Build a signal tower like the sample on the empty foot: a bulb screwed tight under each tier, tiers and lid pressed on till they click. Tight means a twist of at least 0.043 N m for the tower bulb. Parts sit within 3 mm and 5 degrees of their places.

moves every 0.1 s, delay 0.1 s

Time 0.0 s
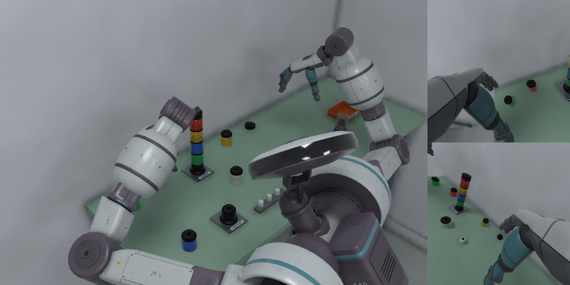C536 R582716631501600500415501552119t521487652i530630654m506630655e660751580 L453731544500600499585499447119t521514652i530370654m506370654e426730441

hold
B497499495
B488495482
B476491465
B466487450
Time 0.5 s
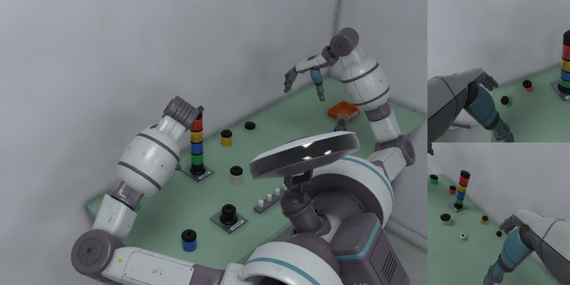C536 R596716630502600500418502557119t521487652i530630654m506630654e673751575 L462732550501600499582499443119t521514652i530370654m506370654e432730448

B459484439
B455483433
B455484434
B459486440
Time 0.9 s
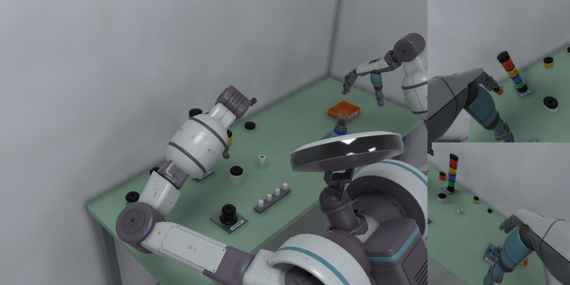C536 R656716619501600500430501571119t521487652i530630654m506630655e719751551 L509731567500600499569499428119t521514652i530370654m506370654e458730473

B466488450
B476491464
B488495481
hold
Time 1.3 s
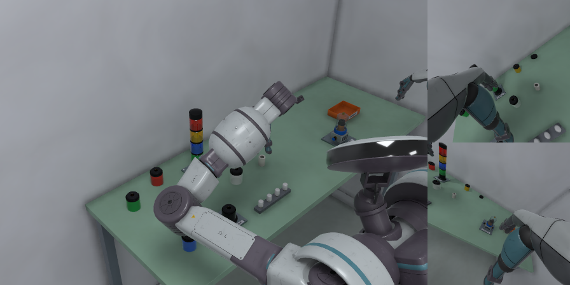C536 R690716607500600500439500579119t521486652i530630654m506630655e743752532 L538730571499600499561500421119t521514652i530370654m506370654e476729485

hold
hold
hold
hold
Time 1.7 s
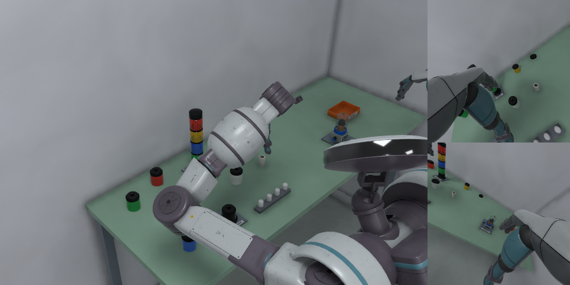C536 R687716608501600500438501579119t521486652i530630654m506630654e742751533 L535731572500600499561499421119t521514652i530370654m506370654e475730484

hold
hold
hold
hold
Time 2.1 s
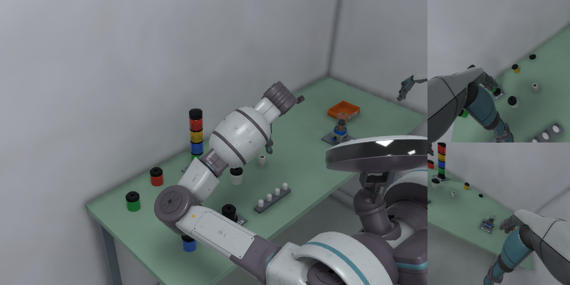C536 R687716608501600500438501579119t521486652i530630654m506630654e743751533 L536731572500600499561499421119t521514652i530370654m506370654e475730485

hold
hold
Ri501500500m501500500
Ri503500500m502500500
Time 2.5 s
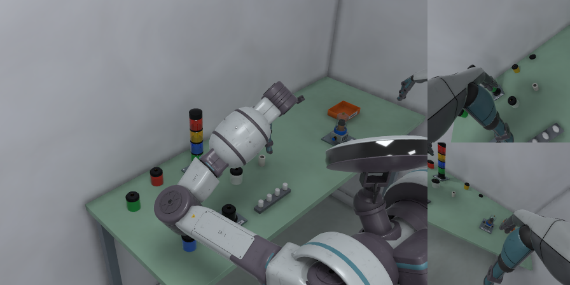C536 R688716608501600500438501579119t521486652i530630654m506630655e743751533 L536731572500600499561499421119t521514652i530370654m506370654e475730485

Ri503500500m503500500
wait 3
Ri501500500
hold
hold
Li501500500m501500500
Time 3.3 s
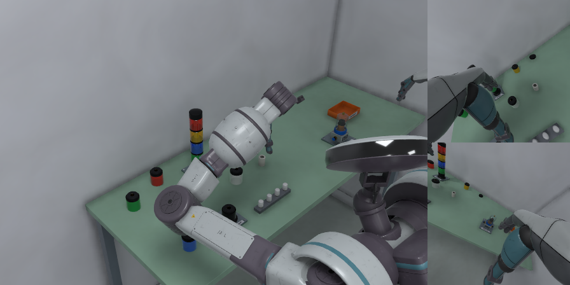C536 R688716608501600500438501579119t521486652i534629654m509630654e743751533 L536731572500600499561499421119t521514652i530370654m506370654e475730485

Li503500500m502500500
Li503500500m503500500
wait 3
Li501500500
hold
R499500500
R497501501
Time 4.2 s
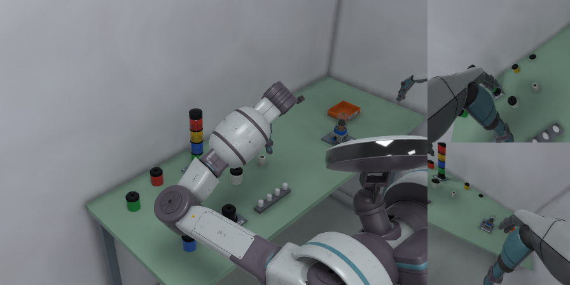C536 R688716608501600500438501579119t521486652i534629654m509630654e743751533 L536731572500600499561499421119t521514652i534371654m509370654e475730485

R492502502500499500500
R487503502500498500500e497499505
R481503503501498500500e495501507
R476504504501498500500e495502507
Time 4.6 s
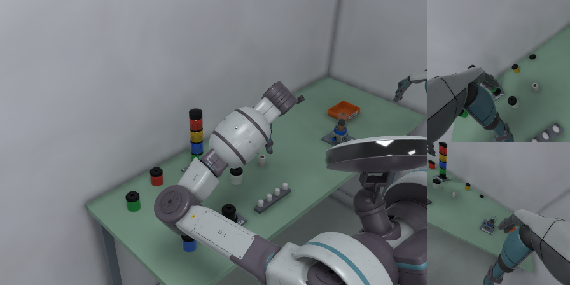C536 R683717608501600500437501578119t521486652i534629654m509630654e742751534 L536731572500600499561499421119t521514652i534371654m509370654e475730485

R471506504501497500500e494499509
R467507503501496500500e494500509
R463508502501495500500e493500510
R459509501502495500500e492500511
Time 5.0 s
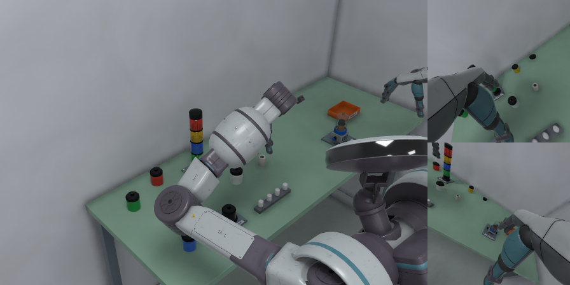C536 R670720609502600501433500575119t521486652i534629654m509630654e739750538 L536731572500600499561499421119t521514652i534371654m509370654e475730485

R455510499502495500500e491500512
R453511497502494501500e491499512
R451512495501493501500e491498513
R450513492501493501500e489498514
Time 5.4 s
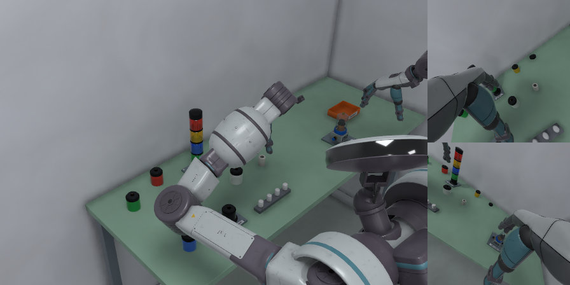C536 R651724608502600504427499569119t521486652i534629654m509630654e735749544 L536731572500600499561499421119t521514652i534371654m509370654e475730485

R450513489501493501500e490498513
R451515486501493501500e490498512
R452516483501493501500e490498512
R454516481501493502500e490498511
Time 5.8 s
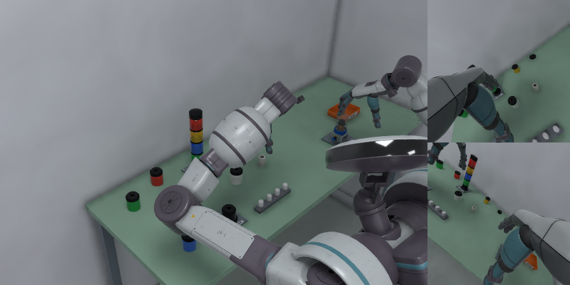C536 R630731603503600505421499561119t521486652i534629654m509630654e731746549 L536731572500600499561499421119t521514652i534371654m509370654e475730485

R456517479500493502500e490498511
R459517478500493501500e492498510
R463517476499493501500e493498509
R467517475499493502500e493498507
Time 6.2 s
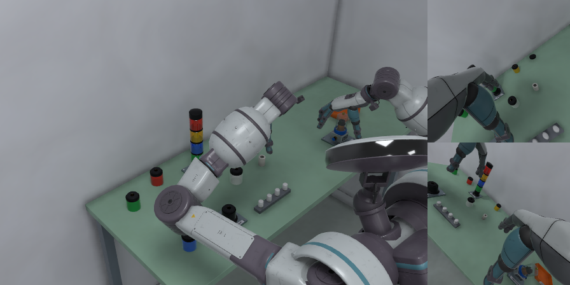C536 R612738594502600506415499553119t521486652i534629654m509630654e728742554 L536731572500600499561499421119t521514652i534371654m509370654e475729485

R470517475499493502500e493499507
R473516476498494501500e495497507
R477515476498495501500e495496506
R480514478498495501500e498496504
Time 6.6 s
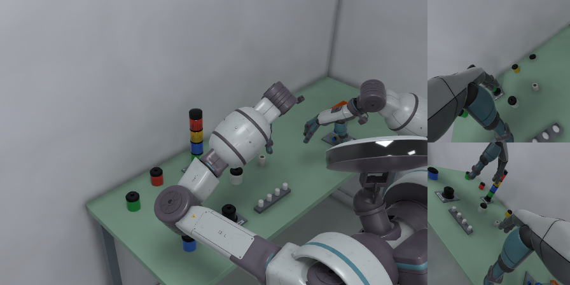C536 R602745584501600504411499546119t521486652i534629654m509630654e726741556 L536731572500600499561499421119t521514652i534371654m509370654e475730485

R484513479498496501500e498496503
R487511482498497501500e500495502
R489510484498497501500e499495502
R492508487498497501500e500496501
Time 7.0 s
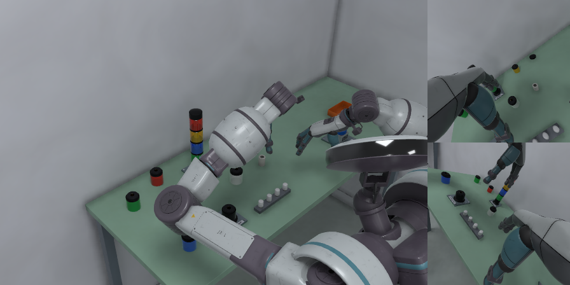C536 R594751574501600502408500540119t521486652i534629654m509630654e724738559 L536731572500600499561499421119t521514652i534371654m509370654e475730485

R494506490e501496500
R497504493499499500500e502497500
R499502496
hold
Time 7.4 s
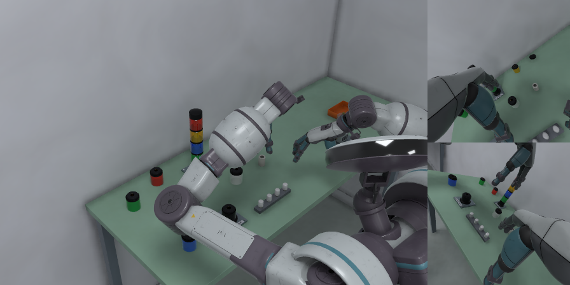C536 R592753570501600500407500538119t521486652i534629654m509630654e724738559 L536731572500600499561499421119t521514652i534371654m509370654e475730485

hold
R493502498500499501500i500497501m500499500 L493502499500501500500i500503501m500501500e492493492
R485505495500497501500t500504501i500493501m500496500 L485505498500502500500t500496501i500507501m500504500e482486482
R475508491500495500500t500507501i500490501m500492500 L473508496500503500500t500493501i500510501m500508500e473481471
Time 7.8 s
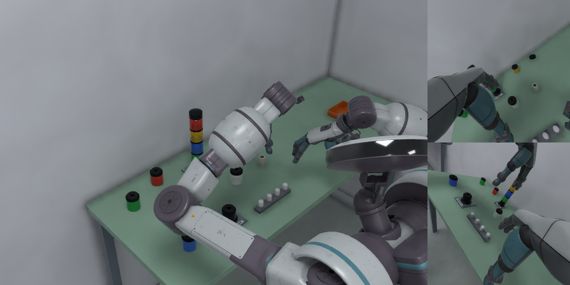C536 R590754569499600500407500537119t521486652i534628654m509630654e721741561 L535732572499600499560500420119t521514652i534372654m509370654e472727481

R466511488500494499500t500510501i500490500m500490500 L464512495500505500500t500490501i500510500m500510500e468478462
R458513484500494499500t500510500i500490499m500490500 L456514494500505499500t500490500i500510499m500510500e467484456
R453513482500494500500t500510500i500490500m500490500 L450515493501505499500t500490500i500510500m500510500e471499455
R451513481501494500500t500510500i500490500m500489500 L448516493501505499500t500490500i500504500m500511500e475511457
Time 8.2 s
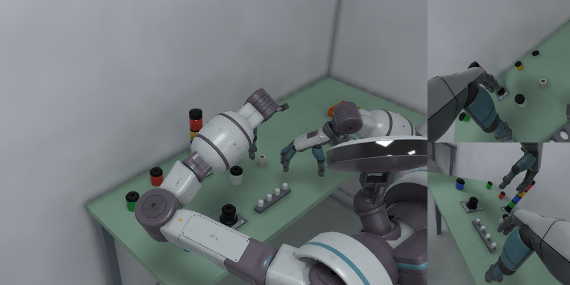C536 R575759563500600499404500529096t522499653i534613654m509618654e698757570 L519737569499600499555499416097t522501653i534387654m509382654e459721464

R451514481501494500500t500511500i500490500m500489500 L447517492500505499500t500494500i500505500m500505500e479514459
R451516482500493500500t500511500i500489500m500489500 L447517492500505500500t500495500m500505500e481514459
R453516483500493501500t500511500i500489500m500489500 L448516493501505500500i500501500m500501500e486519464
R460517484501494501500t500511500i500489500m500489500 L449517493501505500500t500489500i500504500m500506499
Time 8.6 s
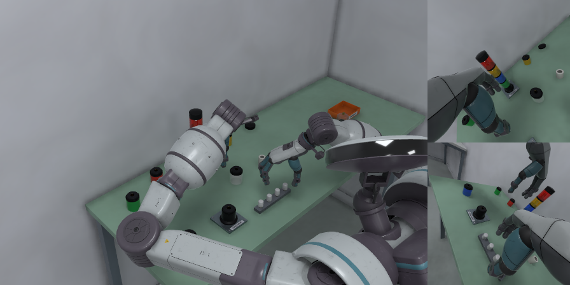C536 R554766555500600500402501519070t522512653i534600655m509604654e673768574 L496744566500600499548499412081t522493653i534393654m509391654e452728447

R468516487501494500500t500510500i500495500m500489500 L449517493501505500500t500498500i500501500m500502500
R479512492500495500500t500509500i500495500m500495500 L449516493500505500500t500494500i500504500m500504500
R488509495500497501500t500502500m500495500 L450517492500505500500t500504500i500499500m500499501
R495505498t500502500i500497500 L449517493501505500500
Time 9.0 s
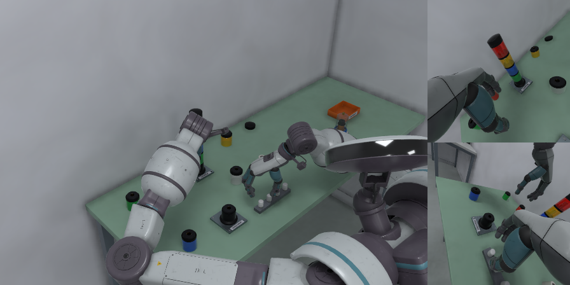C536 R542772550501600500401501511048t522524653i534591655m509593654e663772574 L474752562500600499541499409072t522487653i534395655m509395654e448733433

Rm500499500 L449517493501505500500e494505474
Rt500509499i500495499m500496499 L449517493500505500500e495503477
Rt500502500i500499500m500499500 L449517493500505500500e497504480
Rt500503500i500499500m500498500 L450519493500505500500
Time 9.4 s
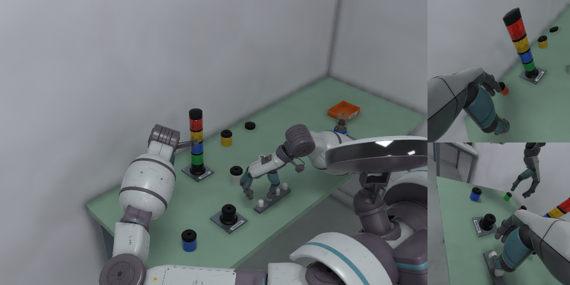C536 R541772549500600500401500511040t522528653i534587654m509589654e663773574 L452759559500600499533499406077t522491653i534394654m509393655e447735424

Rt500498500i500502500m500501500 L451518493501504500500
R500501500i500502500 L457517494501504500500
L465515495500505501500
L476511496500504501500
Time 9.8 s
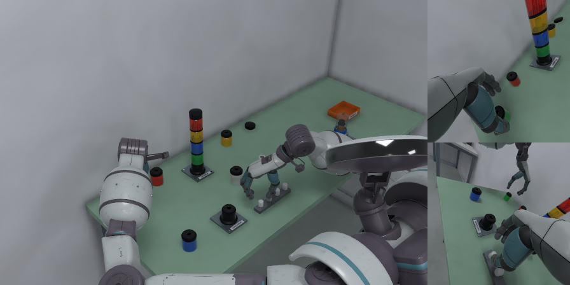C536 R541773549500600500401500511042t522527653i534589654m509589654e663773574 L432767556501600499527499404077t522491653i534394654m509393655e446738420

L485507498
L493503499
hold
hold
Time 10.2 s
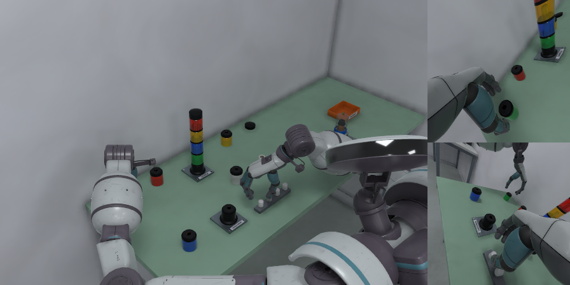C536 R541773549500600500401500511042t521527653i534589654m509589654e663773574 L427769555500600499524499403077t522491653i534394654m509393655e447739419

L500500500
R501501501
R503508504 L500500500500501500500
R505516507500500499500t500501500i500499500m500499500
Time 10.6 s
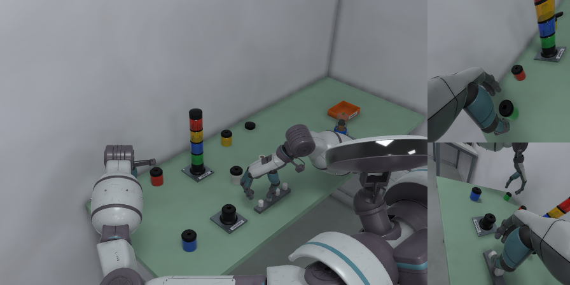C536 R542774550500600500401500511042t521527653i534589654m509589654e665773573 L427769554500600499523499403077t522491653i534394654m509393655e447739419

R504521505t500504500i500496500m500496500
R502522502
R500517500t500504500i500496500m500496500
R500511499t500503500i500496500m500496500
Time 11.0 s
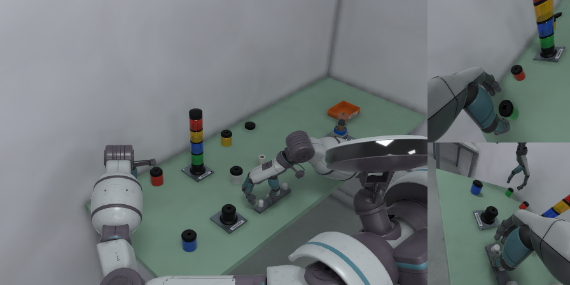C536 R543782552501600500401501511035t522530653i534586654m509586654e668776571 L427769555500600499523499403077t522491653i534394654m509393655e447739419

R500505500t500503500i500496500m500496500
Rt500503500i500496500m500496500
R500500500t500503500i500496500m500496500
Rt500503500i500496500m500496500
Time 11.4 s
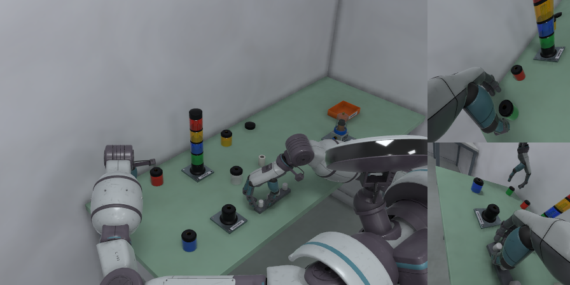C536 R543784552501600500401501511027t522534653i534581654m509581654e669777570 L427769555500600499523499403077t522491653i534394654m509393655e447739419

Rt499503500i500496500m500496500
Rt499503500i500496500m500496500
Rt500503500i500495500m500496500
Rt500504500i500495500m500496500
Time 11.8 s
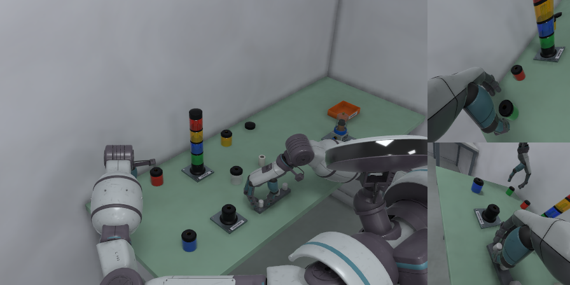C536 R543784552501600500401501511017t521538653i534575655m509575654e669777570 L427769555500600499523499403077t522491653i534394654m509393655e447739419

Rt500504500i500495500m500496500
Rt500504500i500495500m500496500
Rt500499500i499500500m500496500
Rm500496500
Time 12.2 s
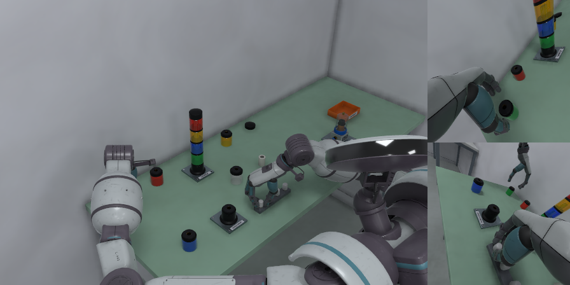C536 R543784551501600500401501511011t521539653i534571655m509570654e669777570 L427769555500600499523499403077t522491653i534394654m509393655e447739419

Ri500501499m500495500
Rt501506499i500496499m500500499
Rt501511498i500494499m500499499
Rt500509498i499496499m500501499
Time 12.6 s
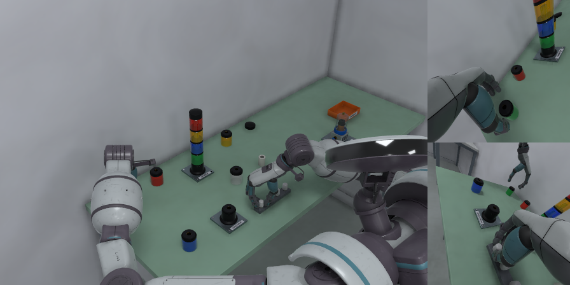C536 R543784552501600500401501511010t521539653i534571654m509569654e669777570 L427769555500600499523499403077t522491653i534394654m509393655e447739419

Ri499495499m500498499
Rt501509498i499494498m500497498
Re505488506
Ri499493498m500496499e511476512
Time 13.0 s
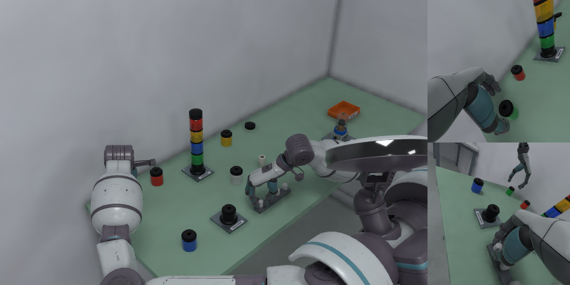C536 R543784551501600500401501511009t521541653i534571655m509569654e670775571 L427769555500600499523499403077t522491653i534394654m509393655e447739419

R500500500t502510497m500496499e511472513
Rt502511497e510472511 Le499496499
Rt502512497i498493498m499496498e509472510
Rt502513496i498492497e509471510
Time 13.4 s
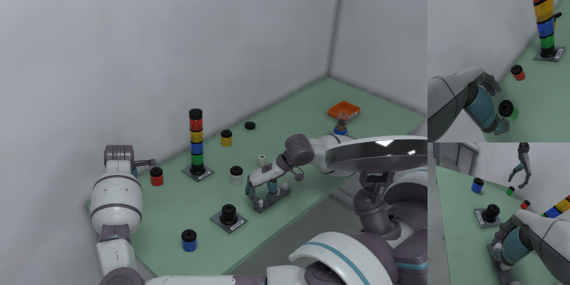C536 R543783551501600501401501511008t521541653i534571655m509569654e673762577 L427769555500600499523499403077t522491653i534394654m509393655e446738419

Rm499495498e508473509
Re507474508
Re506474507
Re505475506
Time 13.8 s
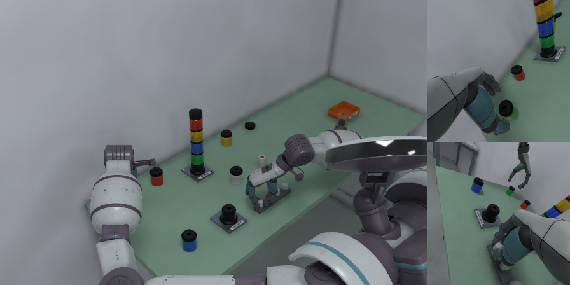C536 R543784551501600501401501511007t521542653i534571655m508568654e676751580 L427769555500600499523499403077t522491653i534394654m509393655e446738419

Re504478505
hold
hold
hold
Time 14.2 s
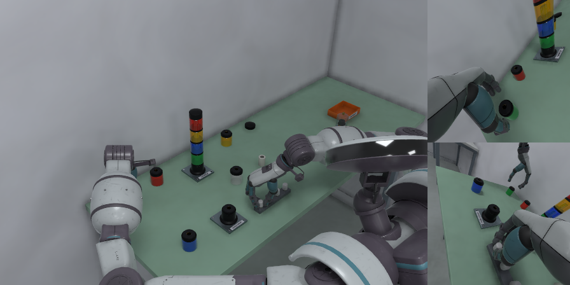C536 R543784552501600500401501511007t521542653i534571655m508568654e677745582 L427769555500600499523499403077t522491653i534394654m509393655e446738419

R500496500
R500491500
R500487500
R499486499500499500500
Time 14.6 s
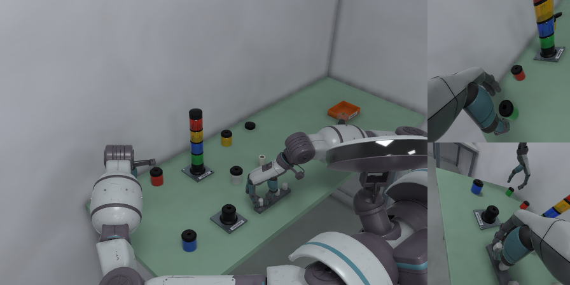C536 R543780552501600500401501511007t521542653i534571655m508568654e677744582 L427769555500600499523499403077t522491653i534394654m509393655e446738419

R495482498500493500500
R490478496500487500500t502511497i497490497m501498499
R481476492500478500500
R474478489500470499500e464491510
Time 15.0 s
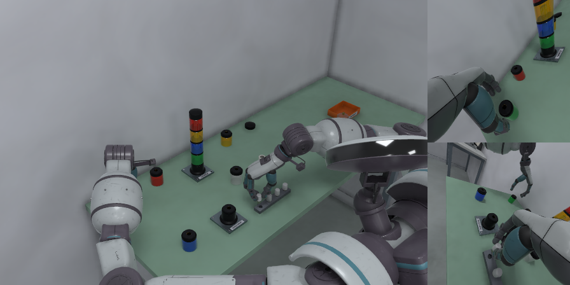C536 R539771549500600501400500492007t521542653i534571655m509567654e670741584 L427769555500600499523499403077t522491653i534394654m509393655e446738419

R469480487499466499500
R467482486499466500500
R466485486499466500500
R466488486500466500500
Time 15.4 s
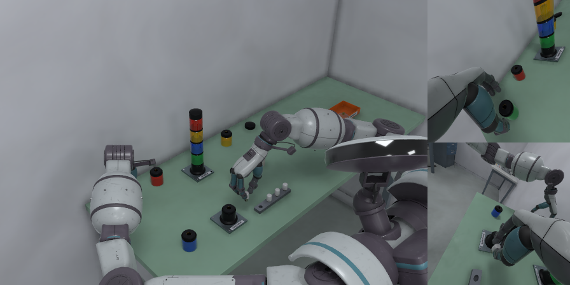C536 R525764543501600500417501444007t521542653i534571656m509567654e648740587 L427769555500600499523499403077t522491653i534394654m509393655e446738419

R470494487500466500500
R475500489500467500500e448501496
R483504493500475500500
R490505496500484499500
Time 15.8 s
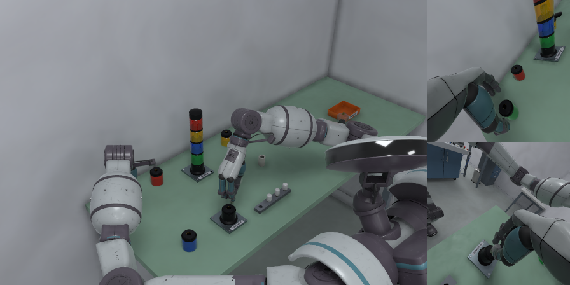C536 R514763538500600500451500413007t521542653i534571656m509567654e627741585 L427770555500600499523499403077t522491653i534394654m509393655e446738419

R497504498500492499500
hold
hold
Rt503511497i498489495
hold
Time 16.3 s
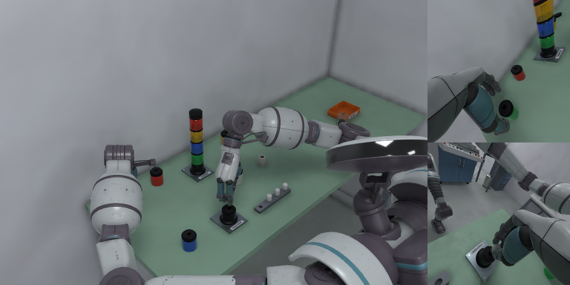C536 R513764538501600500458500409007t521542653i534571656m509567654e624741584 L427769555500600499523499403077t522491653i534394654m509393655e446738419

R499502501
R498504501
R498506500501500501500
R499505500
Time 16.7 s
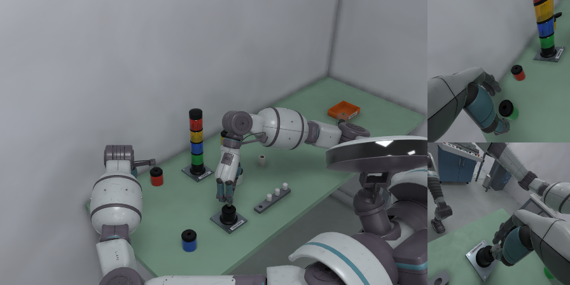C536 R513765538501600500457500410007t521542653i534571655m509567653e624742584 L427769555500600499523499403077t522491653i534394654m509393655e446738419

R500504500
R500504500
R500505500
R500506500
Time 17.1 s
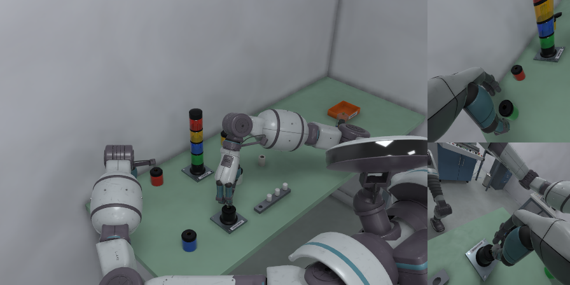C536 R513767538500600501457501410007t521542653i534571655m509567653e624743584 L427769555500600499523499403077t522491653i534394654m509393655e446738419

R500506500
R500505500i497489496m500499500
R500505500
R500500500
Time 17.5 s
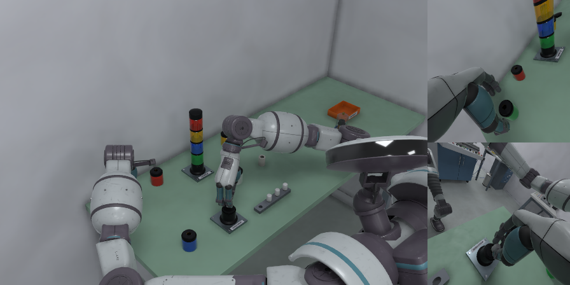C536 R513769538500600501457501410007t521541653i534571654m509567653e624744584 L427769555500600499523499403077t522491653i534394654m509393655e446738419

hold
R499500500
hold
hold
hold
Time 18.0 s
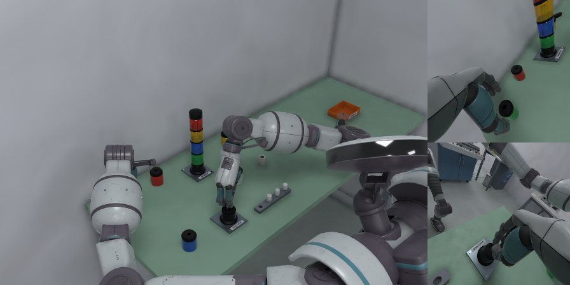C536 R513769538500600501457501410007t521541653i534571655m509567654e624744584 L427769555500600499523499403077t522491653i534394654m509393655e446738419

R499500499500511500500
R499500499500523500500
R499500500500534500500
R499500500499541501500e531493505
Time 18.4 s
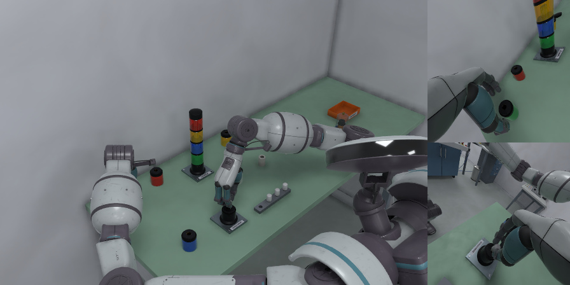C536 R513769538501600501438501422008t521541653i534570654m509567653e628744584 L427769555500600499523499403077t522491653i534394654m509393655e446738419

R499500499500543501500
R500500499500542501500e518503501
R499500499500542502500
R499500499500543501500
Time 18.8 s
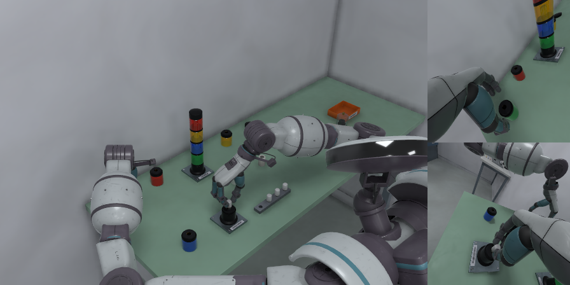C536 R513769539501600500402501482008t521540653i533570654m509566653e639743586 L427769555500600499523499403077t522491653i534394654m509393655e446738419

R499500498500543501500m500501500
R499501498500545501500
R499501498501547500500
R498501498501550499500e454501494
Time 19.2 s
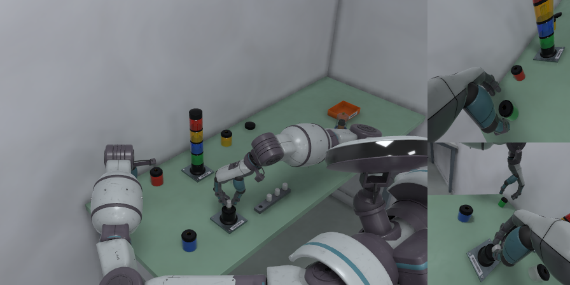C536 R513769539500600499412500547008t520540653i533569654m509567653e631744585 L427769555500600499523499403077t522491653i534394654m509393655e446738419

R498501498501553499500
R498501497501551499500e443494489
R497501497501540499500e455465496
R497502497501530498500t504514496i499494498m500496498e467437501
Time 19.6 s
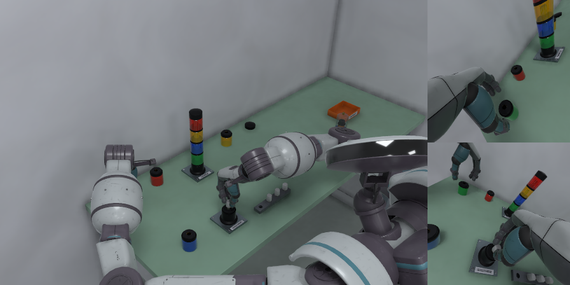C536 R513769538499600499464500593008t518541653i533569654m509569654e612739582 L427769555500600499523499403077t522491653i534394654m509393655e446738419

R498501498501527498500e472431499
R498501498500528498500e472435494
R497502499500534499500e467433487
R497502499500541499500e463437481
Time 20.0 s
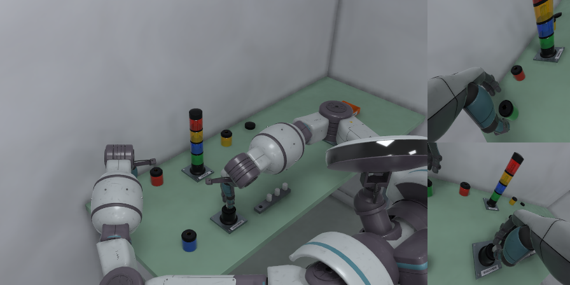C536 R513769538499600500508500600008t518542652i533570654m509570654e601710580 L427769555500600499523499403077t522491653i534394654m509393655e446738419

R497502499500539498500e468453481
R497502499499531498500t504511498e476469484
R498502499499520499500t502505499i499497499m500497499e486481490
Rt500499500i500499500m500499500
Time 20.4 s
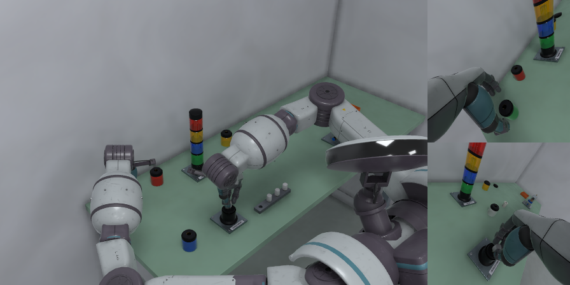C536 R513769538499600501552500586008t518542653i534570655m509571654e591695573 L427769554500600499523499403077t522491653i534394654m509393655e446738419

Ri500500499m500501500
Rt500499500i500501500
Rt500499500m500501500
Rt500498500i500501500m500502500
Rt501495500i500505500m500505500
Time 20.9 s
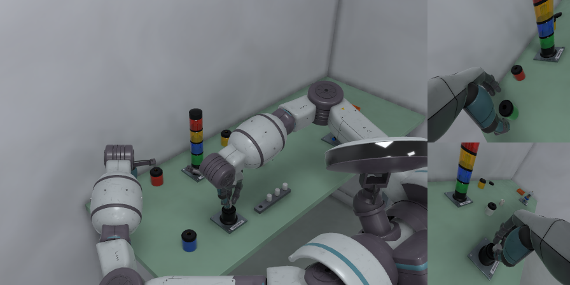C536 R513769538500600501553500585012t518540653i534573655m509572654e591695573 L427769554500600499523499403077t522491653i534394654m509393655e446739419

R499501500t502496500i499507499m500507500
Rt503498501i500506500m500507500
Rt502501500i500502500m500503500
R500500500500492500500t502498500i500503500m500503500e502484497
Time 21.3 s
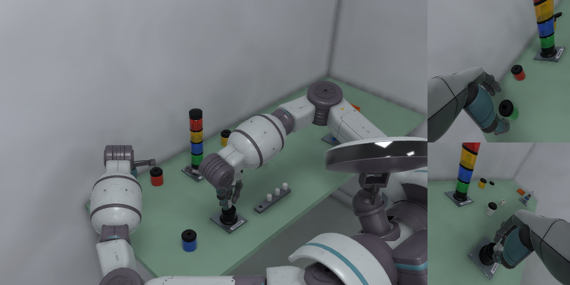C536 R513770538500600501553500585023t520536653i533579654m509580654e591695573 L427769554500600499523499403077t522491653i534394654m509393655e446739419

R500500500500480500500t501496500i500504500m500504500e508458493
R501499500500466500500i500504500e518456496
R501500499500454500500e532475507
R501501500499447500500
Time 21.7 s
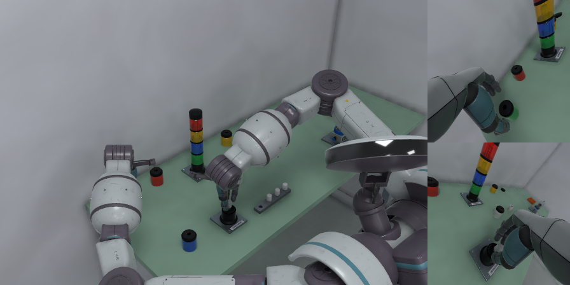C536 R513770538501600501518499598030t521533653i534583654m509584654e598680572 L427769554500600499523499403077t522491653i534394654m509393655e446738419

R501500501499446500500
R501500501500446501500
R501500500499445501500e563511520
R502500500499448501500
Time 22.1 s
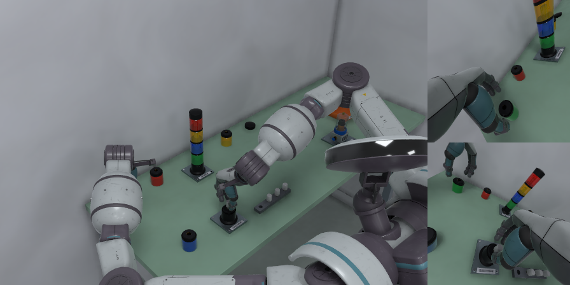C536 R513770538502600501442500581031t521533653i534583654m509584654e620683581 L427769555500600499523499403077t522491653i534394654m509393655e446738419

R501500501499452501500e550511511
R501501501499456501500
R500500501498462501500e530505504
R500501501498468501500
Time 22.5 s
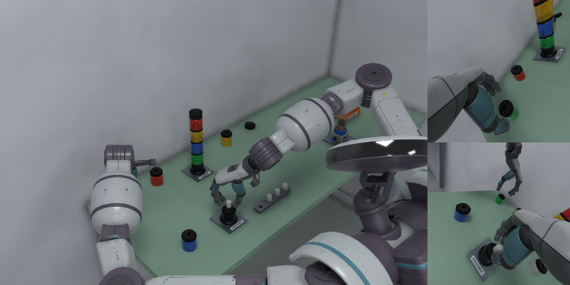C536 R513770538502600502403501525031t521533653i534583654m509584654e636685584 L427769555500600499523499403077t522491653i534394654m509393655e446738419

R500500501498470501500
R500500501498470501500
R499500501499471501500
R499500501499472500500e502525506
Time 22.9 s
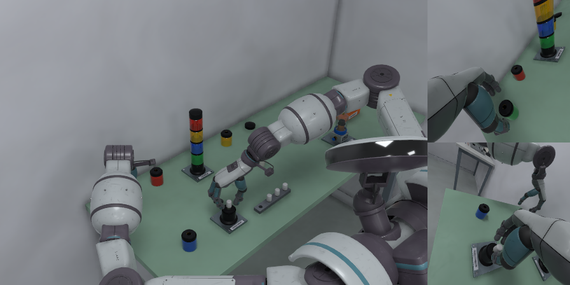C536 R513770538500600501402501480031t521533653i534583654m509584654e640689586 L427769555500600499523499403077t522491653i534394654m509393655e446738419

R499501500499471500500e498543508
R500501501499469500500
R500502501499466499500
R499501500499464499500t500501500
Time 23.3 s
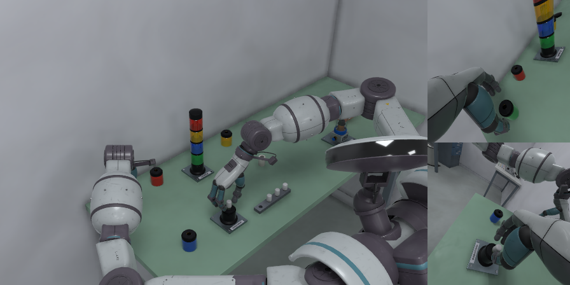C536 R513770538500600501420501439031t521533653i534583654m509584654e637705588 L427769555500600499523499403077t522491653i534394654m509393655e446738419

R499501499499467499500t500505500i500497500m500496500
R499501499499473499500i500496500
R500501500499483499500t500505500i500496500m500496500
R500500500500493499500t500504500i500496500m500496500e492500499
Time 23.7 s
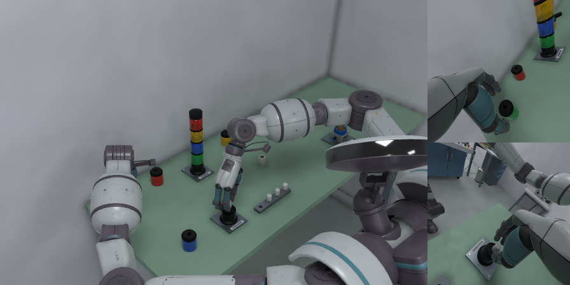C536 R513771538499600500454500411023t521537653i534580654m509581654e629713588 L427769555500600499523499403077t522491653i534394654m509393655e446738419

Rt500499500i500496500m500496500
Ri500496500m500496500
Ri500496500m500496500
Rt500499500i500496500m500496500
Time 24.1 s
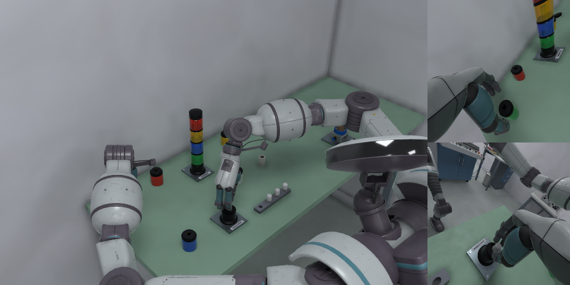C536 R513771538500600500457500410019t521537653i534576654m509577654e628712588 L427769555500600499523499403077t522491653i534394654m509393655e446738419

Ri500495500m500496500
Ri500495500m500495500
Ri500495500m500495500
Ri500501500m500495500
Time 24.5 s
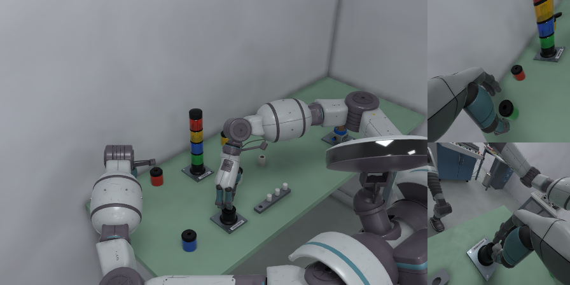C536 R513771538500600500457500410014t521536653i534571655m509570654e628712587 L427769555500600499523499403077t522491653i534394654m509393655e446738419

Rm500495500
Rt500503500i499497499m500500499
Rt501507499i499494499m500500499
Rt501510498i499492498m500498498
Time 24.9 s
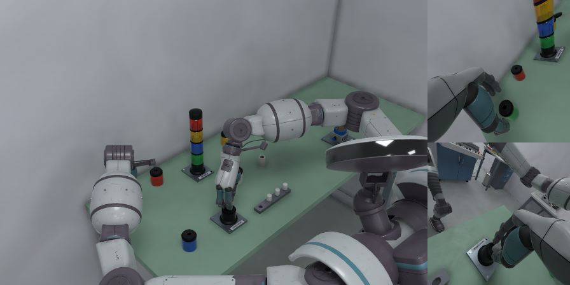C536 R513771538500600500457500410012t521537653i534572655m509567655e628712587 L427769555500600499523499403077t522491653i534394654m509393655e446738419

hold
Rt501509498i499492498m500496499
Rt501509498
hold
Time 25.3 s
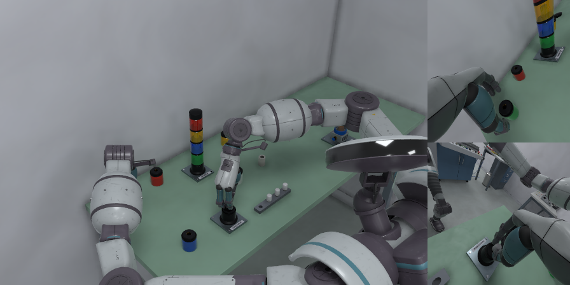C536 R513771538500600500457500410009t521539653i534569655m509566654e628712587 L427769555500600499523499403077t522491653i534394654m509393655e446738419

hold
R500501500500508500500
R500501501500519500500
R501500501500527500500t502511497e523485502
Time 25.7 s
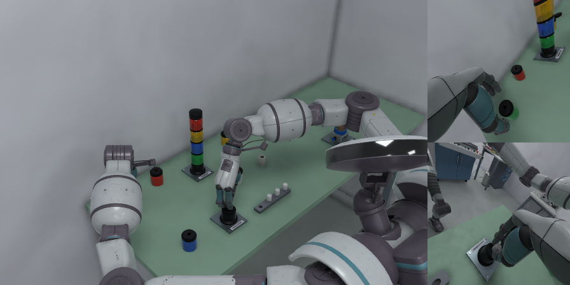C536 R513771538501600500449501414008t520539653i535569655m509565654e631711588 L427769555500600499523499403077t522491653i534394654m509393655e446738419

R500500501500532500500t503512497i498492497
R500500501500535501500t503513496m499497498e523473499
R501500501500534501500i498491497
R501500500500532501500
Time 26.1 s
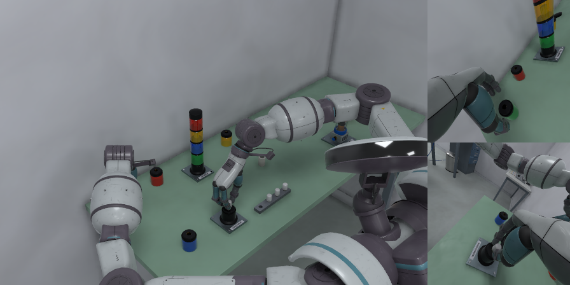C536 R513771539501600500415501447007t521540653i535569655m509565653e639700588 L427769555500600499523499403077t522491653i534394654m509393655e446738419

R500500500500530501500t503512497
R500501500500529501500
R501501500501530500500
R501501500501532500500
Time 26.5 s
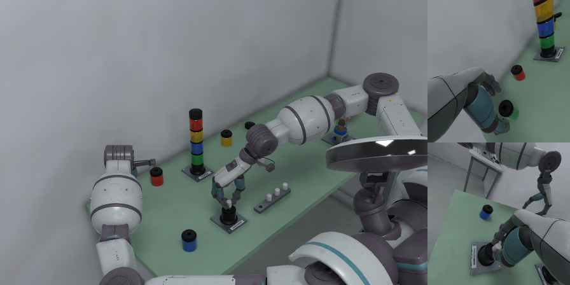C536 R513771539501600500401501489007t520540653i535569655m508565653e641693587 L427769555500600499523499403077t522491653i534394654m509393655e446738419

R500501500501533500500
R500501500501535500500
R500501499501539500500i497490496m500498500e471496497
R500501499501544500500
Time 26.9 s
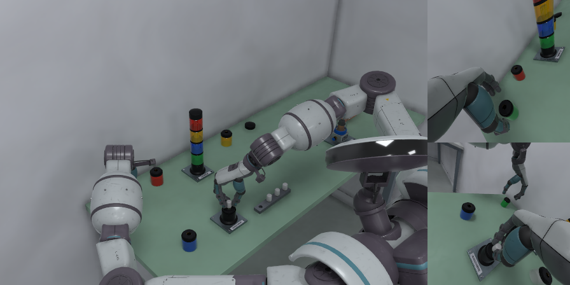C536 R513771539500600499408501540007t520540653i535569655m508565653e633693586 L427769555500600499523499403077t522491653i534394654m509393655e446738419

R500501499501549500500e450492491
R500501499501553499500
R500501498501555499500e436497483
R499502498501555498500t505513496m500499499e437489478
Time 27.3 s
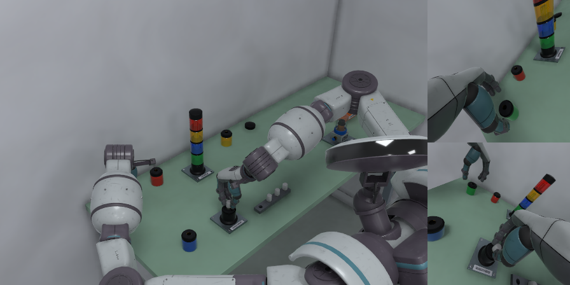C536 R514771539499600499459501591007t520539653i535569655m508564653e612691581 L427769555500600499523499403077t522491653i534394654m509393655e446738419

R499502498501555498500e440470470
R499501498501553498500e448466468
R499501498501542498500e462481476
R498501498501529498500t504510498i498493497m500499500
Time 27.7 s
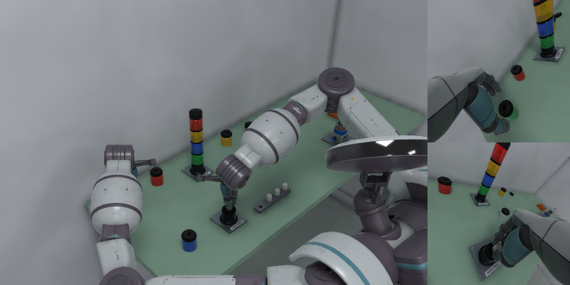C536 R514771539499600500536501593007t520540652i535569655m508565653e593681570 L427769554500600499523499403077t522491653i534394654m509393655e446738419

R499501499500515498500t501503500i499497499m500499500
R499501500500505499500t500499500i500499500m500500499
R499501500t500499500i499500500m500500499
Rt500499500i500501500m500501500
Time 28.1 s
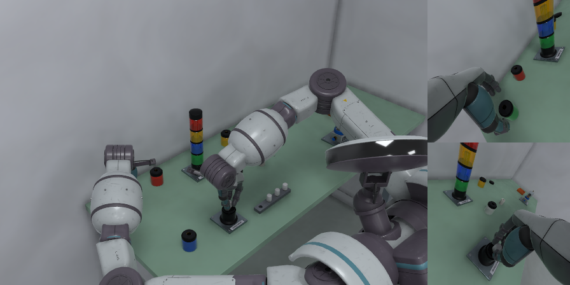C536 R514771538500600501553500585009t520539653i535570655m508565653e590682569 L427769555500600499523499403077t522491653i534394654m509393655e446738419

Rt500499499m500501500
Rt500496499i500502499m500503500
Rt501494500i500509500m500510501
Rt501496501i500511500m500515502
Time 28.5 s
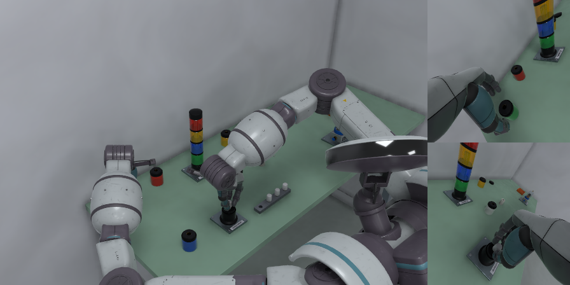C536 R514771538500600501553499585012t520537652i535571655m508567653e590682569 L427769555500600499523499403077t522491653i534394654m509393655e446738419

Rt501499501i499506499m501513501
R500500499500498499500t501500501i499502500m501506501
R500500499500487499500t501497500i499503500m500504500
R500500500500474500500m500502500
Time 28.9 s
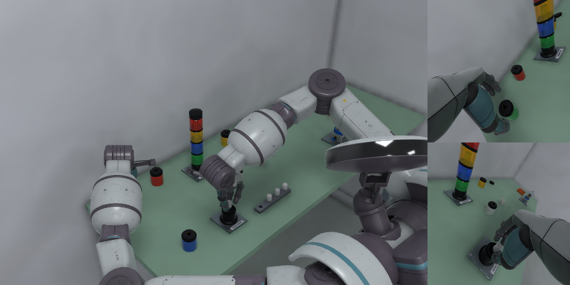C536 R514771538501600501550499587028t521533653i534581655m509582654e591681569 L427769555500600499523499403077t522491653i534394654m509393655e446738419

R500500501499461500500t500499500e527490510
R500499500499451500500t500501500
R500499499500446501500e548491517
R501500500500445501500
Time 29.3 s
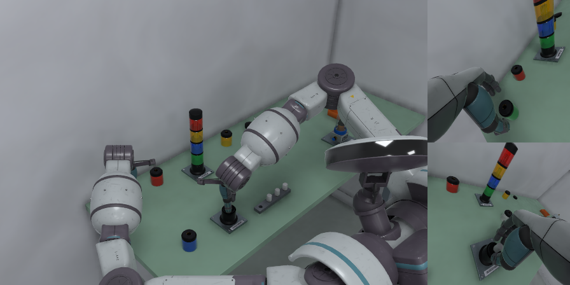C536 R513771538502600500491500600031t521532653i533583655m509583654e605678574 L427769555500600499523499403077t522491653i534394654m509393655e446738419

R501499500499445501500e560504519
R501499500499446501500e561506517
R501499500499450501500
R500500500498454501500e546509510
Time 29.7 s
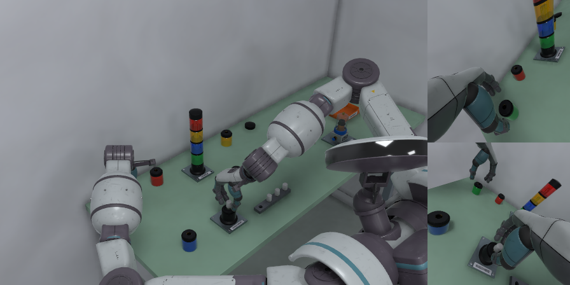C536 R513771538502600502422501562031t521532653i533583655m509583654e627679581 L427769555500600499523499403077t522491653i534394654m509393655e446738419

R499500501498459502500e535500504
R500499501498466501500e524492500
R500499500498471501500
R500499501499472501500
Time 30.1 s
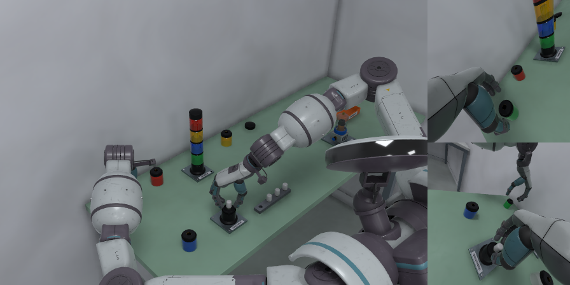C536 R513771538501600501401501510031t521532653i533583655m509583654e637678582 L427769555500600499523499403077t522491653i534394654m509393655e446738419

R499500501499473500500
R499500501499474500500e507523508
R498499501498474501500e508545513
R499500501498473500500e504556514
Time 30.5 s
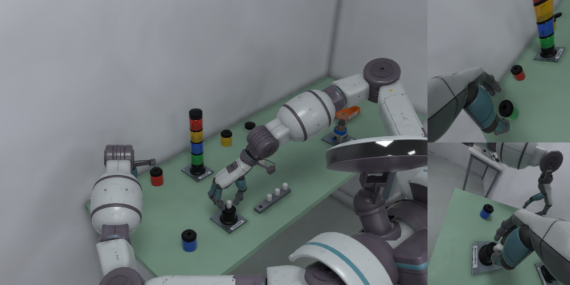C536 R513771538500600502405501470031t521532653i533583655m509583654e640688585 L427769554500600499523499403077t522491653i534394654m509393655e446738419

R500501501499471499500e497551510
R499500500499468500500
R499500499499466500500
R499500499500468499500t500503500i500496500m500497500e475523500
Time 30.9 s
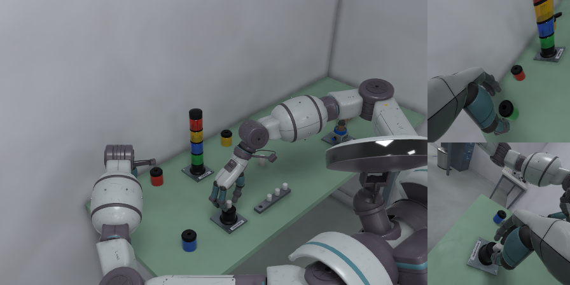C536 R513771538499600501427500431031t521532653i533583655m509583654e636706588 L427769555500600499523499403077t522491653i534394654m509393655e446738419

R499501500500472499500t500505500i500494500m500495500
R499500499499479499500i500494500e479508498
R499500500499490499500t500504500i500494500m500495500
Rt500504500i500494500m500495500
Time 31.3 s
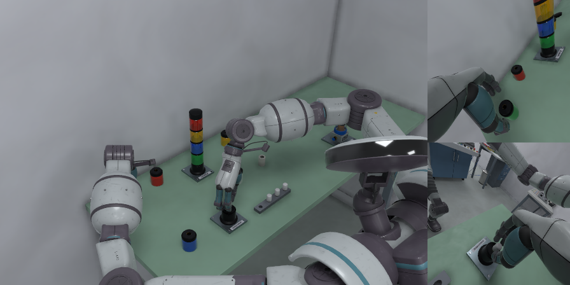C536 R513771538500600500457500410021t521537653i533577655m509579654e628710587 L427769555500600499523499403077t522491653i534394654m509393655e446738419

Ri500494499m500495500
Rt500499500i500494499m500495500
Ri500496500m500495500
Ri500499500m500495500
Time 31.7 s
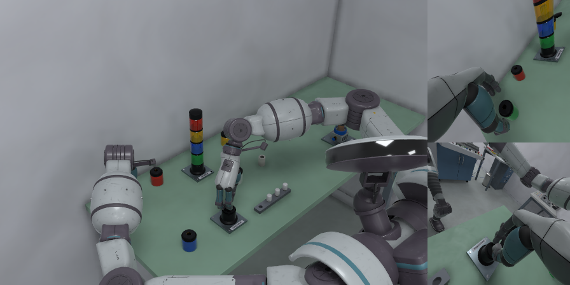C536 R513771538500600500457500410014t521538653i534572655m509572654e628710587 L427769555500600499523499403077t522491653i534394654m509393655e446738419

Ri500501500m500495500
Rm500495500
Rt500503500i500497500m500500499
Rt501506499i499495499m500499499
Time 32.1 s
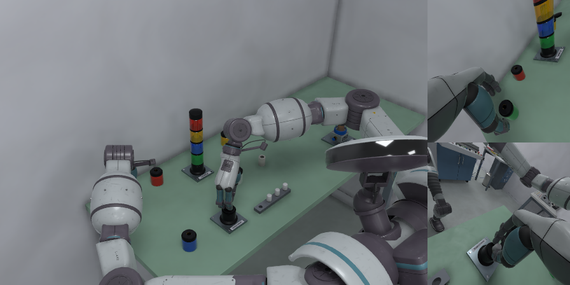C536 R513771538500600500457500410012t521537653i534572655m509567655e628710587 L427769555500600499523499403077t522491653i534394654m509393655e446738419

Rt501507499
Rt501507498i499496498m500498499
Rt501508498i499495498m499497499
Rm499497498
Rt501509498i499493498m500496499
Rm500497499
Rt501510498
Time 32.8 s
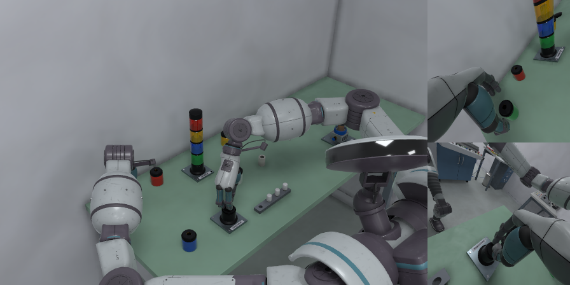C536 R513771538500600500457500410008t521540653i534571655m509566654e628710587 L427769555500600499523499403077t522491653i534394654m509393655e446738419

R500500500500505500500i498493498
R500500500500515500500t501510497
R500500500500525500500
R500500501500531500500t501511497e522478500
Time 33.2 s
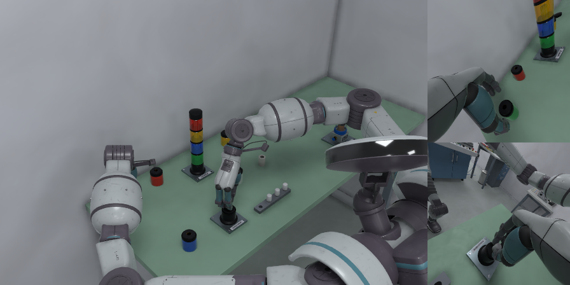C536 R513771538501600500444501417008t521540653i534570655m509566654e633708588 L427769555500600499523499403077t522491653i534394654m509393655e446738419

R500500501500534501500t502513496i498492497m500497498
R500500500501534501500
R500500501500532501500m500497499e513469496
R500500500500530501500t502512497
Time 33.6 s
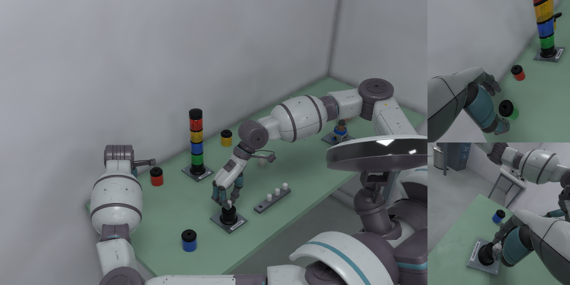C536 R513771539501600500414501449008t521540653i534570655m509565653e639699587 L427769554500600499523499403077t522491653i534394654m509393655e446738419

R501500500501528501500e506487498
R501500500501529500500e503508502
R501500500500532500500
R500500500500534500500
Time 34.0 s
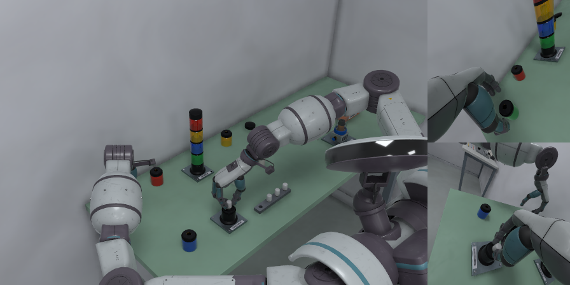C536 R513771539501600500400501497007t520540653i534570655m509566654e640694587 L427769554500600499523499403077t522491653i534394654m509393655e446739419

R500500499501536501500
R500500500502540500500
R500501500501543500500e462494495
R500501499501547499500
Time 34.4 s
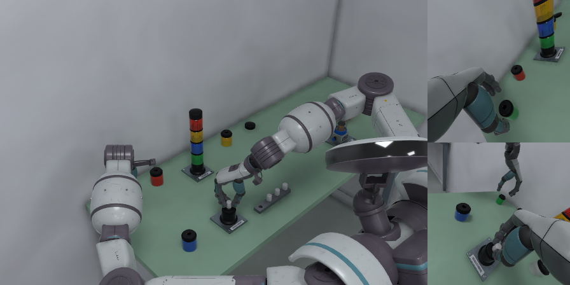C536 R513771539500600499410500544008t520540653i534570655m509565654e634694586 L427769555500600499523499403077t522491653i534394654m509393655e446738419

R500501499501552499500e442494488
R499501499501555499500e438496485
R499501499501555498500e438492480
R499501498501555498500e439471471
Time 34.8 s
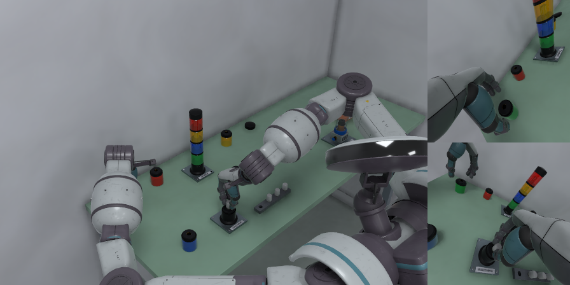C536 R514771539499600499475501597008t520540653i533570655m509565654e608691580 L427769555500600499523499403077t522491653i534394654m509393655e446738419

R499501498501554498500e444456464
R499501499501545498500e457463468
R499501499501532498500t503511497i499493498m500498499e472484480
R499501500500517498500t501504499i500497499m500499499
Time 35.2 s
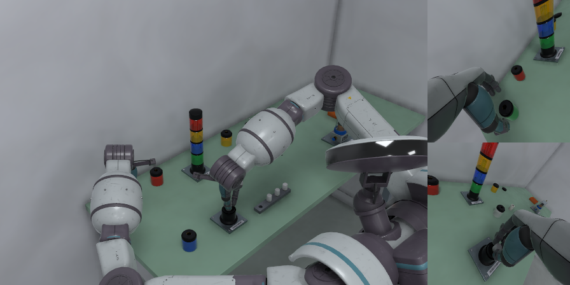C536 R514771538499600500544500590008t520540653i533570655m509566654e591678568 L427769554500600499523499403077t522491653i534394654m509393655e446738419

R499501500500506498500t500499500i500499500m500499500
Ri499500500m500501500
Rt500499500i499501500
Ri500502500m500502500
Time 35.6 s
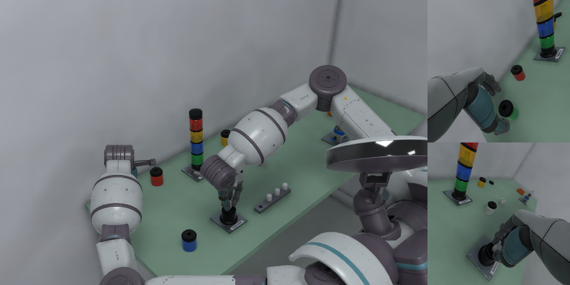C536 R514771538500600501553499585010t519538653i534571655m509566654e589678567 L427769555500600499523499403077t522491653i534394654m509393655e446738419

Rt501498500i500503499m500503500
Rt501494500i500508500m500509500
Rt501495500i500508500m500514501
Rt501498500i500504500
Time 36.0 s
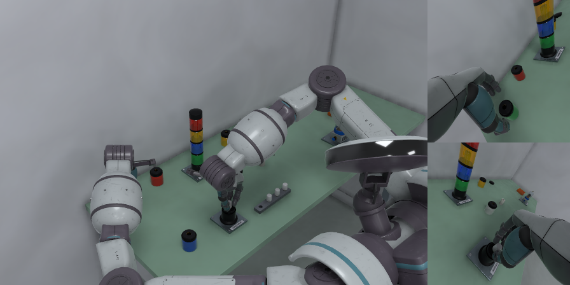C536 R514771538501600501553499585020t520535653i533577655m509572653e589678567 L427769555500600499523499403077t522491653i534394654m509393655e446738419

Rt501501500i500501500m500505501
R500500500500490500500t501498500i500503500m500503500
R499500500500477500500i500504500m500503500e513494505
R500500500499463500500i500504500e524489508
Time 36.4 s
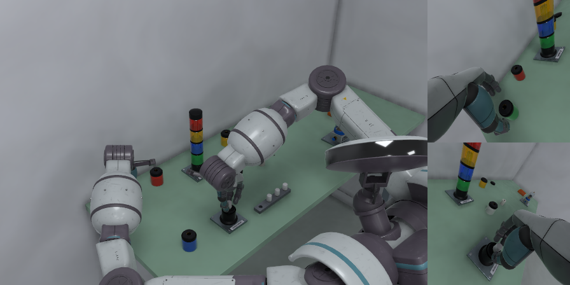C536 R514772538501600501543499590028t521533653i533581655m509581654e591677568 L427769555500600499523499403077t522491653i534394654m509393655e446738419

R501499500499453500500t501500500
R501499499500447501500e545494517
R500499500500445501500t500501500e553496519
R500500500499445501500e559502520
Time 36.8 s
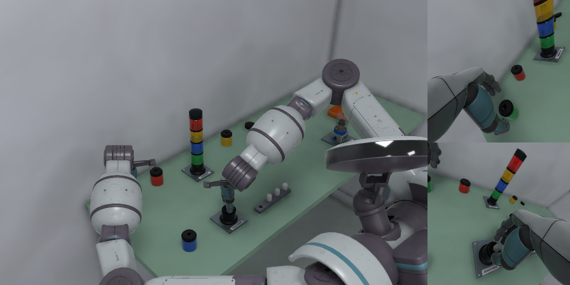C536 R513772538501600501475500597031t522532653i533584655m509583654e608674574 L427769555500600499523499403077t522491653i534394654m509393655e446738419

R501500500499446501500e561507519
R501500501499449501500
R501499501499453501500e549510512
R500499501498458501500
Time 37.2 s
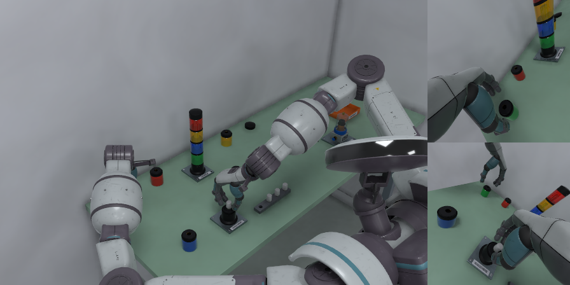C536 R513772538502600502414501551031t521532653i533584655m509583654e629677581 L427769555500600499523499403077t522491653i534394654m509393655e446738419

R500499500498465501500e525495501
R500500501498471501500e514489497
R499499501498473501500
R499500501498474500500
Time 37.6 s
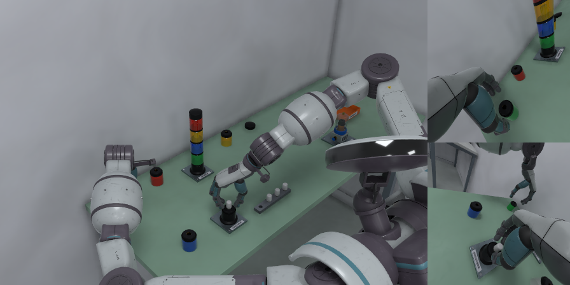C536 R513772538501600502400501502031t521533653i533584655m509583654e636674581 L427769554500600499523499403077t522491653i534394654m509393655e446738419

R499500502499474500500e508527510
R499500501499475501500e511548516
R500501501498475500500e509555516
R500500501499474500500
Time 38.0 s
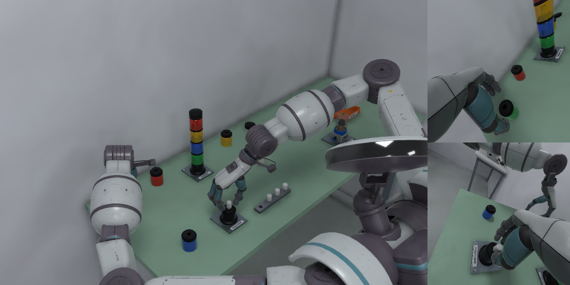C536 R513771538500600501407501464031t521533653i533584655m509584654e639690586 L427769555500600499523499403077t522491653i534394654m509393655e446738419

R499500500499471500500
R499500499499467499500
R499501500499466499500i500498500m500499500
R499501500499470499500t500504500i500494500m500495500e476522500
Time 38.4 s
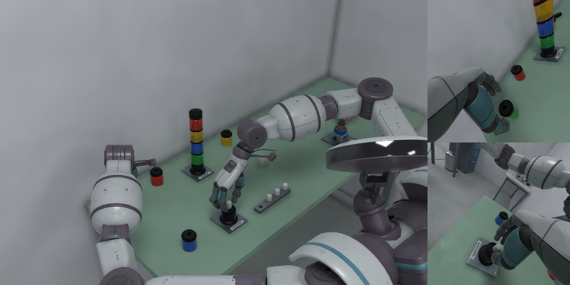C536 R513771538500600501432501427031t521533653i533584655m509584654e634705588 L427769554500600499523499403077t522491653i534394654m509393655e446738419

R499501500499475499500
R499499499500485499500t500504500i500494499m500495500
Rt500503500i500494499m500495500
R500500500t500503500i500495500m500495500
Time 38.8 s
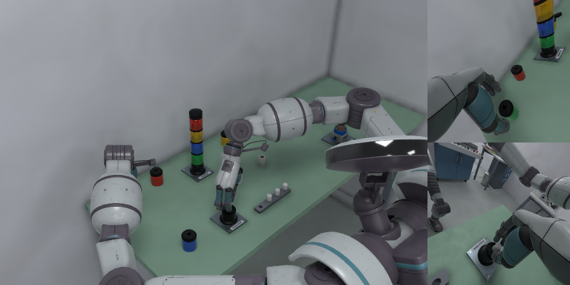C536 R513771538500600500457500410021t522537653i534577654m509578654e628709587 L427769555500600499523499403077t522491653i534394654m509393655e446738419

Rt500504500i500496500m500495500
Rt500499500i500496500m500495500
Rt500498500i500495500m500495500
Ri500501500m500495500
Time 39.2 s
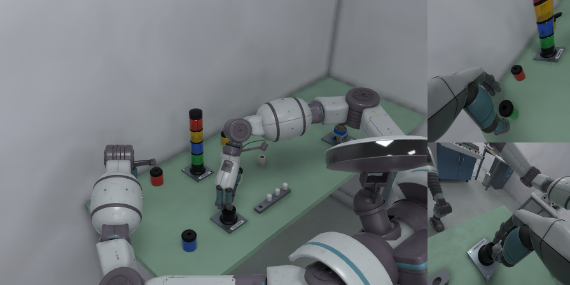C536 R513771538500600500457500410014t521537653i534572655m509571655e628709587 L427769555500600499523499403077t522491653i534394654m509393655e446738419

Ri500501500m500495500
Rt500502500i500499500m500500499
Rt501506499i499495499m500499499
Rt501508498m500499498
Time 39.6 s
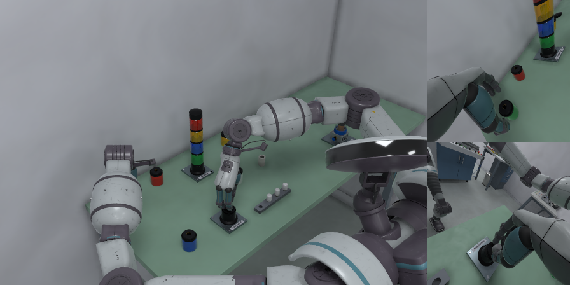C536 R513771538500600500457500410012t521537653i534571655m509568654e628709587 L427769555500600499523499403077t522491653i534394654m509393655e446738419

Rt500506499
Rt500506499i500495499m500498500
Rt501507499m500498500
Rt501509498i499494498m500497499
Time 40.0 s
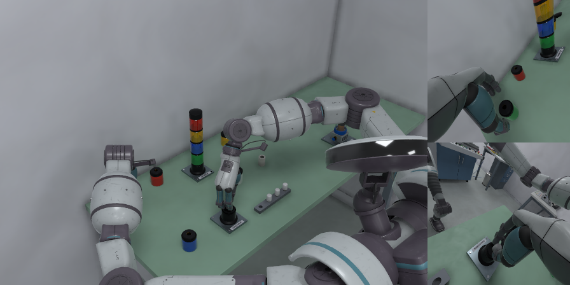C536 R513771538500600500457500410010t521539653i534570655m509567654e628709587 L427769555500600499523499403077t522491653i534394654m509393655e446738419

hold
Rt501510498i498493498m500496499
R500500500500501500500
R500500501500509500500e509494501
R500500501500520500500
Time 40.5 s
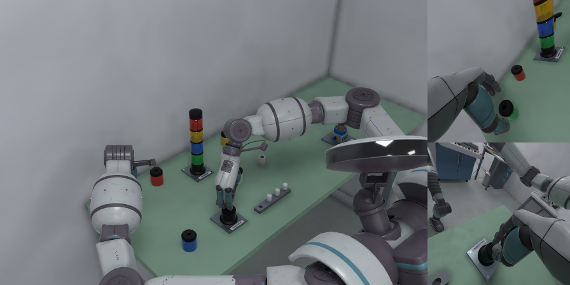C536 R513771538500600500455500411009t521539653i534569655m509566654e628709587 L427769555500600499523499403077t522491653i534394654m509393655e446738419

R500500501500528500500t501511497e521480500
R500500501500533501500t502512496i499492497
R500501501500534501500t502514496m499496498
R500501501500532501500i498491497e515468496
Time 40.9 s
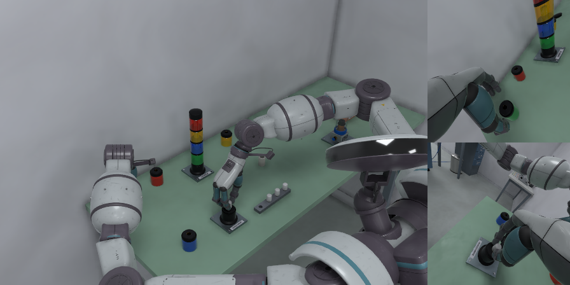C536 R513772538501600500418501443008t521539653i535569655m509566654e637698587 L427769554500600499523499403077t522491653i534394654m509393655e446738419

R500500501500530501500
R500500500500529501500
R501500500500528501500e503489497
R500500500501529500500e502512503
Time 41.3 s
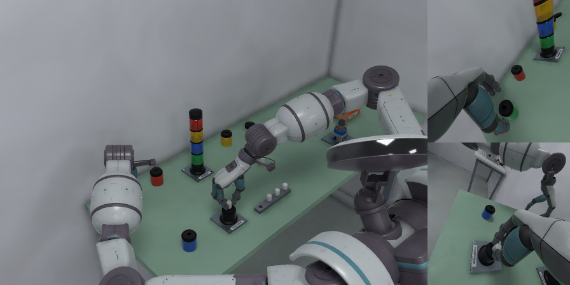C536 R513772539501600500401501483007t520540653i534569655m508565654e640687585 L427769554500600499523499403077t522491653i534394654m509393655e446738419

R500500500501532500500e498526506
R500500500501533501500
R500500500501536501500
R500501500501540500500e470499497
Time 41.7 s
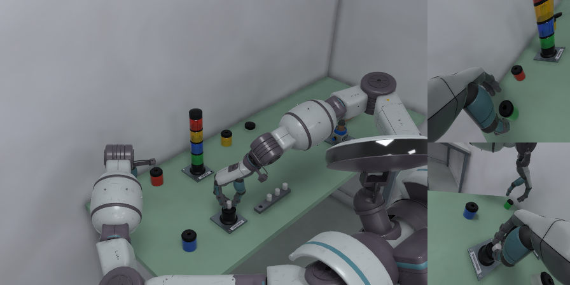C536 R513772539500600500405500533007t520540653i534569655m508565654e637694587 L427769555500600499523499403077t522491653i534394654m509393655e446738419

R499501500500544499500
R500501500500548499500t504513497e450494491
R500501499501552499500e441493487
R499501499502555499500e436496483
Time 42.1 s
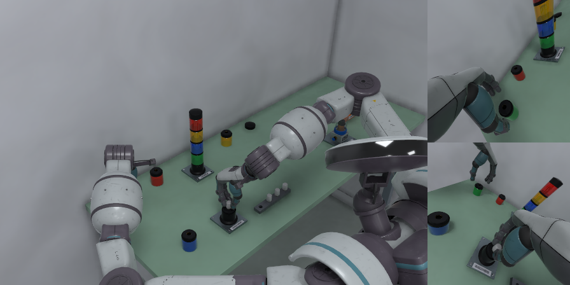C536 R514772539499600498449501586007t520539653i534569655m508564653e618693583 L427769555500600499523499403077t522491653i534394654m509393655e446738419

R499501498501555498500e438490479
R499502498501555497500e439466469
R499502498501553497500t505514496e444455463
R499501498501542498500e460467470
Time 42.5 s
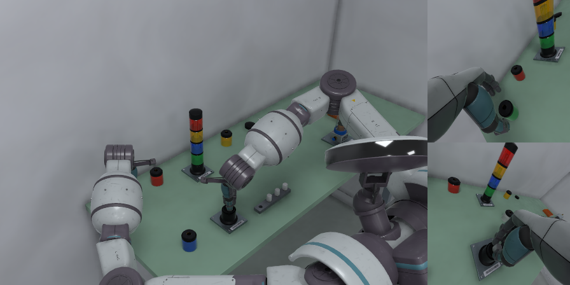C536 R514772539499600500528501596007t520540653i534569655m508565653e596681572 L427769555500600499523499403077t522491653i534394654m509393655e446738419

R499501499501529498500
R499501500500515498500
hold
R499501500500501499500t507513496i498491496
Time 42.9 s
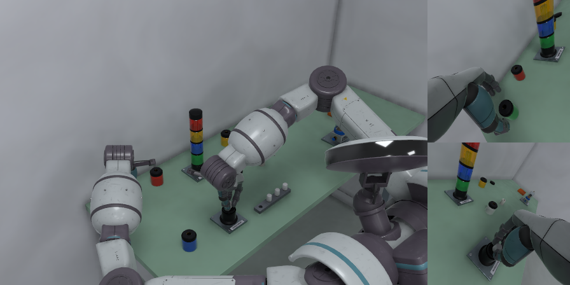C536 R514771538500600501552500585007t519540653i534569655m508565654e590679567 L427769555500600499523499403077t522491653i534394654m509393655e446738419

hold
hold
R499501500499504500500
R499501500499509500500e495502498
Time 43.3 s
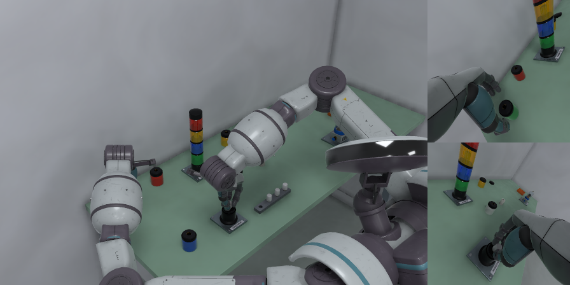C536 R514772538500600501555499584007t519540653i534569655m508565654e589679567 L427769554500600499523499403077t522491653i534394654m509393655e446738419

R499501500499511499500
R499501500500511499500e492494493
R499501500500512500500t508513497
R499501500499512500500e494497495
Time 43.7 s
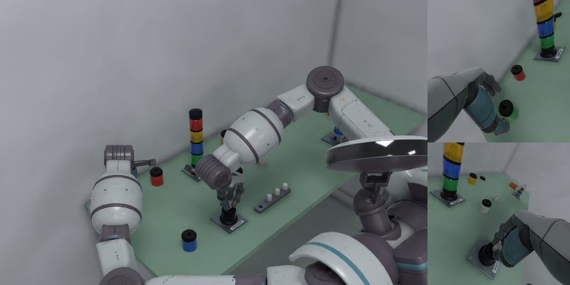C536 R514772538500600501568499573007t519540653i534568654m508565654e587678565 L427769554500600499523499403077t522491653i534394654m509393655e446738419

R499501500499511499500e493491492
R498502499499511499500e487466476
R499502500499509499500e485451465
R499501500500506500500
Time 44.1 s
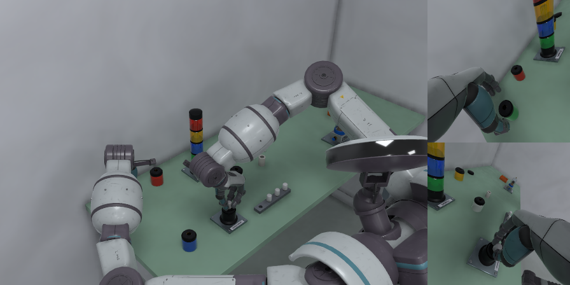C536 R514772538500600500578499562006t519540653i535568654m508566654e583665556 L427769555500600499523499403077t522491653i534394654m509393655e446738419

Rt509513497e496490491
hold
hold
L500510503
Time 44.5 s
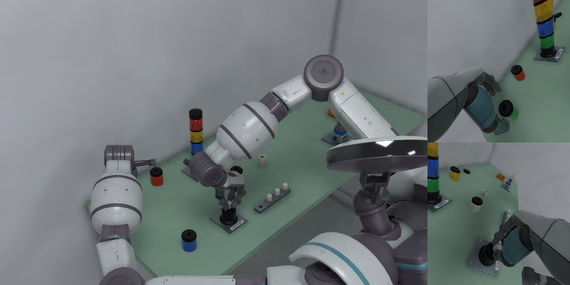C536 R514772538500600501579500561007t519540653i535568654m508566654e582662554 L427769555500600499523499403077t522491653i534394654m509393655e446738419

L501521505t500498500i500502500m500502500
R499501501 L501528504500500499500t500495500i500505500m500505500
L500527502t500495500i500505500
L499521501t500495500i500505500m500505500
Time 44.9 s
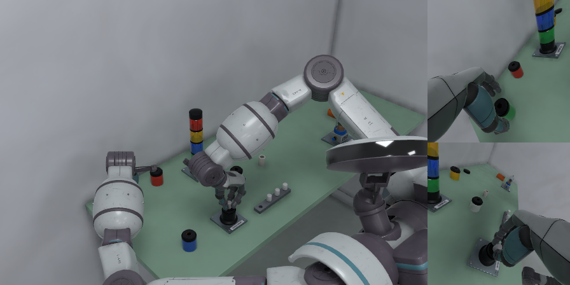C536 R514772538500600501579500561007t519540653i535568654m508566654e582662554 L427779556501600499523499403069t522487653i534398654m509397655e447743419

Ri497491497m500495498 L500514501t500496500i500505500m500506500
L500506501t500496500i500505500
L500503500t499496500i500505500m500506499
Lt499496500i500505500m500506499
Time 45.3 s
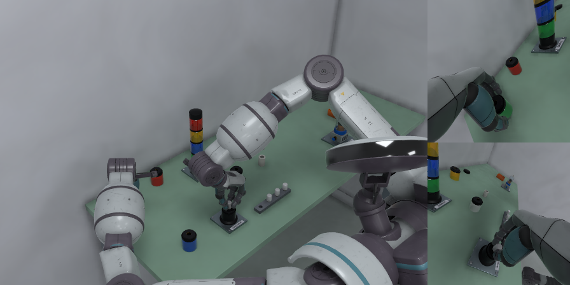C536 R514772538500600501579500561007t519540653i534568655m509566654e582662554 L427783556501600500523499403059t522482653i534404655m509404655e448744419

Lt500496500i500505500m500505500
Lt500496500i500505500m500504500
Lt500496500i500505500m500504500
Lt500496500i500505500m500505500
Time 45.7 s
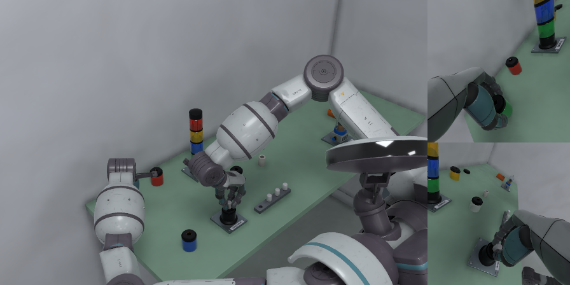C536 R514772538500600501579499561007t519540653i534568655m509566654e582662554 L427783556501600500523499403048t521478653i534410655m509410654e448744419

Lt500496500i500505500m500505500
Lt500501500i500505500m501500500
Lt501491499i499503499m500503499
Lt501481496i499506498m500507497
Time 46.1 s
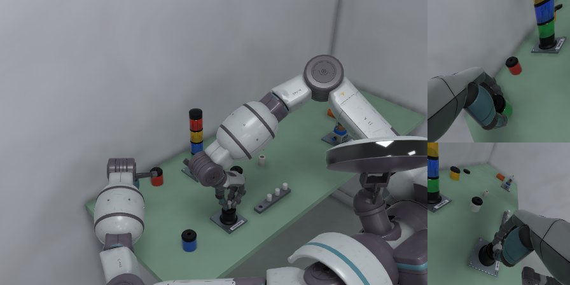C536 R514772538500600501579499561007t519540653i534568655m509566654e582662554 L427783556501600500523499403044t521477653i534414655m509412654e448744419

Lt502473494i499510497m499511496
L499501501
Rm500494497 Li499513497m499513496
hold
hold
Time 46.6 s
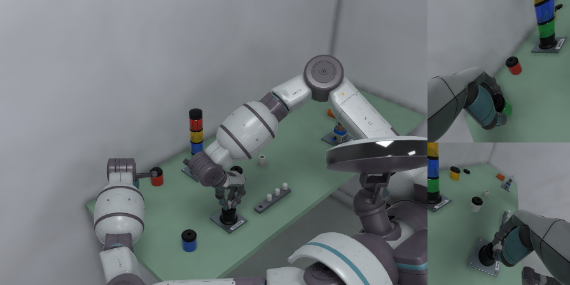C536 R514772538500600501579499561007t519540653i534568655m509566654e582662554 L427783556501600500523499403041t522474653i534414654m508413654e448744419

Rt505507499i499496499m500497499
R499500501499499500500t499500500i500499500m499500500
Rt500499500i500501500m500501500
R499500500500499500500
Rt501500500i500501500m500502500
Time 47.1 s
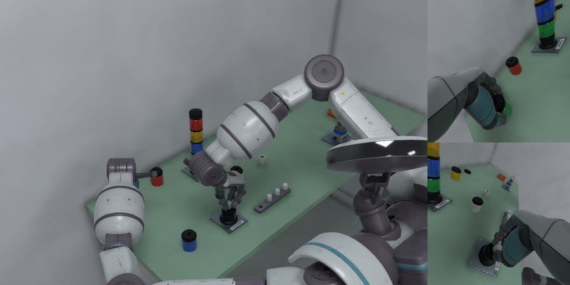C536 R514771538500600501579500562010t518538653i534569655m509566654e582662554 L427783556501600500523499403041t522474653i534414654m508413654e448744419

Rt501499500i500501500m500502500
R499497500499499499500t501495500i500506500m500507500
R499492500499498499500t502499499i499504499m501505500 L500500500
R500486499499493500500t501497500i499506500m500508500e508499505 L501494500
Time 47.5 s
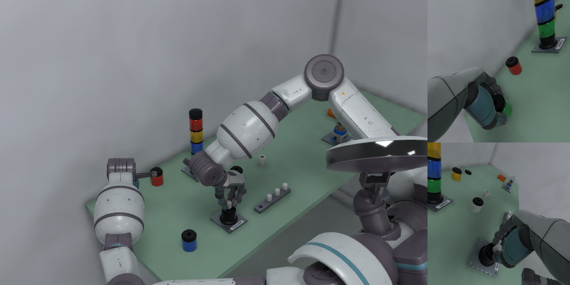C536 R514770539500600501578499563018t519535653i534574655m509572654e583662554 L427783556501600500523499403041t522475653i534414654m508413654e448744419

R502483499500486500500t501496500i500507500m500509500e515502512 L505487499
R509485504500477500500t501492500i500510500m500511500e524500516 L518481497
R516489508500469500500t501490500i500511500m500511500e537505525 L531480494
R521494511500465500500t501492500i500509500m500509500e544505526 L541479491e497492490
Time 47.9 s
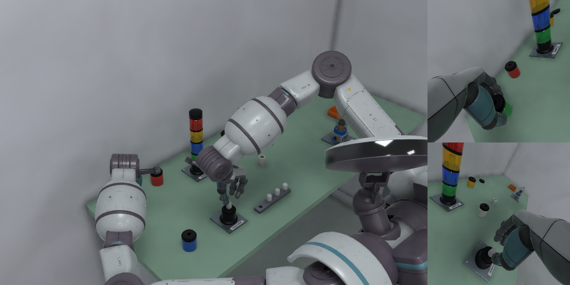C536 R517764540500600500554499584036t520528653i534584655m509584654e593662562 L434776555501600500523500403041t522474653i534414654m508413654e447742417

R524499513500465500500t501496500 L548479489e497492490
R524501512500464500500t501500500e553507525 L551480489e498493493
R524502511500464500500t500502500e559522531 L551482488
R524504513499465500500e565535533 L552483489
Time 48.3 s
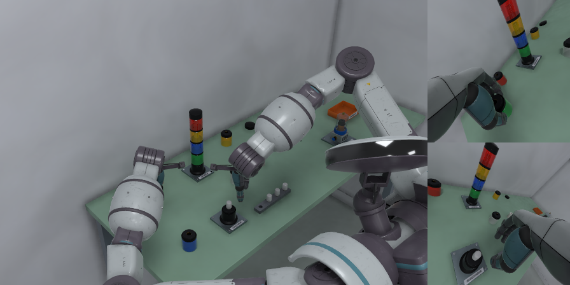C536 R527763545501600501503499600044t521525653i534589655m509589654e615666573 L455768550500600500524500403041t522474653i534414654m508413654e446739414

R524505514499465500500e569530526 L552483490
R524506513500465501500e571521517 L553484490
R524505512500465501500e573517510 L553484488
R523506512499464500500 L553486487
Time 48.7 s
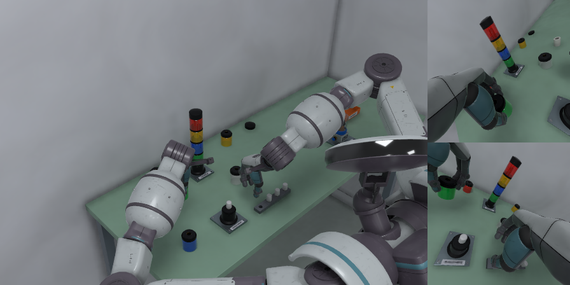C536 R536766551501600501452500588043t521526653i534589655m509589654e644676582 L478761546500600500523500403041t522474653i534414654m508413654e446737416

R523508513499464500500e576535505 L553487488
R523509513499465501500e575539501 L554489490
R523511513499465501500e566530494 L553492490
R519511511498465501500e552519490 L546496490
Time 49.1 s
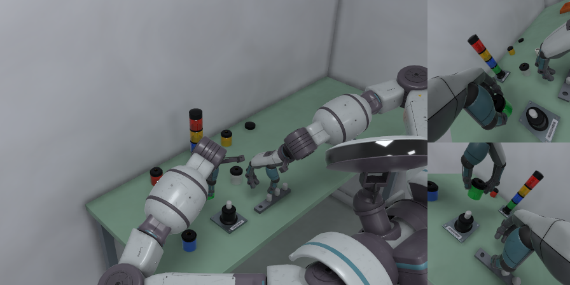C536 R546769557501600502414500551043t521526653i534589655m509589654e674689583 L501756541500600500524500403041t522474653i534414654m508413654e446736423

R514510508498467500500 L537499491
R508507506499474501500 L526502494
R504506505499483501500 L517504497
R502504502498491500500 L508503499t501475495m500511497
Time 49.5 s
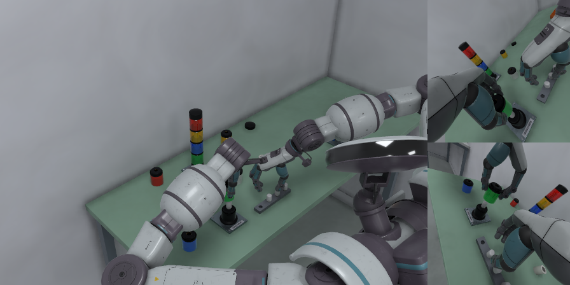C536 R550773559500600501401500514043t521526653i534589655m509589654e685694581 L513757539500600500523500403041t522474653i534414654m508413654e448737429

hold
R500500500
hold
hold
L500500500
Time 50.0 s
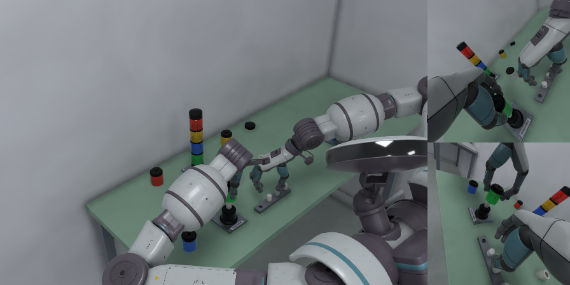C536 R551773559501600500401501511043t521526653i534589655m509589654e685694581 L514757539501600499523499403041t521474653i534414654m508413654e448737429

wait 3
L500507498
L500514496501500501500
L500519496
L499518498e500507492
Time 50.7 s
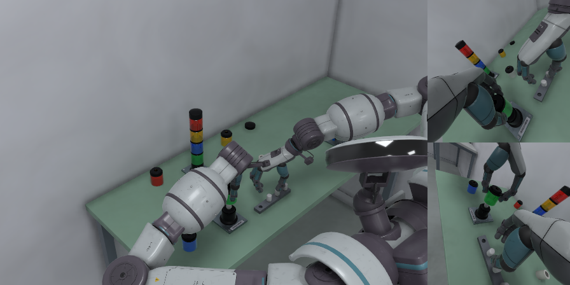C536 R551773559501600500401501511043t521526653i534589655m509589654e685694581 L514761538500600500523500403041t521474653i534414654m508413654e448740427

L499514499e500504494
L500510499
L500508500
L500507500
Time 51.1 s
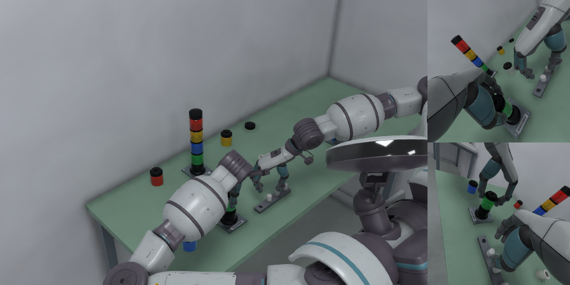C536 R551773559501600500401501511043t521526653i534589655m509589654e685694581 L514767537500600500523500403041t521474653i534414654m508413654e448742425

L500507500
L500507500
L500509500
L500512500
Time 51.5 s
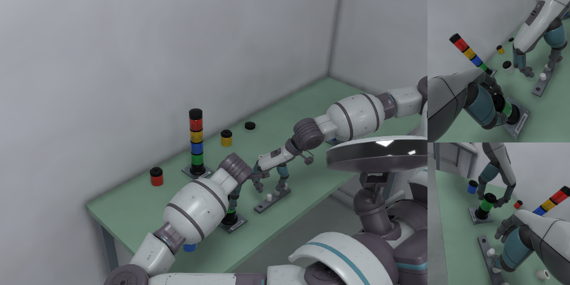C536 R551773559501600500401501511043t521526653i534589655m509589654e685694581 L514768537500600501523501403041t521474653i534414654m508413654e448743424

L500513500
L500514500
hold
hold
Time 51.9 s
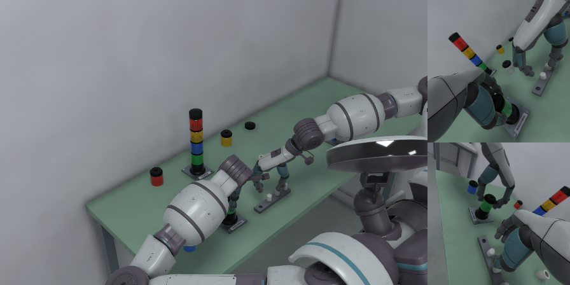C536 R551773559500600500401500511043t521526653i534589655m509589654e685694581 L514770537500600501523501403041t521474653i534414654m508413654e448744424

hold
R500509500 L500506500t501488498i499506499m500506499
R501517500t500501500i500498500m500499500 L501501500499499500500t500499500i500500501m500501500
R501521500t500504500i500495500m500496500e498507502 L501501500t500501500i500499500m500500499
R501520500e497506502 L501501500m500499500
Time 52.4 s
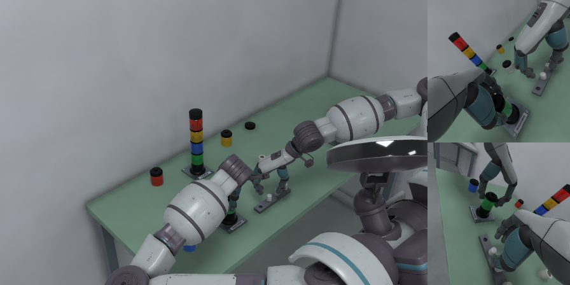C536 R551778559501600500401501511042t521527653i534588655m509589654e685696581 L514769537500600500524500403043t520476653i535413655m508412654e448744425

R500515500t500504500i500495500m500496500e497506502 L500501499500499500500t501500500i500499499m500499500
R500509500t500503500i500495500m500496500e498503501 Li500499500m500499500
R500505500t500503500i500495500m500496500 Lt500504500i500495500m500495500e499498499
Rt500503500i500495500m500496500 L500500500t501509500i499489500m500490500
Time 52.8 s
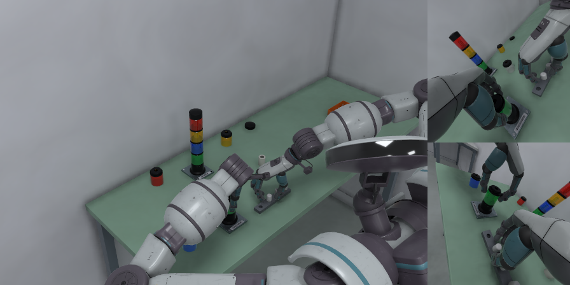C536 R551783559501600500401501511031t521531653i534582655m509583654e684697582 L514770537500600500525500403046t521476653i535411654m508410654e448744425

Rt500503500i500495500m500496500 Lt501511500i499488500m501488500
Rt500503500i500495500m500496500 Lt501509500i499489500m501490500
Rt500504500i500495500m500496500 Li500494500
Rt500504500i500495500m500496500 Lt500502500m500498500
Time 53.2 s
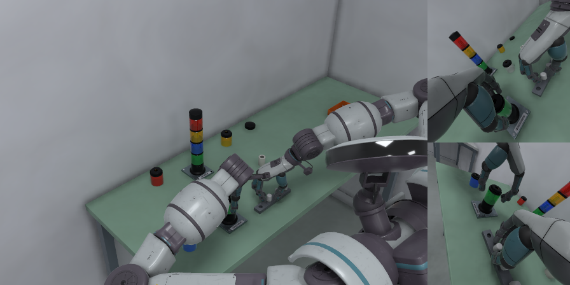C536 R551783559501600500401501511022t521535653i534575655m509578654e684697582 L514770537500600500525500403070t522487653i534397654m509397654e448743425

Rt500504500i500494500m500496500
Rt500504501i500494500m500496501
Rt500504500i500494499m500496500
Rt500499500i499499499m500495500
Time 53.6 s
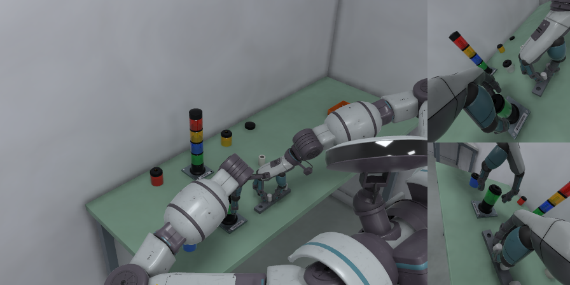C536 R551783559501600500401501511013t521538654i534570655m509574655e684697582 L514770537500600500525500403073t521489653i534396654m509396654e448743425

Rm500495500
Rm500495500
Rt500503500m501500500
Rt501508498i500498499m500500499
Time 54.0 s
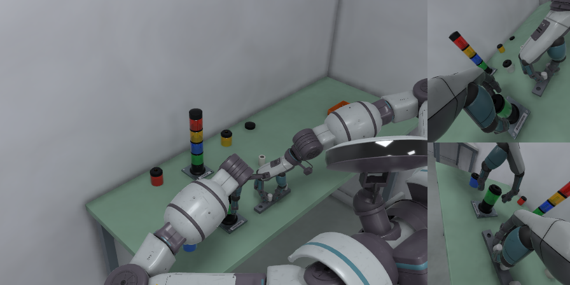C536 R551783559501600500401501511012t521537654i533570654m509568655e684697582 L514770537500600500525500403073t521489653i534396654m509396654e448743425

Rt501513497i499495499m500497498
Rt501515496i499493498m499494497
Rt500509498i499495498m499495498
R500499500i499495498 L500499500
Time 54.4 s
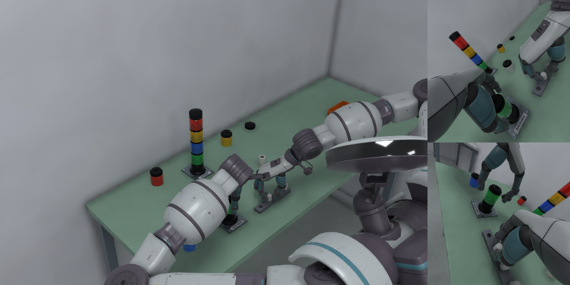C536 R551783559501600500401501511009t521541653i534570655m509569654e684697582 L514770537500600500525500403073t521489653i534396654m509396654e448743425

R500495500t501508498m500496498 L500493500
R500490500 L500486499t500501500i500499500m500498500
R501486500 L497477496t500502500i500498500
R499483499500499500500 L491472492i500498500m500498500
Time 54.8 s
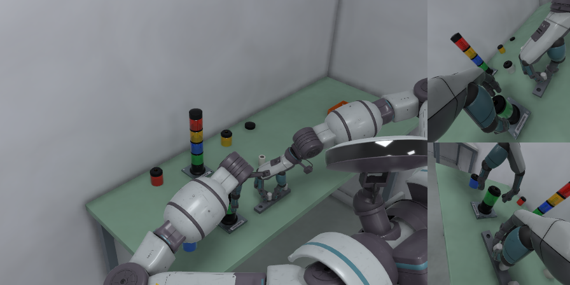C536 R551781559501600500401501511009t521540653i534570654m509569654e685696581 L513766537500600500525500403074t521489653i534395654m509395654e448741425

R492477495500494500500 L479480481e492486472
R483471491500487500500 L468492471e491489452
R472467486500478500500i499494498 L462501466e493494441
R465467482500470500500t501510497m500496498 L461506465500501500500e497495438
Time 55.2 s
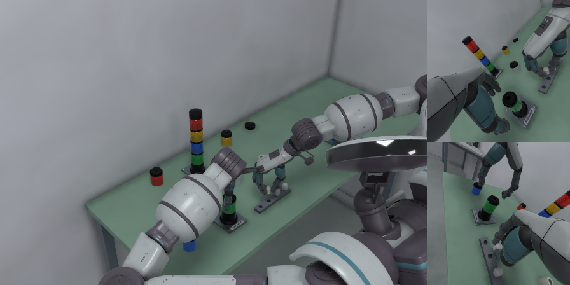C536 R547770556500600500400500497009t521540653i534570654m509569654e679690582 L504759527499600500525500403077t521490653i534394654m509394654e445736408

R461468481500466500500t501512497i499493498m499495498 L462510466e500494437
R460470480499466499500i498493498 L463510467
R459472479499466499500 L463510467
R458475478499465500500 L463509467
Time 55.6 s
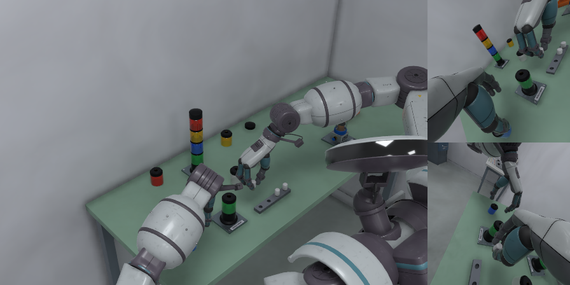C536 R530756548501600501413501450008t521541653i534570655m508569654e657689585 L488762512499600500524500403077t521490653i534394654m509394654e447733381

R462482479499465500500e435512505 L468507471500501500500
R468490482499467500500e439510501 L474504476
R477498488499475500500 L481502483
R486503493500484500500 L488501490
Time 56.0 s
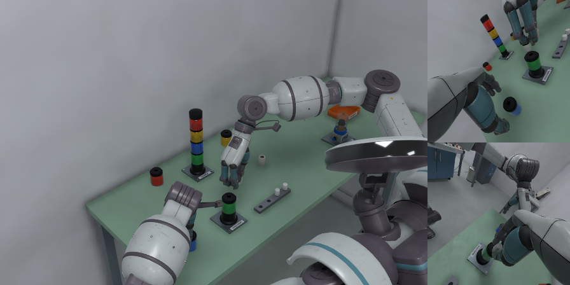C536 R515749539500600500448500415008t521541653i533570655m508569654e633694586 L475765500499600500523500403077t521490653i534394654m509394654e451729364

R494504497500492500500 L495501496
L499500499
Rt501509497m500496498
Rt501507498i499494498m500497498
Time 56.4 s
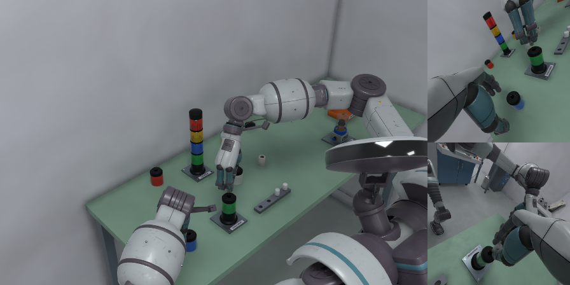C536 R513750538500600500457500410008t521541653i533570655m508569654e629695586 L473765498499600500523500403077t521490653i534394654m509394654e452728362

R500501500
R500503501i499495498
R500505501500500499500
R501506500
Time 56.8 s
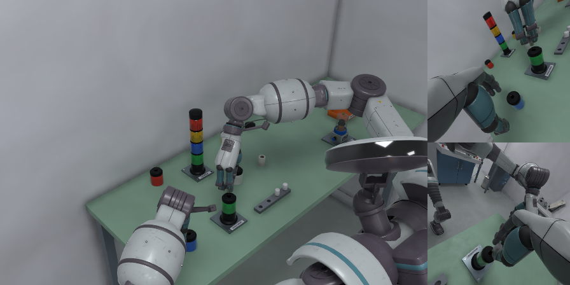C536 R513751538500600500457500410009t521540653i534569655m508569654e629696586 L473765498499600500524500403077t521490653i534394654m509394654e452728362

R501506500
R501505500
R500505500
R500506500
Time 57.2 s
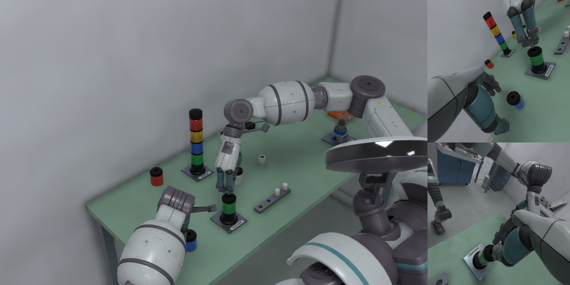C536 R513753538501600500457500410009t521540653i534569655m508569654e629697586 L473765498499600500523500403077t521490653i534394654m509394654e452728362

R500506500
R500506500e500500500
R500506500e500499500
R500505500 Le500497499
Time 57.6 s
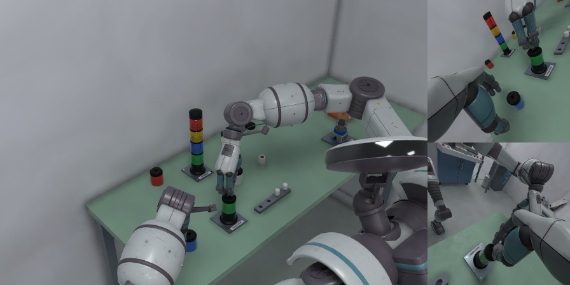C536 R513756538501600500457500410009t521540653i534569655m508569654e629698586 L473765498499600500523500403077t521490653i534394654m509394654e452728362

R500505500
R500503500t500509498i499494498m500497499
Rt500508498
R500500500t501510498
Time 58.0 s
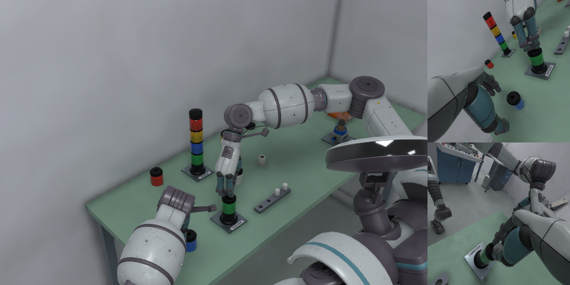C536 R513757538501600500457500410009t521540653i534569654m508569654e629698586 L473765498499600500523500403077t521490653i534394654m509394654e452727362

hold
L500499500
Rm500496499 L500499500
hold
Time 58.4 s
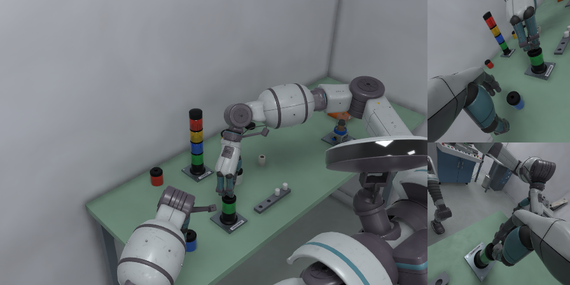C536 R513757538501600500457500410008t521540653i534569655m508569654e629697586 L473765498499600500523500403077t521490653i534394654m509394654e452727362

hold
R500501500500511500500t501511497i498493497m500496498
R500501500500522500500t501512496
R501501500501530500500e525477498
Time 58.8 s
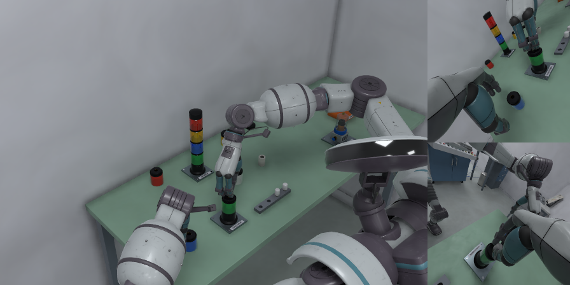C536 R513757538501600500443501418008t521541653i534569654m509569654e632696586 L473765499500600500523500403077t521490653i534394654m509394654e452727362

R501501500501535500500
R501500500500536501500e523462492
R501500500500533501500
R501501500500529501500
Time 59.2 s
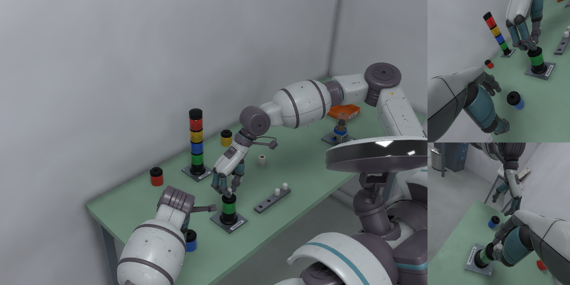C536 R513757538502600500410501456008t520541653i533569654m509569654e640680583 L473765498499600500524500403077t521490653i534394654m509394654e452727362

R501501500500527501500e503459485
R501501500500527501500e500467487
R501501499501528500500e498488495
R501501499501528500500e497508503
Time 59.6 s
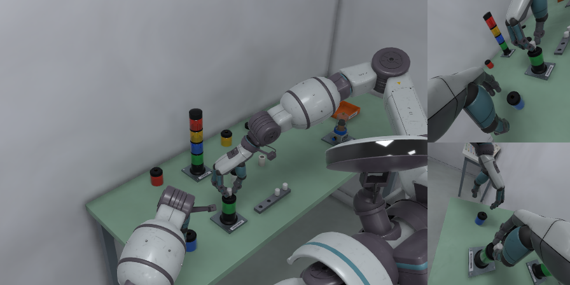C536 R513757538501600500400501495008t520541653i533569654m509569654e641669579 L473765498499600500523500403077t521490653i534394654m509394654e452727362

R500501499500529500500e494518507
R500501499500531500500e489524509
R500501499501538500500e479530510
R500501499501545500500
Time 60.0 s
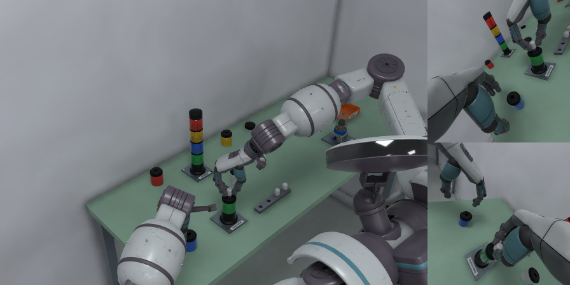C536 R513757538501600499409501542008t520541653i533570654m509569654e636679582 L473765499499600500523500403077t521490653i534394654m509394654e452727362

R500502499501550500500t503511498i499492498m500494498
R500502499501553499500e443486485
R499502499501555499500
R499503499501555499500e438485476
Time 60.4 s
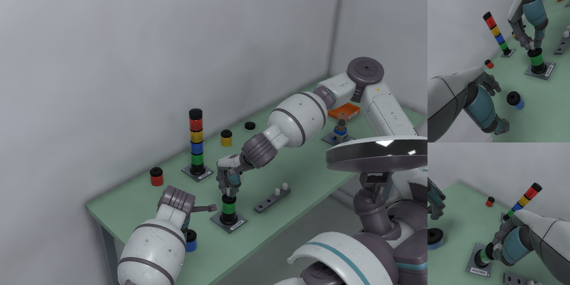C536 R513757538500600498465501594008t521541653i534569655m509569654e615676578 L473765498499600500523500403077t521490653i534394654m509394654e452727362

R499503499501555498500e440486473
R499503499502555498500e447489474
R499503499502545498500e459486475
R499503499501532498500t502510497i498494497m499496498e472489481
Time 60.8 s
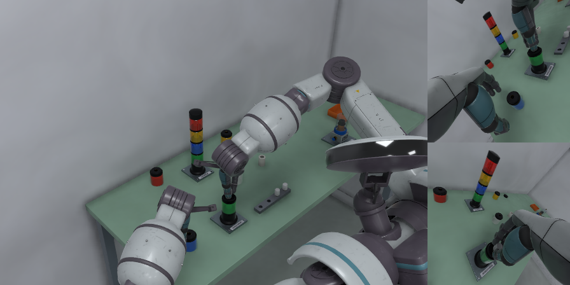C536 R513757538500600500539500592008t521541653i534569655m509569654e596670567 L473765498499600500524500403077t521490653i534394654m509394654e452727362

R500502499500518499500t501504499i499497499m500498499
Rt500499500i500499500m501500500
R500502500500501499500i500499500m500501500
Rt500499500i500501500m500501500
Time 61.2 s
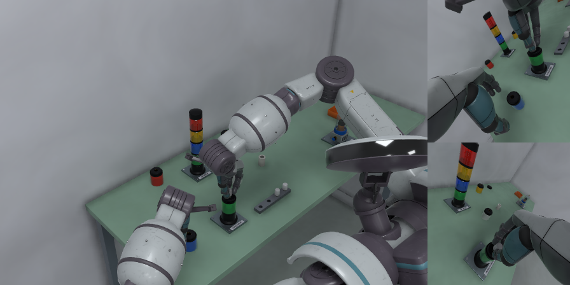C536 R514757538501600500553500585010t521539653i535570655m509570654e592669565 L473765499499600500523500403077t521490653i534394654m509394654e452727362

Rt500499500m500502500
Rt500498500i500502500m500503500
Rt500495500i500508500m500508500
Rt500496500i500511500m500510500
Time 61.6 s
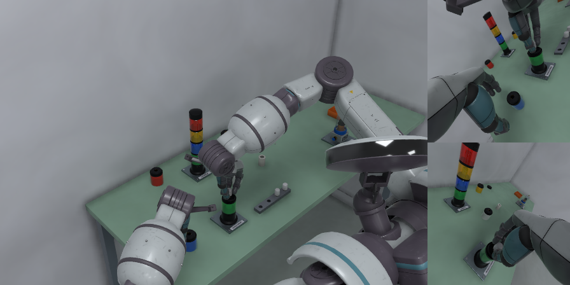C536 R513758538501600500553499585017t521537653i535574655m509574654e592669565 L473765498499600500523500403077t521490653i534394654m509394654e452727362

Rt501499500i499507499m500506500
R500500500500499500500t501502500i499501500m500501501
R500500500500490500500t501499500i499501500m500502500
R500500500500478500500t500496500i500503500m500504500
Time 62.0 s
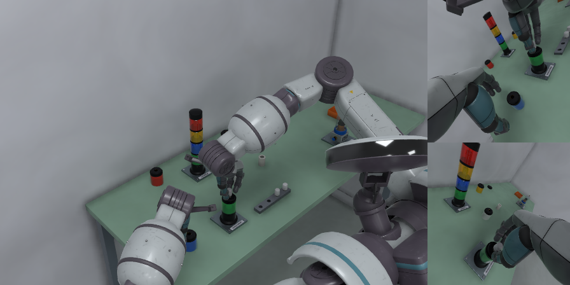C536 R513758538501600500548499588024t521536653i534580655m509580655e593669565 L473765498499600500523500403077t521490653i534394654m509394654e452727362

R500500500500463500500t500496500e525495510
R500499501499452501500e538494514
R501499500499447501500
R502499500499446501500e556505522
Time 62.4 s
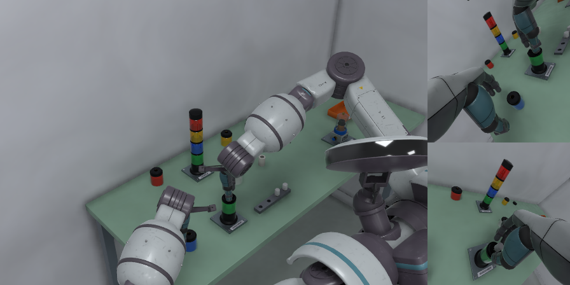C536 R513758538502600500485500599031t521532653i534583654m509584655e607668571 L473765498500600500523501403077t521490653i534394654m509394654e452727362

R501500500499446501500
R501499501499447501500e560517521
R501499501499450502500e556518517
R501499501499455502500e547515512
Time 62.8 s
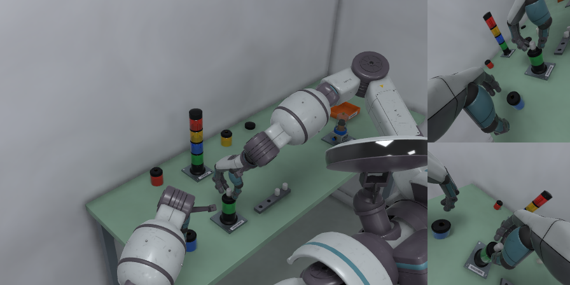C536 R513758538502600501420501559031t521532653i534583654m509584655e629673580 L473765499500600500523501403077t521490653i534394654m509394654e452727362

R501499500498459501500e537509507
R500499500498463501500e527507504
R499500501498467501500
R499500502498469501500
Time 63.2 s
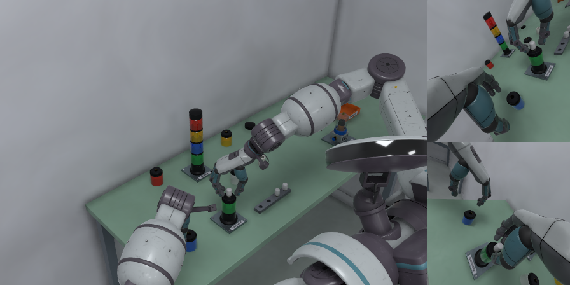C536 R514758538502600501400502507031t521532653i534583654m509584655e641677582 L473765498499600500523500403077t521490653i534394654m509394654e452727362

R499500501498469501500e508528509
R499500501498469501500e504547513
R500500501499469500500e498558514
R500501501499468500500
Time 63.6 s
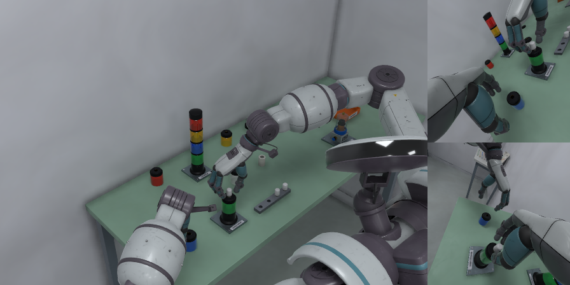C536 R513757538501600501406501467031t521532653i534583654m509584655e643687585 L473765498499600500524500403077t521490653i534394654m509394654e452727362

R500500500499465499500
R500500500499463499500
R499500500499464499500t500504500i500498500m500497500
R499501500499469499500t500507500i500495500m500495500
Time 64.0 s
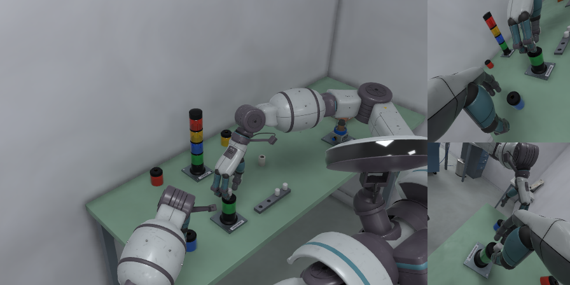C536 R514757538500600501440501420030t521533653i534583654m509583655e634707588 L473765498499600500524500403077t521490653i534394654m509394654e452727362

R499500499499478499500m500495500e477508498
R500500499499489499500t500505500i500495500m500495500
R500499499t500505500i500495500m500495500
Rt500505500i500495500m500495500
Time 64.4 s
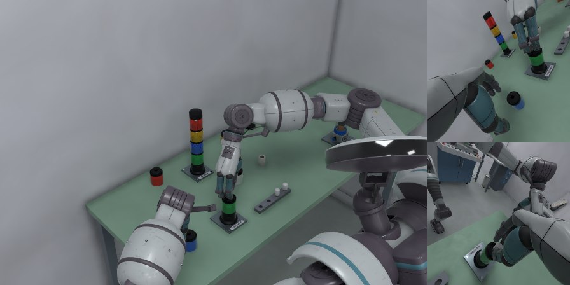C536 R513757538500600500457500410017t521539654i534577655m509577655e629710587 L473765498499600500523500403077t521490653i534394654m509394654e452727362

Rt500499500i500495500m500495500
Rt500499499i500495500m500495500
Ri500495500m500495500
Ri500495500m500500499
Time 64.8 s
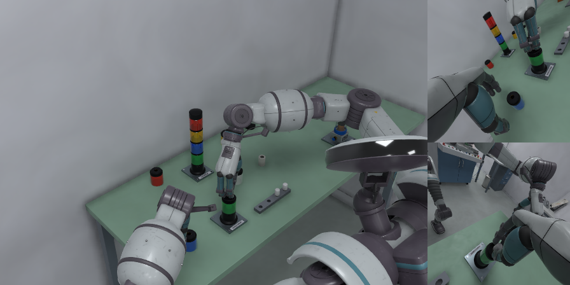C536 R513757538501600500457500410012t521539653i534571655m509571655e628709587 L473765498499600500524500403077t521490653i534394654m509394654e452727362

hold
Rt501506499i499498499m500497499
Rt501510498i499497498m499494499
R500500501500504500500t501507499i499498499m500495499
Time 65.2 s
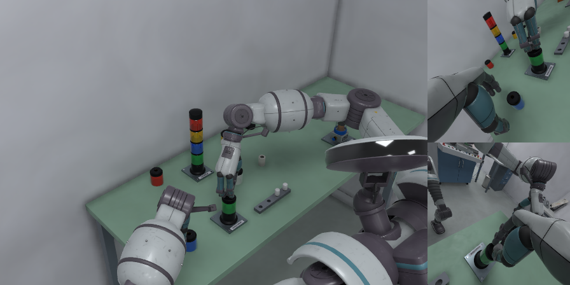C536 R513757538501600500457500410010t521540653i534569655m509571655e628709587 L473765498499600500523500403077t521490653i534394654m509394654e452727362

R500500501500514500500t501508498i499497498
R500500500500525500500t501509498i499496499m500495498
R501500500500532500500t501510497i499495498e528481501
R501500500500536501500t501511497i499494498m499494497
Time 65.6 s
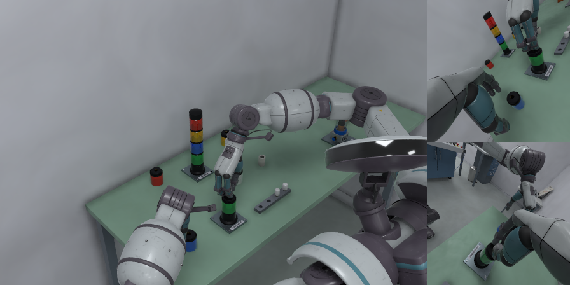C536 R513757538502600500430501428009t522541653i534570655m509570655e636705588 L473765499500600500523500403077t521490653i534394654m509394654e452727362

R500500500501537501500t501512497m499493497
R500500500500535501500e517470496
R500500499500534501500
R501500499501534501500e505479496
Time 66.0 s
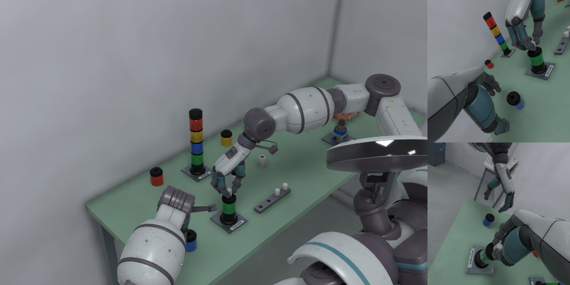C536 R513758538501600500404501474008t521541653i534569654m509570654e643693587 L473765498499600500523500403077t521490653i534394654m509394654e452727362

R501500499501534500500e498500500
R500500499500535500500e491510502
R500500500501536501500
R500501499501539501500
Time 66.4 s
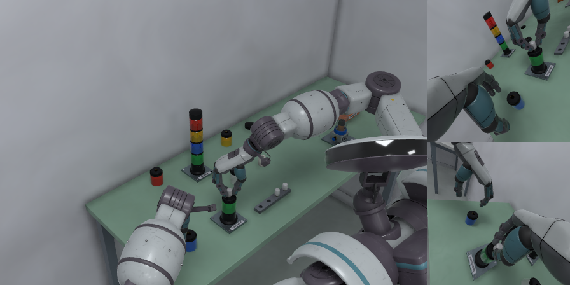C536 R513758538501600499403501525008t521541653i534569654m509570654e640693587 L473765499499600500523500403077t521490653i534394654m509394654e452727362

R499501499501542500500e465486494
R499501499501546499500
R499501499501551499500e445481487
R499501499502554499500
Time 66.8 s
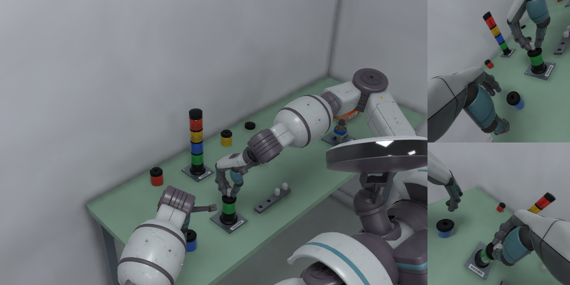C536 R513758538500600498441501581008t521541653i534569654m509570654e623688583 L473765499499600500523500403077t521490653i534394654m509394654e452727362

R499501499502555498500e436482478
R499502499501555498500e440464469
R499502499501555498500t500511496e446454463
R500502499502549498500e457457464
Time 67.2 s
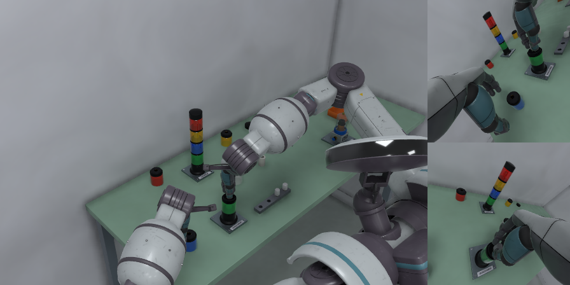C536 R513758538499600499519501598008t521541653i534569654m509570654e600675571 L473765499499600500523500403077t521490653i534394654m509394654e452727362

R500501499501536498500e469476474
R500501500501522498500t500506499i499497499m500497499
R500501500t500500501i500499500m500499500
R500501500500502499500t500499500i500501500m500501500
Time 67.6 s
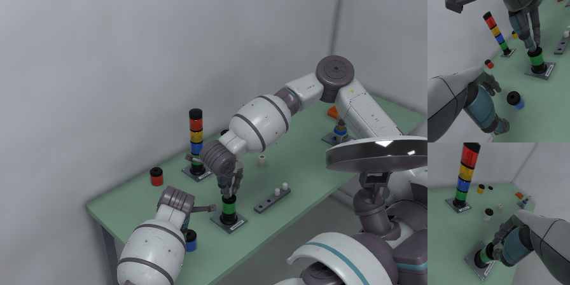C536 R513758538500600500553499585009t521540653i534569654m509570655e592669564 L473765499499600500523500403077t521490653i534394654m509394654e452727362

hold
Rt500499500i500502500m500501500
Rm500502500
Rt500495500i500506500m500506500
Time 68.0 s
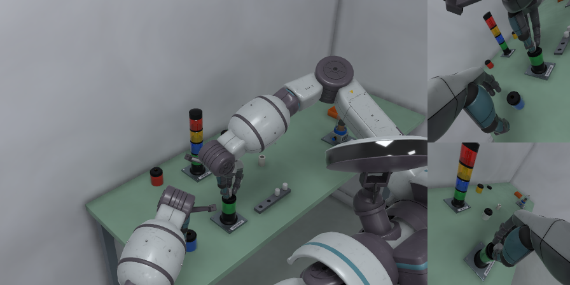C536 R513758538501600500553499585013t521539653i535571655m509572655e592669564 L473765498499600500523500403077t521490653i534394654m509394654e452727362

Ri500509500m500509500
Rt500497500i499507500m500507500
Rt501500500i499503500m500503500
R500500500500493500500t501499500i499503500m500502500
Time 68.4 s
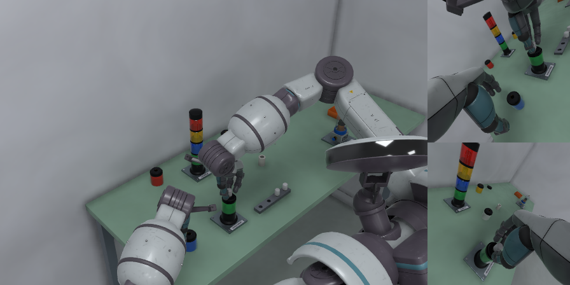C536 R513758538501600500553499585024t521535653i534579654m509580654e592669564 L473765498499600500523500403077t521490653i534394654m509394654e452727362

R500500500500481500500t500497500i500504500m500504500e511494503
R500500500499468500500t500497500i500504500
R501499500499456500500e534496514
R501499500499448501500e546497518
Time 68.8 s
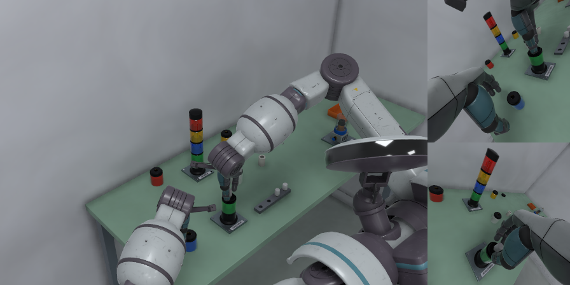C536 R513758538502600500511500599031t521532653i534583654m509583655e600667568 L473765498500600500523500403077t521490653i534394654m509394654e452727362

R501499500500445501500
R501499500499445501500e559510523
R501500500499445501500e562515522
R501499501499448502500
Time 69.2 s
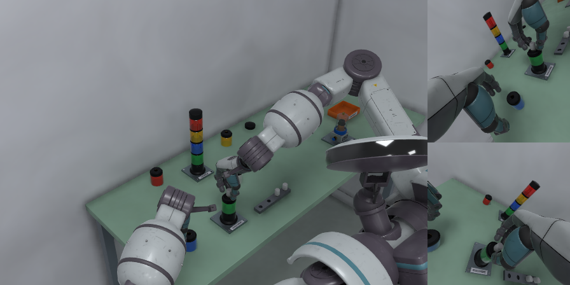C536 R513758538503600501435501576031t521532653i533584654m509584655e622670577 L473765498500600500523501403077t521490653i534394654m509394654e452727362

R501499501498453502500e550518514
R500499501498457501500e538508507
R500499500498462501500e530506505
R500500501498467501500
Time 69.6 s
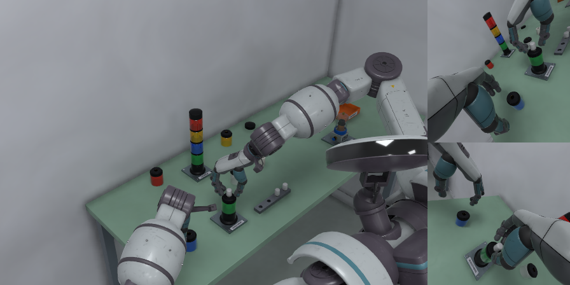C536 R513758538502600501402502521031t521532653i533584654m509584655e638674581 L473765498499600500523500403077t521490653i534394654m509394654e452727362

R500500501498469501500
R499500501498469501500
R499500501499469501500e507543513
R499499501499469501500e502558515
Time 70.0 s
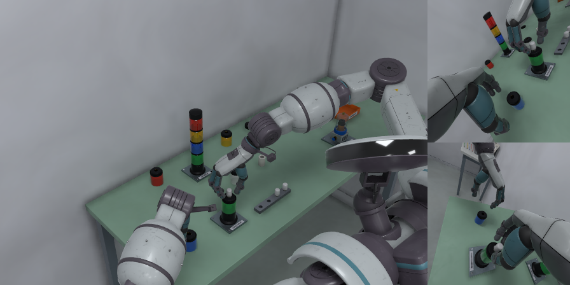C536 R513758538501600501403501475031t521532653i533584654m509584655e642685585 L473765498499600500523500403077t521490653i534394654m509394654e452727362

R500501502498469500500e493555511
R500501502498466499500
R500501500499463499500
R499499499499463500500t500503500i500498500m500498500
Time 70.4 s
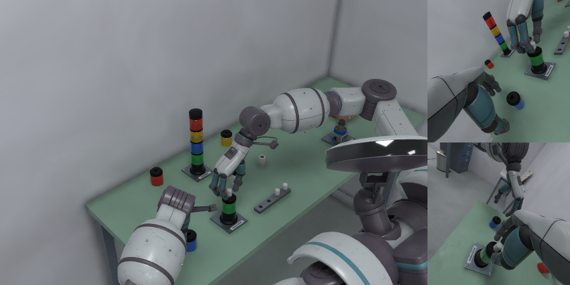C536 R514758538500600501428501431031t521532653i533584654m509584655e637704588 L473765499499600500523500403077t521490653i534394654m509394654e452727362

R499500499499468499500t500506500i500496500m500495500e472516499
R499501500499476499500i500496500
R499500500500487499500t500504500i500495500m500495500
Rt500504500i500495500m500495500
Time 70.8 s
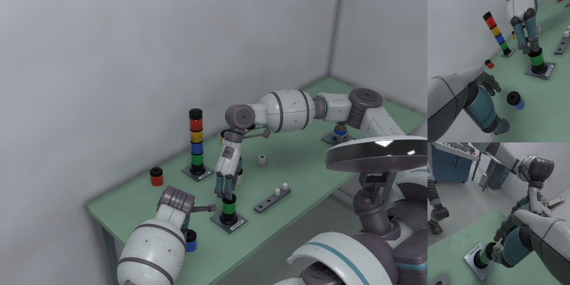C536 R513758538500600500457500410021t522538653i534579654m509579655e629710588 L473765499499600500523500403077t521490653i534394654m509394654e452727362

Rt500504500i500495500m500495500
Rt500504500i500495500m500495500
Rt500499500i500495500m500495500
Ri500495500m500495500
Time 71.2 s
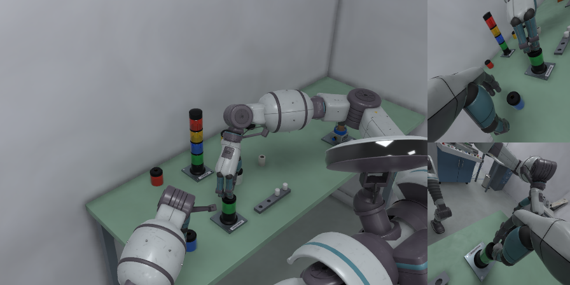C536 R513758538501600500457500410013t521540654i534573655m509572655e628710587 L473765499499600500523500403077t521490653i534394654m509394654e452727362

Ri500499500m500495500
Ri500501500m500494500
Rt501506499i500498499m500499499
Rt501510498i499495499m500498498
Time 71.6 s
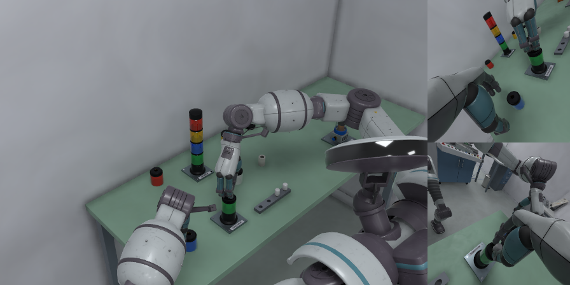C536 R513758538501600500457500410012t521538653i534572655m509569656e628709587 L473765498499600500524500403077t521490653i534394654m509394654e452727362

R501500500500502500500t501511497m500498497
R501500500500512500500m500496498
R500500500500523500500i499495498e519487501
R500500501500531500500
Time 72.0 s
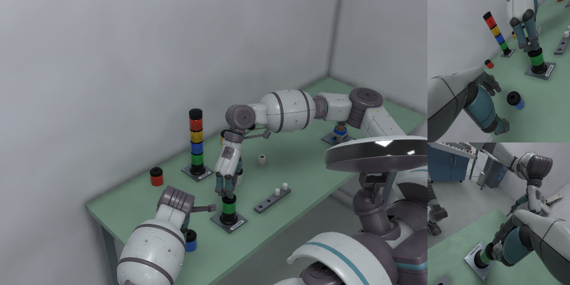C536 R513758538501600500442501419009t521541653i534571655m509569654e632707588 L473765499500600500523500403077t521490653i534394654m509394654e452727362

R501500500500535501500t501511497i499495498m499495498
R501500500500537501500t502512497i499494498m499494497e526472498
R501500500501535501500
R500500500501533501500t502512497
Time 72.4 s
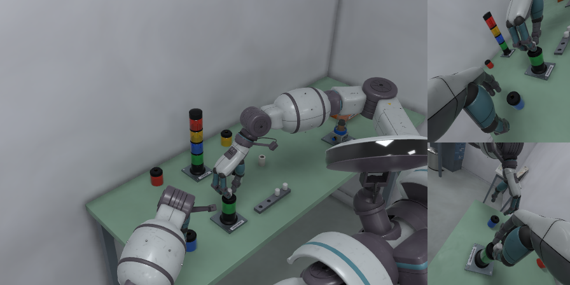C536 R513758538502600500409502459008t521541653i534571655m508569654e642696587 L473765499499600500523500403077t521490653i534394654m509394654e452727362

R500500500500533501500
R500500500500533501500e500492498
R500500500501534501500e494506501
R500500500501534500500
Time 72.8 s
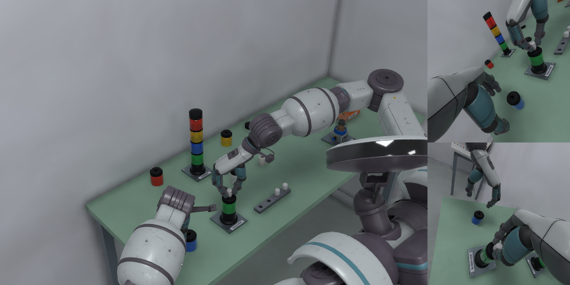C536 R513758538501600499400501507008t521541653i534571655m508569654e642692587 L473765498499600500523500403077t521490653i534394654m509394654e452727362

R500500499501537500500
R500500499501541500500
R500500499501544500500e460485492
R499501499502549499500
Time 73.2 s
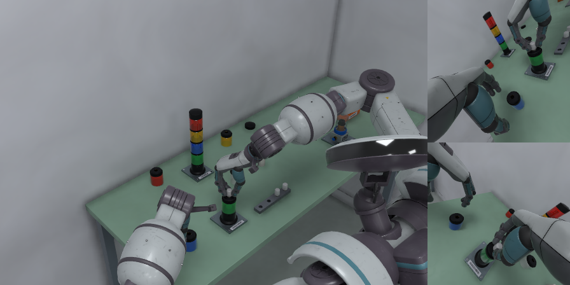C536 R514758538500600498422501562008t521542653i534571655m508569654e631689585 L473765499499600500524500403077t521490653i534394654m509394654e452727362

R499501499502553499500e440484485
R499501499502555499500e438487482
R499501499502555498500e440474475
R499501499501555498500i498493497m500496498e443455464
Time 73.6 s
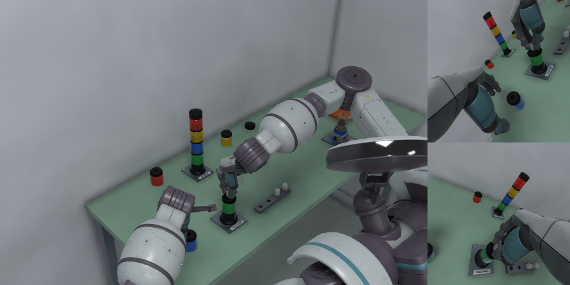C536 R514758538500600499490501600008t521541653i534571655m508568654e608682577 L473765499499600500524500403077t521490653i534394654m509394654e452727362

R499501499501553498500e450463465
R500501499502542498500
R500501500501527498500t501508498i499495499m500497499
R500501500500513499500t500502500i500498500m500499500
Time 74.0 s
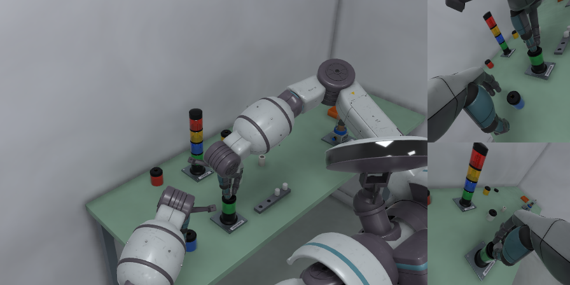C536 R513758538500600500549500587008t521542653i534571655m508569654e593674567 L473765498499600500524500403077t521490653i534394654m509394654e452727362

R500501500500505499500t500499500i500499500m499500500
Rt500499500i500501500m500501500
Rt500499500
Rt500499500i500501500m500502500
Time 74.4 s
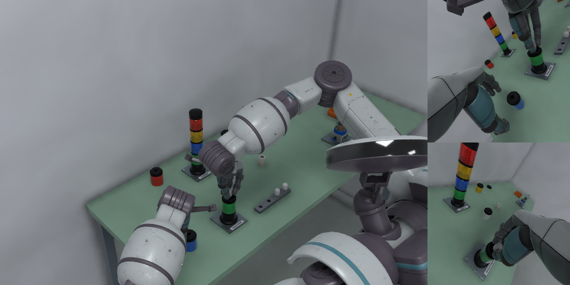C536 R513758538501600500553500585011t521540653i534573655m508570654e592674567 L473765498499600500523500403077t521490653i534394654m509394654e452727362

Rt500496500i500503500m500504500
Rt500495500i499507499m500509500
Rt501497500
Rt501500500i500503500
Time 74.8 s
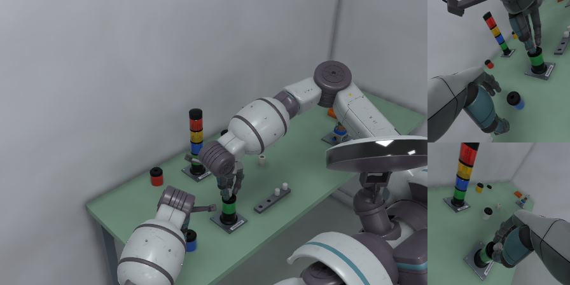C536 R514758538501600500553499585022t521536653i533578654m508578654e592674567 L473765498499600500523500403077t521490653i534394654m509394654e452727362

R500500500500497500500t501500500i500502500m501503500
R500500500500486500500t500496500i500504500m501505500e508495502
R500499500500473500500t500496500
R501499500500459500500e530492511
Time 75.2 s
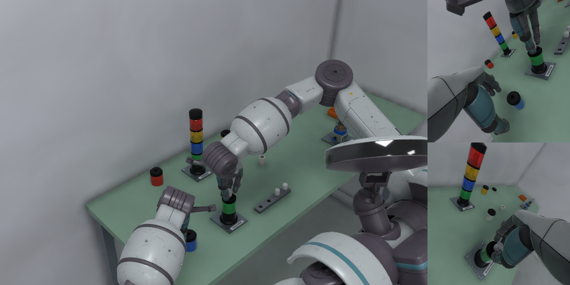C536 R513758538501600500534499594029t521533653i534582654m509583654e595673568 L473765498500600500523500403077t521490653i534394654m509394654e452727362

R501499500500450501500
R501499500499446501500e551499519
R501500501499446501500
R501499501499447501500e560512521
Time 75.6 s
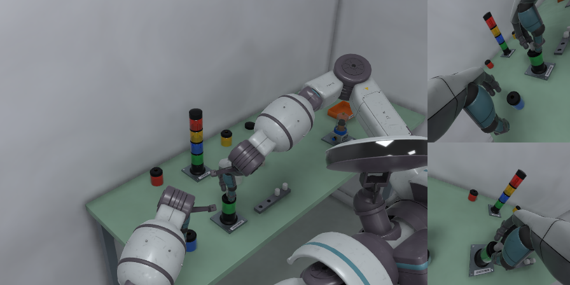C536 R513758538502600500459500591031t521532653i533583654m509584654e614672576 L473765498500600500523501403077t521490653i534394654m509394654e452727362

R501499500499448501500
R501499500499452502500e554517515
R501500501498456502500e545511509
R500500501498459501500e535506505
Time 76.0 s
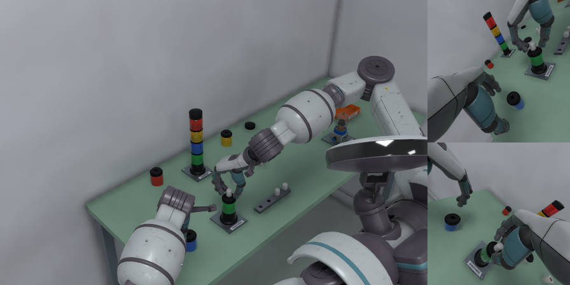C536 R514758538502600501409501542031t521532653i533583654m509584654e635678582 L473765499499600500523500403077t521490653i534394654m509394654e452727362

R499499501498464501500
R499500501498468501500
R500500501498469501500
R500500501499469501500
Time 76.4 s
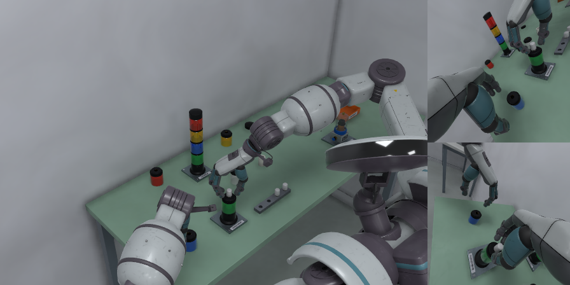C536 R513758538501600501400501492031t521532653i533583654m509584654e642683584 L473765498499600500523500403077t521490653i534394654m509394654e452727362

R499499501499469500500e502538510
R499500501498469500500e495547510
R500501501498468500500
R500500501499465499500
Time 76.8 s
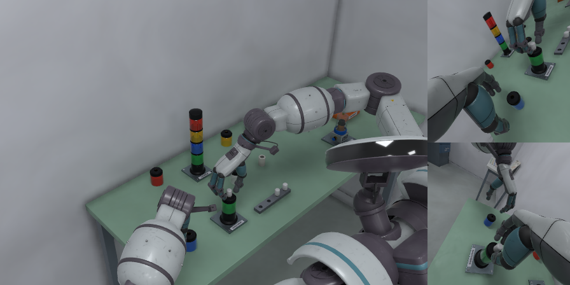C536 R513758538500600501415501448031t521532653i533583654m509584654e641698588 L473765499499600500524500403077t521490653i534394654m509394654e452727362

R499500500499462499500t500502500i500501500
R499500499499465499500t500505500i500497500m500497500e472521500
R499501499499471499500t500506500i500496500m500496500
R499500499499481499500t500505500m500496500
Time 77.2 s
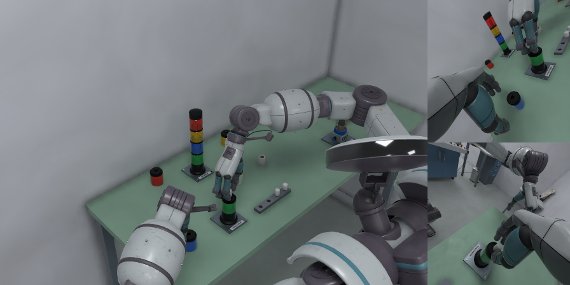C536 R513758538500600500451500413025t521536653i534581654m509581654e631708588 L473765499499600500524500403077t521490653i534394654m509394654e452727362

Rt500504500i500496500m500496500
Rt500504500i500496500m500496500
Rt500499500i500496500m500496500
Ri500496500m500496500
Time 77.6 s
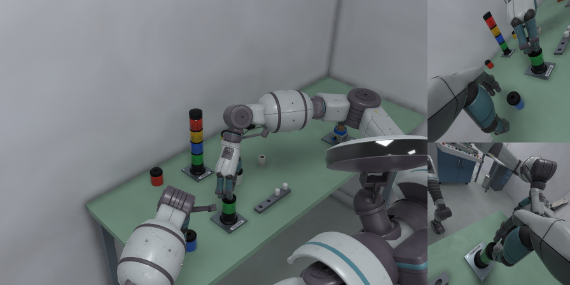C536 R513758538501600500457500410017t521539654i534576654m509576654e628709587 L473765499499600500523500403077t521490653i534394654m509394654e452727362

R500500500i500496500m500496500
Ri500496500m500496500
Ri500496500m500496500
Ri500496500m500496500
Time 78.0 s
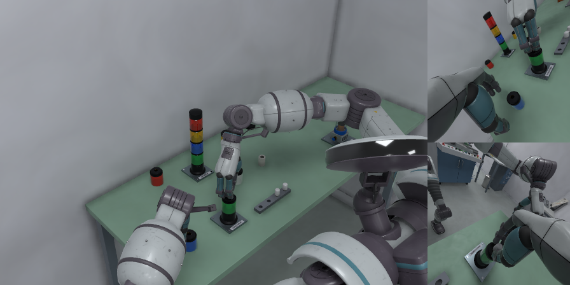C536 R513758538501600500457500410014t521537653i534572655m509571654e628709587 L473765498499600500523500403077t521490653i534394654m509394654e452727362

Ri500495500m500495500
Rt500503500i500499500m500499500
Rt501508498i499498498m499498498
Rt501513497i499497498m499497497
Rt501513496i499495498m499495497
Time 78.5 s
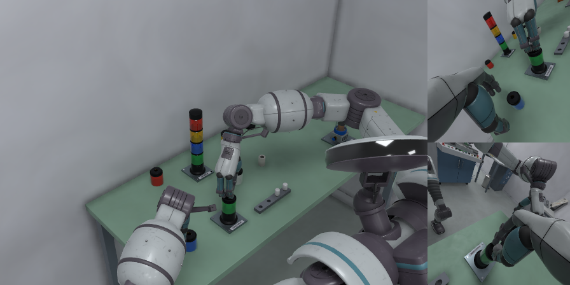C536 R513758538501600500457500410010t522539653i534570654m509570654e628709587 L473765498499600500523500403077t521490653i534394654m509394654e452727362

Rt501510497m500495498
Rt500507498i499495499m500496499
hold
Rm500497499
hold
R500500500500506500500
R500500500501517500500e515489501
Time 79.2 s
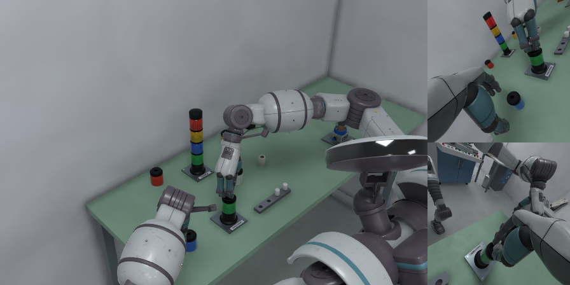C536 R513758538501600500457500410009t521540653i534570655m509569654e628709587 L473765498499600500523500403077t521490653i534394654m509394654e452727362

R500500500501527500500
R500500500500534501500t501509498e527478500
R500500501500537501500t501511497i499495498m500496498
R501500501500536501500t501512497m499495498
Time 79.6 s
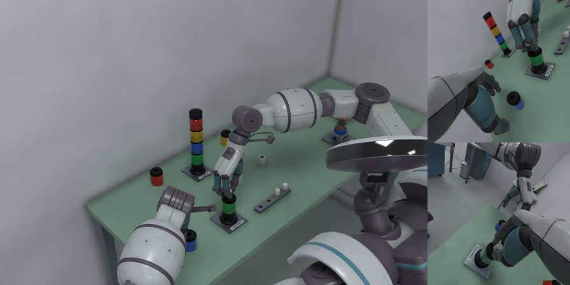C536 R513758538502600500423501437009t521540653i534569655m509569654e639700588 L473765498500600500523500403077t521490653i534394654m509394654e452728362

R500500500500534501500i499494498
R500500500501533501500e508469494
R501500500501533501500m500495498e503477495
R500500500501533501500e498500500
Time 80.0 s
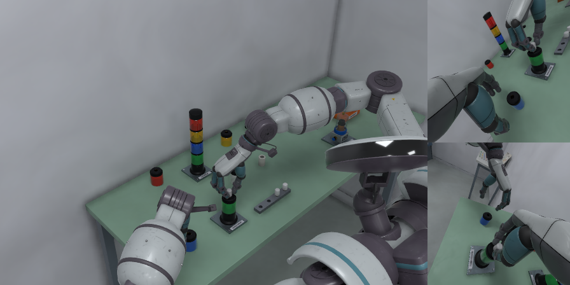C536 R513758538502600500402502482008t521541653i534569655m508569654e643689586 L473765499499600500523500403077t521490653i534394654m509394654e452727362

R500500501500534501500e493509502
R500500500500535500500
R500500500501539500500
R500501499502542500500e465487494
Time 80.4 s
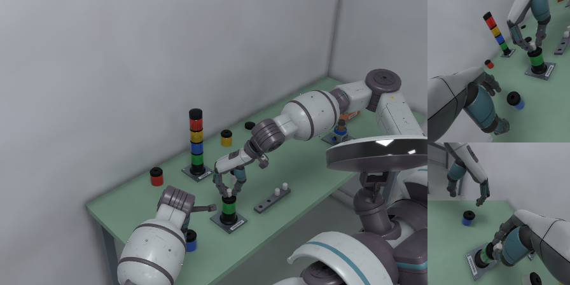C536 R513758539501600499406501534008t521541653i534569655m509569654e637690586 L473765499499600500523500403077t521490653i534394654m509394654e452727362

R500501499502547499500
R500501499501551499500e445483487
R500501499501554499500
R500501499501555498500e438486479
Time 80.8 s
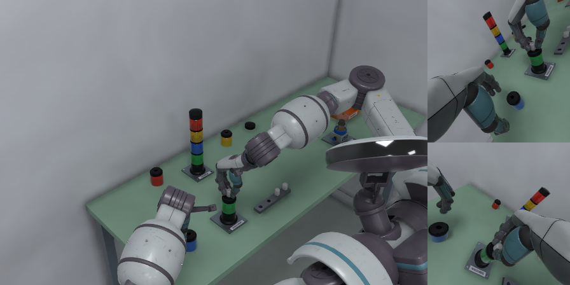C536 R514758539499600498451501587008t521541653i534569655m509569654e617684581 L473765499499600500523500403077t521490653i534394654m509394654e452727362

R500502499501555498500e440473471
R500502499502555498500e446461465
R500501499502547498500e457467468
R500501499501535498500
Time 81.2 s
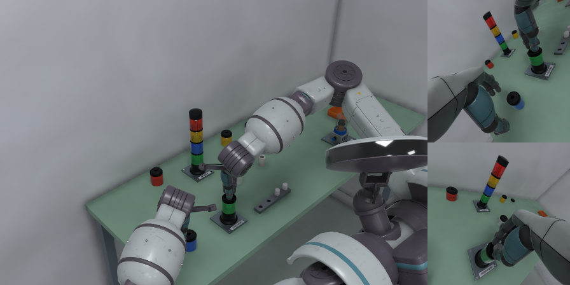C536 R513758538499600500530500595008t520541653i534569654m509570654e596672568 L473765498499600500524500403077t521490653i534394654m509394654e452727362

R501501500500520498500
R501501500499508498500t505510497
hold
hold
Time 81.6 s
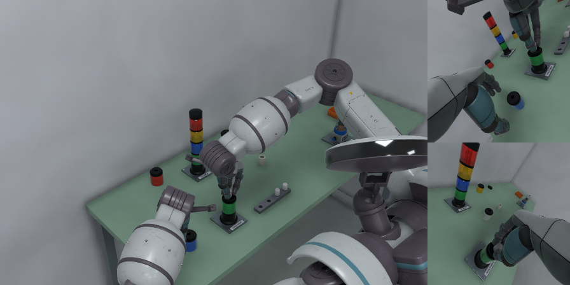C536 R513758538500600500553500585008t519541653i534568654m509570654e592672566 L473765499499600500523500403077t521490653i534394654m509394654e452727362

R501502499500519500500e488489488
R501502499500535500500e482488484
R500501499500526499500
Rt507511498i498496498
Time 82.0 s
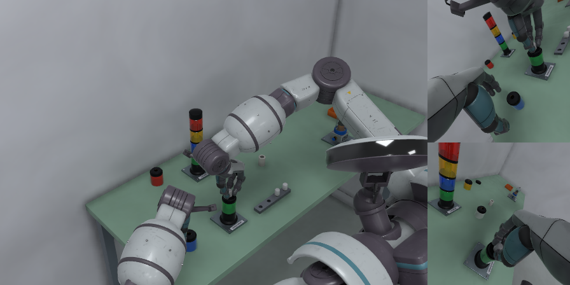C536 R514758538500600501573500569007t518541652i534568654m509570654e589669563 L473765498499600500524500403077t521490653i534394654m509394654e452727362

hold
hold
R500500500500500500500
R500500500t508511497
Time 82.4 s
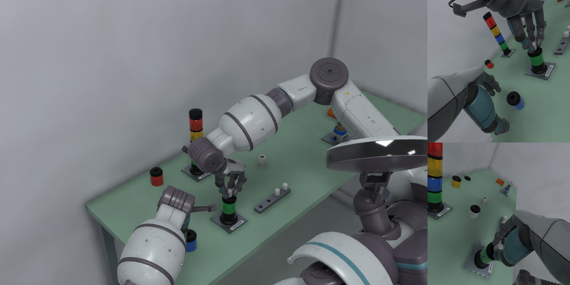C536 R514758538501600501578499563008t518541653i534568654m509570654e588669562 L473765498499600500523500403077t521490653i534394654m509394654e452727362

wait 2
R500501500t507510497
R500501499t503504499i499498499m500498499
R500501499499500500500t500499500i500501500m500501500
R500501499499499500500
Rt500499500i500501500m500501500
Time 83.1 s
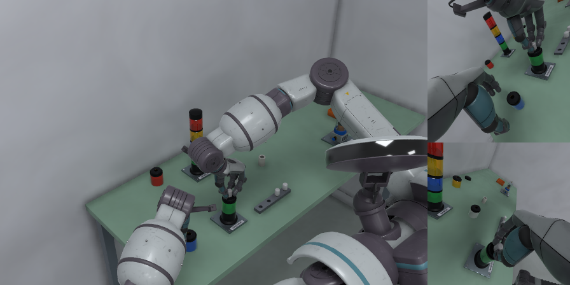C536 R514758538501600500577500564011t518540653i534570654m509572655e588669562 L473765499499600500523500403077t521490653i534394654m509394654e452727362

Rt500499500i500501500m500501500
R500496500t500498500i500502500m500502500
R501491500500498500500m500502500 L502501503
R502484501500493500500t501495500i500506500m500506500 L514508517
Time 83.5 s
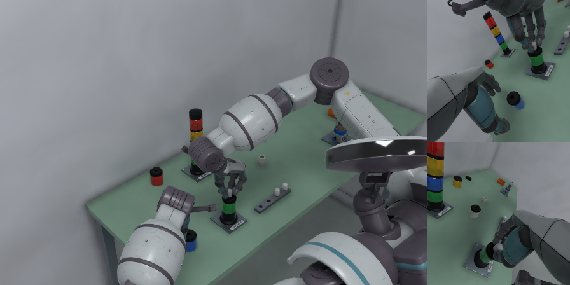C536 R514757538501600500576500565015t518538653i534572654m509574655e589668562 L473765499499600500524500403077t521490653i534394654m509394654e452728363

R505482503500487500500t502493500i500510500m500510500 L524514530500500499500
R514489510500477500500t502490501i500513501m500512500 L519511525
R523499516500469500500t502490501i500512501m500511500e540491515
R529506516500466500500t501494500e548495519
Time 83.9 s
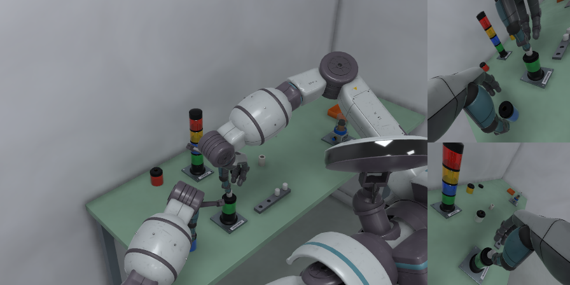C536 R519753542501600500552500586038t520528653i534586655m509586655e600664566 L480769508501600500523500403077t521490653i534394654m509394654e449734374

R529507515500465500500t501498500i500504500e553501521
R528510516500465500500t501501500e558504521 L500500500
R527512518500465501500e563511521
R527512517499465501500e569529525
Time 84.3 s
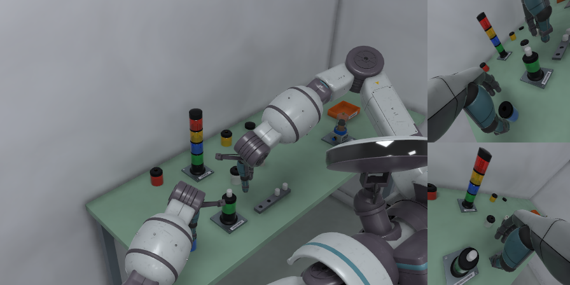C536 R531757549501600500502499600043t521527653i534589655m509590655e623666575 L480769508500600500523500403077t521491653i534394654m509394654e449733374

R528512517499465501500e574535522
R529513517500465501500e577530514
R528513517500465501500e578527506
R527514516499465501500e579528500
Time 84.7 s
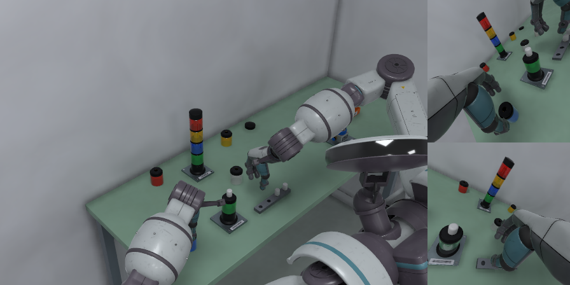C536 R542762556501600501451500587042t521527653i534589655m509590655e655679583 L480769508500600500523500403077t521491653i534394654m509394654e449733374

R526515516499465501500e578538497
R526515517499465501500e574544493
R526516518499466501500
R522514515499467501500
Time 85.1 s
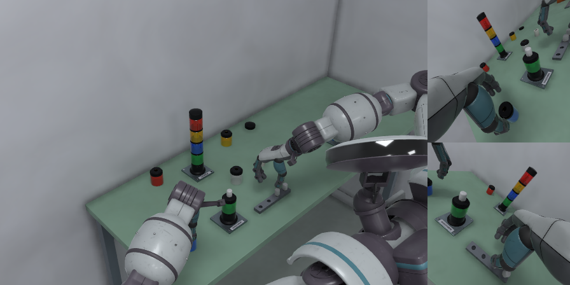C536 R553769563501600501414501550042t521527653i534589655m509590655e685694581 L480769508500600500523500403077t521491653i534394654m509394654e449733374

R516512511498469500500
R511510508498475500500
R507508506499482501500
R504505504499490501500
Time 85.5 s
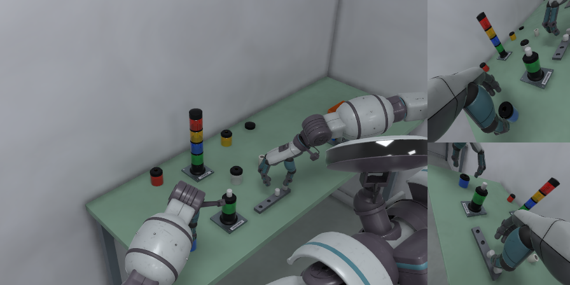C536 R559773567501600501401501514042t521527653i534589655m509590655e696700577 L480769508500600500523500403077t521491653i534394654m509394654e449733374

Re502499499
hold
hold
L500510499499500500500
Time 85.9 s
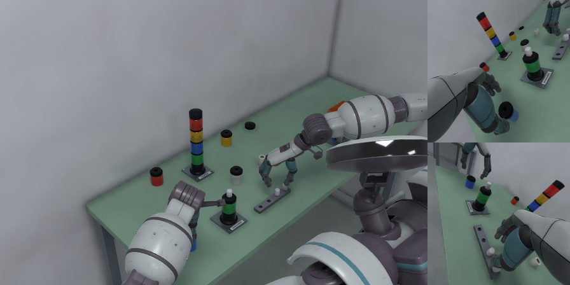C536 R559773567500600500401500511042t521527653i534589655m509590655e697699577 L480769508500600500523500403077t521491653i534394654m509394654e449733374

L500521499t500498500i500503500m500502500
L500527500t500495500i500506500m500505500
L500526500t500495500
L500520500t500495500i500506500m500505500
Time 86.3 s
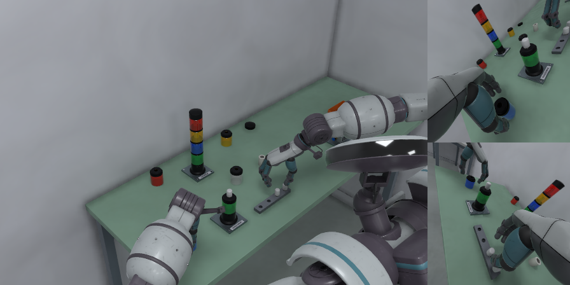C536 R559773567500600500401500511042t521527653i534589655m509590655e697699577 L480779507500600499523499403068t522487653i534399654m509398654e449737373

L500513499t500496500i500505500m500505500
L500506500t500496500i500505500m500505500e500498499
Lt500496500i500505500m500505500
Lt500496500i500505500m500505500
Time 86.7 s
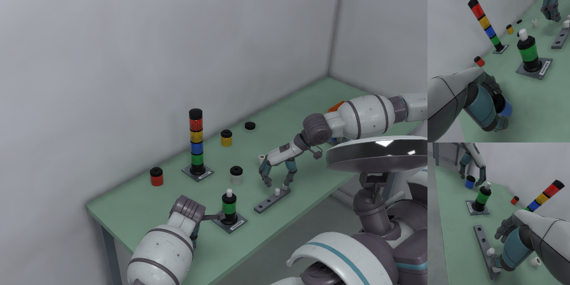C536 R559773567500600500401500511042t521527653i534589655m509590655e697699577 L480783507500600499524499403058t522482653i534405654m509404654e450737373

Lt500496500i500504500m500505500
Lt500496500i500504500m500505500
Lt500496500i500504500m500505500
Lt500496500i500504500m500505500
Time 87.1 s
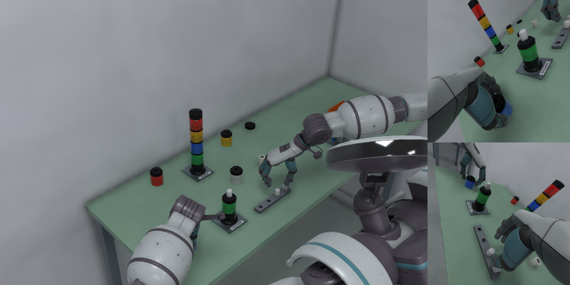C536 R559773567500600500401500511042t521527653i534589655m509590655e697699577 L480782507500600499524499403047t522477653i534410654m509410654e450737373

Lt500496500i500504500m500505500
Li500501500m500501500
Lt501486498i499505499m500505498
L500499500t501477495i499509498m499509497
L500493500t502475494i499511497m499511496
L501485500t502475494i499513497m500513496
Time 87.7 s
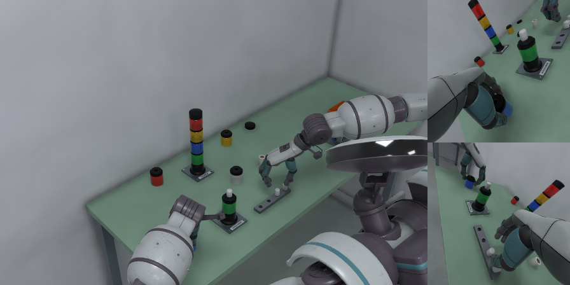C536 R559773567500600500401500511042t521527653i534589655m509590655e697699577 L480782507500600499524499403042t522474653i534412654m509412654e449737373

L503475502
L507467506
L513460511
L519458516e492493534
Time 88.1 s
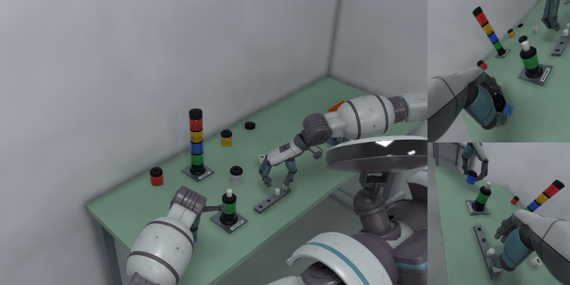C536 R559773567500600500401500511042t521527653i534589655m509590655e697699577 L482770509500600500524500403042t522474653i535413654m509412654e448735378

L524460521
L527463524
L530466526
L532469527
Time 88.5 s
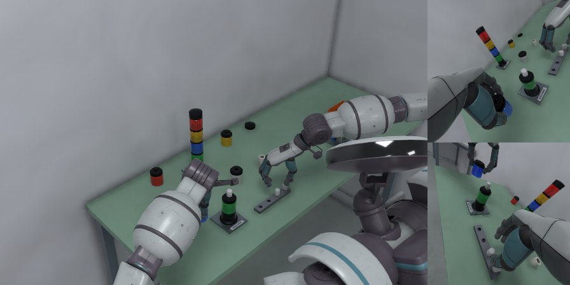C536 R559773567501600500401500511042t521527653i534589655m509590655e697699577 L492753518500600499524499403042t522474653i535413654m509412654e445732399

L534474528e501490557
L535479529e504489556
L532485527e506492550
L527493523e506496539
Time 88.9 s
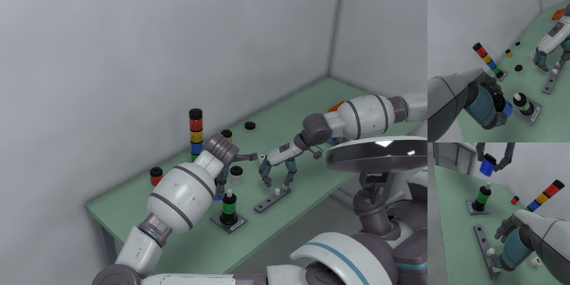C536 R559773567501600500401501511042t521527653i534589655m509590655e696699577 L506743531500600499523499403042t522474653i535413654m509412654e445728423

L518500516
L511503509
L505504503
L501502501
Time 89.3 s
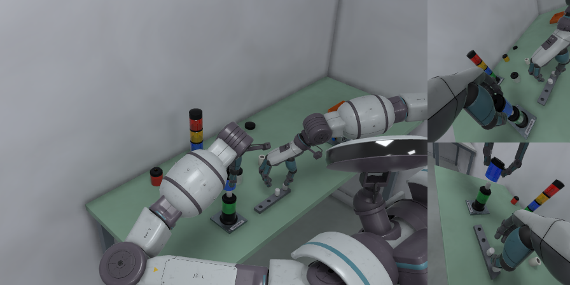C536 R559773567500600500401500511042t521527653i534589655m509590655e697699577 L513743537500600499523499403042t522474653i535413654m509412654e447728431

hold
hold
L500507500
L500515499501500500500
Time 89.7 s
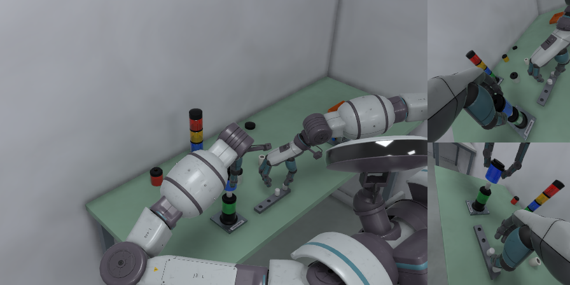C536 R559773567500600500401500511042t521527653i534589655m509590655e697699577 L513743537500600499523499403042t522474653i535413654m509412654e447729431

L499520499
L499520499
L500515500
L500510500
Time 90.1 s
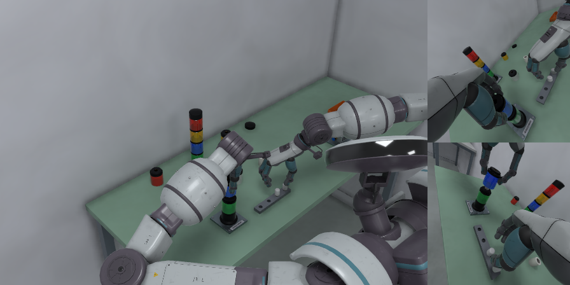C536 R559773567500600500401500511042t521527653i534589655m509590655e697699577 L513752537500600500523500403042t522474653i535413654m509412654e447734428

L500507500
L500507500
L500507500
L500508500
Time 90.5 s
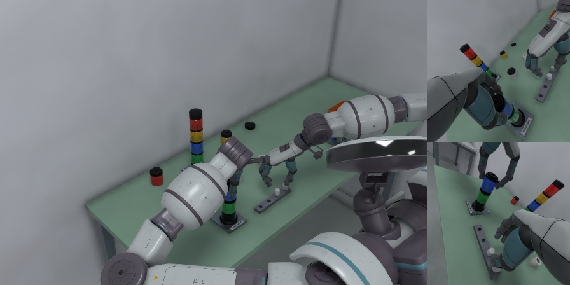C536 R559773567500600500401500511042t521527653i534589655m509590655e697699577 L513754537500600500523500403042t522474653i535413654m509412654e447735428

L499510500
L499512500
L499514500
L499514501
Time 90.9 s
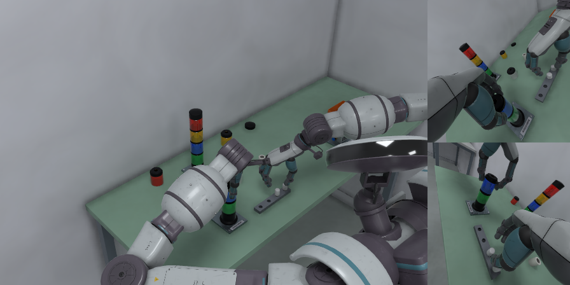C536 R559773567500600500401500511042t521527653i534589655m509590655e697699577 L513756537500600501523501403041t522474653i535413654m509412654e447737427

L499513500
L499513500
hold
hold
R499509500 L499507500t501487498i499506499m500506499e499499498
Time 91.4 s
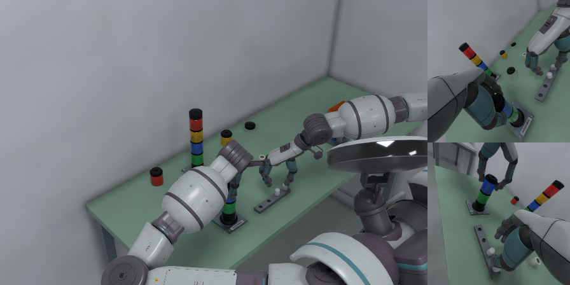C536 R559773567500600500401500511042t521527653i534589655m509590655e697699577 L513756537500600501523501403041t522474653i535413654m509412654e447737427

R500517499t500502500i500497500m500498500 L499501500499499500500t500501500i500501500m500501500
R500521500t500505500i500494500m500495500 L500501500i500499500m500500499
R500519500t500505500i500494500m500495500 L500501500500499500500m500499500
R500515499t500505500i500494500m500495500 Lt500499500i500499500m500499500
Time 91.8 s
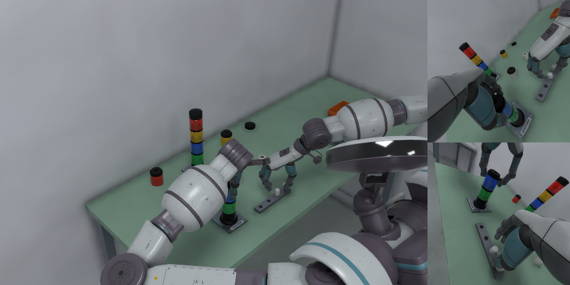C536 R559780567501600500401501511036t521530653i534585655m509586655e696702578 L513756537500600500524500403045t521477653i535412654m509411654e447736428

R500510499t500504500i500494500m500495500e497501501 L500501500500499500500t500501500i500499500m500499500
R500505500t500504500i500494500m500495500 L500501500t500504500i500495500m500495500
Rt500504500i500493500m500495500 Lt500509500i499489500m500489500
Rt500504500i500493500m500495500 Lt500511500i499487500m500487500
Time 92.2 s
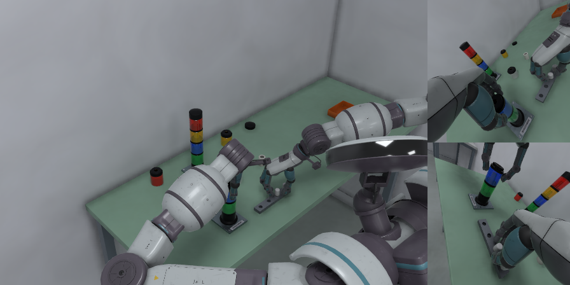C536 R559783567500600500401500511024t522535653i534578655m509580655e695703578 L513756537500600500526500403051t521479653i535408654m509407654e447736428

Rt500505500i500493500m500495500 Li499490500
Rt500505500i500493500m500495500 Lt500504500m500496500
Rt500505500i500493500m500495500
Rt499500500i499498499m500495500
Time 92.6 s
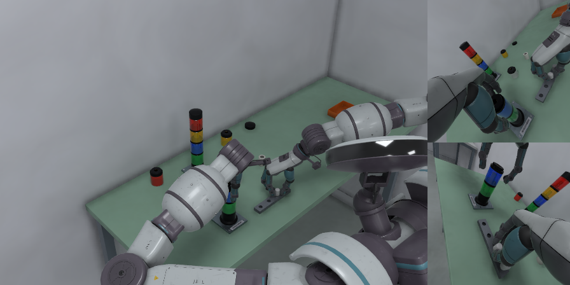C536 R559783566500600500401500511013t522539654i534571656m509574655e695703578 L513756537500600500526500403072t521488653i534396654m509396654e447736428

Rm500494500
Rm500494500
Rt501507498i500495499m500500499
R500500500t502512497i499493499m500499498 L500499500
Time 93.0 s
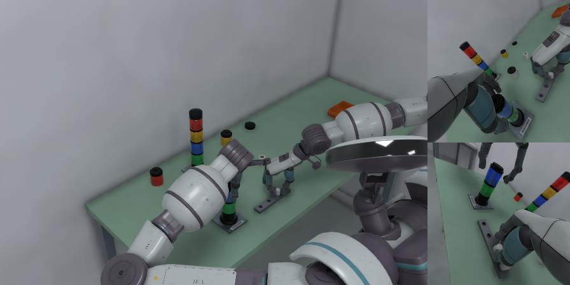C536 R559783567500600500401500511011t521538654i533570655m509569655e695703578 L513756537500600500526500403072t521489653i534396654m509396654e447736428

R500496500t501514497m500498498 L500493500
R500491500t501512497i498493498m500496498 L499485500i500499500m500499500
R500486500 L497475502500502500500t500502500i500497500m500497500
R500483500500499500500t502510497i499492497 L492469507500504500500
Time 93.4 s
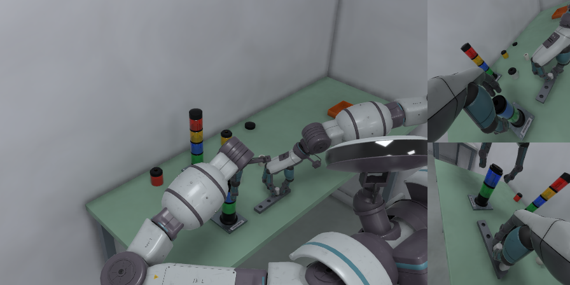C536 R559781566500600500401500511009t520541653i534569656m509570655e696702578 L513752537500600500525500403073t521489653i534396654m509396654e447733429

R496476498500495500500 L479474517500507500500
R490469495499491499500e491484502 L467485526499510500500e498493498
R481465490499485499500t502512497e481480505 L460497531500511500500e500499499
R474464485500479500500t502513496i498492497m499495497e472482508 L458505533501511500500e501505501
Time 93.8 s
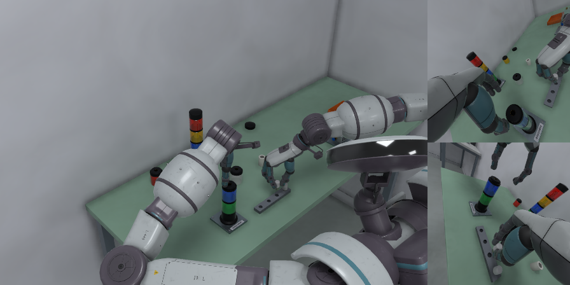C536 R557769565501600500400501502008t520540653i535568655m509570654e692696578 L503742545500600499513499401077t521490653i534393654m509393654e447729430

R470465482500476500500t503515496m499494497e465485511 L459512533500510500500e502509505
R468466481499475500500i497492497e460487512 L460514532500510500500e503509508
R466468480499475500500e455489512 L460516532501511500500e503508508
R465470480499476500500e453492511 L460518532501511500500
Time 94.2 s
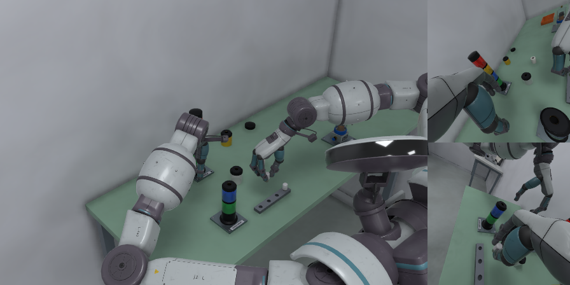C536 R544754557501600500406501466008t520541653i534568655m509570654e676690583 L485747559500600499497499400077t521490653i534393654m509393654e448733433

R464472479499476500500e450495510 L461519531501510500500
R463474478499476500500e444496508 L462520531501510500500
R462476478500476500500e443497506 L462522531501511501500
R462478478500476500500e442497503 L462522531501511501500
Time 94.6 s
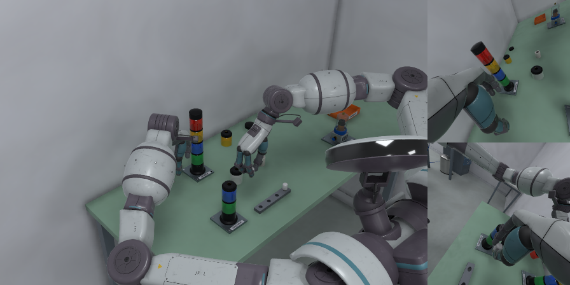C536 R528742547500600500424500435008t520541653i534569655m509570654e652688585 L468755572501600499481499402077t521490653i534393654m509393654e451735442

R466484480500476500500e443502501 L462523530501510501500
R471492482499477499500e447505499 L464524529500510501500
R480499488499483500500 L469521526500511501500
R488503493500489500500 L476518521500510501500
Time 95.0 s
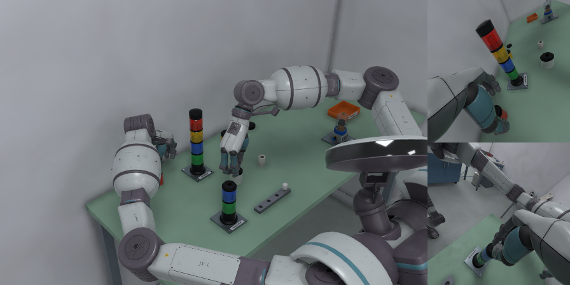C536 R515736539501600499451500413008t521541653i534569655m509570654e631689585 L451764584501600499465499406077t521490653i534393654m509393654e457736456

R495502497 L483513514501507501500
L490508509501505501500
R500500499500500500500 L495504504
hold
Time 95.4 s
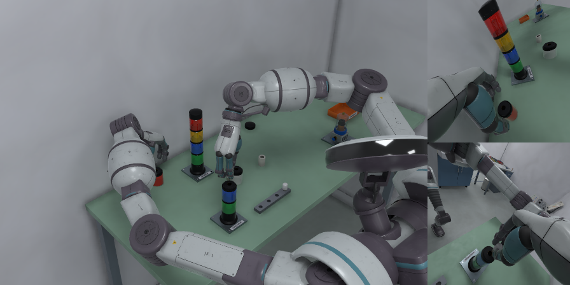C536 R513737538501600500457500410008t521541653i534569655m509570654e628690584 L445769590501600500456500410077t521490653i534393654m509393654e461736464

L500501500500500501500
hold
R501501501
R501503501
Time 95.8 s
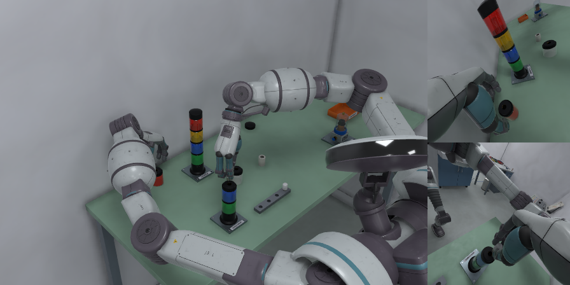C536 R513737537501600500457500410008t521541653i534569655m509570654e628690585 L444769590500600500456500410077t521490653i534393654m509393654e461736463

R501504501
R501505501 L500500500
R502506501
R502506501
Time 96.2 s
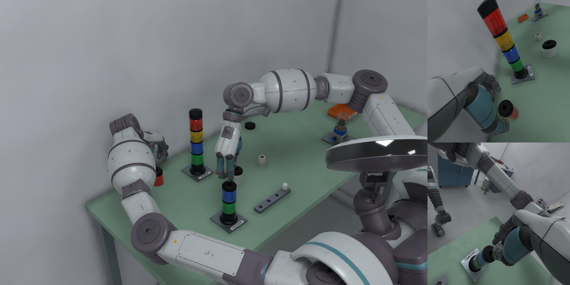C536 R513739538501600500457500410008t521541653i534569655m509570654e629692585 L444769590500600500456500410077t521490653i534393654m509393654e461736463

R501505500500500501500
R500505500
R500506500e500500500
R500506500
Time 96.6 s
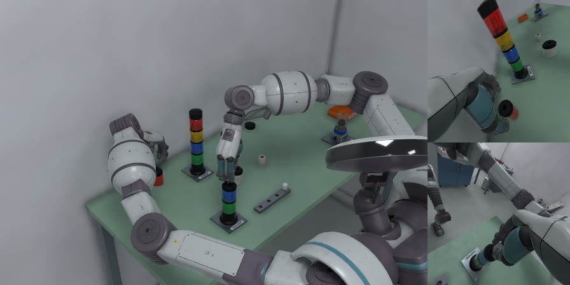C536 R513741538500600500457500410008t521541653i534569655m509570654e629693585 L444769590500600500456500410077t521490653i534393654m509393654e461736463

R500505499
R500505500
R500505500
R500505500
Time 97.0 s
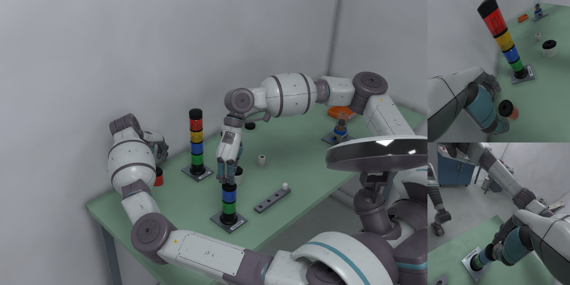C536 R513744538500600500457500410008t520541653i534568655m509570654e629693586 L444769590500600500456500410077t521490653i534393654m509393654e461736463

hold
R500500500
hold
hold
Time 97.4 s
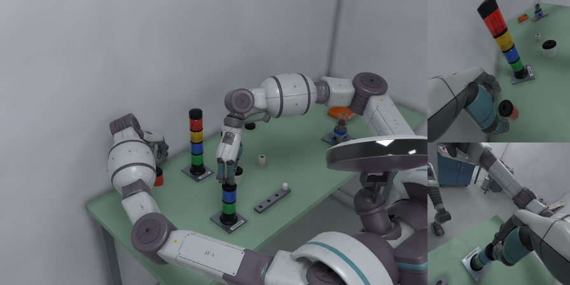C536 R513744538500600499457500410008t520541653i534568655m509570654e629694586 L444769590500600500456500410077t521490653i534393654m509393654e461736463

Ri498491496m500496498
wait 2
R500500500500510500500
R500500500500521500500
R501500500500531500500e527480498
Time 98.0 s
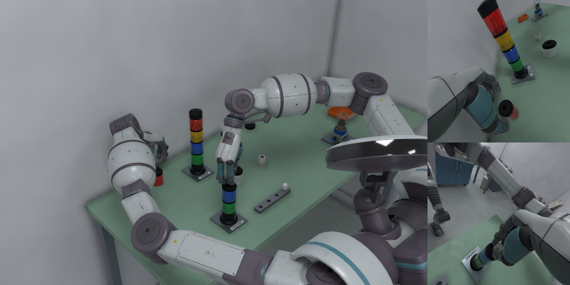C536 R513744538500600500448500415008t520541653i534568655m509570654e633692586 L444769590500600500456500410077t521490653i534393654m509393654e461736463

R501500500500538500500
R501501500500538501500e527463491
R501500500500535501500
R500500500501533501500
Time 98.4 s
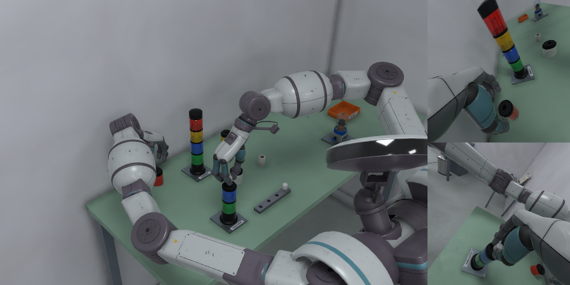C536 R513744538501600500412500453008t520541653i534568655m509570654e643677582 L444769590500600500456500410077t521490653i534393654m509393654e461736463

R500501500501531501500e506457483
R501501499500530500500e501467486
R501501499500530500500e499488495
R500501500501532500500e494508504
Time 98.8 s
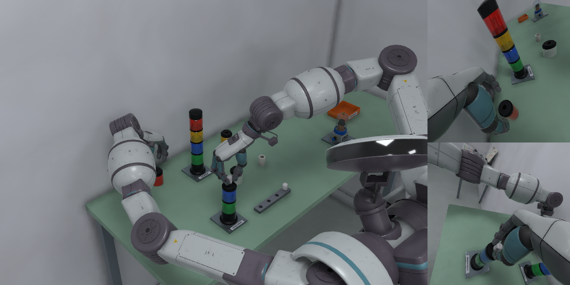C536 R513744538501600499400501497008t520541653i534568655m509571654e644665578 L444769590500600500456500410077t521490653i534393654m509393654e461735463

R500501500501535500500e486521509
R500501500501538500500e477529511
R499501500501543500500e466515504
R499502499501547500500
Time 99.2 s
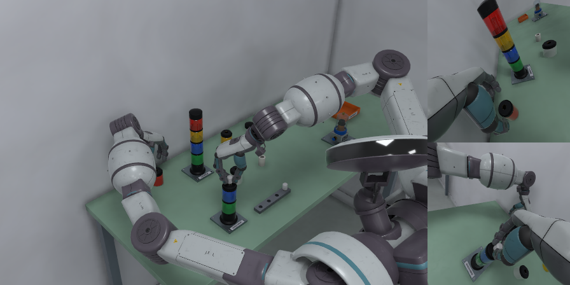C536 R514744538500600499413501549008t520541653i534568655m509570654e635674581 L444769590500600500456500410077t521490653i534393654m509393654e461736463

R499502499501549499500e449478484
R499502499501550499500
R499502499501550498500e444482478
R499502499501550498500e446482475
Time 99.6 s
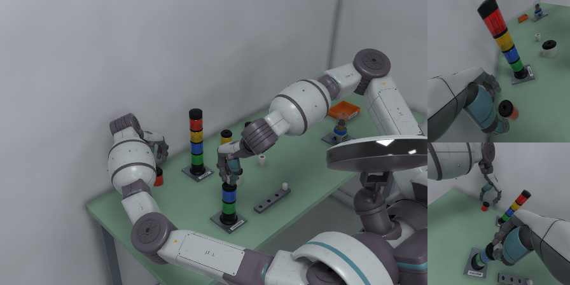C536 R513744538499600498468501595008t520541653i534568655m509571654e615666573 L444769590500600500456500410077t521490653i534393654m509393654e461736463

R499502499501550498500e450483474
R500502500501550498500
R500502500501542498500e465499484
R500502500501530498500t504512497i498492498
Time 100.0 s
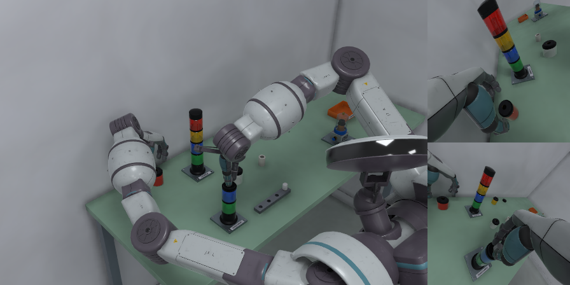C536 R513744538499600499539501592008t520541653i534568655m509571654e598663565 L444769590500600500456500410077t521490653i534393654m509393654e461735463

R500502499500517498500t502506499i499496499m500498499
Rt500499500i500500499m500501500
R500502500500501499500i500500499
Rt500499500i500501500m500501500
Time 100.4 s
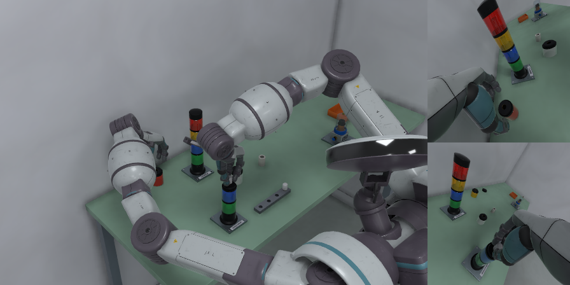C536 R513744538500600500557500582010t520540653i535569655m509571654e595663563 L444769590500600500456500410077t521490653i534393654m509393654e461735463

Ri500501500m500501500
Rt500498500i500502500m500502500
Rt500495500i500507500m500507500
Rt501495500i499511500m500508501
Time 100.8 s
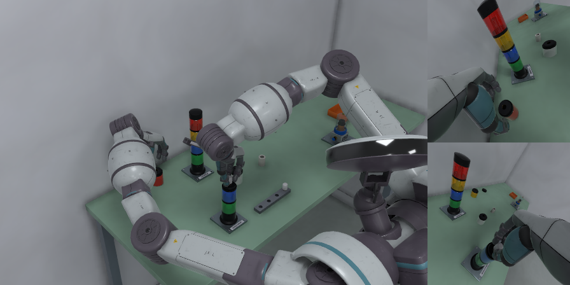C536 R513744538500600500557500582014t520538653i535571655m509573654e595663563 L444769590500600500456500410077t521490653i534393654m509393654e461735463

Rt501498500i499508500m500505501
Rt501502500i499502500m500500501
R500500500500491500500t500499500i500502500m500502500
R500500500500478500500t500497500i500504500m500504500
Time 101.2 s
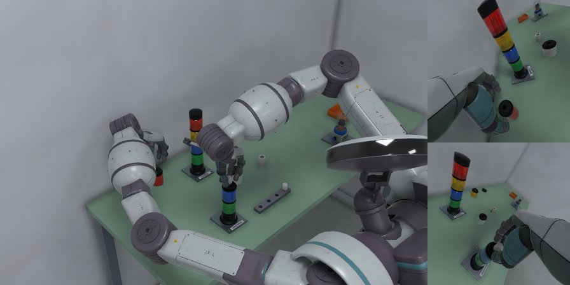C536 R513744538500600500556500583023t521536653i534580655m509579655e595663563 L444769590500600500456500410077t521490653i534393654m509393654e461735463

R500500500500464501500e525497510
R501500500500452501500m500503500
R501499500500446500500e548502520
R501499500500445501500
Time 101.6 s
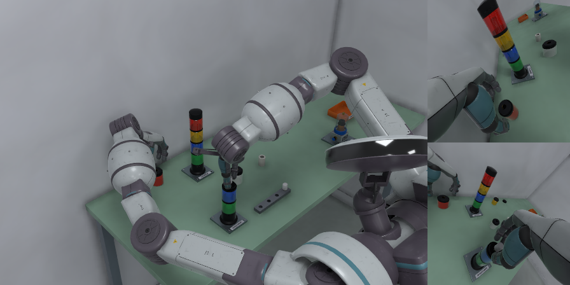C536 R513745538501600500501500600031t521533653i534584655m509584655e609663570 L444769590500600500456500410077t521490653i534393654m509393654e461736463

R501499500499445501500e558515523
R501499501499446501500
R500498501499450502500e555526520
R501500501499454502500
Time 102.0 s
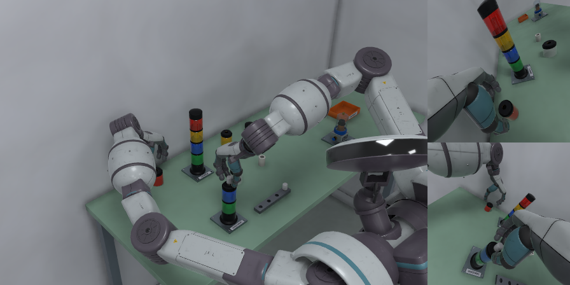C536 R513744538502600501429501570031t521533653i534584655m509584655e631671579 L444769590500600500456500410077t521490653i534393654m509393654e461736463

R500500501499457501500e538524512
R500499501498460501500
R499499501498464501500
R499500501498466501500e513521507
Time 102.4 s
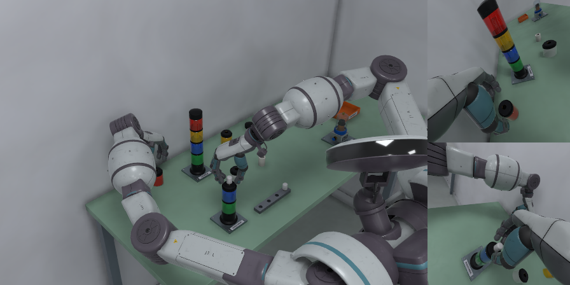C536 R514744538501600501401501515031t521533653i534584655m509584655e643681584 L444769590500600500456500410077t521490653i534393654m509393654e461736463

R499500501499465501500
R500500501499465501500
R500500501498466500500
R499500501499464500500e484528505
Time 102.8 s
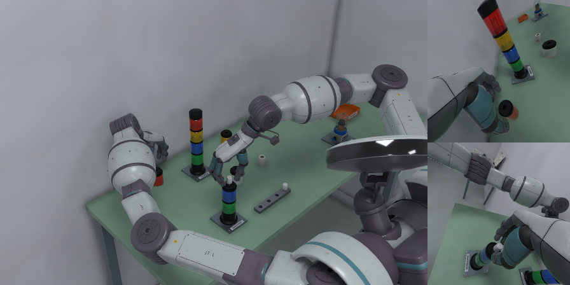C536 R514744538500600501407500464031t521533653i534584655m509584655e643692586 L444769590500600500456500410077t521490653i534393654m509393654e461736463

R499500500499461500500
R499500500499460499500t500503500i500498500m500498500e469525502
R499500500499466499500t500506500i500495500m500495500
R499500499499473499500i500495500m500495500
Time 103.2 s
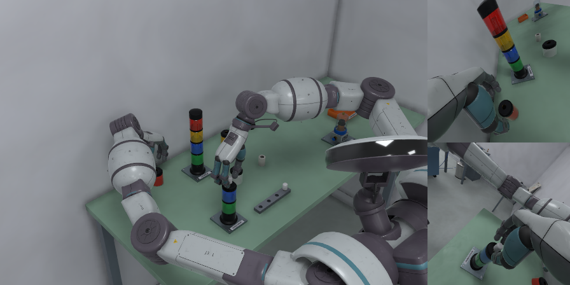C536 R513744538499600501440500420029t521534653i534583655m509583655e632702587 L444769590500600500456500410077t521490653i534393654m509393654e461735463

R500501500500484499500t500505500i500495500m500494500
R499500500t500505500i500495500m500494500
Rt500505500i500495500m500494500
Rt500500499i500494500m500494500
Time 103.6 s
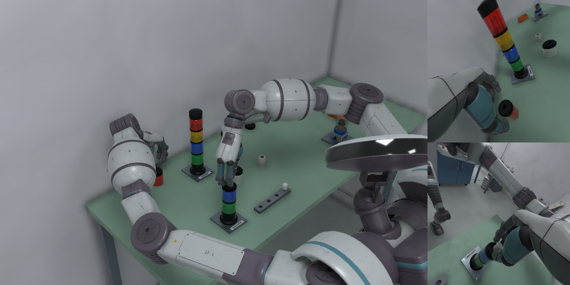C536 R513744538500600500457500410016t521540654i534576655m509575655e628704587 L444769590500600500456500410077t521490653i534393654m509393654e461735463

Rt500499500i500494500m500494500
Ri500494500m500499500
Ri500494500
Rt501505499i499499499m500497499
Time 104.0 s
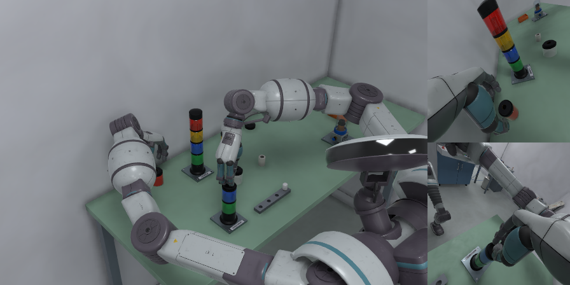C536 R513744538500600500457500410012t521538654i534570655m509571655e628704587 L444769590500600500456500410077t521490653i534393654m509393654e461735463

Rt501510497i499498498m500495498
Rt501510497i499497498m500495498
R500500500500501500500t501510497i499495498m499495498
R500500500500509500500e508492500
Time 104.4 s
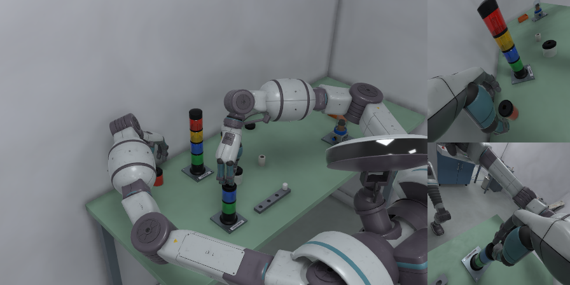C536 R513744538500600500457500410009t521541653i534570655m509570655e628704587 L444769590500600500456500410077t521490653i534393654m509393654e461735463

R500500500500519500500
R500500500500529500500m500495498
R500500501500537500500t501511497i499494498e530479500
R500499501500539501500t501512496m500494497
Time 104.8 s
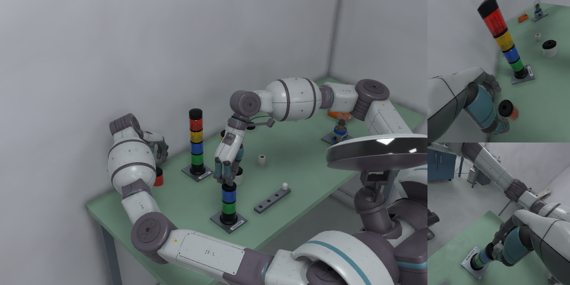C536 R513744538501600500430501429009t521541653i534570654m509570655e637697587 L444769590500600500456500410077t521490653i534393654m509393654e461735463

R501499500500538501500t501513496e525469495
R501500500500536501500
R500500499500535501500
R500499499500534501500
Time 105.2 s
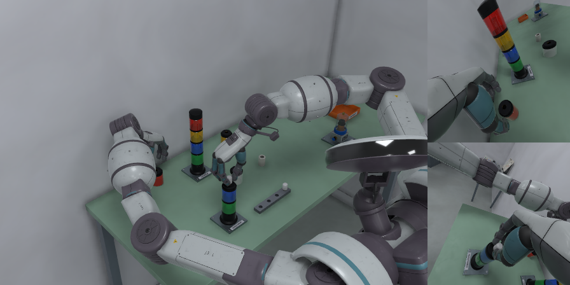C536 R513744538501600500403501477008t521541653i534570654m509570654e644685585 L444769590500600500456500410077t521490653i534393654m509393654e461736463

R500500500501534501500e495496499
R500500500501537501500e485520505
R500500500501541500500e473527506
R500500500501545500500
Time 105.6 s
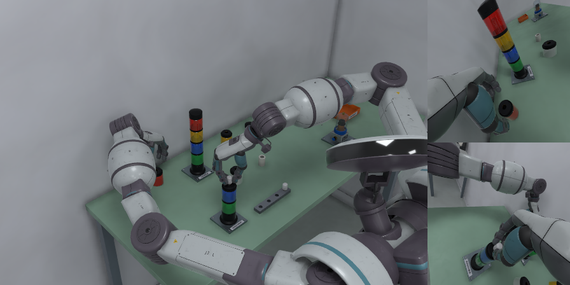C536 R513744538500600499405501530008t521541653i534570654m509570654e638689586 L444769590500600500456500410077t521490653i534393654m509393654e461736463

R500500499501548500500
R500500499501549499500e450478487
R500500499501549499500
R499501499501550499500e446475480
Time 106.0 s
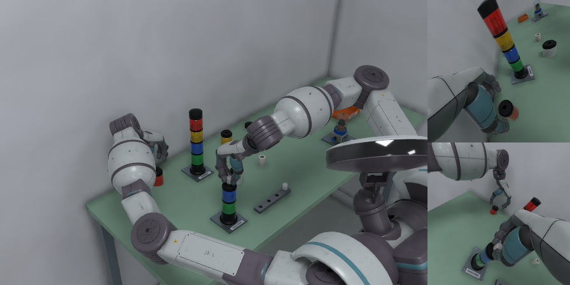C536 R514744539499600498448501585008t521541653i534570654m509570654e620683581 L444769590500600500456500410077t521490653i534393654m509393654e461736464

R499501499501550498500e448459471
R500501499501550497500e452456467
R500501499501550498500e457459465
R500501499501544498500e465468469
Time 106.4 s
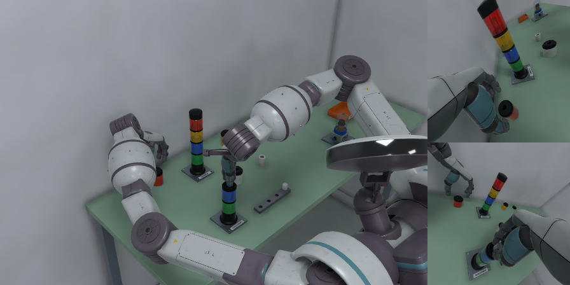C536 R514744538499600499519501598008t521541653i534570654m509569654e602667568 L444769590500600500456500410077t521490653i534393654m509393654e461735463

R500501500501532498500e475483479
R500501500500519499500t500506499i499497499m500497499
R501501500500508499500t500499500i500499500m500500501
R501501500500502499500i500501500m500501500
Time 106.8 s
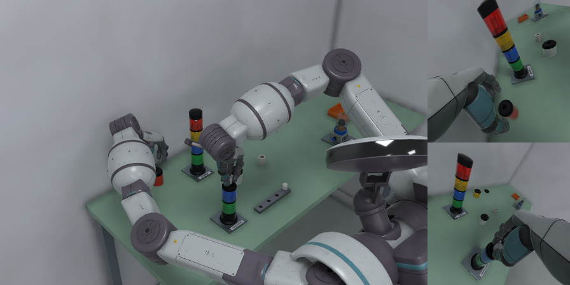C536 R514744538499600500557501582009t521541653i534570654m509570654e595663563 L444769590500600500456500410077t521490653i534393654m509393654e461736463

hold
Rt500500499i500502500m500502500
Rt500499500m500502500
Rt500496500i500505500m500505500
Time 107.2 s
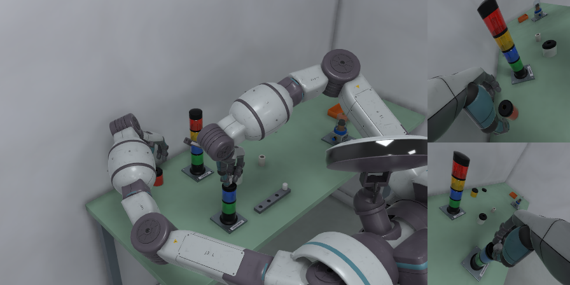C536 R514744538500600500557500582012t521539653i535572655m509571654e595663563 L444769590500600500456500410077t521490653i534393654m509393654e461736463

R500500500t500495500
Rt500497500i500504500
Rt501500500i500503500m500504500
R500500500500493500500t500498500i499505500m500506500
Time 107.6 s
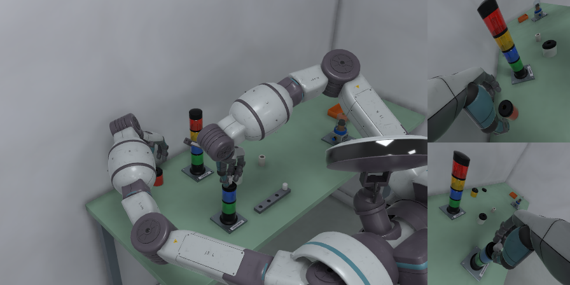C536 R514745538500600500557500582021t521535653i534577655m509576654e595663563 L444769590500600500456500410077t521490653i534393654m509393654e461736463

R500500500500481500500t500496500i499507500m500507500
R500499500500467500500t500497500m500505500e521496508
R500499500500454501500t500499501
R501499500500447501500e546503520
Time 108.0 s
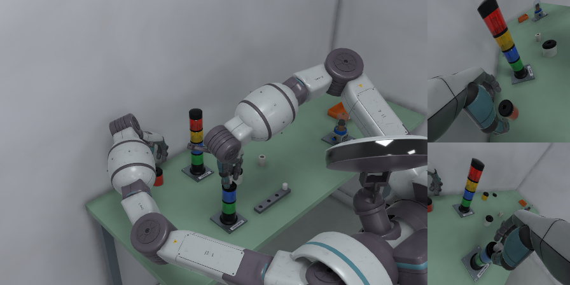C536 R513745538501600500525500597031t521532653i534583655m509583654e604662567 L444769590500600500456500410077t521490653i534393654m509393654e461736463

R501500500500445501500e553507522
R500499500500445501500
R501499500499446501500e559521523
R501500500499449501500
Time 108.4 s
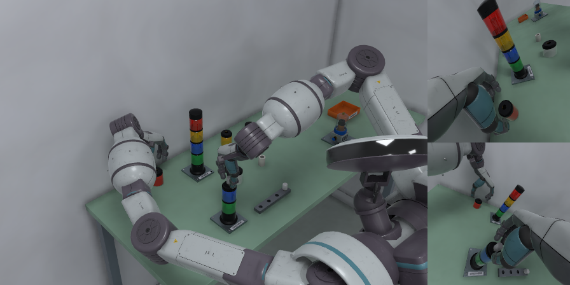C536 R513745538502600501447500585031t521532654i533584655m509583654e625667576 L444769590500600500456500410077t521490653i534393654m509393654e461736463

R501499500499453502500e549527517
R500500501498456502500
R500500501498460501500e530524510
R500500501499463501500
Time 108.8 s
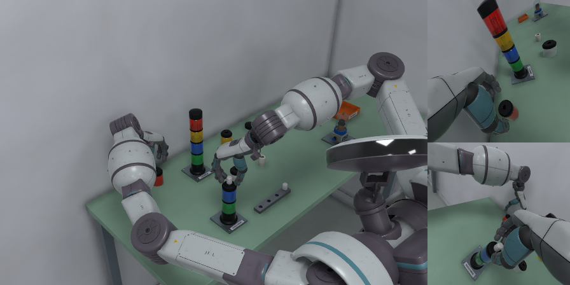C536 R514745538501600501405501531031t521532654i533584655m509583654e641677582 L444769590500600500456500410077t521490653i534393654m509393654e461736463

R499499501499465501500
R499500501498466501500e508524507
R499500501498466500500
R499500501499465500500
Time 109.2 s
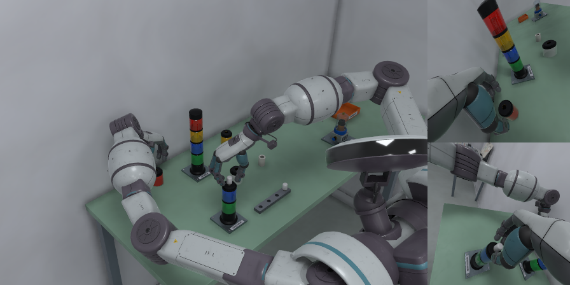C536 R514745538500600501402501480031t521532654i533584655m509583654e644687585 L444769590500600500456500410077t521490653i534393654m509393654e461736463

R499500501499464500500e486529506
R499501500499462500500
R499501500499460499500t500503500i500499500e472526503
R499501500499464499500t500506500i500496500m500496500
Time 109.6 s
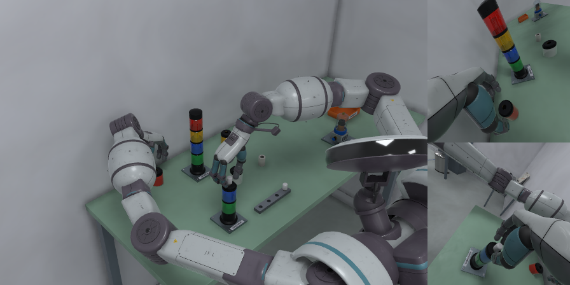C536 R514744538499600501427500431031t521532654i533584655m509583654e636699587 L444769590500600500456500410077t521490653i534393654m509393654e461736463

R499500500499471499500t500507500i500495500m500495500
R500500499499482499500t500506500i500495500m500495500
Rt500506500i500495500m500495500
R500499500500498499500t500501499i500495500m500495500
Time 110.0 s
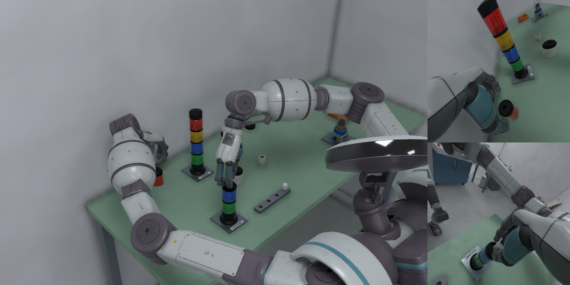C536 R513745538499600500456500410019t521539654i534578655m509578654e629704587 L444769590500600500456500410077t521490653i534393654m509393654e461736463

Ri500495500m500495500
Ri500495500m500495500
Ri500495500m500495500
Rt501500500i500494500m500495500
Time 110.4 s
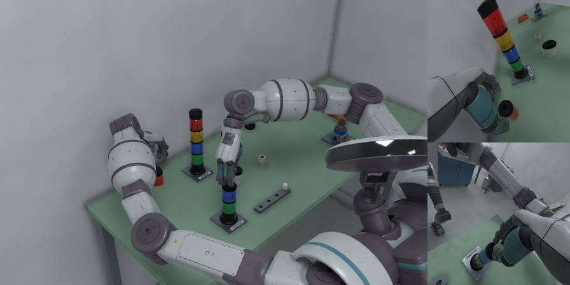C536 R513744538500600500457500410013t521539653i534572655m509572655e628704587 L444769590500600500456500410077t521490653i534393654m509393654e461736463

Ri500498500m500499500
Rt501506499i499498499m500498499
Rt501511497i499497498m499496497
R500501500500501500500t501514496i499495497m499495497
R500500500500508500500i499494498e507493500
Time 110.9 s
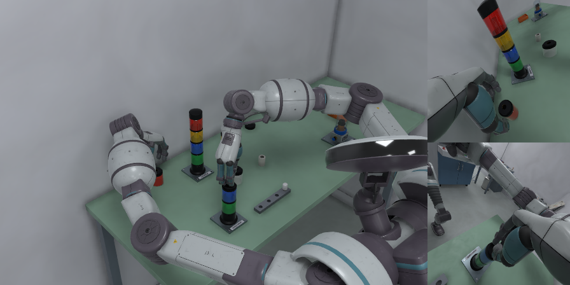C536 R513745538500600500457500410010t522540653i534570655m509570654e628704587 L444769590500600500456500410077t521490653i534393654m509393654e461736463

R500500500500517500500i499493498m500494498
R500500500500527500500
R501500500500536500500m500495498e530478500
R501500501500539501500
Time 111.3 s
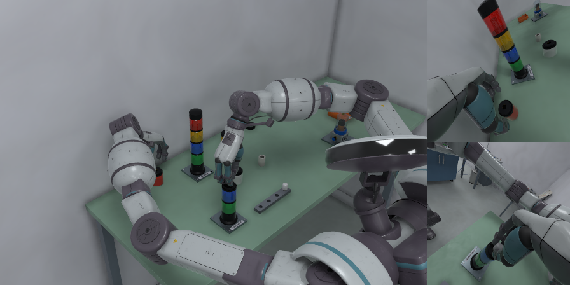C536 R513745538501600500432501427008t521541653i534570655m509569654e637697587 L444769590500600500456500410077t521490653i534393654m509393654e461736463

R501500500500537501500
R500500500500535501500e517470494
R500500500500534501500
R501500500501534501500
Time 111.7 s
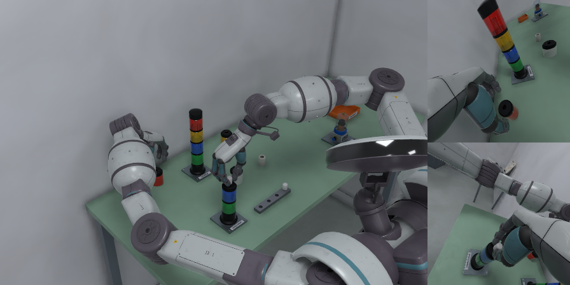C536 R513745538501600500404501474008t521541653i534570655m509569654e644685585 L444769590500600500456500410077t521490653i534393654m509393654e461735463

R501500500501534501500e498490497
R500501500500536500500e489514504
R500501500500540500500e477529507
R500501500501543500500
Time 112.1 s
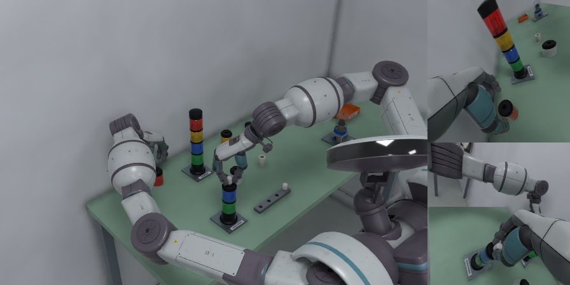C536 R513745539501600499403501526008t521541653i534570655m509569654e640688585 L444769590500600500456500410077t521490653i534393654m509393654e461736463

R500501500501547500500
R500501499501549499500
R500501499501550499500e445481485
R500501499501550498500e444480482
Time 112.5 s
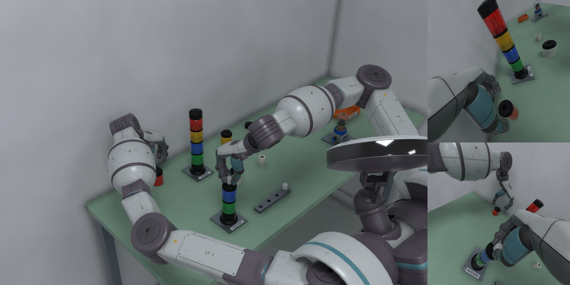C536 R514745539499600498443501582008t521541652i534570655m509569654e622683582 L444769590500600500456500410077t521490653i534393654m509393654e461736463

R500501499501550498500e446469475
R500502498501550498500e450458468
R500502498501550498500e455453463
R500501499501546498500e462468469
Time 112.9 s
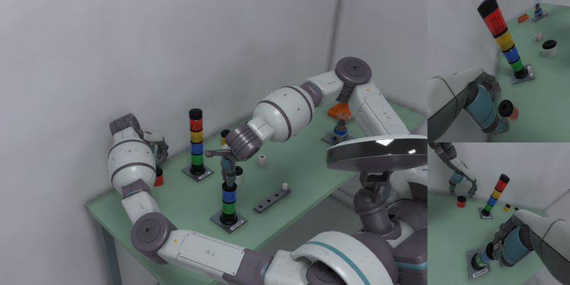C536 R514745538498600499514501599008t521541652i534570655m509569654e603667569 L444769590500600500456500410077t521490653i534393654m509393654e461736464

R500501499501535498500
R500501500500523498500t501508498i499496498m500497499
R501502500500512498500t500502500i500499500m500499500
Rt500499500i500501500m500501500
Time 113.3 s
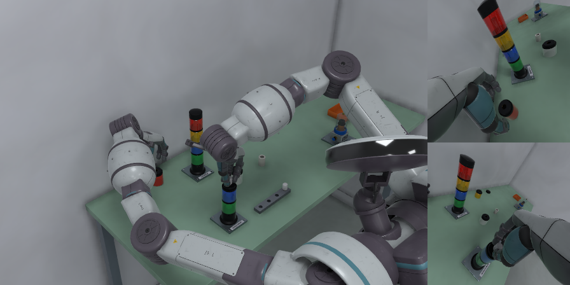C536 R514745538499600500556500583008t521541653i534570654m509569654e595665564 L444769590500600500456500410077t521490653i534393654m509393654e461736463

hold
Rt500499500i500501500m500501500
R500501500i500501500m500502500
Rt500496500i500504500m500505500
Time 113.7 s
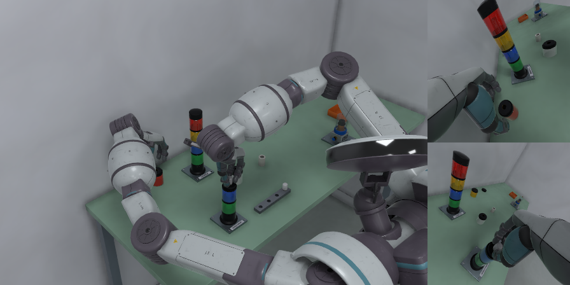C536 R514745538500600500558500582012t521539653i535572655m509570654e595665564 L444769590500600500456500410077t521490653i534393654m509393654e461736463

Rt500496500i499505500
hold
Rt500499500i500504500m500504500
R500500500500496500500t500499500i500504500m500505500
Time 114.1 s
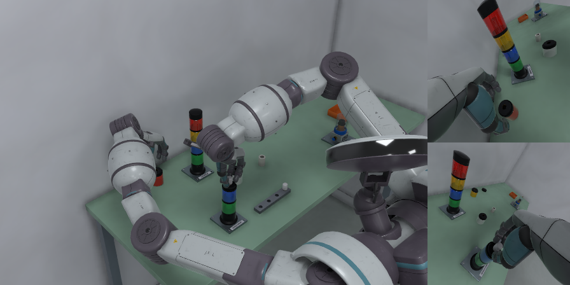C536 R514745538501600500558500582020t521535653i534577655m509575654e595665564 L444769590500600500456500410077t521490653i534393654m509393654e461735463

R500500500500485500500t501496501i500506500m500507501e510496503
R500500500500471501500i500505500m500506501
R501499500500458501500t500498500m500504500e531496512
R501499500500449500500
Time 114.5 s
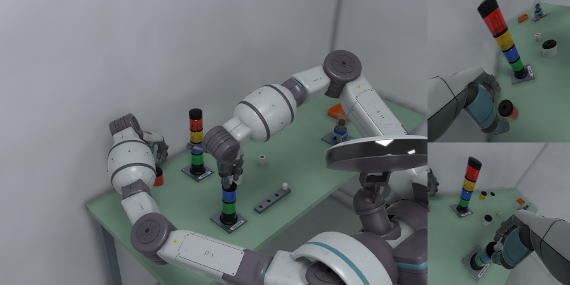C536 R513745538500600500530500595031t522532654i534583655m509583655e602664567 L444769590500600500456500410077t521490653i534393654m509393654e461736463

R501499500500445500500e551505521
R501500500499445501500
R500500500499446501500e560519524
R501500501499447501500
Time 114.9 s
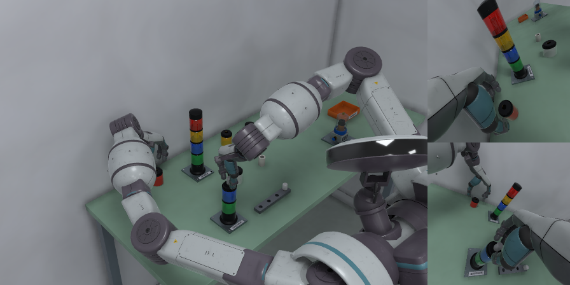C536 R514745538502600500461500592031t521532653i534583655m509584654e618667574 L444769590500600500456500410077t521490653i534393654m509393654e461736463

R501499501499451502500e553525517
R501500501498456502500e544516510
R500499501498459501500
R499499501499462501500e525519508
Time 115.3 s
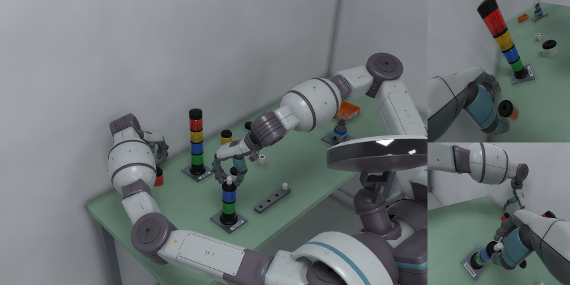C536 R514745538502600501407501536031t521532653i534584655m509584654e640676582 L445769590500600500456500410077t521490653i534393654m509393654e461735463

R499500501498465501500
R499500501498466501500
R500500501498466501500
R500500501499466500500
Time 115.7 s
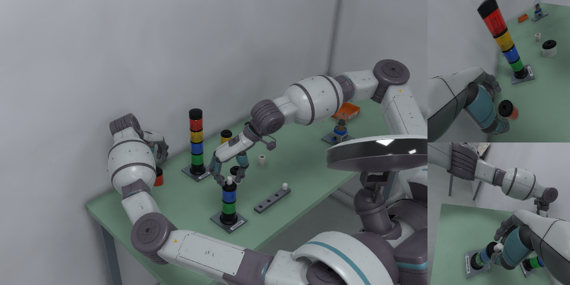C536 R514745538500600501401501483031t521532653i534584655m509584654e644686585 L444769590500600500456500410077t521490653i534393654m509393654e461735463

R499500501499465500500
R499501500499462500500
R499501500499460499500
R499501500499462499500t500504500i500496500m500497500e468523501
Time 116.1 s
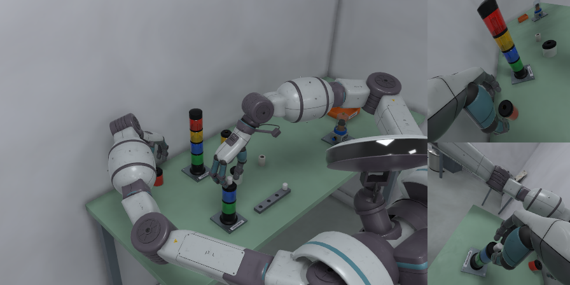C536 R514745538499600501425500434031t521532653i534584655m509584654e637700587 L444769590500600500456500410077t521490653i534393654m509393654e461735463

R499500499499469499500t500506500i500494500m500495500
R499500499499479499500i500494500
R500500499499490499500t500504500i500494500m500495500
Rt500504500i500494500m500495500
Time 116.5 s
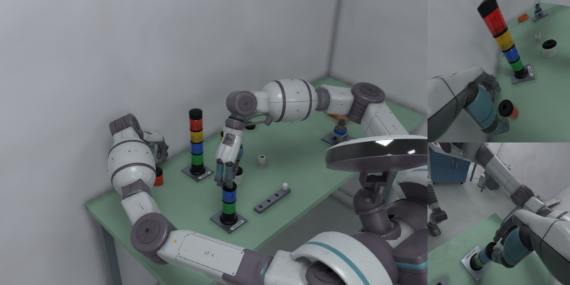C536 R513745538499600500456500410021t521537653i534578655m509579654e628705587 L444769590500600500456500410077t521490653i534393654m509393654e461736463

Rt500499500i500494500m500495500
R500500500i500494500m500495500
Ri499494500m500495500
Ri499493499m500495500
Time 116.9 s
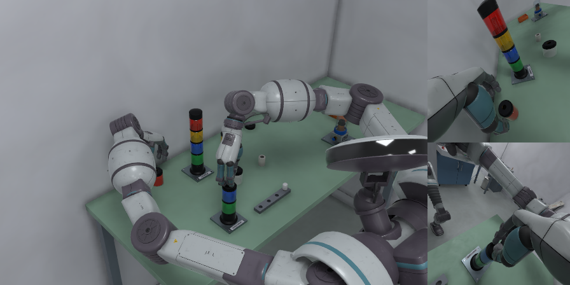C536 R513745538500600500457500410014t521537653i534570655m509573654e628705587 L444769590500600500456500410077t521490653i534393654m509393654e461736463

Ri500499499m500495500
Ri500500499m500495500
Rt501504499i499497499m500499499
Rt501508498i499494499m500498498
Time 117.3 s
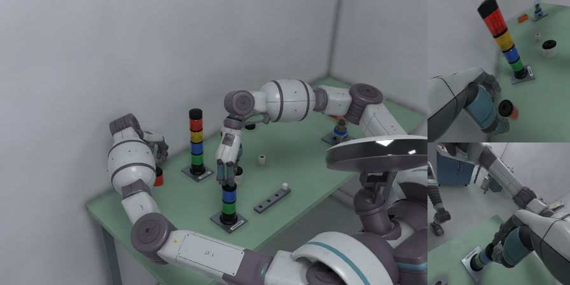C536 R513745538500600500457500410012t521537653i534569655m509569655e628705587 L444769590500600500456500410077t521490653i534393654m509393654e461736463

R500500501500504500500t501513497i498492498m499496497
R500500501500514500500t501509498i499494498e513493501
R500500500500524500500t501509498i499494498
R500500500500533500500i499493498e529480500
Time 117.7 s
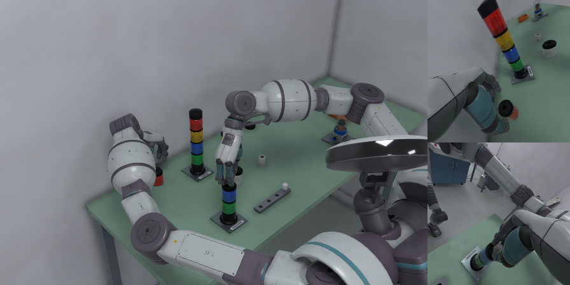C536 R513745538500600500448500414009t521539653i534567655m509569654e630703587 L444769590500600500456500410077t521490653i534393654m509393654e461736463

R500500500500539500500t502511497m500495498
R501500500500539501500t502512497i498492497
R501501500500537501500e519469494
R500501500501535501500
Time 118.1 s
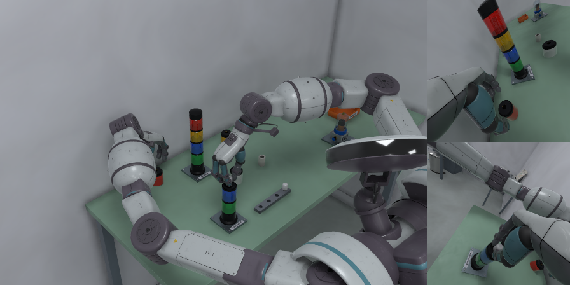C536 R513745538501600499409501459008t520539653i534566655m509569654e643690586 L444769590500600500456500410077t521490653i534393654m509393654e461736463

R500500500501534501500
R501501500500534501500e499490497
R500501499500536500500e489512503
R500501500501539500500e481515504
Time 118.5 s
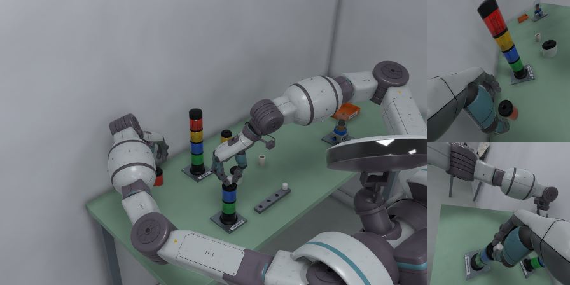C536 R513745538501600499400501509008t520539653i534566655m509569654e642686585 L444769590500600500456500410077t521490653i534393654m509393654e461736463

R500501500501542500500
R499501499501546500500
R500501499501549499500e452479488
R500501499501550499500e447476484
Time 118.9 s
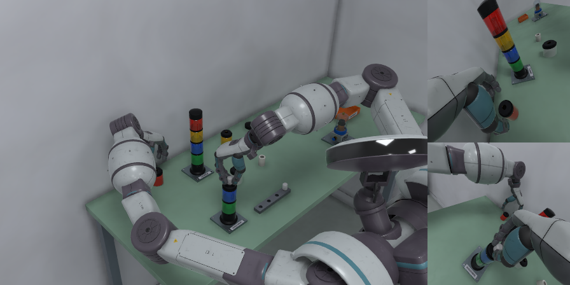C536 R513745539500600498426501567008t520539653i534566655m509569654e628682583 L445769590500600500456500410077t521490653i534393654m509393654e461736464

R499501499502550499500
R500502499502550498500e445480479
R500502499501550498500e449472473
R500502498501549498500e454463467
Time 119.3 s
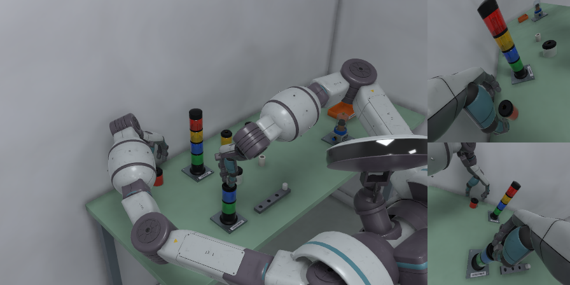C536 R513745539499600499491501600008t520539653i534566655m509569654e608673574 L444769590500600500456500410077t521490653i534393654m509393654e461736464

R500502499501548498500t504512497m500496498e460466468
R500502499501538498500e470480477
R500501499500526498500
R501501500500514499500t507511497i497493497
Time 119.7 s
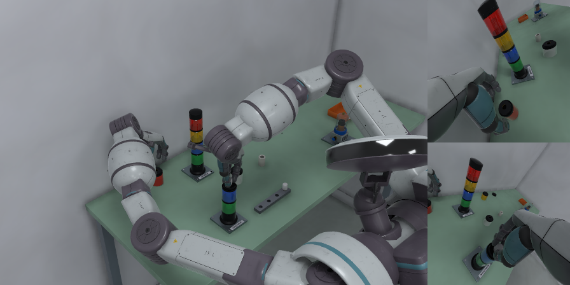C536 R513745538499600500551500586007t518540652i535566655m509570654e596664564 L444769590500600500456500410077t521490653i534393654m509393654e461735463

hold
hold
hold
R500501499t506508498i499495498m499495498
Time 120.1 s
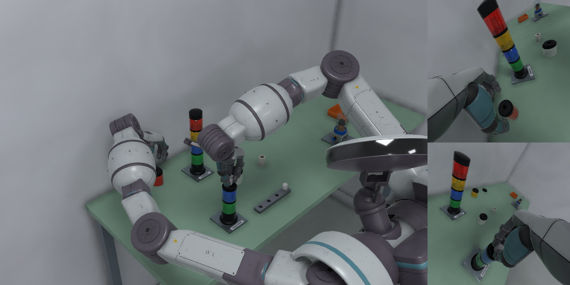C536 R513745539500600500557500582008t518540652i533565654m509570654e595664564 L444769590500600500456500410077t521490653i534393654m509393654e461735463

Rt502503499i500498499m500498499
R500501499500499500500t499500500i500501500m500501500
Rt499499500
R500501499500499500500i499501500m500501500
R500500499t500499500i500501500m500501500
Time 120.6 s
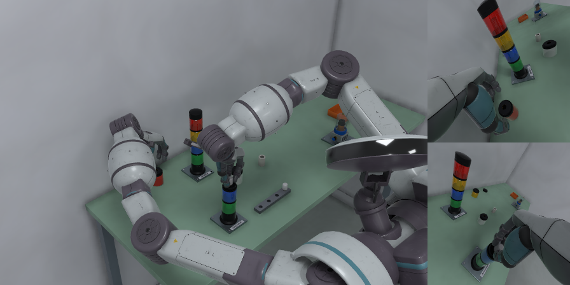C536 R513745539500600500556500583011t518538653i534567654m509572654e595664564 L444769590500600500456500410077t521490653i534393654m509393654e461735463

R501494500t500497500i500503500m500503500
R501486502t500498500
R502482511500499500500t501496500i500507500m500506500e511485497
R504483523500498499500t502493500i500512500m500508500e517476494
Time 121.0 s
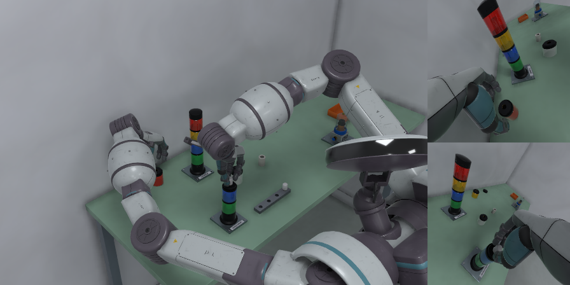C536 R514741539500600500556500583016t518536652i534569654m509575654e597661563 L444769590500600500456500410077t521490653i534393654m509393654e461735463

R506490538500497500500t503490501i500514500m500510500e523484501
R508498550500496500500t502489500i500515500m500511500e527498511
R509503557500495500500t501489500i500513500m500511500e528507516
R508505557500495500500t501489500i500512500m500511500e527509515
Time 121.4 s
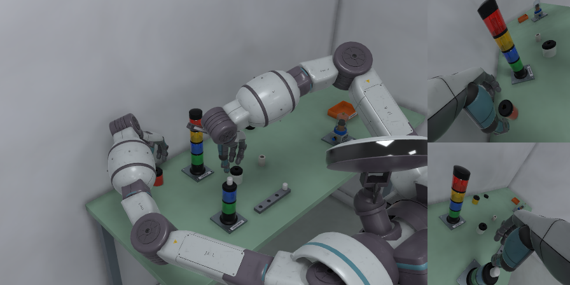C536 R516738557501600500551500586042t521525653i534587654m509587654e608658567 L444769590500600500456500410077t521490653i534393654m509393654e461735463

R507506555501495501500t501489500i500511500m500511500e524511514
R506507554501495501500t500489500i500511500m500511500e524518517
R506508555501495501500t500489500i500511500m500510500
R506510556501495500500t500493500i500507500m500507500
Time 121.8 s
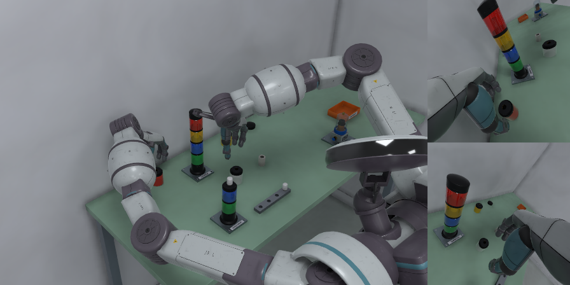C536 R519741581501600499545501589070t521511653i534601654m509602654e617665573 L444769590500600500456500410077t521490653i534393654m509393654e461736463

R506511555501495500500t500498500
R505511554501495501500t500501500e514513509
R504512554501495501500t500502500e511511507
R503513555501496501500t500502500e507514507
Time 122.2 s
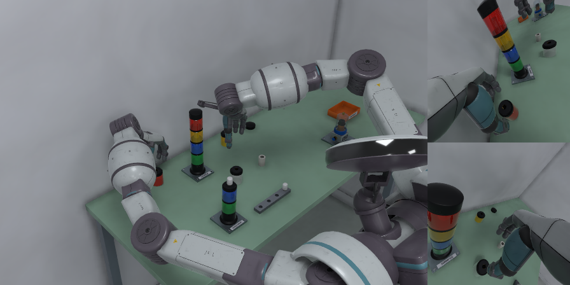C536 R521745604501600499538501592079t521507653i534606654m509607654e623671577 L444769590500600500456500410077t521490653i534393654m509393654e461736463

R502515554501496501500e504516507
R501517554501495501500e502517507
R499518553501495501500e499518506
R498520552502495501500e493520506
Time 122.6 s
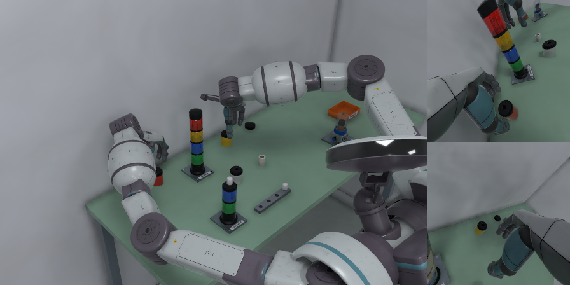C536 R521752628501600498532501595077t521509653i534606654m509607654e623678580 L444769590500600500456500410077t521490653i534393654m509393654e461736463

R495524550502495501500e489522505
R492526548501495501500e486525504
R490527539501495501500e484525503
R489525529502496501500e484520501
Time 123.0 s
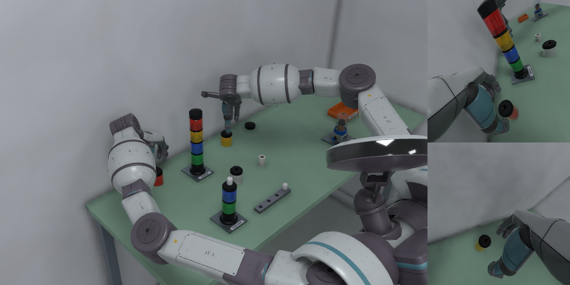C536 R518762649501600498525501597077t521509653i534606654m509607654e616688582 L444769590500600500456500410077t521490653i534393654m509393654e461736463

R491519518502497501500
R493512510501497501500
R496506504
hold
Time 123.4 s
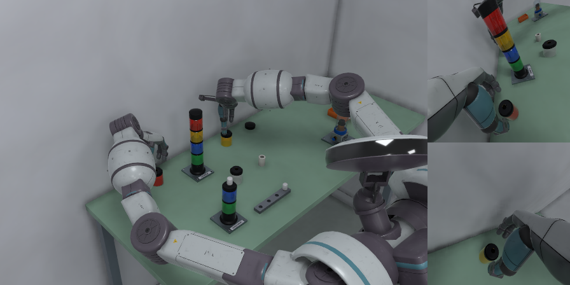C536 R515769656501600499520501598077t521509653i534606654m509607654e612693581 L444769590500600500456500410077t521490653i534393654m509393654e461736463

hold
hold
R502510499
R504520499501500500500t500503500i500498500m500498500
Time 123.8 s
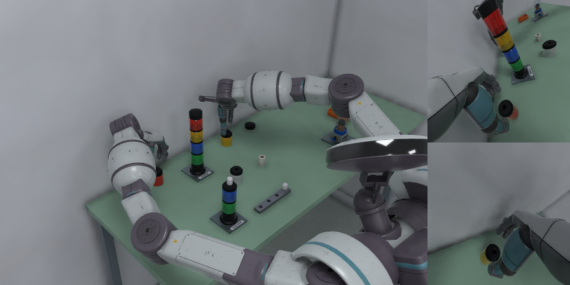C536 R515769656500600500520500598077t521509653i534606654m509607654e613694582 L444769590500600500456500410077t521490653i534393654m509393654e461736463

R503527499t500506500i500494500m500495500
R501525500e499509501
R500520500t500505500i500495500m500495500
R499511500t500504500i500495500m500495500
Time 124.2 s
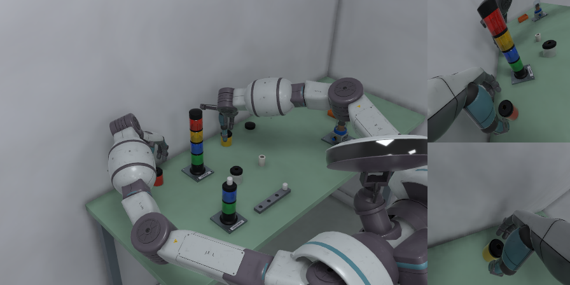C536 R516780656501600500520500598067t521514653i534601654m509602654e612698582 L444769590500600500456500410077t521490653i534393654m509393654e461736464

R500505500t500504500i500495500m500495500
Rt500504500i500495500m500495500
Rt500504500i500495500m500495500
Rt500504500i500495500m500495500
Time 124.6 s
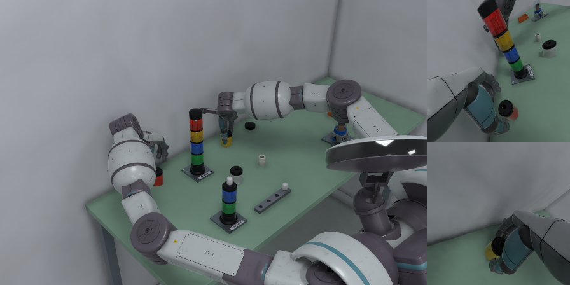C536 R516782656501600500520500598057t521519653i534595654m509596654e612699583 L444769590500600500456500410077t521490653i534393654m509393654e461736463

Rt500504500i500495500m500495500
Rt500504500i500495500m500495500
Rt500504500i500496500m500495500
Rt500504500i500496500m500495500
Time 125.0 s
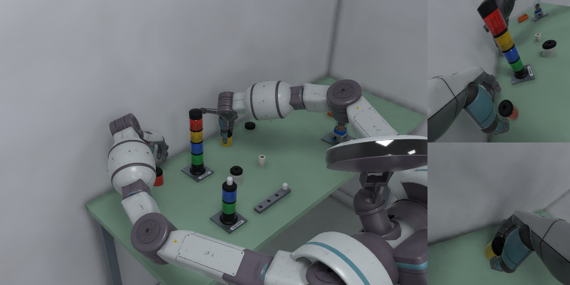C536 R516782656501600500520500598046t522523653i534589654m509590654e612699583 L444769590500600500456500410077t521490653i534393654m509393654e461736463

Rt500499500i500501500m500495500
Rt500505499i500498499m500498499
R500499499t501515498i499494499m500495498
R500493499t502525495i499489498m499491496
R500484499t502524495i499489498m499489497
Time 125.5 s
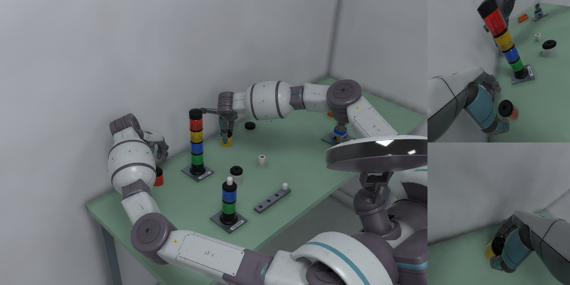C536 R516782655501600500520500598042t522525653i534588654m509587654e613698583 L444769590500600500456500410077t521490653i534393654m509393654e461736463

R500472497t502525494i498486497m499487496
R499462493e504479497
R499455485e506472496
R499452477t501525494m500488496e511470495
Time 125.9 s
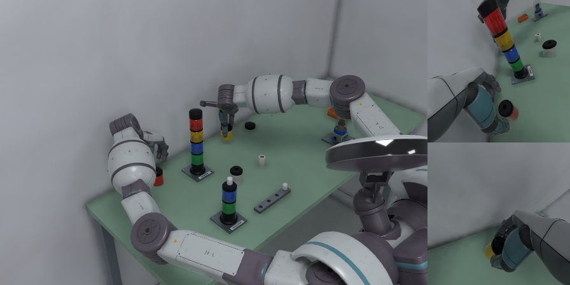C536 R516771654500600500520500598041t522526653i534587654m508586654e614693582 L444769590500600500456500410077t521490653i534393654m509393654e461735463

R499456469e512472495
R498458463e510471494
R499465458
R499468455
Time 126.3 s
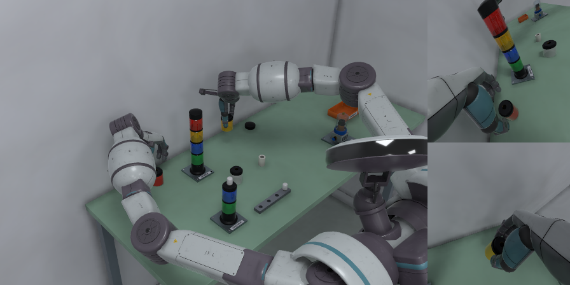C536 R515750639500600501520499598041t521526653i533587654m509586654e621678580 L444769590500600500456500410077t521490653i534393654m509393654e461735464

R498473452
R498476450e504478492
R498479448e502477491
R497480447
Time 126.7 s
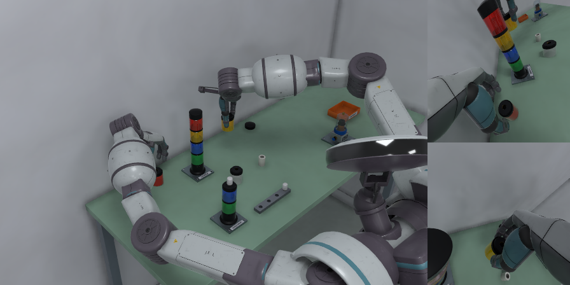C536 R515739619500600501520499598041t521526653i534587654m509586654e624669577 L444769590500600500456500410077t521490653i534393654m509393654e461736464

R497483446
R498487446e496485492
R497489446e494485491
R497489445e492485490
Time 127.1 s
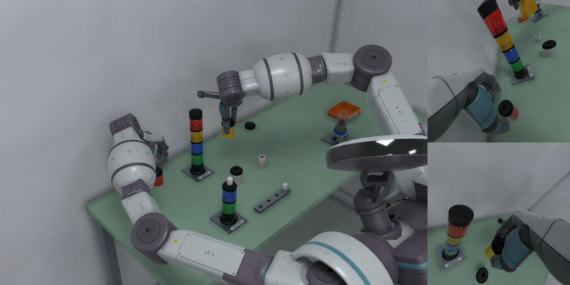C536 R515732596500600501520499598041t521526653i534587654m509586654e623662573 L444769590500600500456500410077t521490653i534393654m509393654e461736464

R498491444e490486490
R497493444e487487490
R497495444e486488490
R498497444e483489489
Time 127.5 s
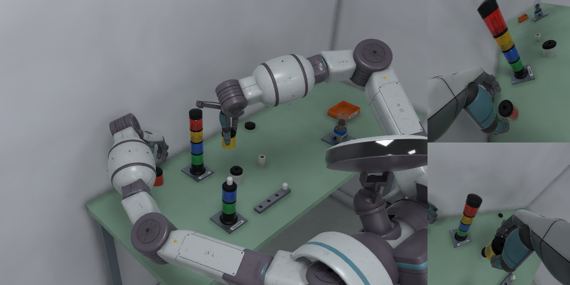C536 R514728572500600501520499598041t521526653i534587654m509586654e618656569 L444769590500600500456500410077t521490653i534393654m509393654e461735463

R497499443e481490488
R497501445e479491487
R497504452e480493489
R498505461e482496491
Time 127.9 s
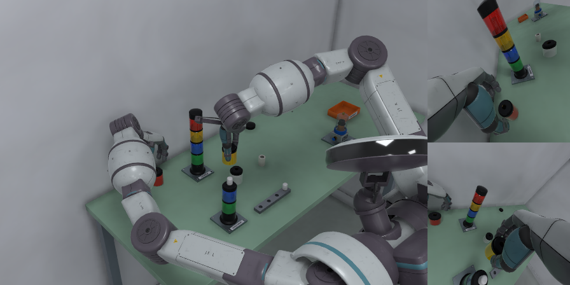C536 R514727548500600501520499598041t521526653i534587654m509586654e610652563 L444769590500600500456500410077t521490653i534393654m509393654e461736464

R499506472e486499494
R499506483e491500496
R500503492
hold
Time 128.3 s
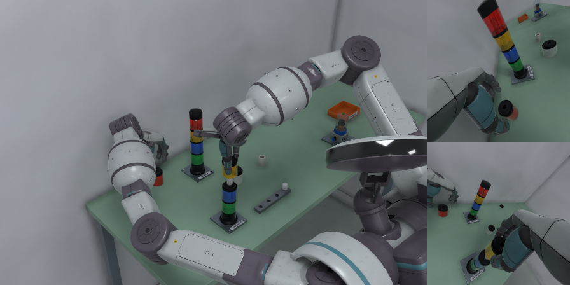C536 R514729538500600501520499598041t521526653i534587654m509586654e606651561 L444769590500600500456500410077t521490653i534393654m509393654e461736464

R500500500
hold
hold
hold
R500507501499500501500
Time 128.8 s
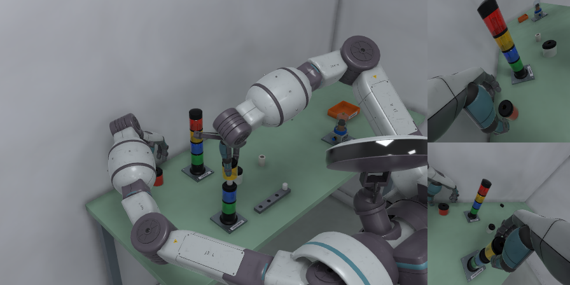C536 R514730538500600500520499598041t521526653i534587654m509586654e606651561 L444769590500600500456500410077t521490653i534393654m509393654e461736463

R500514502
R501518503
R500518502
R500514500499500501500
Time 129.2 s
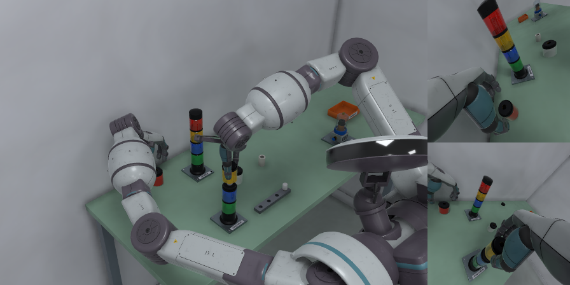C536 R514736538500600500520500598041t521526653i534587654m509586654e605655564 L444769590500600500456500410077t521490653i534393654m509393654e461736463

R500510499
R500507500500500500500
R500506500
R500507500e498500499
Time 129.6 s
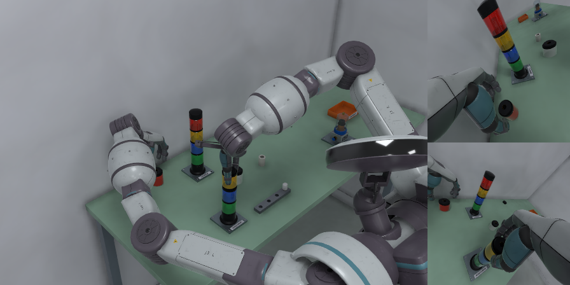C536 R514740538499600499520501598041t521526653i534587654m509586654e605657564 L444769590500600500456500410077t521490653i534393654m509393654e461736463

R500509500
R500510500
R500512501
R499514501
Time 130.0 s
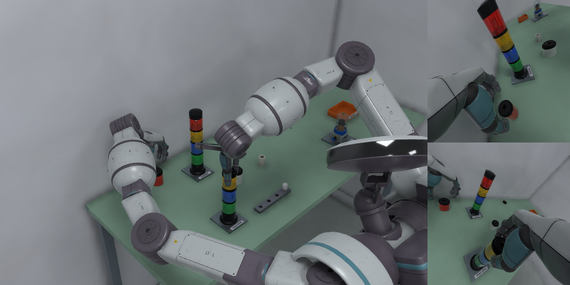C536 R514741538499600499520501598041t521526653i534587654m509586654e604657564 L445769590500600500456500410077t521490653i534393654m509393654e461736463

R499514501
hold
R500513500
hold
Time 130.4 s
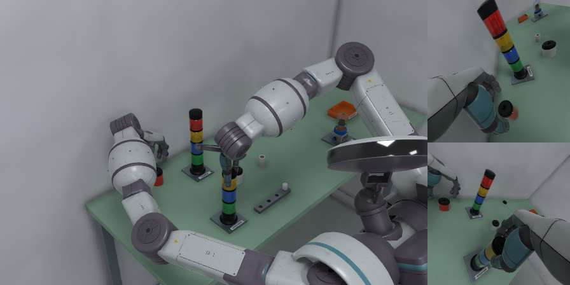C536 R514742539498600500520500598040t521525653i534586654m508586653e604658565 L445769590500600500456500410077t521490653i534393654m509393654e461736463

hold
R499507500t502519496i499491498m500492498
R499502500t501506499i500497499m500497499
R500501500499499499500t500499500i499500500m500499500
R500501500500498500500i500501500m500501500
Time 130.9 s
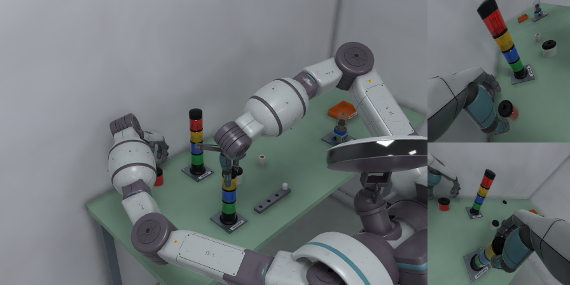C536 R513742539499600499520501598041t521525653i534587654m508586654e604658565 L444769590500600500456500410077t521490653i534393654m509393654e461736463

Rt500499500
R500500500500498500500i500501500m500501500
R500494500500494500500t500498500i500503500m500503500
R501487501500487500500t500494500i500508500m500509500e516493502
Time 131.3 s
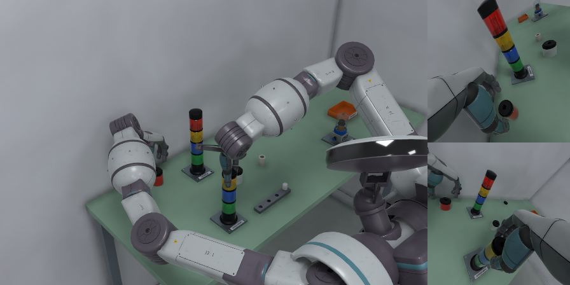C536 R513741539499600499517501599045t521523653i534589654m508588654e606657565 L444769590500600500456500410077t521490653i534393654m509393654e461736463

R511485504500478500500t500490500i500511500m500513500e534497511
R524489508500470500500t500503500i500498500m501499500e552517526
R537502513500467501500t500507500i500496500m501496500e569531533
R544515518500468501500m500496500e580532529
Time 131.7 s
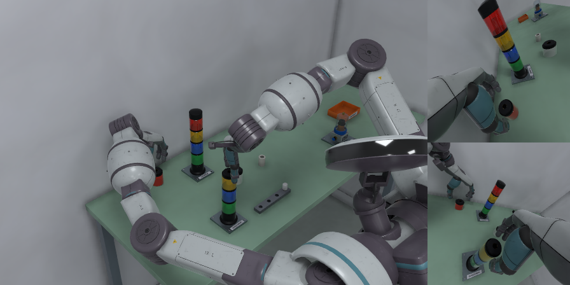C536 R520736541500600500481500598055t521519653i534594654m509595654e626662574 L444769590500600500456500410077t521490653i534393654m509393654e461735463

R546521520500469500500t500505500i500496500m500497500e584534522
R544522519500469500500t500504500i500498500m500499500e586536515
R544524519499468500500t500499500i500499500e588542508
R544525521499468500500t499500500e589544500
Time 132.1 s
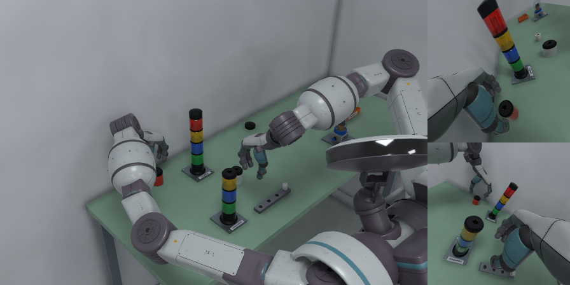C536 R538745549500600501438500579044t522526653i534590654m509591654e661677582 L444769590500600500456500410077t521490653i534393654m509393654e461735463

R542527523499469501500t500508499i500496500m500496500e585544492
R540528524499469501500t500502500i500499500m500498500e577541485
R536528524499470500500t501506500i500497500m500497500
R532527524499472500500t500497500i500501500m500500501
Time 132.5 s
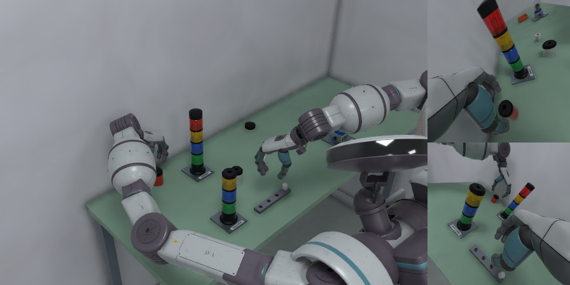C536 R556757559500600500409500542039t521529653i534588654m509589654e693694578 L445769590500600500456500410077t521490653i534393654m509393654e461736463

R528527525499473500500t500497500
R522527526500478500500
R515526526500485500500e514513494
R508520520499492500500e507506497
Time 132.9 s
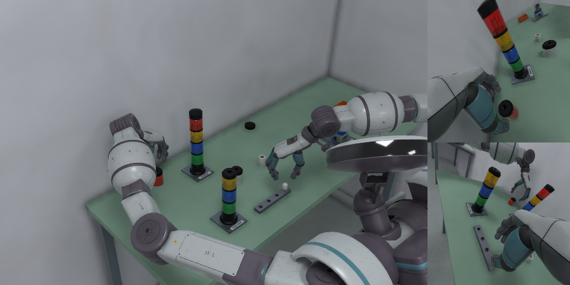C536 R566768570500600501400500507042t521527653i534589654m509589655e705703573 L445769590500600500456500410077t521490653i534393654m509393654e461736463

R503513514
R501507507
hold
hold
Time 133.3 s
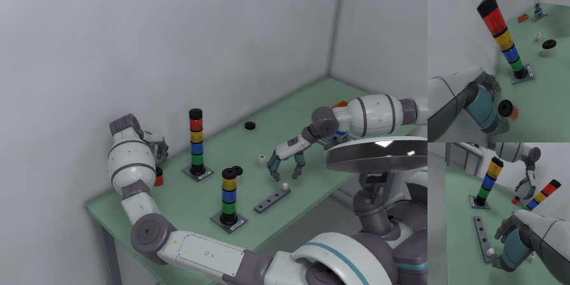C536 R568773575500600500400500502042t521527653i534589654m509589655e706704573 L444769590500600500456500410077t521490653i534393654m509393654e461736463

hold
R500508499
R501516497t500501500i500499500m500497499
R501521498t500504500i500496500m500494499
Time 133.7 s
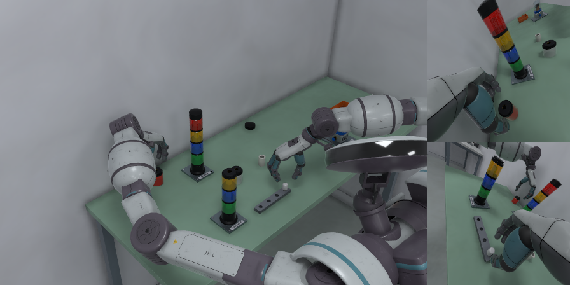C536 R568775574500600500400500503042t521527653i534589654m509589655e706705573 L444769590500600500456500410077t521490653i534393654m509393654e461736463

R500520499m500495500
R500516500t500504500i500496500m500496500
R500510500t500503500i500496500m500496500
R500505500t500503500i500496500m500495500
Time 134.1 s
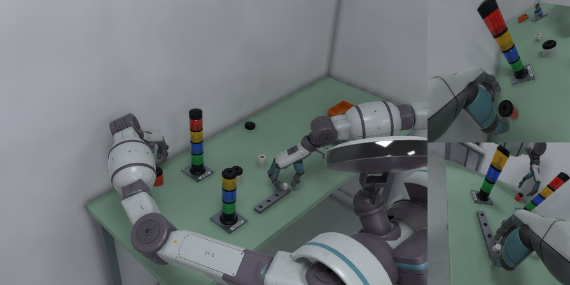C536 R568783574500600500400500503032t521531653i534584654m509583654e705708574 L444769590500600500456500410077t521490653i534393654m509393654e461736464

Rt500503500i500496500m500495500
Rt500503500i500496500m500495500
Rt500503500i500496500m500495500
Rt500503500i500496500m500495500
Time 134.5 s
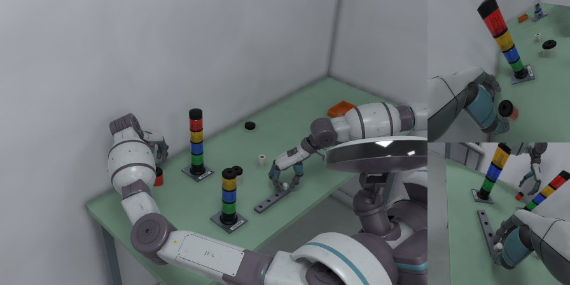C536 R568783574500600500400500503023t522534653i534579654m509577654e705708574 L444769590500600500456500410077t521490653i534393654m509393654e461736464

Rt500504500i500496500m500495500
Rt500504500i500496500m500495500
Rt500504500i500495500m500495500
Rt500504500i500495500m500498500
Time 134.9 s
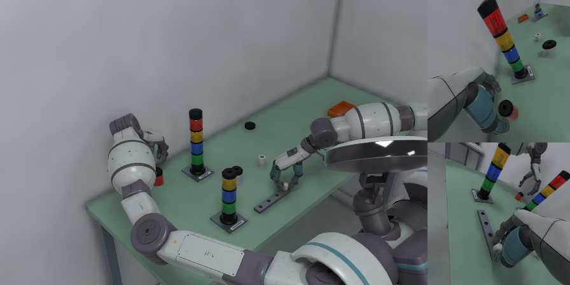C536 R568783574500600500400500503014t522538653i534574654m509571655e705708574 L444769590500600500456500410077t521490653i534393654m509393654e461736464

Rt499499500i500495500m500500499
Ri500495500
Rt500504499i499499499m500497499
Rt501511498i499499499m499495499
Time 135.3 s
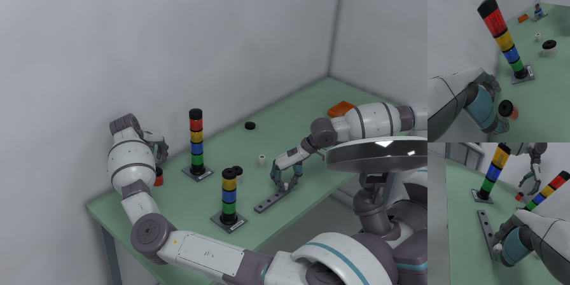C536 R568783574500600500400500503012t521537653i534569655m509571654e705708574 L444769590500600500456500410077t521490653i534393654m509393654e461736463

Rt501512498i499499499m499495499
Ri499496499m499495498
Rm500494498
Ri499495498
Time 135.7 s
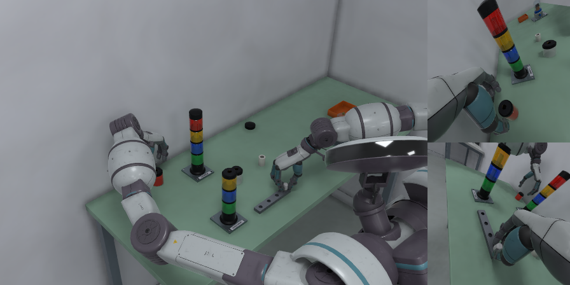C536 R568783574500600500400500503009t522541653i533571655m509570655e705708574 L444769590500600500456500410077t521490653i534393654m509393654e461736464

R500499500m500494497
R500495500t501509497
R500490500t501510497
R500486500e500494498
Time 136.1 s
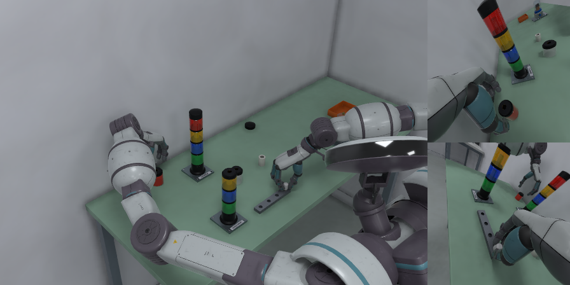C536 R568782574500600500400500503009t522540653i533570654m509569655e705708574 L444769590500600500456500410077t521490653i534393654m509393654e461736464

R499483499e499492499
R495475496500497500500t500511497m499494498e496491501
R489468493500492499500e489488505
R480462488500487499500i499495498m500493497e481483509
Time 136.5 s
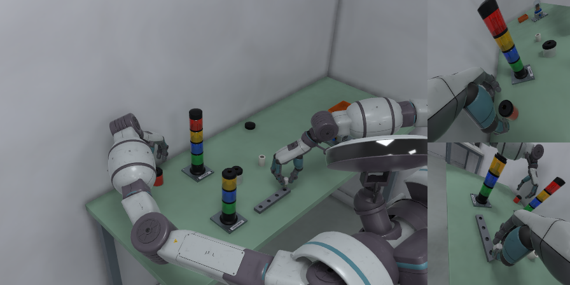C536 R567773573500600500400500499009t522541653i533570654m509569655e704703574 L445769590500600500456500410077t521490653i534393654m509393654e461736463

R474460484500483500500t500513496i499494498m500493497e471481512
R470461481500481500500
R467461480499480500500
R467464479499480499500
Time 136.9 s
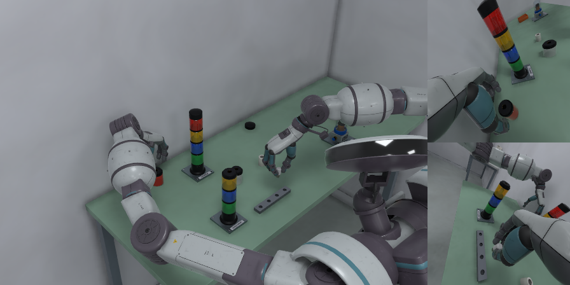C536 R555756565500600501403500474009t522541653i534570654m509569655e690696579 L444769590500600500456500410077t521490653i534393654m509393654e461735464

R466465479499480500500e456482512
R465466478499481500500
R464466477500481500500
R464468477500481500500e447488508
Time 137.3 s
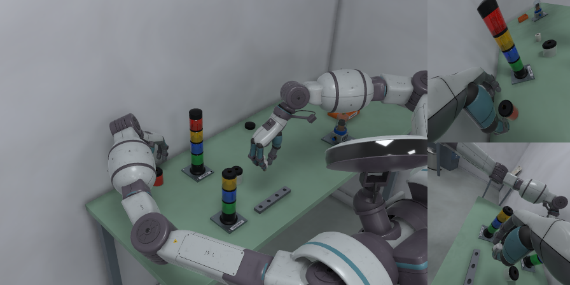C536 R541740556500600500415500447009t522541653i534570654m509569655e669689584 L444769590500600500456500410077t521490653i534393654m509393654e461736464

R463470477499481500500e447486505
R462472476499480500500
R462475476500480500500
R465481478500481500500e445496499
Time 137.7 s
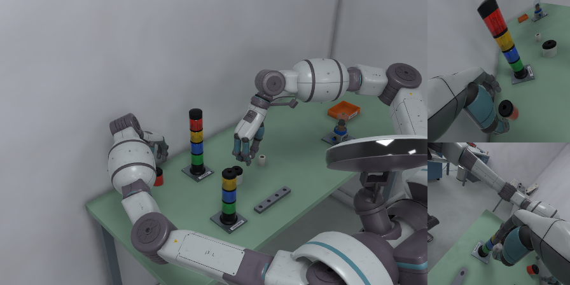C536 R525727545500600500435500424008t522541653i534570654m509569655e645685585 L444769590500600500456500410077t521490653i534393654m509393654e461736463

R470488481500482500500e450495496
R479496487500486500500
R488501492500491500500
R495502497500496500500
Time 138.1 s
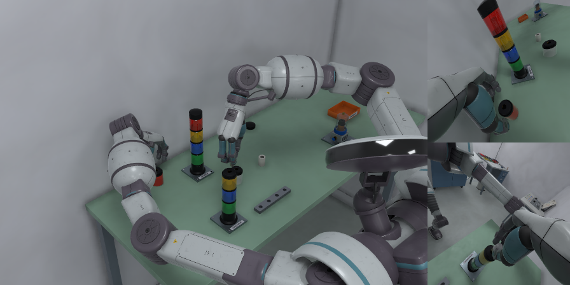C536 R514723538500600500455500411008t522541653i534570654m509569655e629684583 L444769590500600500456500410077t521490653i534393654m509393654e461736463

hold
hold
hold
hold
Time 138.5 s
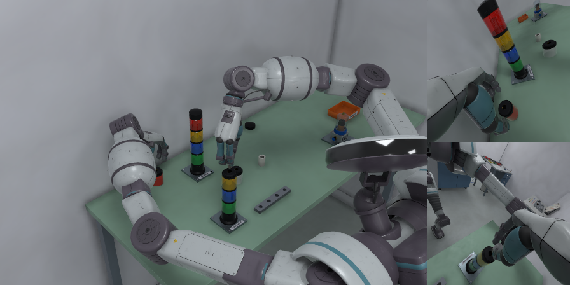C536 R513723537500600500457500410008t522541653i534570654m509569655e628684583 L444769590500600500456500410077t521490653i534393654m509393654e461736463

R500502501
R500504501
R500506501
R500506502
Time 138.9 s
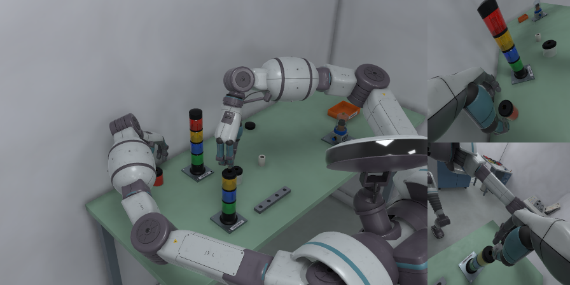C536 R513725538500600500457500410008t522541653i534570654m509569655e628685583 L444769590500600500456500410077t521490653i534393654m509393654e461736463

R500506502
R500506501
R500506500
R500505500
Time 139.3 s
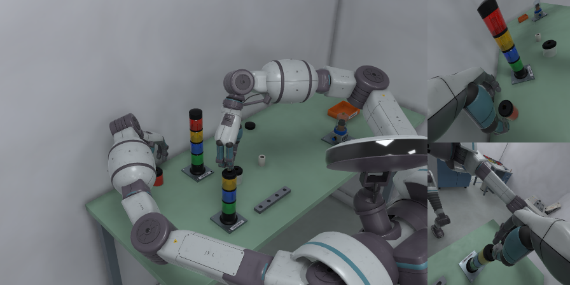C536 R513727538500600500457500410008t522541653i534570654m509569655e628687584 L444769590500600500456500410077t521490653i534393654m509393654e461736463

R500505500
R500505500e502499500
R500505500
R500505500
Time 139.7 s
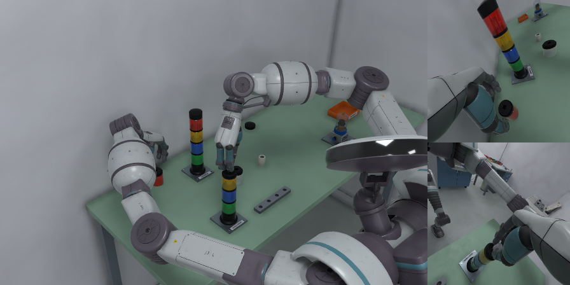C536 R513730538500600500457500410008t522541653i534570654m509569655e628687584 L444769590500600500456500410077t521490653i534393654m509393654e461736463

R500505500
R500500500
hold
hold
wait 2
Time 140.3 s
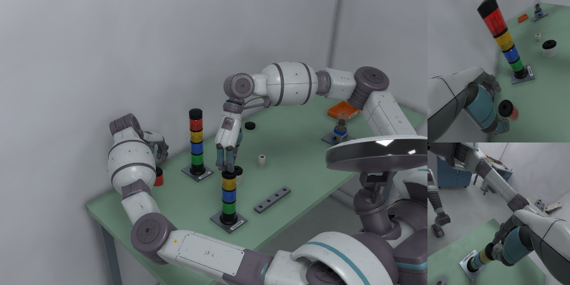C536 R513730538500600500457500410008t522541653i534570654m509569655e628688584 L444769590500600500456500410077t521490653i534393654m509393654e461736463

hold
R500500500500501500500
R500500500500510500500
R500501500500520500500t499511497m499492496
R500501500500532500500e529479497
R501501500500540500500
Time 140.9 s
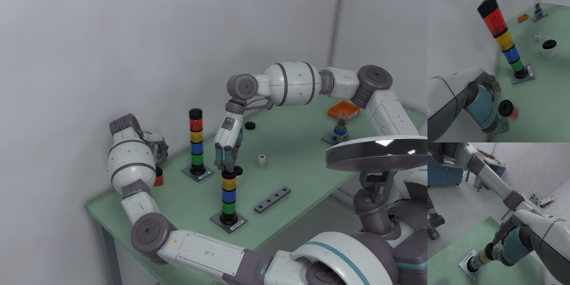C536 R513730538501600500439501421008t522541653i534570654m509569655e635683584 L444769590500600500456500410077t521490653i534393654m509393654e461736463

R501501499500541501500e531463489
R501501499500538501500
R500501500500536501500
R500501500501534501500e510457480
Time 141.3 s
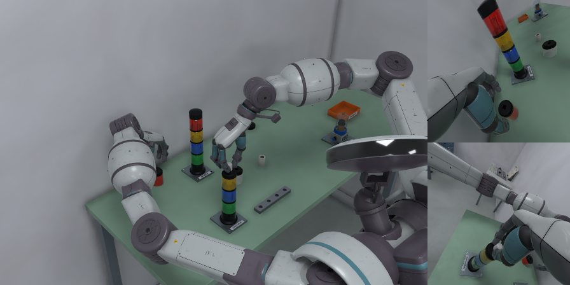C536 R513730538501600500405501468008t521541653i534570654m509569655e645667578 L444769590500600500456500410077t521490653i534393654m509393654e461736463

R501501500501532501500e505464482
R501501500501532501500e498484491
R500501500501535500500e490503502
R499502500500537500500e481513507
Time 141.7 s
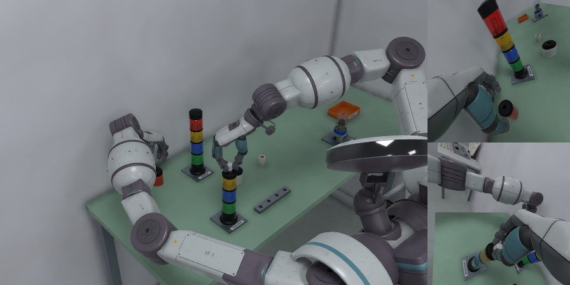C536 R513730538501600500401501517008t521541653i533570654m509569655e644659574 L444769590500600500456500410077t521490653i534393654m509393654e461736463

R499502499501540500500e470521510
R499502499501544500500e458529511
R499502499501548500500e451517503
R499502499501550499500
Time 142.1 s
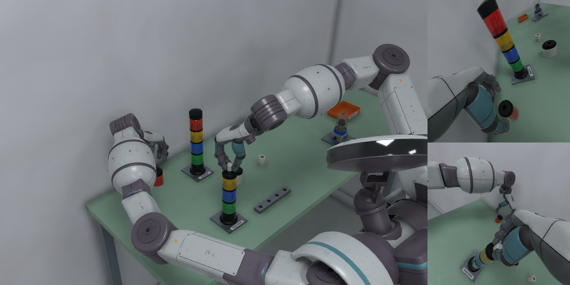C536 R513730538500600499430501571008t521541653i533570654m509569654e629668577 L444769590500600500456500410077t521490653i534393654m509393654e461736463

R499502499501550498500
R499502499501550498500e449478476
R500502499501550498500e451476472
R500503499501550498500
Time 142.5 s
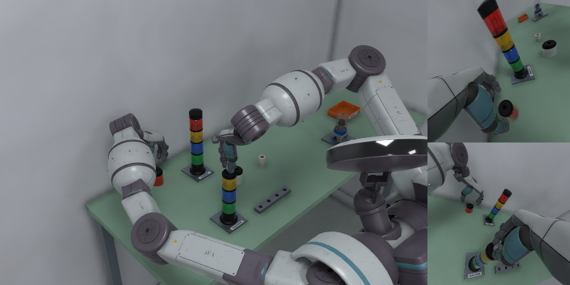C536 R513730538499600498497502600008t521541653i533570654m509569654e610660568 L444769590500600500456500410077t521490653i534393654m509393654e461736464

R499503499501545498500e461489477
R499503500501534498500e474481476
R500502500501522498500t500507498i499497499m500496498
R500502499501511499500t500501500i500499500m500499500e491494492
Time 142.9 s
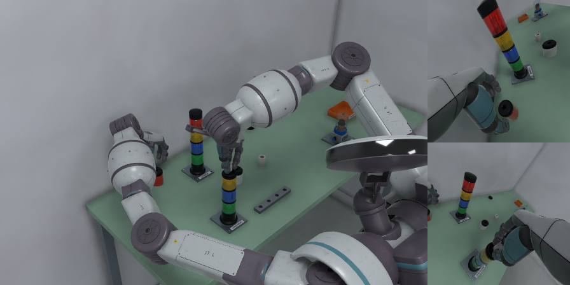C536 R513730538500600500553500585008t521541653i534570654m509569654e599654560 L444769590500600500456500410077t521490653i534393654m509393654e461736464

Rt500499500i500501500m500501500
hold
Rt500499500i500501500m500501500
Ri500501500m500501500
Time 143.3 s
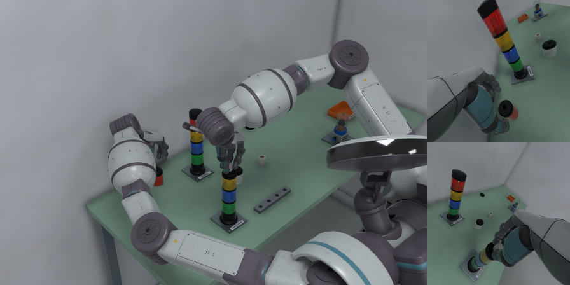C536 R513730538500600501558499582011t521539653i534571654m509570654e598654559 L444769590500600500456500410077t521490653i534393654m509393654e461735463

Rt500496500i500504500m500505500
Rt500495500i500508500m500509500
Rt500497500m500509500
Rt501500500i500504500m500504500
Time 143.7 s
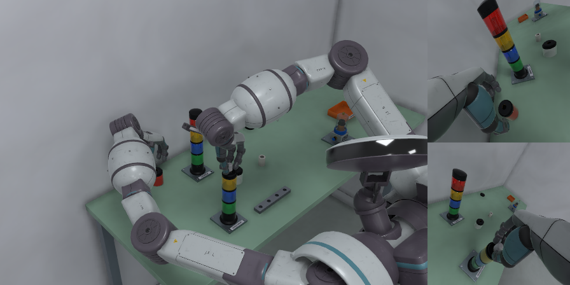C536 R513731538500600501557499582022t521535653i534577654m509577654e597654559 L444769590500600500456500410077t521490653i534393654m509393654e461735463

R500500500499495500500t501500500i500502500m500502500
R500500500499484500500t500496500i500505500m500504500
R500500501500470500500t500497500e521499509
R501500501500457500500i500503500
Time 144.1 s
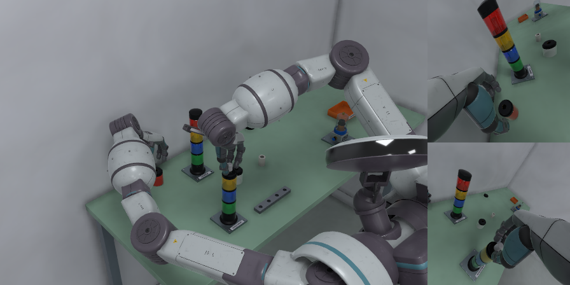C536 R513731538501600500543500590029t521533653i534582654m509582654e602654561 L444769590500600500456500410077t521490653i534393654m509393654e461736463

R501499500500448500500e544506521
R501498500500445501500
R501499500500445501500e556519527
R501500501499446501500
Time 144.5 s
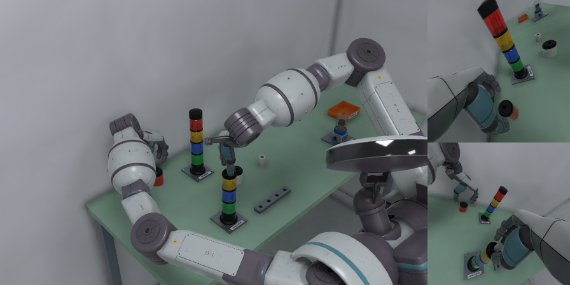C536 R513731538502600500469500595031t521532653i534584654m509584655e621659571 L444769590500600500456500410077t521490653i534393654m509393654e461736463

R501499501499448501500e554531525
R501499501498451502500
R500499500498454502500e539532517
R500500501499457501500
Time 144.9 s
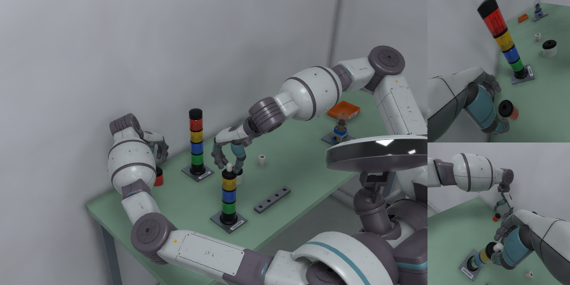C536 R513731538502600501412501547031t521532653i534584654m509584655e639672580 L444769590500600500456500410077t521490653i534393654m509393654e461736463

R500500501499460501500
R500500501498462501500e512530510
R499500501498462501500
R499500501498462500500
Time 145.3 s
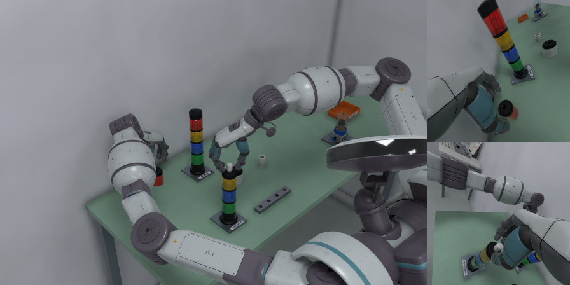C536 R513731538501600502401501489031t521532653i534584654m509584655e644684585 L444769590500600500456500410077t521490653i534393654m509393654e461736463

R499500501498462500500e486530507
R499500501499460500500
R499500500499458499500
R499501500499460499500t500504500i500498500m501497500e466522501
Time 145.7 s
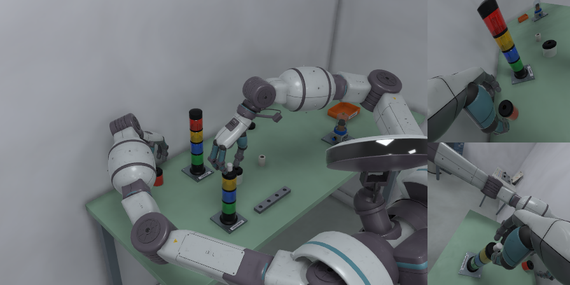C536 R513730538499600501423500436031t521532653i534584654m509584655e635697587 L444769590500600500456500410077t521490653i534393654m509393654e461735463

R499501500499467499500t500506500i500496500m501495500
R500500500499478499500i500496500m500495500
R500499499500490499500t500504500i500496500m500495500
R500499499500497499500t500504500i500496500m500495500
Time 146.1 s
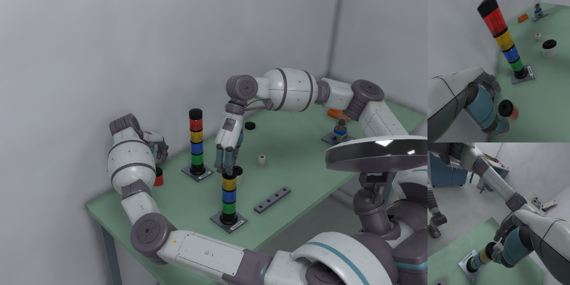C536 R513731538499600500455499411022t521537653i534580654m509579655e627701586 L444769590500600500456500410077t521490653i534393654m509393654e461736463

Rt500504500i500496500m500495500
Rt500499500i500496500m500495500
Rt500499500i500496500m500495500
Ri500495500m500495500
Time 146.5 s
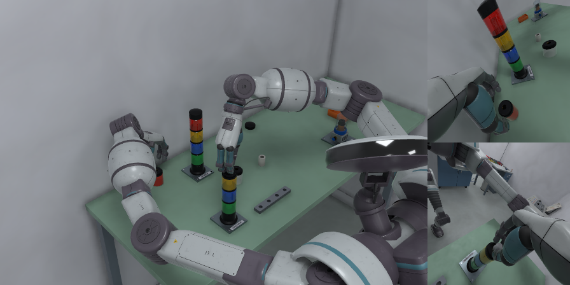C536 R513730538500600500457500410014t521539653i534575654m509573655e626701586 L444769590500600500456500410077t521490653i534393654m509393654e461736463

Ri500495500m500494500
Ri500495500m500500499
Ri500495500
Rt500505499i499499500m500497499
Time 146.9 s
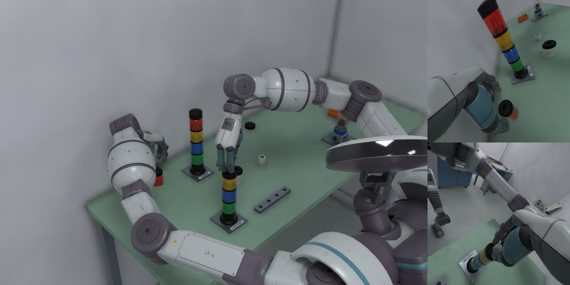C536 R513730538500600500457500410012t521538654i534570655m509570655e626701586 L444769590500600500456500410077t521490653i534393654m509393654e461736463

Rt501509498i499498499m499494499
R500501500500501500500t501511497i499497498m499493498
R500501501500509500500t501511497i499496498
R500500501500519500500e519489501
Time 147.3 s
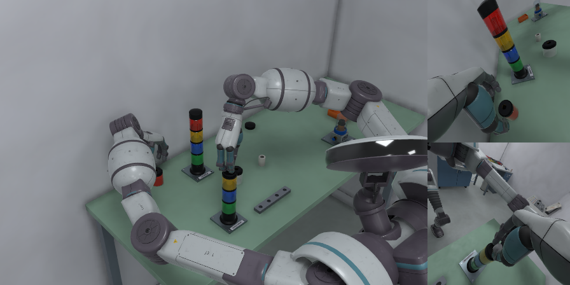C536 R513731538500600500455500411009t521540653i534570655m509568654e627701586 L444769590500600500456500410077t521490653i534393654m509393654e461736463

R500500501500531500500t501511497i499495498
R500500500500540500500t501512497i499494498m500494498
R501500500500542501500t501513496m500494497e533473497
R501500500500540501500
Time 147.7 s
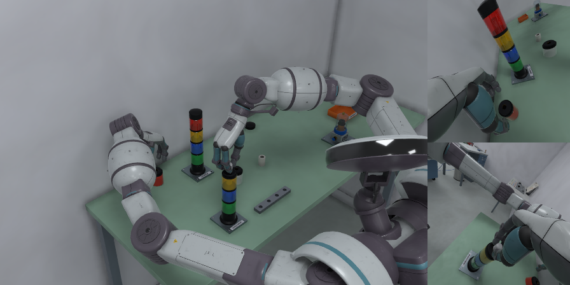C536 R513731538501600500418501443008t522540653i534570654m509568655e639692586 L444769590500600500456500410077t521490653i534393654m509393654e461735463

R500500500500539501500
R500500499501538501500i498493498m499493497e511467491
R500500500501538501500
R500500499501539500500e492489497
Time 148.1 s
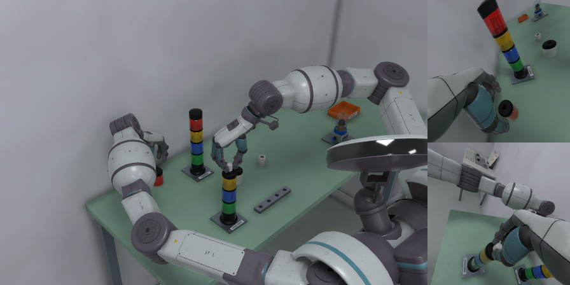C536 R513731539501600500400501497008t522540653i534570655m509568654e644678583 L444769590500600500456500410077t521490653i534393654m509393654e461736464

R500500500501541500500e478513504
R500501500501544501500e468512502
R500501500501547500500
R500501499501549499500
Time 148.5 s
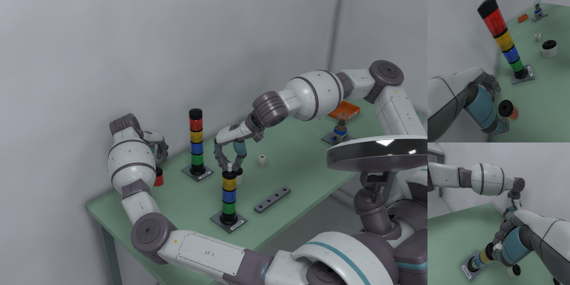C536 R513731539500600499417501556008t522540653i533570655m509567654e633680583 L444770590500600499456500410077t521490653i534393654m509393654e461736464

R499501499501550499500e452472483
R499501499502549499500e450469478
R500501499502547498500e452471476
R500501499501546498500e455475475
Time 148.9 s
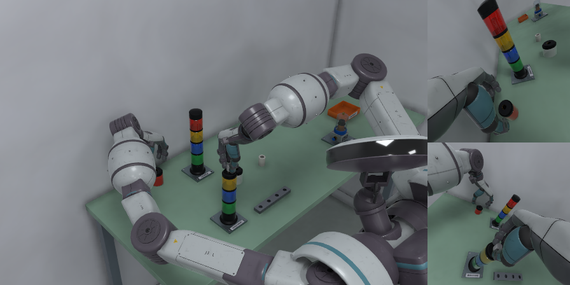C536 R513731539499600499467501595008t521540653i533570655m509567654e619672577 L444769590500600500456500410077t521490653i534393654m509393654e461736463

R500502499501548498500e458471471
R500502498501547498500e463463465
R500501498501538499500t500513497e472473472
R500501499501526499500t500509498i499495498m500495498
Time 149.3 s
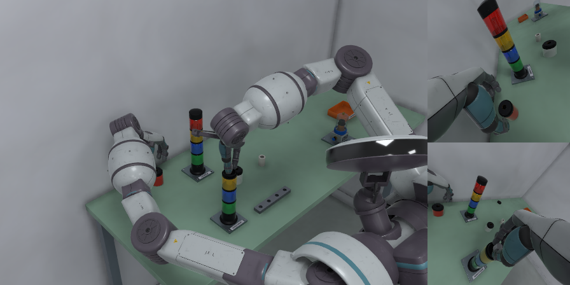C536 R514731538499600500542501591008t521540653i533570655m509567654e601657562 L444769590500600500456500410077t521490653i534393654m509393654e461736464

R500502500500514499500t500503499i500498499m500498499
Rt500500499i500501500m500500499
Rt500500499m500501500
Rt501500500i500501500m500501500
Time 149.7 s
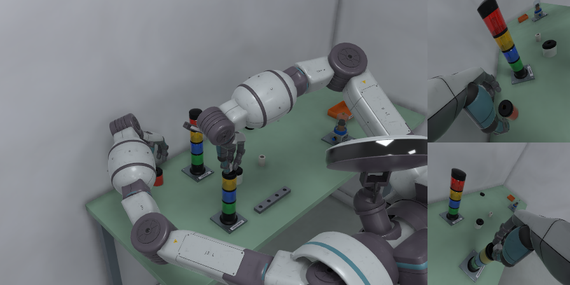C536 R514731538500600500558500582010t521538653i534570655m509568654e598657561 L444769590500600500456500410077t521490653i534393654m509393654e461736463

Rt500499500i500501500m500502500
Rt500497500i500503500m500504500
Rt500495500i500508500m500509500
R500500500i500508500m500510501
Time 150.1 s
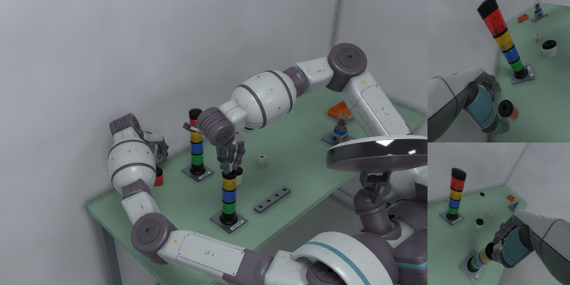C536 R514731538500600500558500582015t521536653i534573655m509571654e598657561 L444769590500600500456500410077t521490653i534393654m509393654e461736463

Rt500499501i500505500m500506501
R500499500500498500500i500502500m500504500
R500500500500487500500t500497500i500504500m500505500
R500500500500474500500t500497500i500504500e517497506
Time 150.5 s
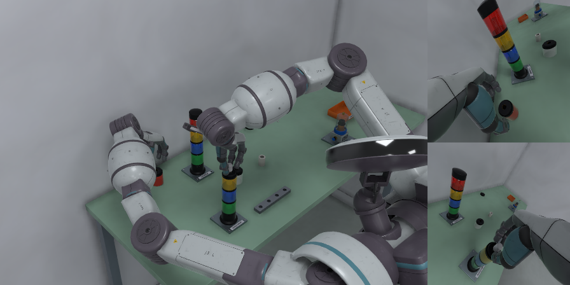C536 R514731538500600500555500584026t521534654i534580655m509580654e599657562 L444769590500600500456500410077t521490653i534393654m509393654e461736463

R500500500500460500500t500499500
R501499500500450500500e541504519
R501499500500446501500
R501499500499445501500e555517526
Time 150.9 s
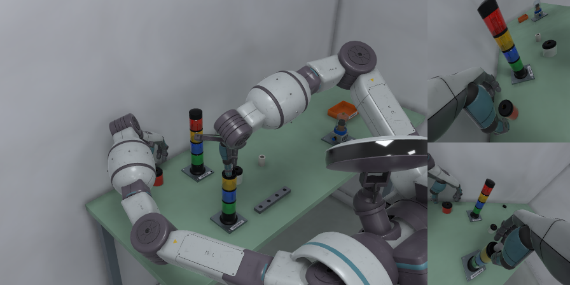C536 R513731538501600500505500600031t521532654i534583655m509584655e609657566 L444769590500600500456500410077t521490653i534393654m509393654e461736463

R501500501499445501500
R501499501499447501500e555529524
R501500501499450502500
R500499500499454502500e541532517
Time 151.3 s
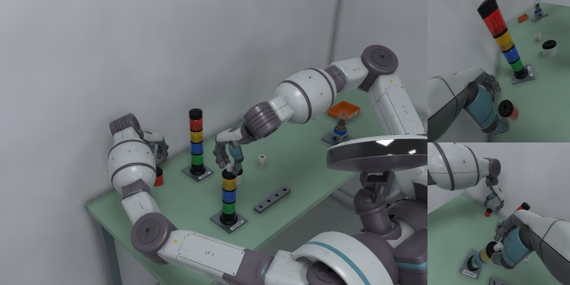C536 R514731538502600501425501566031t521532654i534583655m509584655e634670579 L444769590500600500456500410077t521490653i534393654m509393654e461736463

R500500501498457501500
R500499501498459501500e524529511
R500500501498461501500
R499500502499462501500
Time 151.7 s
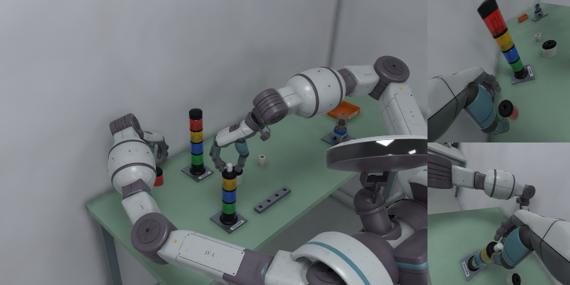C536 R514731538501600501400501508031t521532654i534583655m509584655e644682584 L444769590500600500456500410077t521490653i534393654m509393654e461736463

R499500502499462500500
R499500501498462500500e491529507
R499501500498461500500
R500500500499458499500e473528504
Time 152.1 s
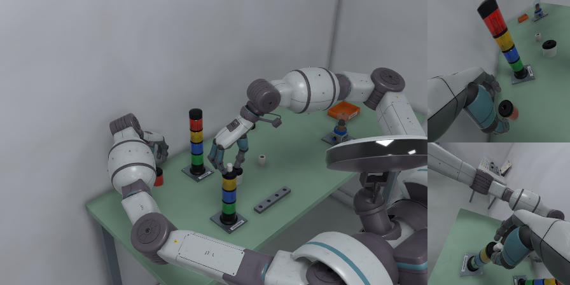C536 R513731538500600501412500453031t521532654i534583655m509584655e639694587 L444769590500600500456500410077t521490653i534393654m509393654e461736463

R499500500499458499500t500504500i500497500m500498500
R499500500499465499500t500507500i500494500m500495500e468516499
R499500500499474499500m500495500
R500499499500486499500t500506500i500494500m500495500
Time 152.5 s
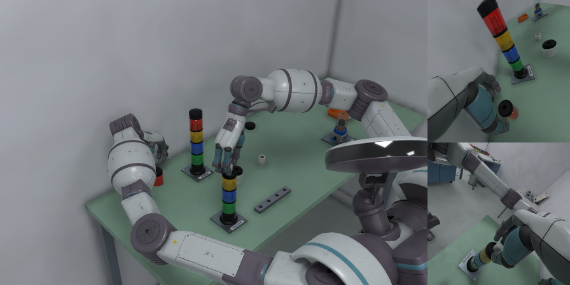C536 R513731538499600500446500416025t521536654i534581655m509582655e630701587 L444769590500600500456500410077t521490653i534393654m509393654e461736463

Rt500505500i500494500m500495500
Rt500500499i500494500m500495500
Ri500494500m500495500
Ri500494500m500495500
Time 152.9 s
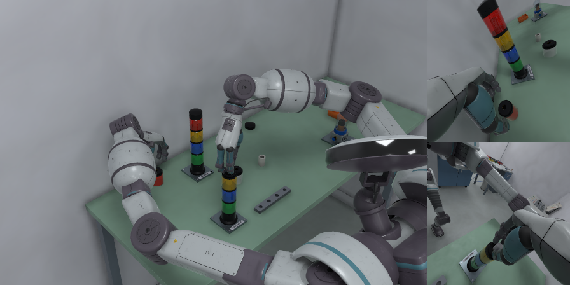C536 R513731538500600500457500410014t521539653i534573655m509574655e626702586 L444769590500600500456500410077t521490653i534393654m509393654e461736464

R500500500i500499500m500495500
Rm500494499
Ri499497499m500499499
Rt501505499i499494498m500498498
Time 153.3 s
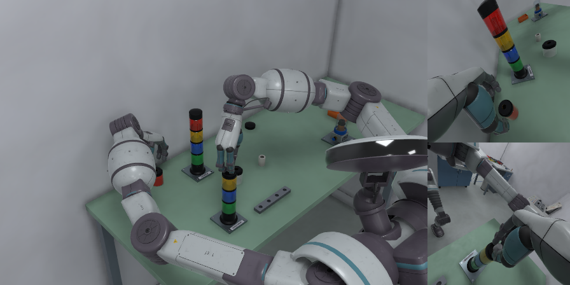C536 R513731538500600500457500410012t521538653i534571655m509569655e626702586 L444769590500600500456500410077t521490653i534393654m509393654e461736463

Rt501508498i499494498
R500500500500502500500t501510498i499494499m500496499
R500500500500511500500i499495499
R500500500500522500500e520489501
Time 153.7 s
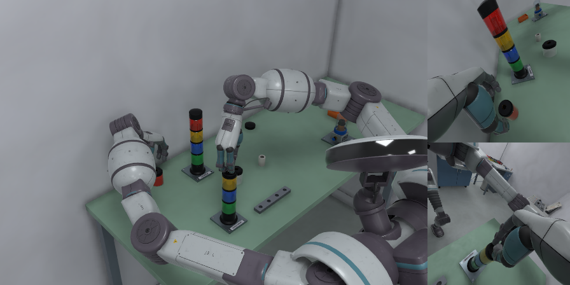C536 R513731538500600500454500411009t521539653i534568655m509569654e627702587 L444769590500600500456500410077t521490653i534393654m509393654e461736463

R500500500500533500500i499494498m499496498
R500501501500541501500t501511497i499493497
R500501501500542501500t501512496i498493497m499495497e531472497
R500500500500539501500
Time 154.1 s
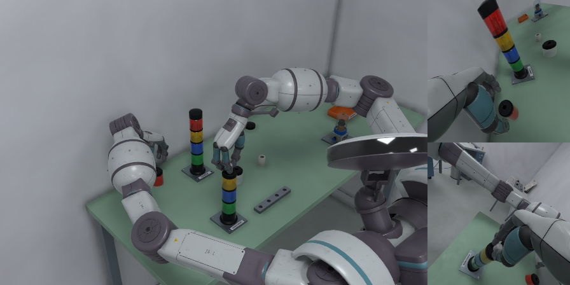C536 R513731538501600500416501446008t521540653i534568655m508569654e639692586 L445769590500600500456500410077t521490653i534393654m509393654e461735463

R500500500500538501500
R500500500500538501500t502511497e510469492
R501500500501538501500e501473492
R501500500501540501500e489495498
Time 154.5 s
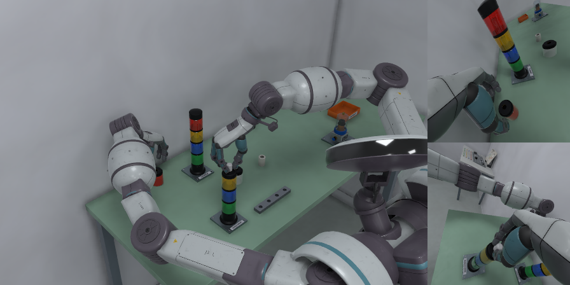C536 R513731539501600499400501500008t520540652i534568655m508568654e643680584 L444769590500600500456500410077t521490653i534393654m509393654e461736464

R500500500501542501500e478511503
R499501500501544500500
R499501500501547500500
R500501499501549499500
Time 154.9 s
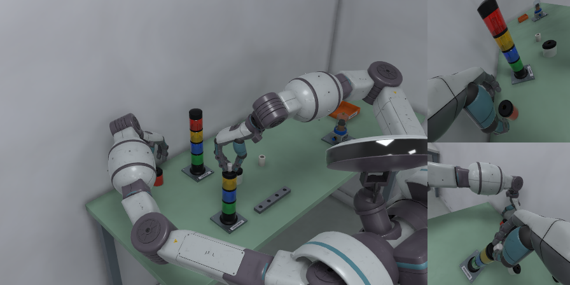C536 R513731539500600499419501559008t520540652i534568655m508568654e632679582 L445769590500600500456500410077t521490653i534393654m509393654e461736464

R500501499501550499500e450474482
R500501499501550498500
R500501499502550498500e449475476
R500501498502550498500t503512497m500497499e454467471
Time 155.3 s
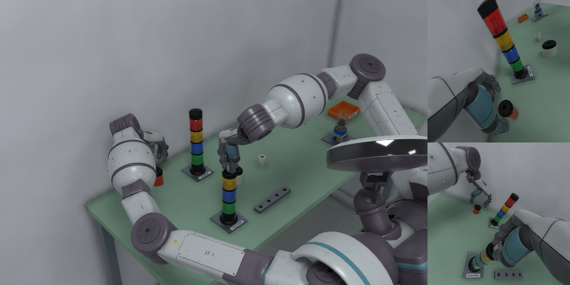C536 R513731539499600498481502598008t520540652i534568655m508568653e612670574 L444769590500600500456500410077t521490653i534393654m509393654e461736463

R501502498501550498500e460460465
R501502499501544498500e467465467
R501501499501533498500e476479477
R500501500500521498500t501506499i499496499m500498500
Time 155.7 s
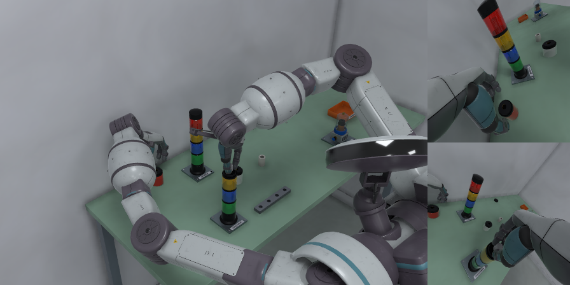C536 R514731538499600500546500589008t521540652i534569655m508569654e600657562 L444769590500600500456500410077t521490653i534393654m509393654e461735463

R500501500500509499500t500501500i500499500m500499500
Rt500499500i500501500m500500499
Rm500501500
Rt500499500i500501500m500502500
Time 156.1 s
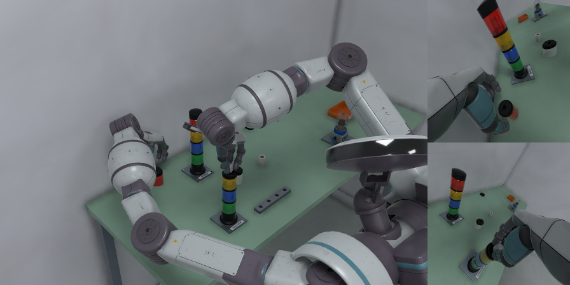C536 R514731538500600500557500582011t521538653i534570655m508569654e598657561 L444769590500600500456500410077t521490653i534393654m509393654e461736463

R500501500i500501500m500502500
Rt500496500i499504500m500505500
Rt500496500i499505500m500505500
Ri500504499m500503500
Rt501500500i500504499m500504500
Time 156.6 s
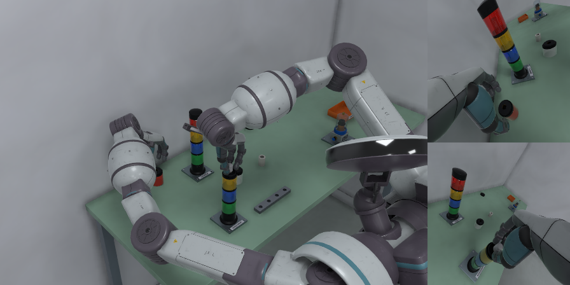C536 R514731538500600500557500582019t520535653i533574655m508574654e598657561 L444769590500600500456500410077t521490653i534393654m509393654e461736463

R500500500500495500500t501499500i500506499m500505500
R500500500500483500500t501495500i500508500m501508500
R500500500500468500500t500496501m501506501e523499510
R501500500500455500500
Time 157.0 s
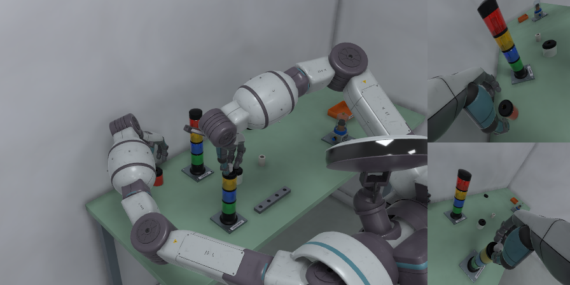C536 R513732538501600500542500591029t521532653i533582654m509581654e602657563 L444769590500600500456500410077t521490653i534393654m509393654e461736463

R501499500500448500500t500501500e545506521
R501499500499445501500m500501500e551512523
R501499500499445501500
R501500500499446501500e557527526
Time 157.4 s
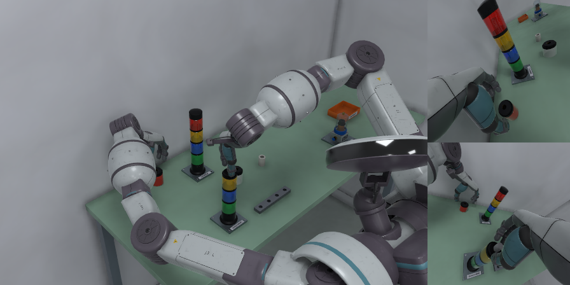C536 R514731538502600500467500594031t521532653i534583654m509583655e622662573 L444769590500600500456500410077t521490653i534393654m509393654e461736463

R500500501499448502500
R500499501499452502500e546532519
R500499501499455501500
R500499501498457501500e529529512
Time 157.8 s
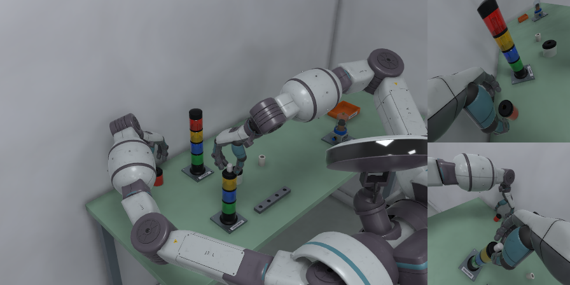C536 R514732538502600501411501546031t521532653i534583654m509584655e639674581 L444769590500600500456500410077t521490653i534393654m509393654e461736463

R500501501498460501500
R500500501498462501500
R499500501498462501500
R499500501498462500500e493528507
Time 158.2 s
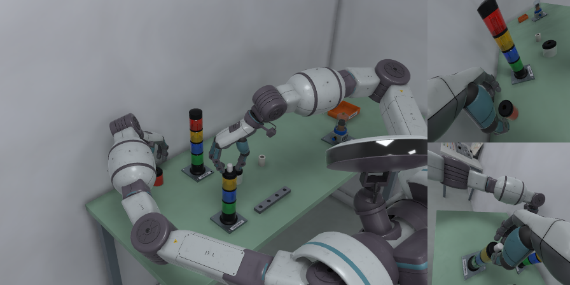C536 R514731538501600501401501488031t521532653i534584654m509584655e644686585 L444769590500600500456500410077t521490653i534393654m509393654e461736463

R499501501499462500500
R499500500499460500500
R499500500499457499500e468528503
R499501500499460499500t500503500i500498500m500496500
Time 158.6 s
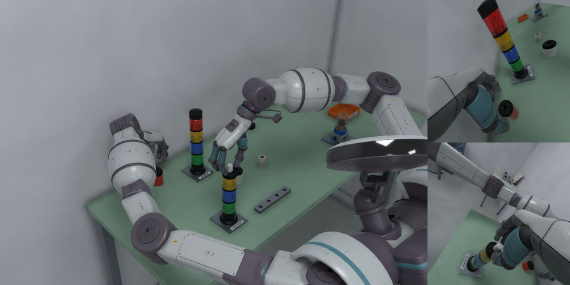C536 R513731538499600501424500435031t521532653i534584654m509584655e635698587 L444769590500600500456500410077t521490653i534393654m509393654e461736463

R499501500499468499500t500504500i500496500m500495500e469513498
R500500499499479499500t500504500m500495500
R500499499t500504500i500496500m500495500
Rt500504500i500496500m500495500
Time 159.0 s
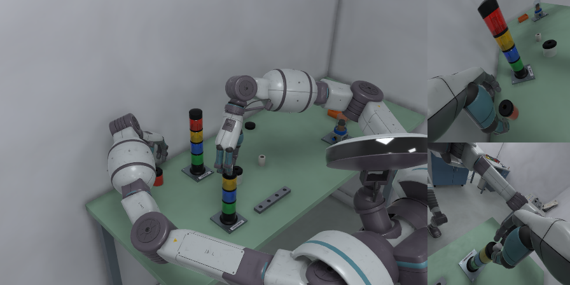C536 R513731538499600500455500411024t522536653i534580654m509579655e627702586 L444769590500600500456500410077t521490653i534393654m509393654e461735463

R500500501500500499500i500496500m500495500
Rt500499500i500496500m500495500
Ri500496500m500495500
Ri500496500m500494500
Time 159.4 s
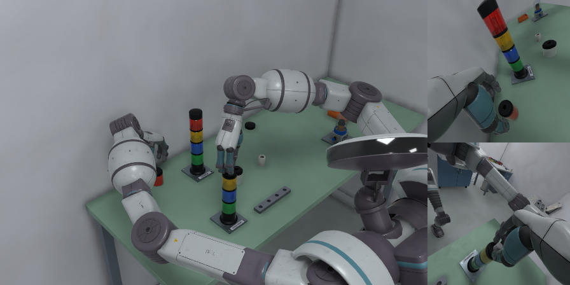C536 R513732538500600500457500410016t522538653i534575654m509572655e626702586 L444769590500600500456500410077t521490653i534393654m509393654e461735463

Ri500496500m500494500
Ri500495500m500499499
Ri500495500
Ri500495500m500501499
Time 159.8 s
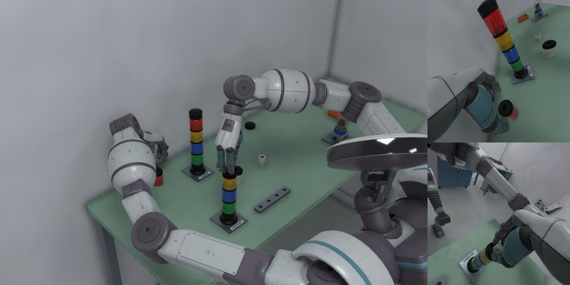C536 R513732538500600500457500410013t522536653i534570655m509569655e626702586 L444769590500600500456500410077t521490653i534393654m509393654e461735463

Rt500504499i500499499m500497499
R500500500500502500500t500508499i499498499m499495499
R500500501500510500500t501512497i498496498m499493498
R500500501500520500500t501509498i499496498m499495498
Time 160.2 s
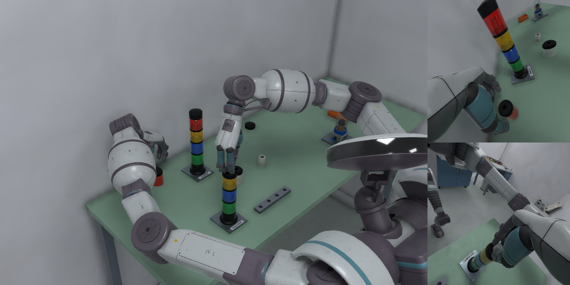C536 R513732538500600500454500411010t521538653i534569655m509568654e627702586 L444769590500600500456500410077t521490653i534393654m509393654e461735463

R500500500500532500500e528483501
R500499500500540500500t501510498i499494498m500495498
R500499500500542501500t501512497m500494498
R500499500500540501500e524470495
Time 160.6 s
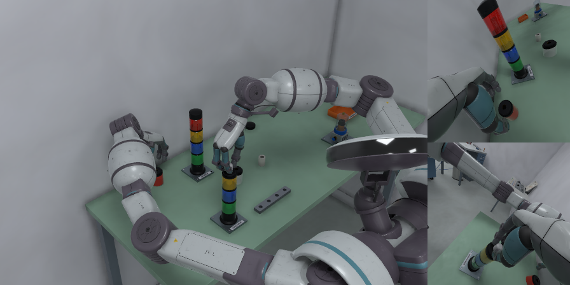C536 R513732538502600500417501444009t522539653i534569654m509567654e639693587 L444769590500600500456500410077t521490653i534393654m509393654e461735463

R500500500501539501500
R500500500501538501500t500511497m499494497
R501500500500538501500
R501500500500539501500e491494498
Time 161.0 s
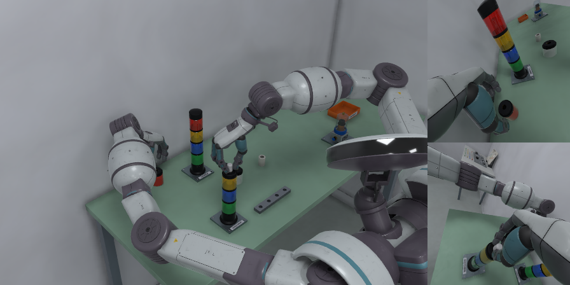C536 R513732539501600500400501498008t522539653i534569654m509567654e643681584 L444769590500600500456500410077t521490653i534393654m509393654e461735463

R500500500501541501500e477514503
R500500501501544500500
R500500500501547500500
R500500498502549499500
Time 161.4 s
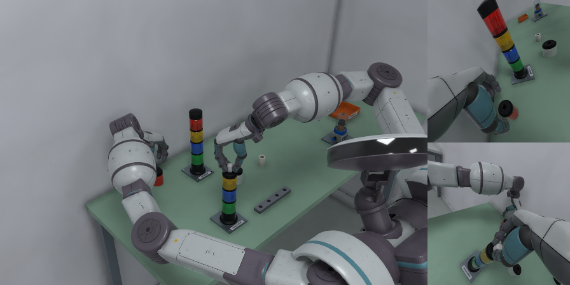C536 R513732539500600498418501558008t521539653i534569654m508567654e633681583 L444770590500600499456500410077t521490653i534393654m509393654e461735464

R500501498502550499500e449474483
R500501499502550499500
R500501499501550498500e450471476
R500501498501550498500e455458468
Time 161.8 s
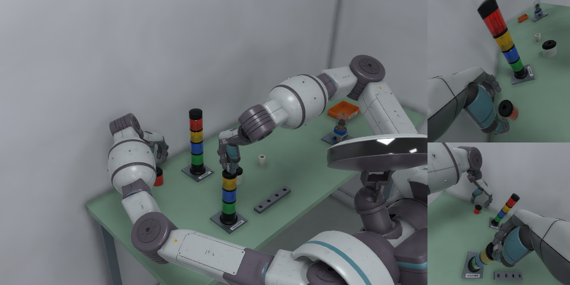C536 R514732539499600499470501595008t521539653i534569654m508567654e618674578 L444769590500600500456500410077t521490653i534393654m509393654e461735463

R501501498501550498500e459455463
R501501499501546498500e465469469
R501501499501535498500e474477475
R501501499501522498500t505511497i499496498m500493496e484479479
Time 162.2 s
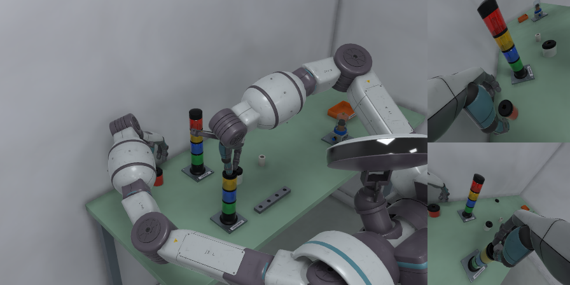C536 R514732539499600499546501589008t517540653i534567654m508568655e600657562 L444769590500600500456500410077t521490653i534393654m509393654e461735463

R500501499501510499500
R500500500500503499500t508511497i499498499m500492496
hold
hold
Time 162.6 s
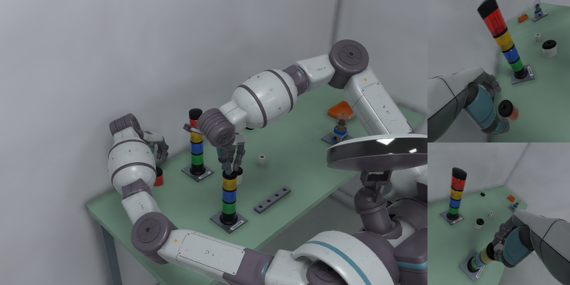C536 R514732538500600500557500582007t516540652i534567654m509569654e598654559 L444769590500600500456500410077t521490653i534393654m509393654e461735463

Rt509510498i499497499
Rt506506499i499498499m499495498 L500504500
Rt501501500i500499500m500499500 L502513501
R500501500500500500500t499500500i500500499m500501500 L503522502t500496500i500504500m500503500
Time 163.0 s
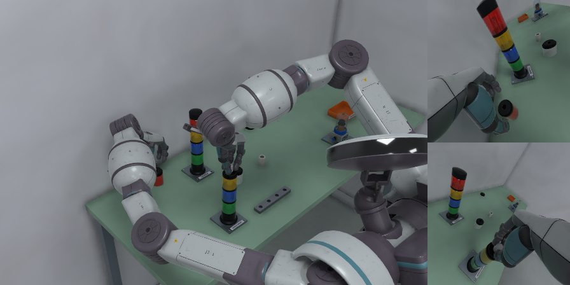C536 R514732539501600500557500582009t517539652i534568654m509569655e598654559 L445772590500600500456500410077t521490653i534393654m509393654e461736463

Rt500499500i500501500 L501525502t500494500i500506500m500505500
R500501500500499500500m500501500 L500524501t500494500i500506500
Rt501499500i500501500m500501500 L500517500t500495500i500506500m500505500
Rt500496500i500504500m500505500 L500510500t500496500i500505500m500505500
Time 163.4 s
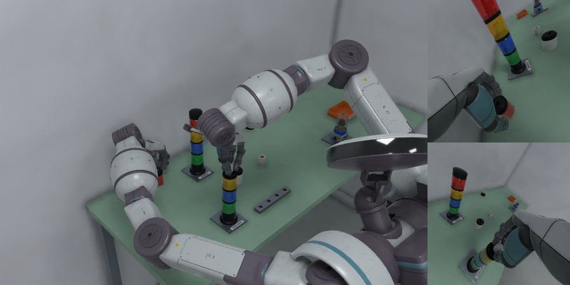C536 R514732539501600500556500583012t516538652i534570654m509570655e598654559 L445781591500600499456500410065t521484653i534400654m509399654e463741463

Rt503491500i500511500m500512499 L500504500t500496500i500505500
Rt504491500i499515500m500515499 Lt500496500i500505500m500504500
Rt504495500i500511500m500510500 Lt500496500i500505500m500505500
Rt502499501i500505501m500504501 Lt500497500i500504500
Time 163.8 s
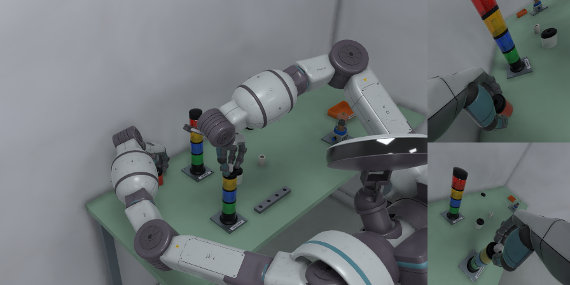C536 R514732539501600500556500583035t520529652i534584654m509584654e598654559 L445782591500600500456500410054t521479653i534407654m509404654e463742463

Rt501502501 Lt500496500i500504500m500504500
Li500504500m500504500
Rt501502500 Lt500496500i500504500m500504500
Lt500501500i500501500m500504500
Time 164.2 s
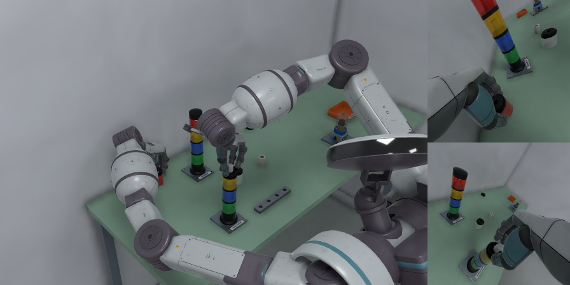C536 R514732539501600500556500583034t521531653i534585655m509585655e598654559 L445782591500600500456500410046t521476653i534411654m509410654e463742463

Li500499500m500504500
Lm500504500
Lt500496500i500502500m499500500
Lt501486498i499507499m499503499
Lt502477496i499511498m499507497
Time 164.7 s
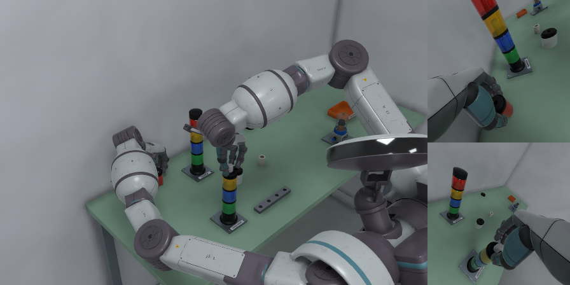C536 R514732539501600500556500583033t521531653i534585655m509585655e598654559 L445782591500600500456500410045t521477653i534411654m509412654e463742463

Lt502475495i499511498m500511497
Li499513497m500512496
Lt501476494
Li498513497
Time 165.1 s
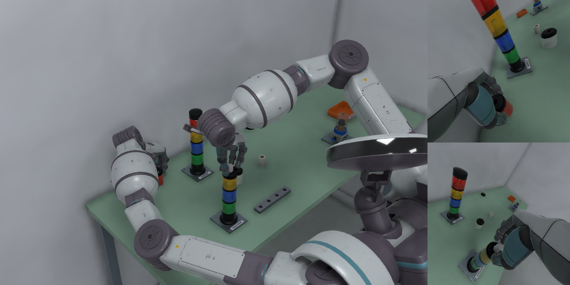C536 R514732539501600500556500583033t521531653i534585655m509585655e598654559 L445782591500600500456500410041t522474653i534412654m509412654e463742463

R500497500
R500490500
R501484504500499500500t500497500i500502500m500502500e507490497 L500497500
R503481513t500494500i500506500m500506500 L500491500
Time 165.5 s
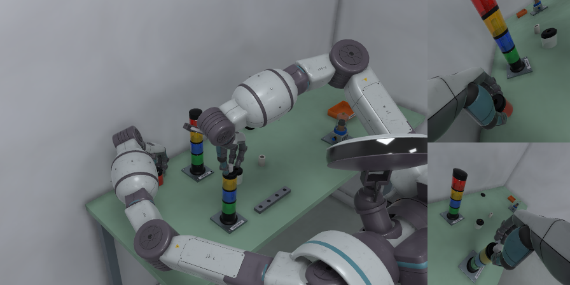C536 R514729539501600500556500583033t521531653i534585655m509585655e600652559 L445782591500600500456500410041t522474653i534412654m509412654e463742463

R506485526500499500500t500491500i500509500m500509500 L502482498
R509497541500498500500t500490500i500511500m500510500 L507472495e493487494
R511508551500497500500t500489500i500511500m500511500 L512465491
R512514554500497501500t500489500i500511500m500511500 L518459486
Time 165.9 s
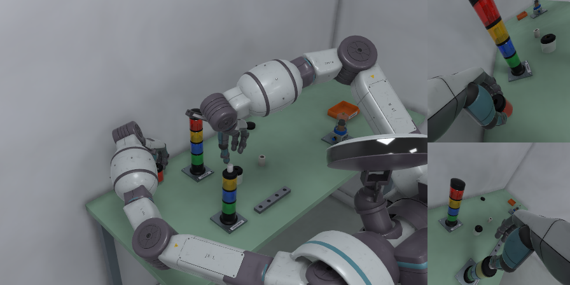C536 R517725552501600500554500584054t521521653i534596655m509595655e608653564 L447773589500600500456500410041t522474653i534412654m509412654e460737460

R512516553501497501500t500490500i500509500m500510500e525514517 L523459481
R511518552501497500500e522513514 L527460477
R511518551501497500500e521513513 L529462476
R511518552501497501500e521514513 L529463475
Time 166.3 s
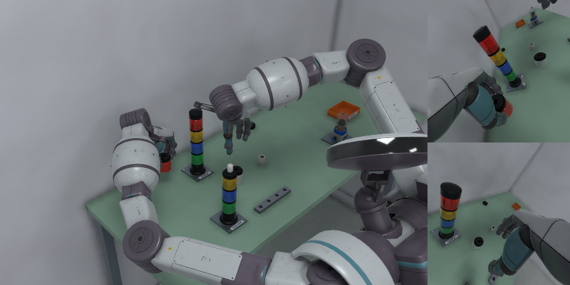C536 R521732575501600499550500587076t521510653i534606655m509607655e618659571 L458756581499600500456500410041t522474653i534412654m509412654e455733452

R511519552501497501500 L531465475
R512520552501497500500 L533467474e491488482
R511520552501497500500 L533468473
R511520552501497501500 L533468472
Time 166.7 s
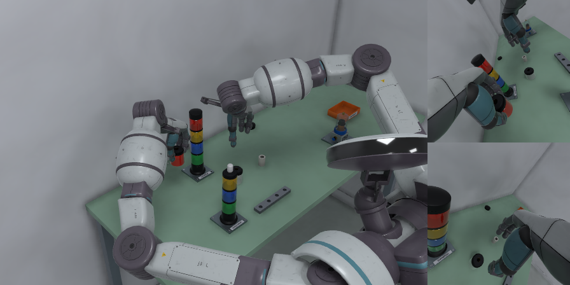C536 R526741598501600499546500589077t521510653i534606655m509607655e625667576 L471741570499600500456500410041t522473653i534412654m509412654e451728444

R511520551501497501500e513516509 L534470472
R511521551501497501500e511513507 L534471472
R511521551501497501500e509514507 L535472472
R511520551501497501500 L536473471
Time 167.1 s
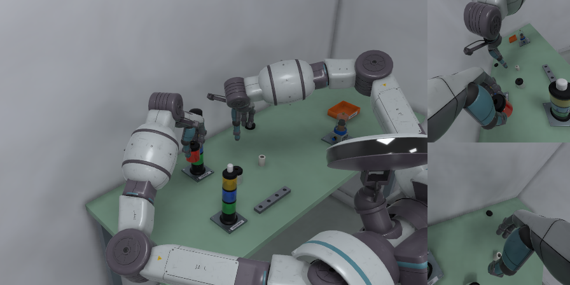C536 R530749620501600499542501591077t521510653i534606655m509607655e630673580 L486728558499600500456500410041t522473653i534412654m509412654e449724438

R511521551501497501500 L536475470
R510521551501497501500 L537477470
R510522552501497500500e500517505 L536481471e497489493
R510522551502497500500e497516504 L532487474e497490492
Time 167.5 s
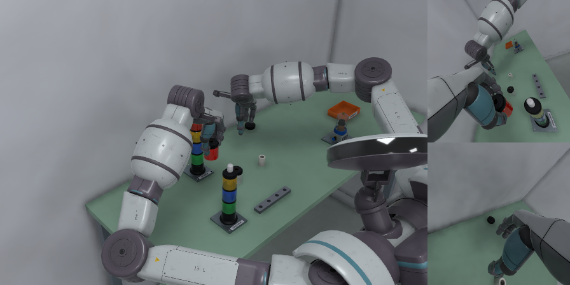C536 R534758642501600498538501592077t521510653i534606655m509607655e631682583 L502718546499600500456500410041t522473653i534412654m509412654e448720435

R510521551502497501500e496519505 L525493479
R510522551e495521504 L518499486
R510522551501497501500e492523504 L511503492
R510523551501497501500e488524504
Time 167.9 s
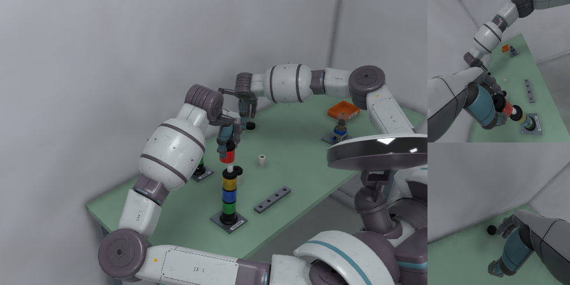C536 R538766661501600499535501594077t521510653i534606655m509607655e628688584 L512715538499600500456500410041t522473653i534412654m509412654e447718433

R510521548502497501500 L501500500
R508518541502497500500 Lt500477494
R506513533502497501500
R504509522 L500500499
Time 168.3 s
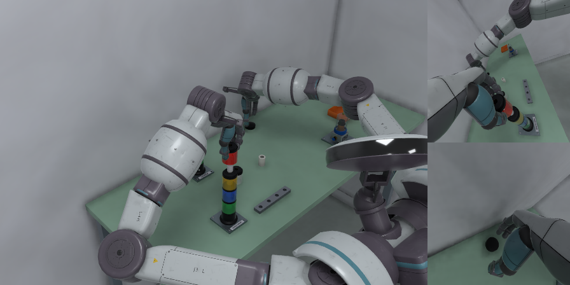C536 R542776684501600499530501595077t521510653i534606655m509607655e621701585 L513716538500600499456499410041t521474653i534412654m509412654e447718433

R502506513
hold
R499501501
hold
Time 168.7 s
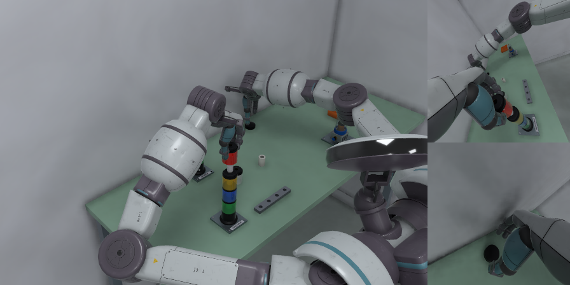C536 R543778688500600500529500596077t521510653i534606655m509607655e619703585 L513716538500600499456499410041t520474653i534413654m509412654e447718433

hold
L501508500
L501516499
L501520499
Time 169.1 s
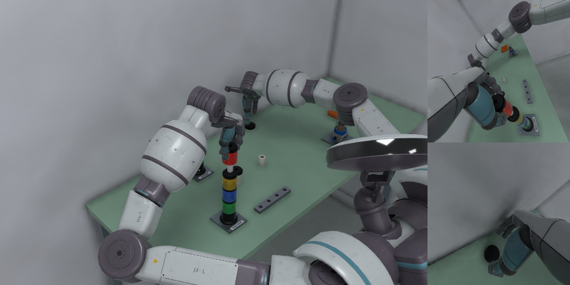C536 R543778689500600500529500596077t521510653i534606655m509607655e619703585 L513718537500600499456499410041t520474653i534413654m509412654e447720433

L501519499
L501516500
L500510500
L500507500
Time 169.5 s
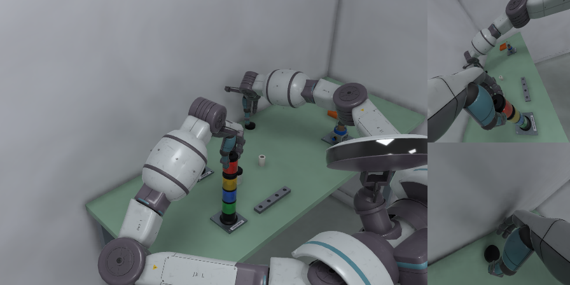C536 R543778689500600500529500596077t521510653i534606655m509607655e619703585 L514726537500600499456499410041t520474653i534413654m509412654e447724431

L500507500
L500507500t502476495i498513497
L499508500
L499510501e500502496
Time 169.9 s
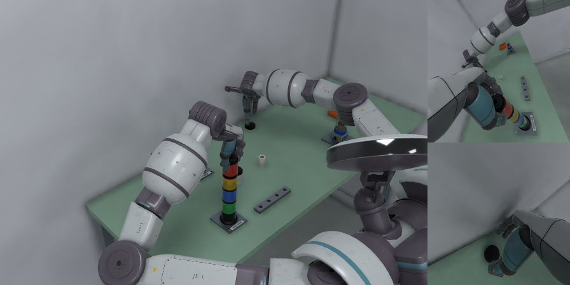C536 R543778688500600500529500596077t521510653i534606655m509607655e619703585 L514728537500600500456500410041t520474653i534413654m509413654e447726430

L499512501
L499513501
L499515501
hold
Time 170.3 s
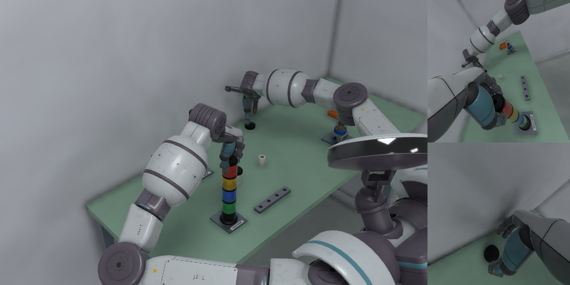C536 R543778688500600500529500596077t521510653i534606655m509607655e619703585 L513729537500600500456500410038t520472653i533415654m509414653e447726429

hold
hold
R501509501
R502518501500499499500
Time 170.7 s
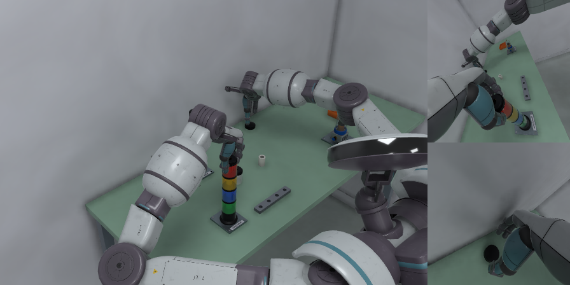C536 R543779688500600500529500596077t521510653i534606655m509607655e619704585 L513729537500600500456500410040t519474653i534414654m508413653e447726429

R502523501
R500522501t501503500i500499500m500498500
R500517501t501507500i500496500m500495500
R499512501t500506500 Lt504475495m500511498
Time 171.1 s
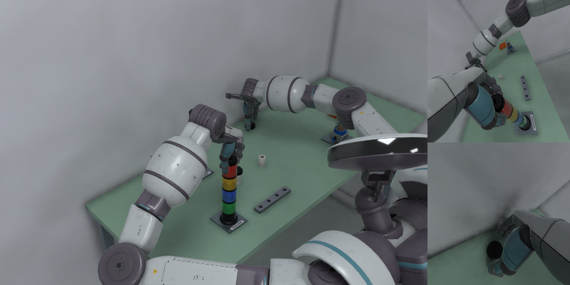C536 R544787688501600500528499596072t521512653i534605655m509605655e619708585 L513729537500600500456500410041t519474653i534414654m508413653e447726429

R499507501t500505500i500496500m500495500
Rt500504500i500495500m500495500
Rm500495500
Rt500503500i500495500m500494500
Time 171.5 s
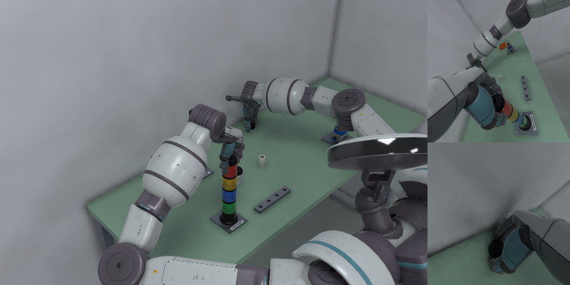C536 R544788688501600500528499596061t522518653i534599655m509599655e619709585 L513729537500600500456500410041t520474653i534414654m508413653e447726429

Rt500503500i500495500m500494500
Rt500504500i500494500m500494500
Rt500504500i500494500m500494500
Rt500504500i500494500m500494500
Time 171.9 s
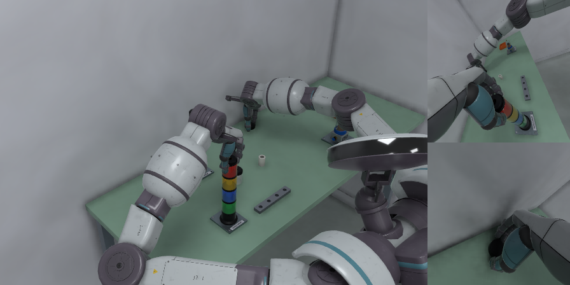C536 R544788688501600500528499596049t522522653i534592655m509591655e619709585 L513729537500600500456500410041t520474653i534414654m508413653e447726429

Rt500504500i500494500m500494500
Rt500499500i500494500m500499500
Ri500493500
Rt500510499i499496499m500495498
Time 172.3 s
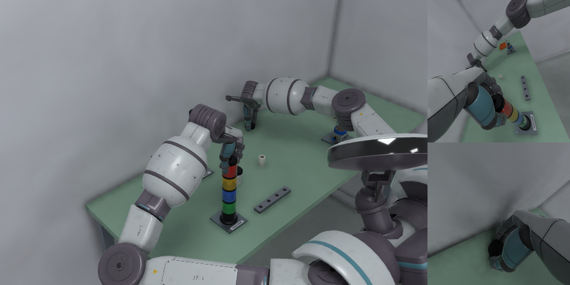C536 R544788688501600500528499596046t522521654i534586655m509588655e619709585 L513729537500600500456500410041t520474653i534414654m508413653e447726429

Rt501521496i499493498m499490497
Rt502529494i498490497m499488496
R499503501t502526494
Rt502526494i498487497m500486496
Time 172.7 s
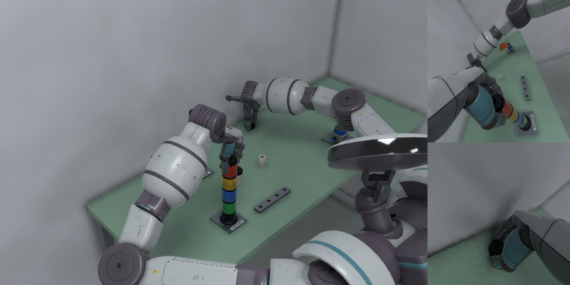C536 R544788688501600500528499596041t521525653i534586655m509587654e619709585 L513729537500600500456500410041t520474653i534414654m508413653e447726429

R499503501t502520496i499489497m500489497
Rt502518497i499490498
Rt502520496
Rt502523495i499489497m500488496
R499500501t502527494i498487497m500487496e498496500 L499509501t502486498i499506499m500507499
R499493500e500492500 L500504501t500499500i500501500m500501500
R497484495t502524495i498489497m499488496e506487500 L500501501499499500500t500501500i500499500m500499500
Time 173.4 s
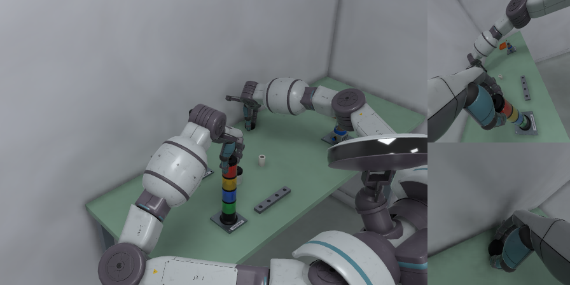C536 R544788688501600500528499596041t521524653i534586655m509586654e618708585 L513729537500600500456500410041t520474653i534414654m508413654e447726429

R496476485t501519496i499491498m499490497e512479501 L500501500
R495471473e519474501 L500501499500499500500t500499500i500499500m500499500
R493468463t502520496i499490498e521470500 Lt500500499i500499500m500499500
R491469458t502523495i499489497m500488496e519470498 L500498500t500504500i500495500m500495500e499499498
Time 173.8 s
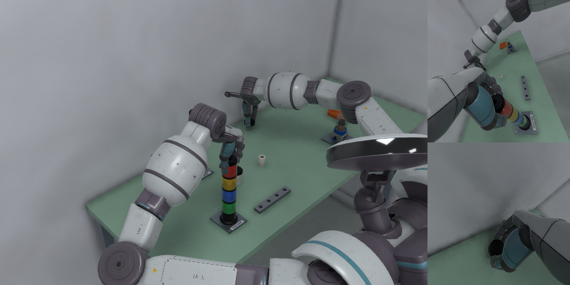C536 R542777680501600501528499596042t521524653i534586655m509586654e626697586 L513729537500600499457499410045t519477653i534412654m508411654e447725429

R490470456t502525494i498488497m500487496e515472497 L500492500t501508500i499489500m500490500
R490473455t502526494i498487497 L498484500500497500500t501502500i500495500m500496500
R490472454 L494474500500491500500t501503500i500496500m501496500
R491472453 L484477498500484500500t501504500i500495500m501495500
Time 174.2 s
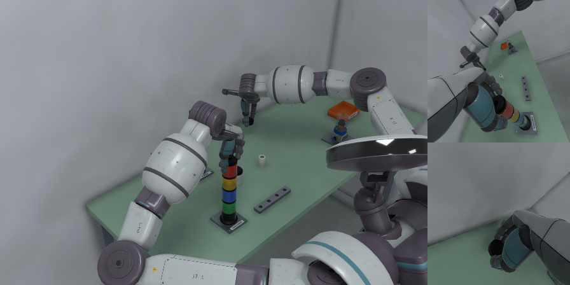C536 R538765661500600502528498596041t521525653i534586655m509586654e633686584 L513724537500600499460499408058t520482653i534404654m508404654e447722430

R491473453e505478495 L469490496500476500500t501508500i500491500m500491500e495486479
R489474453e502478494 L458507493500470500500t501510500i500489500m500490500
R488475453e500480494 L456517490500468501500t500511500i500490500m500489500
R489476453 L460525486500472501500t500507500
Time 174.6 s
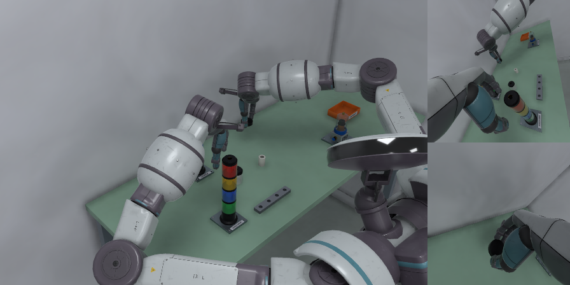C536 R535753641500600501528499596041t521525653i534586655m509586654e636677582 L499722535501600499497499400077t521490653i534393654m509394654e445718419

R489476453e500494498 L465527483500480501500
R489476452e498498499 L473527479500488501500
R489477452e495491496 L482524477
R489476452e492483493 L491519478
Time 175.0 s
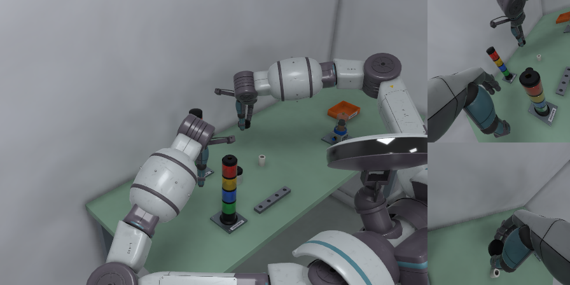C536 R531743621500600501528499596041t521525653i534586655m509586654e636673581 L486733527500600499523499403087t521495653i534389654m509388654e444722404

R489477451e489482492 L497512483
R489477451e489483492 L500506490
R489479452e488485492
R489479452e486484491 L500501500
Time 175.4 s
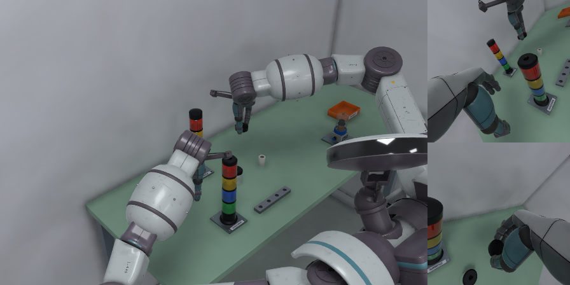C536 R527733600500600501528499596041t521525653i534586655m509586654e632665577 L484737520500600499523499403087t521495653i534389654m509388654e444723398

R489480451e484484490
R489479450e483483489
R489480450e481482487
R488481450
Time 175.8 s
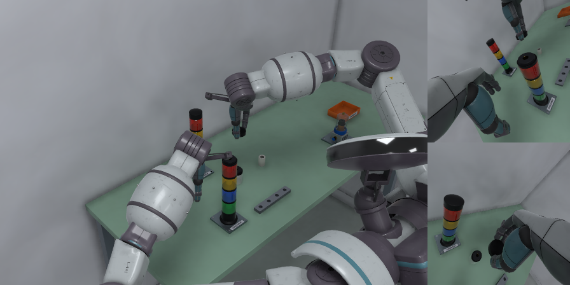C536 R523724579500600501528499596041t521525653i534586655m509586654e625658572 L484738520500600499523499403087t521495653i534389654m509388654e444723398

R488482449
R488483449
R489485449e477478480
R489488451e478476477
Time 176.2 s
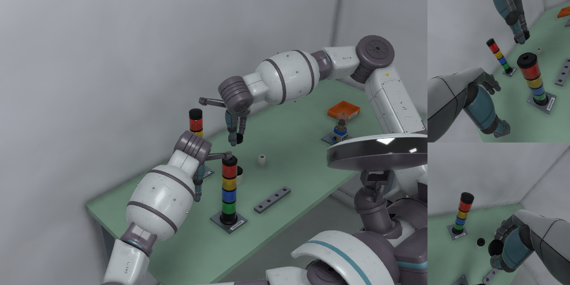C536 R518716557500600501528499596041t521525653i534586655m509586654e616651565 L484738521500600499523499403087t521495653i534389654m509388654e444723398

R490492457e480483481
R492497467
R495500479
R498502488t502524495i498488497m500488496
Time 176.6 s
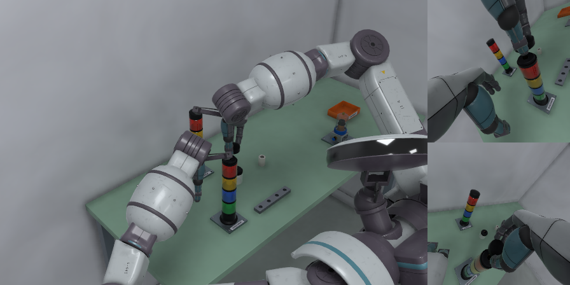C536 R515714540501600501528499596041t521525653i534586655m509586654e609646559 L484738520500600499523499403087t521495653i534389654m509388654e444723398

R499501495t502519497i498491498m500490498
R500500498499500500500
Rm500490497
hold
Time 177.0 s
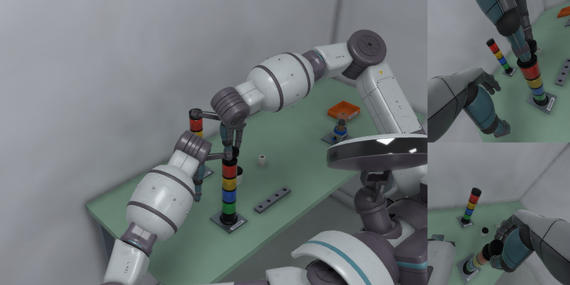C536 R515714538501600500528500596042t522524653i534586655m509586655e609646559 L484738520500600499523499403087t521495653i534389654m509388654e444724398

hold
hold
R500499500
R500498499
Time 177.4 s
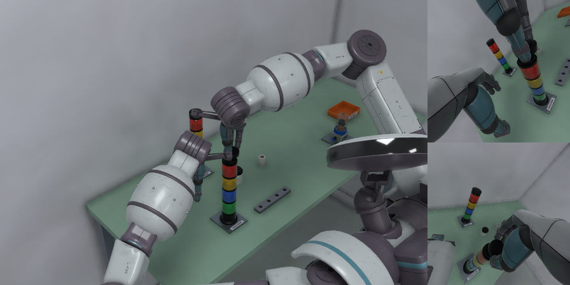C536 R515714538501600500528500596042t522524654i534586655m509586655e609646559 L484738520500600499523499403087t521495653i534389654m509388654e444724398

hold
hold
hold
R498507502
R496512503
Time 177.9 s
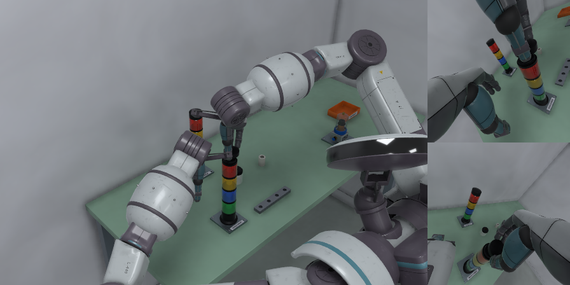C536 R515714538501600500528500596042t522524654i533586655m509586655e608646559 L484738520500600499523499403087t521495653i534389654m509388654e444724398

R497512502
R499508501
R500506500
R500506500
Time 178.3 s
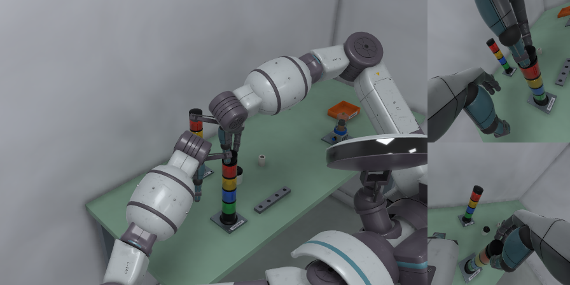C536 R514718539501600500528500596042t522524654i533586655m509586655e607648560 L484738521500600499523499403087t521495653i534389654m509388654e444724398

R500506500
R500506500
R500506500e500499500
R501507500t500521496i499490498
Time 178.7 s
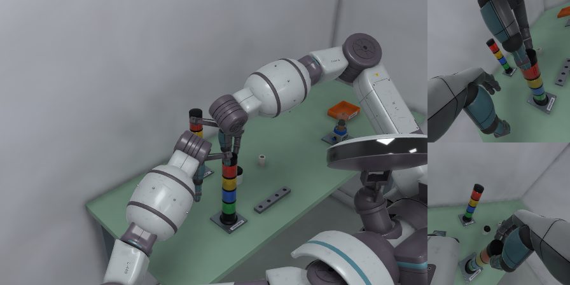C536 R514720539501600500528500596042t522524654i533586655m509586655e606649560 L484738520500600499523499403087t521495653i534389654m509388654e444723398

R501509500t500523495i499489497m500489496
R500510500t501526494i499488497m499488496
R500510501t501527494i498487497
hold
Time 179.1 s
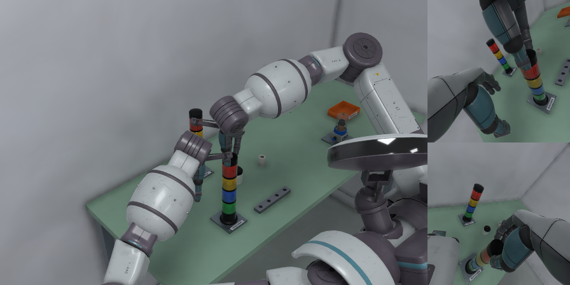C536 R514721539500600501528499596041t522524653i534586654m509585654e606649560 L485738520500600499523499403087t521495653i534389654m509388654e444723398

R500510500
hold
R500509500t501520496i499490498m500491497
R500505501t500507499i500497499m500497499
R500502501499499500500t500499500i500501500m500500501
R500501500m500501500
R500501500500499500500i500501500
R500501500500498499500t499500500i500501500m500501500
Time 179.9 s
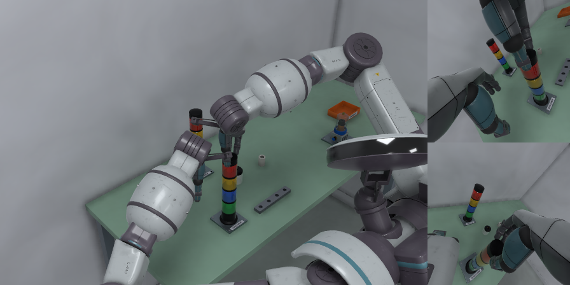C536 R514721539500600500528500596045t522522653i534587655m508587654e607649560 L484738521500600499523499403087t521495653i534389654m509388654e444723398

R500500500t500498500i500503500m500503500
R500494500t500494500i499509500m500509500
R501487500t500499500i499504500m500505500
R508481500t500498500i500504500m500505500
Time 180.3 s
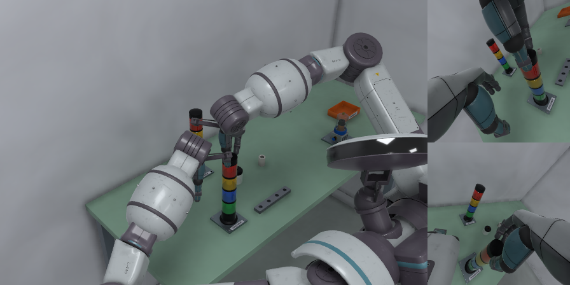C536 R514719539501600500526500597054t522519653i534593655m508593654e608648560 L484738521500600499523499403087t521495653i534389654m509388654e444723398

R518480499t500496500i500505500m500505500e520489499
R533486499t499493500i500508500m500508500e531490503
R545494499t499490500i500510500m500510500e539495508
R549500499t500489500i500511500m500511500e541499510
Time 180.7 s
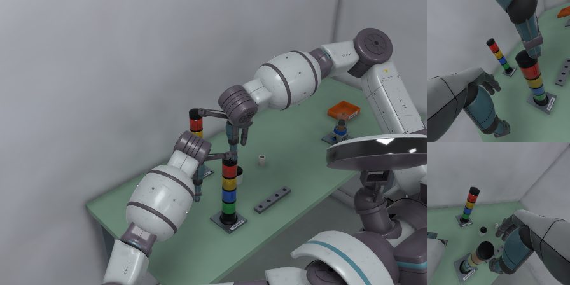C536 R521713539500600500526500597063t522515653i534599655m509599654e616645561 L484738520500600499523499403087t521495653i534389654m509388654e444723398

R548503500t500491500i500510500m500510500e542500509
R542503499t500495500
R535502499t500499500
R524501499
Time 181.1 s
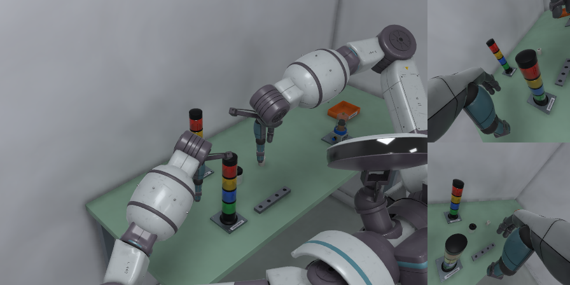C536 R543713538500600500526500597087t521504653i534611655m509611654e636645566 L485738521500600499523499403087t521495653i534389654m509388654e444723398

R515501499
R507501500
hold
hold
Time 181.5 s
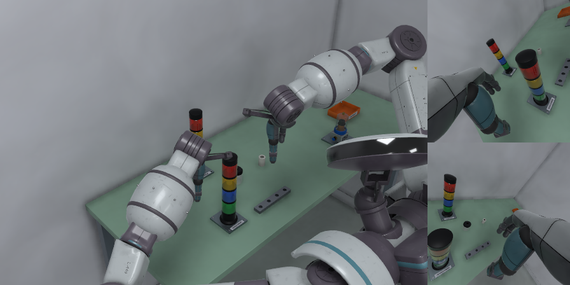C536 R549713538500600500526500597087t521504653i534612655m509612654e640645566 L484738520500600499523499403087t521495653i534389654m509388654e444723398

hold
hold
hold
hold
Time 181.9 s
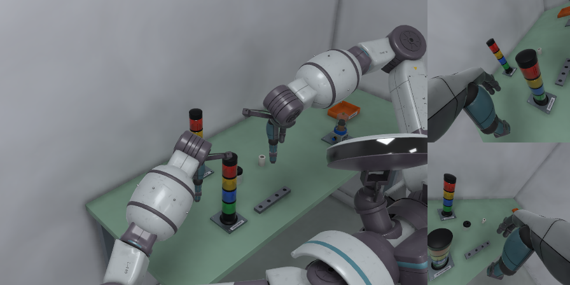C536 R549713538501600500526500597087t521504653i534612655m509612654e640645566 L484738520500600499523499403087t521495653i534389654m509388654e444723398

hold
hold
hold
hold
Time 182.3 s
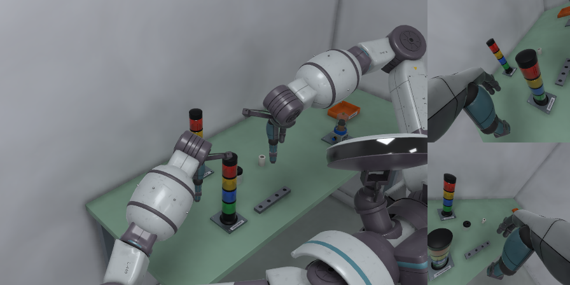C536 R549713538501600500526500597087t521504653i534612655m509612654e640645566 L484738520500600499523499403087t521495653i534389654m509388654e444723398

hold
hold
hold
hold
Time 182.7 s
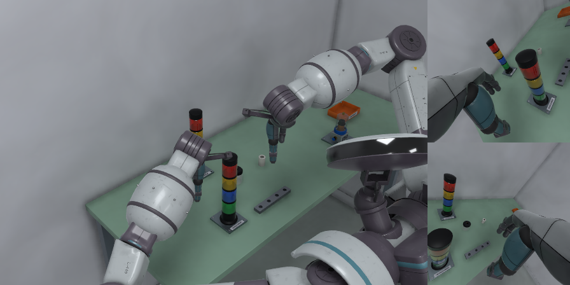C536 R549713538501600500526500597087t521504653i534612655m509612654e640645566 L484738520500600499523499403087t521495653i534389654m509388654e444723398

done
